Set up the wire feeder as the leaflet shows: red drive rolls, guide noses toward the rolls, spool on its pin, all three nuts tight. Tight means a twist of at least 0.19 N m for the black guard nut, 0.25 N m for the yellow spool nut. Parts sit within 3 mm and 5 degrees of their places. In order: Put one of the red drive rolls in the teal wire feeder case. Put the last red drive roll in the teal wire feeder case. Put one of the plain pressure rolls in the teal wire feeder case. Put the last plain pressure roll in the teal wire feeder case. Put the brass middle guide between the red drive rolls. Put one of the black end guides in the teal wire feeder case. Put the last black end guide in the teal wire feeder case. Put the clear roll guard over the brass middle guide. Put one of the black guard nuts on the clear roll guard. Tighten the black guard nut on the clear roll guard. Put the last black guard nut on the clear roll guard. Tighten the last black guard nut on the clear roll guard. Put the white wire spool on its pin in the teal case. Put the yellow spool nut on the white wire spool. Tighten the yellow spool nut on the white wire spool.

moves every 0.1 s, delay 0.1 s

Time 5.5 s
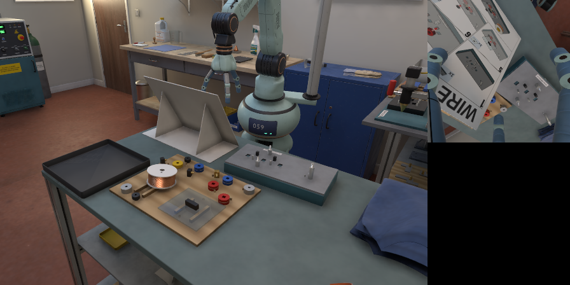C526 R509587533500600500595500468142t500418647i571541647m429541647e553489599

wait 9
R501500499t500501500i499500500m501500500
R509500496500503500500t500512500i490494500m510494500
R519501492500506500500
R532502486500510500500t500510499i491495499m509495499
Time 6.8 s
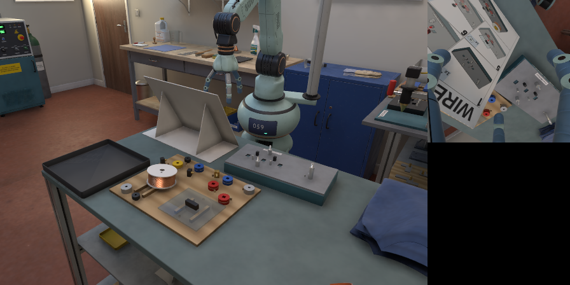C526 R513588532500600500593500464128t500428647i562536647m438536647e554489599

R543504480500514500500t500507499i491495499m509495499
R547505475500516500500t500506500i490495500m510495500
R547507472500517500500t500505500i490494500m510494500
R544509467500518499500t500506500i489494500m511494500
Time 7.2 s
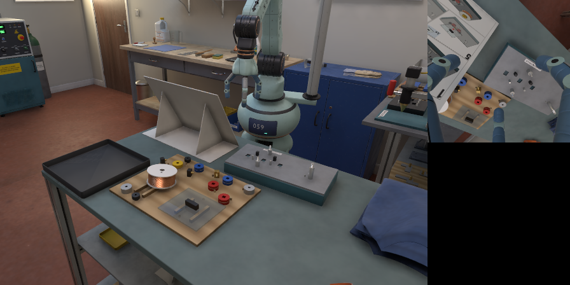C526 R530589523499600500584501446109t500435647i553531647m447531647e557489598

R542511464499518499500t500507500i490494500m510494500
R540514461499518499500t500508500i490494500m510494500
R535515460499517499500t500509500i490494500m510494500
R529515463499515499500t500509500i490494500m510494500
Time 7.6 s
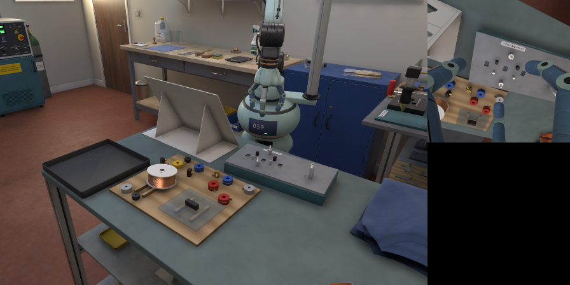C526 R550595506499600501564501423081t500446646i539523647m461523647e560495583

R523513468499512499500t500509500i490494500m510494500
R515509477499509500500t500511500i496497500m504497500
R508506486499506500500t500512500i496498500m504498500
R503503494t500508500i499500500m501500500
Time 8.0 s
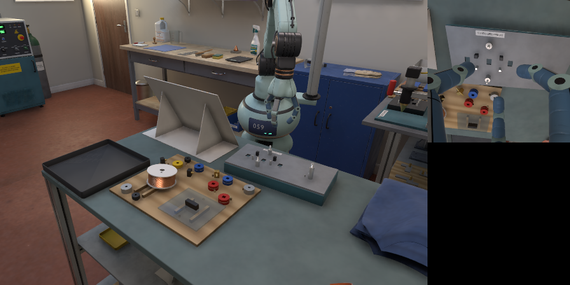C526 R557599496499600500553501415061t500457647i532518647m468518647e561500575

Rt500507499i487493497m513493497
Rt500504500i499499500m501499500
Rt500511498i488493496m512493496
Rt500501500i505503501m495503501 B501500499
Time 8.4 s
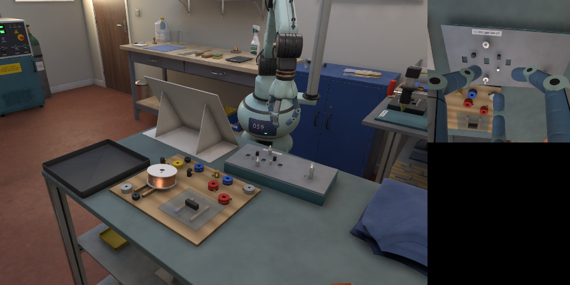C526 R558600495500600500552500415043t500468646i524514645m476514645e562501574

Rm495503501 B507503491
R500500499t500496501i507504502 B520507475
B534512459
B545515445
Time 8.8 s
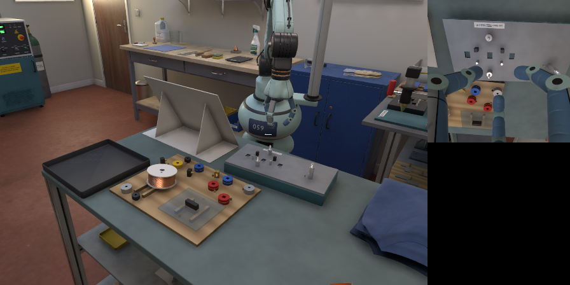C526 R551599491500600499548499412050t500466646i529517646m471517646e560501570

B551516438
B554517434
B551516437
B544514445
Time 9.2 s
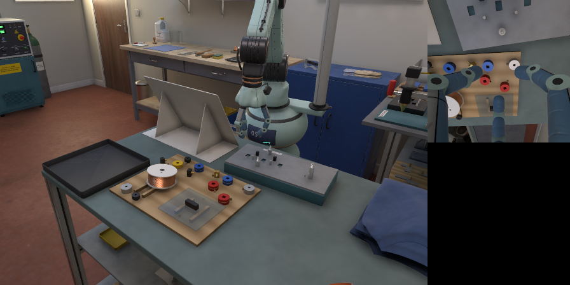C526 R525600471500600500530500405051t500466646i529517646m471517646e550501550

B534511458
R500499503500500500500 B520507475
hold
hold
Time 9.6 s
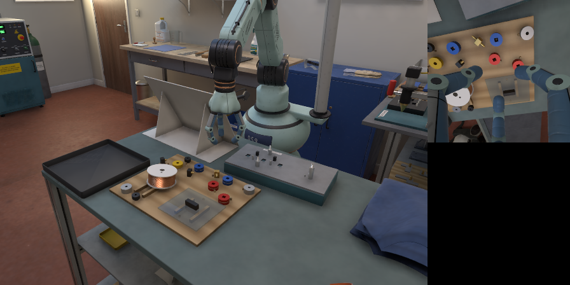C526 R508600462500600500520500402051t500466646i529517646m471517646e540501536

hold
hold
hold
hold
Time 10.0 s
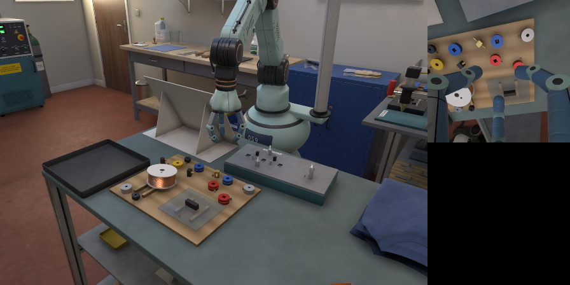C526 R509600463500600500520500402051t500466646i529517646m471517646e540501536

hold
R497508500
R494518498500501500500
R490530497500502500500
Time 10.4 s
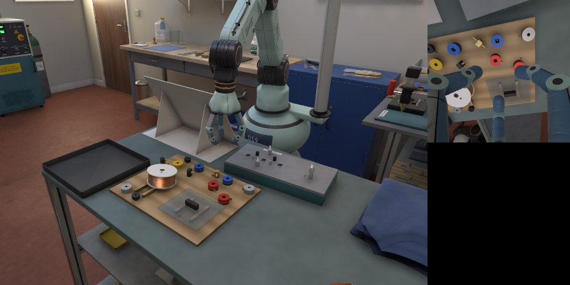C526 R508602463500600500520500402051t500466646i529517646m471517646e539502536

R488537496500502500500
R487543496500502500500
R489543496499502500500
R493539497
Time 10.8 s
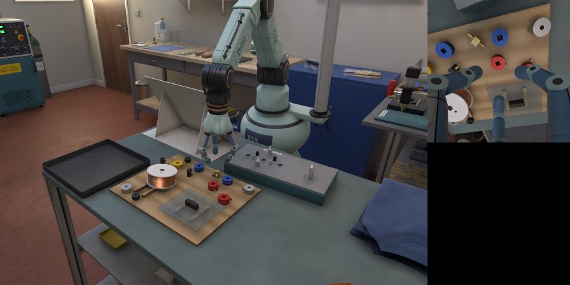C526 R503619461500600501517501401051t500466646i529517646m471517646e535508529

R497532498
R499524499
R500517500
R500509501
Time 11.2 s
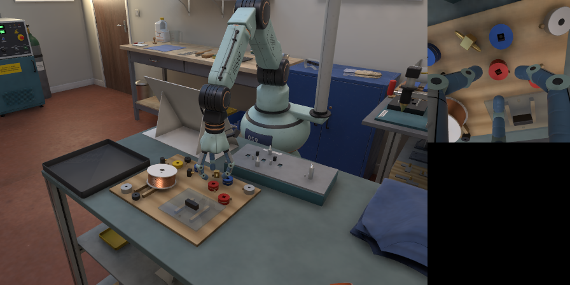C526 R502632461500600500516500401051t500466646i529517646m471517646e531515523

hold
hold
hold
R500504500
R499509499
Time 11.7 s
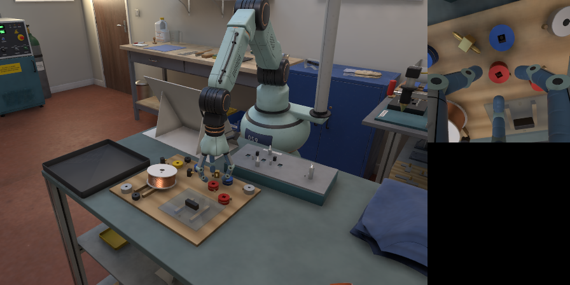C526 R502634461500600500516500401051t500466646i529517646m471517646e530517522

R499511499
R499511499
R499511500
R499510500
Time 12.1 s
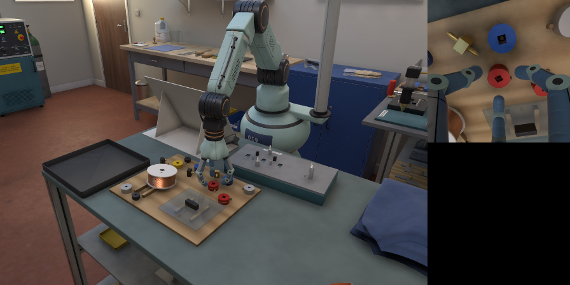C526 R501639460500600500516500401051t500466646i529517646m471517646e529519520

R500508500
R500506500
R500503500
hold
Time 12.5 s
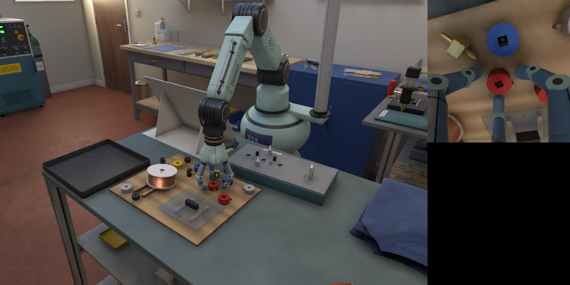C526 R501642460500600500516500401051t500466646i529517646m471517646e529521519

Rt500504500i496498500m504498500
R500500500501501500500
Rt500504500i496498500m504498500
R500500500500500500500t500504500i496497500m504498500
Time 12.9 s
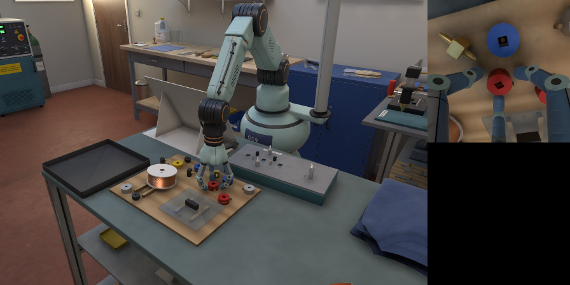C526 R501642461500600500515500401046t500469646i527515647m473516646e529521519

Rt500504500i496497500m504498500
Rt500504500i496497500m504498500
Rt500504500i496498500m504498500
Rt500504500i496498500m499500500
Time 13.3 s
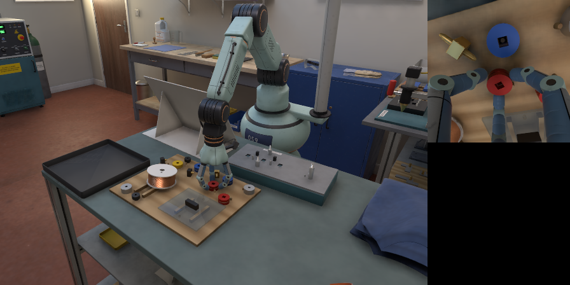C526 R501642461500600500515500401036t500474646i522513647m477514646e529521519

Rt500504500i500501500m499500500
Rt500499500i498499499m501499499
Rt500507497i489494495m511493496
Rt500514494i480488490m520488491
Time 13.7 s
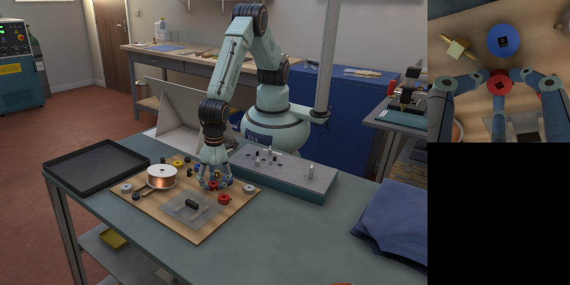C526 R501642461500600500515500401034t500477647i522513647m477513647e529521519

Rt500516492i478487488m521488489
Rt500513494i483490491m517492492
hold
Rt500512495
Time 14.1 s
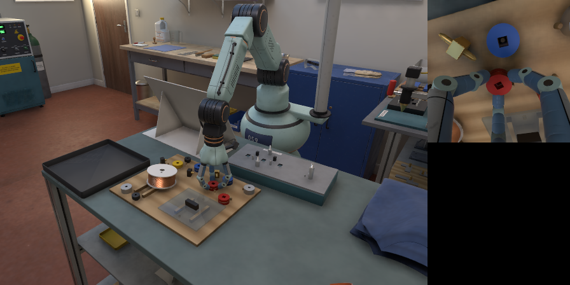C526 R501642461500600500515500401030t500478646i520511646m479512646e529521519

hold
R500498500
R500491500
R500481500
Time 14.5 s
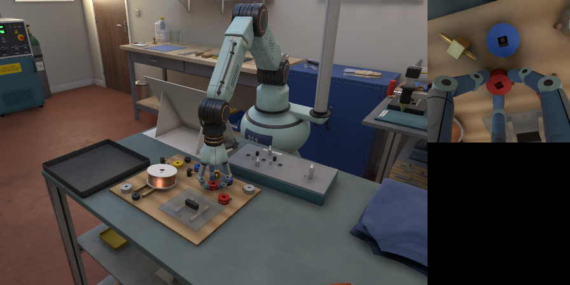C526 R501641461500600500515500401030t500478646i520511646m479512646e529521519

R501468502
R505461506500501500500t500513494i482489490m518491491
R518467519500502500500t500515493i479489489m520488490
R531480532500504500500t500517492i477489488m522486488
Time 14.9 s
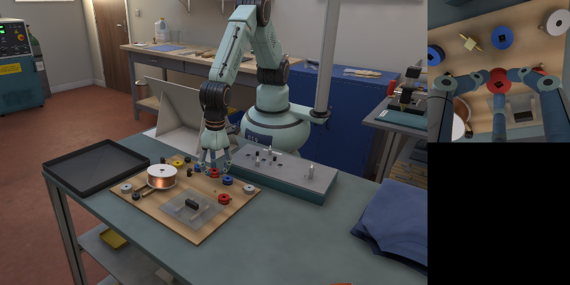C526 R503627463500600500514500401030t500478646i520509646m479513646e532514524

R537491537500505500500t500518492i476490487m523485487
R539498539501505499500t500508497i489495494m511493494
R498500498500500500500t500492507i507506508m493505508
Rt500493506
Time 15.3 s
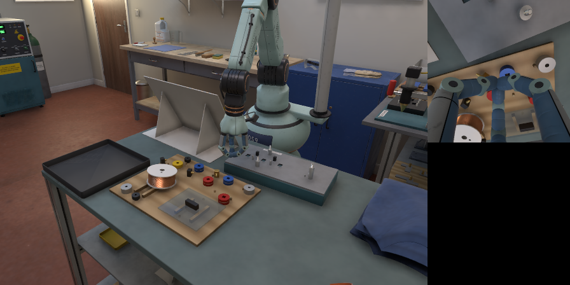C526 R517624477500600499508499400000t500491641i505502639m494503640e540501536

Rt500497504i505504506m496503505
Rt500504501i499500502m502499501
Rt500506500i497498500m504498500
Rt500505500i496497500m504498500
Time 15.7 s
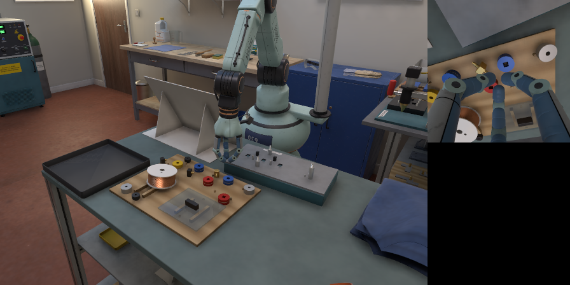C526 R512624473499600499510499401006t500489646i509506647m490506646e538504533

Rt500505500i496497500m504498500
Rt500504500i496498500m504498500
R495500498t500487500i511507500m489506500
R487500495t500479499i522513499m478512499
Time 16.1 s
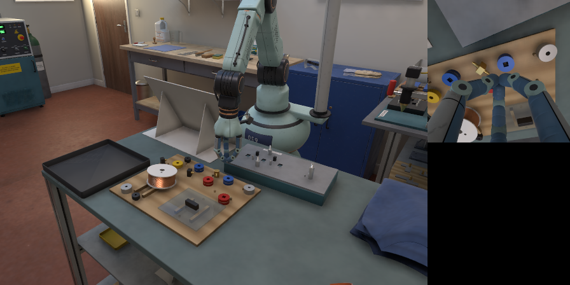C526 R512624472499600499510499401001t500492647i507504647m493505647e538504533

R476501491t500476500m479512500
R465504487501501500500t500485500
R467512488
R481525493500501500500
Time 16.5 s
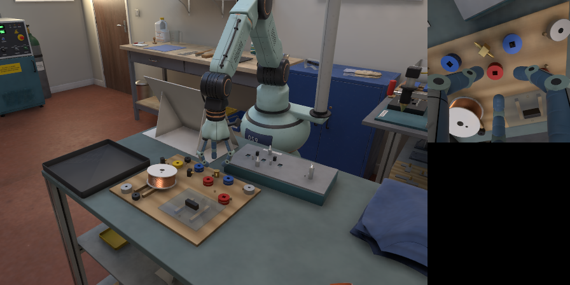C526 R499626467500600500509500400050t500466647i528517646m471517647e531511528

R493529497500501500500
R498523498
R500514499
hold
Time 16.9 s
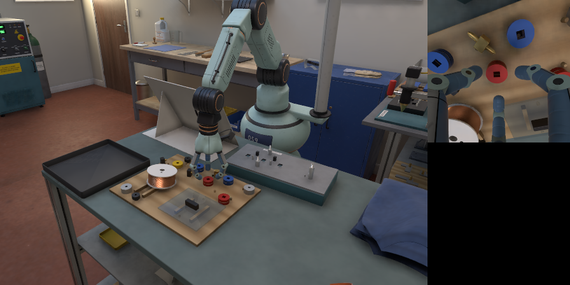C526 R497636466500600501508501400052t500466647i529517646m471517647e528516524

R500501501500501500500
hold
hold
R500501500500506500500
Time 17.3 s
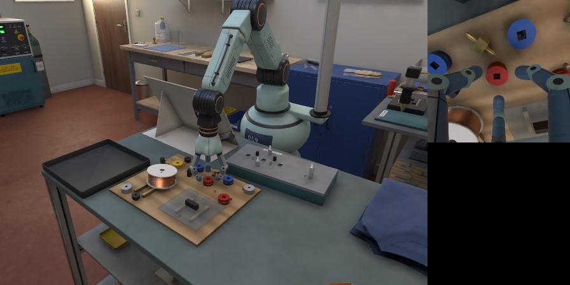C526 R497637466500600501507501400052t500466647i529517646m471517647e528517523

R500503501500512500500
R500505502500514500500
R500506502500513500500
R500507500500508500500
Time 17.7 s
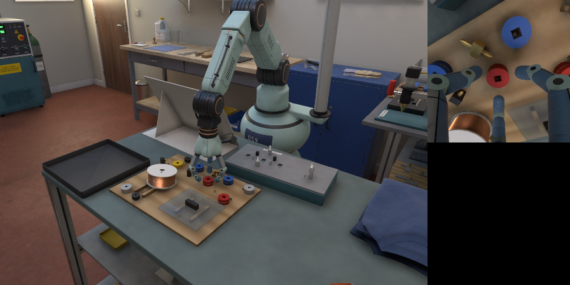C526 R497639467500600501488501401052t500466647i529517646m471517647e527517523

R499509499
R499508499
R499505500
R500502501
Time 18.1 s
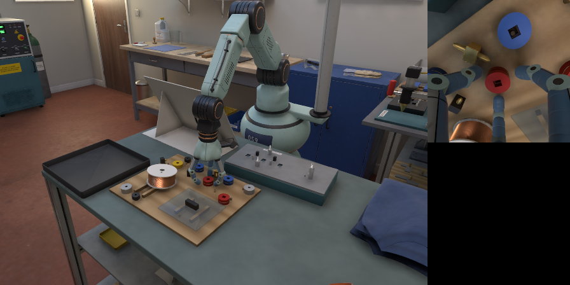C526 R497642466500600501486501401052t500466647i529517646m471517647e527519522

hold
hold
Rt500505500i496498500m505497500
hold
Rt500505500i496498500m505497500
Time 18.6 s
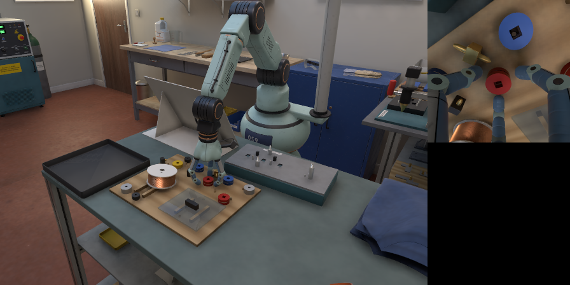C526 R497642467500600501486501401050t500467647i529517646m471517647e526519522

Rt500505500i496498500m505497500
Rt500505500i496497500m505497500
Rt500505500m505497500
Rt500503500i496497500m505497500
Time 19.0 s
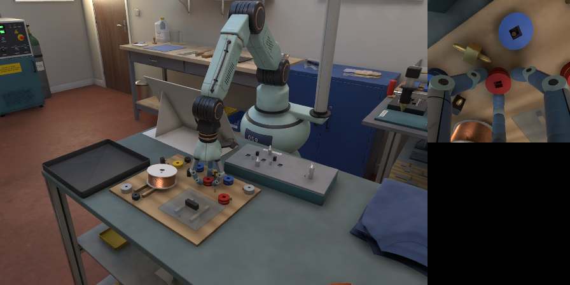C526 R497642467500600501486501401037t500474647i523514646m478513647e526519522

Rt500500499i496498500m501499499
Rt500502499i499500500m503498499
Rt500510497i491495496m512493495
Rt500516495i484491492m519489491
Rt500515494i483490491m519489490
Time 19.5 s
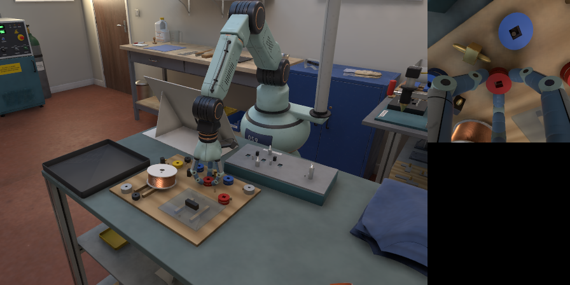C526 R497642467500600501486501401030t500477647i521512646m481512647e526519522

hold
R500498500
R500490500
R500480500500499500500
R500471501500493500500
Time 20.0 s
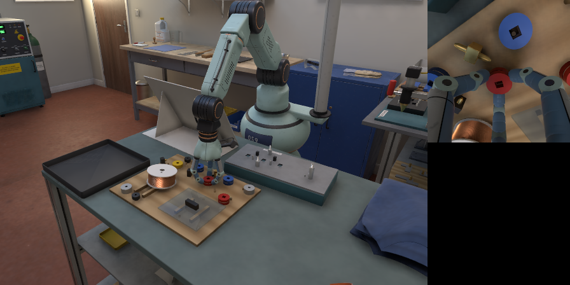C526 R497639467500600501486501401030t500477647i521512646m481512647e527517523

R503466502500485500500t500515494i482490491m519488490
R511470508500477500500t500516493i480488489m521487488
R519478514500471500500t500518491i478487487m523485486
R525488519500468500500t500519491i477486487m524485485
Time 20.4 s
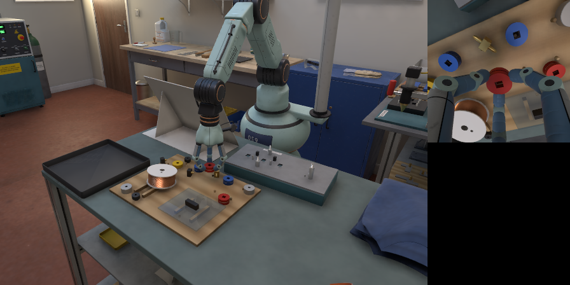C526 R499627468500600500507500400030t500477647i521512646m481512647e531510528

R528495522501467500500
R529499522501468500500i477486487
R529500521501468499500
R529500522501468499500
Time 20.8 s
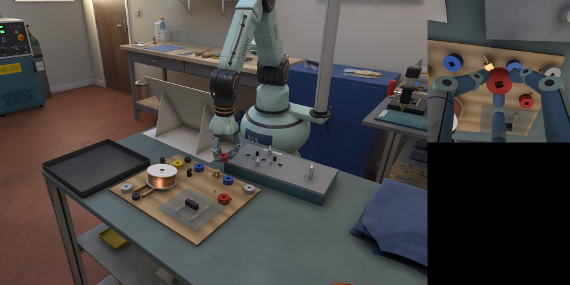C526 R510624477499600500554501416029t500477646i520512646m481511647e537502536

R528500522500468500500
R528500522500468500500
R529500523501467499500
R529500522501468499500
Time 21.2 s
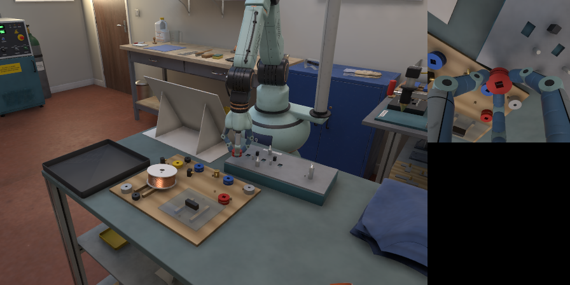C526 R524624489499600500590501457029t500478646i520512646m481511647e544496544

R530501521500468500500
R530501521501469500500
R527502520501471500500
R519505514500479499500
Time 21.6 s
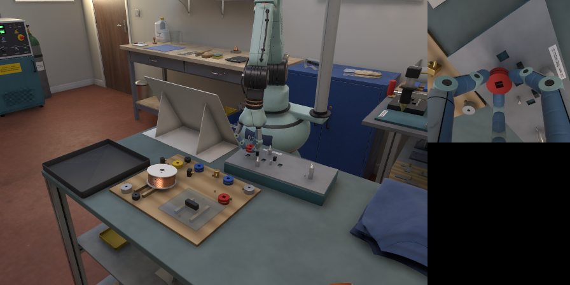C526 R537625498499600501600501504029t500478646i520512646m481511647e549492549

R511508509500489499500
R505506504
R502501501501499500500
hold
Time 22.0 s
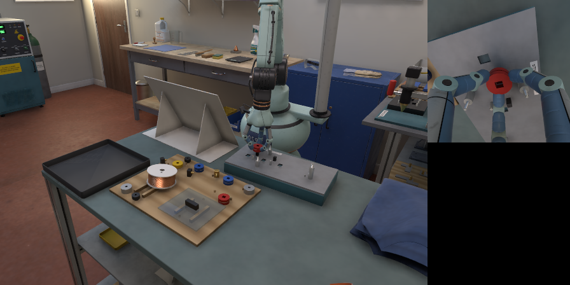C526 R541627502499600500598501520029t500478646i520512646m481511647e550492549

hold
hold
R500502500499499500500
R500504500498498500500
R500504500
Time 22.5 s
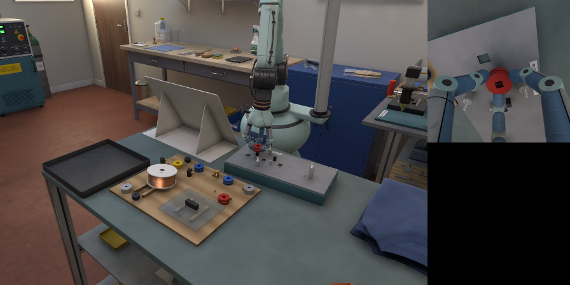C526 R542628502499600500598501521029t500478646i520512646m481511647e550492549

R500504500
R500504499
R500504499
R500505500
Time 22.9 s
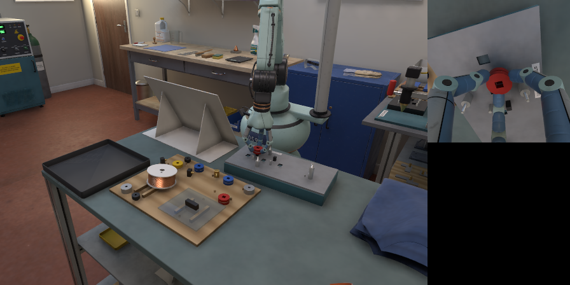C526 R542630502499600499598501522029t500478646i520512646m481511647e549493547

R500506500
R500506500m525486485
R500505499
R500504499
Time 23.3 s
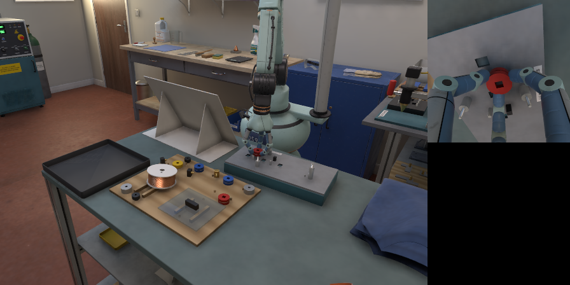C526 R542632502499600499598501522029t500478646i521512646m481511647e549494544

hold
R499501499
hold
R500501500
hold
Rt500514494i482489491m519489490
Rt500505498i494496497m507496497
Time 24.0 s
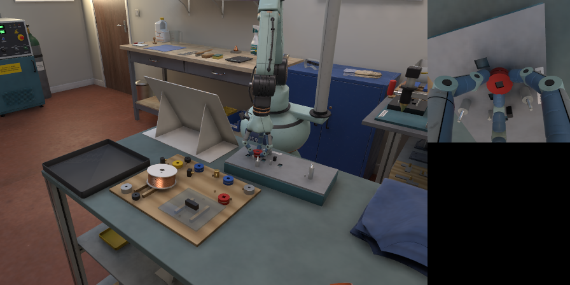C526 R542633501499600499598501521031t500477646i521512646m481512647e549494544

Rt500499500i501500500m499501500
R499501500t500497500i502501500m497502500
Rt500495500i504502500m496502500
Rt500493500i506503500m493504500
R500500500i505503500m494503500
Ri502501500m497501500
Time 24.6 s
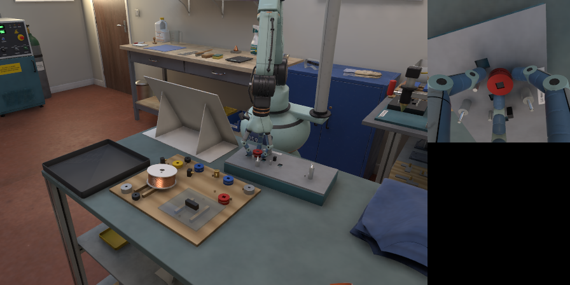C526 R541633501499600499598501522043t500471646i526515646m475515647e549495544

R500498500t500496500i502501500m496501500
R501490500t500497500
R500482498m498501500
R496474492500501500500i501501500
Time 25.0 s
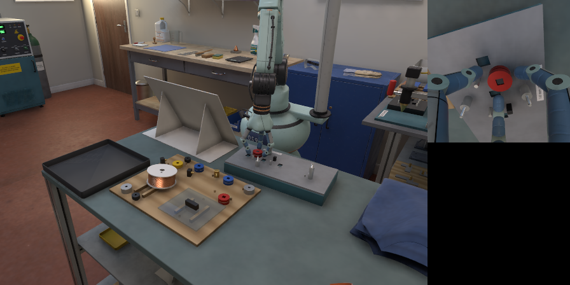C526 R542630501499600499598501521051t500466646i529516646m471516647e549494546

R490471482
R481481467500503500500
R473494455501505500500
R470500449501507500500
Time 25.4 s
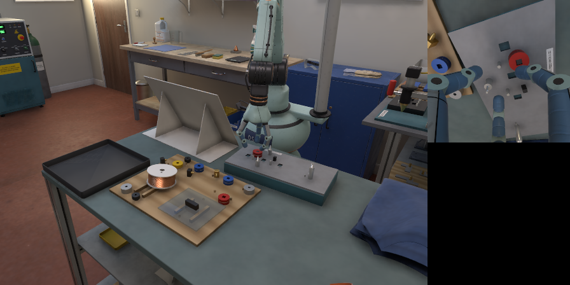C526 R536621491499600499598501518052t500466646i529517646m471517647e549492549

R470501449500508500500
R470500451499509500500
R471501452499510500500
R472501451499510500500
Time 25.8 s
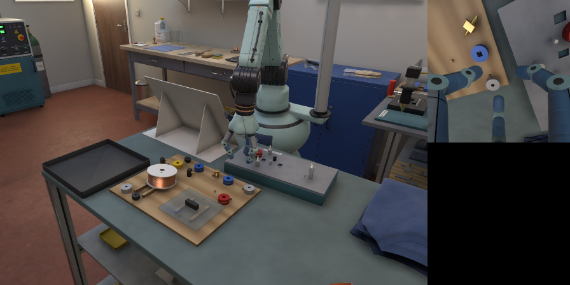C526 R521621466500600500600500503052t500466646i529517646m471517647e541504531

R473502450499509500500
R475508454500509500500
R479517461500508501500
R487526474499506501500
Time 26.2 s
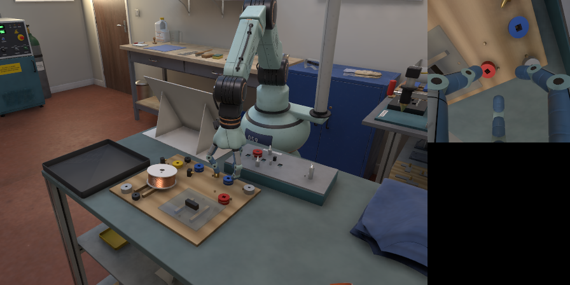C526 R511624446500600501600500490052t500466646i529517646m471517647e536519517

R494531486499505500500
R498527495499503500500
R499519499
R500509501
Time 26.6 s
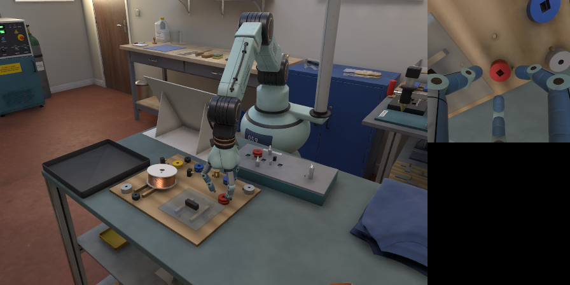C526 R509635442500600501599500485052t500466646i529517646m471517647e534527512

hold
hold
R501504500
R501509501
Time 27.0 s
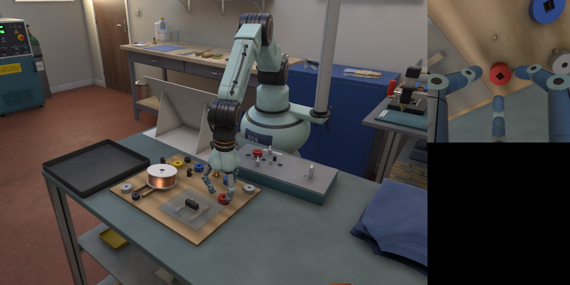C526 R509636442500600500599500485052t500466646i529517646m471517647e534528511

R501511501
R500510500
R500508500
R500506501
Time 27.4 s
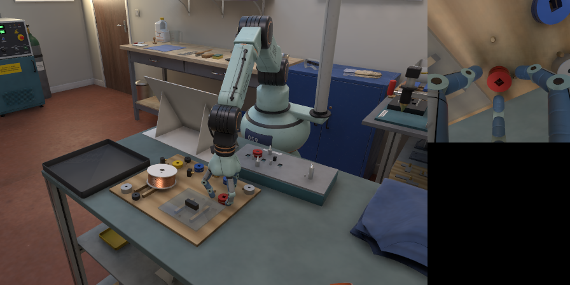C526 R509641442500600500599500485052t500466646i529517646m471517647e533529510

hold
hold
Rt500505500i496498500m505497500
hold
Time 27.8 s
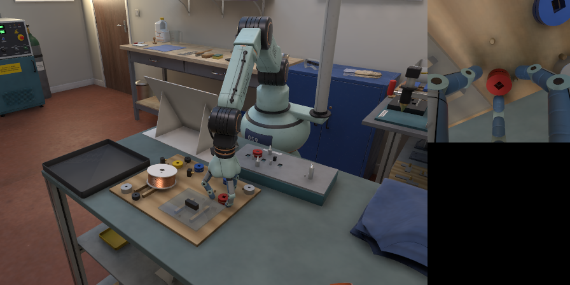C526 R509642443500600500599500485052t500466646i529517646m471517647e533530510

Rt500505500i496498500m505497500
Rt500505500i496498500m505497500
Rt500505500i496498500m505497500
Rt500505500i496498500m505497499
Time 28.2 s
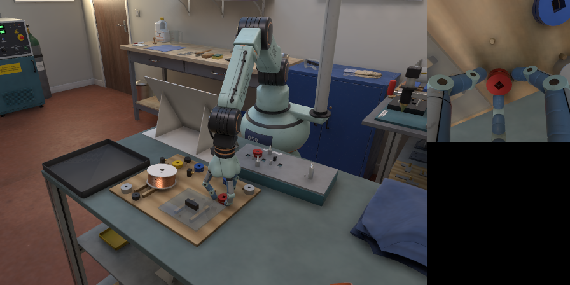C526 R509642443500600500599500485038t500473646i524514646m477513647e533530510

Rt500505500i496498500m501500499
Rt500499500i496497500
Rt500503499i496497499m505497498
Rt500510496i488493495m515491494
Rt500515494i484491492m519488491
Ri484491492
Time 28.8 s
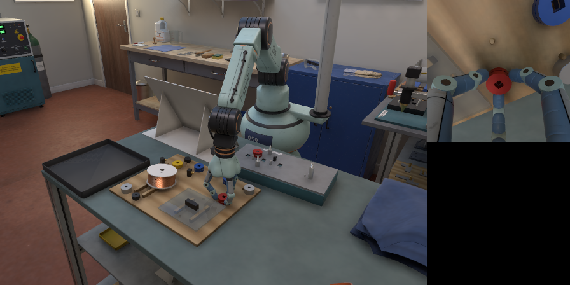C526 R509642443500600500599500485031t500477646i521512646m480512646e533530510

hold
R500498500
R500490500m516490492
R501480500
R501467501
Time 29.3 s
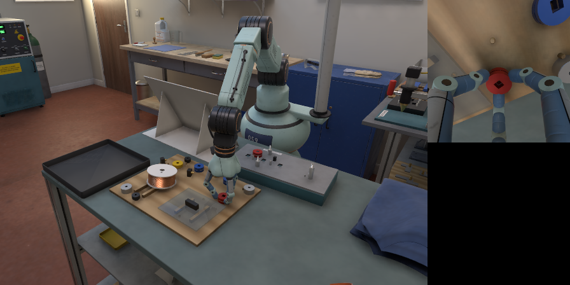C526 R509640442500600500599500485030t500477646i520512646m480511646e533529511

R504457502t500515493i483490491m517489491
R518462511t500517492i481489489m520487489
R534475521500501500500t500518492i479488488m522486488
R542487528500502500500t500519491i478487487m523485487
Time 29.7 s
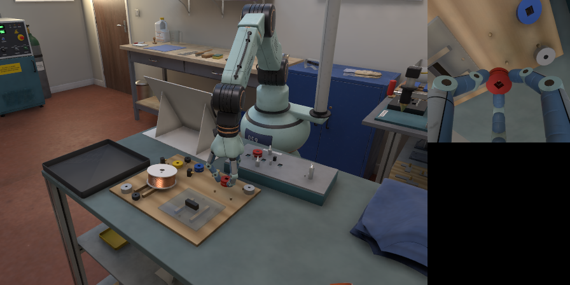C526 R515624446500600500599500485030t500477646i520512646m480511646e539515519

R545494532501502500500
R542498537501502500500
R539499542500503499500
R537499545500503499500
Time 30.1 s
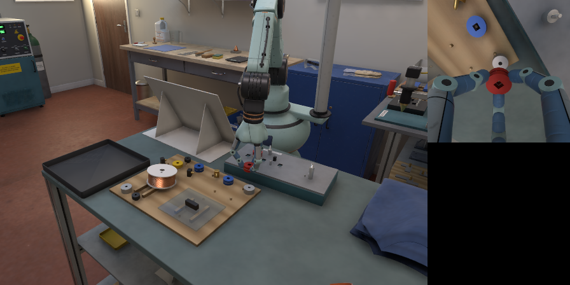C526 R531621459499600500598501483030t500477646i520512646m481511646e546506527

R536498546501502499500
R535498546501502500500
R533500544501502500500
R526505536
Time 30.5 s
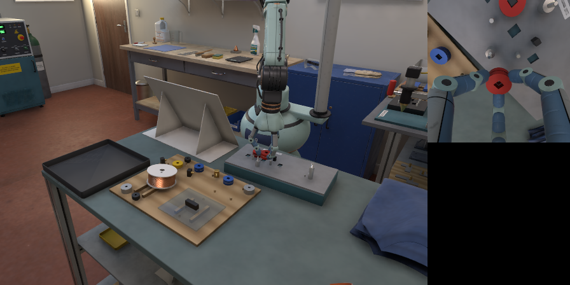C526 R549621482499600499598501478030t500477646i520512646m480511646e553494543

R520510528501501499500
R511513516
R505514507
R502509502
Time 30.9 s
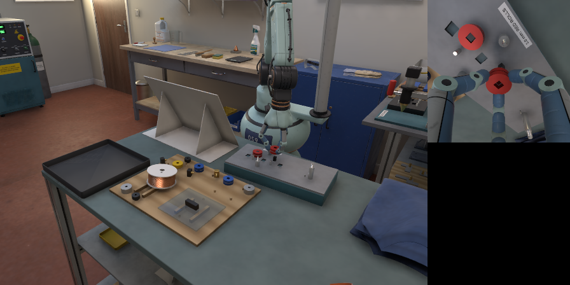C526 R556624492500600500597500477030t500477646i520512646m480511646e555493545

hold
R500500500
hold
hold
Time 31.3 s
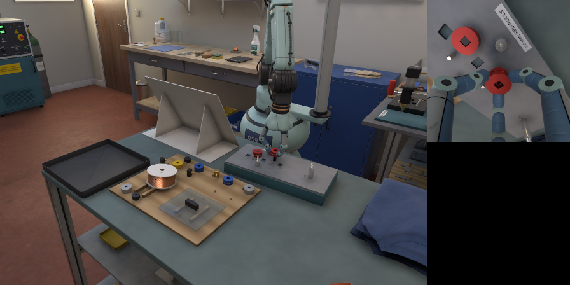C526 R556627492500600500597500477030t500477646i520512646m480511646e555494543

R500501500499501500500i479487488m522484487
R500503501
R500504500499500500500
R500504500
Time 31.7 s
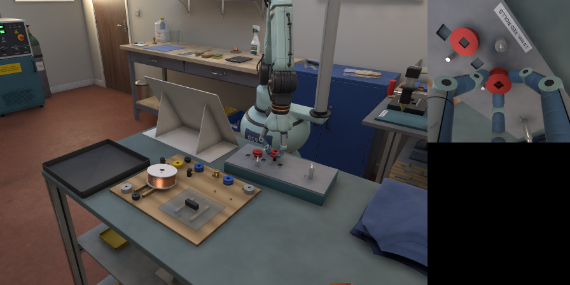C526 R556628492500600499597500477030t500477646i520512646m480511646e554494543

R500505500
R500505500
R500505499
R500505500
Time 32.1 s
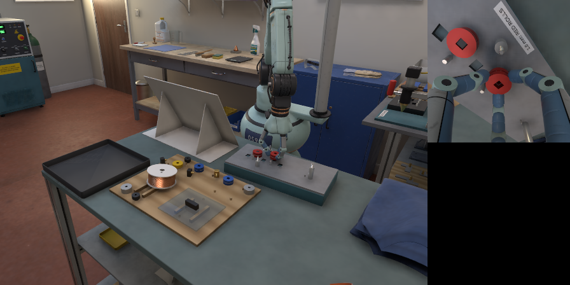C526 R556630492500600499597500477030t500477646i520512646m480511646e554495541

R500506500
R500506500
R500505500
R500504500
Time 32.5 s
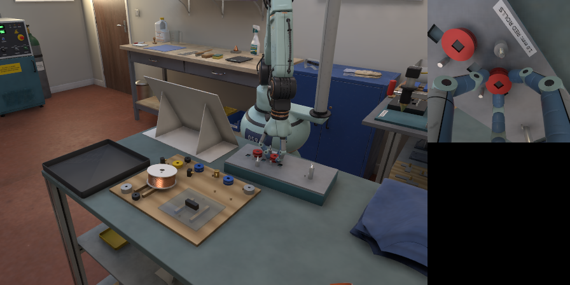C526 R556633492500600499597500477030t500477646i520512646m480511646e554496539

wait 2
Rt500510496i489493495m512492495
R500501499t500500501i499500500m501500500
Rt500498500i502501500m498501500
Rt500496500i503502500m496502500
Rt500494499i505503500m494503500
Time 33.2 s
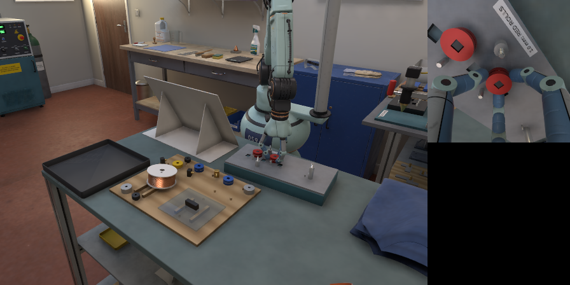C526 R556633492500600499597500477034t500475647i522513646m479512647e554496539

Rt500494500i506503500m494503500
Rt500497500i503502500m497502500
R500498500t500496500i504502500m496503500
R500490501m497502500
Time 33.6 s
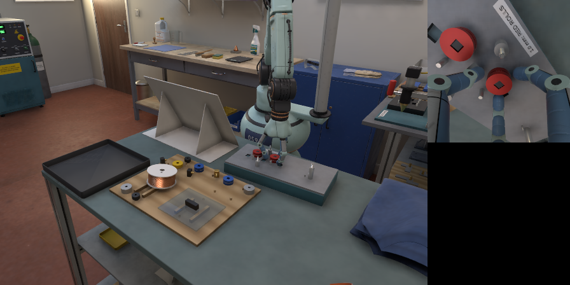C526 R556633492500600499597500477046t500469646i527516646m473515647e554497538

R500480499
R494473491
R486472481
R476482468
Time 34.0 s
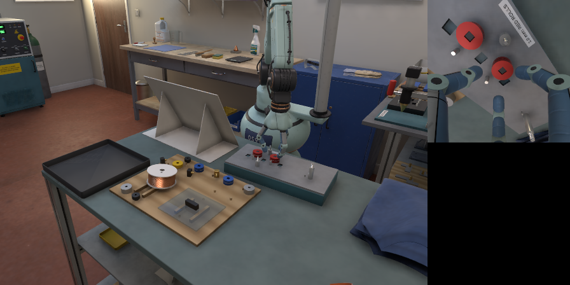C526 R553623488500600499597500477052t500466646i529517646m471517647e554493545

R469494457
R465501453
R464503453
R467508456
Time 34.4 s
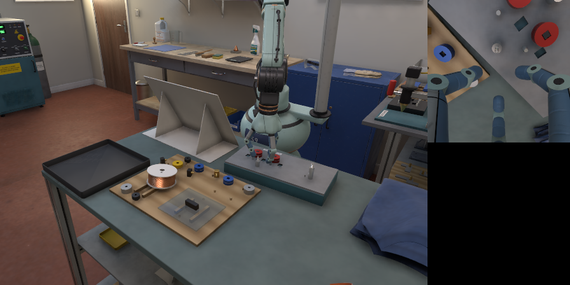C526 R539621468501600500597499477052t500466646i529517646m471517647e548501533

R470515461500500501500
R481525474
R490532486
R496528495
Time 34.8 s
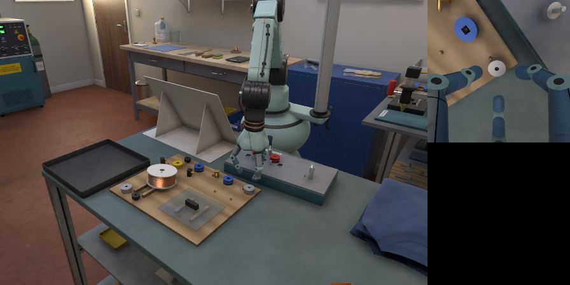C526 R531629456500600500597500477052t500466646i529517646m471517647e544510523

R498520499
R500509500
R500503500
hold
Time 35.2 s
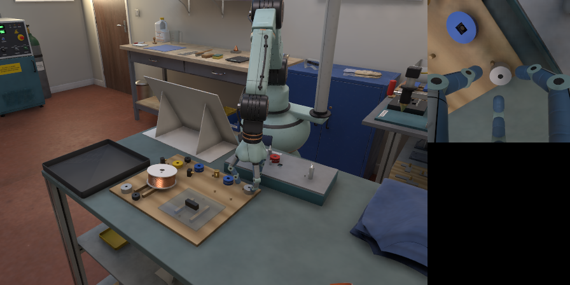C526 R530637455500600500597500477052t500466646i529517646m471517647e543515518

hold
R502504500500496500500
R503508500500492500500
R502510500500493500500
R500510500
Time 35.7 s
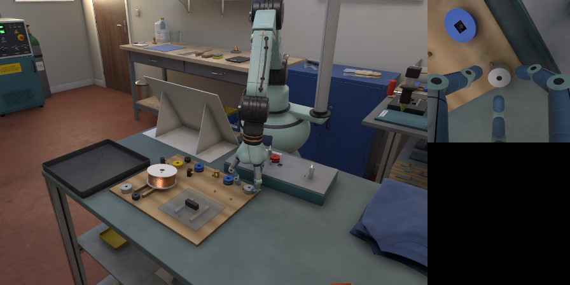C526 R530639456500600500599500484052t500466646i529517646m471517647e543516517

R500508501
R500505500
R500503500
hold
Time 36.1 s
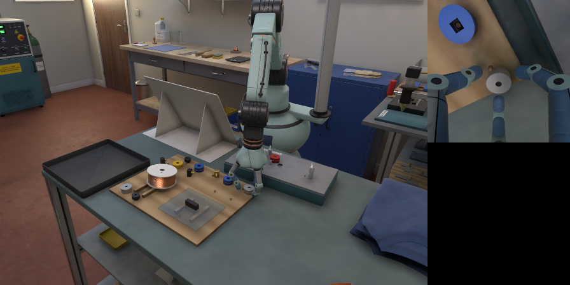C526 R530642456500600500599500485052t500466646i529517646m471517647e543517516

hold
Rt500504500i497498500m504498500
hold
Rt500504500i497498500m504498500
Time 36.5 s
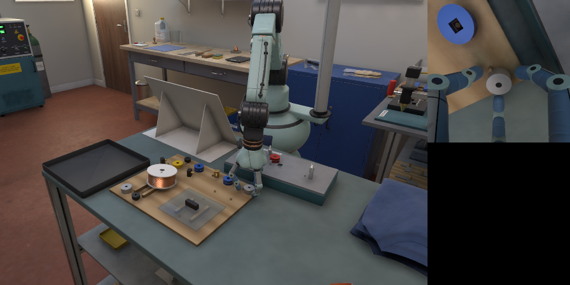C526 R530642456500600500599500485048t500468646i528516646m472516647e543518516

Rt500504500i497498500m504498500
Rt500504500i497498500m504498500
Rt500504500i497498500m504497500
Rt500504500i497498500m504497500
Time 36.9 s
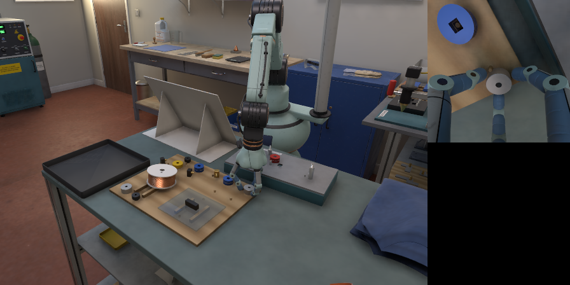C526 R530642456500600500599500485039t500473646i525514646m477514647e543518516

Rt500504500i497498500m504497500
Rt500502500i497498500m505498500
Rt500499500i497498501m500500499
Rt500501500i499500500m502499499
Rt500509497i491495496m511493495
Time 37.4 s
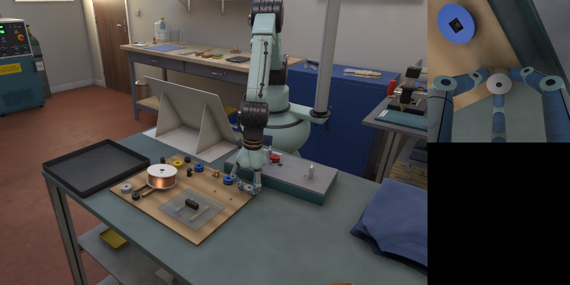C526 R530642456500600500599500485033t500475647i522512647m479512647e543518516

Rt500515494i484491492m519489491
Rt500515494i484491492
Ri484491492
R500498500t500513494
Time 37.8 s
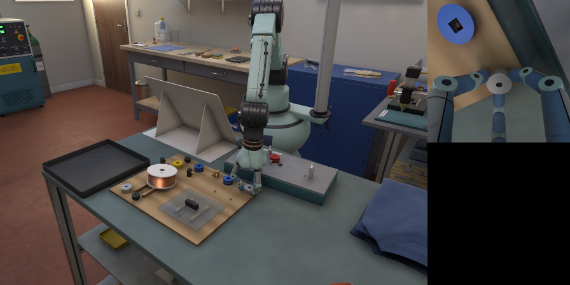C526 R530642456500600500599500485029t500477646i521512646m481511646e543518516

R500489500
R500477500500501500500m516489491
R501462502500506500500
R504452507500512500500t500514494i482490491m517488491
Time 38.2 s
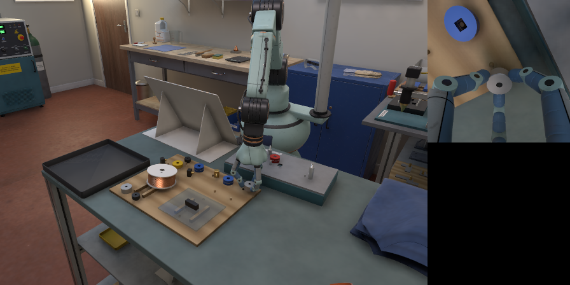C526 R530637456500600500599500484029t500478646i521512646m481511646e543515518

R515462522501521500500t500516493i480489489m520487489
R527478538501529500500t500518492i478488488m522486487
R534490546501533499500t500519491i477487487m523485486
R535496546501533499500
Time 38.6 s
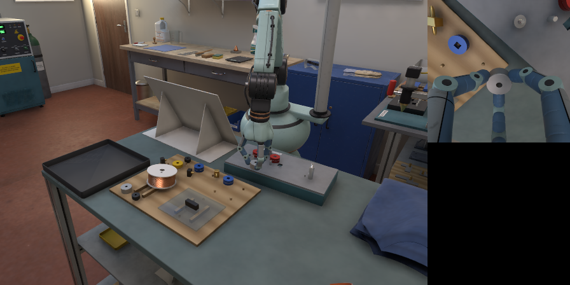C526 R537622465499600500590501456029t500478646i520512646m481511646e548503531

R531504539501531500500
R524510530501527500500
R514514518501518499500
R506514508500509499500
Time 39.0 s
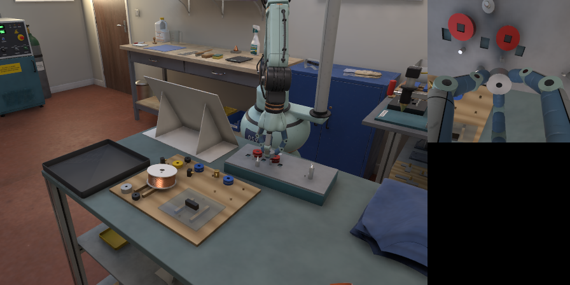C526 R550623482499600500560501420029t500478646i520511646m481511646e553496540

R502509502
hold
R500500500
hold
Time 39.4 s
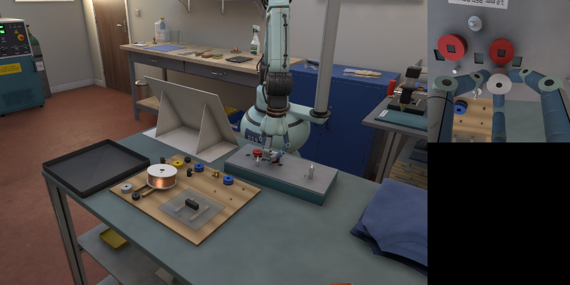C526 R551627484500600500554500416029t500478646i520511646m481511646e553497539

hold
R500501500
R501503500
R501504501
R500504501
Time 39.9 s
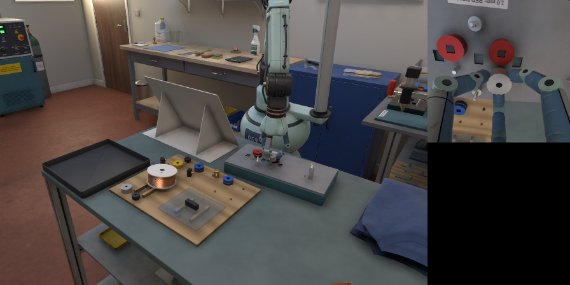C526 R551628484500600500554500416029t500478646i520511646m481511646e553497538

R500505501
R500506500
R500506500
R500505500
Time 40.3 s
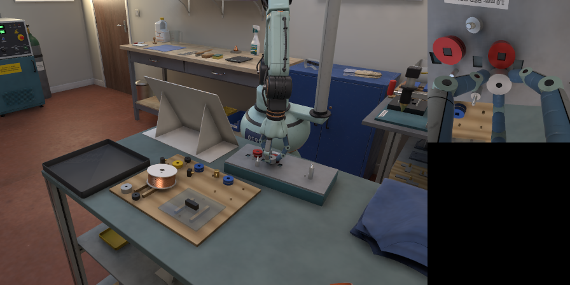C526 R551630485500600500554500416029t500478646i520512646m481511646e552498537

R500505501
R500505501
R500505500
R500504500
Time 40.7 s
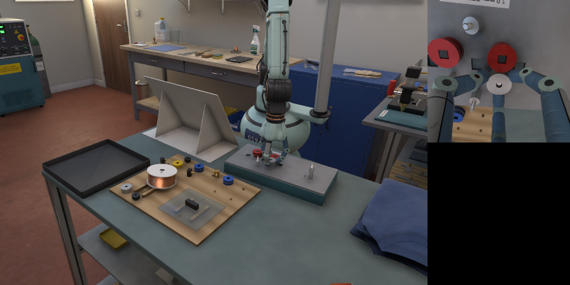C526 R551633485500600500554500416029t500478646i520512646m481511646e552499535

R500502500
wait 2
Rt500509496i488493494m512492494
R500501500t500501500i499500500m501500500
Rt500498500i502501500m498501500
Rt500496500i503502500m497502500
Rt500493500i506503500m493504500
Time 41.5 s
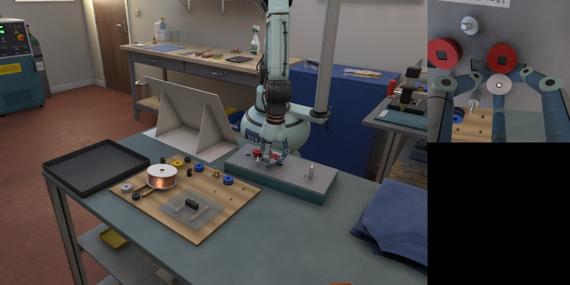C526 R551633485500600500554500416032t500476646i522512646m480512647e552499534

R500500500t500493500i506503500m493504500
Rt500496500i503502500m496502500
R500498500t500496500i503502500m496502500
R500489500
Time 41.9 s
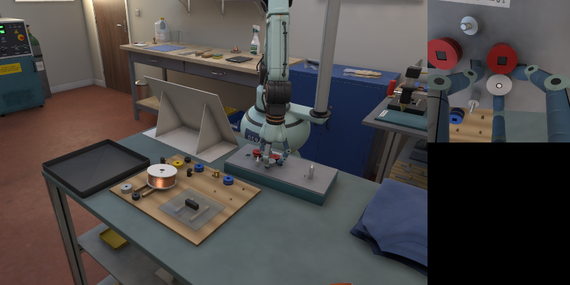C526 R551634485500600500554500416046t500469646i527515646m473515646e552499534

R498479499
R486473497500500501500
R471473494500499501500
R455484490500496501500
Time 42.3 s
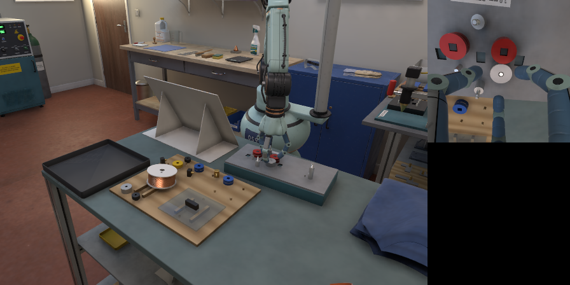C526 R549626484500600500554500416051t500466646i529517646m471517647e552496540

R444496486501495501500
R439501483501493502500
R439501483500491503500
R440501485499489504500
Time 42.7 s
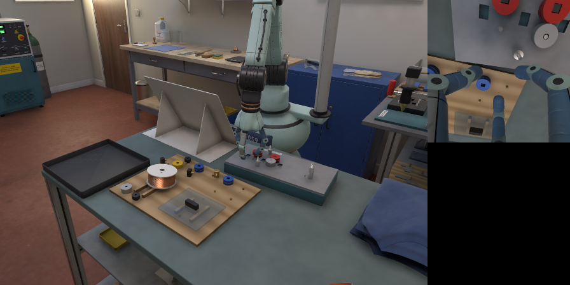C526 R526621478499600501560501420051t500466646i529517646m471517647e544499538

R438501487499487504500
R439501487499486504500
R438500487499486504500
R438499486498486504500
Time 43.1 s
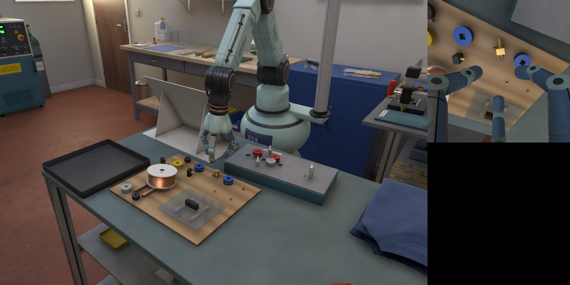C526 R499621471494600499574503433051t500466646i529517646m471517647e534505533

R437498486498486504500
R438498486498486504500
R437499486498486504500
R438501485498486504500
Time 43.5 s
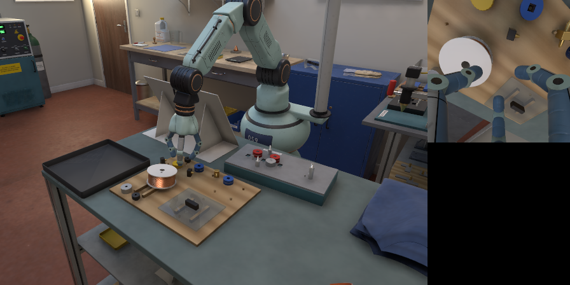C526 R472620465491599495586506450051t500466646i529517646m471517647e522515529

R438503484498487504500
R440506484497489504500
R443510486497491503500
R458521490498493502500
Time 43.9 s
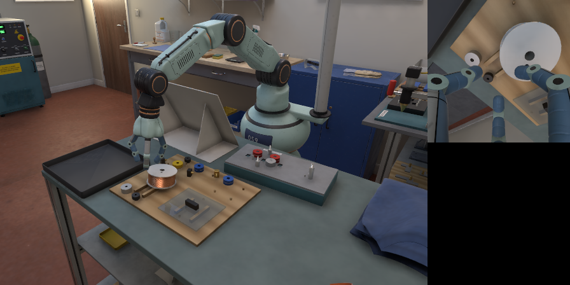C526 R445621458488599490594508467051t500466646i529517646m471517647e509532524

R474532493499494502500
R488530496
R496523499499499501500
R499511500
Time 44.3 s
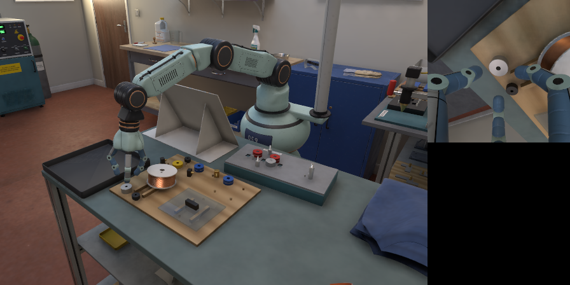C526 R432632455487598488596509475051t500466646i529517646m471517647e500550521

R500504500
hold
hold
R498505499
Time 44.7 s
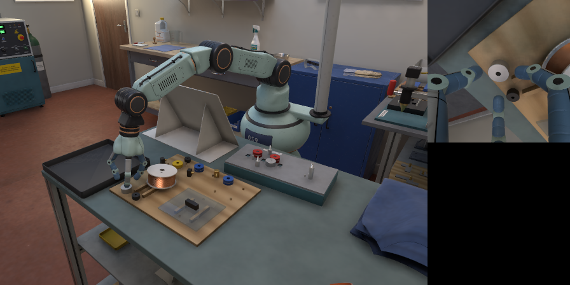C526 R432635455487598487596510475051t500466646i529517646m471517647e500551521

R496510498500499501500
R497513499
R499512499
R500510500
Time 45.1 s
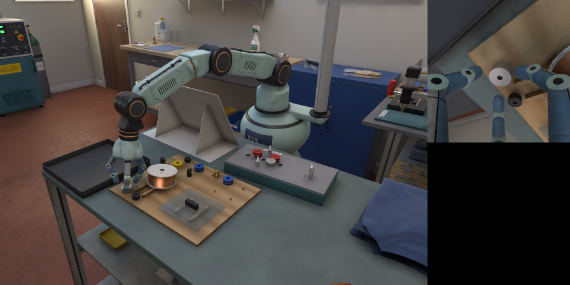C526 R431638454486598487597510476051t500466646i529517646m471517647e499554521

R500507500
R500504500
hold
Rt500505500i497498500m504498500
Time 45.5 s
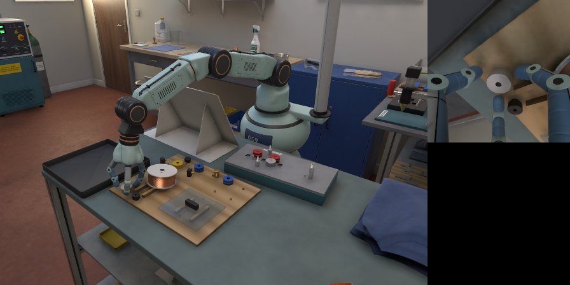C526 R431642454486598487597510476051t500466646i529517646m471517647e499555521

hold
Rt500505500i497498501m504498500
Rt500505500i497498500m504498500
Rt500505500i496498500m504498500
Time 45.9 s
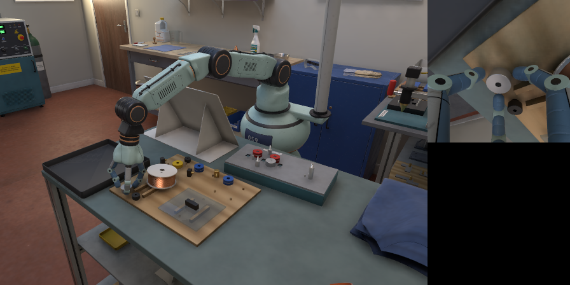C526 R431642454486598487597510476043t500471646i526515646m474515647e499555521

Rt500505500i496498500m504498500
Rt500505500i496498500m504498500
Rt500499500i496498500m504497500
Rt500499500i499499500m500499500
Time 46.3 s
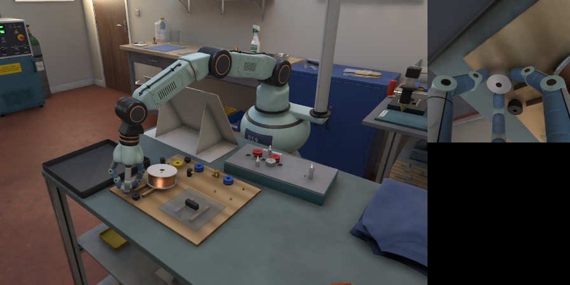C526 R431642454486598487597510476033t500477647i522513647m478513647e499555521

Rt500508497i492495496m509495496
Rt500516493i483490491m518490490
Rt500521490i476487486m524486485
Rt500519491m523486486
Rt500518492m522486487
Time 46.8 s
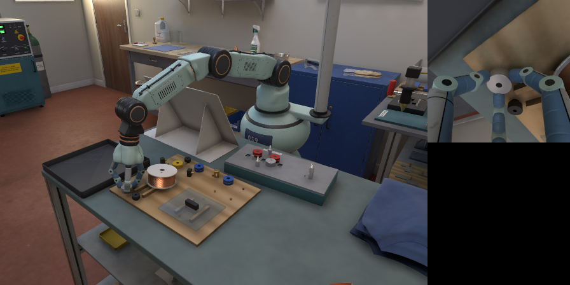C526 R431642454486598487597510476029t500478646i521511646m481512646e499556521

hold
hold
R500489500
R500477501
R502463501500501500500
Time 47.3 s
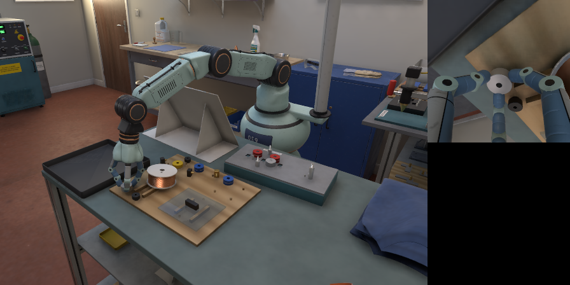C526 R431639454486598487597510476029t500479646i520512646m481512645e499555521

R508455503500502500500
R525462509500504500500
R543475517500505499500
R553487519501507499500
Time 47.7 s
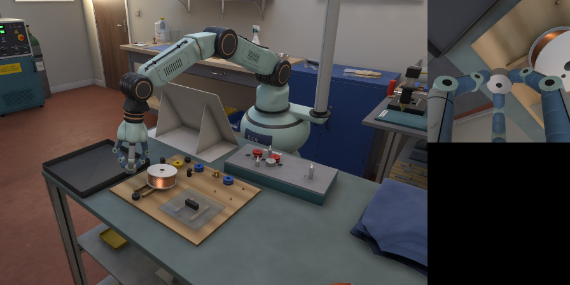C526 R438623457485598487595511472029t500479646i520512646m481512645e504539524

R555496519501509499500
R555500519501510499500
R556500521502511499500
R557499520502512499500
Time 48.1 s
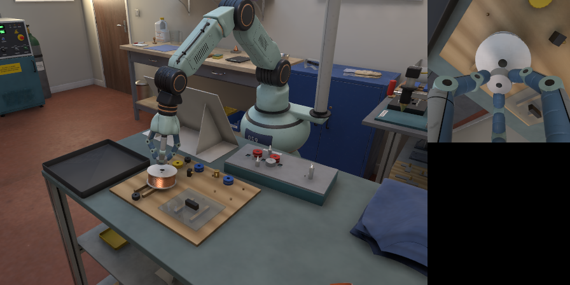C526 R465621468484598491590510457029t500479646i520511646m481512645e521513531

R557499518501512498500
R555500517501512498500
R554501519502512498500
R556501520502513499500
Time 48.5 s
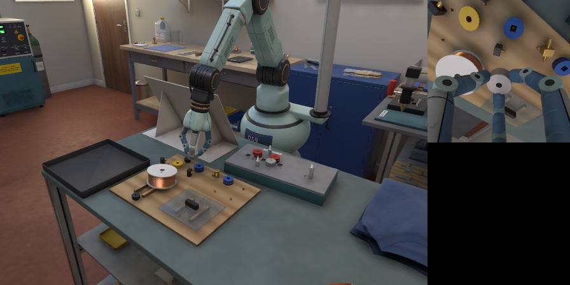C526 R486621475484599494582510443029t500479646i520511646m481512645e530505536

R558501520501513499500
R557500520501512498500
R555500519501511498500
R553499518502509498500i476489487
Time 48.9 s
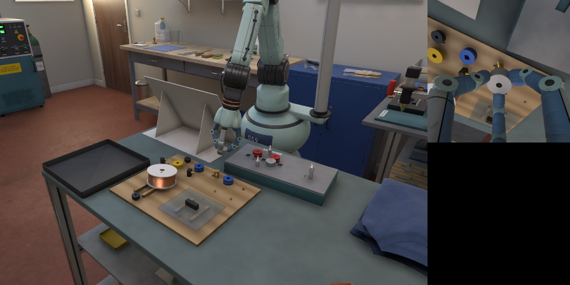C526 R511621485484599498570510429029t500479646i520511646m481512645e541497542

R552500518501508498500
R544504515501506499500
R536509512501505499500
R522513507
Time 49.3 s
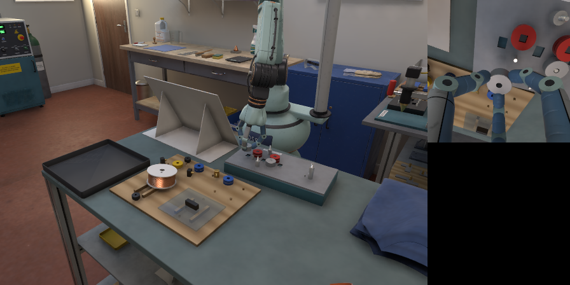C526 R532622493485599501562510422029t500479646i520512646m480511646e549493547

R510514503500501499500
R504509501
hold
hold
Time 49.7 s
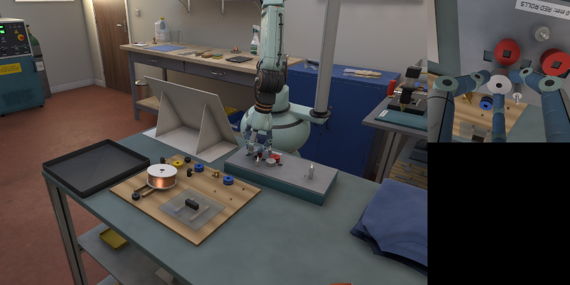C526 R536627494486599501560510421029t500479646i520512646m480511646e551494544

hold
hold
R500501500500500499500
R500503501500500498500
R500504501t500518491i477488487m523487488
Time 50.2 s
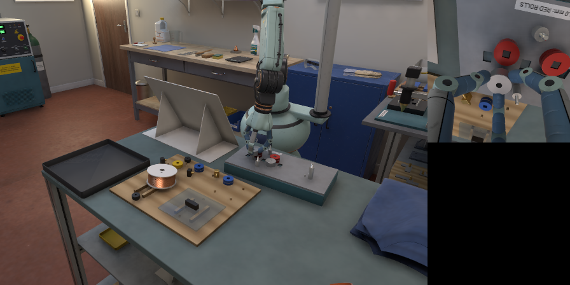C526 R536627494487599501561509421029t500479646i520512646m480511646e551494544

R499505500
R500505500
R500505500
R500506500
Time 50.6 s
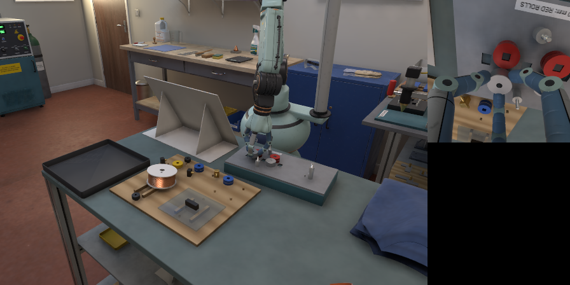C526 R536629494488599501561508421029t500479645i520512646m480512646e550495543

R500506500
R500505500
R500505500
R500505500
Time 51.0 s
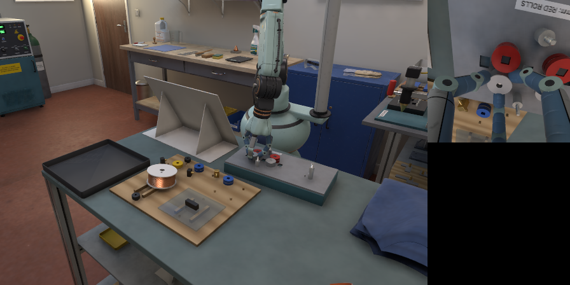C526 R536632494488599501561508421029t500479645i520512646m480512646e550496540

R500504499
R500502499
hold
hold
R500501500t500509497i488493495m512493495
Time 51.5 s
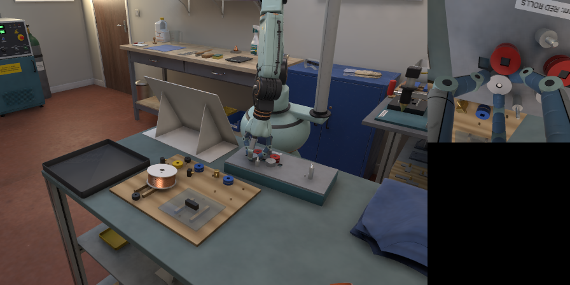C526 R536633494487599501561508421029t500479646i520512646m480512646e549497539

Rt500501500i499500500m501500500
Rt500498500i502501500m498501500
R500501500t500496500i503502500m497502500
Rt500493500i505503500m495503500
Rt500493500i506503500m495503500
Ri503501500
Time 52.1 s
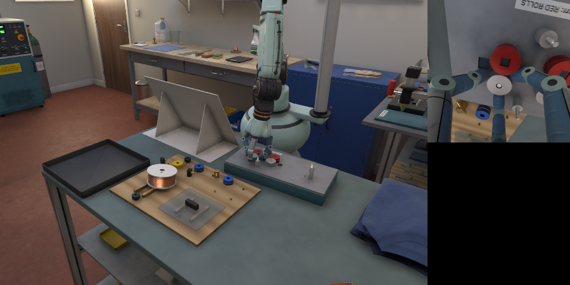C526 R536633494487599501561508421040t500472646i524515646m476514646e549497539

R500497500t500504500i497498500m504498500
R500489500t500504501i497498501m504498501
R495481499500501500500t500504500m504498500
R483479493502505500500t500504500i497498500m504497500
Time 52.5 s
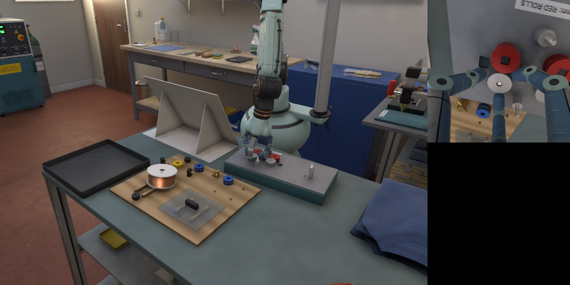C526 R536631494487599501561508421039t500473646i524514646m476514647e550496541

R470483485504510501500t500503499i497498499m504497499
R458493477508518502500t500501500i499499500m501499500
R451499474511525502500t500504499i494496498m506496498
R450501472512528501500t500500501i500500501m500500501
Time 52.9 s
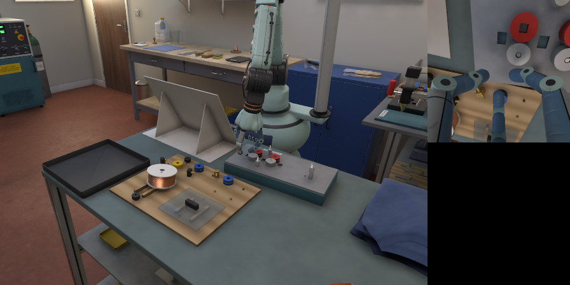C526 R525624489487599509547514413032t500476646i521512646m480511646e546498539

R455504475512528500500t500504499i495497498m506497498
R466514482511526499500t500499501i501501501m498502501
R478523490509522499500
R490522495506514500500
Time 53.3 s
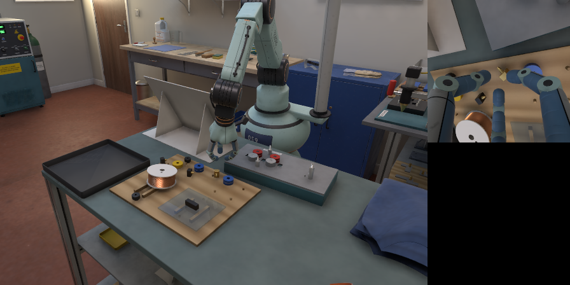C526 R506627478497595531508531405025t500479646i518510645m484510646e534514523

R497516498503506500500t500499500
R500508500500502500500m499500500
hold
hold
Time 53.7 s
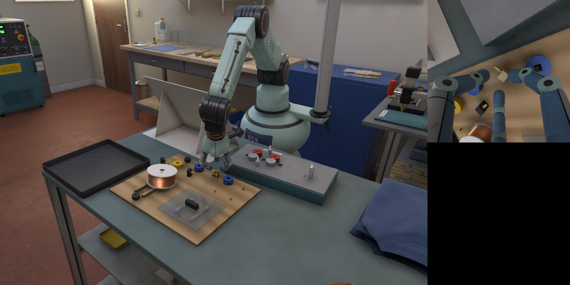C526 R503634477502593537496537407030t500477647i520511647m481512647e530522517

R501504505500500500500
R502508509500501500500
R501511506
R500511502
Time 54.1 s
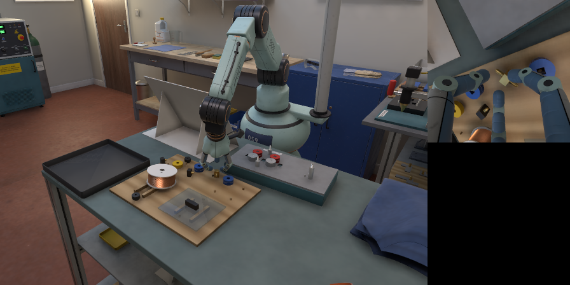C526 R504635479502593537495537407030t500477647i520511647m480511647e530522518

R500509500
R501505499
hold
R500501500
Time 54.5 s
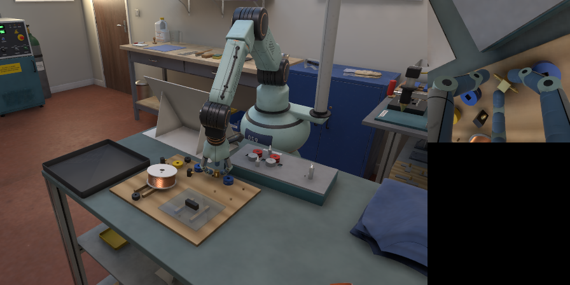C526 R504639480502593537495537407030t500477647i520511647m480511647e529524516

Rt500505500i496498500m504497500
hold
Rt500505500i496497500m505497500
Rt500505500i496497500m505498500
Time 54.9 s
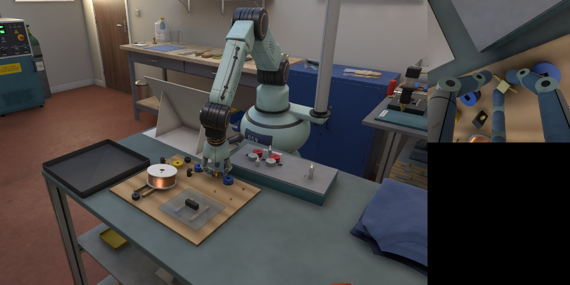C526 R504640480502593536495536407022t500481647i517510647m483509647e529524516

Rt500505500i495497500m505498500
Rt500505500i499500500m500500499
Rt500505500i500501499
Rt500505500m500501499
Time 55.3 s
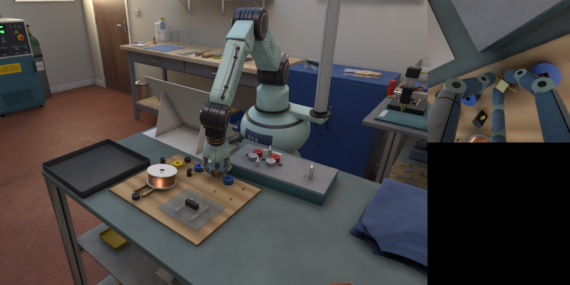C526 R504639480502593536495536407016t500487647i516508648m484508647e529524516

Rt500505500
Rt500505500
Rt500501499i498499499m502500499
Rt500504497i492496497m507496497
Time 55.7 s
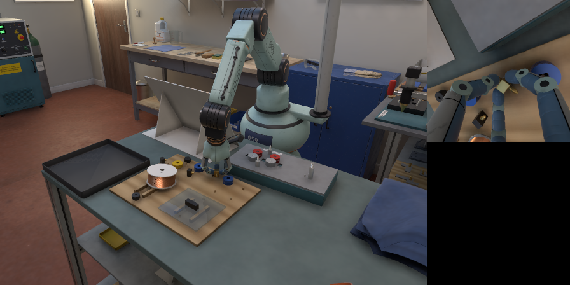C526 R504639480502593536495537407014t500493647i517509647m484509647e529524516

Rt500508495i487493494m513493494
Rt500510494i485491492m515491492
Ri486492492m514493492
Ri486493492
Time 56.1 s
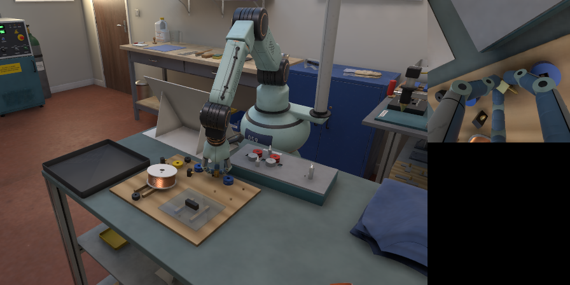C526 R504640480502593536495536407009t500494645i515507646m486507646e529524516

hold
hold
R501490500
R501479500
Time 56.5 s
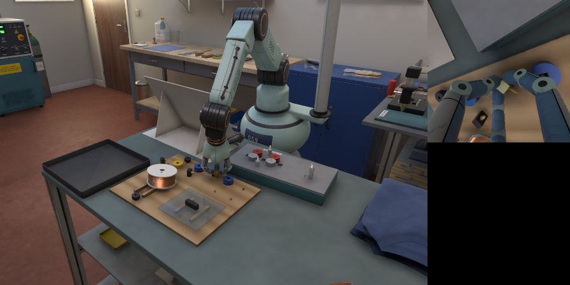C526 R504638480502593537495537407009t500495645i515507646m486507646e530523517

R500467500500498500500
R502459501501494500500
R513457505501488500500
R527461509501482500500
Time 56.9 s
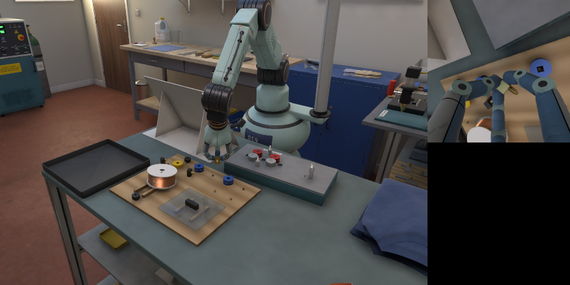C526 R505624480500593537501537407009t500495645i515507646m486507646e532516521

R541476513501476501500
R550493515501472501500
R555499518502470501500
R554501519502470501500
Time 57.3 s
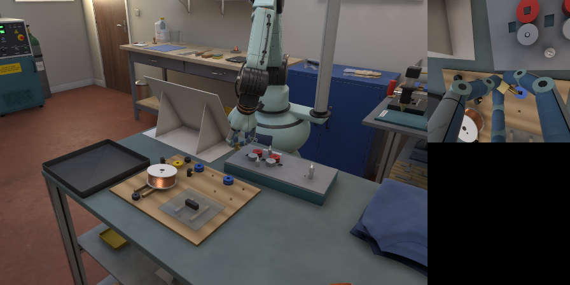C526 R523616486484593534535538414009t500495645i515507646m486507646e545504530

R550506518501471500500t500508496i485495493m514494493
R544512517501473500500
R530520511501477500500
R516526505501482500500
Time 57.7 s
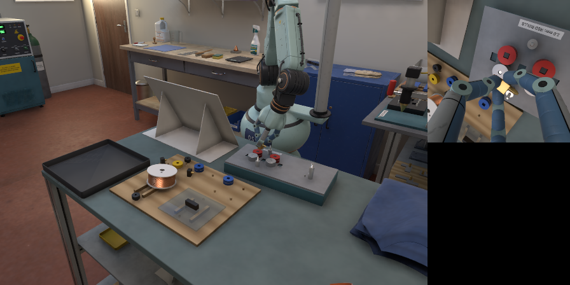C526 R543619494469592526567540437009t500495645i515507646m486507646e556498536

R506524501500490500500
R502517500500495499500
R501508500500498499500
R500503500
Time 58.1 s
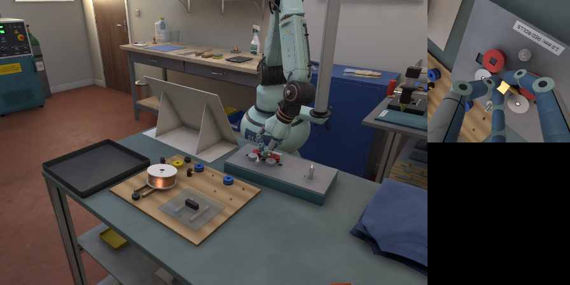C526 R546628495466591522575541448009t500495645i514508646m486507646e559501531

hold
hold
hold
R499501499500498500500
R498503499500497499500t500507496i485494492m515494492
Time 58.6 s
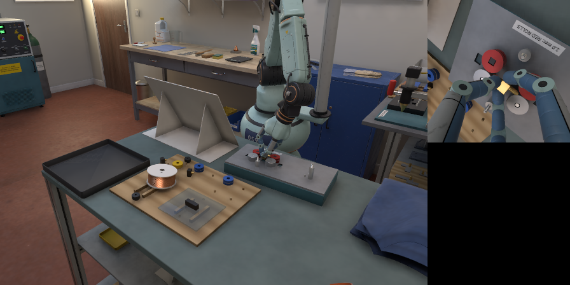C526 R546629495466592522575540448009t500495645i514508646m486507646e559501531

R499503499500498499500
hold
R500501500
R500502500
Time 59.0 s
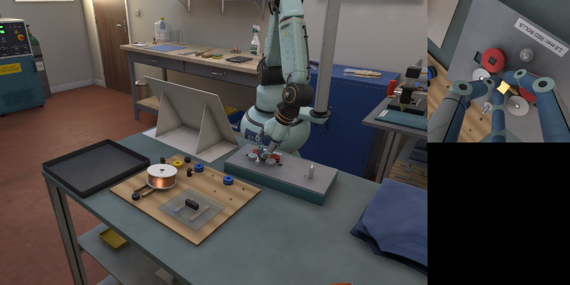C526 R545630494466592521577540450009t500495645i514507646m486507646e559501531

R500502500
R500502499
R500502500
hold
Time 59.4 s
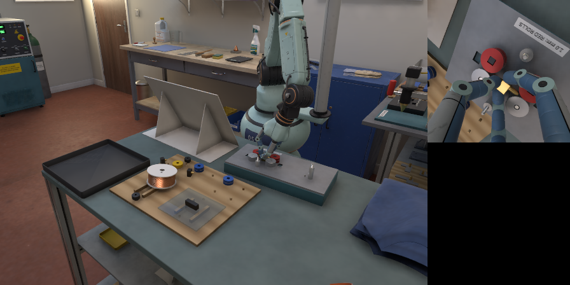C526 R545631494466592521577540450009t500495645i514507646m486507646e559502530

R500502500
R500504500
R500500500
hold
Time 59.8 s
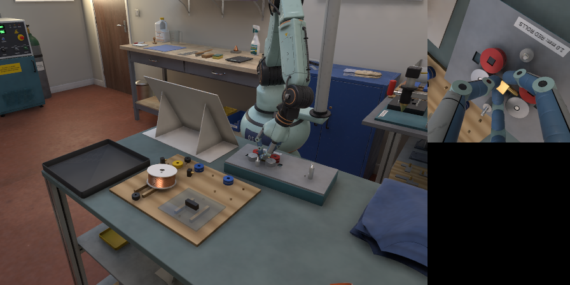C526 R545631494466592521577540450009t500494645i514506645m486506645e559502530

Ri485496493m516496493
hold
hold
hold
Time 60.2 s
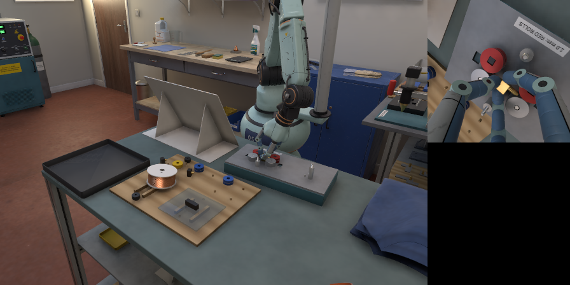C526 R545631494466592521577540450009t500495645i514507645m486507646e559502530

hold
R501499500500500501500
R501497501501500502500
R500498501501501502500
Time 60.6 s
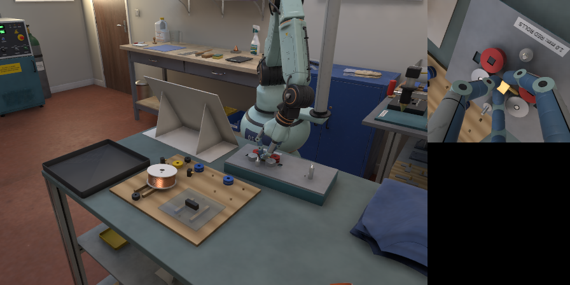C526 R545630494465591521577540450009t500495645i514507646m486508646e559502530

R500500500
R500502500
R500503500
Rt500506496i484496492m516494491
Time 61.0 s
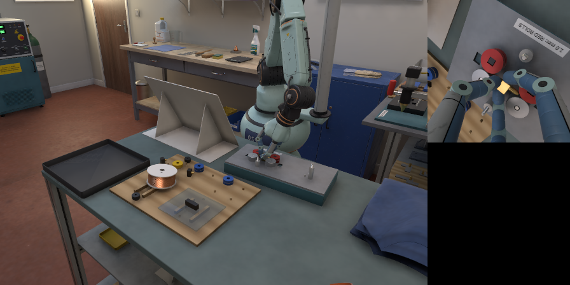C526 R545631494464591522576542450009t500495645i514507646m486508646e559502529

R500502500
R500503500
R500503500
R500502500
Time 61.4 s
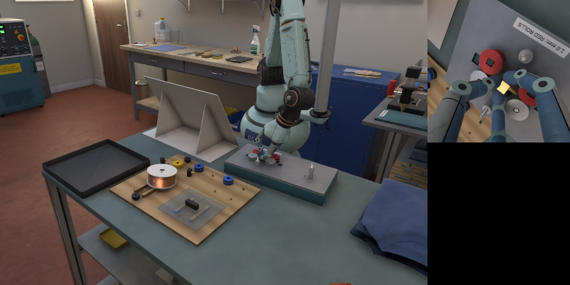C526 R545632494464591522576542450009t500495645i514507646m486507646e560503529

R500502500
R500502499
R500500500
hold
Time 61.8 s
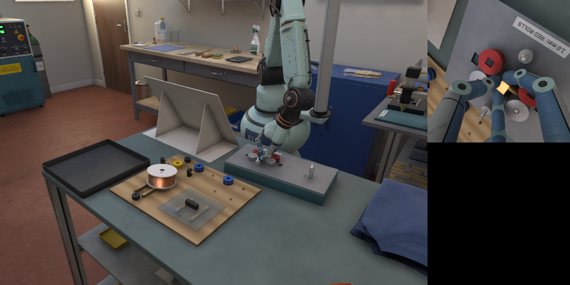C526 R545632494464591522576542450009t500495645i514507645m486507645e560503528

Rt500506498m516495492
hold
hold
hold
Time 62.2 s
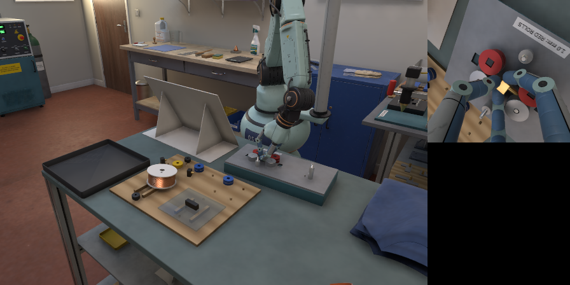C526 R545632494464591522576542450009t500495645i514507645m486507646e559503528

R500500500500500501500t500505497i487496494m514495493
R500501500501500502500t500502499i494499498m506498498
R501500499502500503500t500499500i501500500m499500500
R501500499502500503500t500497500i502501500m498501500
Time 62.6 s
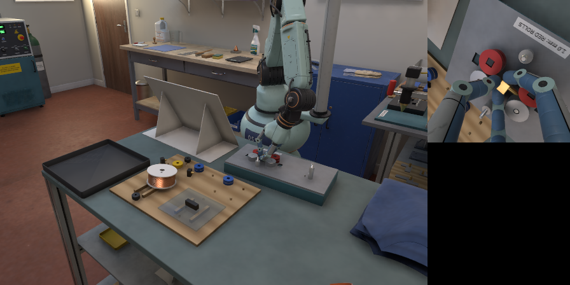C526 R545632494463590523575544450010t500494646i515507646m485507646e560503528

R500500500502500503500t500495500i504502500m496502500
R500499500502500503500t500487500i506505500m494505500
Rt500488501
Rt500491501i501502501m499502501
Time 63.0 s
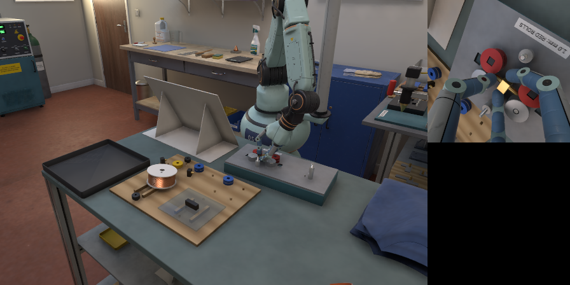C526 R545632494459588525573548452024t500485646i520510646m480510646e561505526

Rm503499501
Rt500499500
R500498500t500497500i500502500m501500500
R501491499i501502500m499501500
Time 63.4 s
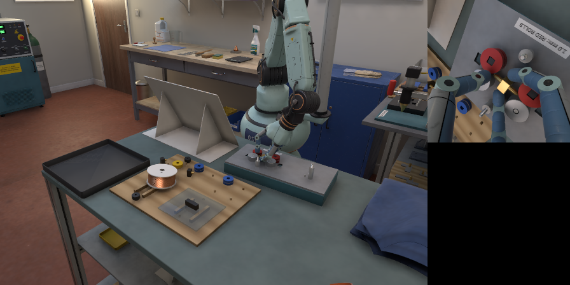C526 R545632494459588525573548452027t500479646i521511647m482510647e561505526

R499483498t500498500
R487480495i499499500
R474482492500499499500
R461488487498497496500
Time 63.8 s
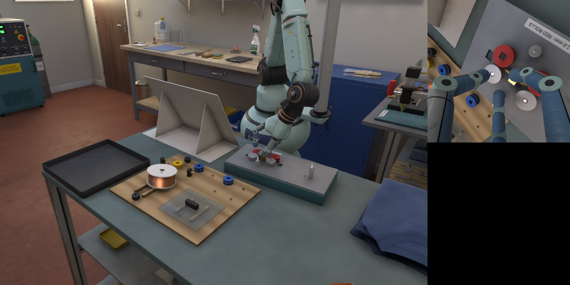C526 R542624492459588525573548452031t500477646i521512647m480511647e560502530

R452494484497496494500
R446498484496495493500
R444500484494493491500
R444501486493492489500
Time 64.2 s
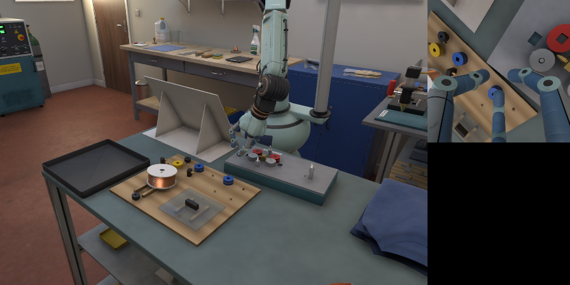C526 R521622485467593518581538455030t500477646i520511647m480512647e550501533

R444501488494492489500
R443500491494492489500
R443499495494492488500
R445501498495493489500
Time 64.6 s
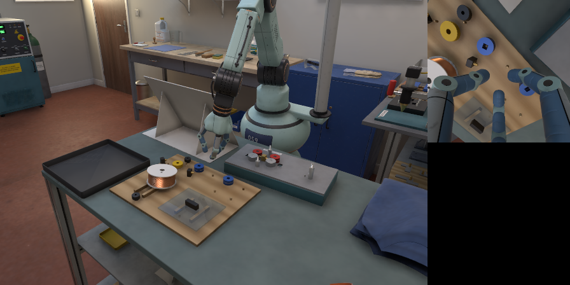C526 R496623480483598507591518462030t500477646i520511647m480512647e537503534

R450506499496493490500
R466517500497494492500
R483526500498496494500
R494525500498498497500
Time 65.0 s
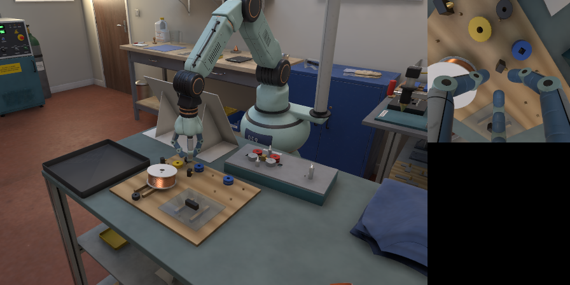C526 R479628479498600501595502470030t500477646i520511647m480512647e524511533

R498518500499499499500
R500509501
hold
hold
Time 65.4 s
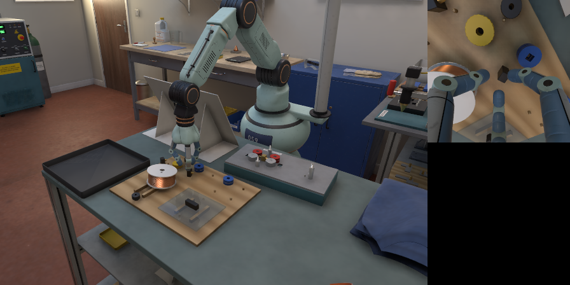C526 R478634479500600500596500472030t500477646i520511647m480512647e520515530

hold
R499504500498499494500
R498507501496498488500
R498510501497499491500
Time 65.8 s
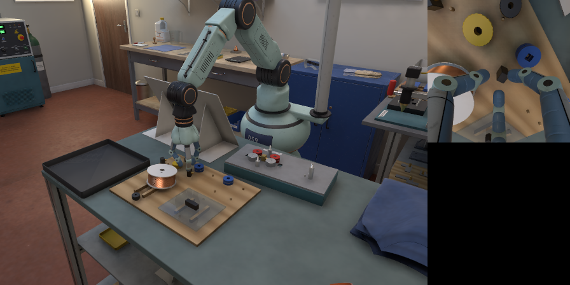C526 R478635479506600499596494473030t500477646i520511647m480512647e518516530

R499512500
R500510500
R500507500
hold
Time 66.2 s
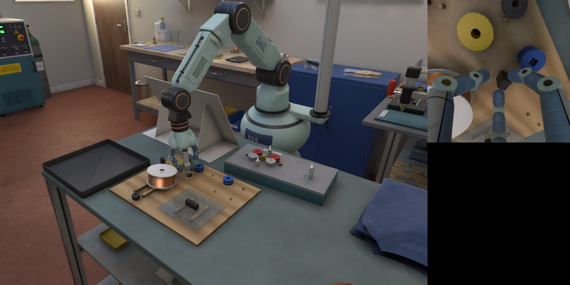C526 R477640479511599497596488473030t500477646i520511647m480512647e514520529

hold
Rt500505500i495497500m505497500
hold
Rt500505500i495497500m505497500
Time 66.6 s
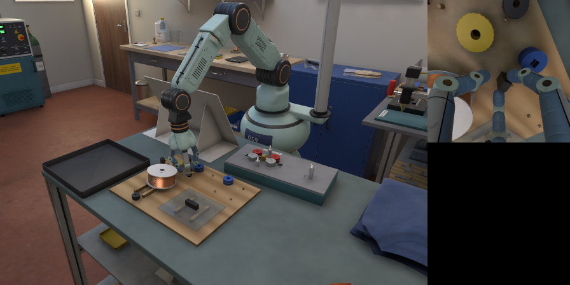C526 R477640479511599497596488473023t500480646i517510647m483510647e514520529

Rt500505500i495497500m506497499
Rt500505500i499500499m501499499
Rt500505500
Rt500505500i500501499
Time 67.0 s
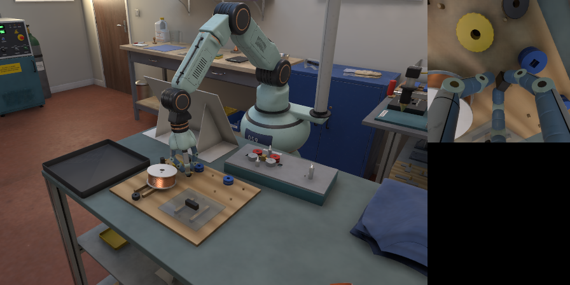C526 R477640479511599497596488473017t500486646i516508647m484508647e514520529

Rt500505500
Rt500505500
Rt500505500
Rt500505500
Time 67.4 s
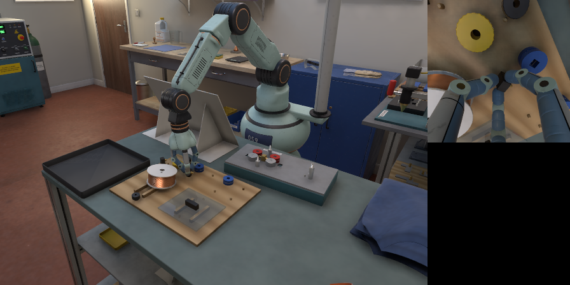C526 R477640479511599497596488473014t500492647i516509647m484508647e514520529

Rt500502498i495498498m505498498
Rt500505496i490495495m511495495
Rt500508494i485491492m516492492
Ri485492492m515492492
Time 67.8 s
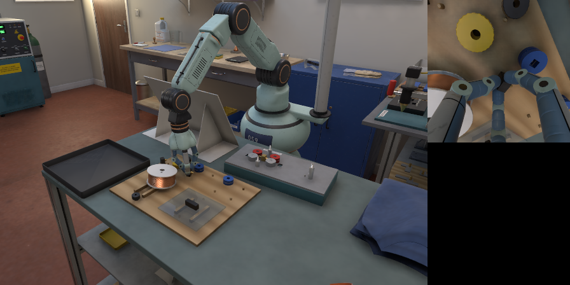C526 R477640479511599497596488473009t500495645i515507646m486507646e514520529

hold
hold
R500489500i486494493
R501475501
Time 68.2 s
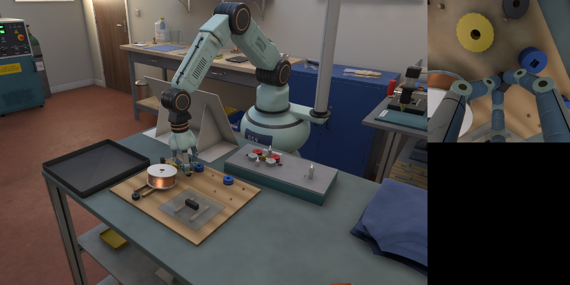C526 R477640479511599497596488473009t500495645i515507646m486507646e514520529

R501460501
R503452497500501499500
R516458485500502499500
R532472472500503499500
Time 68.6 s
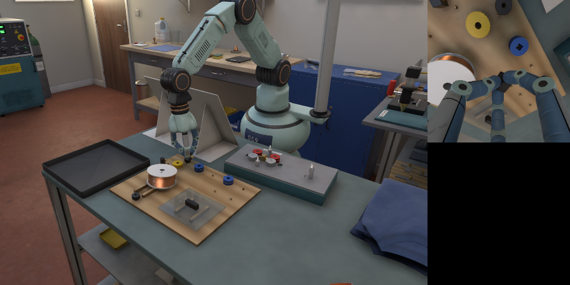C526 R479622478511599496595488472008t500495645i515507646m486506646e519513534

R543486464500505498500
R548495464500506498500
R552500476499506498500
R553501493499506498500
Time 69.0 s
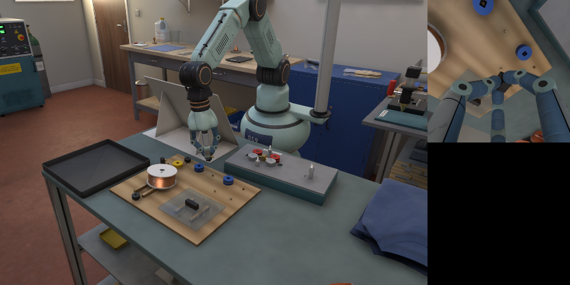C526 R499616464513599495593486465008t500495645i515507646m486506646e528510531

R546500519499507498500
R538500541499507498500
R532500553499507498500
R530501557499507498500
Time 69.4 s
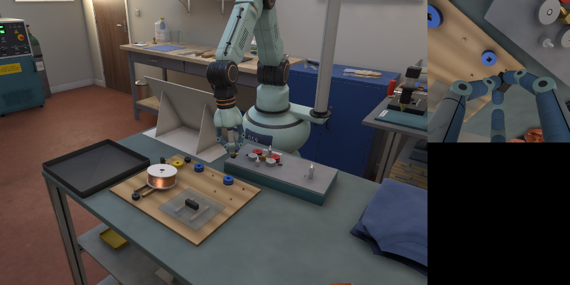C526 R519617478514599492588483455008t500495645i515507646m486506646e539498542

R529503556500506498500
R526507552500505498500
R520518540500504499500
R513527525500503499500
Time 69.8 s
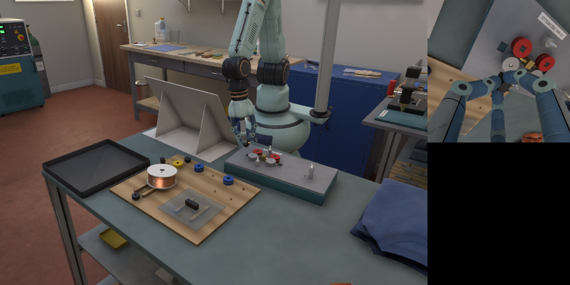C526 R529619498515598489584481448008t500495645i515507646m486506646e544491553

R506527512501502499500
R501521505t500506497i485494493m515494492
R500511501
hold
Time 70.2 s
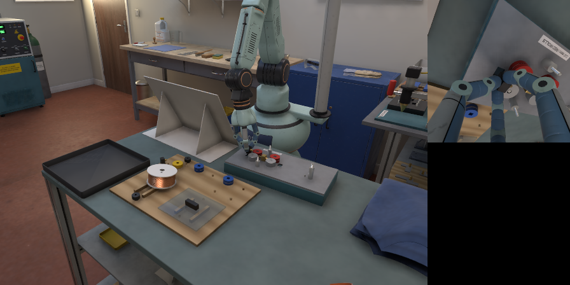C526 R531630503516598489582481446008t500495645i515507646m486506646e542493549

R500500500
hold
hold
R500502500499500500500
R499503501
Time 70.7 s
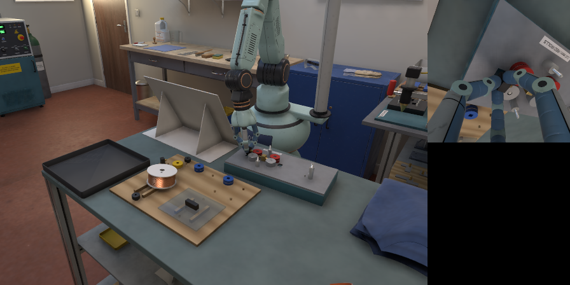C526 R531630503516598489582481446008t500495645i515507646m486506646e542494549

R499503501499500500500
R499502501
R500502500
R500502500
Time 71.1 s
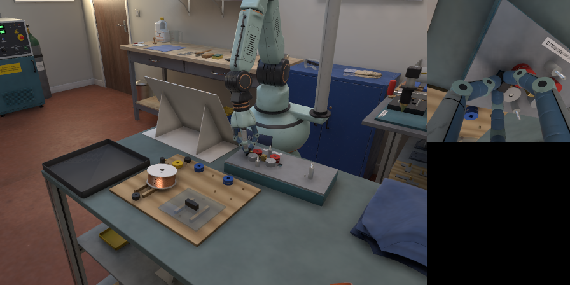C526 R531631503516598488582480447008t500495645i515507646m486506646e541494549

R500502500
R500502500
hold
R500501500
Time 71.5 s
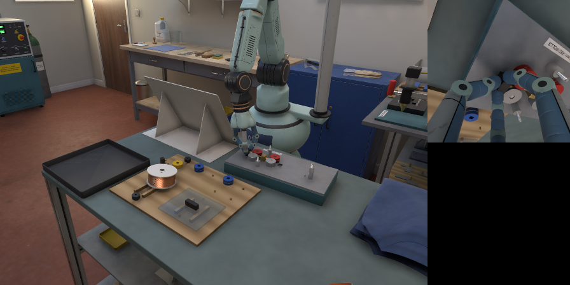C526 R531632503516598488582480447008t500495645i515507646m486506646e541494548

R501503500
R501504499
R500503499
R500502500t500505497i485495492m516494491
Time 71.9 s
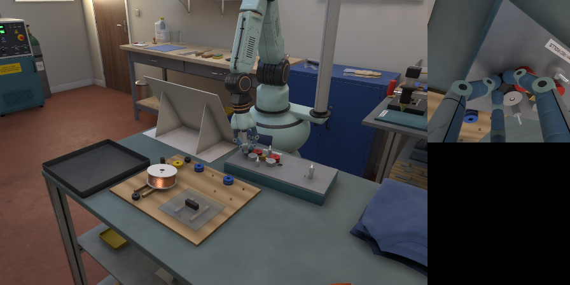C526 R531633503516598488582480447008t500495645i515506646m486506646e540495547

hold
hold
Rt500504498i488496494m512496494
R500500501t500501499i496499498m504499498
Rt500499500i501500500m499501500
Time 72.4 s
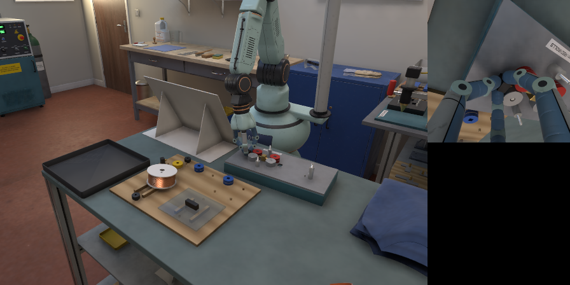C526 R531633503516598488582480447008t500495645i515506646m486506646e540495547

Rt500497500i502501500m498501500
Rt500495500i504502500m496502500
Rt500487501i506505500m494504500
Ri504504501m495505501
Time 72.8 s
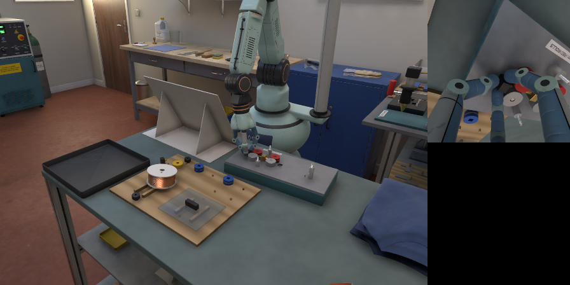C526 R531633503516598488582480447019t500488645i519509646m481509646e540495547

Ri500501501m500502501
R500494499t500494501i499501501m501501501
R500485499
R497477494i500501500
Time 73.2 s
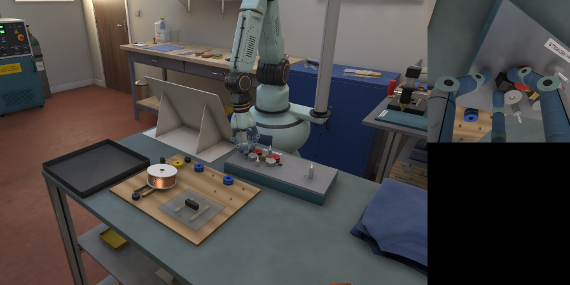C526 R531631503516598488582480447028t500479646i520511647m480511647e541495548

R491472484
R484477470
R477490455
R474499446501499500500
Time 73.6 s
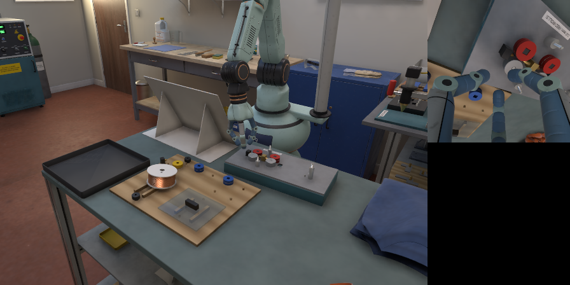C526 R526621494516598488582480447030t500477647i520511647m480511647e543492552

R473501445501499501500
R470500449500499501500
R466500454500499501500
R457500469500499501500
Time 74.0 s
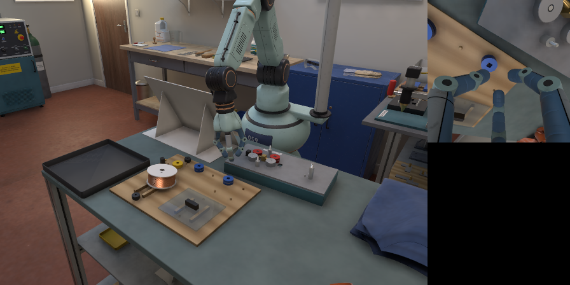C526 R514621470515598490583482448030t500477647i520511647m480511647e536502537

R448500493500499502500
R444500513500499502500
R445500526500499502500
R450500533500498501500
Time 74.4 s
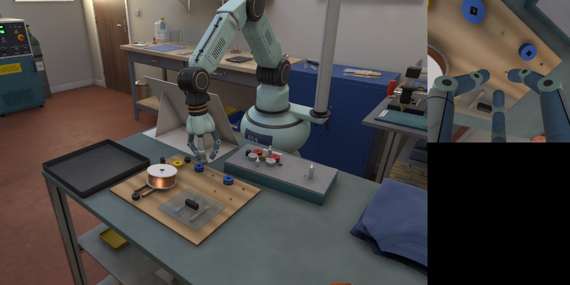C526 R491621469514599491585484449030t500477647i520511647m480511647e526510532

R453500537501498501500
R454499538501499502500
R454499537501499502500
R454501537501499502500
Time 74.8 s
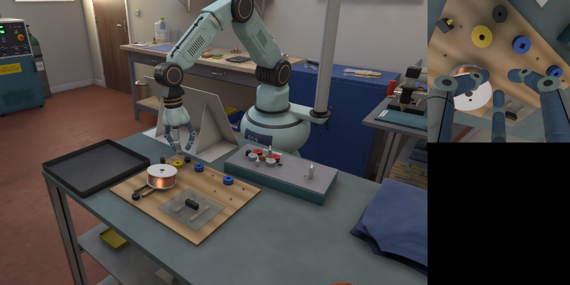C526 R470621484512599492586485451030t500477647i520511647m480511647e517511538

R455505536501499501500
R463513530501499501500
R474524521
R486527511501500501500
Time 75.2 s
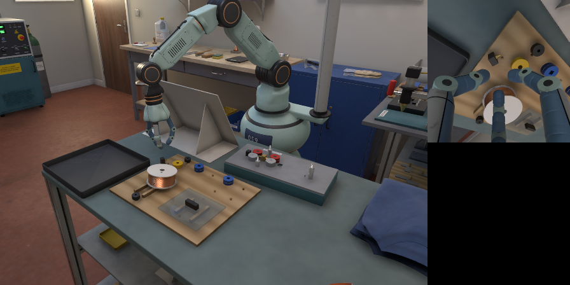C526 R452625498512599493587487452030t500477647i520511647m480511647e507516543

R495523505
R499514501
hold
hold
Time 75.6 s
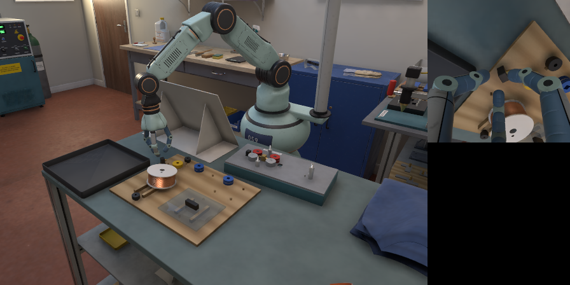C526 R449633500511599494587487452030t500477647i520511647m480511647e503521542

hold
R500500499501505501500
R500500498502512501500
R501499497504520501500
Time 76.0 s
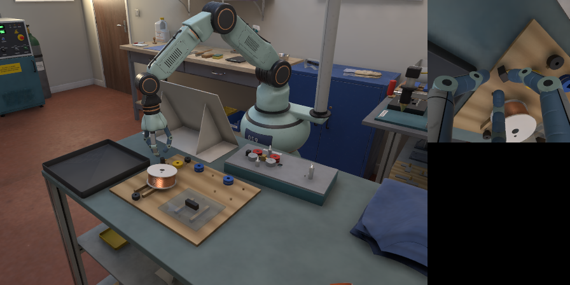C526 R449633500510599495582489445030t500477647i520511647m480511647e503521541

R501499497505526502500
R500500497505529502500
R500500497506529501500
R499500496506529500500
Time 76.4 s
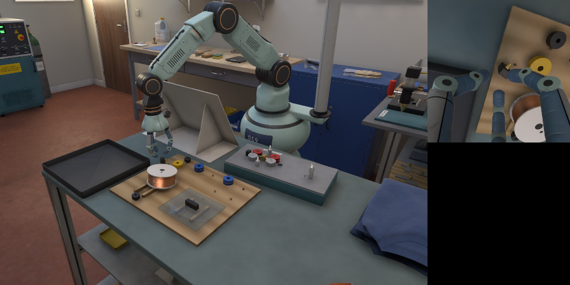C526 R450633499506600498557495418030t500477647i520511647m480511647e504520540

R499500496506529499500
R500500497506529498500
R500501497505528498500
R500501497504522499500
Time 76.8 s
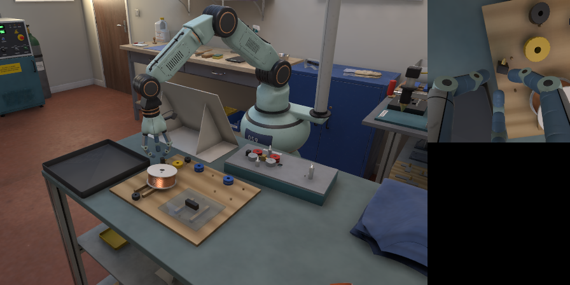C526 R450633498509600505517503401030t500477647i520511647m480511647e504523538

R500501497502514499500
R500501498501507499500
hold
hold
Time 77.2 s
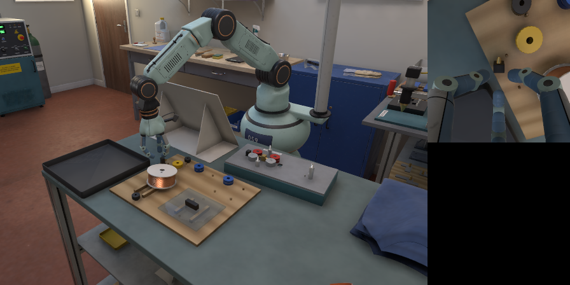C526 R449634497511599506498506400030t500477647i520511647m480511647e503525536

hold
R502504501
R503509502
R502512501
R500512500
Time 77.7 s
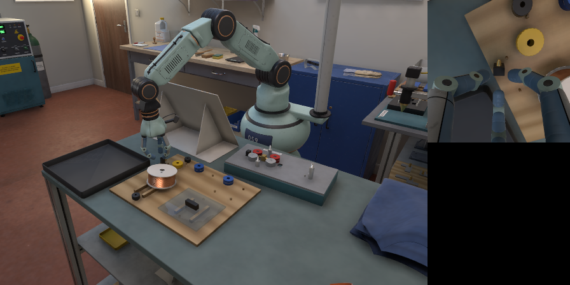C526 R450635497511599506498506400030t500477647i520511647m480511647e502526536

R500511500
R500507500
R500503500
hold
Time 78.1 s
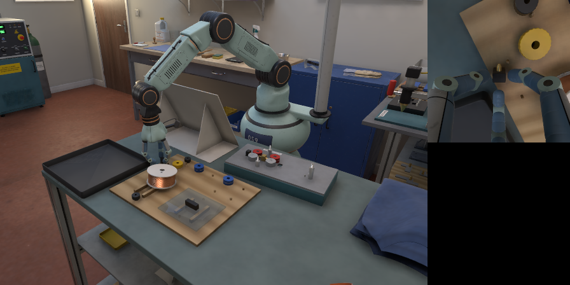C526 R450640497511599506498506400030t500477647i520511647m480511647e501528535

Rt500505500i495497500m506497499
hold
Rt500505500i495497500
Rt500505500i495497500m504497500
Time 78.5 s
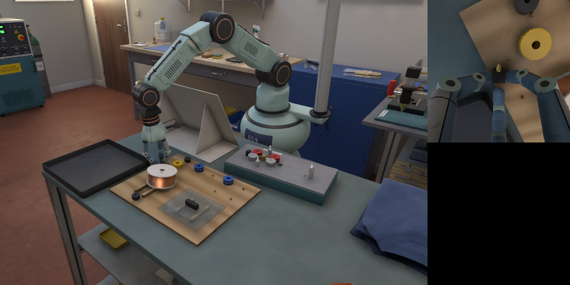C526 R450640497511599506498506400020t500482647i516509647m485509646e501528535

Rt500500499i499500500m504498501
Rt500499499m504498500
Rm505497500
Ri500499499m505497499
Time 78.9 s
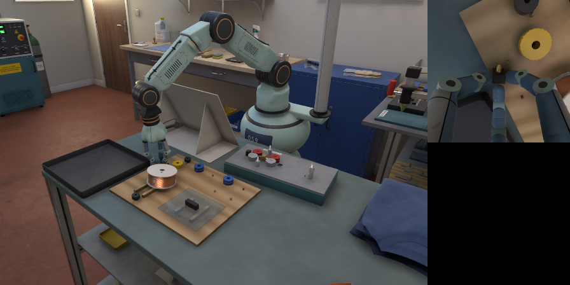C526 R450640497511599506498506400017t500481646i515510647m490506647e501528535

Rm505497500
Rt500499501m505497500
Rt500501500i497498499m502499499
Rt500506498i491494496m506496495
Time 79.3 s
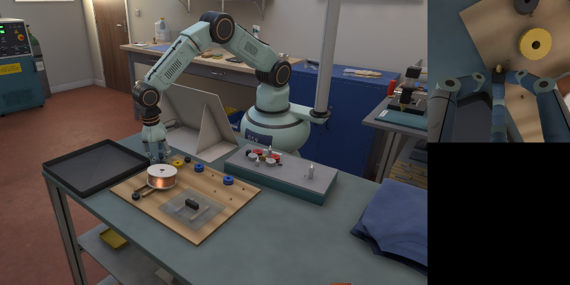C526 R450640497511599506498506400013t500480647i516509647m495503647e501528535

Rt500512495i485491492m511493491
Ri487492493m511494493
Rm510495494
hold
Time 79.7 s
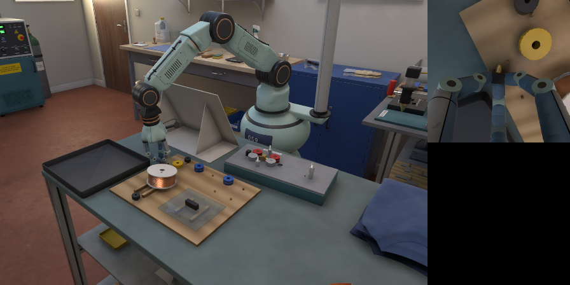C526 R450640497511599506498506400009t500482646i513508646m497502645e501528535

R500498500i488491493
R500489500
R500476500500499500500
R501461500500496500500
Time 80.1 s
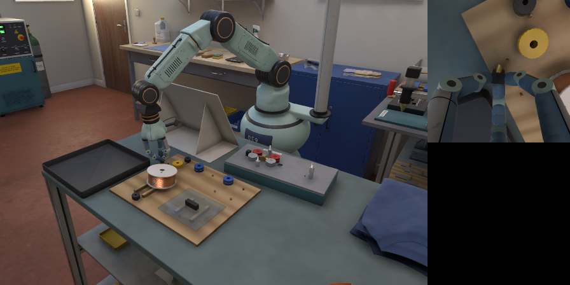C526 R450637497511599506499506400008t500482646i513508646m497502645e502527536

R506452499500493500500
R524458492500487499500
R542472484501481499500t500511495i487490492m510494493
R554487479502474499500
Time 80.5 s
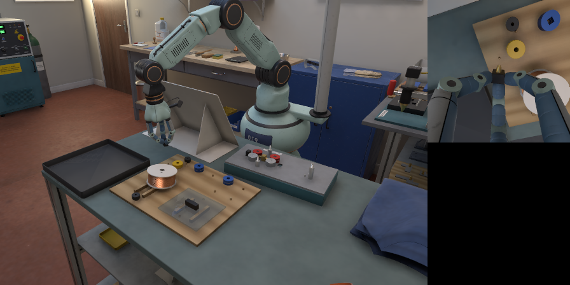C526 R457619495510599507514506401008t500482646i513508646m497502645e509517539

R560496478502469499500
R560499479501468499500
R561499479501467499500
R563499481502466499500
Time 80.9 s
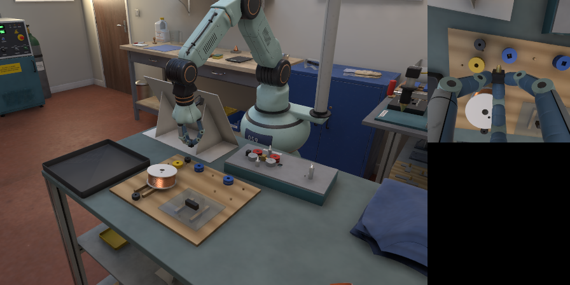C526 R487617485504599514562508422008t500482646i513508646m497502645e527507535

R563499484502466499500
R563499489501466499500
R563500494501466499500
R563500497502467500500t500512494m510495494
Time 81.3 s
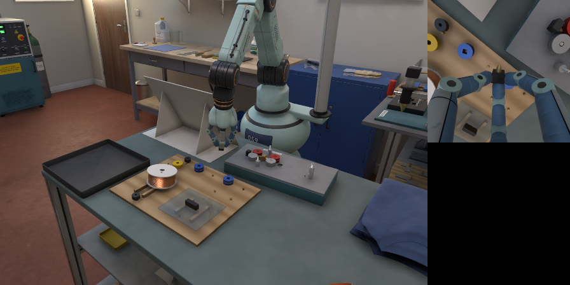C526 R515616480496599516593509464008t500482646i513508646m497502644e541502535

R563499500502467500500
R563499503501466500500
R562500505501467500500
R562502505501468500500
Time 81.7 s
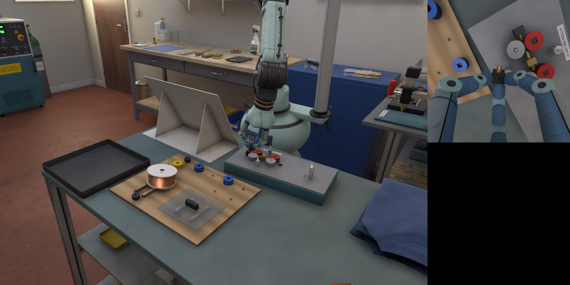C526 R538616481488598515599511508008t500483646i513508646m497502645e550498537

R558507504501471500500i487489492
R542518503501477500500
R525529502501483500500
R512529501500490499500m509495495
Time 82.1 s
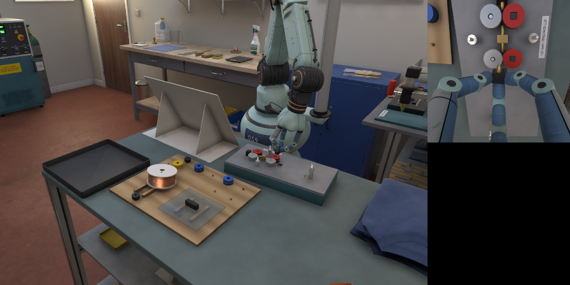C526 R560622483481598510587512547008t500483646i513508646m497502645e560497537

R504522500500495499500
R501512500
hold
R499500500499500500500
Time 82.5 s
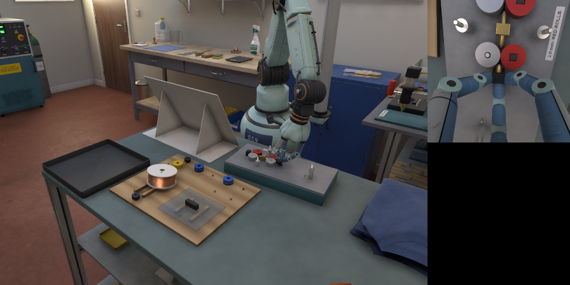C526 R562630484481598509584511553008t500483646i513508646m497502645e562501531

Ri487488491
hold
hold
R502502500502500501500
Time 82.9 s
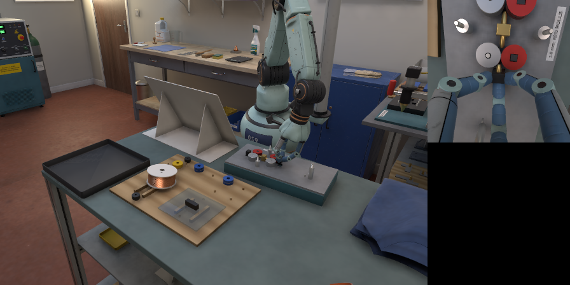C526 R562630484481598509584512553008t500483646i513508646m497502645e562501531

R503505500503499502500
R502505499503499502500
hold
R500501500
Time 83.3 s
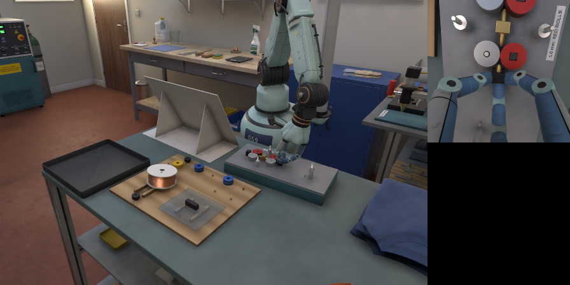C526 R563631483478597512583512554008t500483646i513508646m497502645e563502529

R500502501m508496495
R501503501
R500502500
R500502500
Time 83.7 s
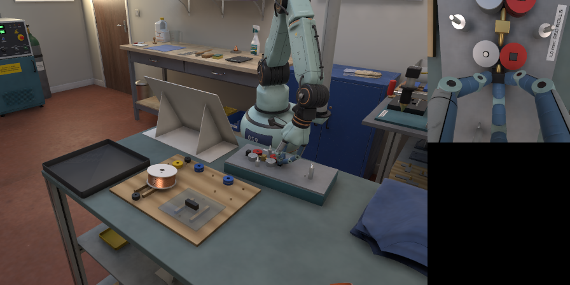C526 R563632484478597512583512554008t500483646i513508646m497502645e563503528

R501503501
R501503501
R500503500
hold
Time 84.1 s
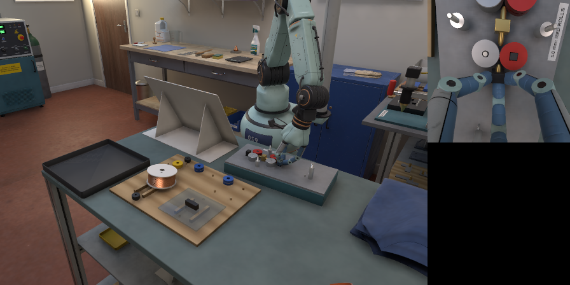C526 R563633484478597512583512554008t500482646i513508646m497502645e564503527

R500502501
R500503501
R500500500i487488491m507497496
hold
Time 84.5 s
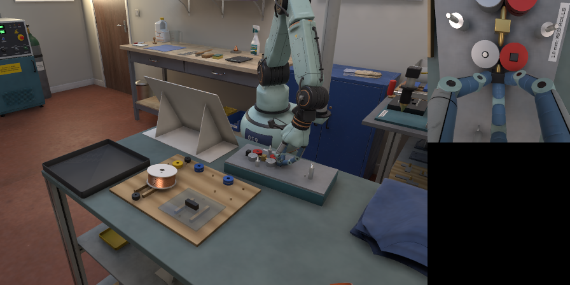C526 R563633484478597512583512554008t500482646i513508646m497501645e564503527

hold
hold
hold
hold
R500499500t500510496i489490493m505497497
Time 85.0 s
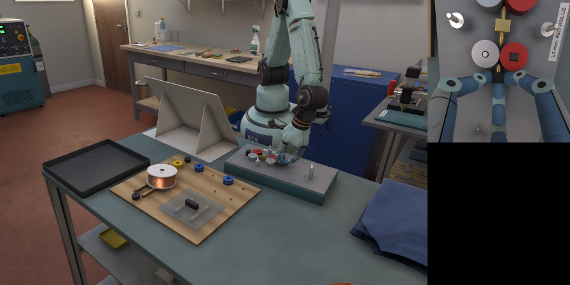C526 R563633484478597512583512554008t500482646i513508646m497501645e564503527

Rt500504499i496496498m502499499
Rt500499500i501500500m499500500
Rt500497500i503501500m498502500
Rt500496500i503502500m496502500
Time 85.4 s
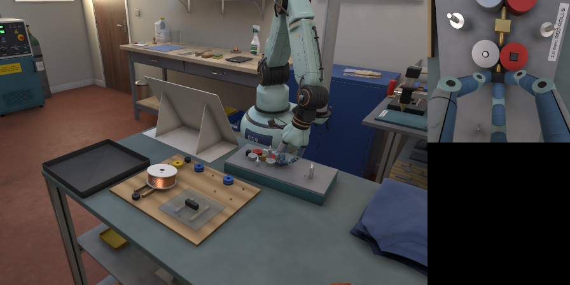C526 R563633484478597512583512554011t500480647i514509646m496502645e564503528

Rm497502500
Rt500499500m495503501
R500494500t500491500i509505500m482511501
R500485501t500492500i510505500m481511501
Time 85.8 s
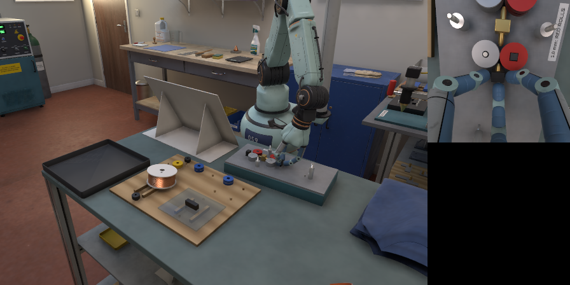C526 R563633484478597512583512554019t500477647i517510646m492505645e564503528

R494483497500503499500
R482489488500508499500
R473495481499515499500i502501500
R470498478499524498500m498501500
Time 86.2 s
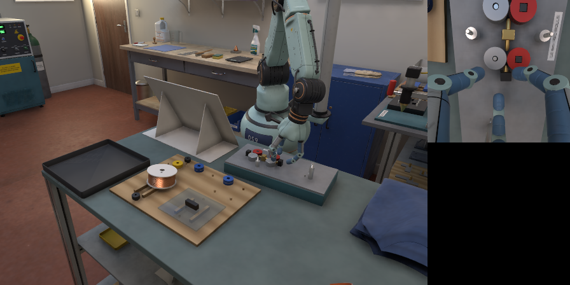C526 R556627479481597514589511543044t500469647i526515646m474515646e560502529

R470499479498530498500
R469500480498532499500
R470500480498532499500
R470501479497532499500
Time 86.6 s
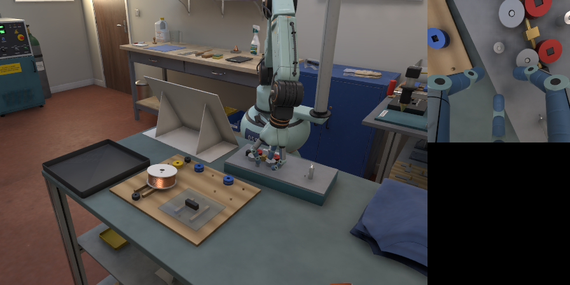C526 R543627470492598518600509497045t500469647i527515646m473515646e552507524

R470501480497531499500
R470500481497532500500
R470500481497532500500
R471500480497531500500
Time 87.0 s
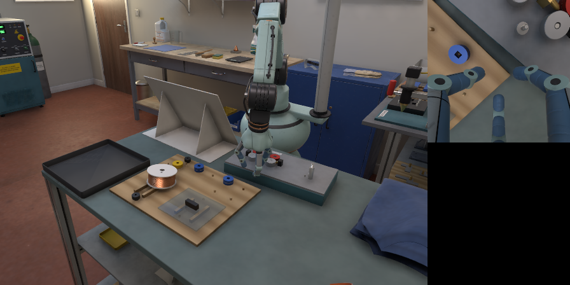C526 R532627462500599516589507456046t500469647i527515646m473515646e546512521

R471500480497532501500
R471500480497532502500
R470500480497531502500
R469501480497531502500
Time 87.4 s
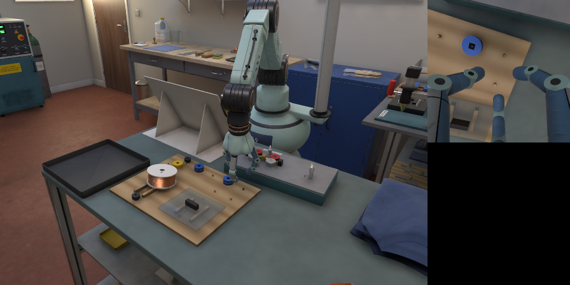C526 R519627453505599511558506419046t500469647i527515646m473515646e539518517

R470500480497531502500
R470500480497532502500
R470501480497532503500
R470501481498531503500
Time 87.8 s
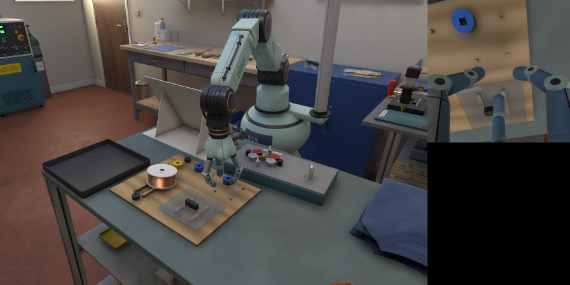C526 R506627443506600504513503401046t500469647i527515646m473515646e532525514

R471501480498532503500
R471501479499532503500
R473503480499531503500
R474507481499530503500
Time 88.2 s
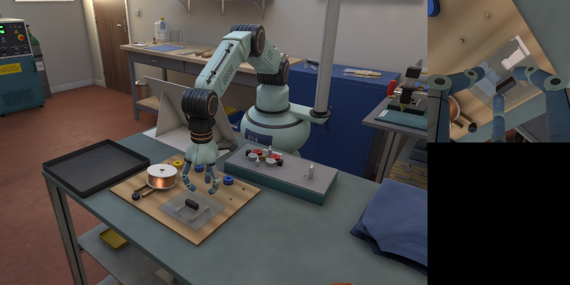C526 R493627434503600500465501406046t500469647i527515646m473515646e527536510

R478510485499524503500
R487512491500514502500
R494510496500506501500
hold
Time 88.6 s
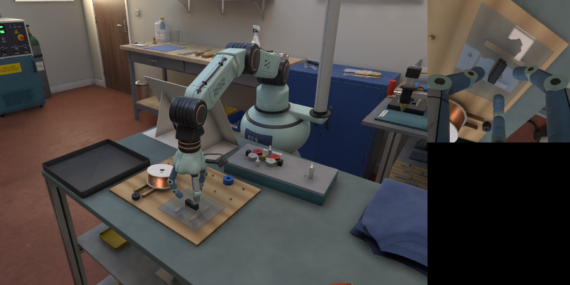C526 R485632429500600500438500421046t500469647i527515646m473515646e523550505

hold
hold
R500505499
R500509498499499500500
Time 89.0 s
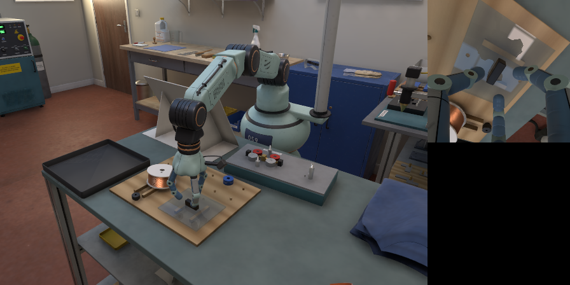C526 R485633429500600499438499421046t500469647i527515646m473515646e523551505

R500511499
R500511500
R499509500
R499505500
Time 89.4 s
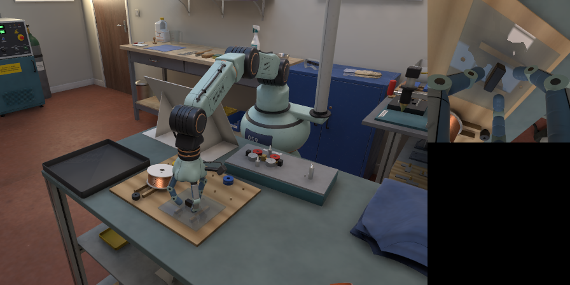C526 R485637428500600499439499421046t500469647i527515646m473515646e522553504

hold
R500501500
Rt500505500i496498500m504498500
hold
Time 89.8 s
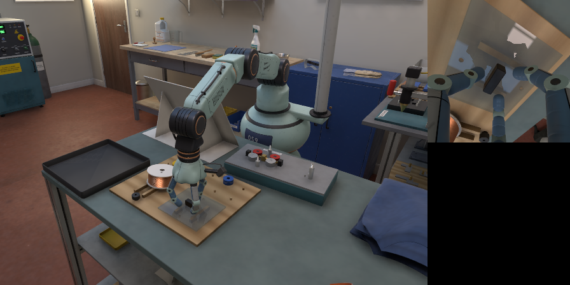C526 R485638428500600499439499421044t500471647i526515646m474515646e522553504

Rt500505500i496498500
Rt500505500i496498500m504498500
Rt500505500i496498500m504498500
Rt500505500i496498500m504498500
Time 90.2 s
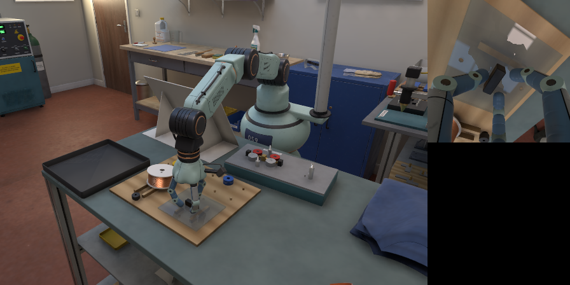C526 R485638428500600499439499421033t500477647i522513646m478513646e522553504

Rt500505500i496498500m504498500
Rt500499500i496498500m504498500
Rt500498500i496497500m504498500
Ri496497500m504498500
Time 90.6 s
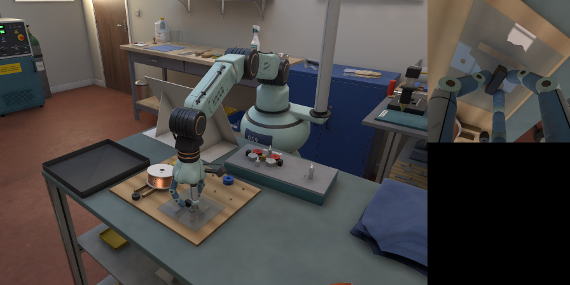C526 R485638428500600499439499421025t500479647i517510646m482511646e522553504

Ri496497500m504497500
Ri496497500m504497500
Ri495497500m504497500
Ri495497500m504497500
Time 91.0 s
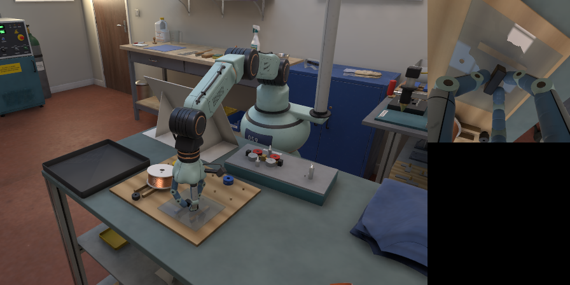C526 R485638428500600499439499421019t500478647i513507647m487508647e522553504

Ri497498500m504497500
Ri500500499m505497500
Rm505497499
Rm506497499
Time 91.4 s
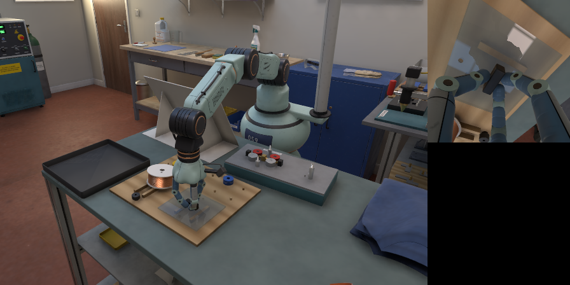C526 R485638428500600499439499421014t500477647i510506647m491506647e522553504

Rt500504498i496497498m505497497
Rt500512495i487492493m513492491
Rt500518491i479488486m520487484
R500498500t500520490i479488485m521486483
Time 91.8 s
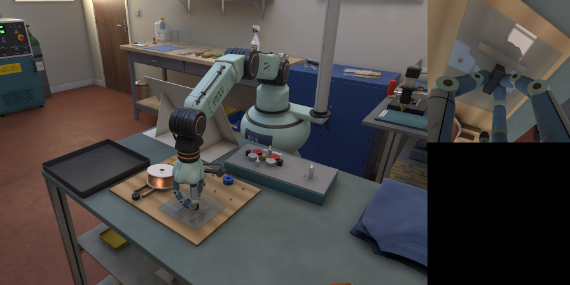C526 R485638428500600499439499421008t500479646i507504645m495504645e522553504

R500490500i480488485
R500479500t500519491m520487484
R502465502
R507457506
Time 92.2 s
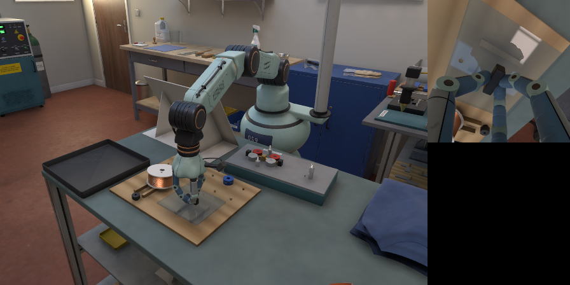C526 R485629428500600499439499421007t500480646i506504645m496504645e523548506

R519463518
R531477532501499500500
R538487541
R539494545500498500500
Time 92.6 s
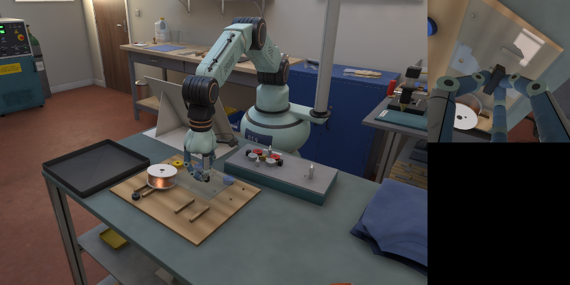C526 R495618438499600499440498420007t500480646i506504645m496504645e528530512

R540499544
R541501544501498499500
R542501543
R542500541501498499500
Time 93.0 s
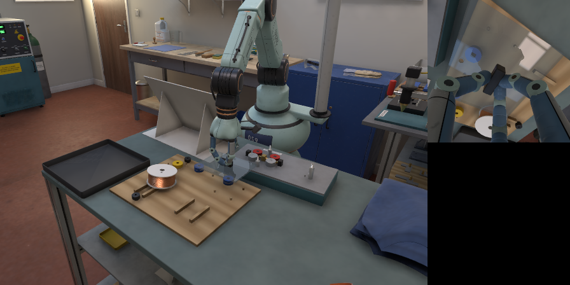C526 R512618458499600498442498419007t500480646i506504645m496504645e537510526

R541499541501498499500
R540499540501498499500
R540500539
R539500538501499499500
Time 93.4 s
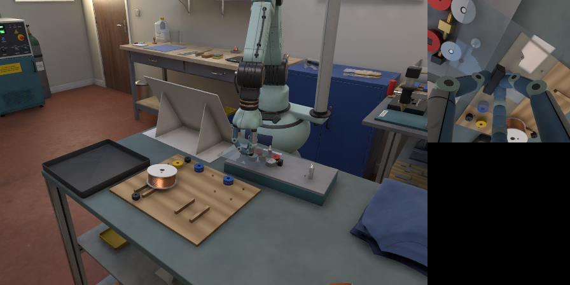C526 R532618478500600498444498417006t500480646i506504645m496504645e547496542

R533501533501499499500
R527503527
R518506517501499500500
R512507510
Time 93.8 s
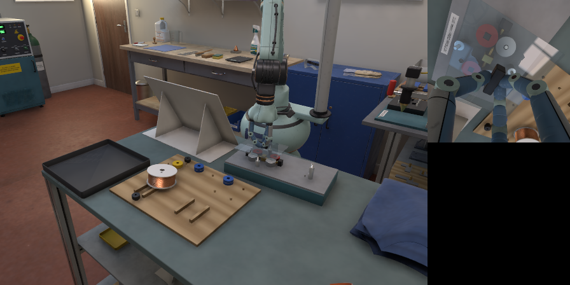C526 R544620491499600498446498416006t500480646i506504645m496504645e551492549

R506505504
R502501501500500499500
hold
hold
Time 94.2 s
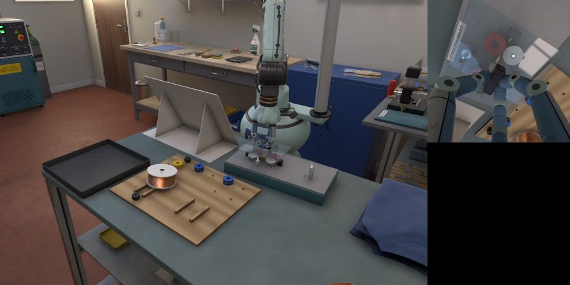C526 R545621492500600498446499416006t500480646i506504645m496504645e552492549

R500500500
R499502500502501499500
R499504500504502498500
R499504500
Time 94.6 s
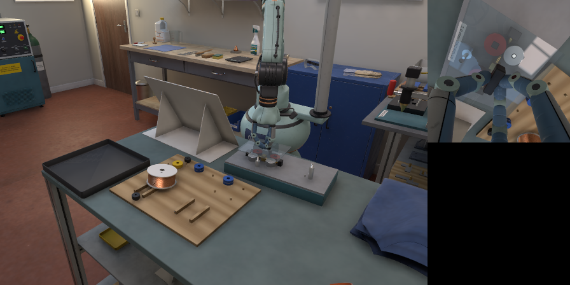C526 R545621492501600501445501416006t500480646i506504645m496504645e551492548

R500504500
R500505501
R500506500
R500506500
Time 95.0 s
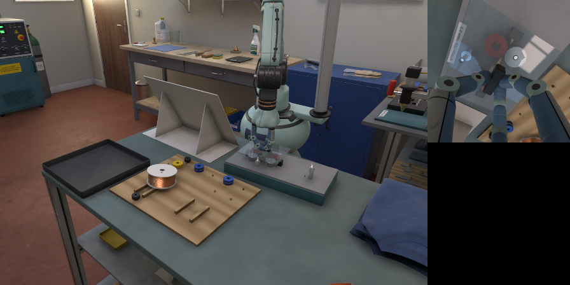C526 R545624492502600502444503417006t500480646i506504645m496504645e551494545

R500505500
R500505500
R500505500
R501505500
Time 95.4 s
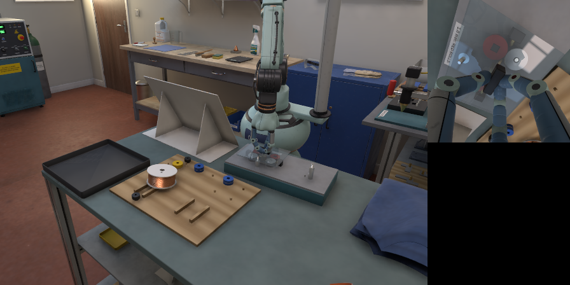C526 R545626492502600502444503417006t500480646i506504645m496504645e550494543

R501504500
hold
R500500500
hold
R500500500
hold
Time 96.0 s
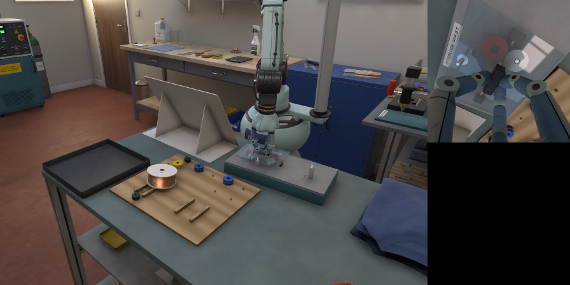C526 R545627492502600502444503417006t500480646i506504644m496504645e550495543

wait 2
Rt500510496i490494494m511493493
R500499500t500499500i499500500m501500500
Rt500498500i502501500m498501500
Rt500496500i503502500m497502500
Rt500490500i513507500m486507500
Rt500489500i514507501m483508501
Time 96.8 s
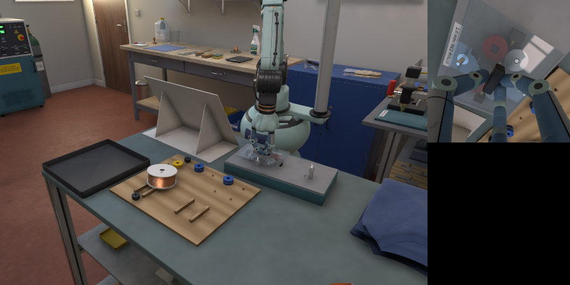C526 R545627492502600502444503417018t500474646i511507645m491507646e550495543

Rt500495500i512506501
Rt500503500i507504501
R500499500t500504500i505502501m495502500
R500491500t500502500
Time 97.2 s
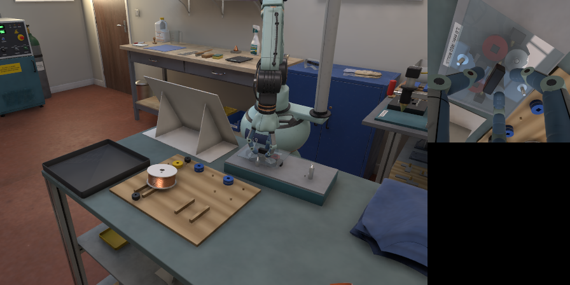C526 R545627492502600502444503417039t500470646i523513646m477514647e550495543

R499483499i502501500
R487484487500497500500
R472491474500494500500
R462497465500486500500
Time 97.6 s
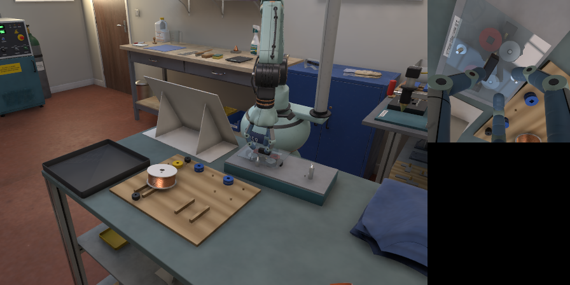C526 R542621488502600502447502415042t500471646i525514646m475515647e550494545

R457500461500478501500
R456501461500473501500
R456501461499470501500
R453501468499469501500
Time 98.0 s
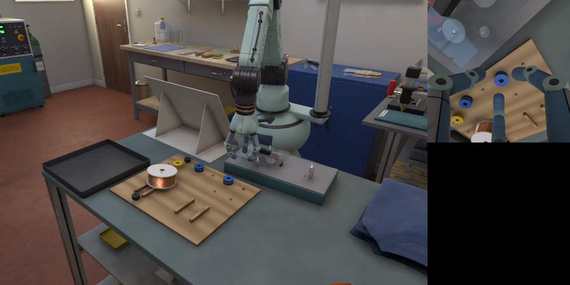C526 R523621471501600503479503402042t500471646i525515646m475515647e543501534

R449502480499468500500
R450502503499468500500
R454501526499468501500
R460499542499468501500
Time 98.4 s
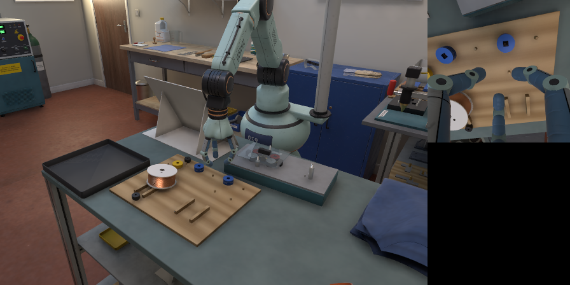C526 R502621466501600502527502404042t500471646i525515646m475515647e534509528

R467497548499468501500
R470497549499468500500
R469499549500467500500
R470506547500467501500
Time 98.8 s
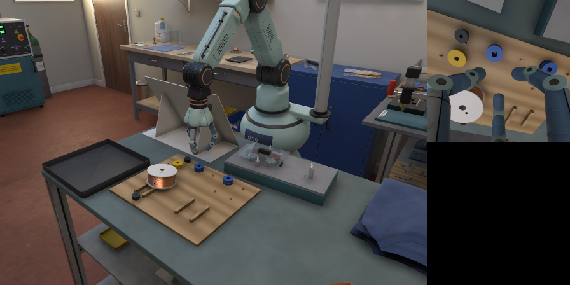C526 R486620487500600500568500427042t500471646i525515646m475515647e529504539

R474515542501468500500
R482526529501471500500
R490533515500476500500
R496529506500484501500
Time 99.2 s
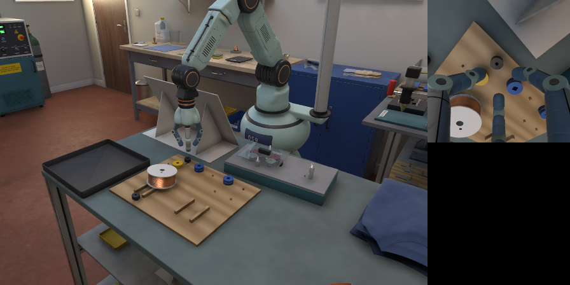C526 R476631502501600500595499469042t500471646i525515646m475515647e521506543

R499520502500491501500
R500511501
hold
hold
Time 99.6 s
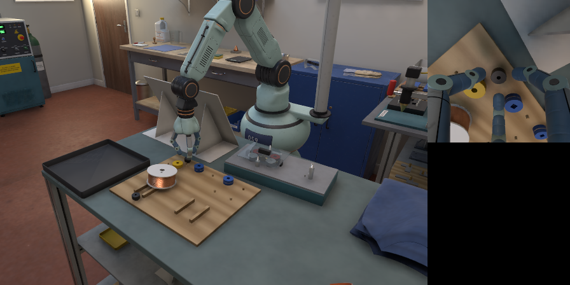C526 R476637503500600500597500476042t500471646i525515646m475515647e518508541

hold
R501504499
R501509499
R500511500
R500510500
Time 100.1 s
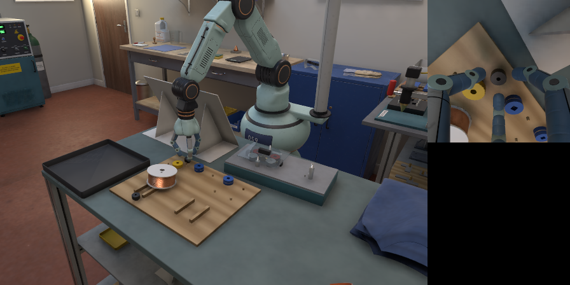C526 R476638503500600500597500476042t500471646i525515646m475515647e518509540

R500508500
R500505500
hold
R500501500
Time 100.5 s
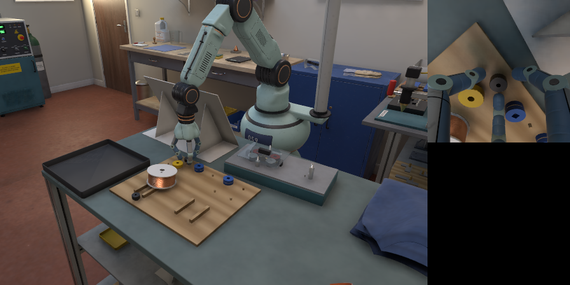C526 R476642503500600500597500476042t500471646i525515646m475515647e516511539

Rt500505500i496498500m504497500
hold
Rt500505500i496498500m504498500
Rt500505500i496498500m504498500
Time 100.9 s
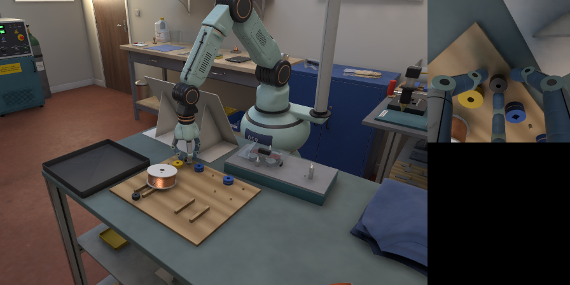C526 R476642503500600500597500476034t500476646i522513646m478512647e516511539

Rt500505500i496498500m504498500
Rt500505500i496498500m504498500
Rt500505500i496498500m504498500
Rt500505500i496497500m504497500
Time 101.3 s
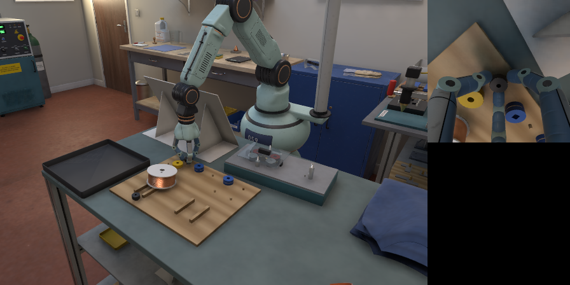C526 R476642503500600500597500476023t500482647i518511647m482510647e516511539

Rt500499500i496497500m500499500
Rt500506497i493495496m508495496
Rt500513493i485491491m516491490
Rt500516492i483490489m519490489
Rt500512494i487493493m515492492
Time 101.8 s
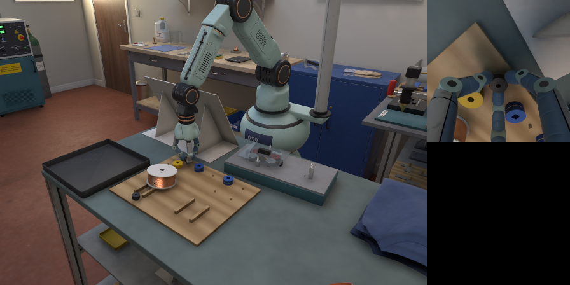C526 R476642503500600500597500476020t500483646i515509646m484509646e516511539

R500498500
R500489500t500512494i487492492m515491492
R500477500501499500500t500513494i486492492
R501462500500497500500i486491492
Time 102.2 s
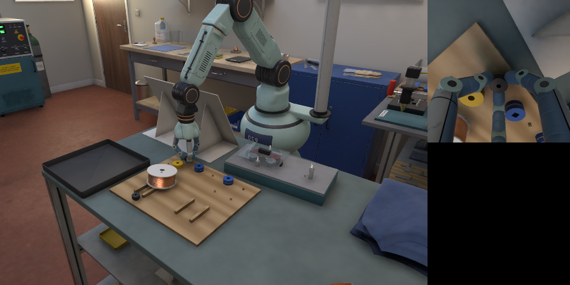C526 R476640503500600500597500476019t500483646i515509646m484509646e517510540

R504452498500495500500i485491492m516490491
R516453490500491500500t500514493i484490491m517489490
R529462479500486500500t500516492i482489489m519488489
R539479468501481499500t500517492i481489489m520488488
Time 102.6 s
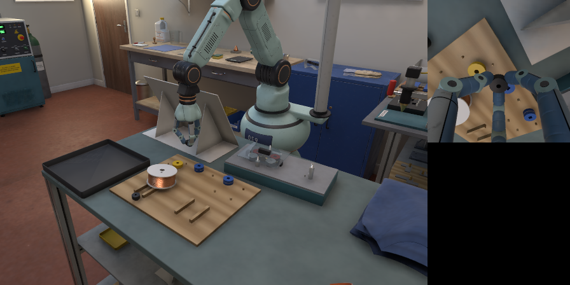C526 R479621501499600499599501484019t500483646i515509646m484509646e526501546

R545493462501478499500
R552500465500475499500
R556502476500473500500
R558502494500473500500
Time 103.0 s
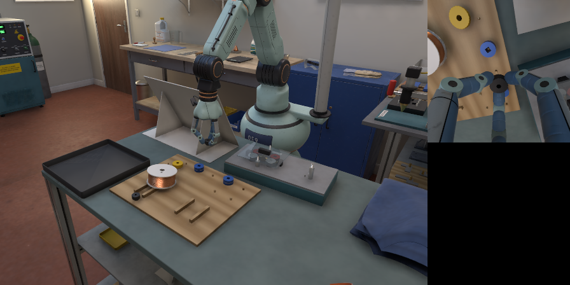C526 R499616487499600500599500517019t500484646i515509646m484510646e535498543

R558502510499473499500
R559501521499472499500
R559500527500473499500
R558499529500475499500
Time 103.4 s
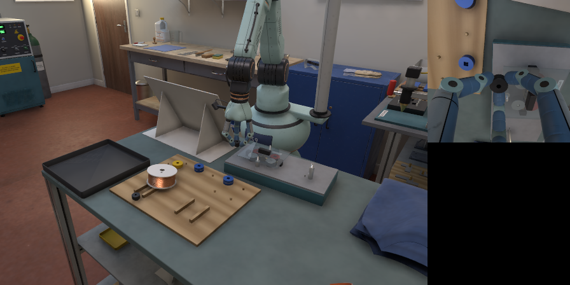C526 R524617489499600500583501556019t500484646i515509646m484510646e546493548

R555499528500479499500
R547503524500483499500m519486488
R537509519501487499500
R522514511501492499500
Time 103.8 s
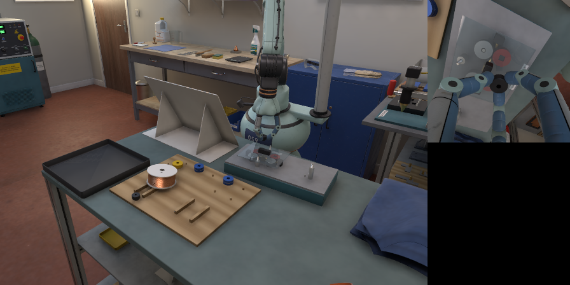C526 R549617502498600499559502581019t500484646i515509646m484509646e554488558

R509516505500496498500
R503510502
hold
R500500500500500500500
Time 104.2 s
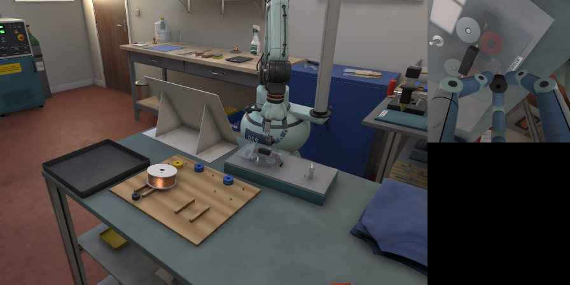C526 R553622504500600500554500584019t500484646i515509646m484509646e554489556

hold
hold
hold
R500502500
R499504499t500517491i483488489m520487488
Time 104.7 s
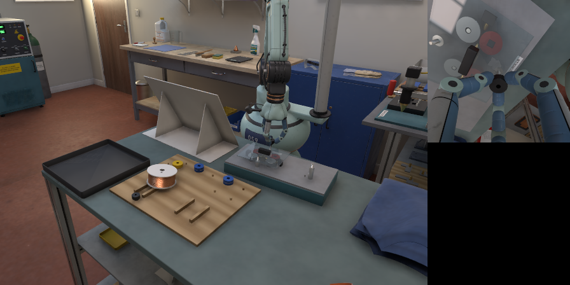C526 R553622504500600500554500584019t500484646i515509646m484509646e554489556

R499504499
R500503499
R500504500
R500505500
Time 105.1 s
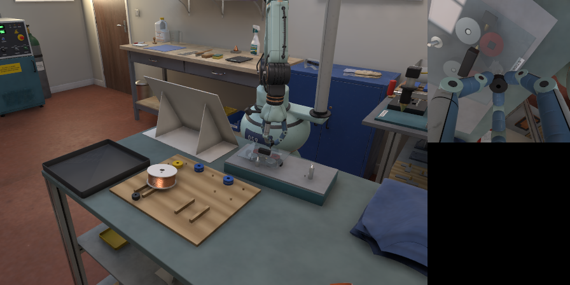C526 R553624504500600500554500584019t500484646i515509646m484509646e554490554

R500504500
R501503500
R500503500
R500503499
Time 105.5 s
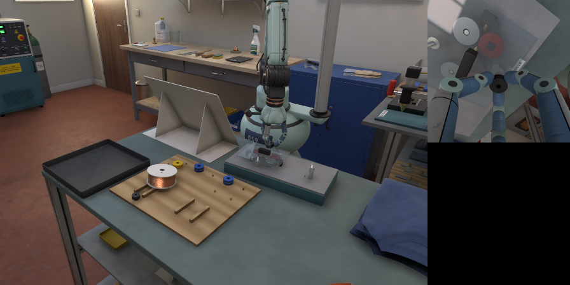C526 R553626504500600500554500584019t500484646i515508646m484509646e554490552

hold
R500500500
hold
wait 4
R501500500500522500500t500519490i479488487m521484486
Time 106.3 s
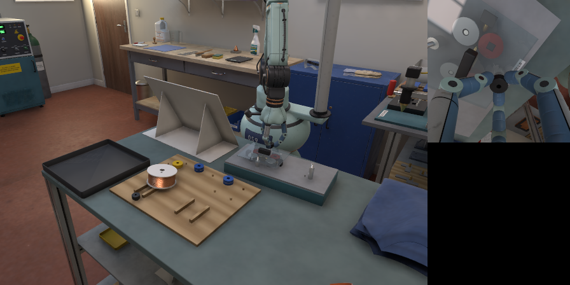C526 R553626504500600499554501584019t500484646i515508646m484509646e554490552

R500500500500543500500t500520488i477487485m523483484
R500500499500550500500
R500500499500551500500
R500500499499552500500
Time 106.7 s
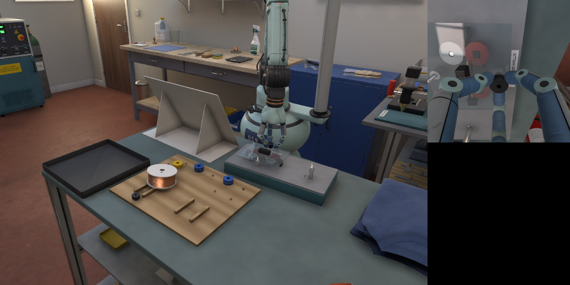C526 R553626504500600500593501538018t500484646i515509646m484509646e554490552

R500500499499551499500i476487485
R500500498500551499500
R500500498500552500500
R500500498500551500500
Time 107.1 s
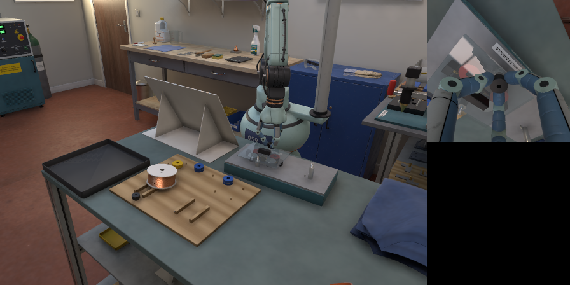C526 R553626504500600500592500461018t500484646i515509646m485509646e554490552

R500500498500551499500
R499500498499552499500
R499500498499552500500
R499500499500551500500
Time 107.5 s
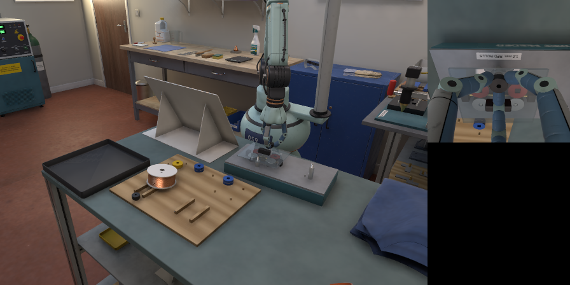C526 R554626504500600499539499408018t500484646i515509646m485509646e554490552

R499501499500552500500
R499501499500552500500
R499501499499551499500
R499501499499551499500
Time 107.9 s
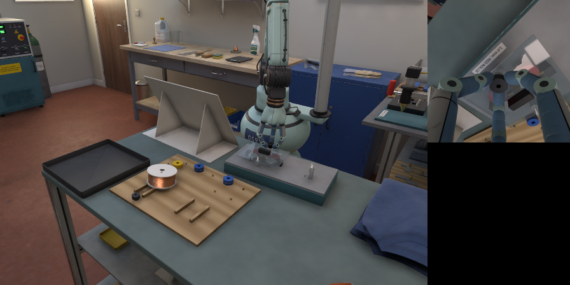C526 R554626504500600499453499412018t500483646i515508646m485509646e554490552

R499501500500552500500
R499501500500551500500
R499501500500551500500m522482485
R499500501500552500500
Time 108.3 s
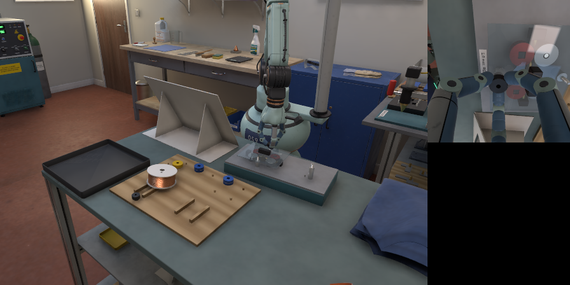C526 R554626504500600499408499461018t500483646i515508645m484509646e554490552

R499500501500552499500
R499501501499552499500
R500501501500552500500
R500500501500551500500
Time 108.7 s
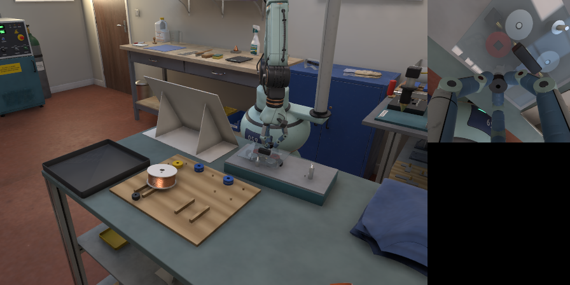C526 R553626504500600499407501537018t500483646i514509645m484508646e554490552

R500501501500552500500t500516492i483490490m518487489
R501501500500552500500t500506498i494496497m507495497
R501501500500544500500t500499500i501500500m499500500
R501501500500506500500t500497500i502501500m497501500
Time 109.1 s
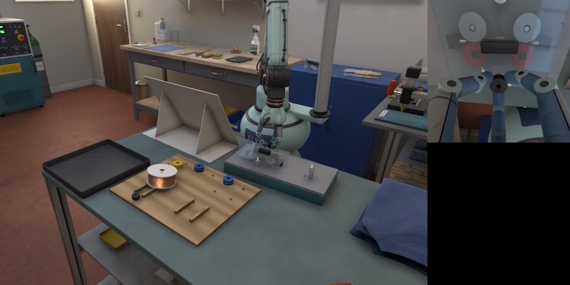C526 R553626504500600499459500591020t500483646i516509646m484509646e554490552

R501501500500466500500t500495500i503503500m495501500
R500500499500448500500
R500499499500444501500
R500499500500444501500t500498500i502501500m499501500
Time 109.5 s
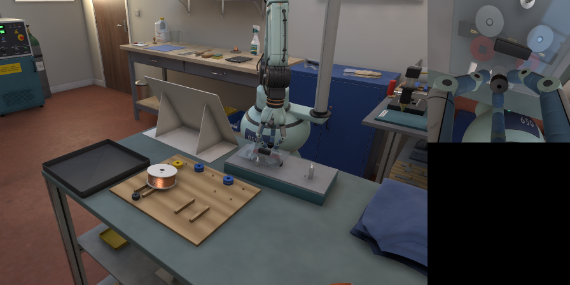C526 R554626504500600499416500554029t500478646i519512646m479510646e554490552

R500499500500446500500t500498500i502501500m499502500
R499500500500445500500
R499500500500445500500
R500500500500444500500
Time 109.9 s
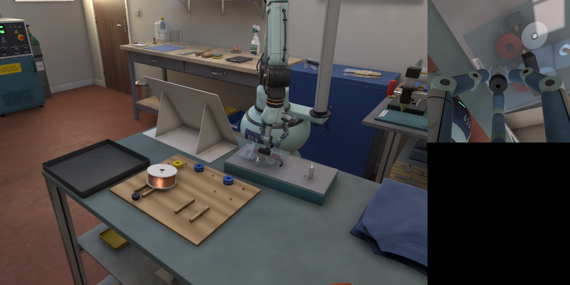C526 R553626504500600499401500484033t500476646i521512646m478512646e554490552

R500499500500446501500
R500500500500446501500t500499500i501500500
R500500500501444500500
R500500501501444500500
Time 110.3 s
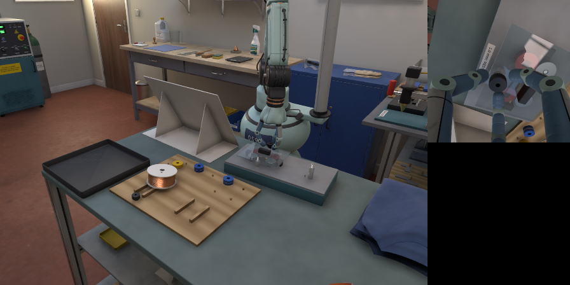C526 R553626504500600499455499411034t500475646i521512646m478512646e554490552

R501500501500445500500
R501500500500445501500
R500499500500446501500
R499500500500445500500
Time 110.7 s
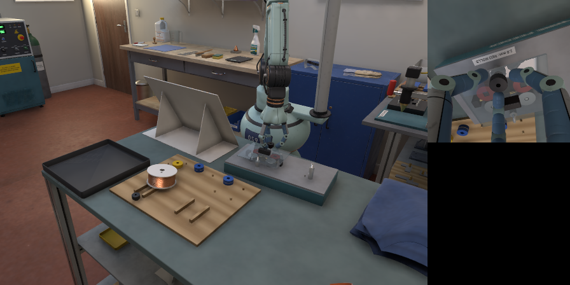C526 R554626504500600499526499403034t500475646i522512646m478512646e554490552

R499500500500444500500
R500500500500445501500
R501500500500445501500
R501500500500445501500
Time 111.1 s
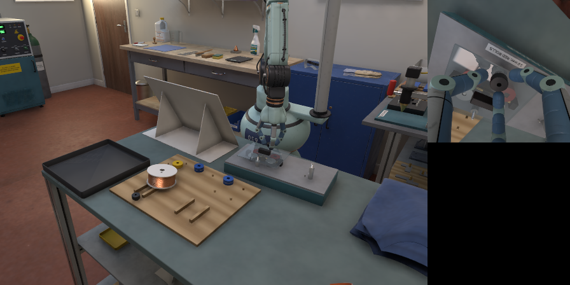C526 R553626504500600499589500455034t500475646i522512646m478512646e554490552

R500500500500445500500
R500500500501445500500
R500500500500445501500t500504500i497498500m504498500
R500500500500445501500
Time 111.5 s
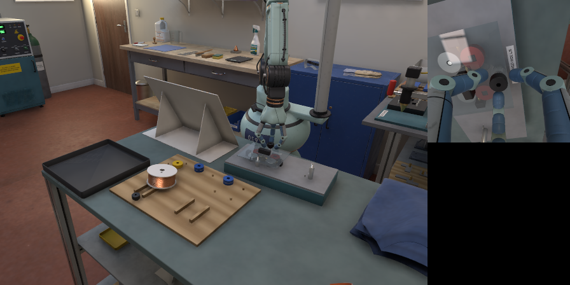C526 R554626504500600499589500546033t500476646i521512646m479512646e554490552

R500499501500445501500t500504500i497498500m504498500
R500500500500445500500t500504500i497498500m504498500
R500500500500449500500t500504500i497498500m504498500
R499500500500468500500t500504500i497498500m504498500
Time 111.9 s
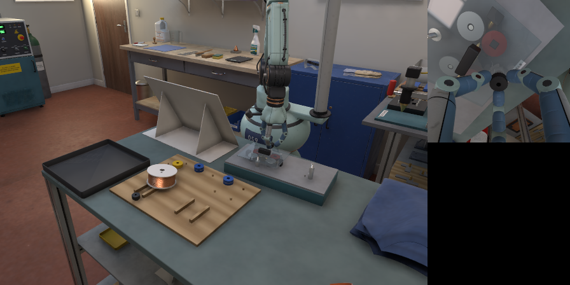C526 R554626504500600499536501593024t500480646i518510646m483510647e554490552

Rt500499500i501501500m502499500
Rt500507497i491495496m510494495
Rt500514493i484491491m519490489
R500500500500504500500i483491491
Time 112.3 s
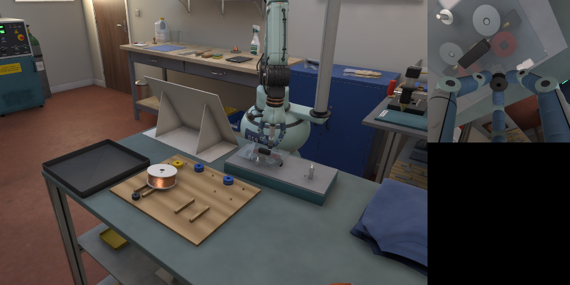C526 R554626504500600499518501598021t500481646i516509646m484508647e554490552

R500500500500522500500t500514493i483491491m519490489
R501499500500541500500
R500499500500550500500t500515493i482491490m520488488
R500499500500551500500t500517491i479491487m521487485
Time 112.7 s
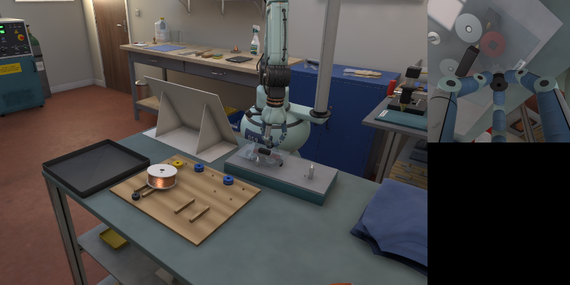C526 R554626504500600499557501582019t500482646i516507646m486509646e554490552

R500499500500552500500t500518490i476490485m524485483
R500500500500551499500t500519489i475489484
R500500500500551499500t500519490m524484483
R500499500500551500500i475490485
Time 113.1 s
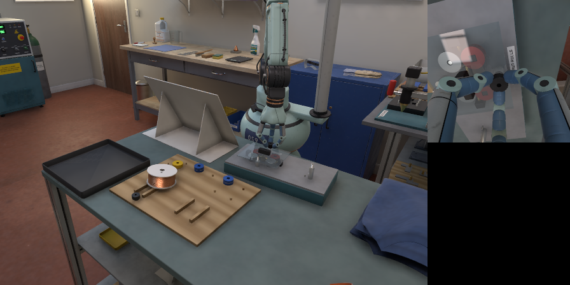C526 R553626504500600499600500509018t500483645i516507645m486509646e554490552

R500499500500552500500
R500499500500552500500
R500499500500551500500
R501500500500552499500
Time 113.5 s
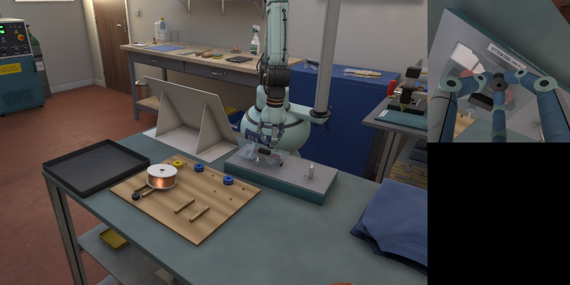C526 R553626504499600500583500444018t500483645i516507645m486509646e554490552

R500500500499551499500
R500500500500551500500
R500500499500551500500
R500500499500552500500i475491485m524484482
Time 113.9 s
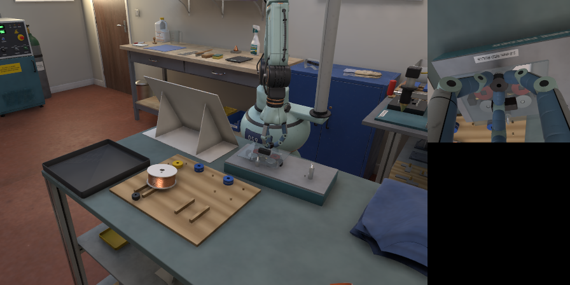C526 R554626504500600500520500402018t500483645i516507645m485509646e554490552

R500500499499552499500
R500500499499552499500
R500499499500551500500
R500500499500552500500
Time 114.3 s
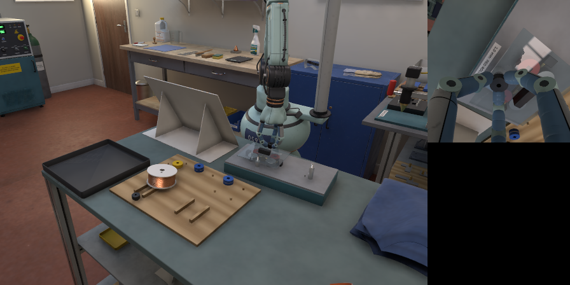C526 R554626504500600499444499417018t500483645i515508645m485509646e554490552

R500500499500551499500
R500499500500551499500
R500500500500552500500
R500500500499551500500
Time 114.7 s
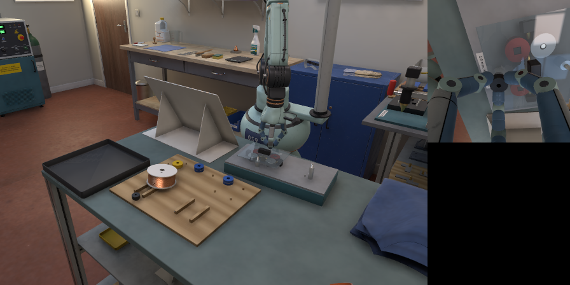C526 R554626504500600500400500491018t500483645i515508645m485508646e554490552

R499499500499551500500
R499500500500551500500
R500500500500551500500
R500499500500552500500t500514493i482493490m520488487
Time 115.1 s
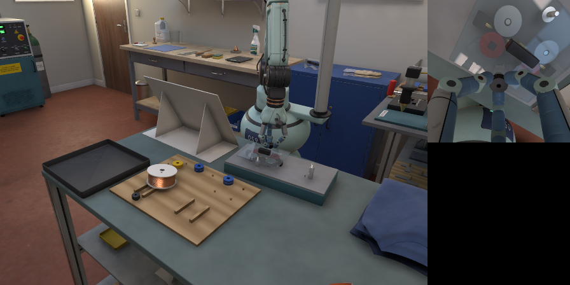C526 R554626504500600499422500563018t500483645i515508645m485509646e554490552

R500500500500552499500t500505498i493498497m507495497
R500500500500545500500t500499500i501500500m499500500
R500500500500506500500t500497500i502501500m497501500
R500500500500466500500t500495500i503502500m496502500
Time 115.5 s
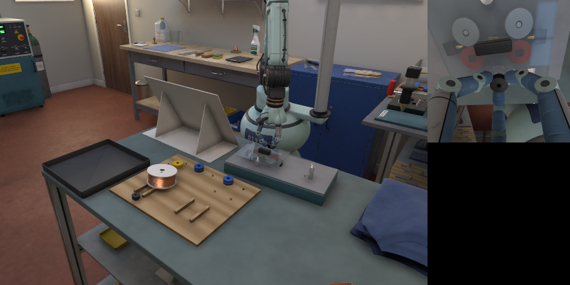C526 R554626504500600500467500594022t500482646i517509646m483510647e554490552

R500500501500449500500
R500500501500445501500t500498500
R500500500500445501500t500499500i502501500m498501500
R500500500500445500500t500498501i502502501
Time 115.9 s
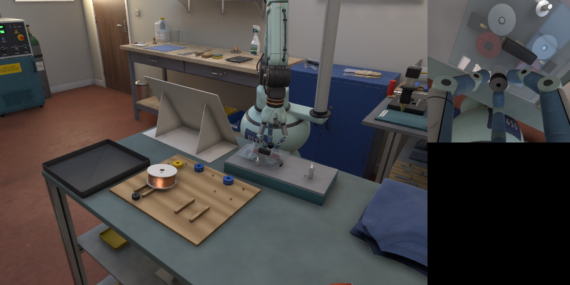C526 R554626504499600499411500546029t500478646i519510646m480511647e554490552

R500500500500445500500m499501500
R500500500500445500500i502501501
R500500500500445500500t500499500
R500500500500445500500
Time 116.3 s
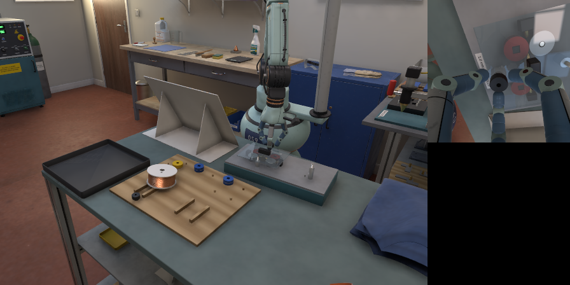C526 R554626504500600499411499455033t500476647i521512647m479512647e554490552

R500500500500445500500
R500500500500445501500
R500500499500444501500
R500500499501445500500
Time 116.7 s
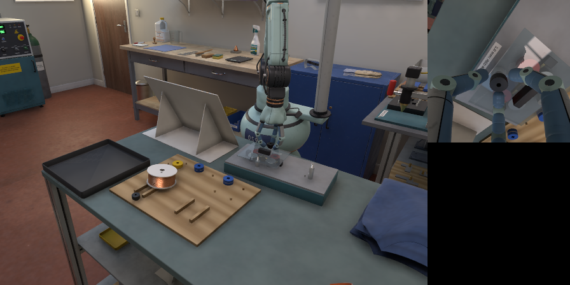C526 R553626504500600499464499407033t500475647i521512647m479512647e554490552

R500500500501446500500
R500500500500445501500
R500500500500445501500
R500500500500445500500
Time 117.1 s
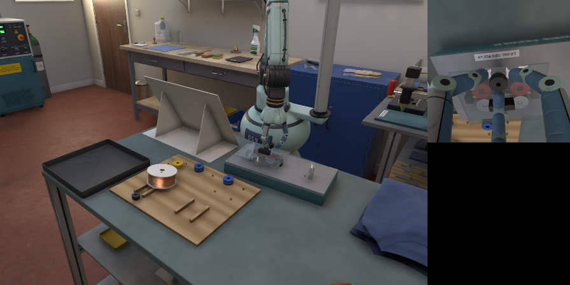C526 R553626504500600499545500411033t500475647i521512647m479512647e554490552

R500500500500444500500
R500500500500446501500
R500500500500445501500
R500500500500444500500
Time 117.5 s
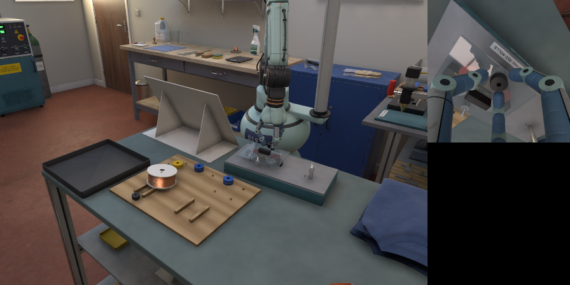C526 R553626504500600499599500485033t500475647i521512647m479512647e554490552

R500500500500446500500
R500500500500445501500t500505500i495498500m504498500
R500500500500445501500
R500500500500445501500t500505500i495498500m504498500
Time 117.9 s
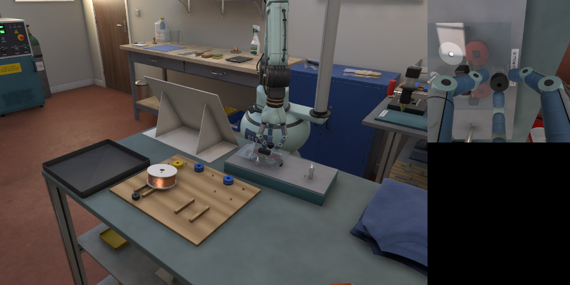C526 R554626504500600499584501554029t500478647i520511647m480511647e554490552

R500500500500445500500t500505500i495497500m504497500
R500499500500449500500t500505500i500499500m504497500
R499500499500469500500t500500499m505497500
R500500500500489500500t500505498i493495497m507497497
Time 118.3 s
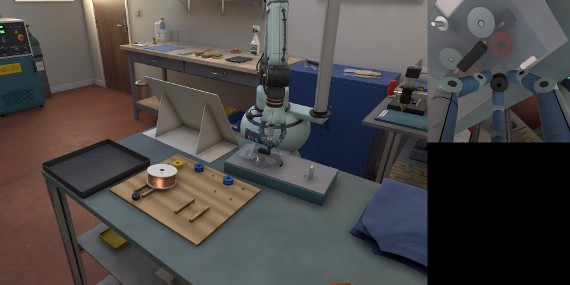C526 R553626504500600499523501597022t500482647i517510647m483509647e554490552

Rt500512494i483490491m517492491
Rt500519491i475486485m524488484
R500500500500504500500t500515493i479489488m520491488
R500500500500522500500t500515492i479489487m521491487
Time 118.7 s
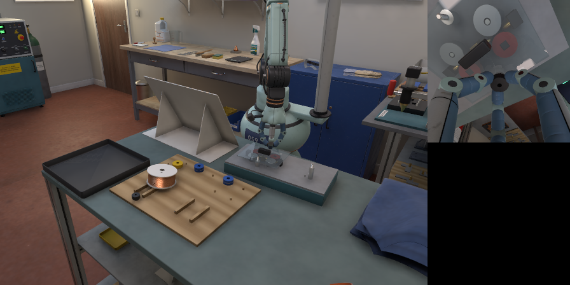C526 R554626504500600499519501598018t500484646i515509647m484507646e554490552

R500499501500541500500t500514493i480489488m520492488
R500500501500550500500t500515492i479488487m521492487
R500500501500552500500t500517491i476487485m524490485
R500500500500551499500t500519490i474486483m526489484
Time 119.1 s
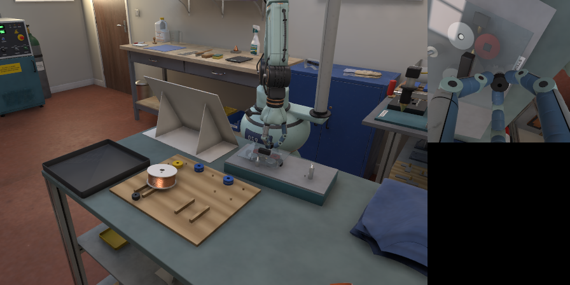C526 R553626504499600499578501562018t500484646i516509647m485507646e554490552

R500500500500552499500t500520489i472486481m527488482
R501500500500551500500
R501500500500551500500
R501500500500551499500
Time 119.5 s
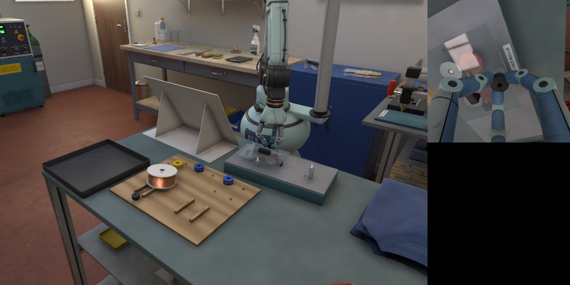C526 R553626504499600499600501499018t500484646i516509647m485507646e554490552

R501500500500552499500
R501500500500551500500
R501500499499552500500m527490482
R501500499499552500500
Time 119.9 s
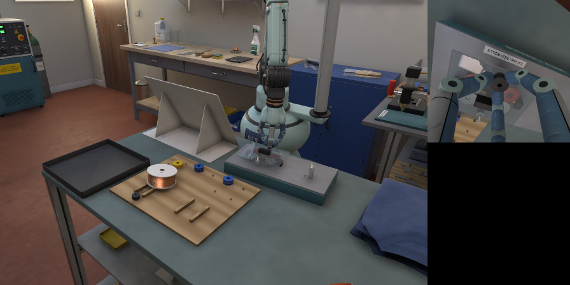C526 R553626504500600500570500429018t500484646i515509646m485507646e554490552

R501500499500551499500
R501500498500552499500
R501500498499551500500
R501500498499551500500
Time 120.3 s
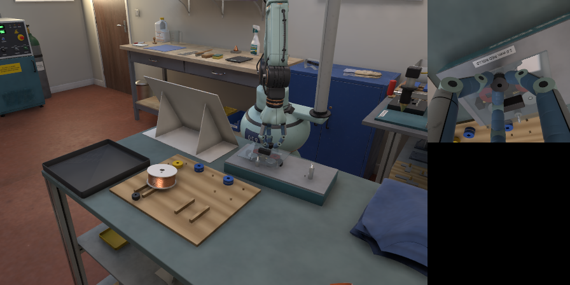C526 R553626505500600500490500400018t500484646i515509646m485507646e554490552

R500500498499552500500
R500500498500552500500
R500500498500552499500
R500500498499552499500i473486482m528491482
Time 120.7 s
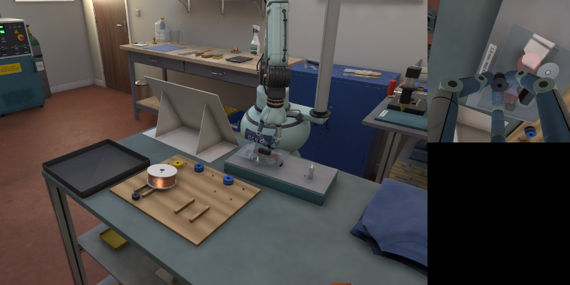C526 R554626505500600500429500429018t500484646i515509646m485507646e554490552

R500500498499552500500
R500500498500552500500
R499500498500552500500
R499500498500552500500
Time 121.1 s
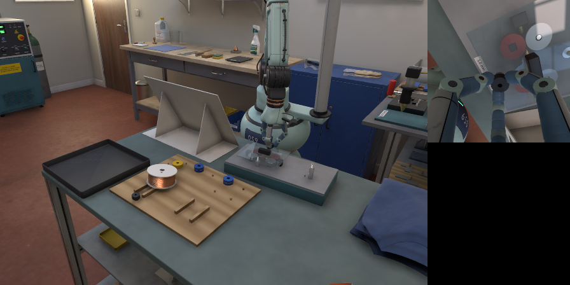C526 R554626505500600500400500500018t500484646i516509647m485508646e554490552

R499500499499552500500
R499500499499552500500
R499500499500551500500t500514493i478490488m521491488
R499500500500551500500t500505498i492496497m508497497
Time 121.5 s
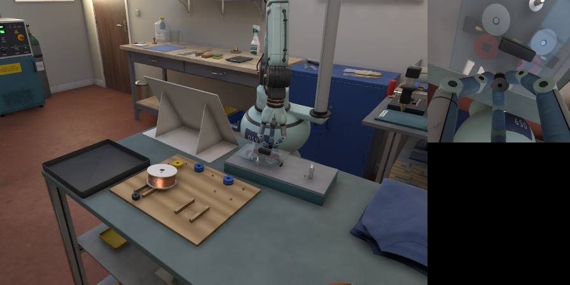C526 R554626504500600499430501571018t500484646i516509647m485508646e554490552

R499500500500544500500t500499500i501500500m499501500
R499500500500506500500t500497500i503501500m498502500
R499501500500466500500t500496500i504503500m496503500
R499501500500448500500t500493500i505503500m495504500
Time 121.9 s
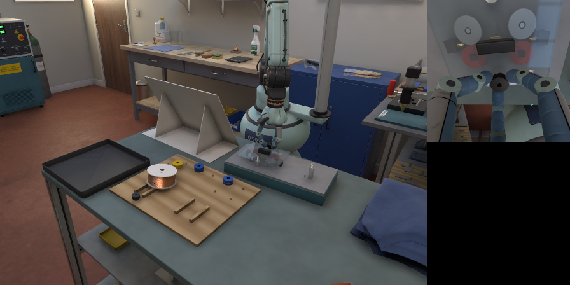C526 R554626504500600499455501589024t500481646i518510647m482509647e554490552

R500500500500445500500m495504499
R500500500500445501500t500497500i502501500m498502500
R500500500500444501500
R500500500500446500500
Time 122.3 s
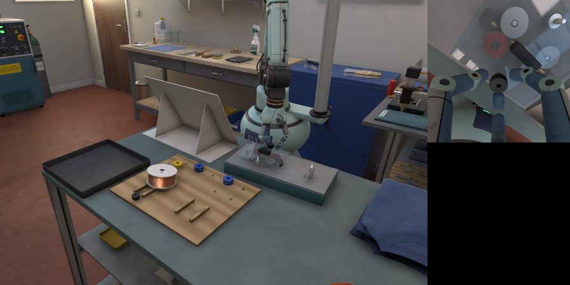C526 R554626504499600499401500516034t500475646i522513647m478513646e554490552

R500500500500446500500
R500500500500445500500
R500500500500445501500
R500500500500445501500
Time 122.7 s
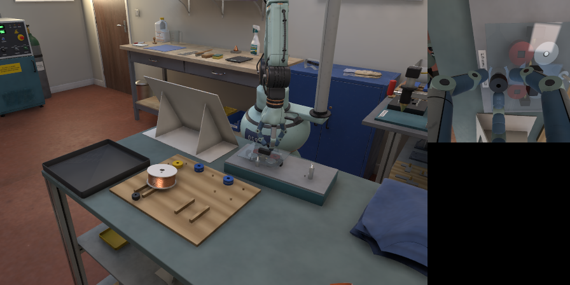C526 R554626504500600499416499446034t500475646i522513647m478513647e554490552

R500500500501445500500
R500500500501445500500
R500500500500445500500
R500500500500445501500
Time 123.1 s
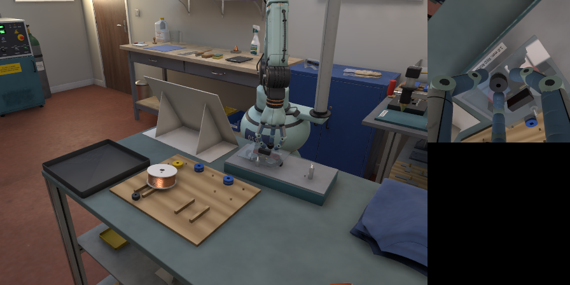C526 R554626504500600499483499401034t500475646i522513647m478513647e554490551

R500500500500444501500
R500500500500445500500
R500500500500445500500
R500499500500446501500
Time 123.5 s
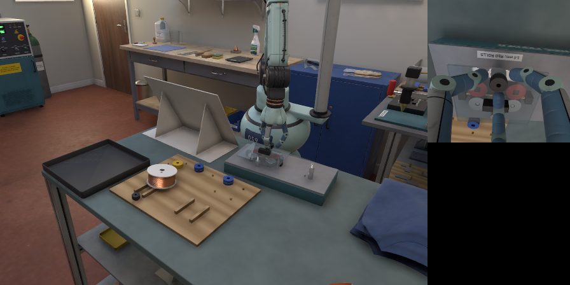C526 R553626504500600499570499429034t500475646i522513647m478513647e554490552

R500499500500445501500
R500500500500445501500
R500500500500445501500
R500500500501445500500
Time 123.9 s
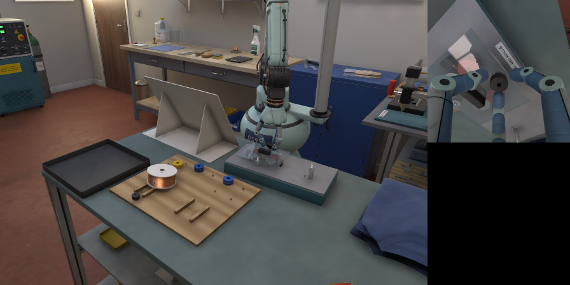C526 R553626504500600499600500494034t500475646i522513647m478513647e554490552

R500500500501445500500t500504500i495497499m504498500
R500500499500445501500
R500500500500446501500t500504500i495497500m504498500
R500500500500445500500t500504500i496498500m504497500
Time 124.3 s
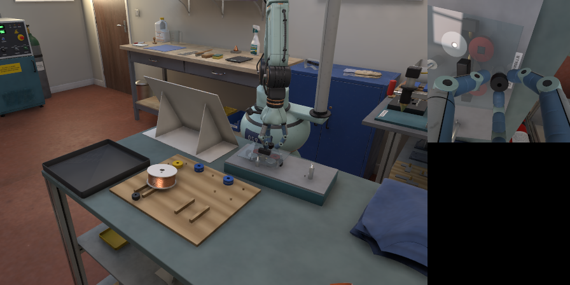C526 R554626504499600499571501570027t500479646i518511647m481511647e554490552

R500500500500449500500t500504500i501500500m504497500
R500500500500468500500t500505500m504497500
R500500500500489500500t500501500i499499499m502500499
Rt500507496i488493494m512496494
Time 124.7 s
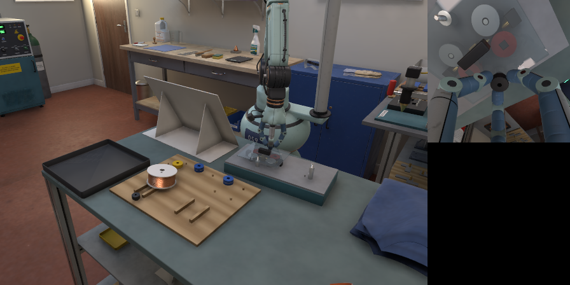C526 R554626504500600499520501598023t500482647i518511647m483508647e554490552

Rt500515492i478487488m522490487
R499500500500504500500t500517491i477486486m525488485
R500500500500523500500t500513494i481489490m520491489
R500500501500544500500t500515492i479488488m522491487
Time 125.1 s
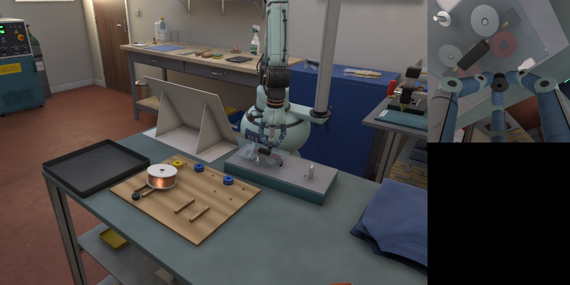C526 R554626504500600499534501594019t500484646i517509646m485507646e554490551

R499500501500553500500t500517491i476487486m524489485
R499500501500556500500t500519489i473487483m526487483
R500500501500555499500
R500499501500555499500
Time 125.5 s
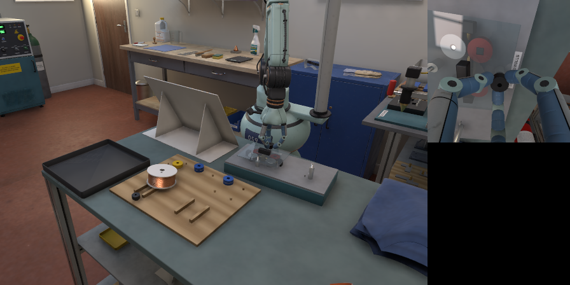C526 R553626504500600499592500540018t500484645i516508646m485507646e554490551

R500499501500555500500
R500499501500556500500
R500500501500556500500
R501500500500555500500
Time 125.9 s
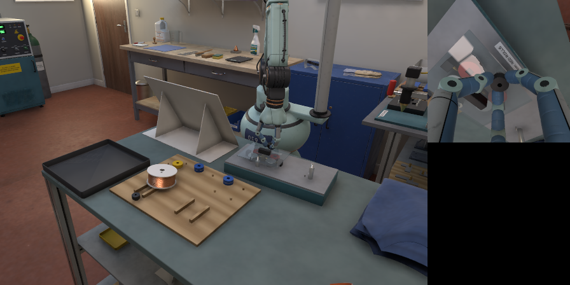C526 R553627504500600500591500459018t500484645i516509646m485507646e554491551

R501500500500555500500
R501500500499556499500
R501500500499556499500
R501500499500555500500
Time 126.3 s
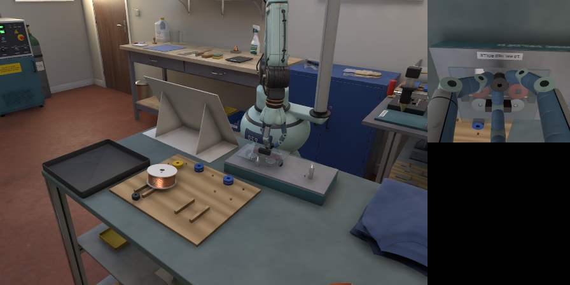C526 R553627504500600499530499405018t500484645i516509646m485507646e554490552

R502500499500555500500
R502500498499555500500
R501500498499555499500
R501500498500555499500
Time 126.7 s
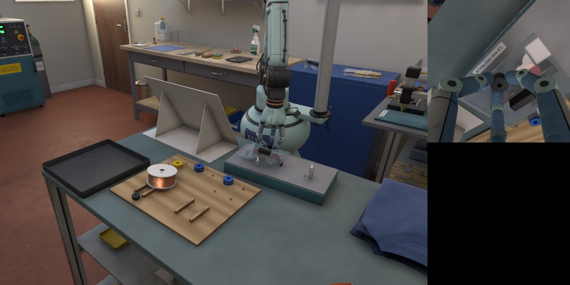C526 R553627505499600499459499409018t500484645i516509646m485506646e554490551

R501500498500555500500
R501499498499555500500
R500500498499555500500
R500500498500554499500
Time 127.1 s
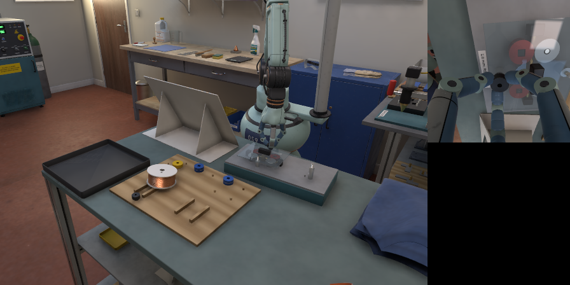C526 R554627505500600499405499470018t500484645i516509646m485506646e554490551

R500500498500554499500
R499500499499555500500
R499500499499555500500
R499500499500555500500t500514493i480489488m521492488
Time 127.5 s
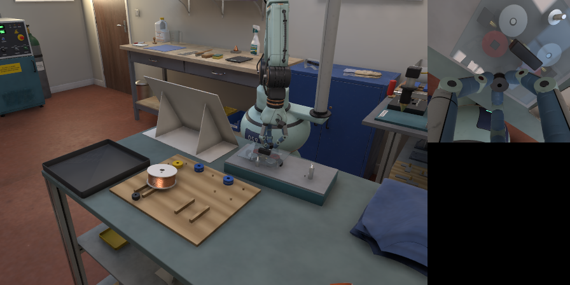C526 R554627504500600499413500550018t500484645i516509646m485506646e554490551

R499500499500555500500t500505498i493496497m507497497
R499500499500547500500t500499500i501501500m499500500
R499500500500508500500t500497500i502502500m497501500
R499500500500468500500t500495500i504503500m496502500
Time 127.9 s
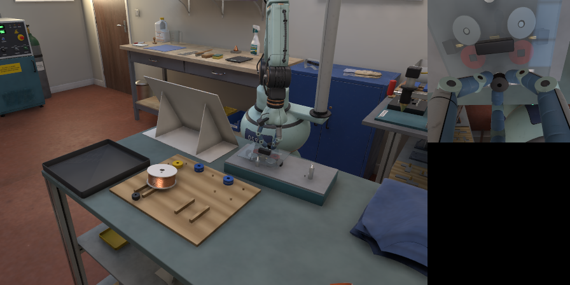C526 R554627504500600500465500594022t500482646i518509646m483507646e554491551

R499500500500449500500t500494500i505503500m495505500
R500500500500445500500i503502500m496505500
R500500500500445500500m498503500
R500500500500445500500
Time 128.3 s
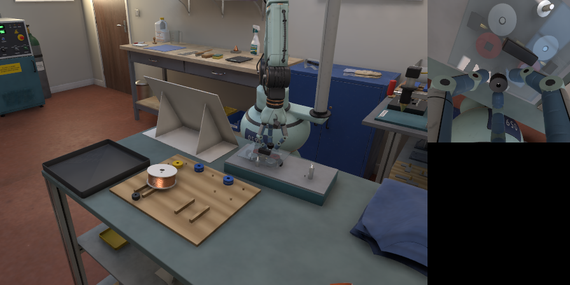C526 R554627504500600500410500544033t500476646i522512646m478512646e554491551

R500500500500445500500
R500500500500445501500
R500500499500446501500
R500500499500445500500
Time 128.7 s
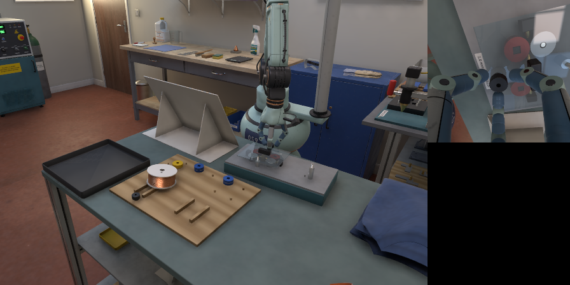C526 R554627504499600499411499454034t500476646i521513646m478512646e554490551

R500500500500445500500
R500500500500445500500
R500500500500445500500
R500500500500444501500
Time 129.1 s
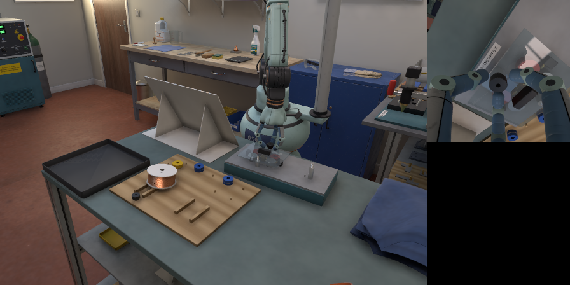C526 R553627504500600499475499403034t500476646i521513646m478512646e554490551

R500500500500445501500
R500500500501446501500
R500500500501445501500
R500500500500445500500
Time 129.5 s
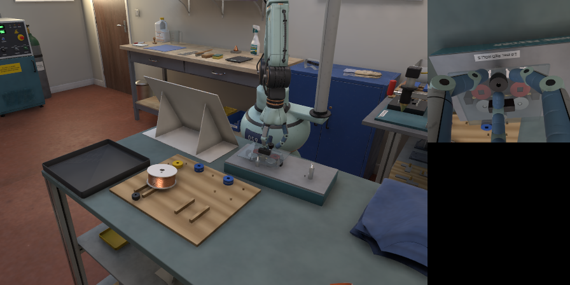C526 R553627504499600499546500411034t500476646i521513646m478512646e554491551

R500500500500445500500
R500500500500445500500
R500500500500445501500
R500500500500446501500
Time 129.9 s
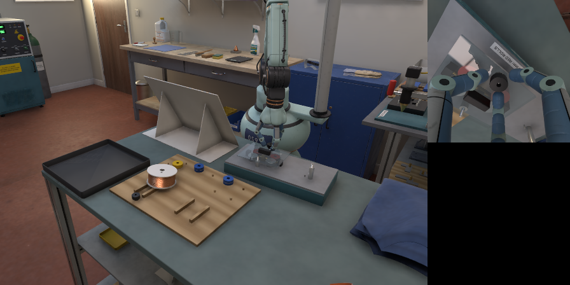C526 R553627504500600499599500485034t500476646i521513646m478512646e554490551

R500500500500445501500
R500500500500445500500t500503500i496498500m504498500
R500500500500444500500
R500500500500445501500t500503500i496498500m504498500
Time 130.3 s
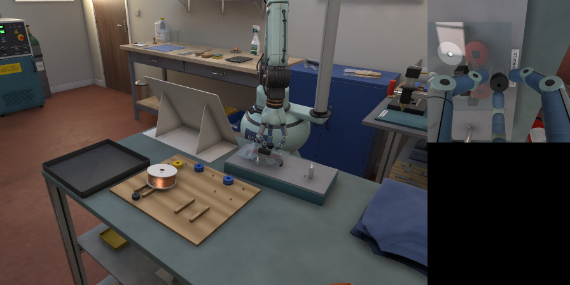C526 R554627504500600499583500555030t500477646i520512646m479511646e554490551

R500500500500445501500t500503501i496498500m504498500
R500500500500449500500t500503501i496498500m504498500
R500500500500469500500t500504500i496497500m504498500
Rt500505500i501499500m500501500
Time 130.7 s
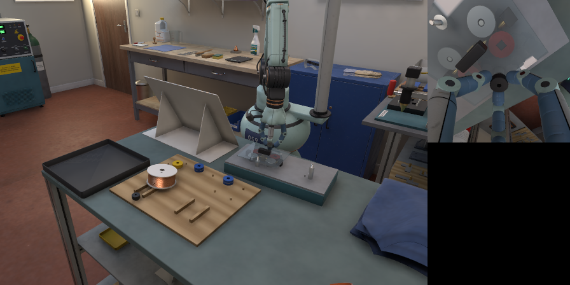C526 R554627504500600499519501598022t500481647i516511647m483509647e554490551

R500500499500498500500t500504499i496495498m505498498
Rt500511494i485489491m516492491
Rt500518490i476484484m525486484
R500500500500504500500t500522487i471481479m529483480
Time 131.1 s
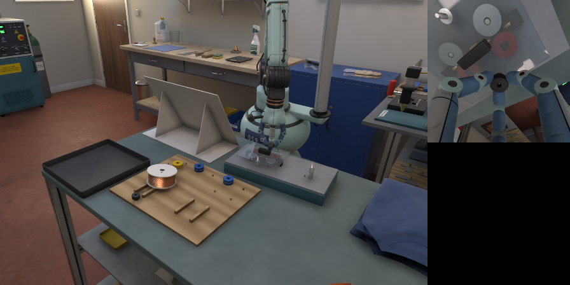C526 R554627504500600499517501598019t500483646i515511646m485509646e554491551

R500500500500522500500t500517491i478485485m522487486
R500500500500541500500i479486486m521487487
R500499500500550500500i477485485m522486486
R500499499500551500500t500520489i474484482m524484483
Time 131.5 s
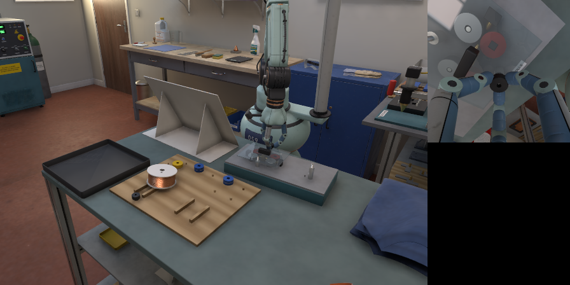C526 R554627504500600499556501583018t500483646i515510646m486509646e554491551

R500500500500552500500t500522487i472482479m527483480
R500499500500552499500t500523486i470482477m528482478
R500499500500551499500
R500499500500551500500m528482479
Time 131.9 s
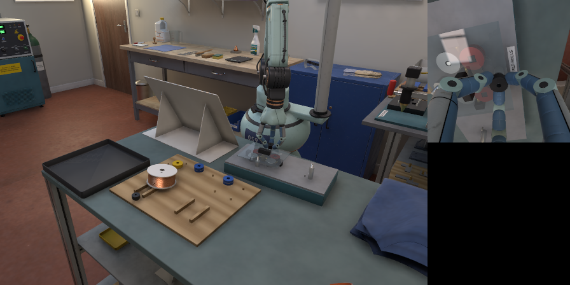C526 R553627504500600500600500509018t500483646i514510646m486509646e554491551

R500499500500551500500
R500499500500552500500
R500499500500552500500
R500499500499552500500
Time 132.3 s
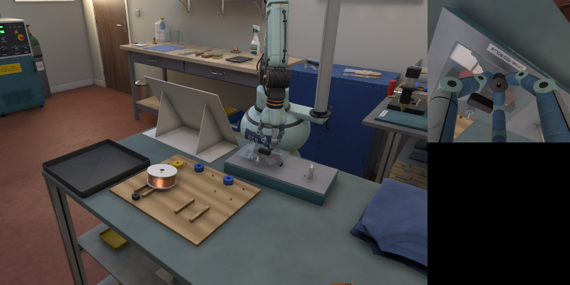C526 R553627504500600500583500444018t500483646i514510646m486509646e554491551

R500499500499552499500
R500499500500551499500
R500499499500542500500
R500499499500533500500
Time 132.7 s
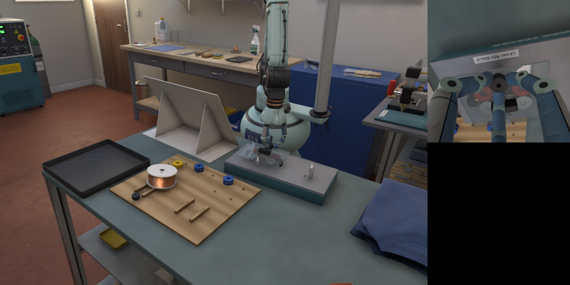C526 R553627504500600500521500402018t500483646i514510646m486509646e554491551

R500499500500530499500
R500499500500529499500
R500499500500529500500t500519490i477485484m522485485
R500499500499529500500t500517491i479487486m519486487
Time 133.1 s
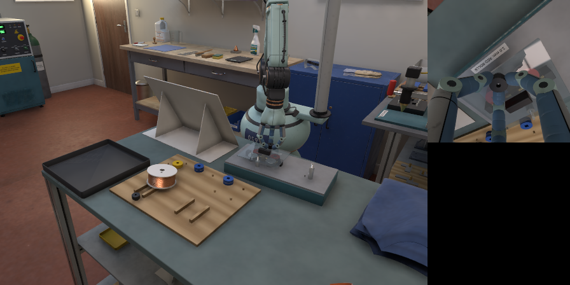C526 R553627504500600500476500403018t500483646i514510646m486508646e554491551

R500499500499529500500
R500499500500529500500
R501499500500529500500
R501499500500529500500t500519490i477487485m520485486
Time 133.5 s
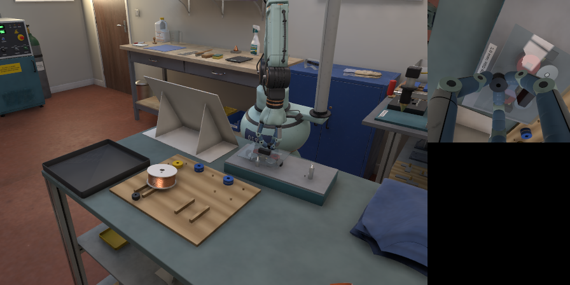C526 R553627504500600499432499427018t500483646i514509646m486509646e554491551

R501499500500530500500t500521489i474486482m523483483
R501499499500530500500t500523487i471485479m525481480
R500499499500529500500t500524486i470484478m526479479
R500499499499528500500
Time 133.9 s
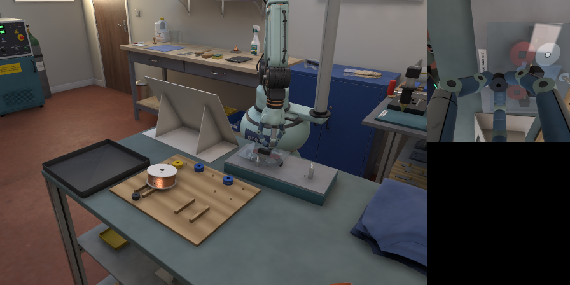C526 R553627504500600500409499458018t500483646i515508646m487510646e554491551

R501499499499522500500i469486478m524478479
R501498499500514500500
R500500500500500500500i467488477m522476479
hold
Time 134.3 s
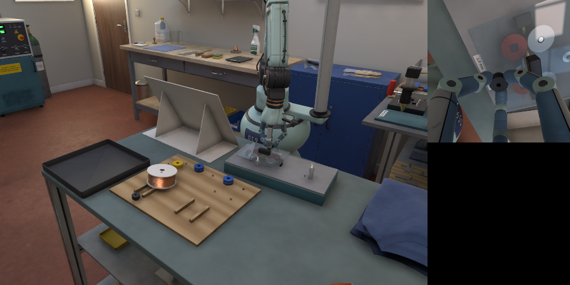C526 R553627505500600500402499481018t500483646i516507646m488511645e554491551

Rt501524486m522475480
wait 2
Rt501523487i469487478m522476480
Rt500512495i484494492m511487493
R500499500t500499500i500500501m500500501
Rt500498500i502501500m498501500
Rt500496499i503502499m496502499
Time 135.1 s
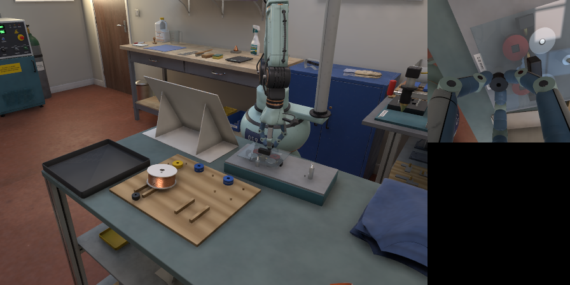C526 R553627505500600499402499479020t500482646i517508647m487511646e554490551

Rt500495500i504504499m493502499
Rt500494500i504504500m492501500
Rt500497501m495500501
R500498500t500495500i504503500m494502501
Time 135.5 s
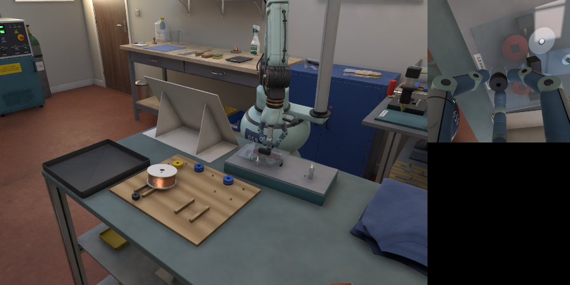C526 R553627505500600499402499479033t500475646i521511646m480513646e554490551

R501489500
R499480498m497501500
R485479492500499500500
R470483485500498500500
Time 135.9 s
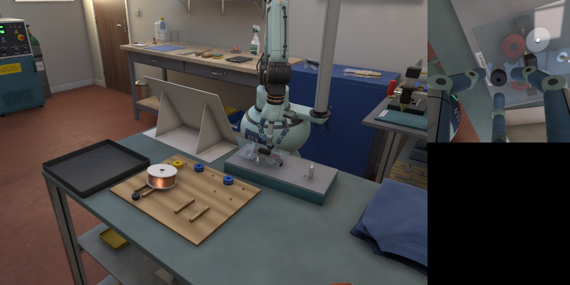C526 R553622504499600499402499479041t500471646i524514646m476515647e554489556

R458491478501496501500
R451497473501493502500
R447500472501490502500
R446500473500488502500
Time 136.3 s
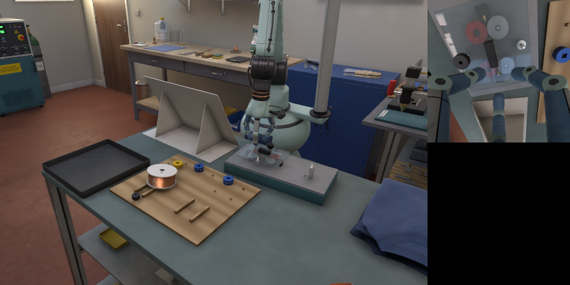C526 R534617493499600500404499471041t500471646i525514646m475514646e548492550

R446500473500486503500
R445499472500483504500
R446500472500481504500
R447501473500480505500
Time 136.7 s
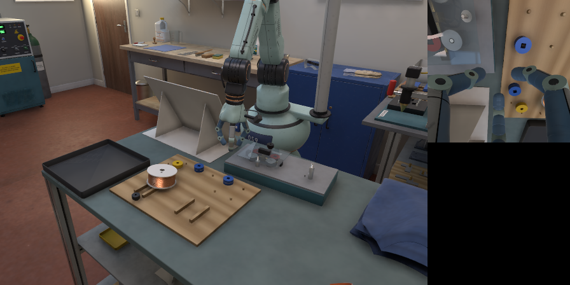C526 R513617483496600500412497453041t500471646i525514646m475514646e541497543

R447500474500479505500
R448500474499479504500
R447501473499479504500
R447502473498479505500
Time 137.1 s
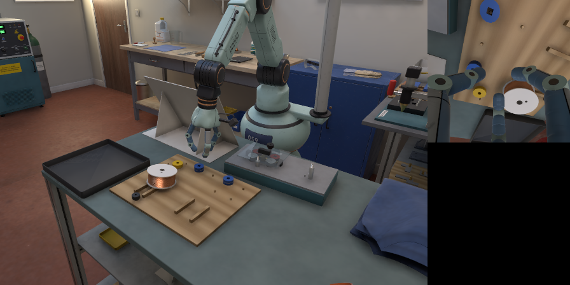C526 R487617469491600497433492426041t500471646i525514646m475514646e529508532

R446502472498479505500
R447501472498480504500
R446501472498481503500
R447504472498483503500
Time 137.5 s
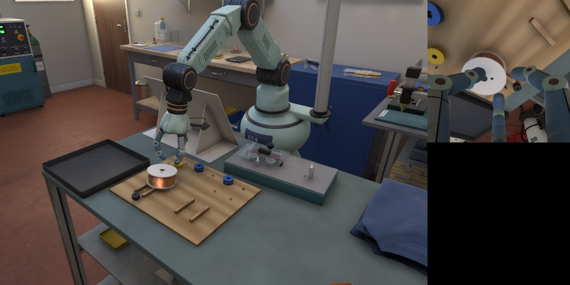C526 R463617457488599492460488409041t500471646i525514646m475514646e517523525

R452513474498485503500
R458522478498488503500
R472531485498491502500
R486535492498493502500
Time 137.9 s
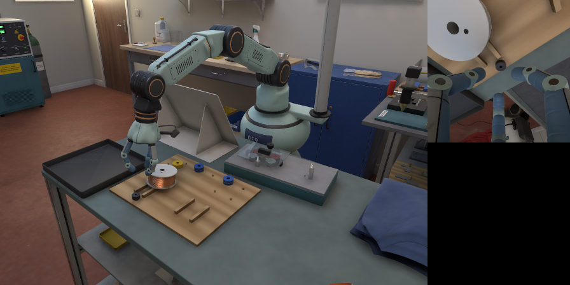C526 R444623446488598488480485403041t500471646i525514646m475514646e506546518

R496529496498495502500
R500520498
R501510499
hold
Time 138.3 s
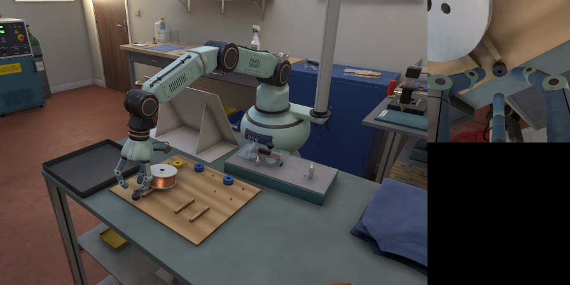C526 R442635445487598485485483402041t500471646i525514646m475514646e505550517

hold
R499505498500499500500
R498511496
R498514496
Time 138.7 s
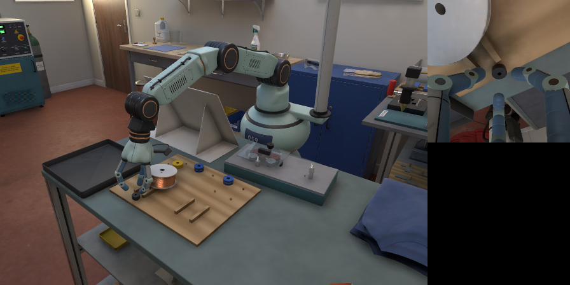C526 R442635444487598485486483402041t500471646i525514646m475514646e505551517

R499513498
R500510500
R500507500
hold
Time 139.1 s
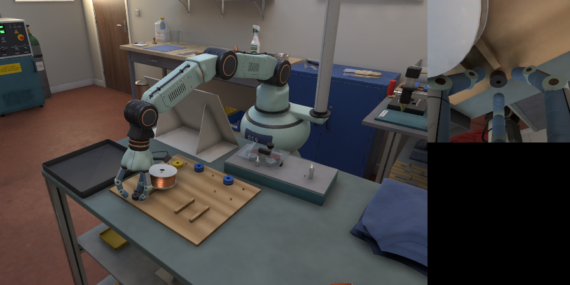C526 R441641443487598485486483402041t500471646i525514646m475514646e504556516

R500501499
Rt500504500i496498500m504498500
hold
Rt500504500m504498500
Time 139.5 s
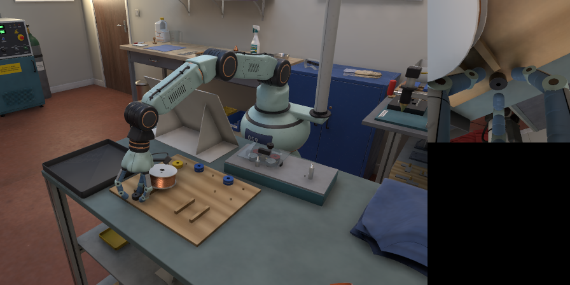C526 R441642443487598485486483402038t500473646i523513646m477513646e504556516

Rt500504500i496498500m504498500
Rt500504500i496498500m504498500
Rt500504500m504497500
Rt500504500i496498500m504497500
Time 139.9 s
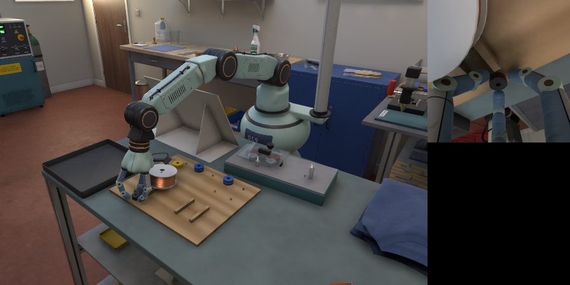C526 R441642443487598485486483402029t500477646i519511646m481511646e504556516

Rt500504500i496498500m504497500
Rt500504500i496498500m504497500
Rt500503499i496498498m504497498
Rt500509496i488493494m513493493
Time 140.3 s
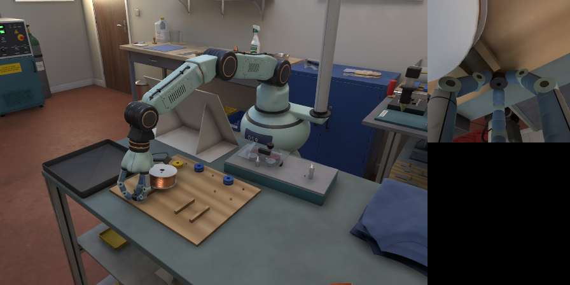C526 R441642443487598485486483402022t500481647i516510647m484509647e504556516

Rt500515492i481489488m520489487
Rt500516491i480488487m521488486
Rm519488488
hold
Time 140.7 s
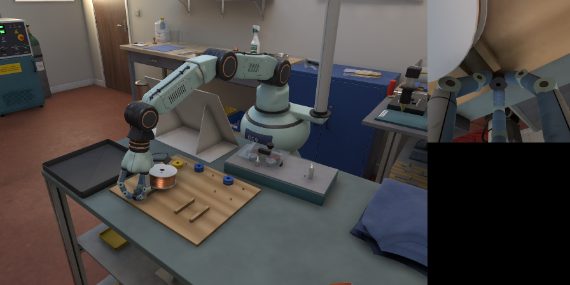C526 R441642443487598485486483402019t500482646i515509646m486508645e504556516

hold
R500489501t500516492i482489489
R501477502501499500500
R501462502501495499500
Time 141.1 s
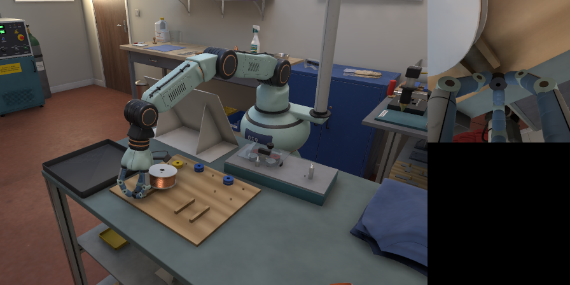C526 R441638443487598485487483402019t500481646i515509645m486508645e504555516

R505453503500489499500
R522458510501480499500
R541472517502472499500
R553485521501468499500
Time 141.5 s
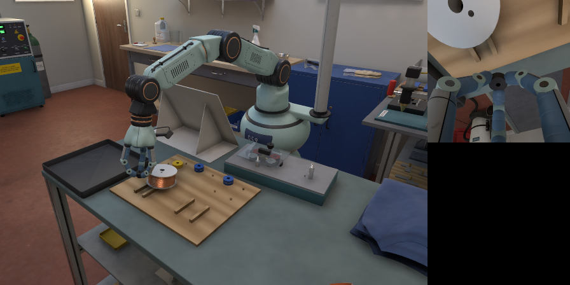C526 R448622446491598484509485402019t500481646i515509645m486508645e507541519

R557495523502467498500
R558498523502466498500i482488489m518488489
R558498521502466499500
R558499520503466499500
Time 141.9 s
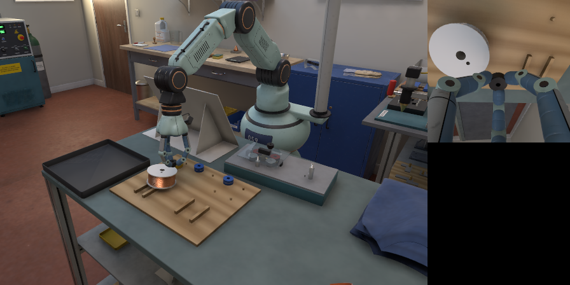C526 R476618458502599484560486421018t500481646i515509645m486508645e521515529

R558500520503466499500
R557501521502467499500
R557501521502467500500
R559502521502466500500
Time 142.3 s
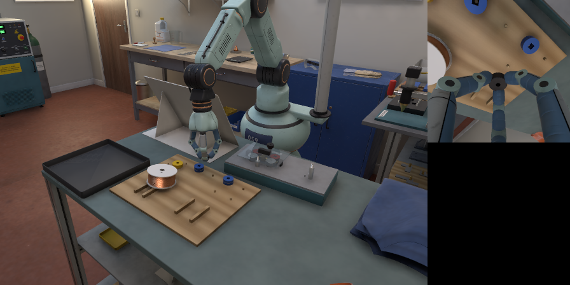C526 R498618466507599488588488454018t500481646i515509645m486508645e529507533

R559503521502466500500
R558502521502466500500
R557501521502466500500i483487489m517488489
R550501519502469500500
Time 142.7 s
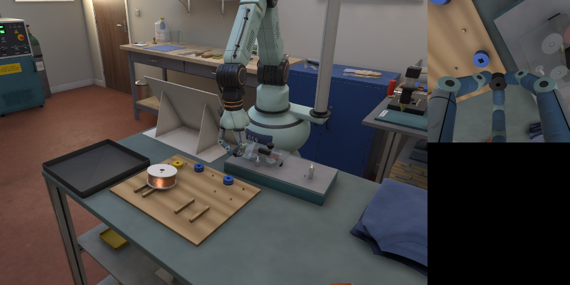C526 R523619476510599495599490504018t500481646i515509645m486508645e540500539

R540502515502474501500
R527505509501482500500
R516508505500490500500
R507506502
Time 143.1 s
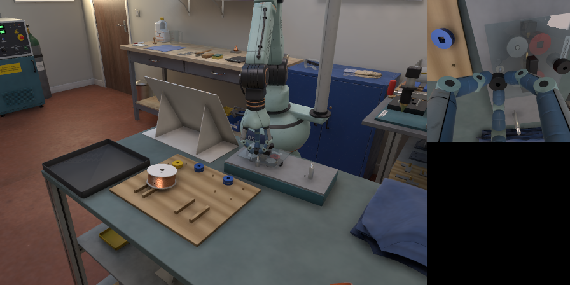C526 R539621482510600500593491536019t500481646i515508645m486508645e546496541

R502502501501499499500
R500500500
hold
hold
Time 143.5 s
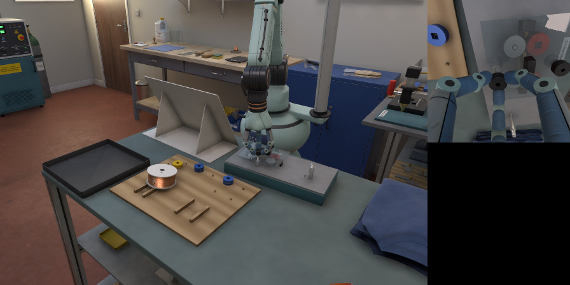C526 R540622483510599501592490538019t500481646i515508645m486508645e547497541

hold
R500501500499500501500
R500503499m516487490
R501504499499500501500
R500504499
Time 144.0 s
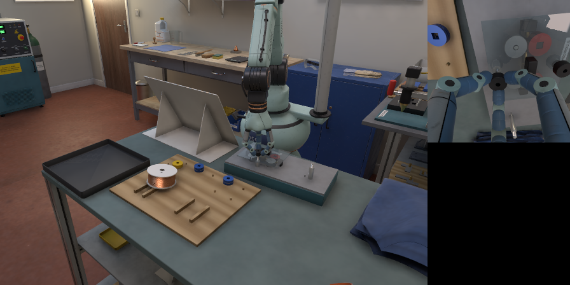C526 R540623482509600500592492538019t500481646i515508645m486508646e547497540

R500504500
R500504501
R500504501
R500504500
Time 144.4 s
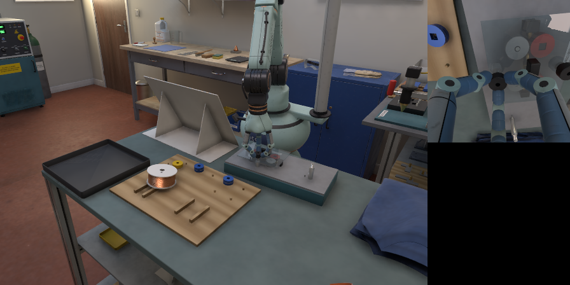C526 R540624482509600500592492538019t500481646i515508645m486508646e547497540

R501504500
R500503500
hold
R500501500
hold
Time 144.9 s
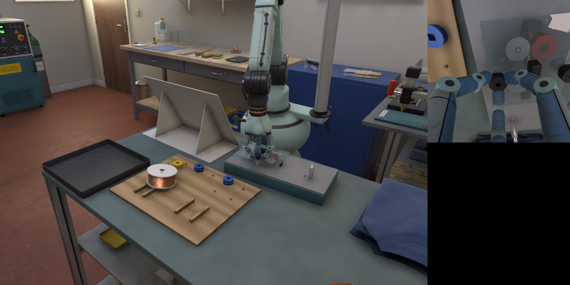C526 R540626482509600499592492538019t500481646i515508646m485508646e547498539

hold
Rt500509496i491493495m508493495
Rt500499500i499500500m501500500
Rt500498500i502501500m498501500
Rt500496500i503502500m497502500
Rt500494500i506503500m493504500
Rt500494500i506504500m493504500
Rt500497501i505503501m495503501
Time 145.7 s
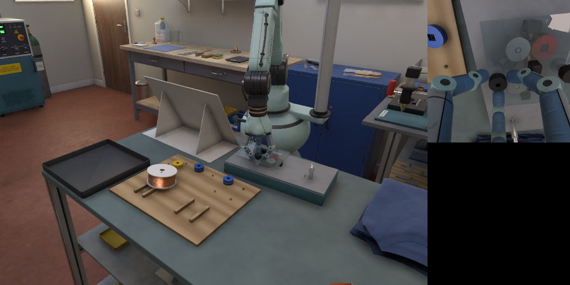C526 R540626482509600500592492538030t500475646i519511646m481511646e546498539

hold
R500500500500500503500
R500499500501500507500
R500498500501500507500
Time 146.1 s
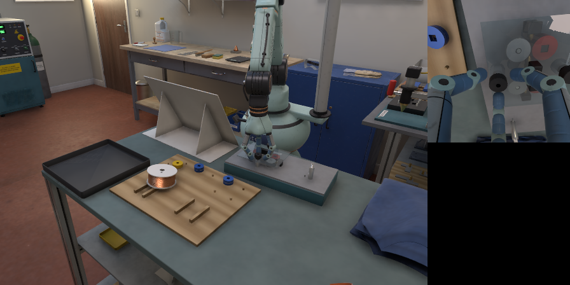C526 R540626482504600500592496538037t500473647i523513647m477513647e548498539

R500498500500500504500
hold
R499500500
Rt500506500i496498500m505498500
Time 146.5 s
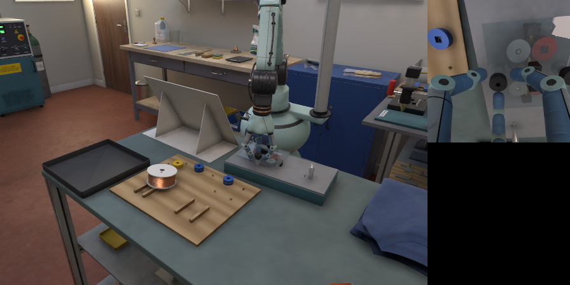C526 R540625483500600500592500538037t500473647i523513647m477513647e548497539

hold
Rt500506500i495497500m505497500
Rt500506500i495497500m505497500
Rt500506500i496497500m504497500
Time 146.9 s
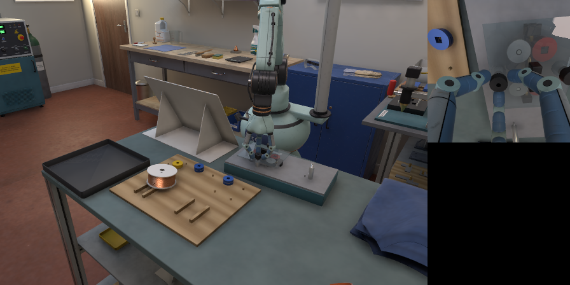C526 R539625482500600500592500538024t500481647i518510647m482510647e548497539

Rt500506500i495497500m501499500
Rt500503499i498499499m503498499
Rt500510495i489493494m513492494
Rt500517490i480488487m522487487
Ri481489488m520488487
Rt500516492i482489489m519488488
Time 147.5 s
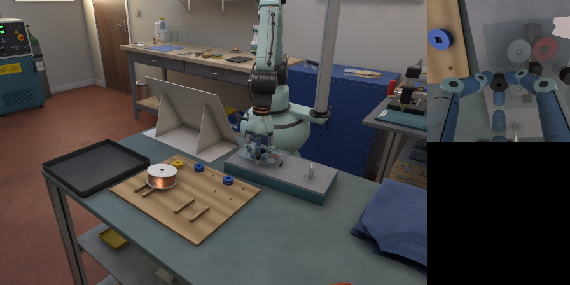C526 R539625482500600500592500538019t500483647i515509646m485510647e548497539

R500499500500512500500
R500499500500532500500m518488489
R500500500500546500500
R500500500500551500500t500517492i481489489m519486488
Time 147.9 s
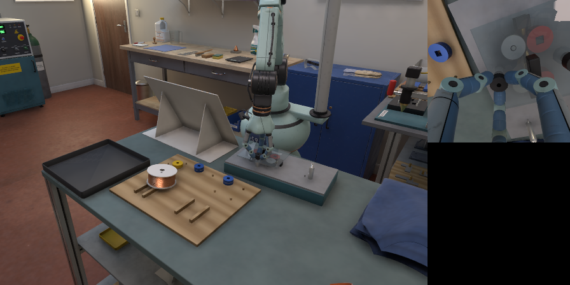C526 R539625482500600500600500507019t500483647i515509646m485510646e548497539

R500499500500551500500t500519490i478487486m521485486
R500499500501551500500t500521488i476486484m523483483
R500500500501551500500t500522488i475486483m524483482
R500500500500552500500
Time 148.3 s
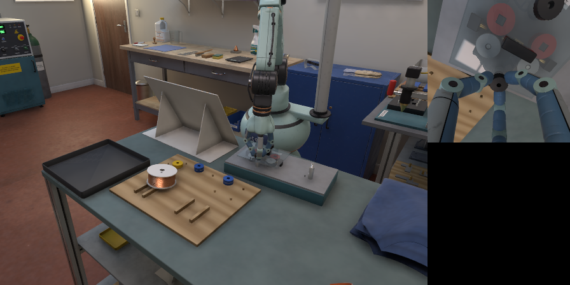C526 R539626482500600501576500435018t500483647i515509646m485510646e548497539

R500500500500551500500
R500500500500550500500
R500500500500551500500
R500500500500552500500
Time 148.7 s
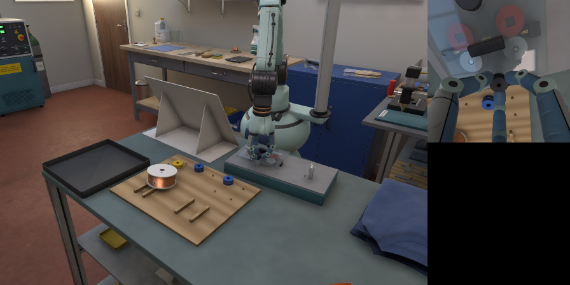C526 R539626483500600500510500400018t500483647i515509646m486510646e548497539

R500500500500552500500
R500499500500551500500i475485483m523482483
R500499500500551500500
R500500500500551500500
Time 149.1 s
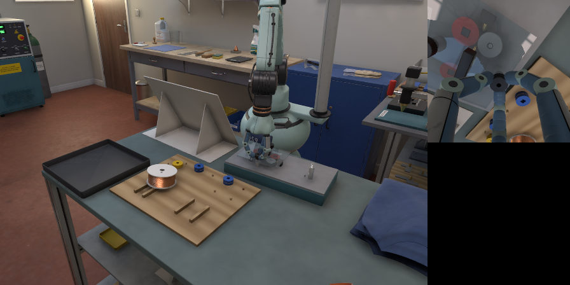C526 R540626482500600500430500429018t500483647i515509646m485510646e548497539

R500499500500551500500
R500499500500551500500
R500499500500551501500
R500499500500551501500
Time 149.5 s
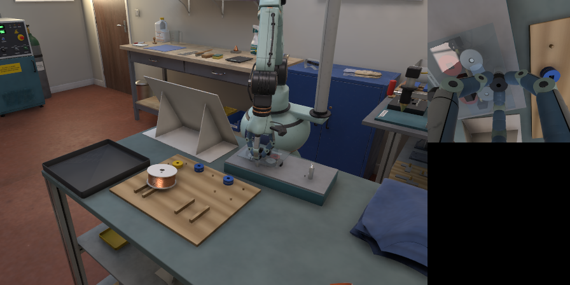C526 R540626482500600500401500489018t500483647i515509646m485510646e548497539

R500499500500551500500
R500499500500552500500
R500499500500552500500
R500499500500551500500
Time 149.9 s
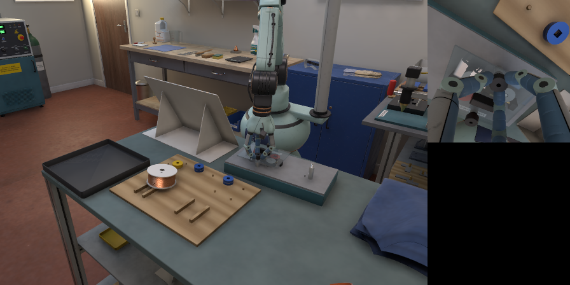C526 R540626482500600500422500562018t500483647i515509646m485510646e548497539

R500499500500550500500t500511495i487492493m512490493
R500499500500551500500t500499500i499500500m501500500
R500499500500527500500t500498500i502501500m498501500
R500500500500484501500t500496500i503502500m497502500
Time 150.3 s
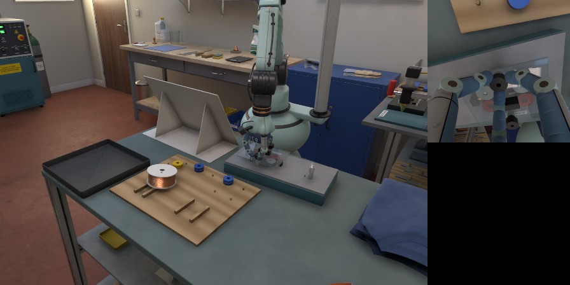C526 R539626482501600500483500599021t500482647i516509647m484511647e548497539

R500500500500455501500t500493499i505503499m494502499
R500500500500446500500i506503500
R500500500500445500500t500497500i504502500m497501500
R500500500500445500500
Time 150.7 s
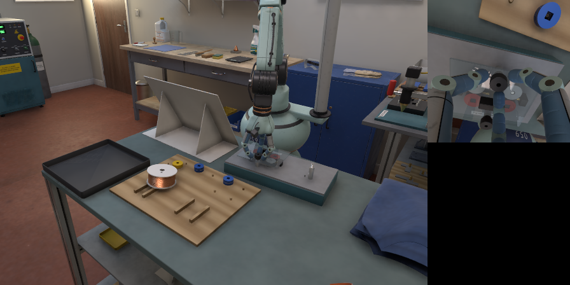C526 R539625482500600500427500569033t500475646i521513646m479513646e549497539

R500500500500444500500
R500500500500445500500
R500500500500446500500
R500500500501445500500i500499500
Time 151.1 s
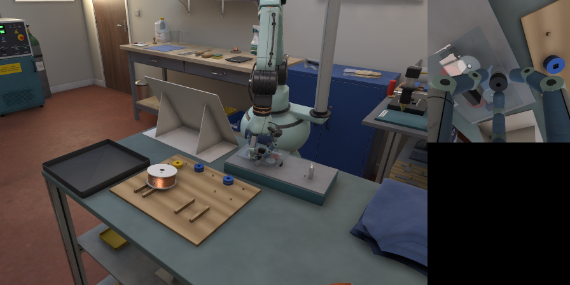C526 R539626482500600500400500491034t500475647i522513646m478513646e549497539

R500500500501445500500
R500500500500445499500
R500500500500445499500
R500500500500445500500
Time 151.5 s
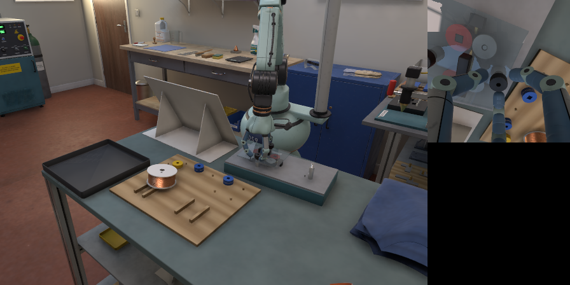C526 R539625482500600500440500420034t500475647i522512646m478513646e548497539

R500500500500446500500
R500500500500445500500
R500500500500445500500
R500500500500445500500
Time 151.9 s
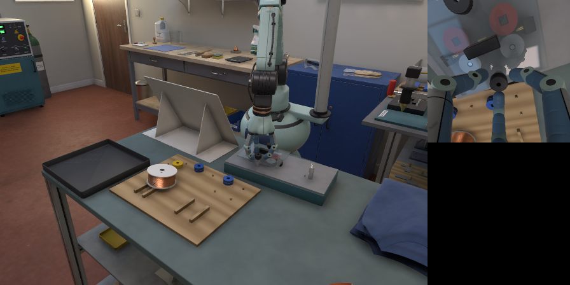C526 R539626482500600500519500402034t500475647i522512646m478513646e548497539

R500500500500445500500
R500500500500445500500
R500500500500445500500
R500500500500444500500
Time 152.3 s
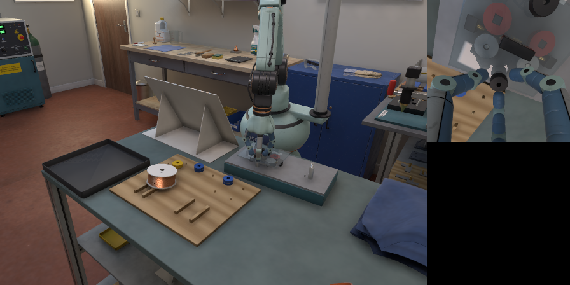C526 R539626482500600500590500457034t500475647i522512646m478513646e548497539

R500500500500445500500
R500500500500445500500
R500500500500445500500t500505500i496498500m504497500
R500500500500445500500
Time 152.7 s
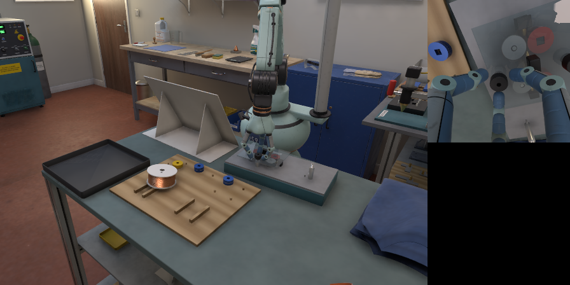C526 R539626482500600500592500539032t500476647i521512646m479512647e548497539

R500500500500445500500t500505500m504497500
R500500500500445500500t500505500i496498500m504498500
R500500500500458500500t500505500m504498500
R500500500500480500500t500501500i496498501m501500500
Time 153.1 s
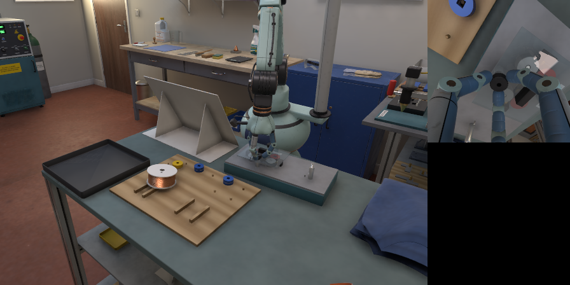C526 R539625482500600500540500592023t500482647i517510647m483509647e549497539

Rt500505497i495497497m506497497
Rt500513493i485491491m516491491
Rt500521489i477486484m525486484
R500500500500512500500t500521489i476485484m526486483
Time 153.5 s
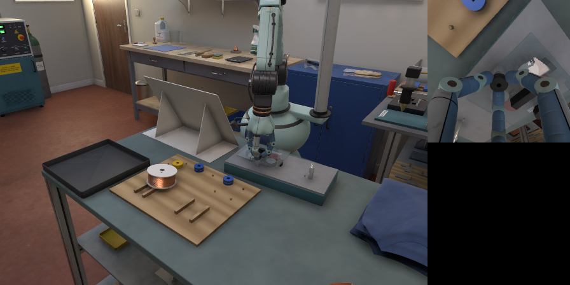C526 R539626482500600500535500593020t500483646i516509646m484509646e548497539

R500499501500534500500
R500499501500550500500i476487484m524485483
R500499501500555500500t500520489m524484483
R500499501500555500500
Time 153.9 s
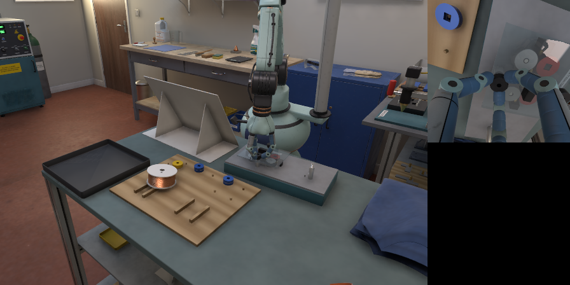C526 R539626482500600500585500553018t500484646i516508646m485509646e548497539

R501499500500556500500
R501499500500556500500
R500499500500555500500
R500499500500555500500
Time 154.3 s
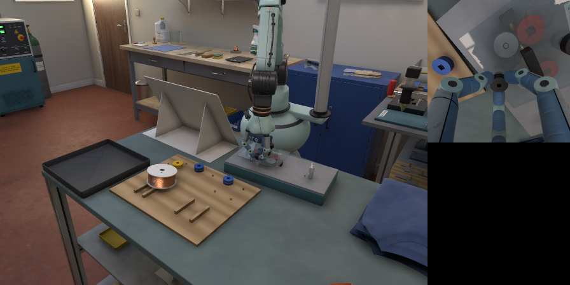C526 R539626482500600500596500472018t500484646i516508645m485509646e548497539

R500499500500555500500
R500499500500555500500i475489484m524484483
R500499499500555500500
R500499499500555500500
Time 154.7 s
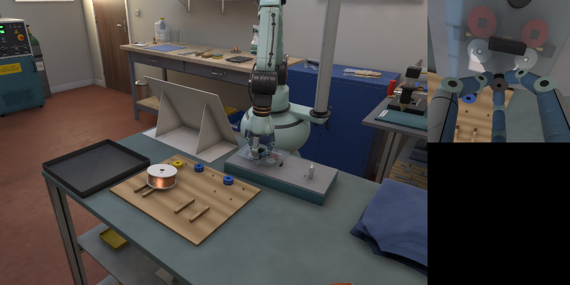C526 R539626483500600500552500415018t500484646i516508645m485509646e548497539

R500499499500554500500
R500499499500555500500
R499499499500555500500
R499499499500556500500
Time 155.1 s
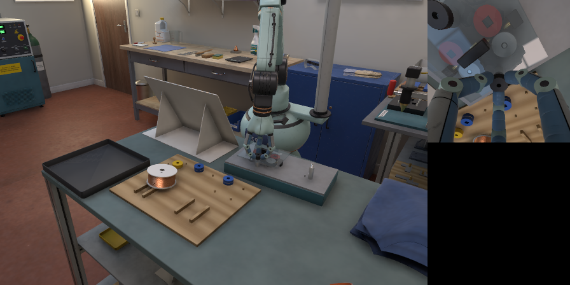C526 R540626483500600501462500407018t500484646i516508645m485509646e549497538

R499499499500555500500
R499499500500554500500
R499499500499555500500
R499499500500555500500
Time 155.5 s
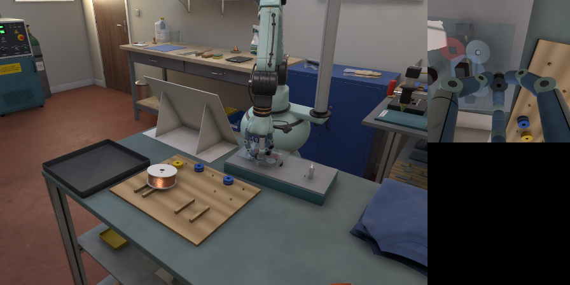C526 R540626482500600501410500456018t500484646i516508645m485509646e548498538

R499499500500554500500
R499499500500555501500
R499499501500555501500
R499499501500556500500
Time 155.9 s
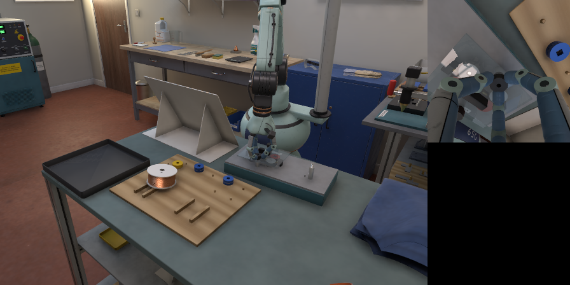C526 R540626482500600500411500546018t500484646i515508645m485509646e548497538

R500499501500555500500
R500499501500555500500t500510495i487494493m513491493
R500499501500555500500t500499500i499500500m501500500
R500499501500531500500t500498500i502501500m498501500
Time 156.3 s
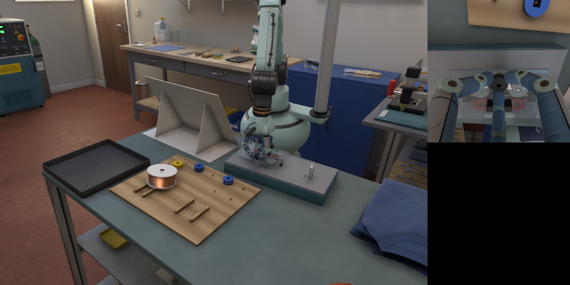C526 R539626482500600500465500594019t500483646i516508645m484509646e548497538

R500500500500486500500t500497500i503502500m497502500
R500500500500455500500t500494500i504504500m495503500
R500500500500445500500t500494500i504504500
R500500500500445500500i502502501
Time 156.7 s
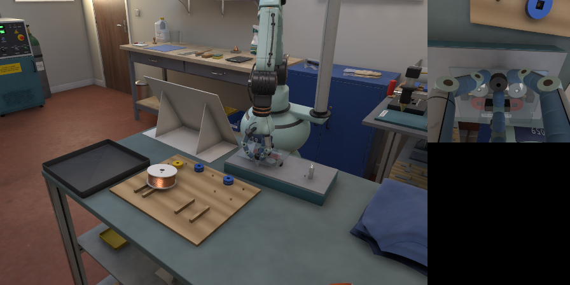C526 R539626482500600500442500581029t500477647i520511646m480511647e548497539

R500501500500445500500t500499500
R500500500500445500500
R500500500500445500500
R500500500500445500500
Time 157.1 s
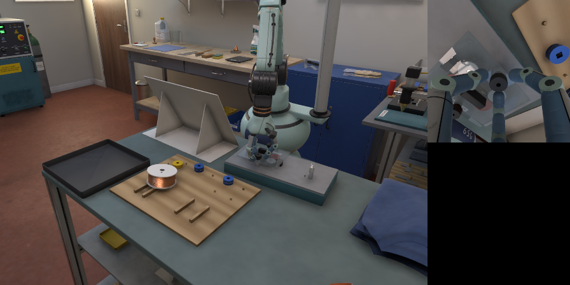C526 R539626482500600500400500500034t500475647i521512647m478512647e548497538

R500500500500446500500
R500500500500444500500i501500500
R500500500500444499500
R500500500500445499500
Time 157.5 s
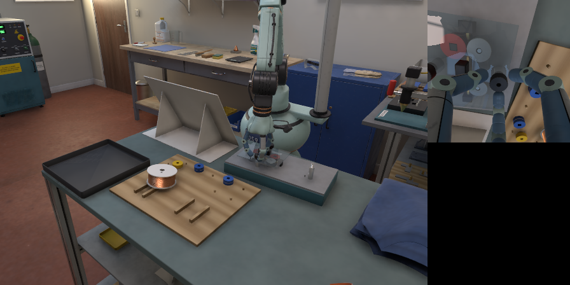C526 R540626482500600500425500434034t500475647i521512647m478512647e549497539

R500500500500445500500
R500500500500444500500
R500500500500445500500
R499500500500445500500
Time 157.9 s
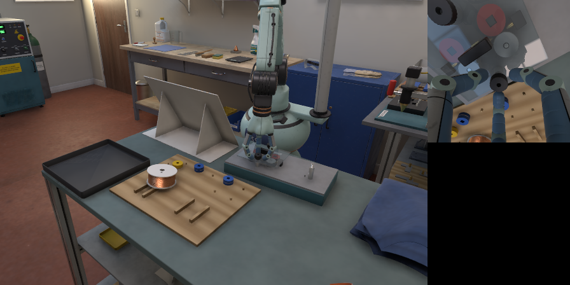C526 R539626482500600500500500400034t500475647i522512647m478512647e548497539

R500500499500445500500
R500500499500445500500
R500500500500444500500
R500500501500445500500
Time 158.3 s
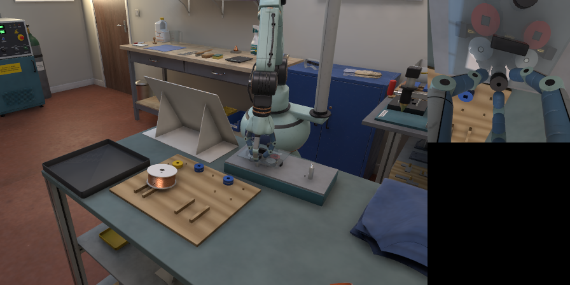C526 R539626482500600500574500433034t500475647i522512647m478512647e548498538

R500499500500446500500
R500499500500444500500
R500500500500445500500
R500500500500444500500t500505500i495498500m505497500
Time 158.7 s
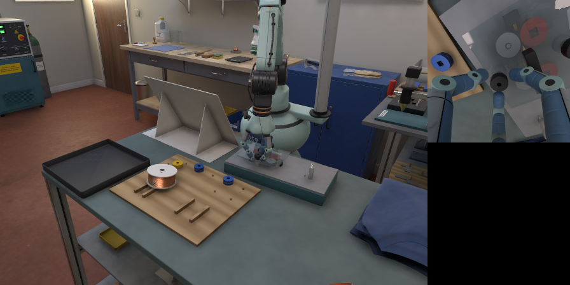C526 R539626482500600500600500510034t500475647i522512647m478512647e548497539

R500500500500444500500
R500500500500445500500t500505500i495497500
R501500500500446500500t500505500i495497500m505497500
R501500500500458500500t500505500i495497500m501500500
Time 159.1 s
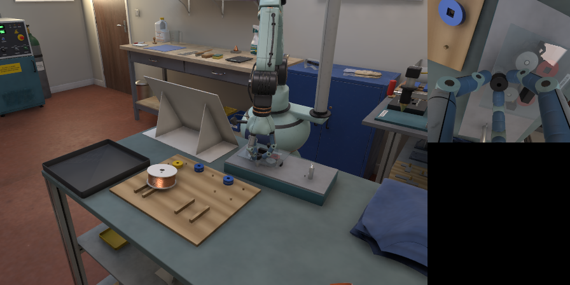C526 R539626482500600500559500580024t500480647i517510647m482510647e548497539

R500500500500479500500t500501500i498498499m502499499
Rt500508495i489492493m511494494
Rt500516491i480487486m521488487
Rt500521488i474484481m526485482
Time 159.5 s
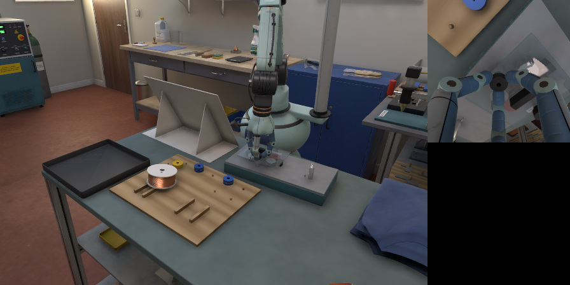C526 R539626482500600501534500594020t500482646i516509647m484509646e549497539

R500500500500512500500t500514493i482489489m518490489
R500499500500535500500i482490490m518490490
R500499500500550500500
R500500500500555500500t500515493i480490489m519489489
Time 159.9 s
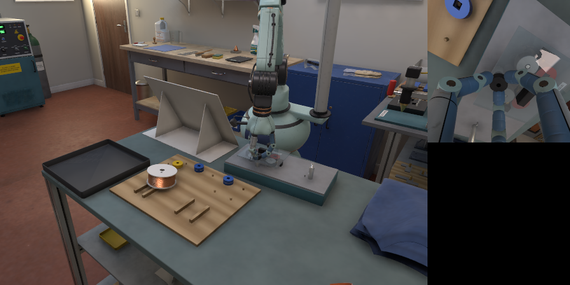C526 R539626482500600501564500577019t500483646i516508646m485509646e548498538

R500500500500555500500t500517491i477489486m521487486
R500500500500555500500t500519490i475488484m523485485
R501500500500555500500t500520490i474487483m524485484
R501500499500555500500
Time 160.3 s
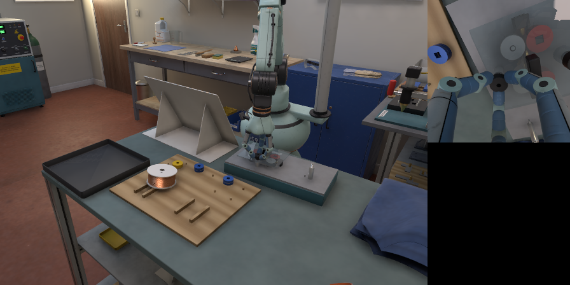C526 R539626482500600500600500505018t500483646i515508646m485509646e548498538

R501500499500555500500t500520489
R500500499500555500500
R500500499500556500500
R500500499500556500500
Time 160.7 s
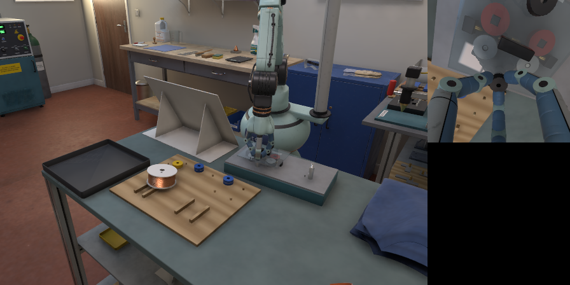C526 R539626482500600500570500429018t500483646i515508646m485509646e548497539

R500500499500555500500
R500500499500555500500
R500499499500555500500
R500500499500555500500
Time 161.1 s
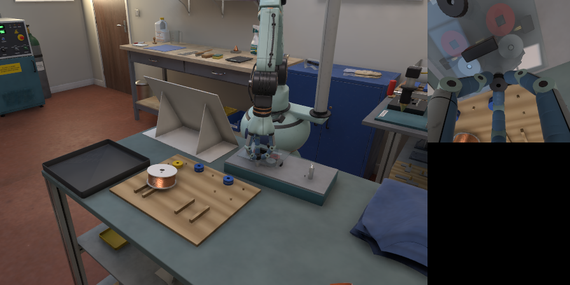C526 R540626482500600500484500401018t500483646i515508646m485509646e548497538

R499500499500555500500
R499500500500555500500i474489483m524484483
R499500500500555500500
R499500500500555500500
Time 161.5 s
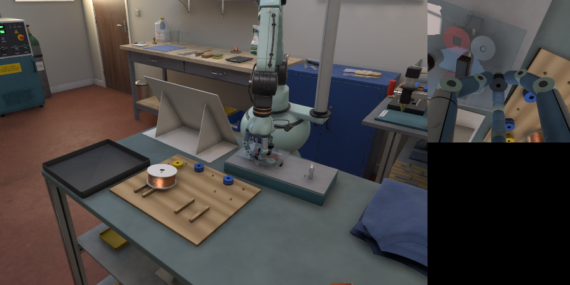C526 R540626482500600500422500438018t500483646i515508646m485508646e548498538

R499500500500556500500
R500500501500556500500
R500500501500554500500
R500500501500555500500
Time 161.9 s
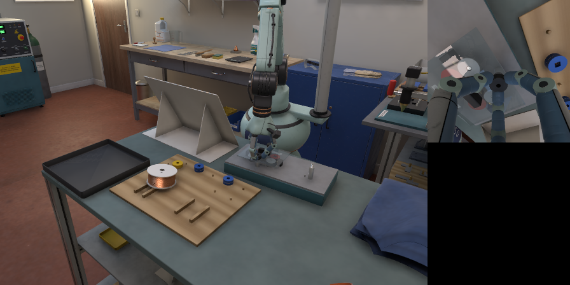C526 R540626482500600500401500516018t500483646i514509646m484508646e548498538

R500500501500556500500
R500500501500555500500
R500500501500554500500t500510495i487494493m513492493
R501500501500555500500t500501500i499500500m501500500
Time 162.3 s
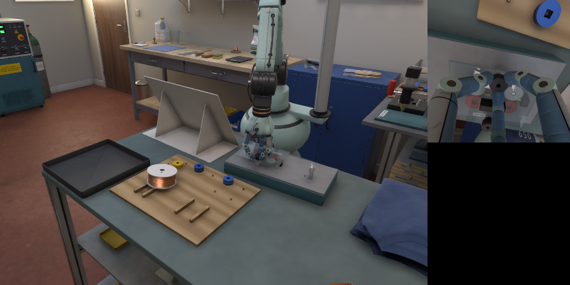C526 R539626482500600500446500584018t500483646i514508646m484508646e548498538

Rt500498500i502501500m498501500
R500500500501487500500t500496500i503502500m496502500
R500500500501455500500t500495500i504503500m495502500
R500500499500445500500t500495500i504503500m496503500
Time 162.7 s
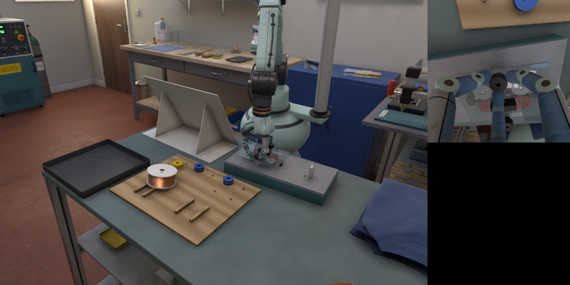C526 R539626482500600501460500592025t500479646i518510646m482510646e548498538

R500500500499444500500
R500500500499446500500
R500500500500445500500
R500500500500445500500
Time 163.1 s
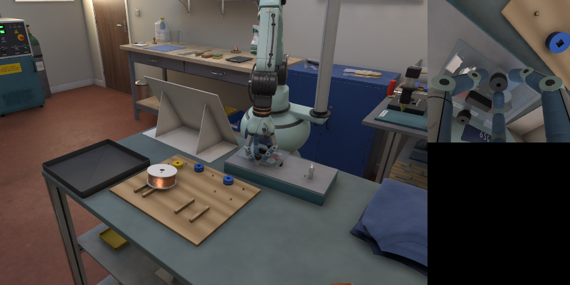C526 R540626482500600500402500521034t500475646i521512646m479512646e548498538

R500500499500445500500
R499500500500446500500
R500500500500446500500
R500500500500444500500
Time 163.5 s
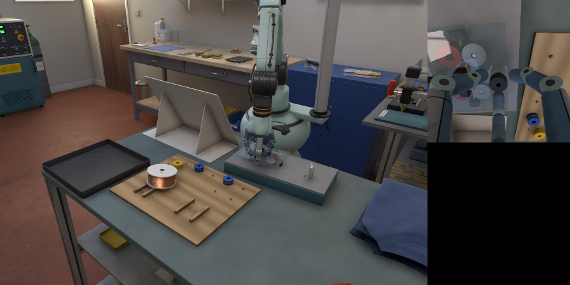C526 R539626482500600500413500450034t500475646i521513646m478512646e548498538

R500500500500444500500
R500500500500446500500
R500500500500445500500
R500500500501445500500
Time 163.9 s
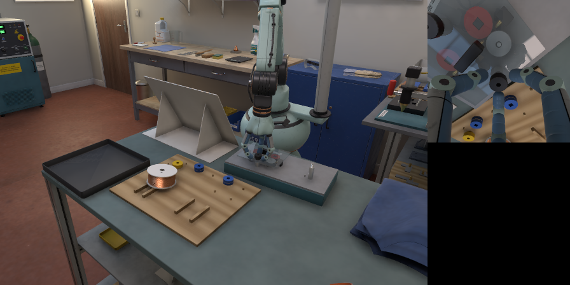C526 R539626482500600500479500402034t500475646i521513646m478512646e548497538

R500500500501445500500
R500500500500445500500
R500500501500445500500
R500500501500445500500
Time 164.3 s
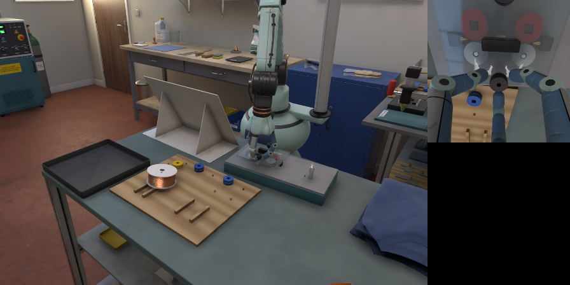C526 R539626483500600500567500426034t500475646i521513646m478512646e548498538

R500500500500445500500
R500500500500445500500
R500500500500446500500
R500500500500446500500
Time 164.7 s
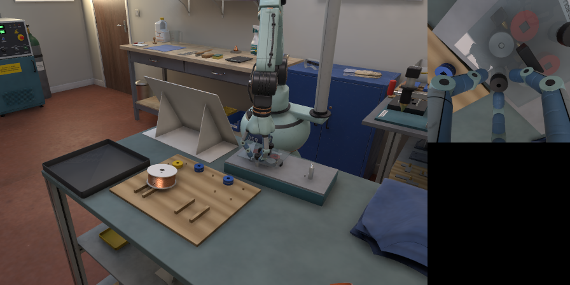C526 R539626483500600500599500489034t500475646i521513646m478512646e548497538

R500500499500444500500t500504500i496498500m503498500
R500500499500445500500
R500500500500446500500t500504500i496498500m503498500
R500500500500445500500t500504500i496497500m504498500
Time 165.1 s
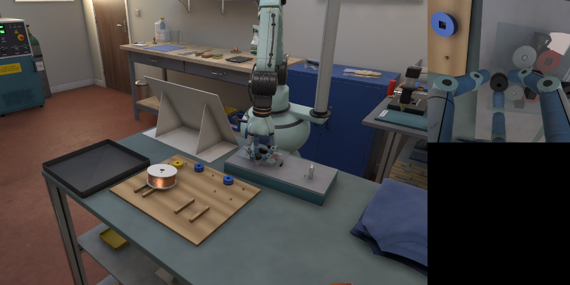C526 R539626482500600500567500574027t500479646i518511646m481511646e548498538

R500500500500458500500t500504500i496497500
R500500500500480500500t500504500i499499500m504498500
Rt500501500i499499500m501500500
Rt500508496i489493494m510495495
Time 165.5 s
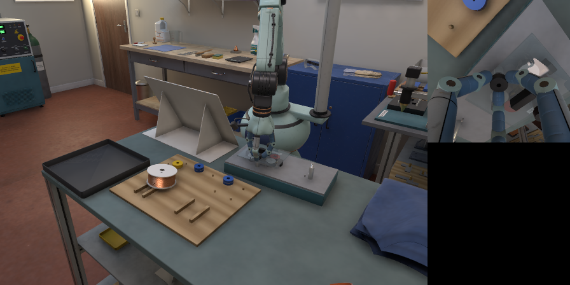C526 R539626482500600500534500594022t500481647i516510647m483509647e548498538

Rt500514493i481489489m518490490
R500500500500512500500t500515492i481489488m519490489
R500500500500532500500t500514493i482489489m518491490
R500500500500546500500i482490489
R500499500500551500500t500515493i480490488m518488489
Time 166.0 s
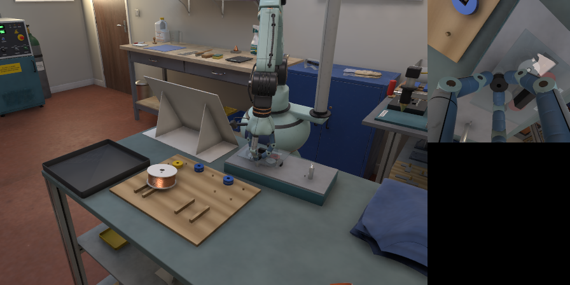C526 R539626482500600500554500584019t500483646i515508646m485509646e548498538

R500499500500551500500t500516492i477490486m520486487
R500499501500551500500t500518490i474489484m522485485
R500499500500552500500t500519490i473489483m523484484
R500500500500552500500
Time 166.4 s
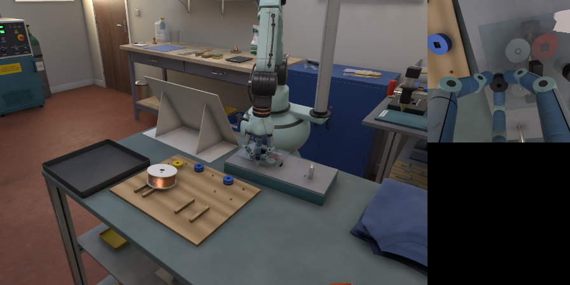C526 R539626482500600500598500522018t500483646i515507646m485509646e548498538

R500500500500551500500
R500500500500552500500
R500500500500551500500
R500500499500551500500
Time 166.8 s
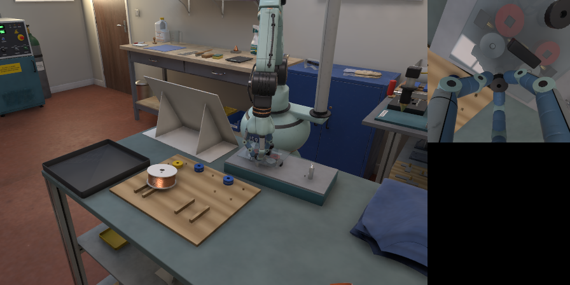C526 R539626483500600500585500447018t500483646i515507646m485509646e548498538

R500500499500552500500
R499500499500551500500
R499500499500552500500i473490483m523484483
R500500499500552500500
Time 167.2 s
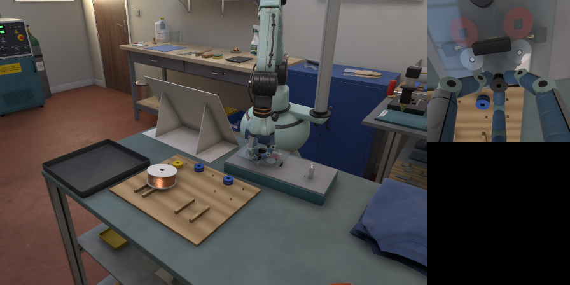C526 R539626483500600500513500401018t500483646i515507646m485509646e548498538

R500500500500551500500
R499500500500551500500
R499500500500551500500
R499500500500552500500
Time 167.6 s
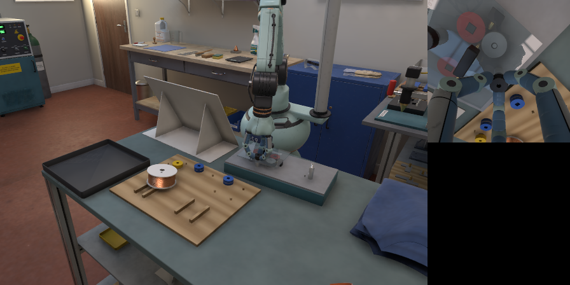C526 R540627482500600500448500415018t500483646i515507646m485509646e548498538

R499500500500552500500
R499500500500552500500i473491484m522483484
R499500500500552500500
R499500501500551500500
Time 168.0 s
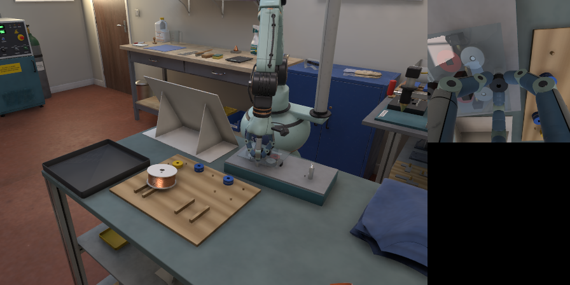C526 R540627482500600500403500477018t500483646i515508646m485509646e548498538

R499500501500551500500
R500500501500552500500
R500500501500551500500
R500500501500551500500
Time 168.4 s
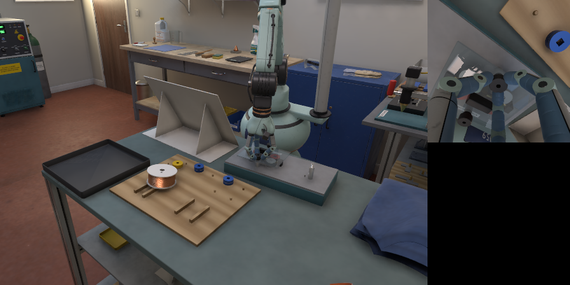C526 R539627482500600500415500552018t500483646i514508646m484508646e548498538

R500500501501552500500t500510495i486495493m513492493
R500500501501551500500t500501500i500499500m501500500
R500500501500527500500t500498500i502500500m499502500
R500500501500484500500t500496500i504502500m497502500
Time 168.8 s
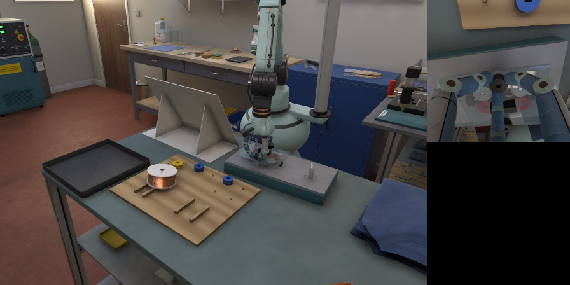C526 R539626482500600500481500598021t500481646i515509646m483509646e548498538

R500500501500455500500t500495500i505503500m496503500
R500500500500446500500t500495500i506503500m496503500
R500500500500445500500t500497500i504502500m498502500
R500500500500445500500
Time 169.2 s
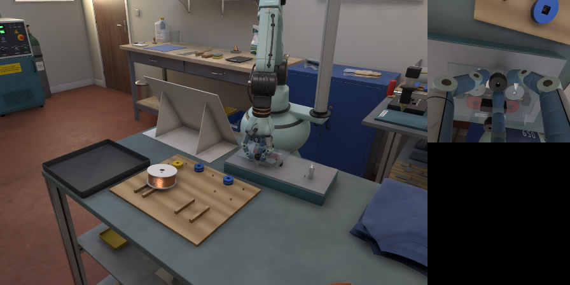C526 R539626483500600500433500574031t500476646i520511646m479511646e548498538

R500500499500445500500
R500500499500445500500
R500500500500445500500
R501500500500445499500
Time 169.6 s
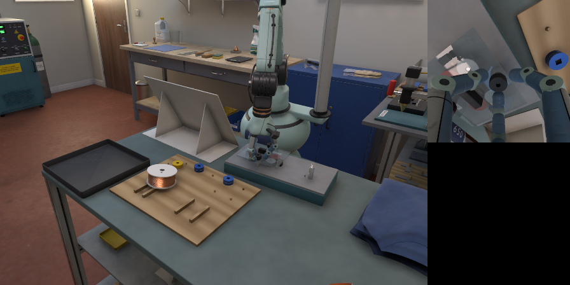C526 R539626482500600500400500500034t500475646i522512646m479512646e548498538

R501500500500446499500
R500500500500445500500
R499500500500445500500
R500500500500446500500
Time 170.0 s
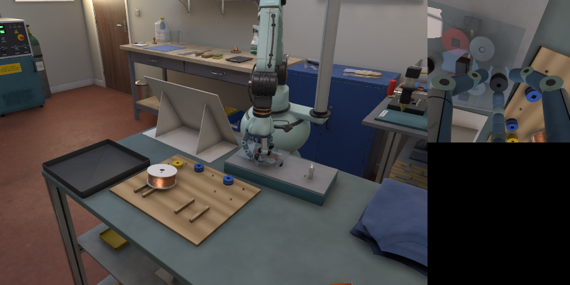C526 R540626482500600500433500426034t500475646i522512646m479512646e548498538

R500500500500446500500
R500500500500445500500
R500500500500445500500
R500500500500444500500
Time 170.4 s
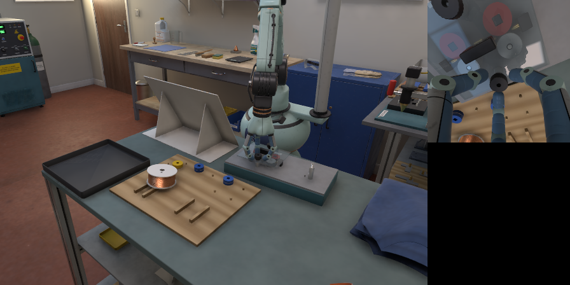C526 R539626482500600500520500402034t500475646i522512646m479512646e548498538

R500500500500444500500
R500500500500445500500
R500500500500445500500
R500500500500445500500
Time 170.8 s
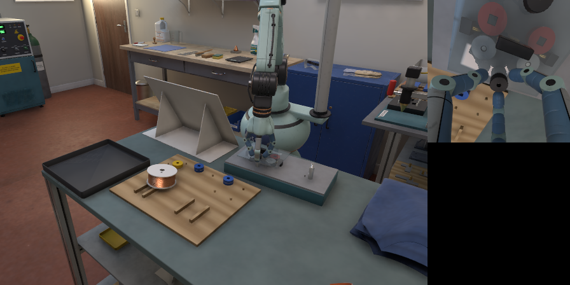C526 R539626482500600500586500450034t500475646i522512646m479512646e548498538

R500500500500445500500
R500500500500445500500
R500500500500445500500t500504500i497498500m504498500
R500500500500444500500
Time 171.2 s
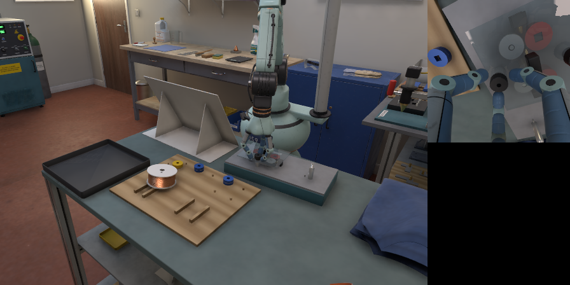C526 R539626482500600500598500520034t500475646i522512646m479512646e548498538

R500500500500444500500t500504500i497498500
R500500500500445500500t500504500i496498500m504498500
R500500500500457500500t500504500
R500500500500480500500t500502500i496498500m504498500
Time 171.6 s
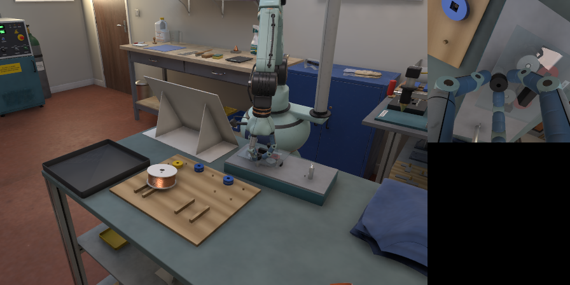C526 R539626482500600500543500590024t500480646i518510646m483510646e548498538

R500500500500495500500t500499500i496498500m500501500
Rt500507497i491495496m510496495
Rt500515493i483490490m519491489
R500501500500512500500t500517492i480488487m522488487
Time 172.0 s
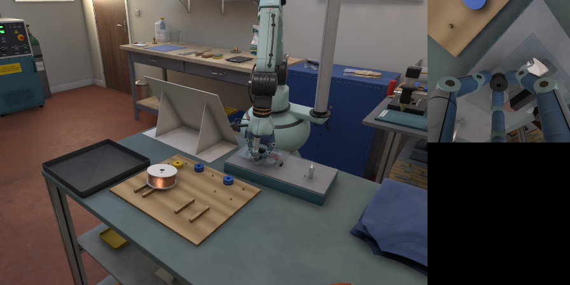C526 R539626482500600500534499594021t500481646i516509647m483509646e548498538

R500500500500533500500t500516492i480488487m522489487
R500500500500548500500t500516492i479488486
R500500500500552500500t500517491i477487485m522489486
R500500500500553500500t500520489i475486482m525487483
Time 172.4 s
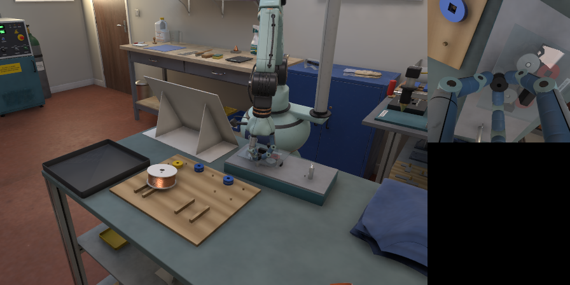C526 R540627482500600500570500572019t500483646i515509646m485508646e548498538

R500500500500553500500t500522488i472485480m528486481
R500500500500553500500t500523487i471484479m529485480
R500500500500552500500
R500500500500551500500i471484478
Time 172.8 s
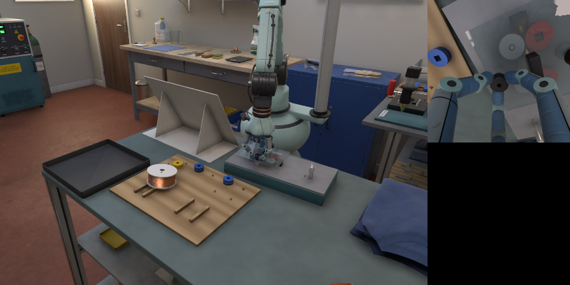C526 R539627482500600500600500490018t500483646i515509646m485507645e548498538

R501500500500553500500
R501500500500553500500
R500500500500553500500
R500500500500553500500
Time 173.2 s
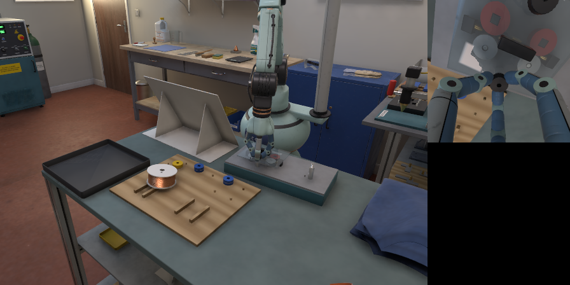C526 R539627482500600500570500429018t500483646i515509646m485507645e548498538

R500500500500552500500
R500500499500553500500
R500500499500552500500
R500500500500547500500
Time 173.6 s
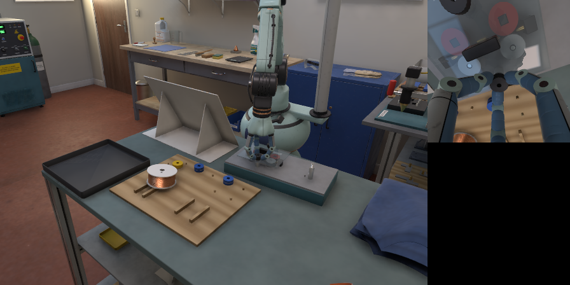C526 R539627482500600500498500400018t500483646i515509646m485507645e548498538

R500500500500538500500
R500500499500532500500m529487480
R500500499500529500500t500521488i474485481m527489483
R500500499500529500500t500517491i478488486m523491487
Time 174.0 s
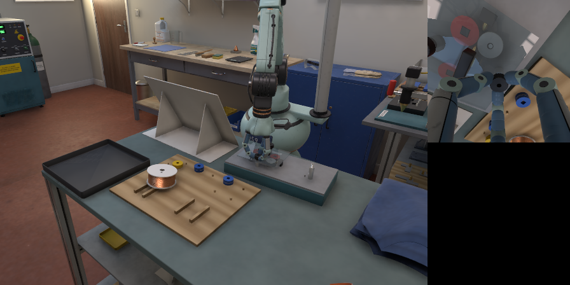C526 R539627483500600501436501423018t500483646i515509646m485507645e548498538

R500500499500529500500t500519489i475486483m525489484
R500500499499529500500t500522488i472485480m528487482
R500500499499529500500t500523486i470484478m529486480
R500500499500530500500
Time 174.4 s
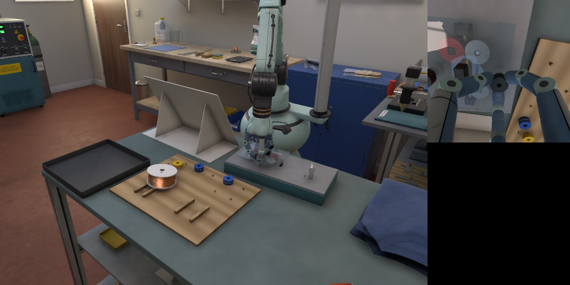C526 R539627483500600500412500452018t500483646i515508646m485508645e548498538

R500500499500530500500
R500500499500529500500i471485479
R500500499500529500500
R499500499500530500500
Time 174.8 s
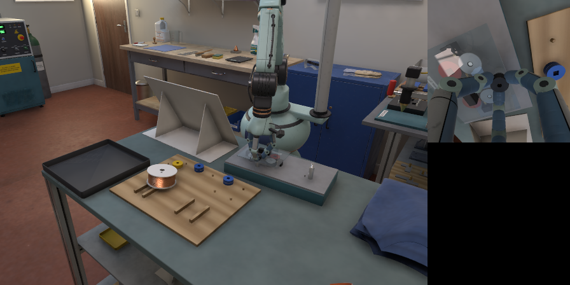C526 R540627483500600500400500495018t500484645i516508646m486509645e548498538

R499500499500530500500t501522487i469486479m526484481
R499499498500529500500
R499499498500529500500t501522487i467489478m524482481
R498499498500525500500
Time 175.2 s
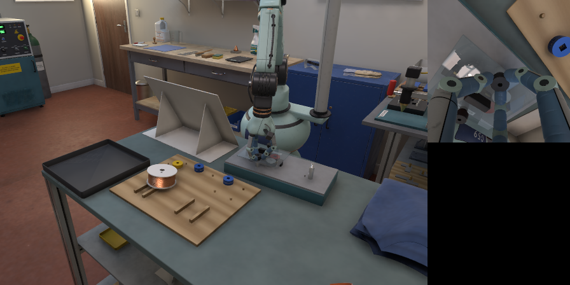C526 R540627483500600500410500544018t500484645i518506646m488511645e548498538

R498499499500517500500t501522487i466491478m523479481
R499499500500512501500t501520489i469495482m521479483
R499499500500511501500t501522488i467495480m523476480
R499499500500510500500t501522487i466496479m522475479
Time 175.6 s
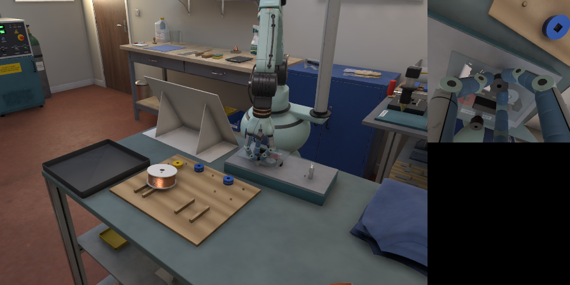C526 R540627482500600500423500563017t500484645i517503645m489513645e548498538

R499499501500510500500t501522487i466497479m521473479
R499499501500510500500t501521487i466498479
R500499501500510500500t501522487i465499479m520472479
R500499501500510500500t501522487i465500479m520471479
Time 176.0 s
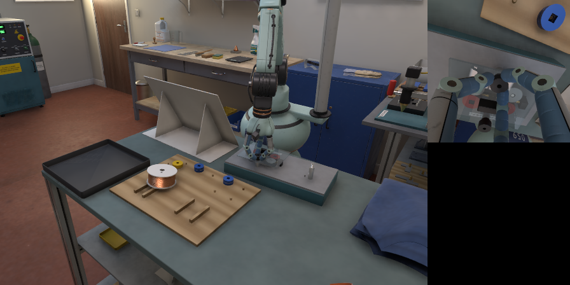C526 R540627482500600500433500575017t500484645i516503645m489514645e548498538

R500500500500498500500t502521487i464501479m520470479
Rt502521488m519469479
Rt502521488i464501479
R500500501t502521488i464501479m520469478
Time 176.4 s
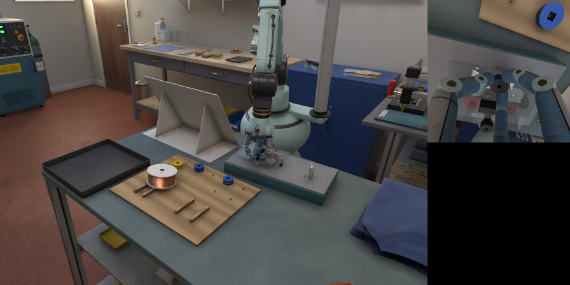C526 R540627482500600500434500575017t500485645i516504645m487513646e548498538

Rt502521488i464502479m520468478
Rt501516491i471500484m519475483
Rt500506497i491498496m507492496
R501499501t500499500i501500500m500501500
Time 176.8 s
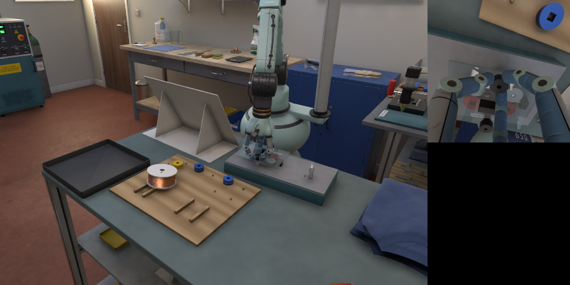C526 R539627482500600500434500575017t500484645i515504645m486513646e548498538

Rt500497500i503502500m498502500
Rt500496500i503503500m495502500
Rm496501500
Ri501502500
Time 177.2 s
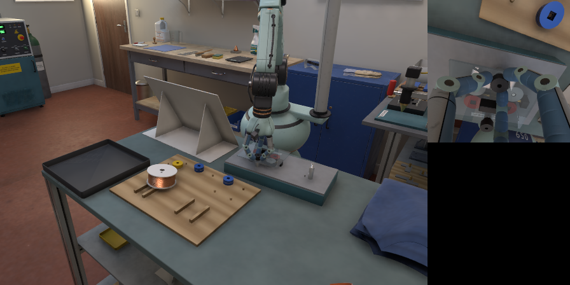C526 R540627482500600500435500576024t500481645i519505645m485515646e548498538

R499498500t500495500i504504500m495502500
R499489500t500482501i515512501m484506501
R497481500500499500500t500470501i525518501m474511500
R485484498500494500500t500463501i531521501m467515500
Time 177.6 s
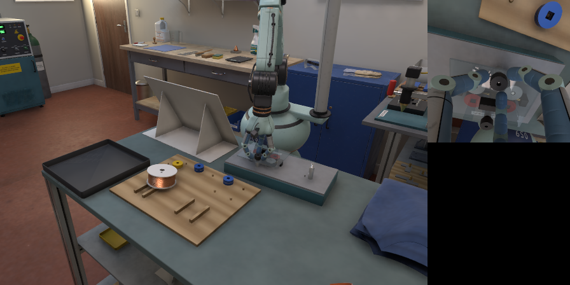C526 R539624482500600500435500576048t500468646i528513646m474519647e549496541

R472493496501488500500t500470500i526517500m472514500
R465499494502478500500
R464501493502470501500
R463500493502467501500
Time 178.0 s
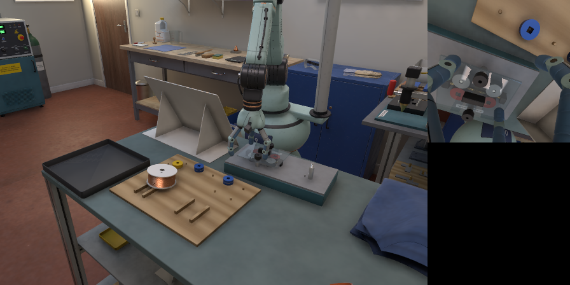C526 R529620481500600501421499562115t500434647i556532647m444533647e545497540

R463500495502467501500i501501500
R462500494501467502500
R463500493501467502500
R463501494501466502500
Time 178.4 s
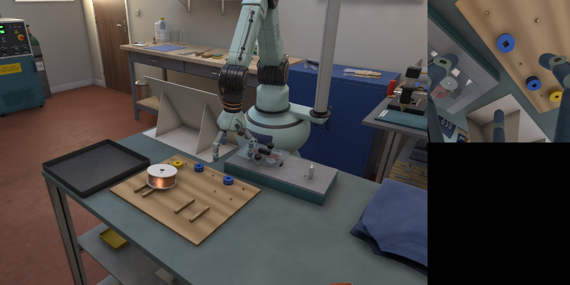C526 R511620477497600503401497510120t500432646i559534647m441534647e538502536

R464501494501466503500
R465500494501467503500
R464499493500467502500
R463500493500466502500
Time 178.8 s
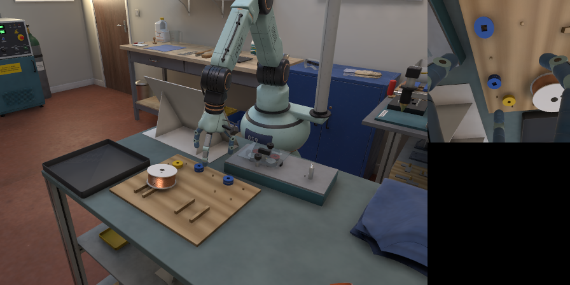C526 R495621474493600502409494460120t500432646i559534647m441534647e532506533

R463500494500466503500
R464500495500467503500
R464500495499467503500
R464501495499467502500
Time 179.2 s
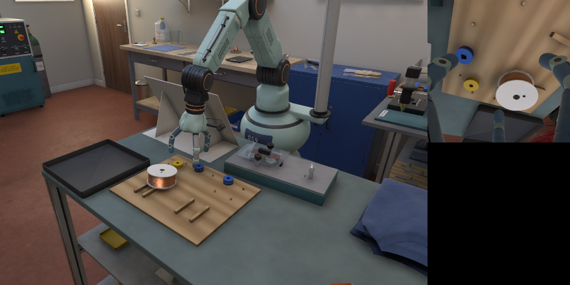C526 R478620471490599498440492420120t500432646i559534647m441534647e525510532

R464502495499467502500
R465508495499467502500
R470514495498470502500
R480517497498479502500
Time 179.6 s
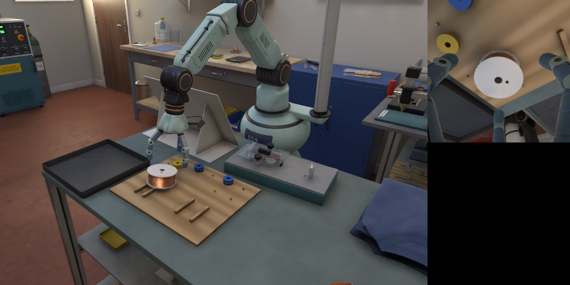C526 R465622469490599492480490403120t500432646i559534647m441534647e519515531

R491516499499488501500
R497509500
hold
hold
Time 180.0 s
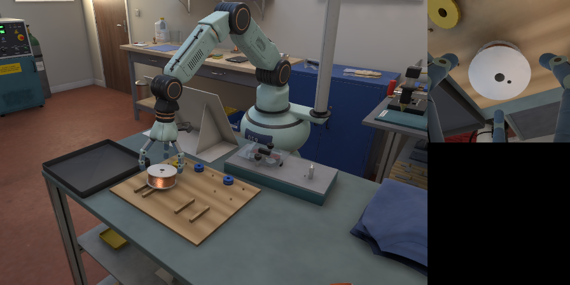C526 R459628468491599488502489401120t500432646i559534647m441534647e514520530

hold
R500505499500501500500
R499510498500503500500
R498514498
R498515498
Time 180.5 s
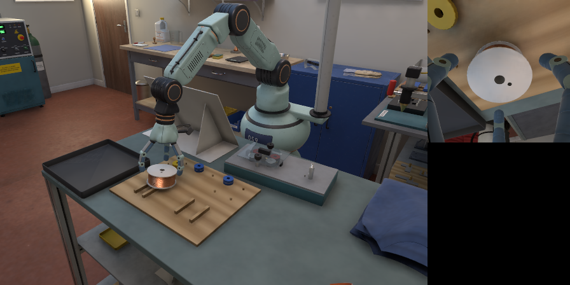C526 R459631467491599489499488401120t500432646i559534647m441534647e513522528

R499514499
R499509499
hold
R500501500
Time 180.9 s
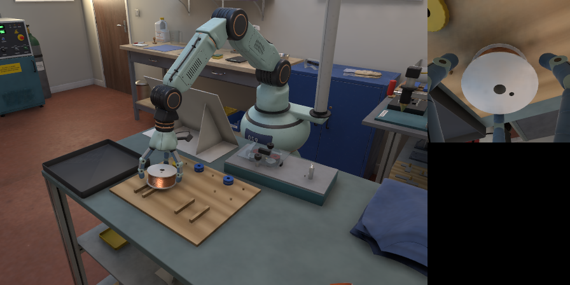C526 R458636467491599489499488401120t500432646i559534647m441534647e512525527

Rt500506500i496498500m503498500
hold
Ri496498500m503498500
Ri496498500m504498500
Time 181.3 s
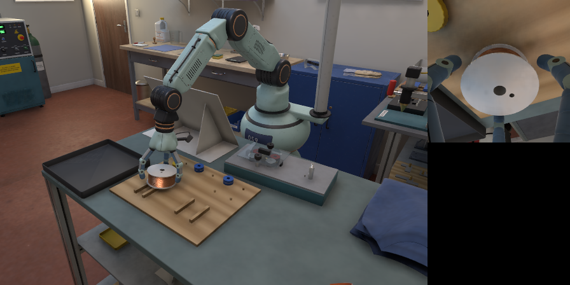C526 R458636467491599489499488401111t500438646i555532647m444533647e512525527

Ri496498500m504498500
Rt500501500i496498500m504498500
Rt500503500i496497500m504497500
Rt500503500i496497500m504497500
Rt500503500i496497500m504497500
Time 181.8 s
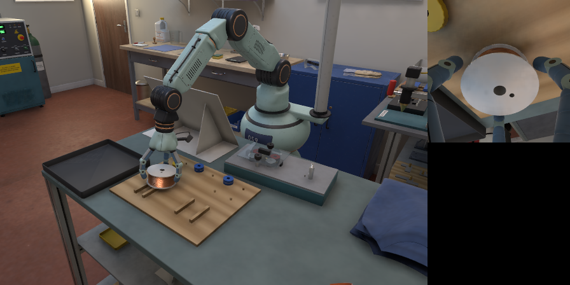C526 R458636467491599488499488401102t500440646i550529647m449530647e512525527

Rt500503500i496498500m504498500
Rt500503500i496498500m504498500
Rt500504500i496498500m504498500
Rt500504500i496498500m504497500
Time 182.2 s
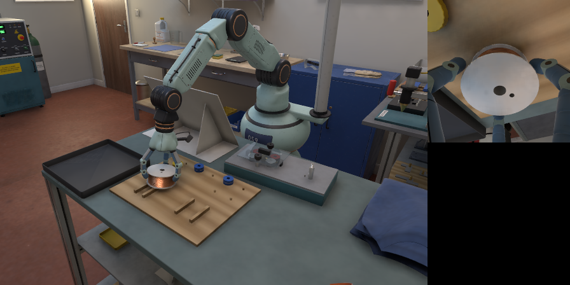C526 R458636467491599488499488401094t500443646i546527647m453527647e512525527

Rt500504500i499500500m504497500
Rt500503500i501500500m499500500
R500500500t500504500
Rt500505500i492496499m507496499
Rt500516498i478487496m522487496
Rt500527495i466480490m534480490
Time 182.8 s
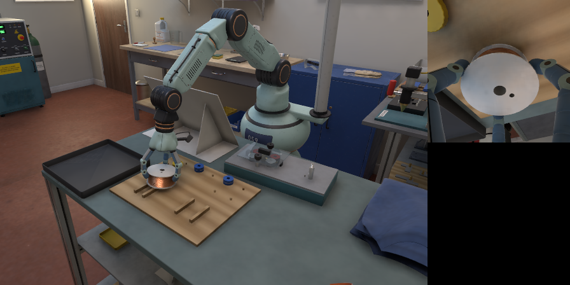C526 R458636467491599488499488401088t500449646i545526647m455526647e512525527

Rt500529493i464479488m537479488
Rt500528494
Rt500526494
Rt500525495i464479488
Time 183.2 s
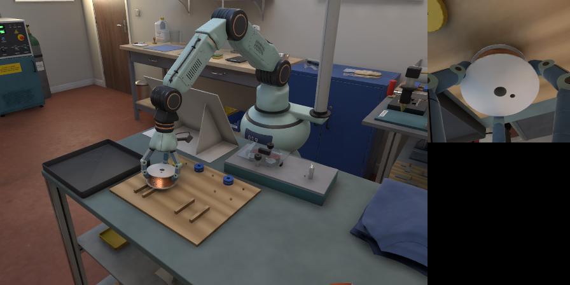C526 R458636467491599488499488401082t500452646i543525646m457525646e512525527

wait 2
R500489500
R500477500
R500460500500503500500
R503446501500506500500
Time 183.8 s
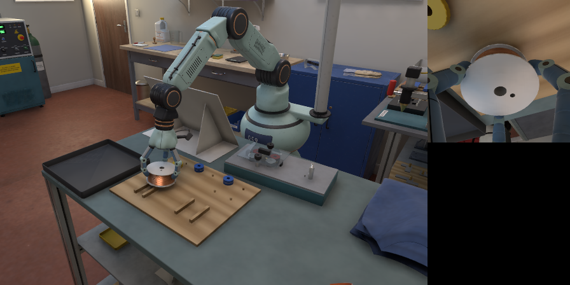C526 R458633467491599488499488401082t500452646i543524646m457525646e513523528

R516446500501511500500i463481488
R531457498501516499500
R546474497501522499500
R555488497501527499500
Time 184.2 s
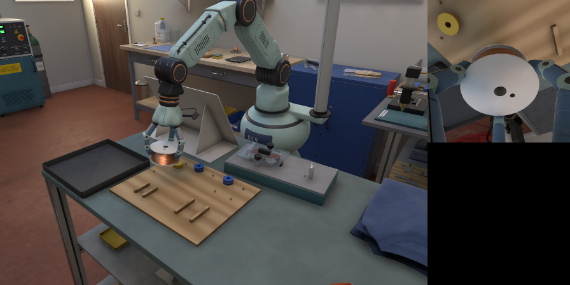C526 R465613466490599491482489402082t500452646i543525646m457525646e521512533

R559495497501530498500
R561496497500532498500
R561498498500532498500
R560499498500532497500
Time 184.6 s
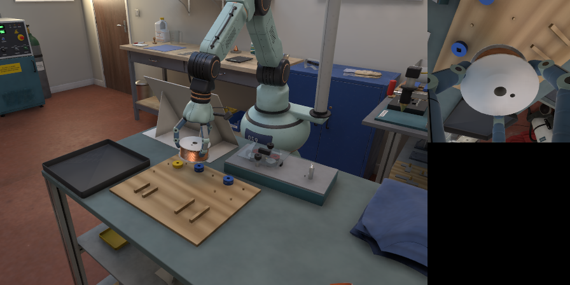C526 R490610466488599496442490419082t500452646i543525646m457525646e533505534

R559498498500532497500
R559497498499532498500
R560496497499532498500
R560496496499532497500
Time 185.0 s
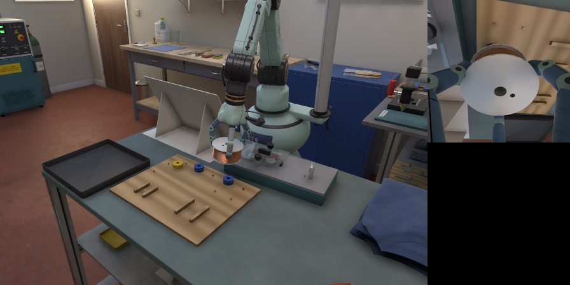C526 R516610465490600501411492456082t500452646i543525646m457525646e543501535

R560496496499532497500
R560497497499532498500
R560497498499532498500
R561497498498532498500
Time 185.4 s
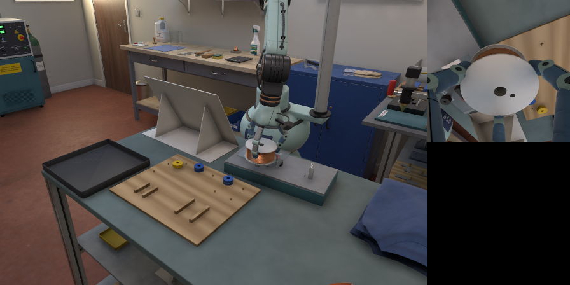C526 R542610464494600503400494503082t500453646i543525646m457525646e552499534

R559498499498530499500i463482488
R556499499499526499500
R549501499499521498500
R539502499499516499500
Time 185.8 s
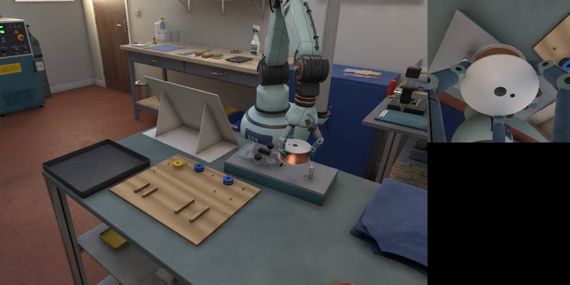C526 R569610464496600503411495546082t500453646i542525646m456525646e561499534

R527504499499510499500
R516505499499504499500
R507502500
hold
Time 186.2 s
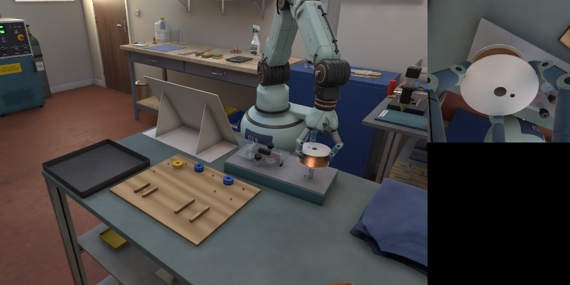C526 R582614463497600502420497560082t500453646i542525646m456525646e566501531

hold
Rm538480487
R499498500
R499499500502500501500
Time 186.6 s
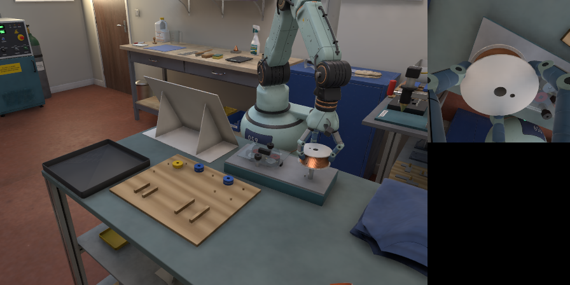C526 R582614463498600501420497560082t500453646i542525646m456525646e566501531

R499500499503500502500
R500501499
R500501500500500501500
R500501502
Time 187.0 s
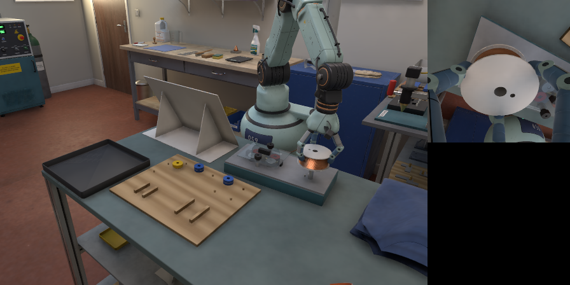C526 R582615463496600504420494560082t500453646i542525646m456525646e566502529

R500502501
R500502500
R499502500
R499503500
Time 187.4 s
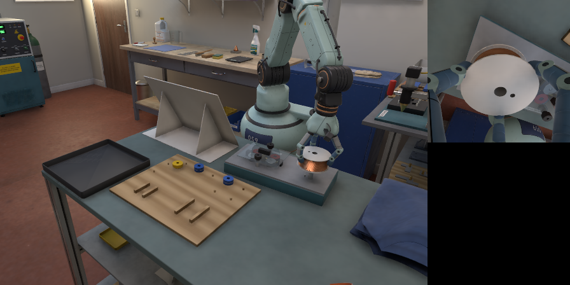C526 R582617463495600504420494560082t500453646i542525646m456525646e567503529

R499503500
R500502500
R500502500
R500503500
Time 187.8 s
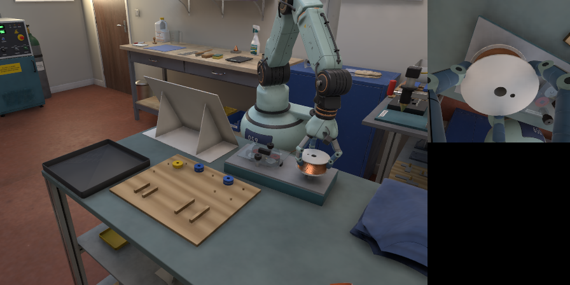C526 R581619463495600504420494560082t500453646i542525646m456525646e567503527

R500503501
R500502501
R499502500
R500503500
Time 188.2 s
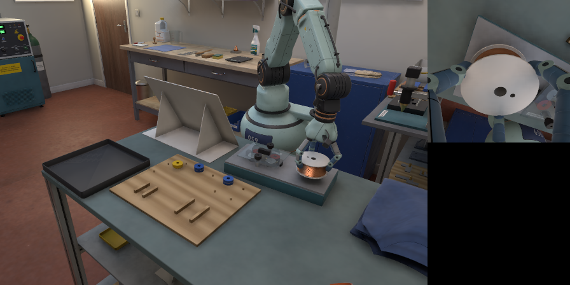C526 R581622463495600504420494560082t500453646i542525646m456525646e567504526

R500503501
R500503501
R501503501
R501503501
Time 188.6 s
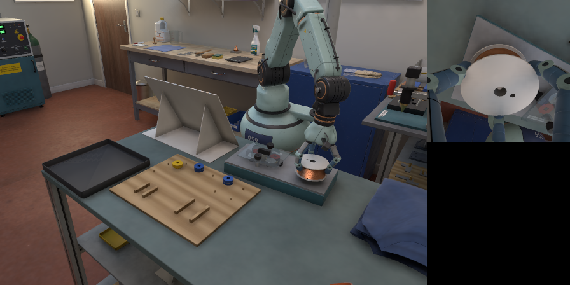C526 R581624463495600504420494560082t500453646i542525646m456525646e567505525

R500503500
R500503500
R500502500
R500502500
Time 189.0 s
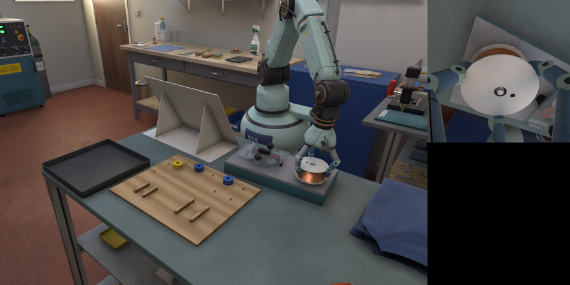C526 R581627463495600504420494560082t500453646i542525646m457525646e567507523

R500503501
R500502501
R500500500
hold
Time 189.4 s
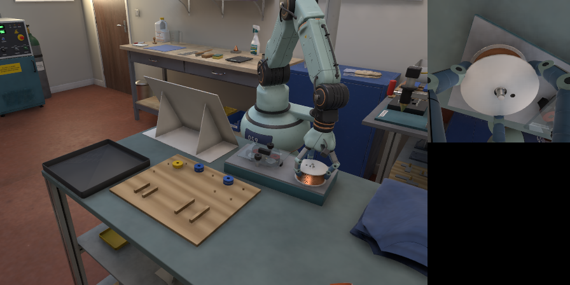C526 R581629463495600504420494560082t500453646i542525646m457525646e568507523

hold
R500501500t500513498i480490496m520490496
R500500500t500499500i500500501m500500501
Rt500498500i502501500m498501500
Rt500496500i503502500m497502500
Rt500489500i508504499m492504499
Rt500485501i512506500m489506500
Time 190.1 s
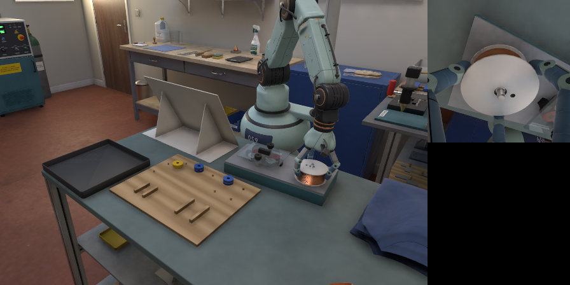C526 R581629463495600504420494560089t500449646i545527647m453527647e568507523

Rt500490500i508504500m493504500
Rt500496500
hold
hold
hold
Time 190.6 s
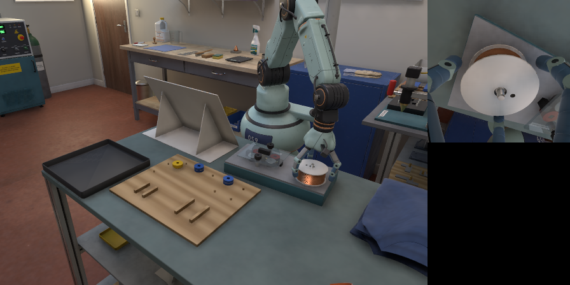C526 R581629463495600504420494560110t500437646i555532647m445532647e568508523

R500490500t500507500i497498500m503498500
R499478501t500515500i490494500m510494500
R493466503500497500500t500513500i489494500m510494500
R483461505500492500500t500506500i490494500m510494500
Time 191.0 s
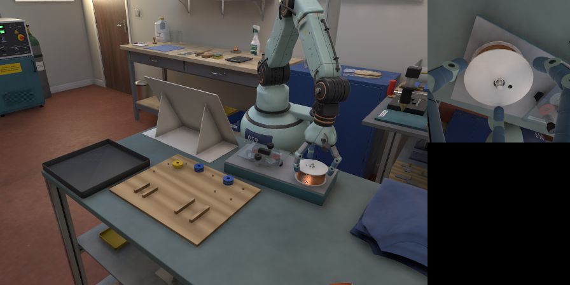C526 R580620464495600503419494558090t500449646i547527647m453527647e566503527

R466471509500483500500t500490500i490494500m510494500
R450486512500475499500i490494500m510494500
R443496516501471499500i490494500m510494500
R442499518500469500500t500506500i496498500m504498500
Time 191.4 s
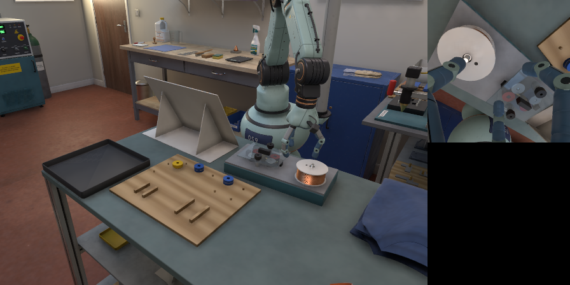C526 R564612468496600502406496534081t500441647i537521647m463522647e560498535

R442500517500468500500t500519499i487492496m514492496
R442501516500467500500t500513500i497498500m503498500
R442502515500467500500t500512500
R441503516501467500500t500505500i497498500m503498500
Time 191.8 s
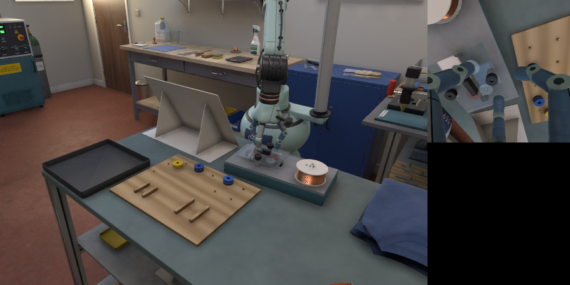C526 R538613475497600499401497485058t500455646i529516645m471516646e551495541

R441502516501467500500t500515497i482490494m518490494
R441501516500467500500t500505500i502501500m498501500
R442501515500467501500i507504502m493504502
R441500516501467501500
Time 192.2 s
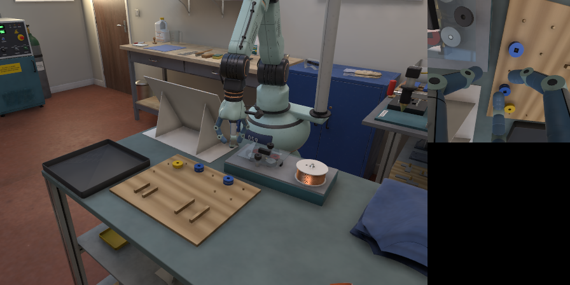C526 R512613481499600498420498440043t500466646i523513644m477513645e542496544

R441498516501467500500
R443498516501468500500
R443500517501467501500
R444505517501467501500
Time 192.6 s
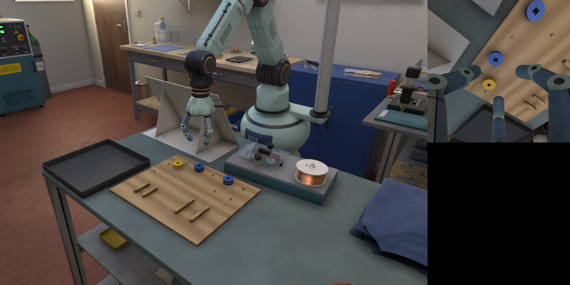C526 R486613488500600499459499409055t500464646i530517647m469518647e532499544

R455523513501468501500
R468540508501468501500
R482544504501470501500
R492539502501474501500
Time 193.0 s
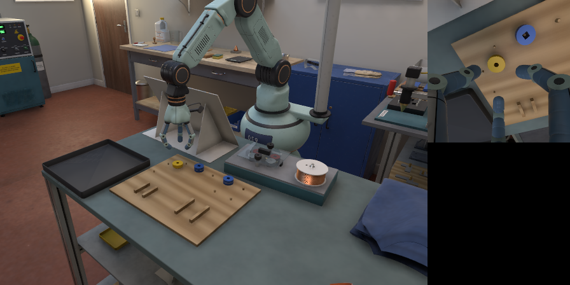C526 R468624493500600500506500400055t500464646i530518647m469518647e520507541

R498529501500483501500
R500519500500491500500
R501510500
hold
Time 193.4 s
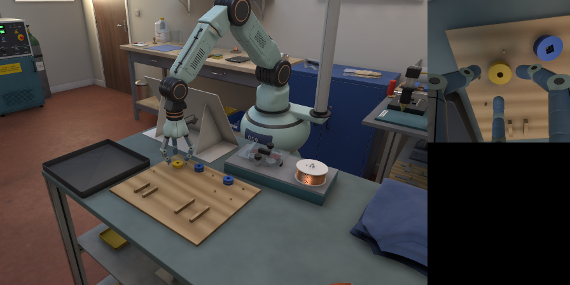C526 R467636494500600500528500404055t500464646i530518647m469518647e515514537

hold
hold
R500505499500495500500
R499510499500491500500
R499512499500494500500
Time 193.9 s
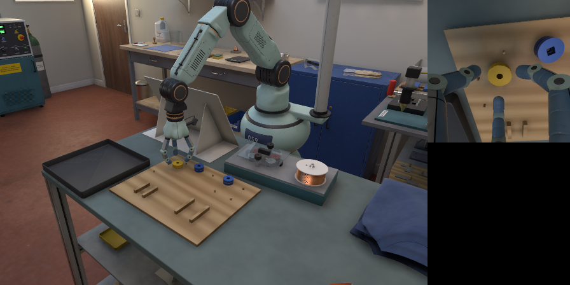C526 R467637494500600500531500405055t500464646i530518647m469518647e514515536

R500511499
R501508499
R501506500
hold
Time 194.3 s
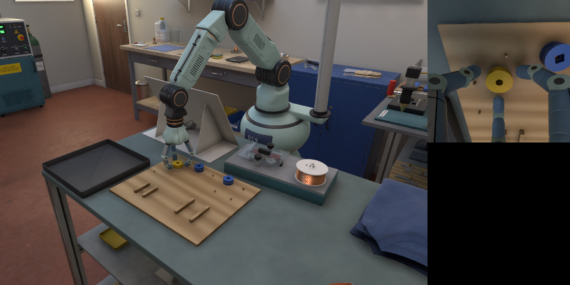C526 R467641493500600500536500407055t500464646i530518647m469518647e513517535

R500501500
Rt500505500i496498500m504498500
hold
Rt500505500i496498500m504498500
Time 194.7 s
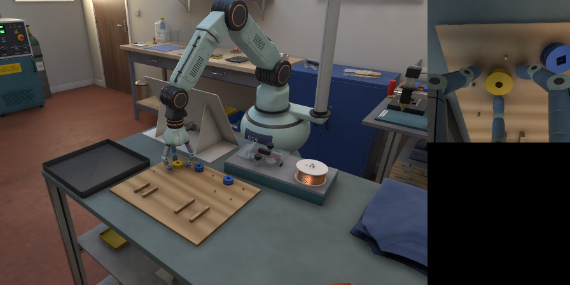C526 R467642493500600500536500407054t500465646i530517647m470517647e512517534

Rt500505500i496498500m504498500
Rt500505500i496498500m504498500
Rt500505500i496498500m504497500
Rt500505500i496497500m504497500
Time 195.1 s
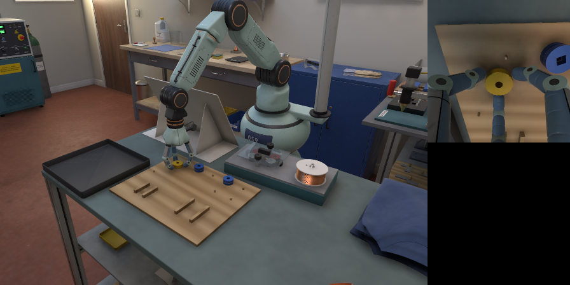C526 R467642493500600500536500407041t500472646i525515647m475515647e512517534

Rt500505500i496497500m504497500
Rt500501500i499499500m501500500
Rt500506497i491495496m509495496
Rt500513494i483490491m517490491
Rt500517492i478488488m522487488
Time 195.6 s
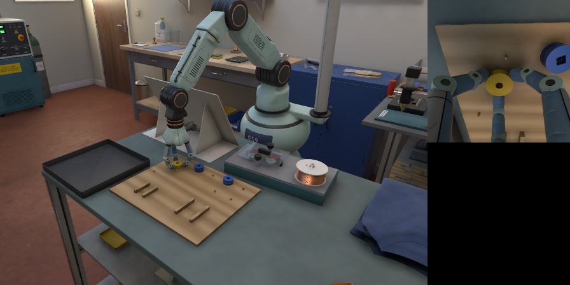C526 R467642493500600500536500407033t500476646i522512646m478513646e512517534

hold
R500498500i480489490
R500490500
R500479500500499500500
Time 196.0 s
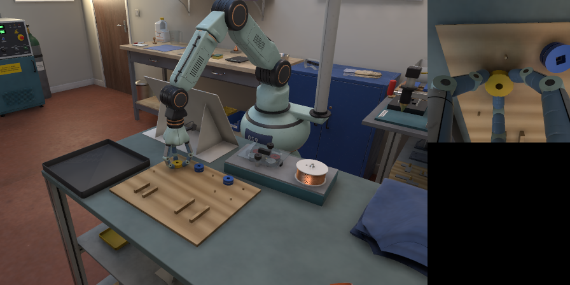C526 R467640493500600500536500407032t500477646i521512646m478512646e513516535

R499466500500495500500
R500455499500490500500
R510451495500482500500
R522455490500475500500
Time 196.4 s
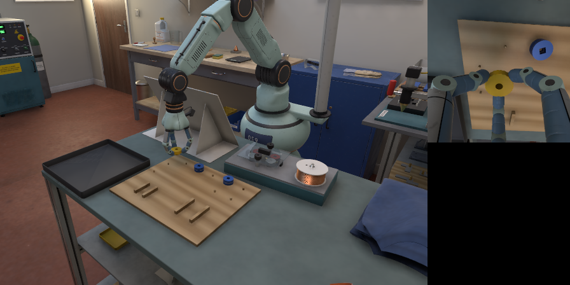C526 R469622492500600500551500414032t500477646i521512646m478512646e520508540

R536472482500471500500
R547490475501469500500
R551498472501468500500
R553499472500468499500
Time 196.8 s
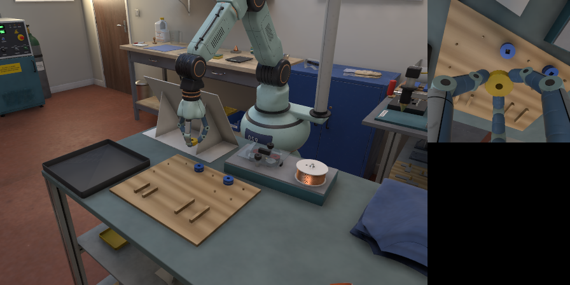C526 R485615484499600500581501441032t500477646i521512646m478512646e528503541

R551498473500469499500i480490490
R550499475500469499500
R552500476500469499500
R554501479500469499500
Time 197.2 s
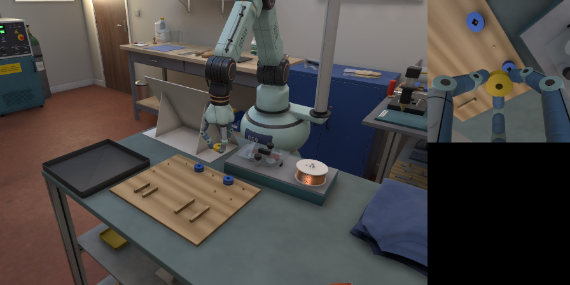C526 R511614472499600500600501491032t500477646i521512646m478512646e539501537

R556500483500468500500
R556499486499469500500
R557499490499469499500
R557499494500469499500
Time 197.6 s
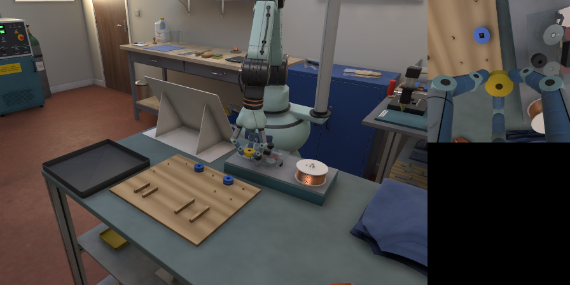C526 R533614466499600500594501533032t500477646i521512646m478512646e546500535

R557500496500469499500
R559502497500468499500i480491490
R559502497500468499500
R557502497500469499500
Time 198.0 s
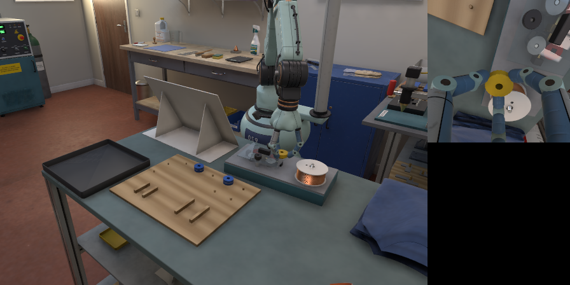C526 R562615465499600500564501577032t500477646i520512646m478512646e557499534

R549502497500472499500
R539503497500477499500
R526506497500484499500
R514508498500492499500
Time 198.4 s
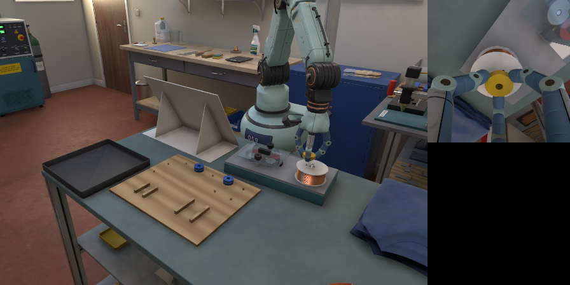C526 R578616464499600500535501594032t500477646i520512646m478512646e563500532

R506505499500497500500
hold
R500500500500500499500
hold
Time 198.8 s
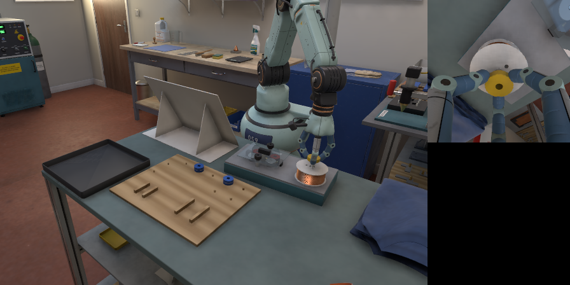C526 R581618464500600500530500595032t500477646i520512646m478512646e565501530

hold
hold
R500502499500500499500
R499504499
R499504499
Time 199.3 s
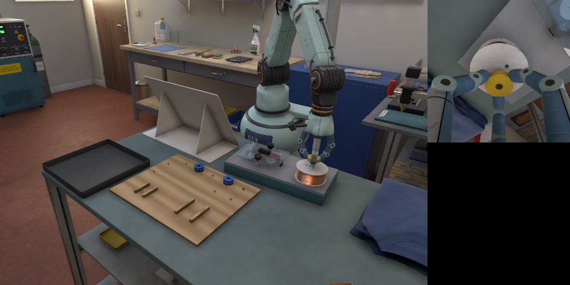C526 R581618464501600500530500595032t500477646i520512646m478512646e565501530

R499504500i479492490m521487488
R500503500
R500503500
R500502500t500512495i483493493m519489491
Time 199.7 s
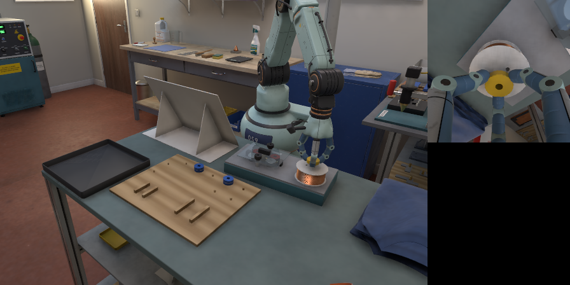C526 R581620463501600500530500595032t500477646i520513646m478512646e565502529

R500502500t500510497i487495495m516491493
R500502499t500510496
R500502499i486494494m517491492
Rt500511495i484492493m519489491
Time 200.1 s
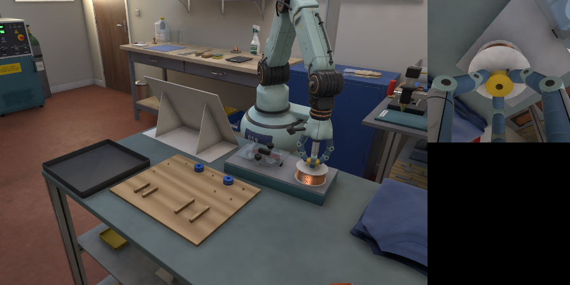C526 R581621463501600500530500595032t500478646i520513646m478512646e565502529

Rt500513494i482491491m521488489
Rt500514494i480490490m523487488
hold
R500502499500504500500t500516492i478488488m525485485
R500502499500522500500t499518492i476487487m527485484
R500501500501541500500i475487486
R500501500501550500500i475488486m527483484
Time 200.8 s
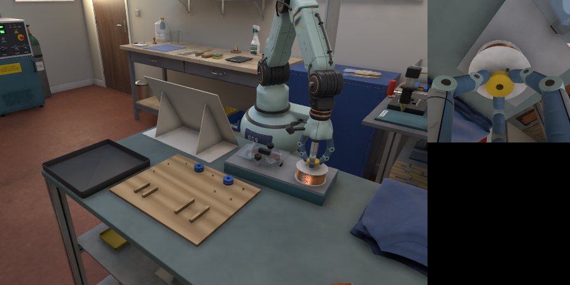C526 R581621463501600500551500586031t500478645i520512646m478513646e565503529

R500501499500552500500
R501501499500552500500i474488486
R501501499501553500500
R500502498501552500500
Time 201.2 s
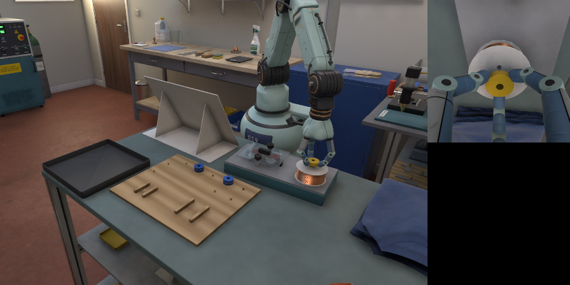C526 R580621464501600500597499525031t500478646i521512646m479513646e565502529

R500501498500552500500
R500501498500553500500t499518491i473490485m525483484
R500501498500553499500
R500501498500552499500
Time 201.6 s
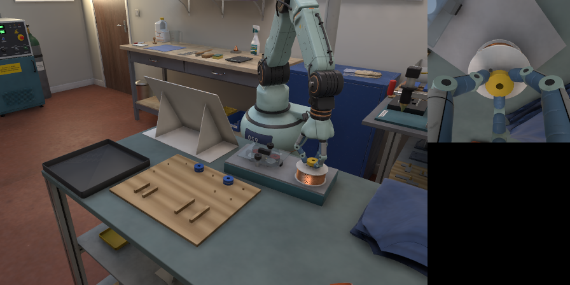C526 R581621464501600500591499458031t500478646i521511646m479513646e565502529

R500501498501552500500
R500501498501553500500
R499501498500553500500
R499501498500553500500i473491486
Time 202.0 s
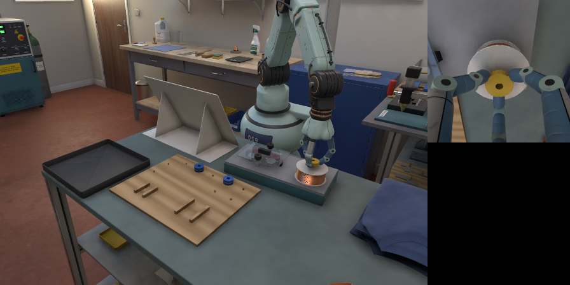C526 R581621464501600500534500406031t500477646i521511646m479512646e565502529

R499501498501552500500
R499501498501552500500
R499501498500552500500
R499501499500553500500
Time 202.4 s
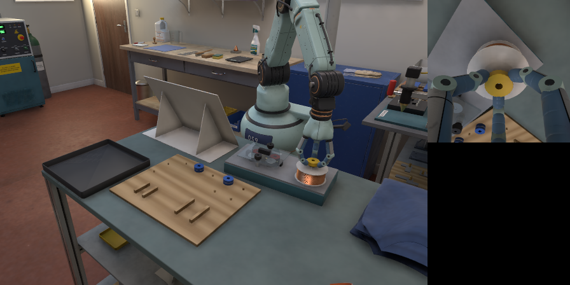C526 R581621464501600501448501414031t500477646i521511646m479512646e565503528

R499501499500553500500
R498501499501552500500
R499501499501552500500
R499501500500552500500
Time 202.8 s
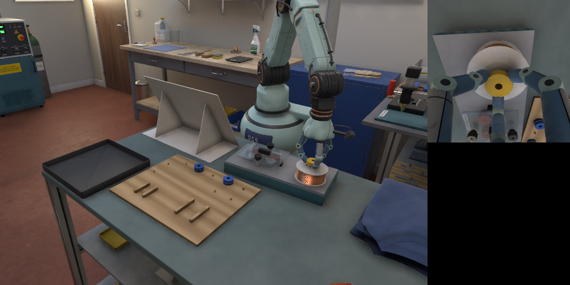C526 R581621464501600500405501467031t500477646i520511646m478511646e565503528

R499501500500551500500i475492487
R499501500501552500500
R499500501501552500500t500515494i481492491m520488490
R500500501501552500500t500505498i493498497m507496497
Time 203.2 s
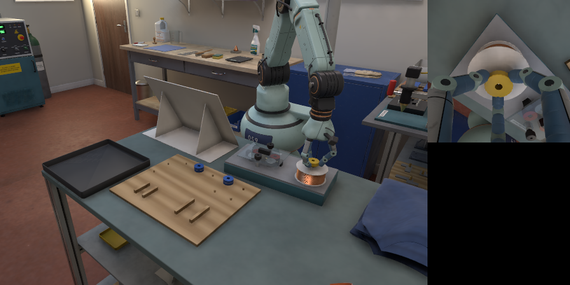C526 R581621463501600500410501544031t500477646i520512645m478511646e565503528

R500500501501544500500t500499500i501500500m499500500
R500500501500507500500t500497500i502502500m497501500
R500500500499467500500t500495500i503503500m496502500
R500500500499448500500t500494500i505504500m495504500
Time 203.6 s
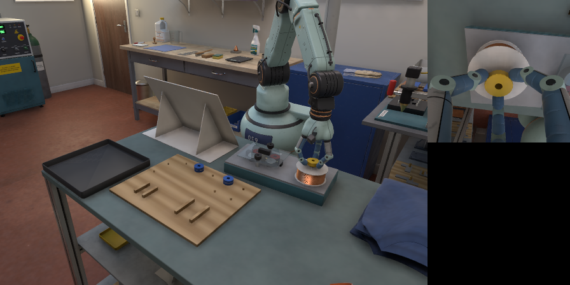C526 R581621464502600500436501577037t500473646i522513646m476512646e565502529

R500500500499445500500t500495500m497503500
R500500500499445500500
R500500500499445500500
R501500500499445500500
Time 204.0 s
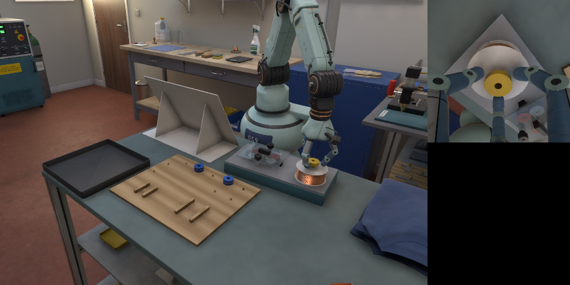C526 R581621464502600500401502515047t500468646i527516646m472516646e565502529

R501500500500445500500i501500501
R500500500500445500500
R500500500499445500500
R500500500499445500500
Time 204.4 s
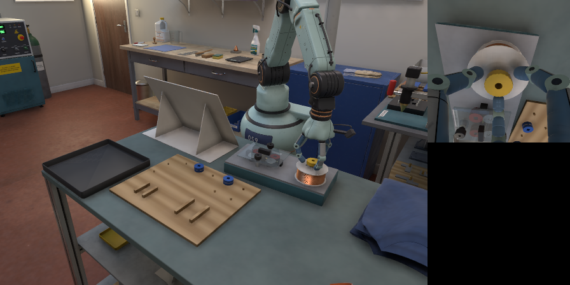C526 R581621464501600500423501436048t500468646i528516647m472516646e565503528

R500500500499445500500
R500500500499445500500
R500500500500445500500
R500499500500446500500
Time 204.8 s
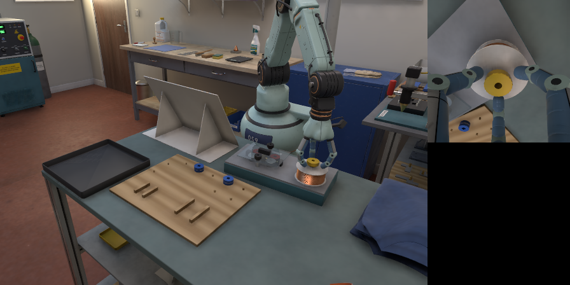C526 R581621464501600500496500400048t500468646i528516647m472516646e565502529

R499499500499446500500
R499500500499445500500
R500500500499445500500
R500500500499445500500
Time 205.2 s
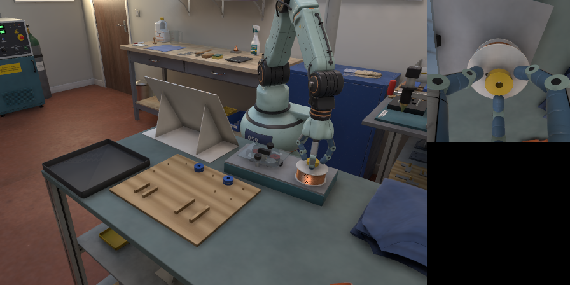C526 R581621464502600500578499438048t500468646i528516647m472516646e565502529

R500500500499445500500
R500500500499445500500
R500500500499445500500
R500500500499445501500
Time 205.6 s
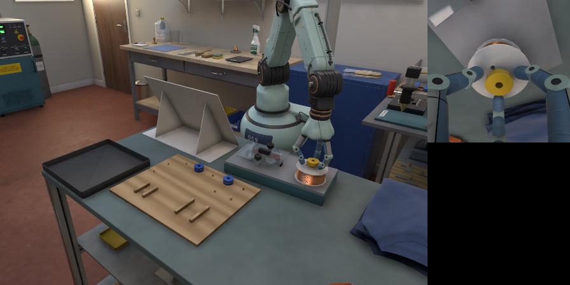C526 R581621464502600500599498517048t500468646i528516647m472516646e565502529

R500499500499446501500t500504501i495497500m504498501
R501499500500446500500
R500500500500445500500t500505500i495497500m504498500
R500500500499445500500t500506500i495497500m505497500
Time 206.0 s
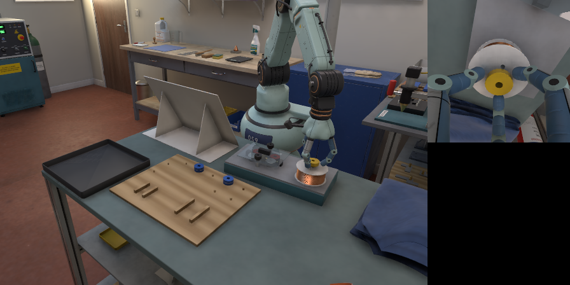C526 R581620464501600500562499578042t500471647i525514647m474515647e565502529

R500500500499449500500t500506500i499499500m505497500
R500500500499469500500t500505500m505497500
R500500501500489500500t500505498i493496498m506497498
R500500501t500513494i483490492m516492492
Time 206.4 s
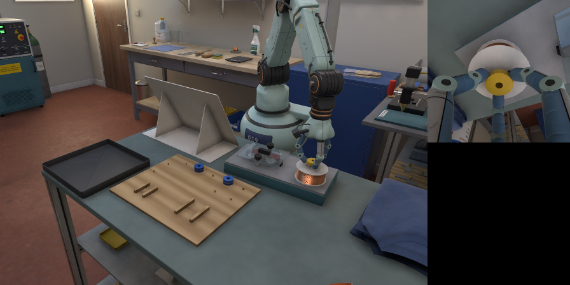C526 R581620464501600500497500600035t500475648i523513647m478512648e565502529

Rt500521489i474485485m525487485
R500500500500504500500t500523488i473485483m527486483
R501500501500522500500t500522489i474485484
R501499501500541500500i474486485m526485484
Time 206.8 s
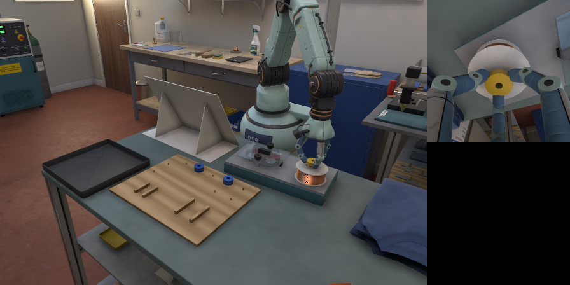C526 R581621464501600500499500600031t500476646i521511646m479512646e565502529

R500499501501550500500i472488485
R500499501501552500500m524483485
R501499500501552500500
R501499500500552500500
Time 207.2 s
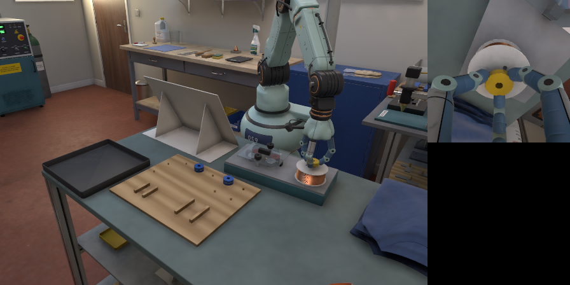C526 R581621464501600500563499578031t500477646i521510646m480513646e565502529

R501499500500552500500
R501499500501552500500i472489484
R501499499501552499500
R501499499500551500500
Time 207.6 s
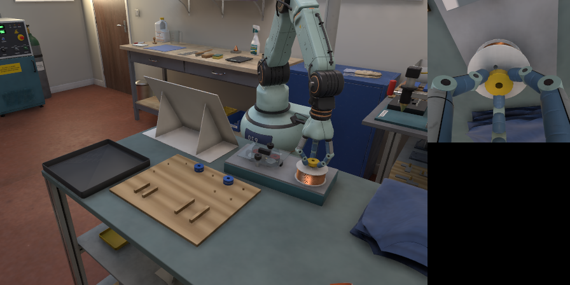C526 R581621464501600500599499511031t500476646i521510646m480512646e565502529

R501499499500552500500
R501499499500552500500
R501499498501552500500i471490484m525483484
R500499498501552499500
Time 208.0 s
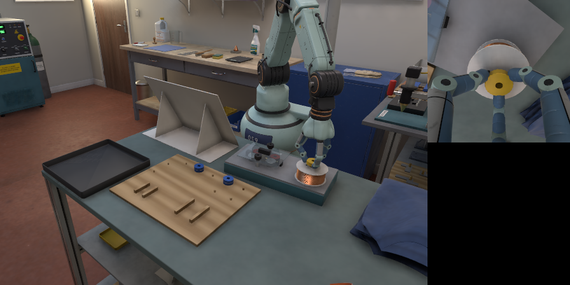C526 R581621464501600500578499438031t500476646i521510646m480512646e565502529

R500499498500551500500
R500499498500551500500
R500499498500552500500
R500499498500551500500
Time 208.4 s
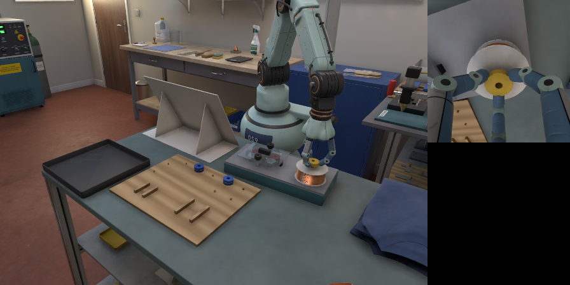C526 R581621464501600500502500400031t500476646i521511646m479512646e565502529

R499500499500552500500
R499500499500552500500
R499499499501552499500
R499499499501552499500
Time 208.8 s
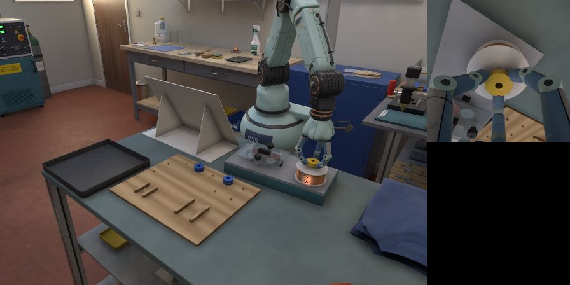C526 R581621464501600500438500422031t500476646i521511646m479512646e565502529

R499499499500552500500
R499499500500551501500i472491485m525483484
R499499500501551500500
R499500500501552500500
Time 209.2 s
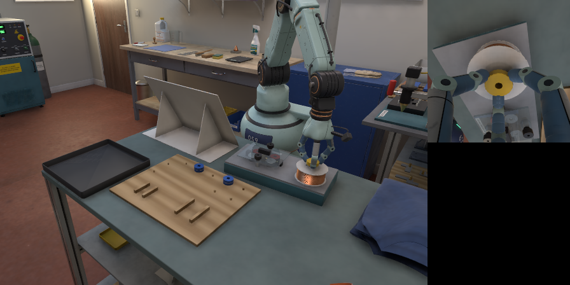C526 R581621464501600500401501488031t500476646i520511646m479512646e565502529

R499499500500552500500
R499499501500551500500t500516493i479491490m520487489
R499499501501551500500t500506498i493497497m508495497
R500499501501544500500t500499500i501500500m500501500
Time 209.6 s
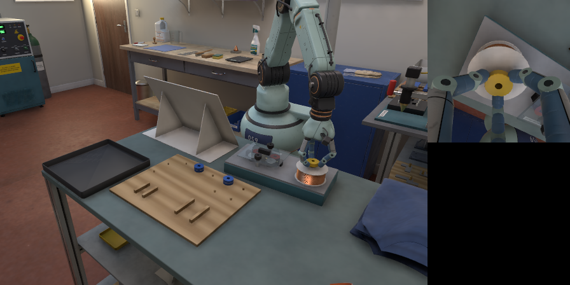C526 R581621463501600500428501569032t500476646i520512646m478511646e565503528

R500499500500506500500t500497500i503502500m498502500
R500500500499466500500t500496500i504503500m496502500
R500500500499449500500t500494500i506504500m495503500
R501500500499445500500i505503500m496503500
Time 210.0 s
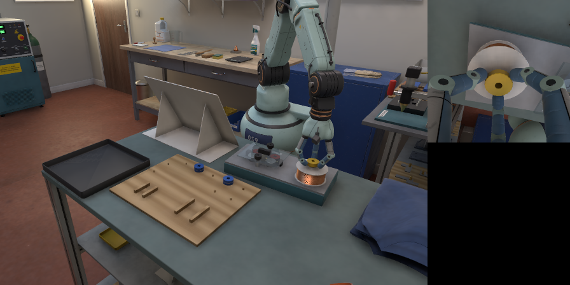C526 R581621464501600500422501563040t500472647i524514646m474514647e565502529

R501500500500445500500m498502500
R500500500500444500500m500501500
R500500500499445500500
R500500501499445500500
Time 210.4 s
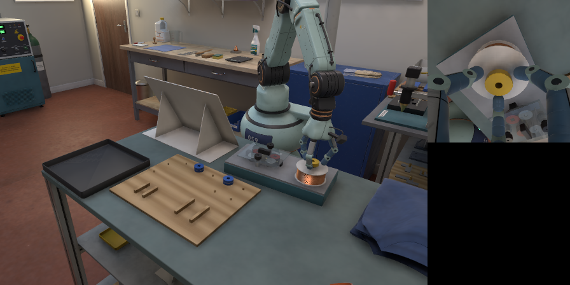C526 R581621464501600500400501494048t500468647i527516646m472516647e565503529

R500500500500445500500
R500500500500445500500
R500500500499445499500
R500500500499445499500
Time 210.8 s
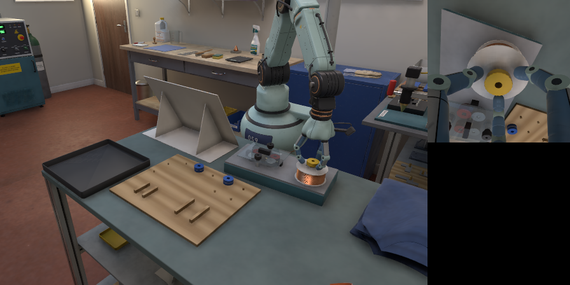C526 R581621464501600500437501422048t500468647i528516646m472516647e565502529

R500500500499445500500
R500500499499446501500
R500500499500445500500
R500500500500444500500
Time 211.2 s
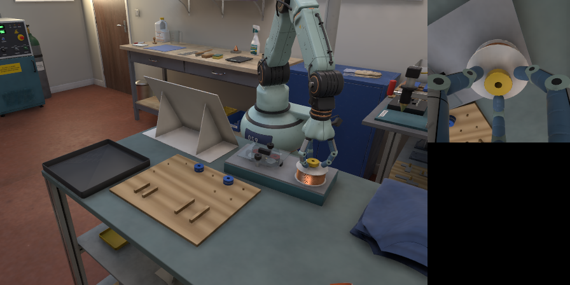C526 R581621464501600500515499401048t500468647i528516646m472516647e565502529

R500500500499445500500
R500500500499445500500
R500500500499445500500
R500500500499445500500
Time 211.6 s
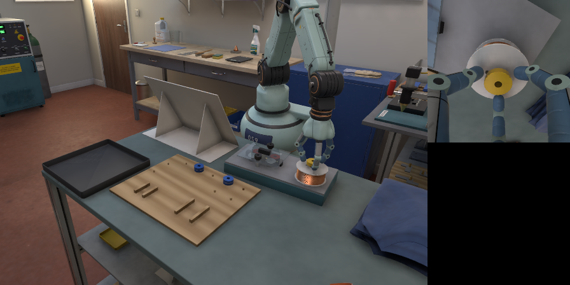C526 R581621464502600500589499455048t500468647i528516646m472516647e565502529

R500500500499444500500
R500500500499445500500
R500500500499445500500
R499500500499445501500t500505500i496498500m505497500
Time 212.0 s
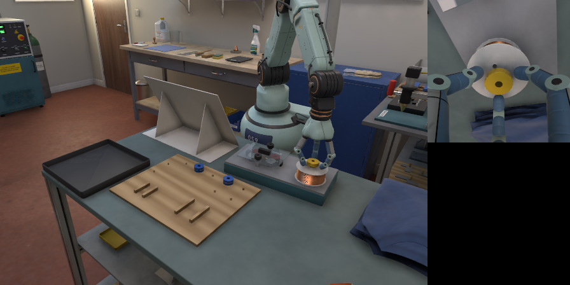C526 R581621464502600500597498526048t500468647i528516646m472516647e565502529

R499500500499446501500
R500500500500445500500t500505500i496498500m505497500
R500500500500445500500t500505500i496497500m505497500
R500500500499449500500t500505500i496497500m505497500
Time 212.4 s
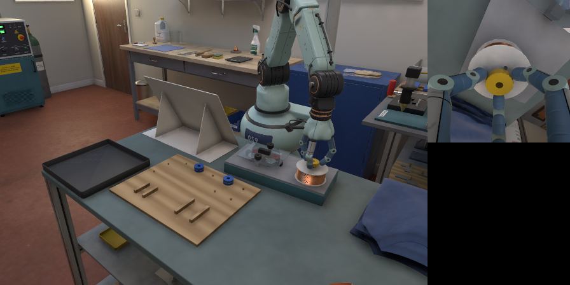C526 R581621464501600500545499589039t500473647i524514646m476513647e565503528

R500500501499468500500t500505500i496497500m501500500
R500500501t500504498i496497498m507498497
Rt500512495i486491493m518493492
R500500500500500500500t500520490i477486486m527487485
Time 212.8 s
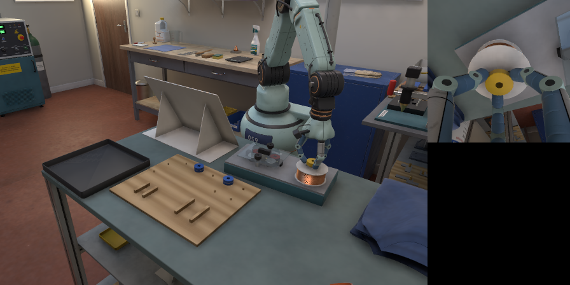C526 R581621464501600500498500600034t500475647i522513647m477511647e565502529

Rm526488486
R500499500500504500500t500515493i482489491m521491490
R499499501500523500500
R499499501501544500500
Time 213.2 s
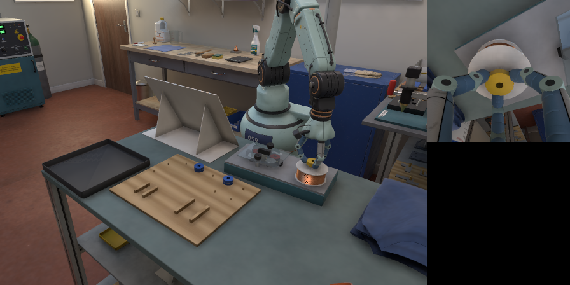C526 R581621463501600500504500600032t500477646i521512646m479511646e565502529

R499499500501554500500t500516493i480489490m522490489
R500499500501556500500t500518492i478488488m524489487
R500499501500555500500t500520491i475486486m526487485
R500499500500555500500t500521490i474486485m527486484
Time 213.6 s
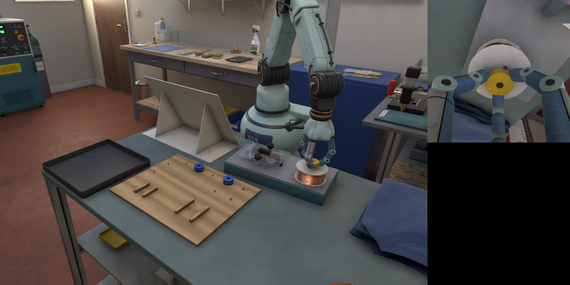C526 R581621463501600500567499574032t500477646i522512646m479511646e565503528

R500499500501555500500
R500499500501555500500
R501499500501555500500
R501499500501555500500
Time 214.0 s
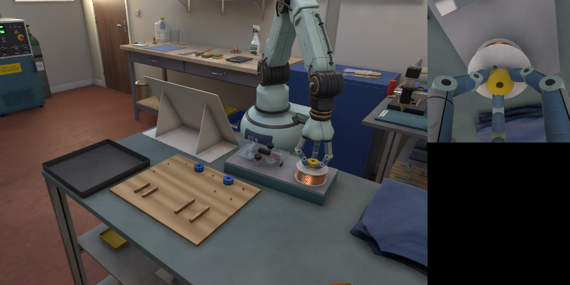C526 R581621463501600500600499500031t500477646i522512646m480511646e565503528

R501499500500555500500
R501499500500556500500
R501499499500554499500
R501499499501555499500
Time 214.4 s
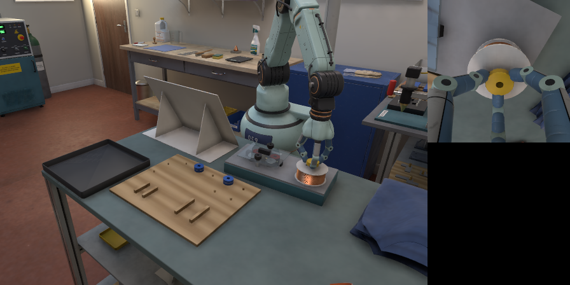C526 R581621464501600500567500426031t500477646i522512646m480510646e565503529

R501499499501556500500i473487485m526488485
R502499499500555500500
R501499498500554500500
R501499498500555500500
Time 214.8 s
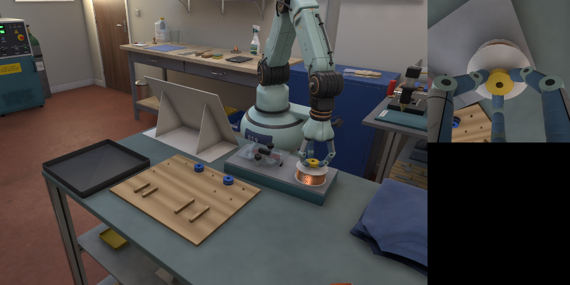C526 R581621464501600500490500401031t500477646i521512646m479510646e565503529

R501499498500555500500
R500499498500555499500
R500499498500556499500
R500499498501556500500
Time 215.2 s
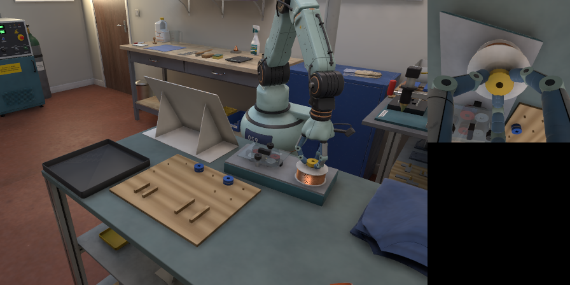C526 R581621464501600500420501440031t500477646i521512646m479510646e565503529

R500499498501554500500
R499499498500555500500
R499499498500555500500
R499499499500555500500t500516493i479490489m521491489
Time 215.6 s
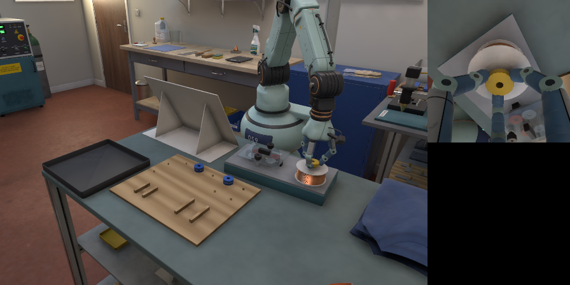C526 R581621464501600500402501520031t500477646i521512646m479510646e565503528

R499499499500555500500t500505498i493496497m508497497
R499499499501547500500t500499500i501500500m499500500
R499499499500508500500t500497500i503501500m498501500
R499500499499467500500t500495500i504502500m496502500
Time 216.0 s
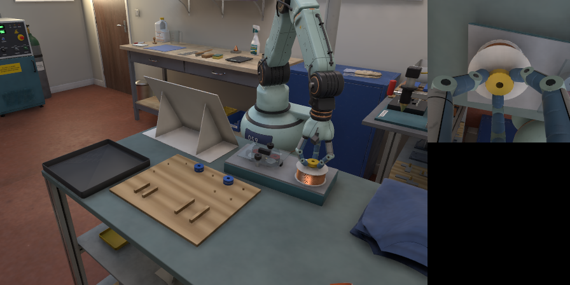C526 R581621464501600500446501584034t500476647i522512646m478511647e565503528

R499500500499449500500t500493500i506504500m495505500
R499500500500446500500i504503500m496506499
R500500500500445500500m498504499
R500500500499445500500m500501500
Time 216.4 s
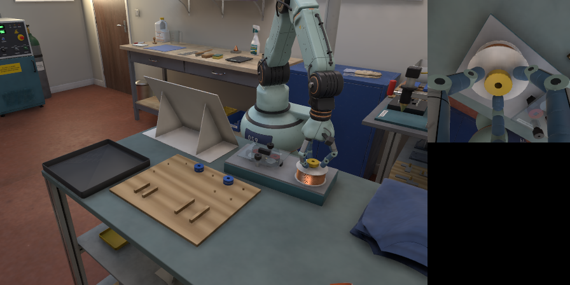C526 R581621463501600500406501535047t500469647i528516646m472515647e565503528

R500500501499445500500
R500500501499445500500
R500500500499445500500
R499500500500445500500
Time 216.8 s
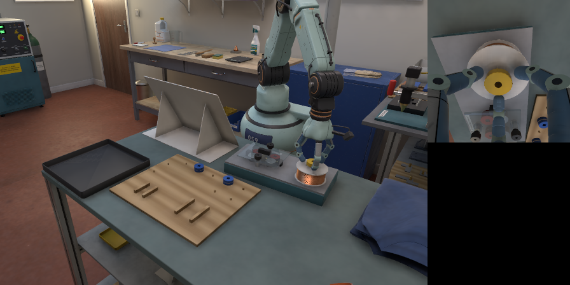C526 R581621464501600500411501453049t500468647i528516646m472516647e565502529

R499500500500444500500
R500500500499445500500
R501500500499446500500
R501500500500444500500
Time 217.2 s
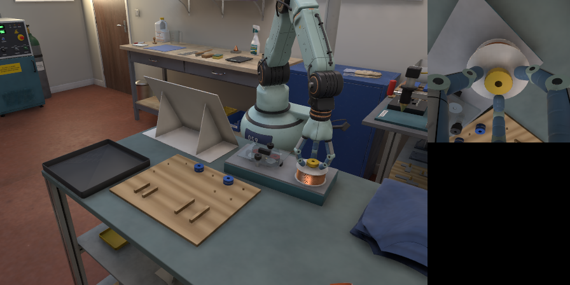C526 R581621464501600500475500403049t500468647i528516646m472516647e565502529

R500500500500445500500
R500500500499445500500
R500500500499445500500
R500500500499446500500
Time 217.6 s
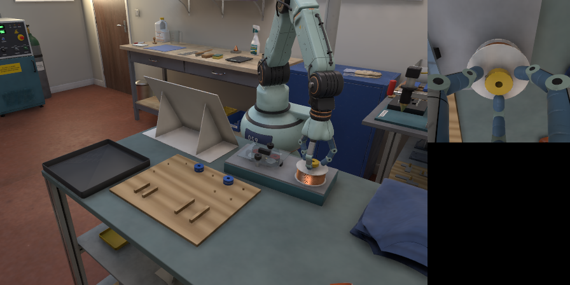C526 R581621464501600500556499417049t500468647i528516646m472516647e565502529

R500500499499445500500
R500500500500445500500
R500500500500445500500
R500500500499444500500
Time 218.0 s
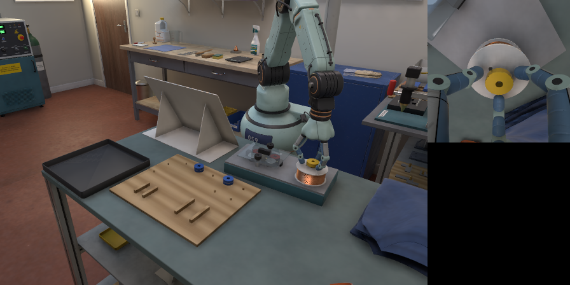C526 R581621464501600500599499485049t500468647i528516646m472516647e565503528

R500500500499445500500
R500500500499445500500t500505500i496498500m504497500
R500500500499445500500
R500500500499445500500t500505500i496498500m504497500
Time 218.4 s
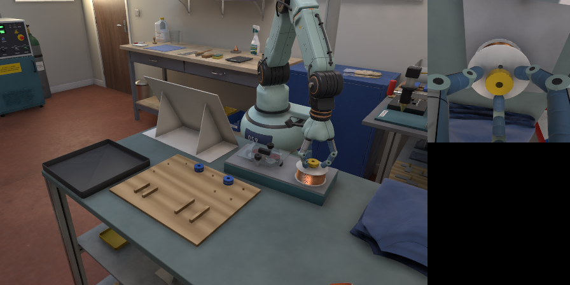C526 R581621464501600500577499564047t500469647i527516646m473516647e565503528

R500500500499445500500t500505500i496498500m505498500
R500501500499449500500t500505500i496498500m505498500
R500501500499468500500t500505500i496498500m501500500
R500500501500489500500t500501500i499499500m503500499
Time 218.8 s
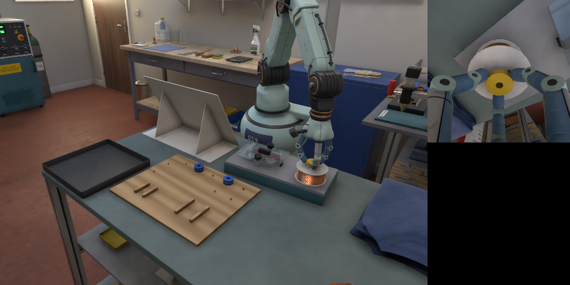C526 R581621463501600500506500600036t500475647i523514646m477512647e565503528

Rt500508496i490493495m513494494
Rt500517492i480488489m523488488
R500500500500504500500t500522489i475485485m529485484
R499500500500522500500m528487485
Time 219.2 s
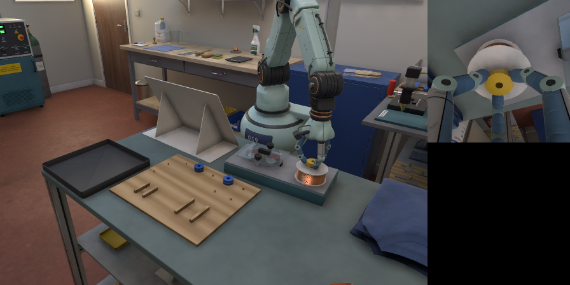C526 R581621464501600500496500600033t500477646i521513646m478511646e565503528

R499499500500541500500t500518491i477487488m524488487
R499499500501550500500t500520490i475486485m526486485
R499499500501552500500
R499499500501552500500
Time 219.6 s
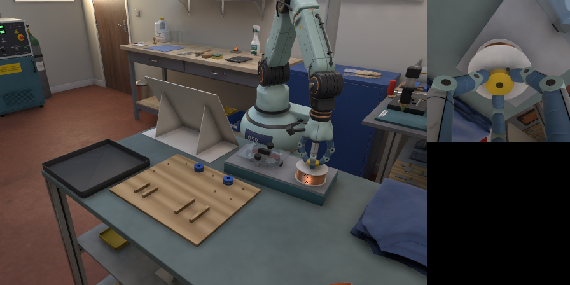C526 R581622463501600500555499583031t500477646i522512646m479511646e565503528

R500499500501551500500
R500499501501552500500
R500499501501551500500
R500499500501551500500
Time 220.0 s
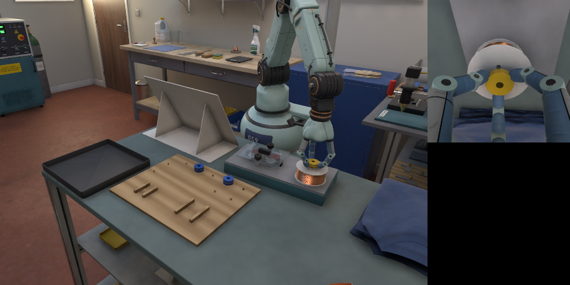C526 R581622463501600500596499530031t500477646i522512646m479511646e565503528

R500499500501552500500
R501499500500552500500
R501499500500551500500
R501499500501551500500
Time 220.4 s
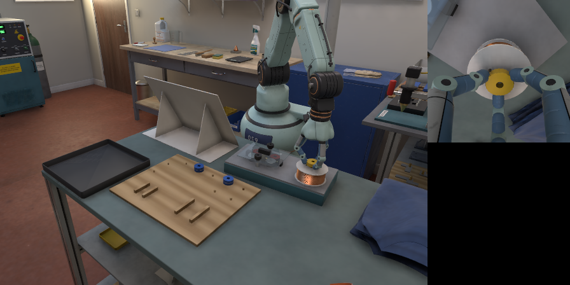C526 R581622464501600500589499454031t500477646i522512646m480511646e565503528

R501499500501551500500
R501499500501552500500i473487485m525487486
R501499500500552499500
R501499499500552499500
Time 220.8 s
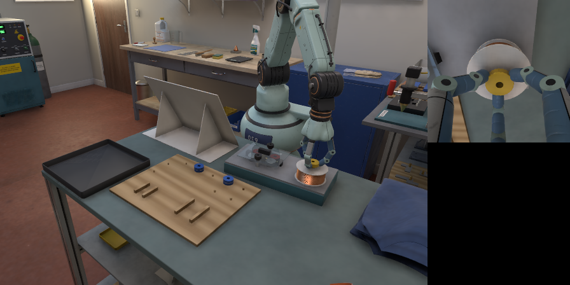C526 R581622464501600500530500405031t500477646i522512646m479511646e565503528

R501499499501552500500
R501499499501551500500
R501499499500551500500
R500499499500551500500
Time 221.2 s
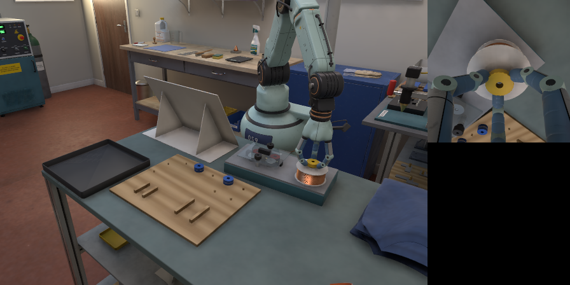C526 R581622464501600501454501411031t500477646i521512646m479511646e565503528

R500499499500552499500
R500499498500552499500
R500499498501551500500
R500499498501551500500
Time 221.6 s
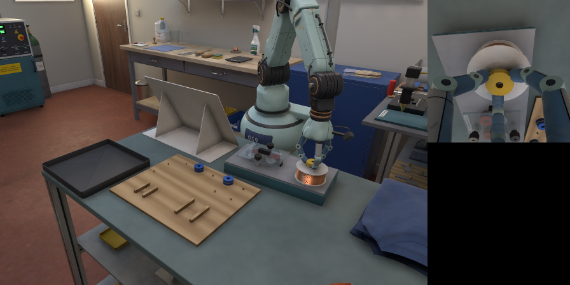C526 R581622464501600500405501470031t500477646i521512646m479511646e565503528

R500499498500551500500
R499499499500552500500
R499499499500552500500t500515493i480489490m520491490
R499499499500551500500t500505498i493496497m507497497
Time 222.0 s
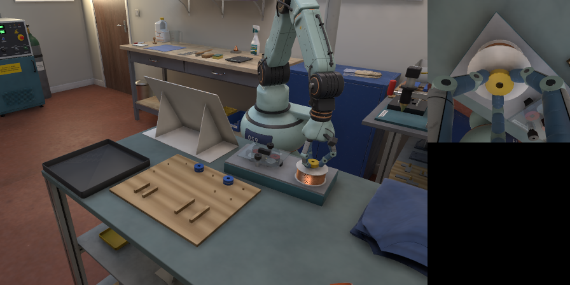C526 R581622464501600500411501546031t500477646i521512646m479511646e565503528

R499499500500544500500t500499500i501500500m499500500
R499499500500506500500t500497500i502502500m498501500
R499499499500467500500t500496500i504503500m496502500
R500500499500449500500t500493500i506503500m495505500
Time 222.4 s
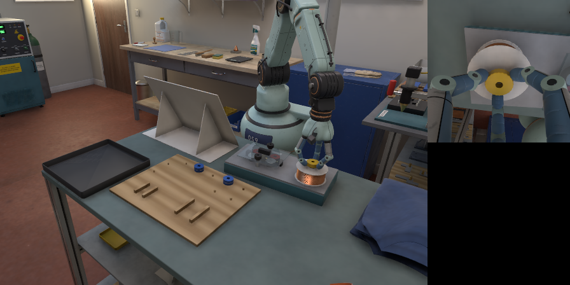C526 R581622464501600500443501582036t500475646i523513646m476511646e565503528

R500500500499445500500i504502500m496505500
R500500500499444500500t500497500m498503500
R500500500499444500500m500501500
R500500500499445500500
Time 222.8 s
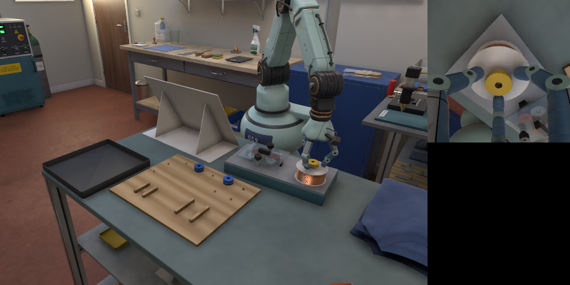C526 R581621464501600500401501516048t500468646i528516646m472516646e565503528

R500500500500445500500
R500500500500444500500
R500500500499445500500
R500500500499446500500
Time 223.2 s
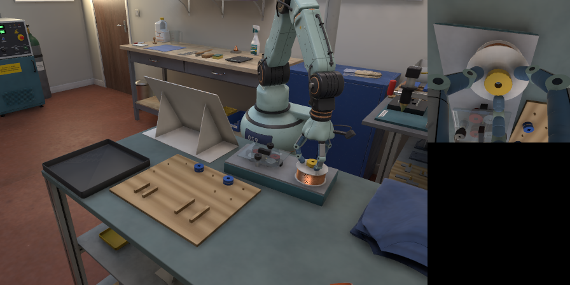C526 R581621464501600500423501437048t500468646i528516646m472516646e565503528

R500500500500445500500
R500500500500445500500
R500500500499445500500
R500500500499446500500
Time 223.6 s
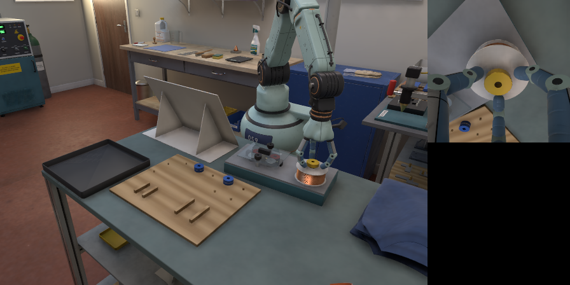C526 R581621464501600500495500400048t500468646i528516646m472516646e565503528

R500500500500446500500
R500500500500444500500
R500500500499445500500
R500500500499445500500
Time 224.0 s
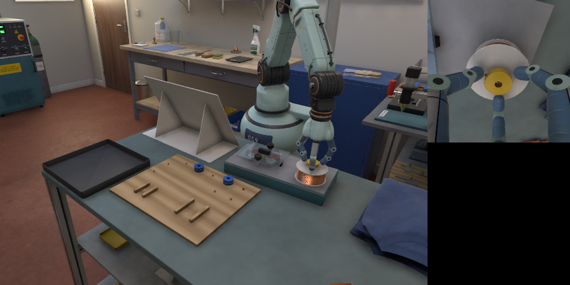C526 R581621464501600500578499437048t500468646i528516646m472516646e565503528

R500500501499446500500
R500500500499445500500
R500500500499444500500
R499500500500445500500
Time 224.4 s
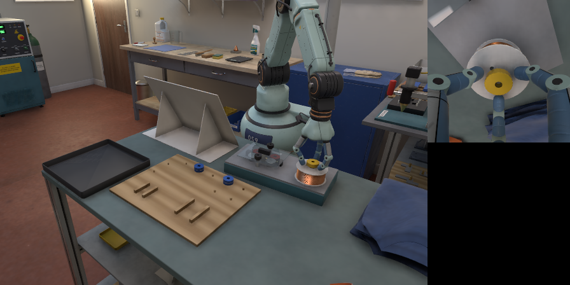C526 R581621464502600500600498505048t500468646i528516646m472516646e565503528

R499500500500445500500t500504500i497498500m504498500
R500500500499445500500
R500500500499446500500t500504500m504498500
R500500500499445500500t500504500i497498500m504497500
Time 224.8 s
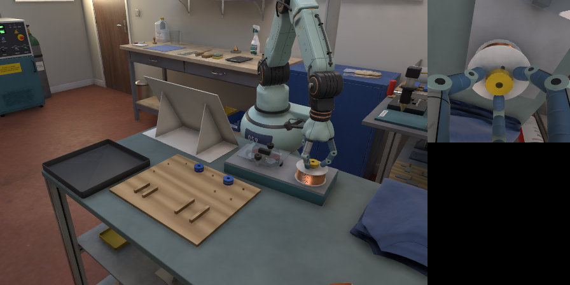C526 R581622464502600500563499578043t500471646i526515646m475515646e565503528

R500500500499449500500t500504500i497498500m504497500
R500500500499468500500t500504500m500500501
Rt500502501i497498501m500501500
R500500500500498500500t500504498i495497498m507496497
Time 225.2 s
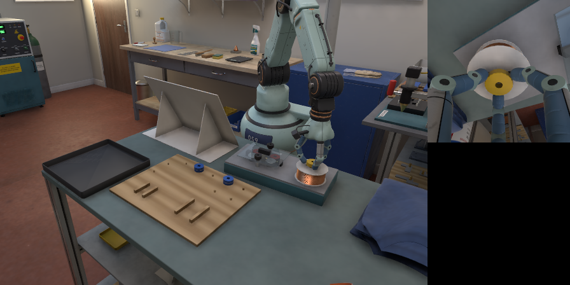C526 R581621464501600500498500600036t500475647i523514646m476513647e565503528

Rt500511495i486491494m518490492
Rt500515493i482489490m521488490
R500500500500504500500t500516493i481488490m521488490
R500500500500522500500t500517492i479488488m522487488
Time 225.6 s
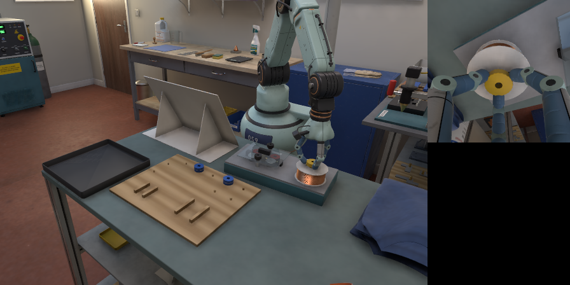C526 R581622464501600500497500600033t500476646i522513646m479512646e565503528

R500500500500541500500t500518492i478488488
R500500500501549500500t500518491i477487487m522486487
R500500500501551500500t500521490i475486485m525484485
R500500500501551500500t500523488i472484482m527482482
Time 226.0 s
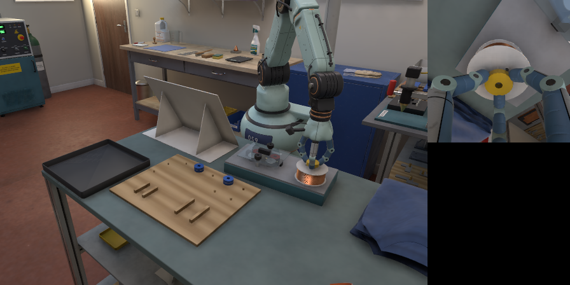C526 R581622464501600500547499588032t500477646i522512646m480513646e565503528

R500499500501552500500t500524488i471483481m528481481
R500499500501551500500
R501499500501551500500
R501499500501552500500
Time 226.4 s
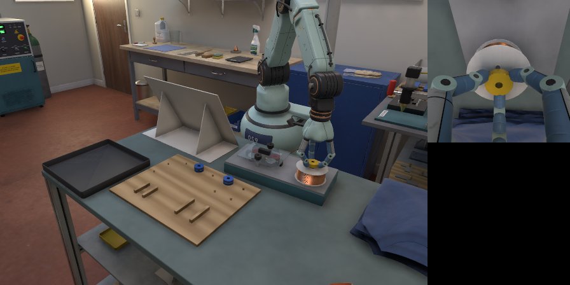C526 R581622464501600500595499530032t500477646i522512646m480513646e565503528

R500499500501552500500
R500500500501551500500m526480482
R501500500500550500500
R501499500500540500500
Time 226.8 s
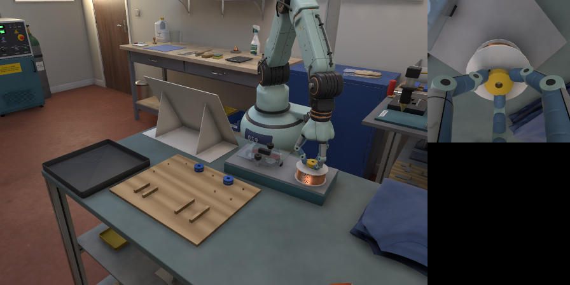C526 R581622464501600500589499454031t500477646i522512646m480513646e565503528

R500500500501529500500
R500500499501525499500
R500499500500525499500
R500500500500524500500
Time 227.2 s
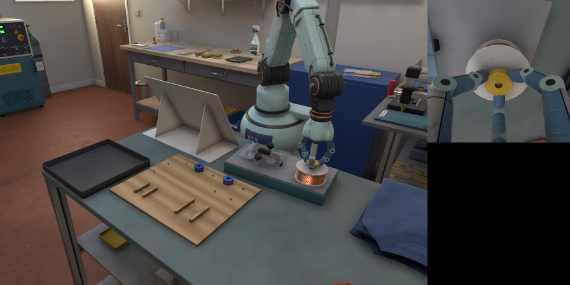C526 R581622464501600500555500416031t500477646i521512646m480512646e565503528

R501500500500524500500
R501500500500524500500
R500500500501524500500
R500500500501524499500
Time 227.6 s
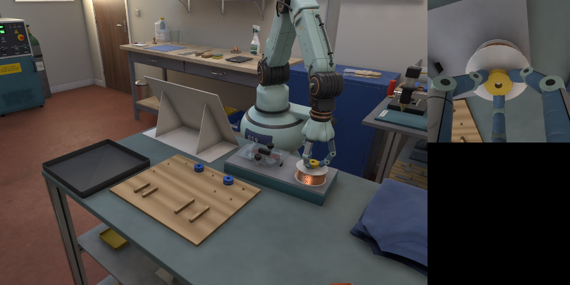C526 R581622464501600500520500402031t500477646i521512645m480512646e565503528

R500500500500524499500m526479482
R500499500500524500500
R500499500500525500500
R500499500500525500500
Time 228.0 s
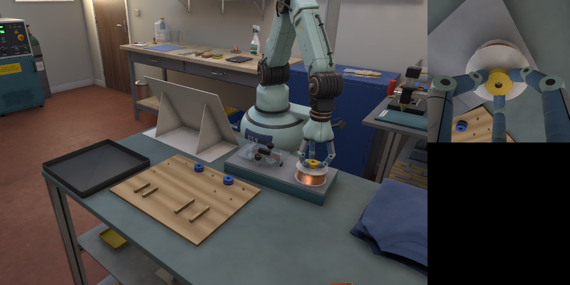C526 R581622464501600500484500401031t500477646i521512646m480512646e565503528

R500499500500524500500
R500499500500524499500
R500499500500525499500m525478482
R500499500500525500500
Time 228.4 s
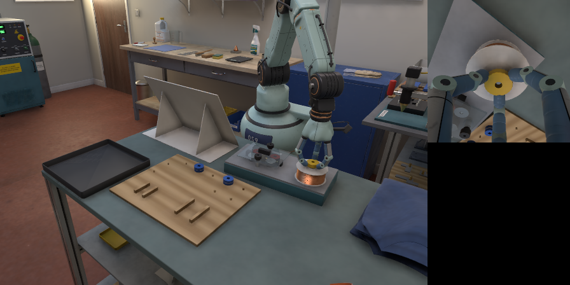C526 R581622464501600500445501416031t500476646i522510646m481513646e565503528

R501499500500523500500t501524487m523477483
R501499500500518500500
R500500500500496500500t501524487i469487481m521475483
hold
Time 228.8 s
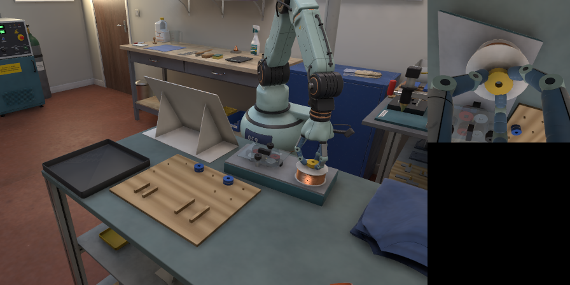C526 R581622464501600500425501434031t500476646i524508645m483514646e565503528

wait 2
Rt501525487i469487481m521475483
Rt501518492i477490488m516482489
Rt500505498i493497498m505494498
Rt500499500i501500500m499501500
Rt500497500i503502500m497501500
Rt500495500i504503500m495502500
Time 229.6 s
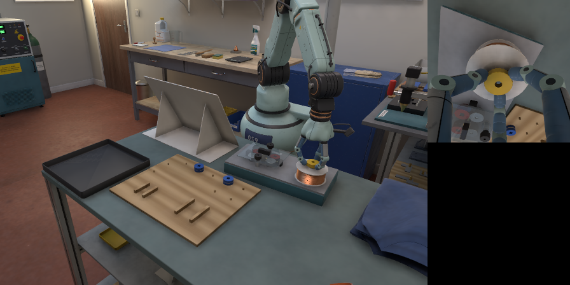C526 R581622464501600500431501427034t500475646i524510646m480514646e565503528

Rt500487500i510508500m487506500
Rt500490500i508507500m488505500
Ri505505500m492503500
hold
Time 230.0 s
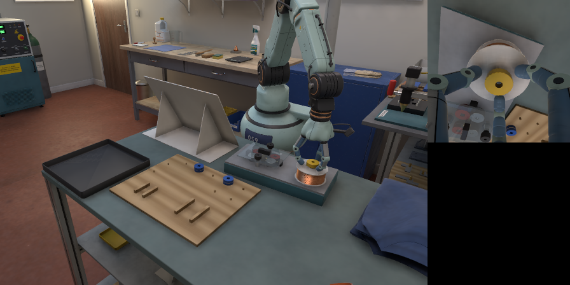C526 R581622464501600500431501428056t500464646i532517646m470518646e565503528

hold
R500499500
R500496500
R500491500
R501483500
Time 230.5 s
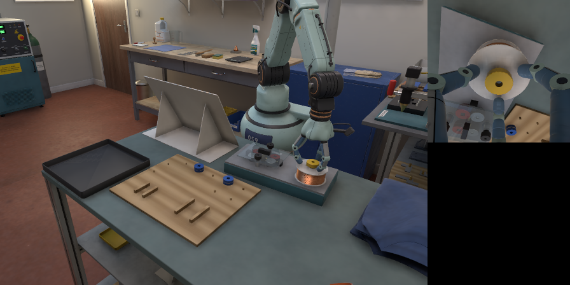C526 R581621464501600500431501428060t500462646i533519646m467519646e565502529

R501476500
R500470500
R499465500
R499467500
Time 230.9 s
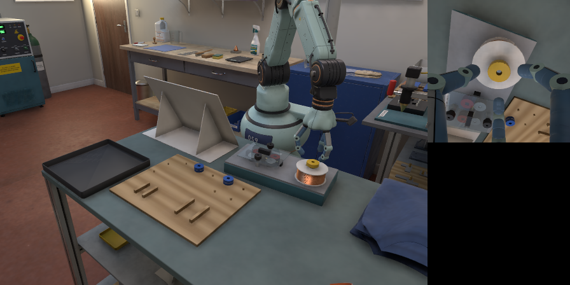C526 R581611464501600500431501428060t500462646i533519646m467519646e564499534

R500472500
R500479500
R500485499
hold
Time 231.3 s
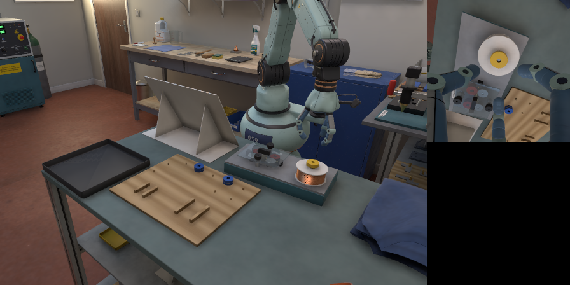C526 R581599464501600500431501428060t500462646i533519646m467519646e563496539

R500498500
R500500500
hold
hold
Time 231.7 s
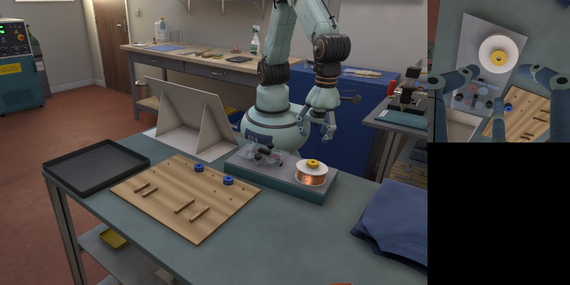C526 R581597464501600500431501428060t500462646i533519646m467519646e563495540

hold
hold
hold
hold
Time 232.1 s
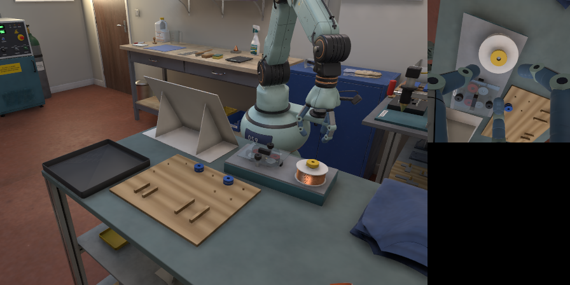C526 R581597464501600500431501428060t500462646i533519646m467519646e563495540

hold
hold
hold
hold
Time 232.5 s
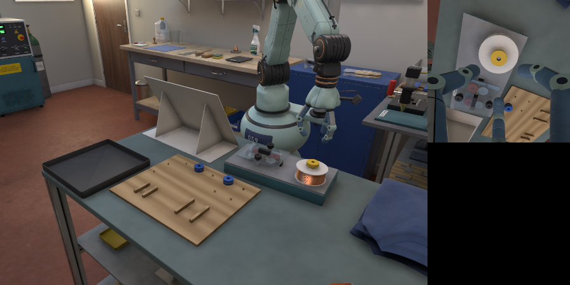C526 R581597464501600500431501428060t500462646i533519646m467519646e563495540

done
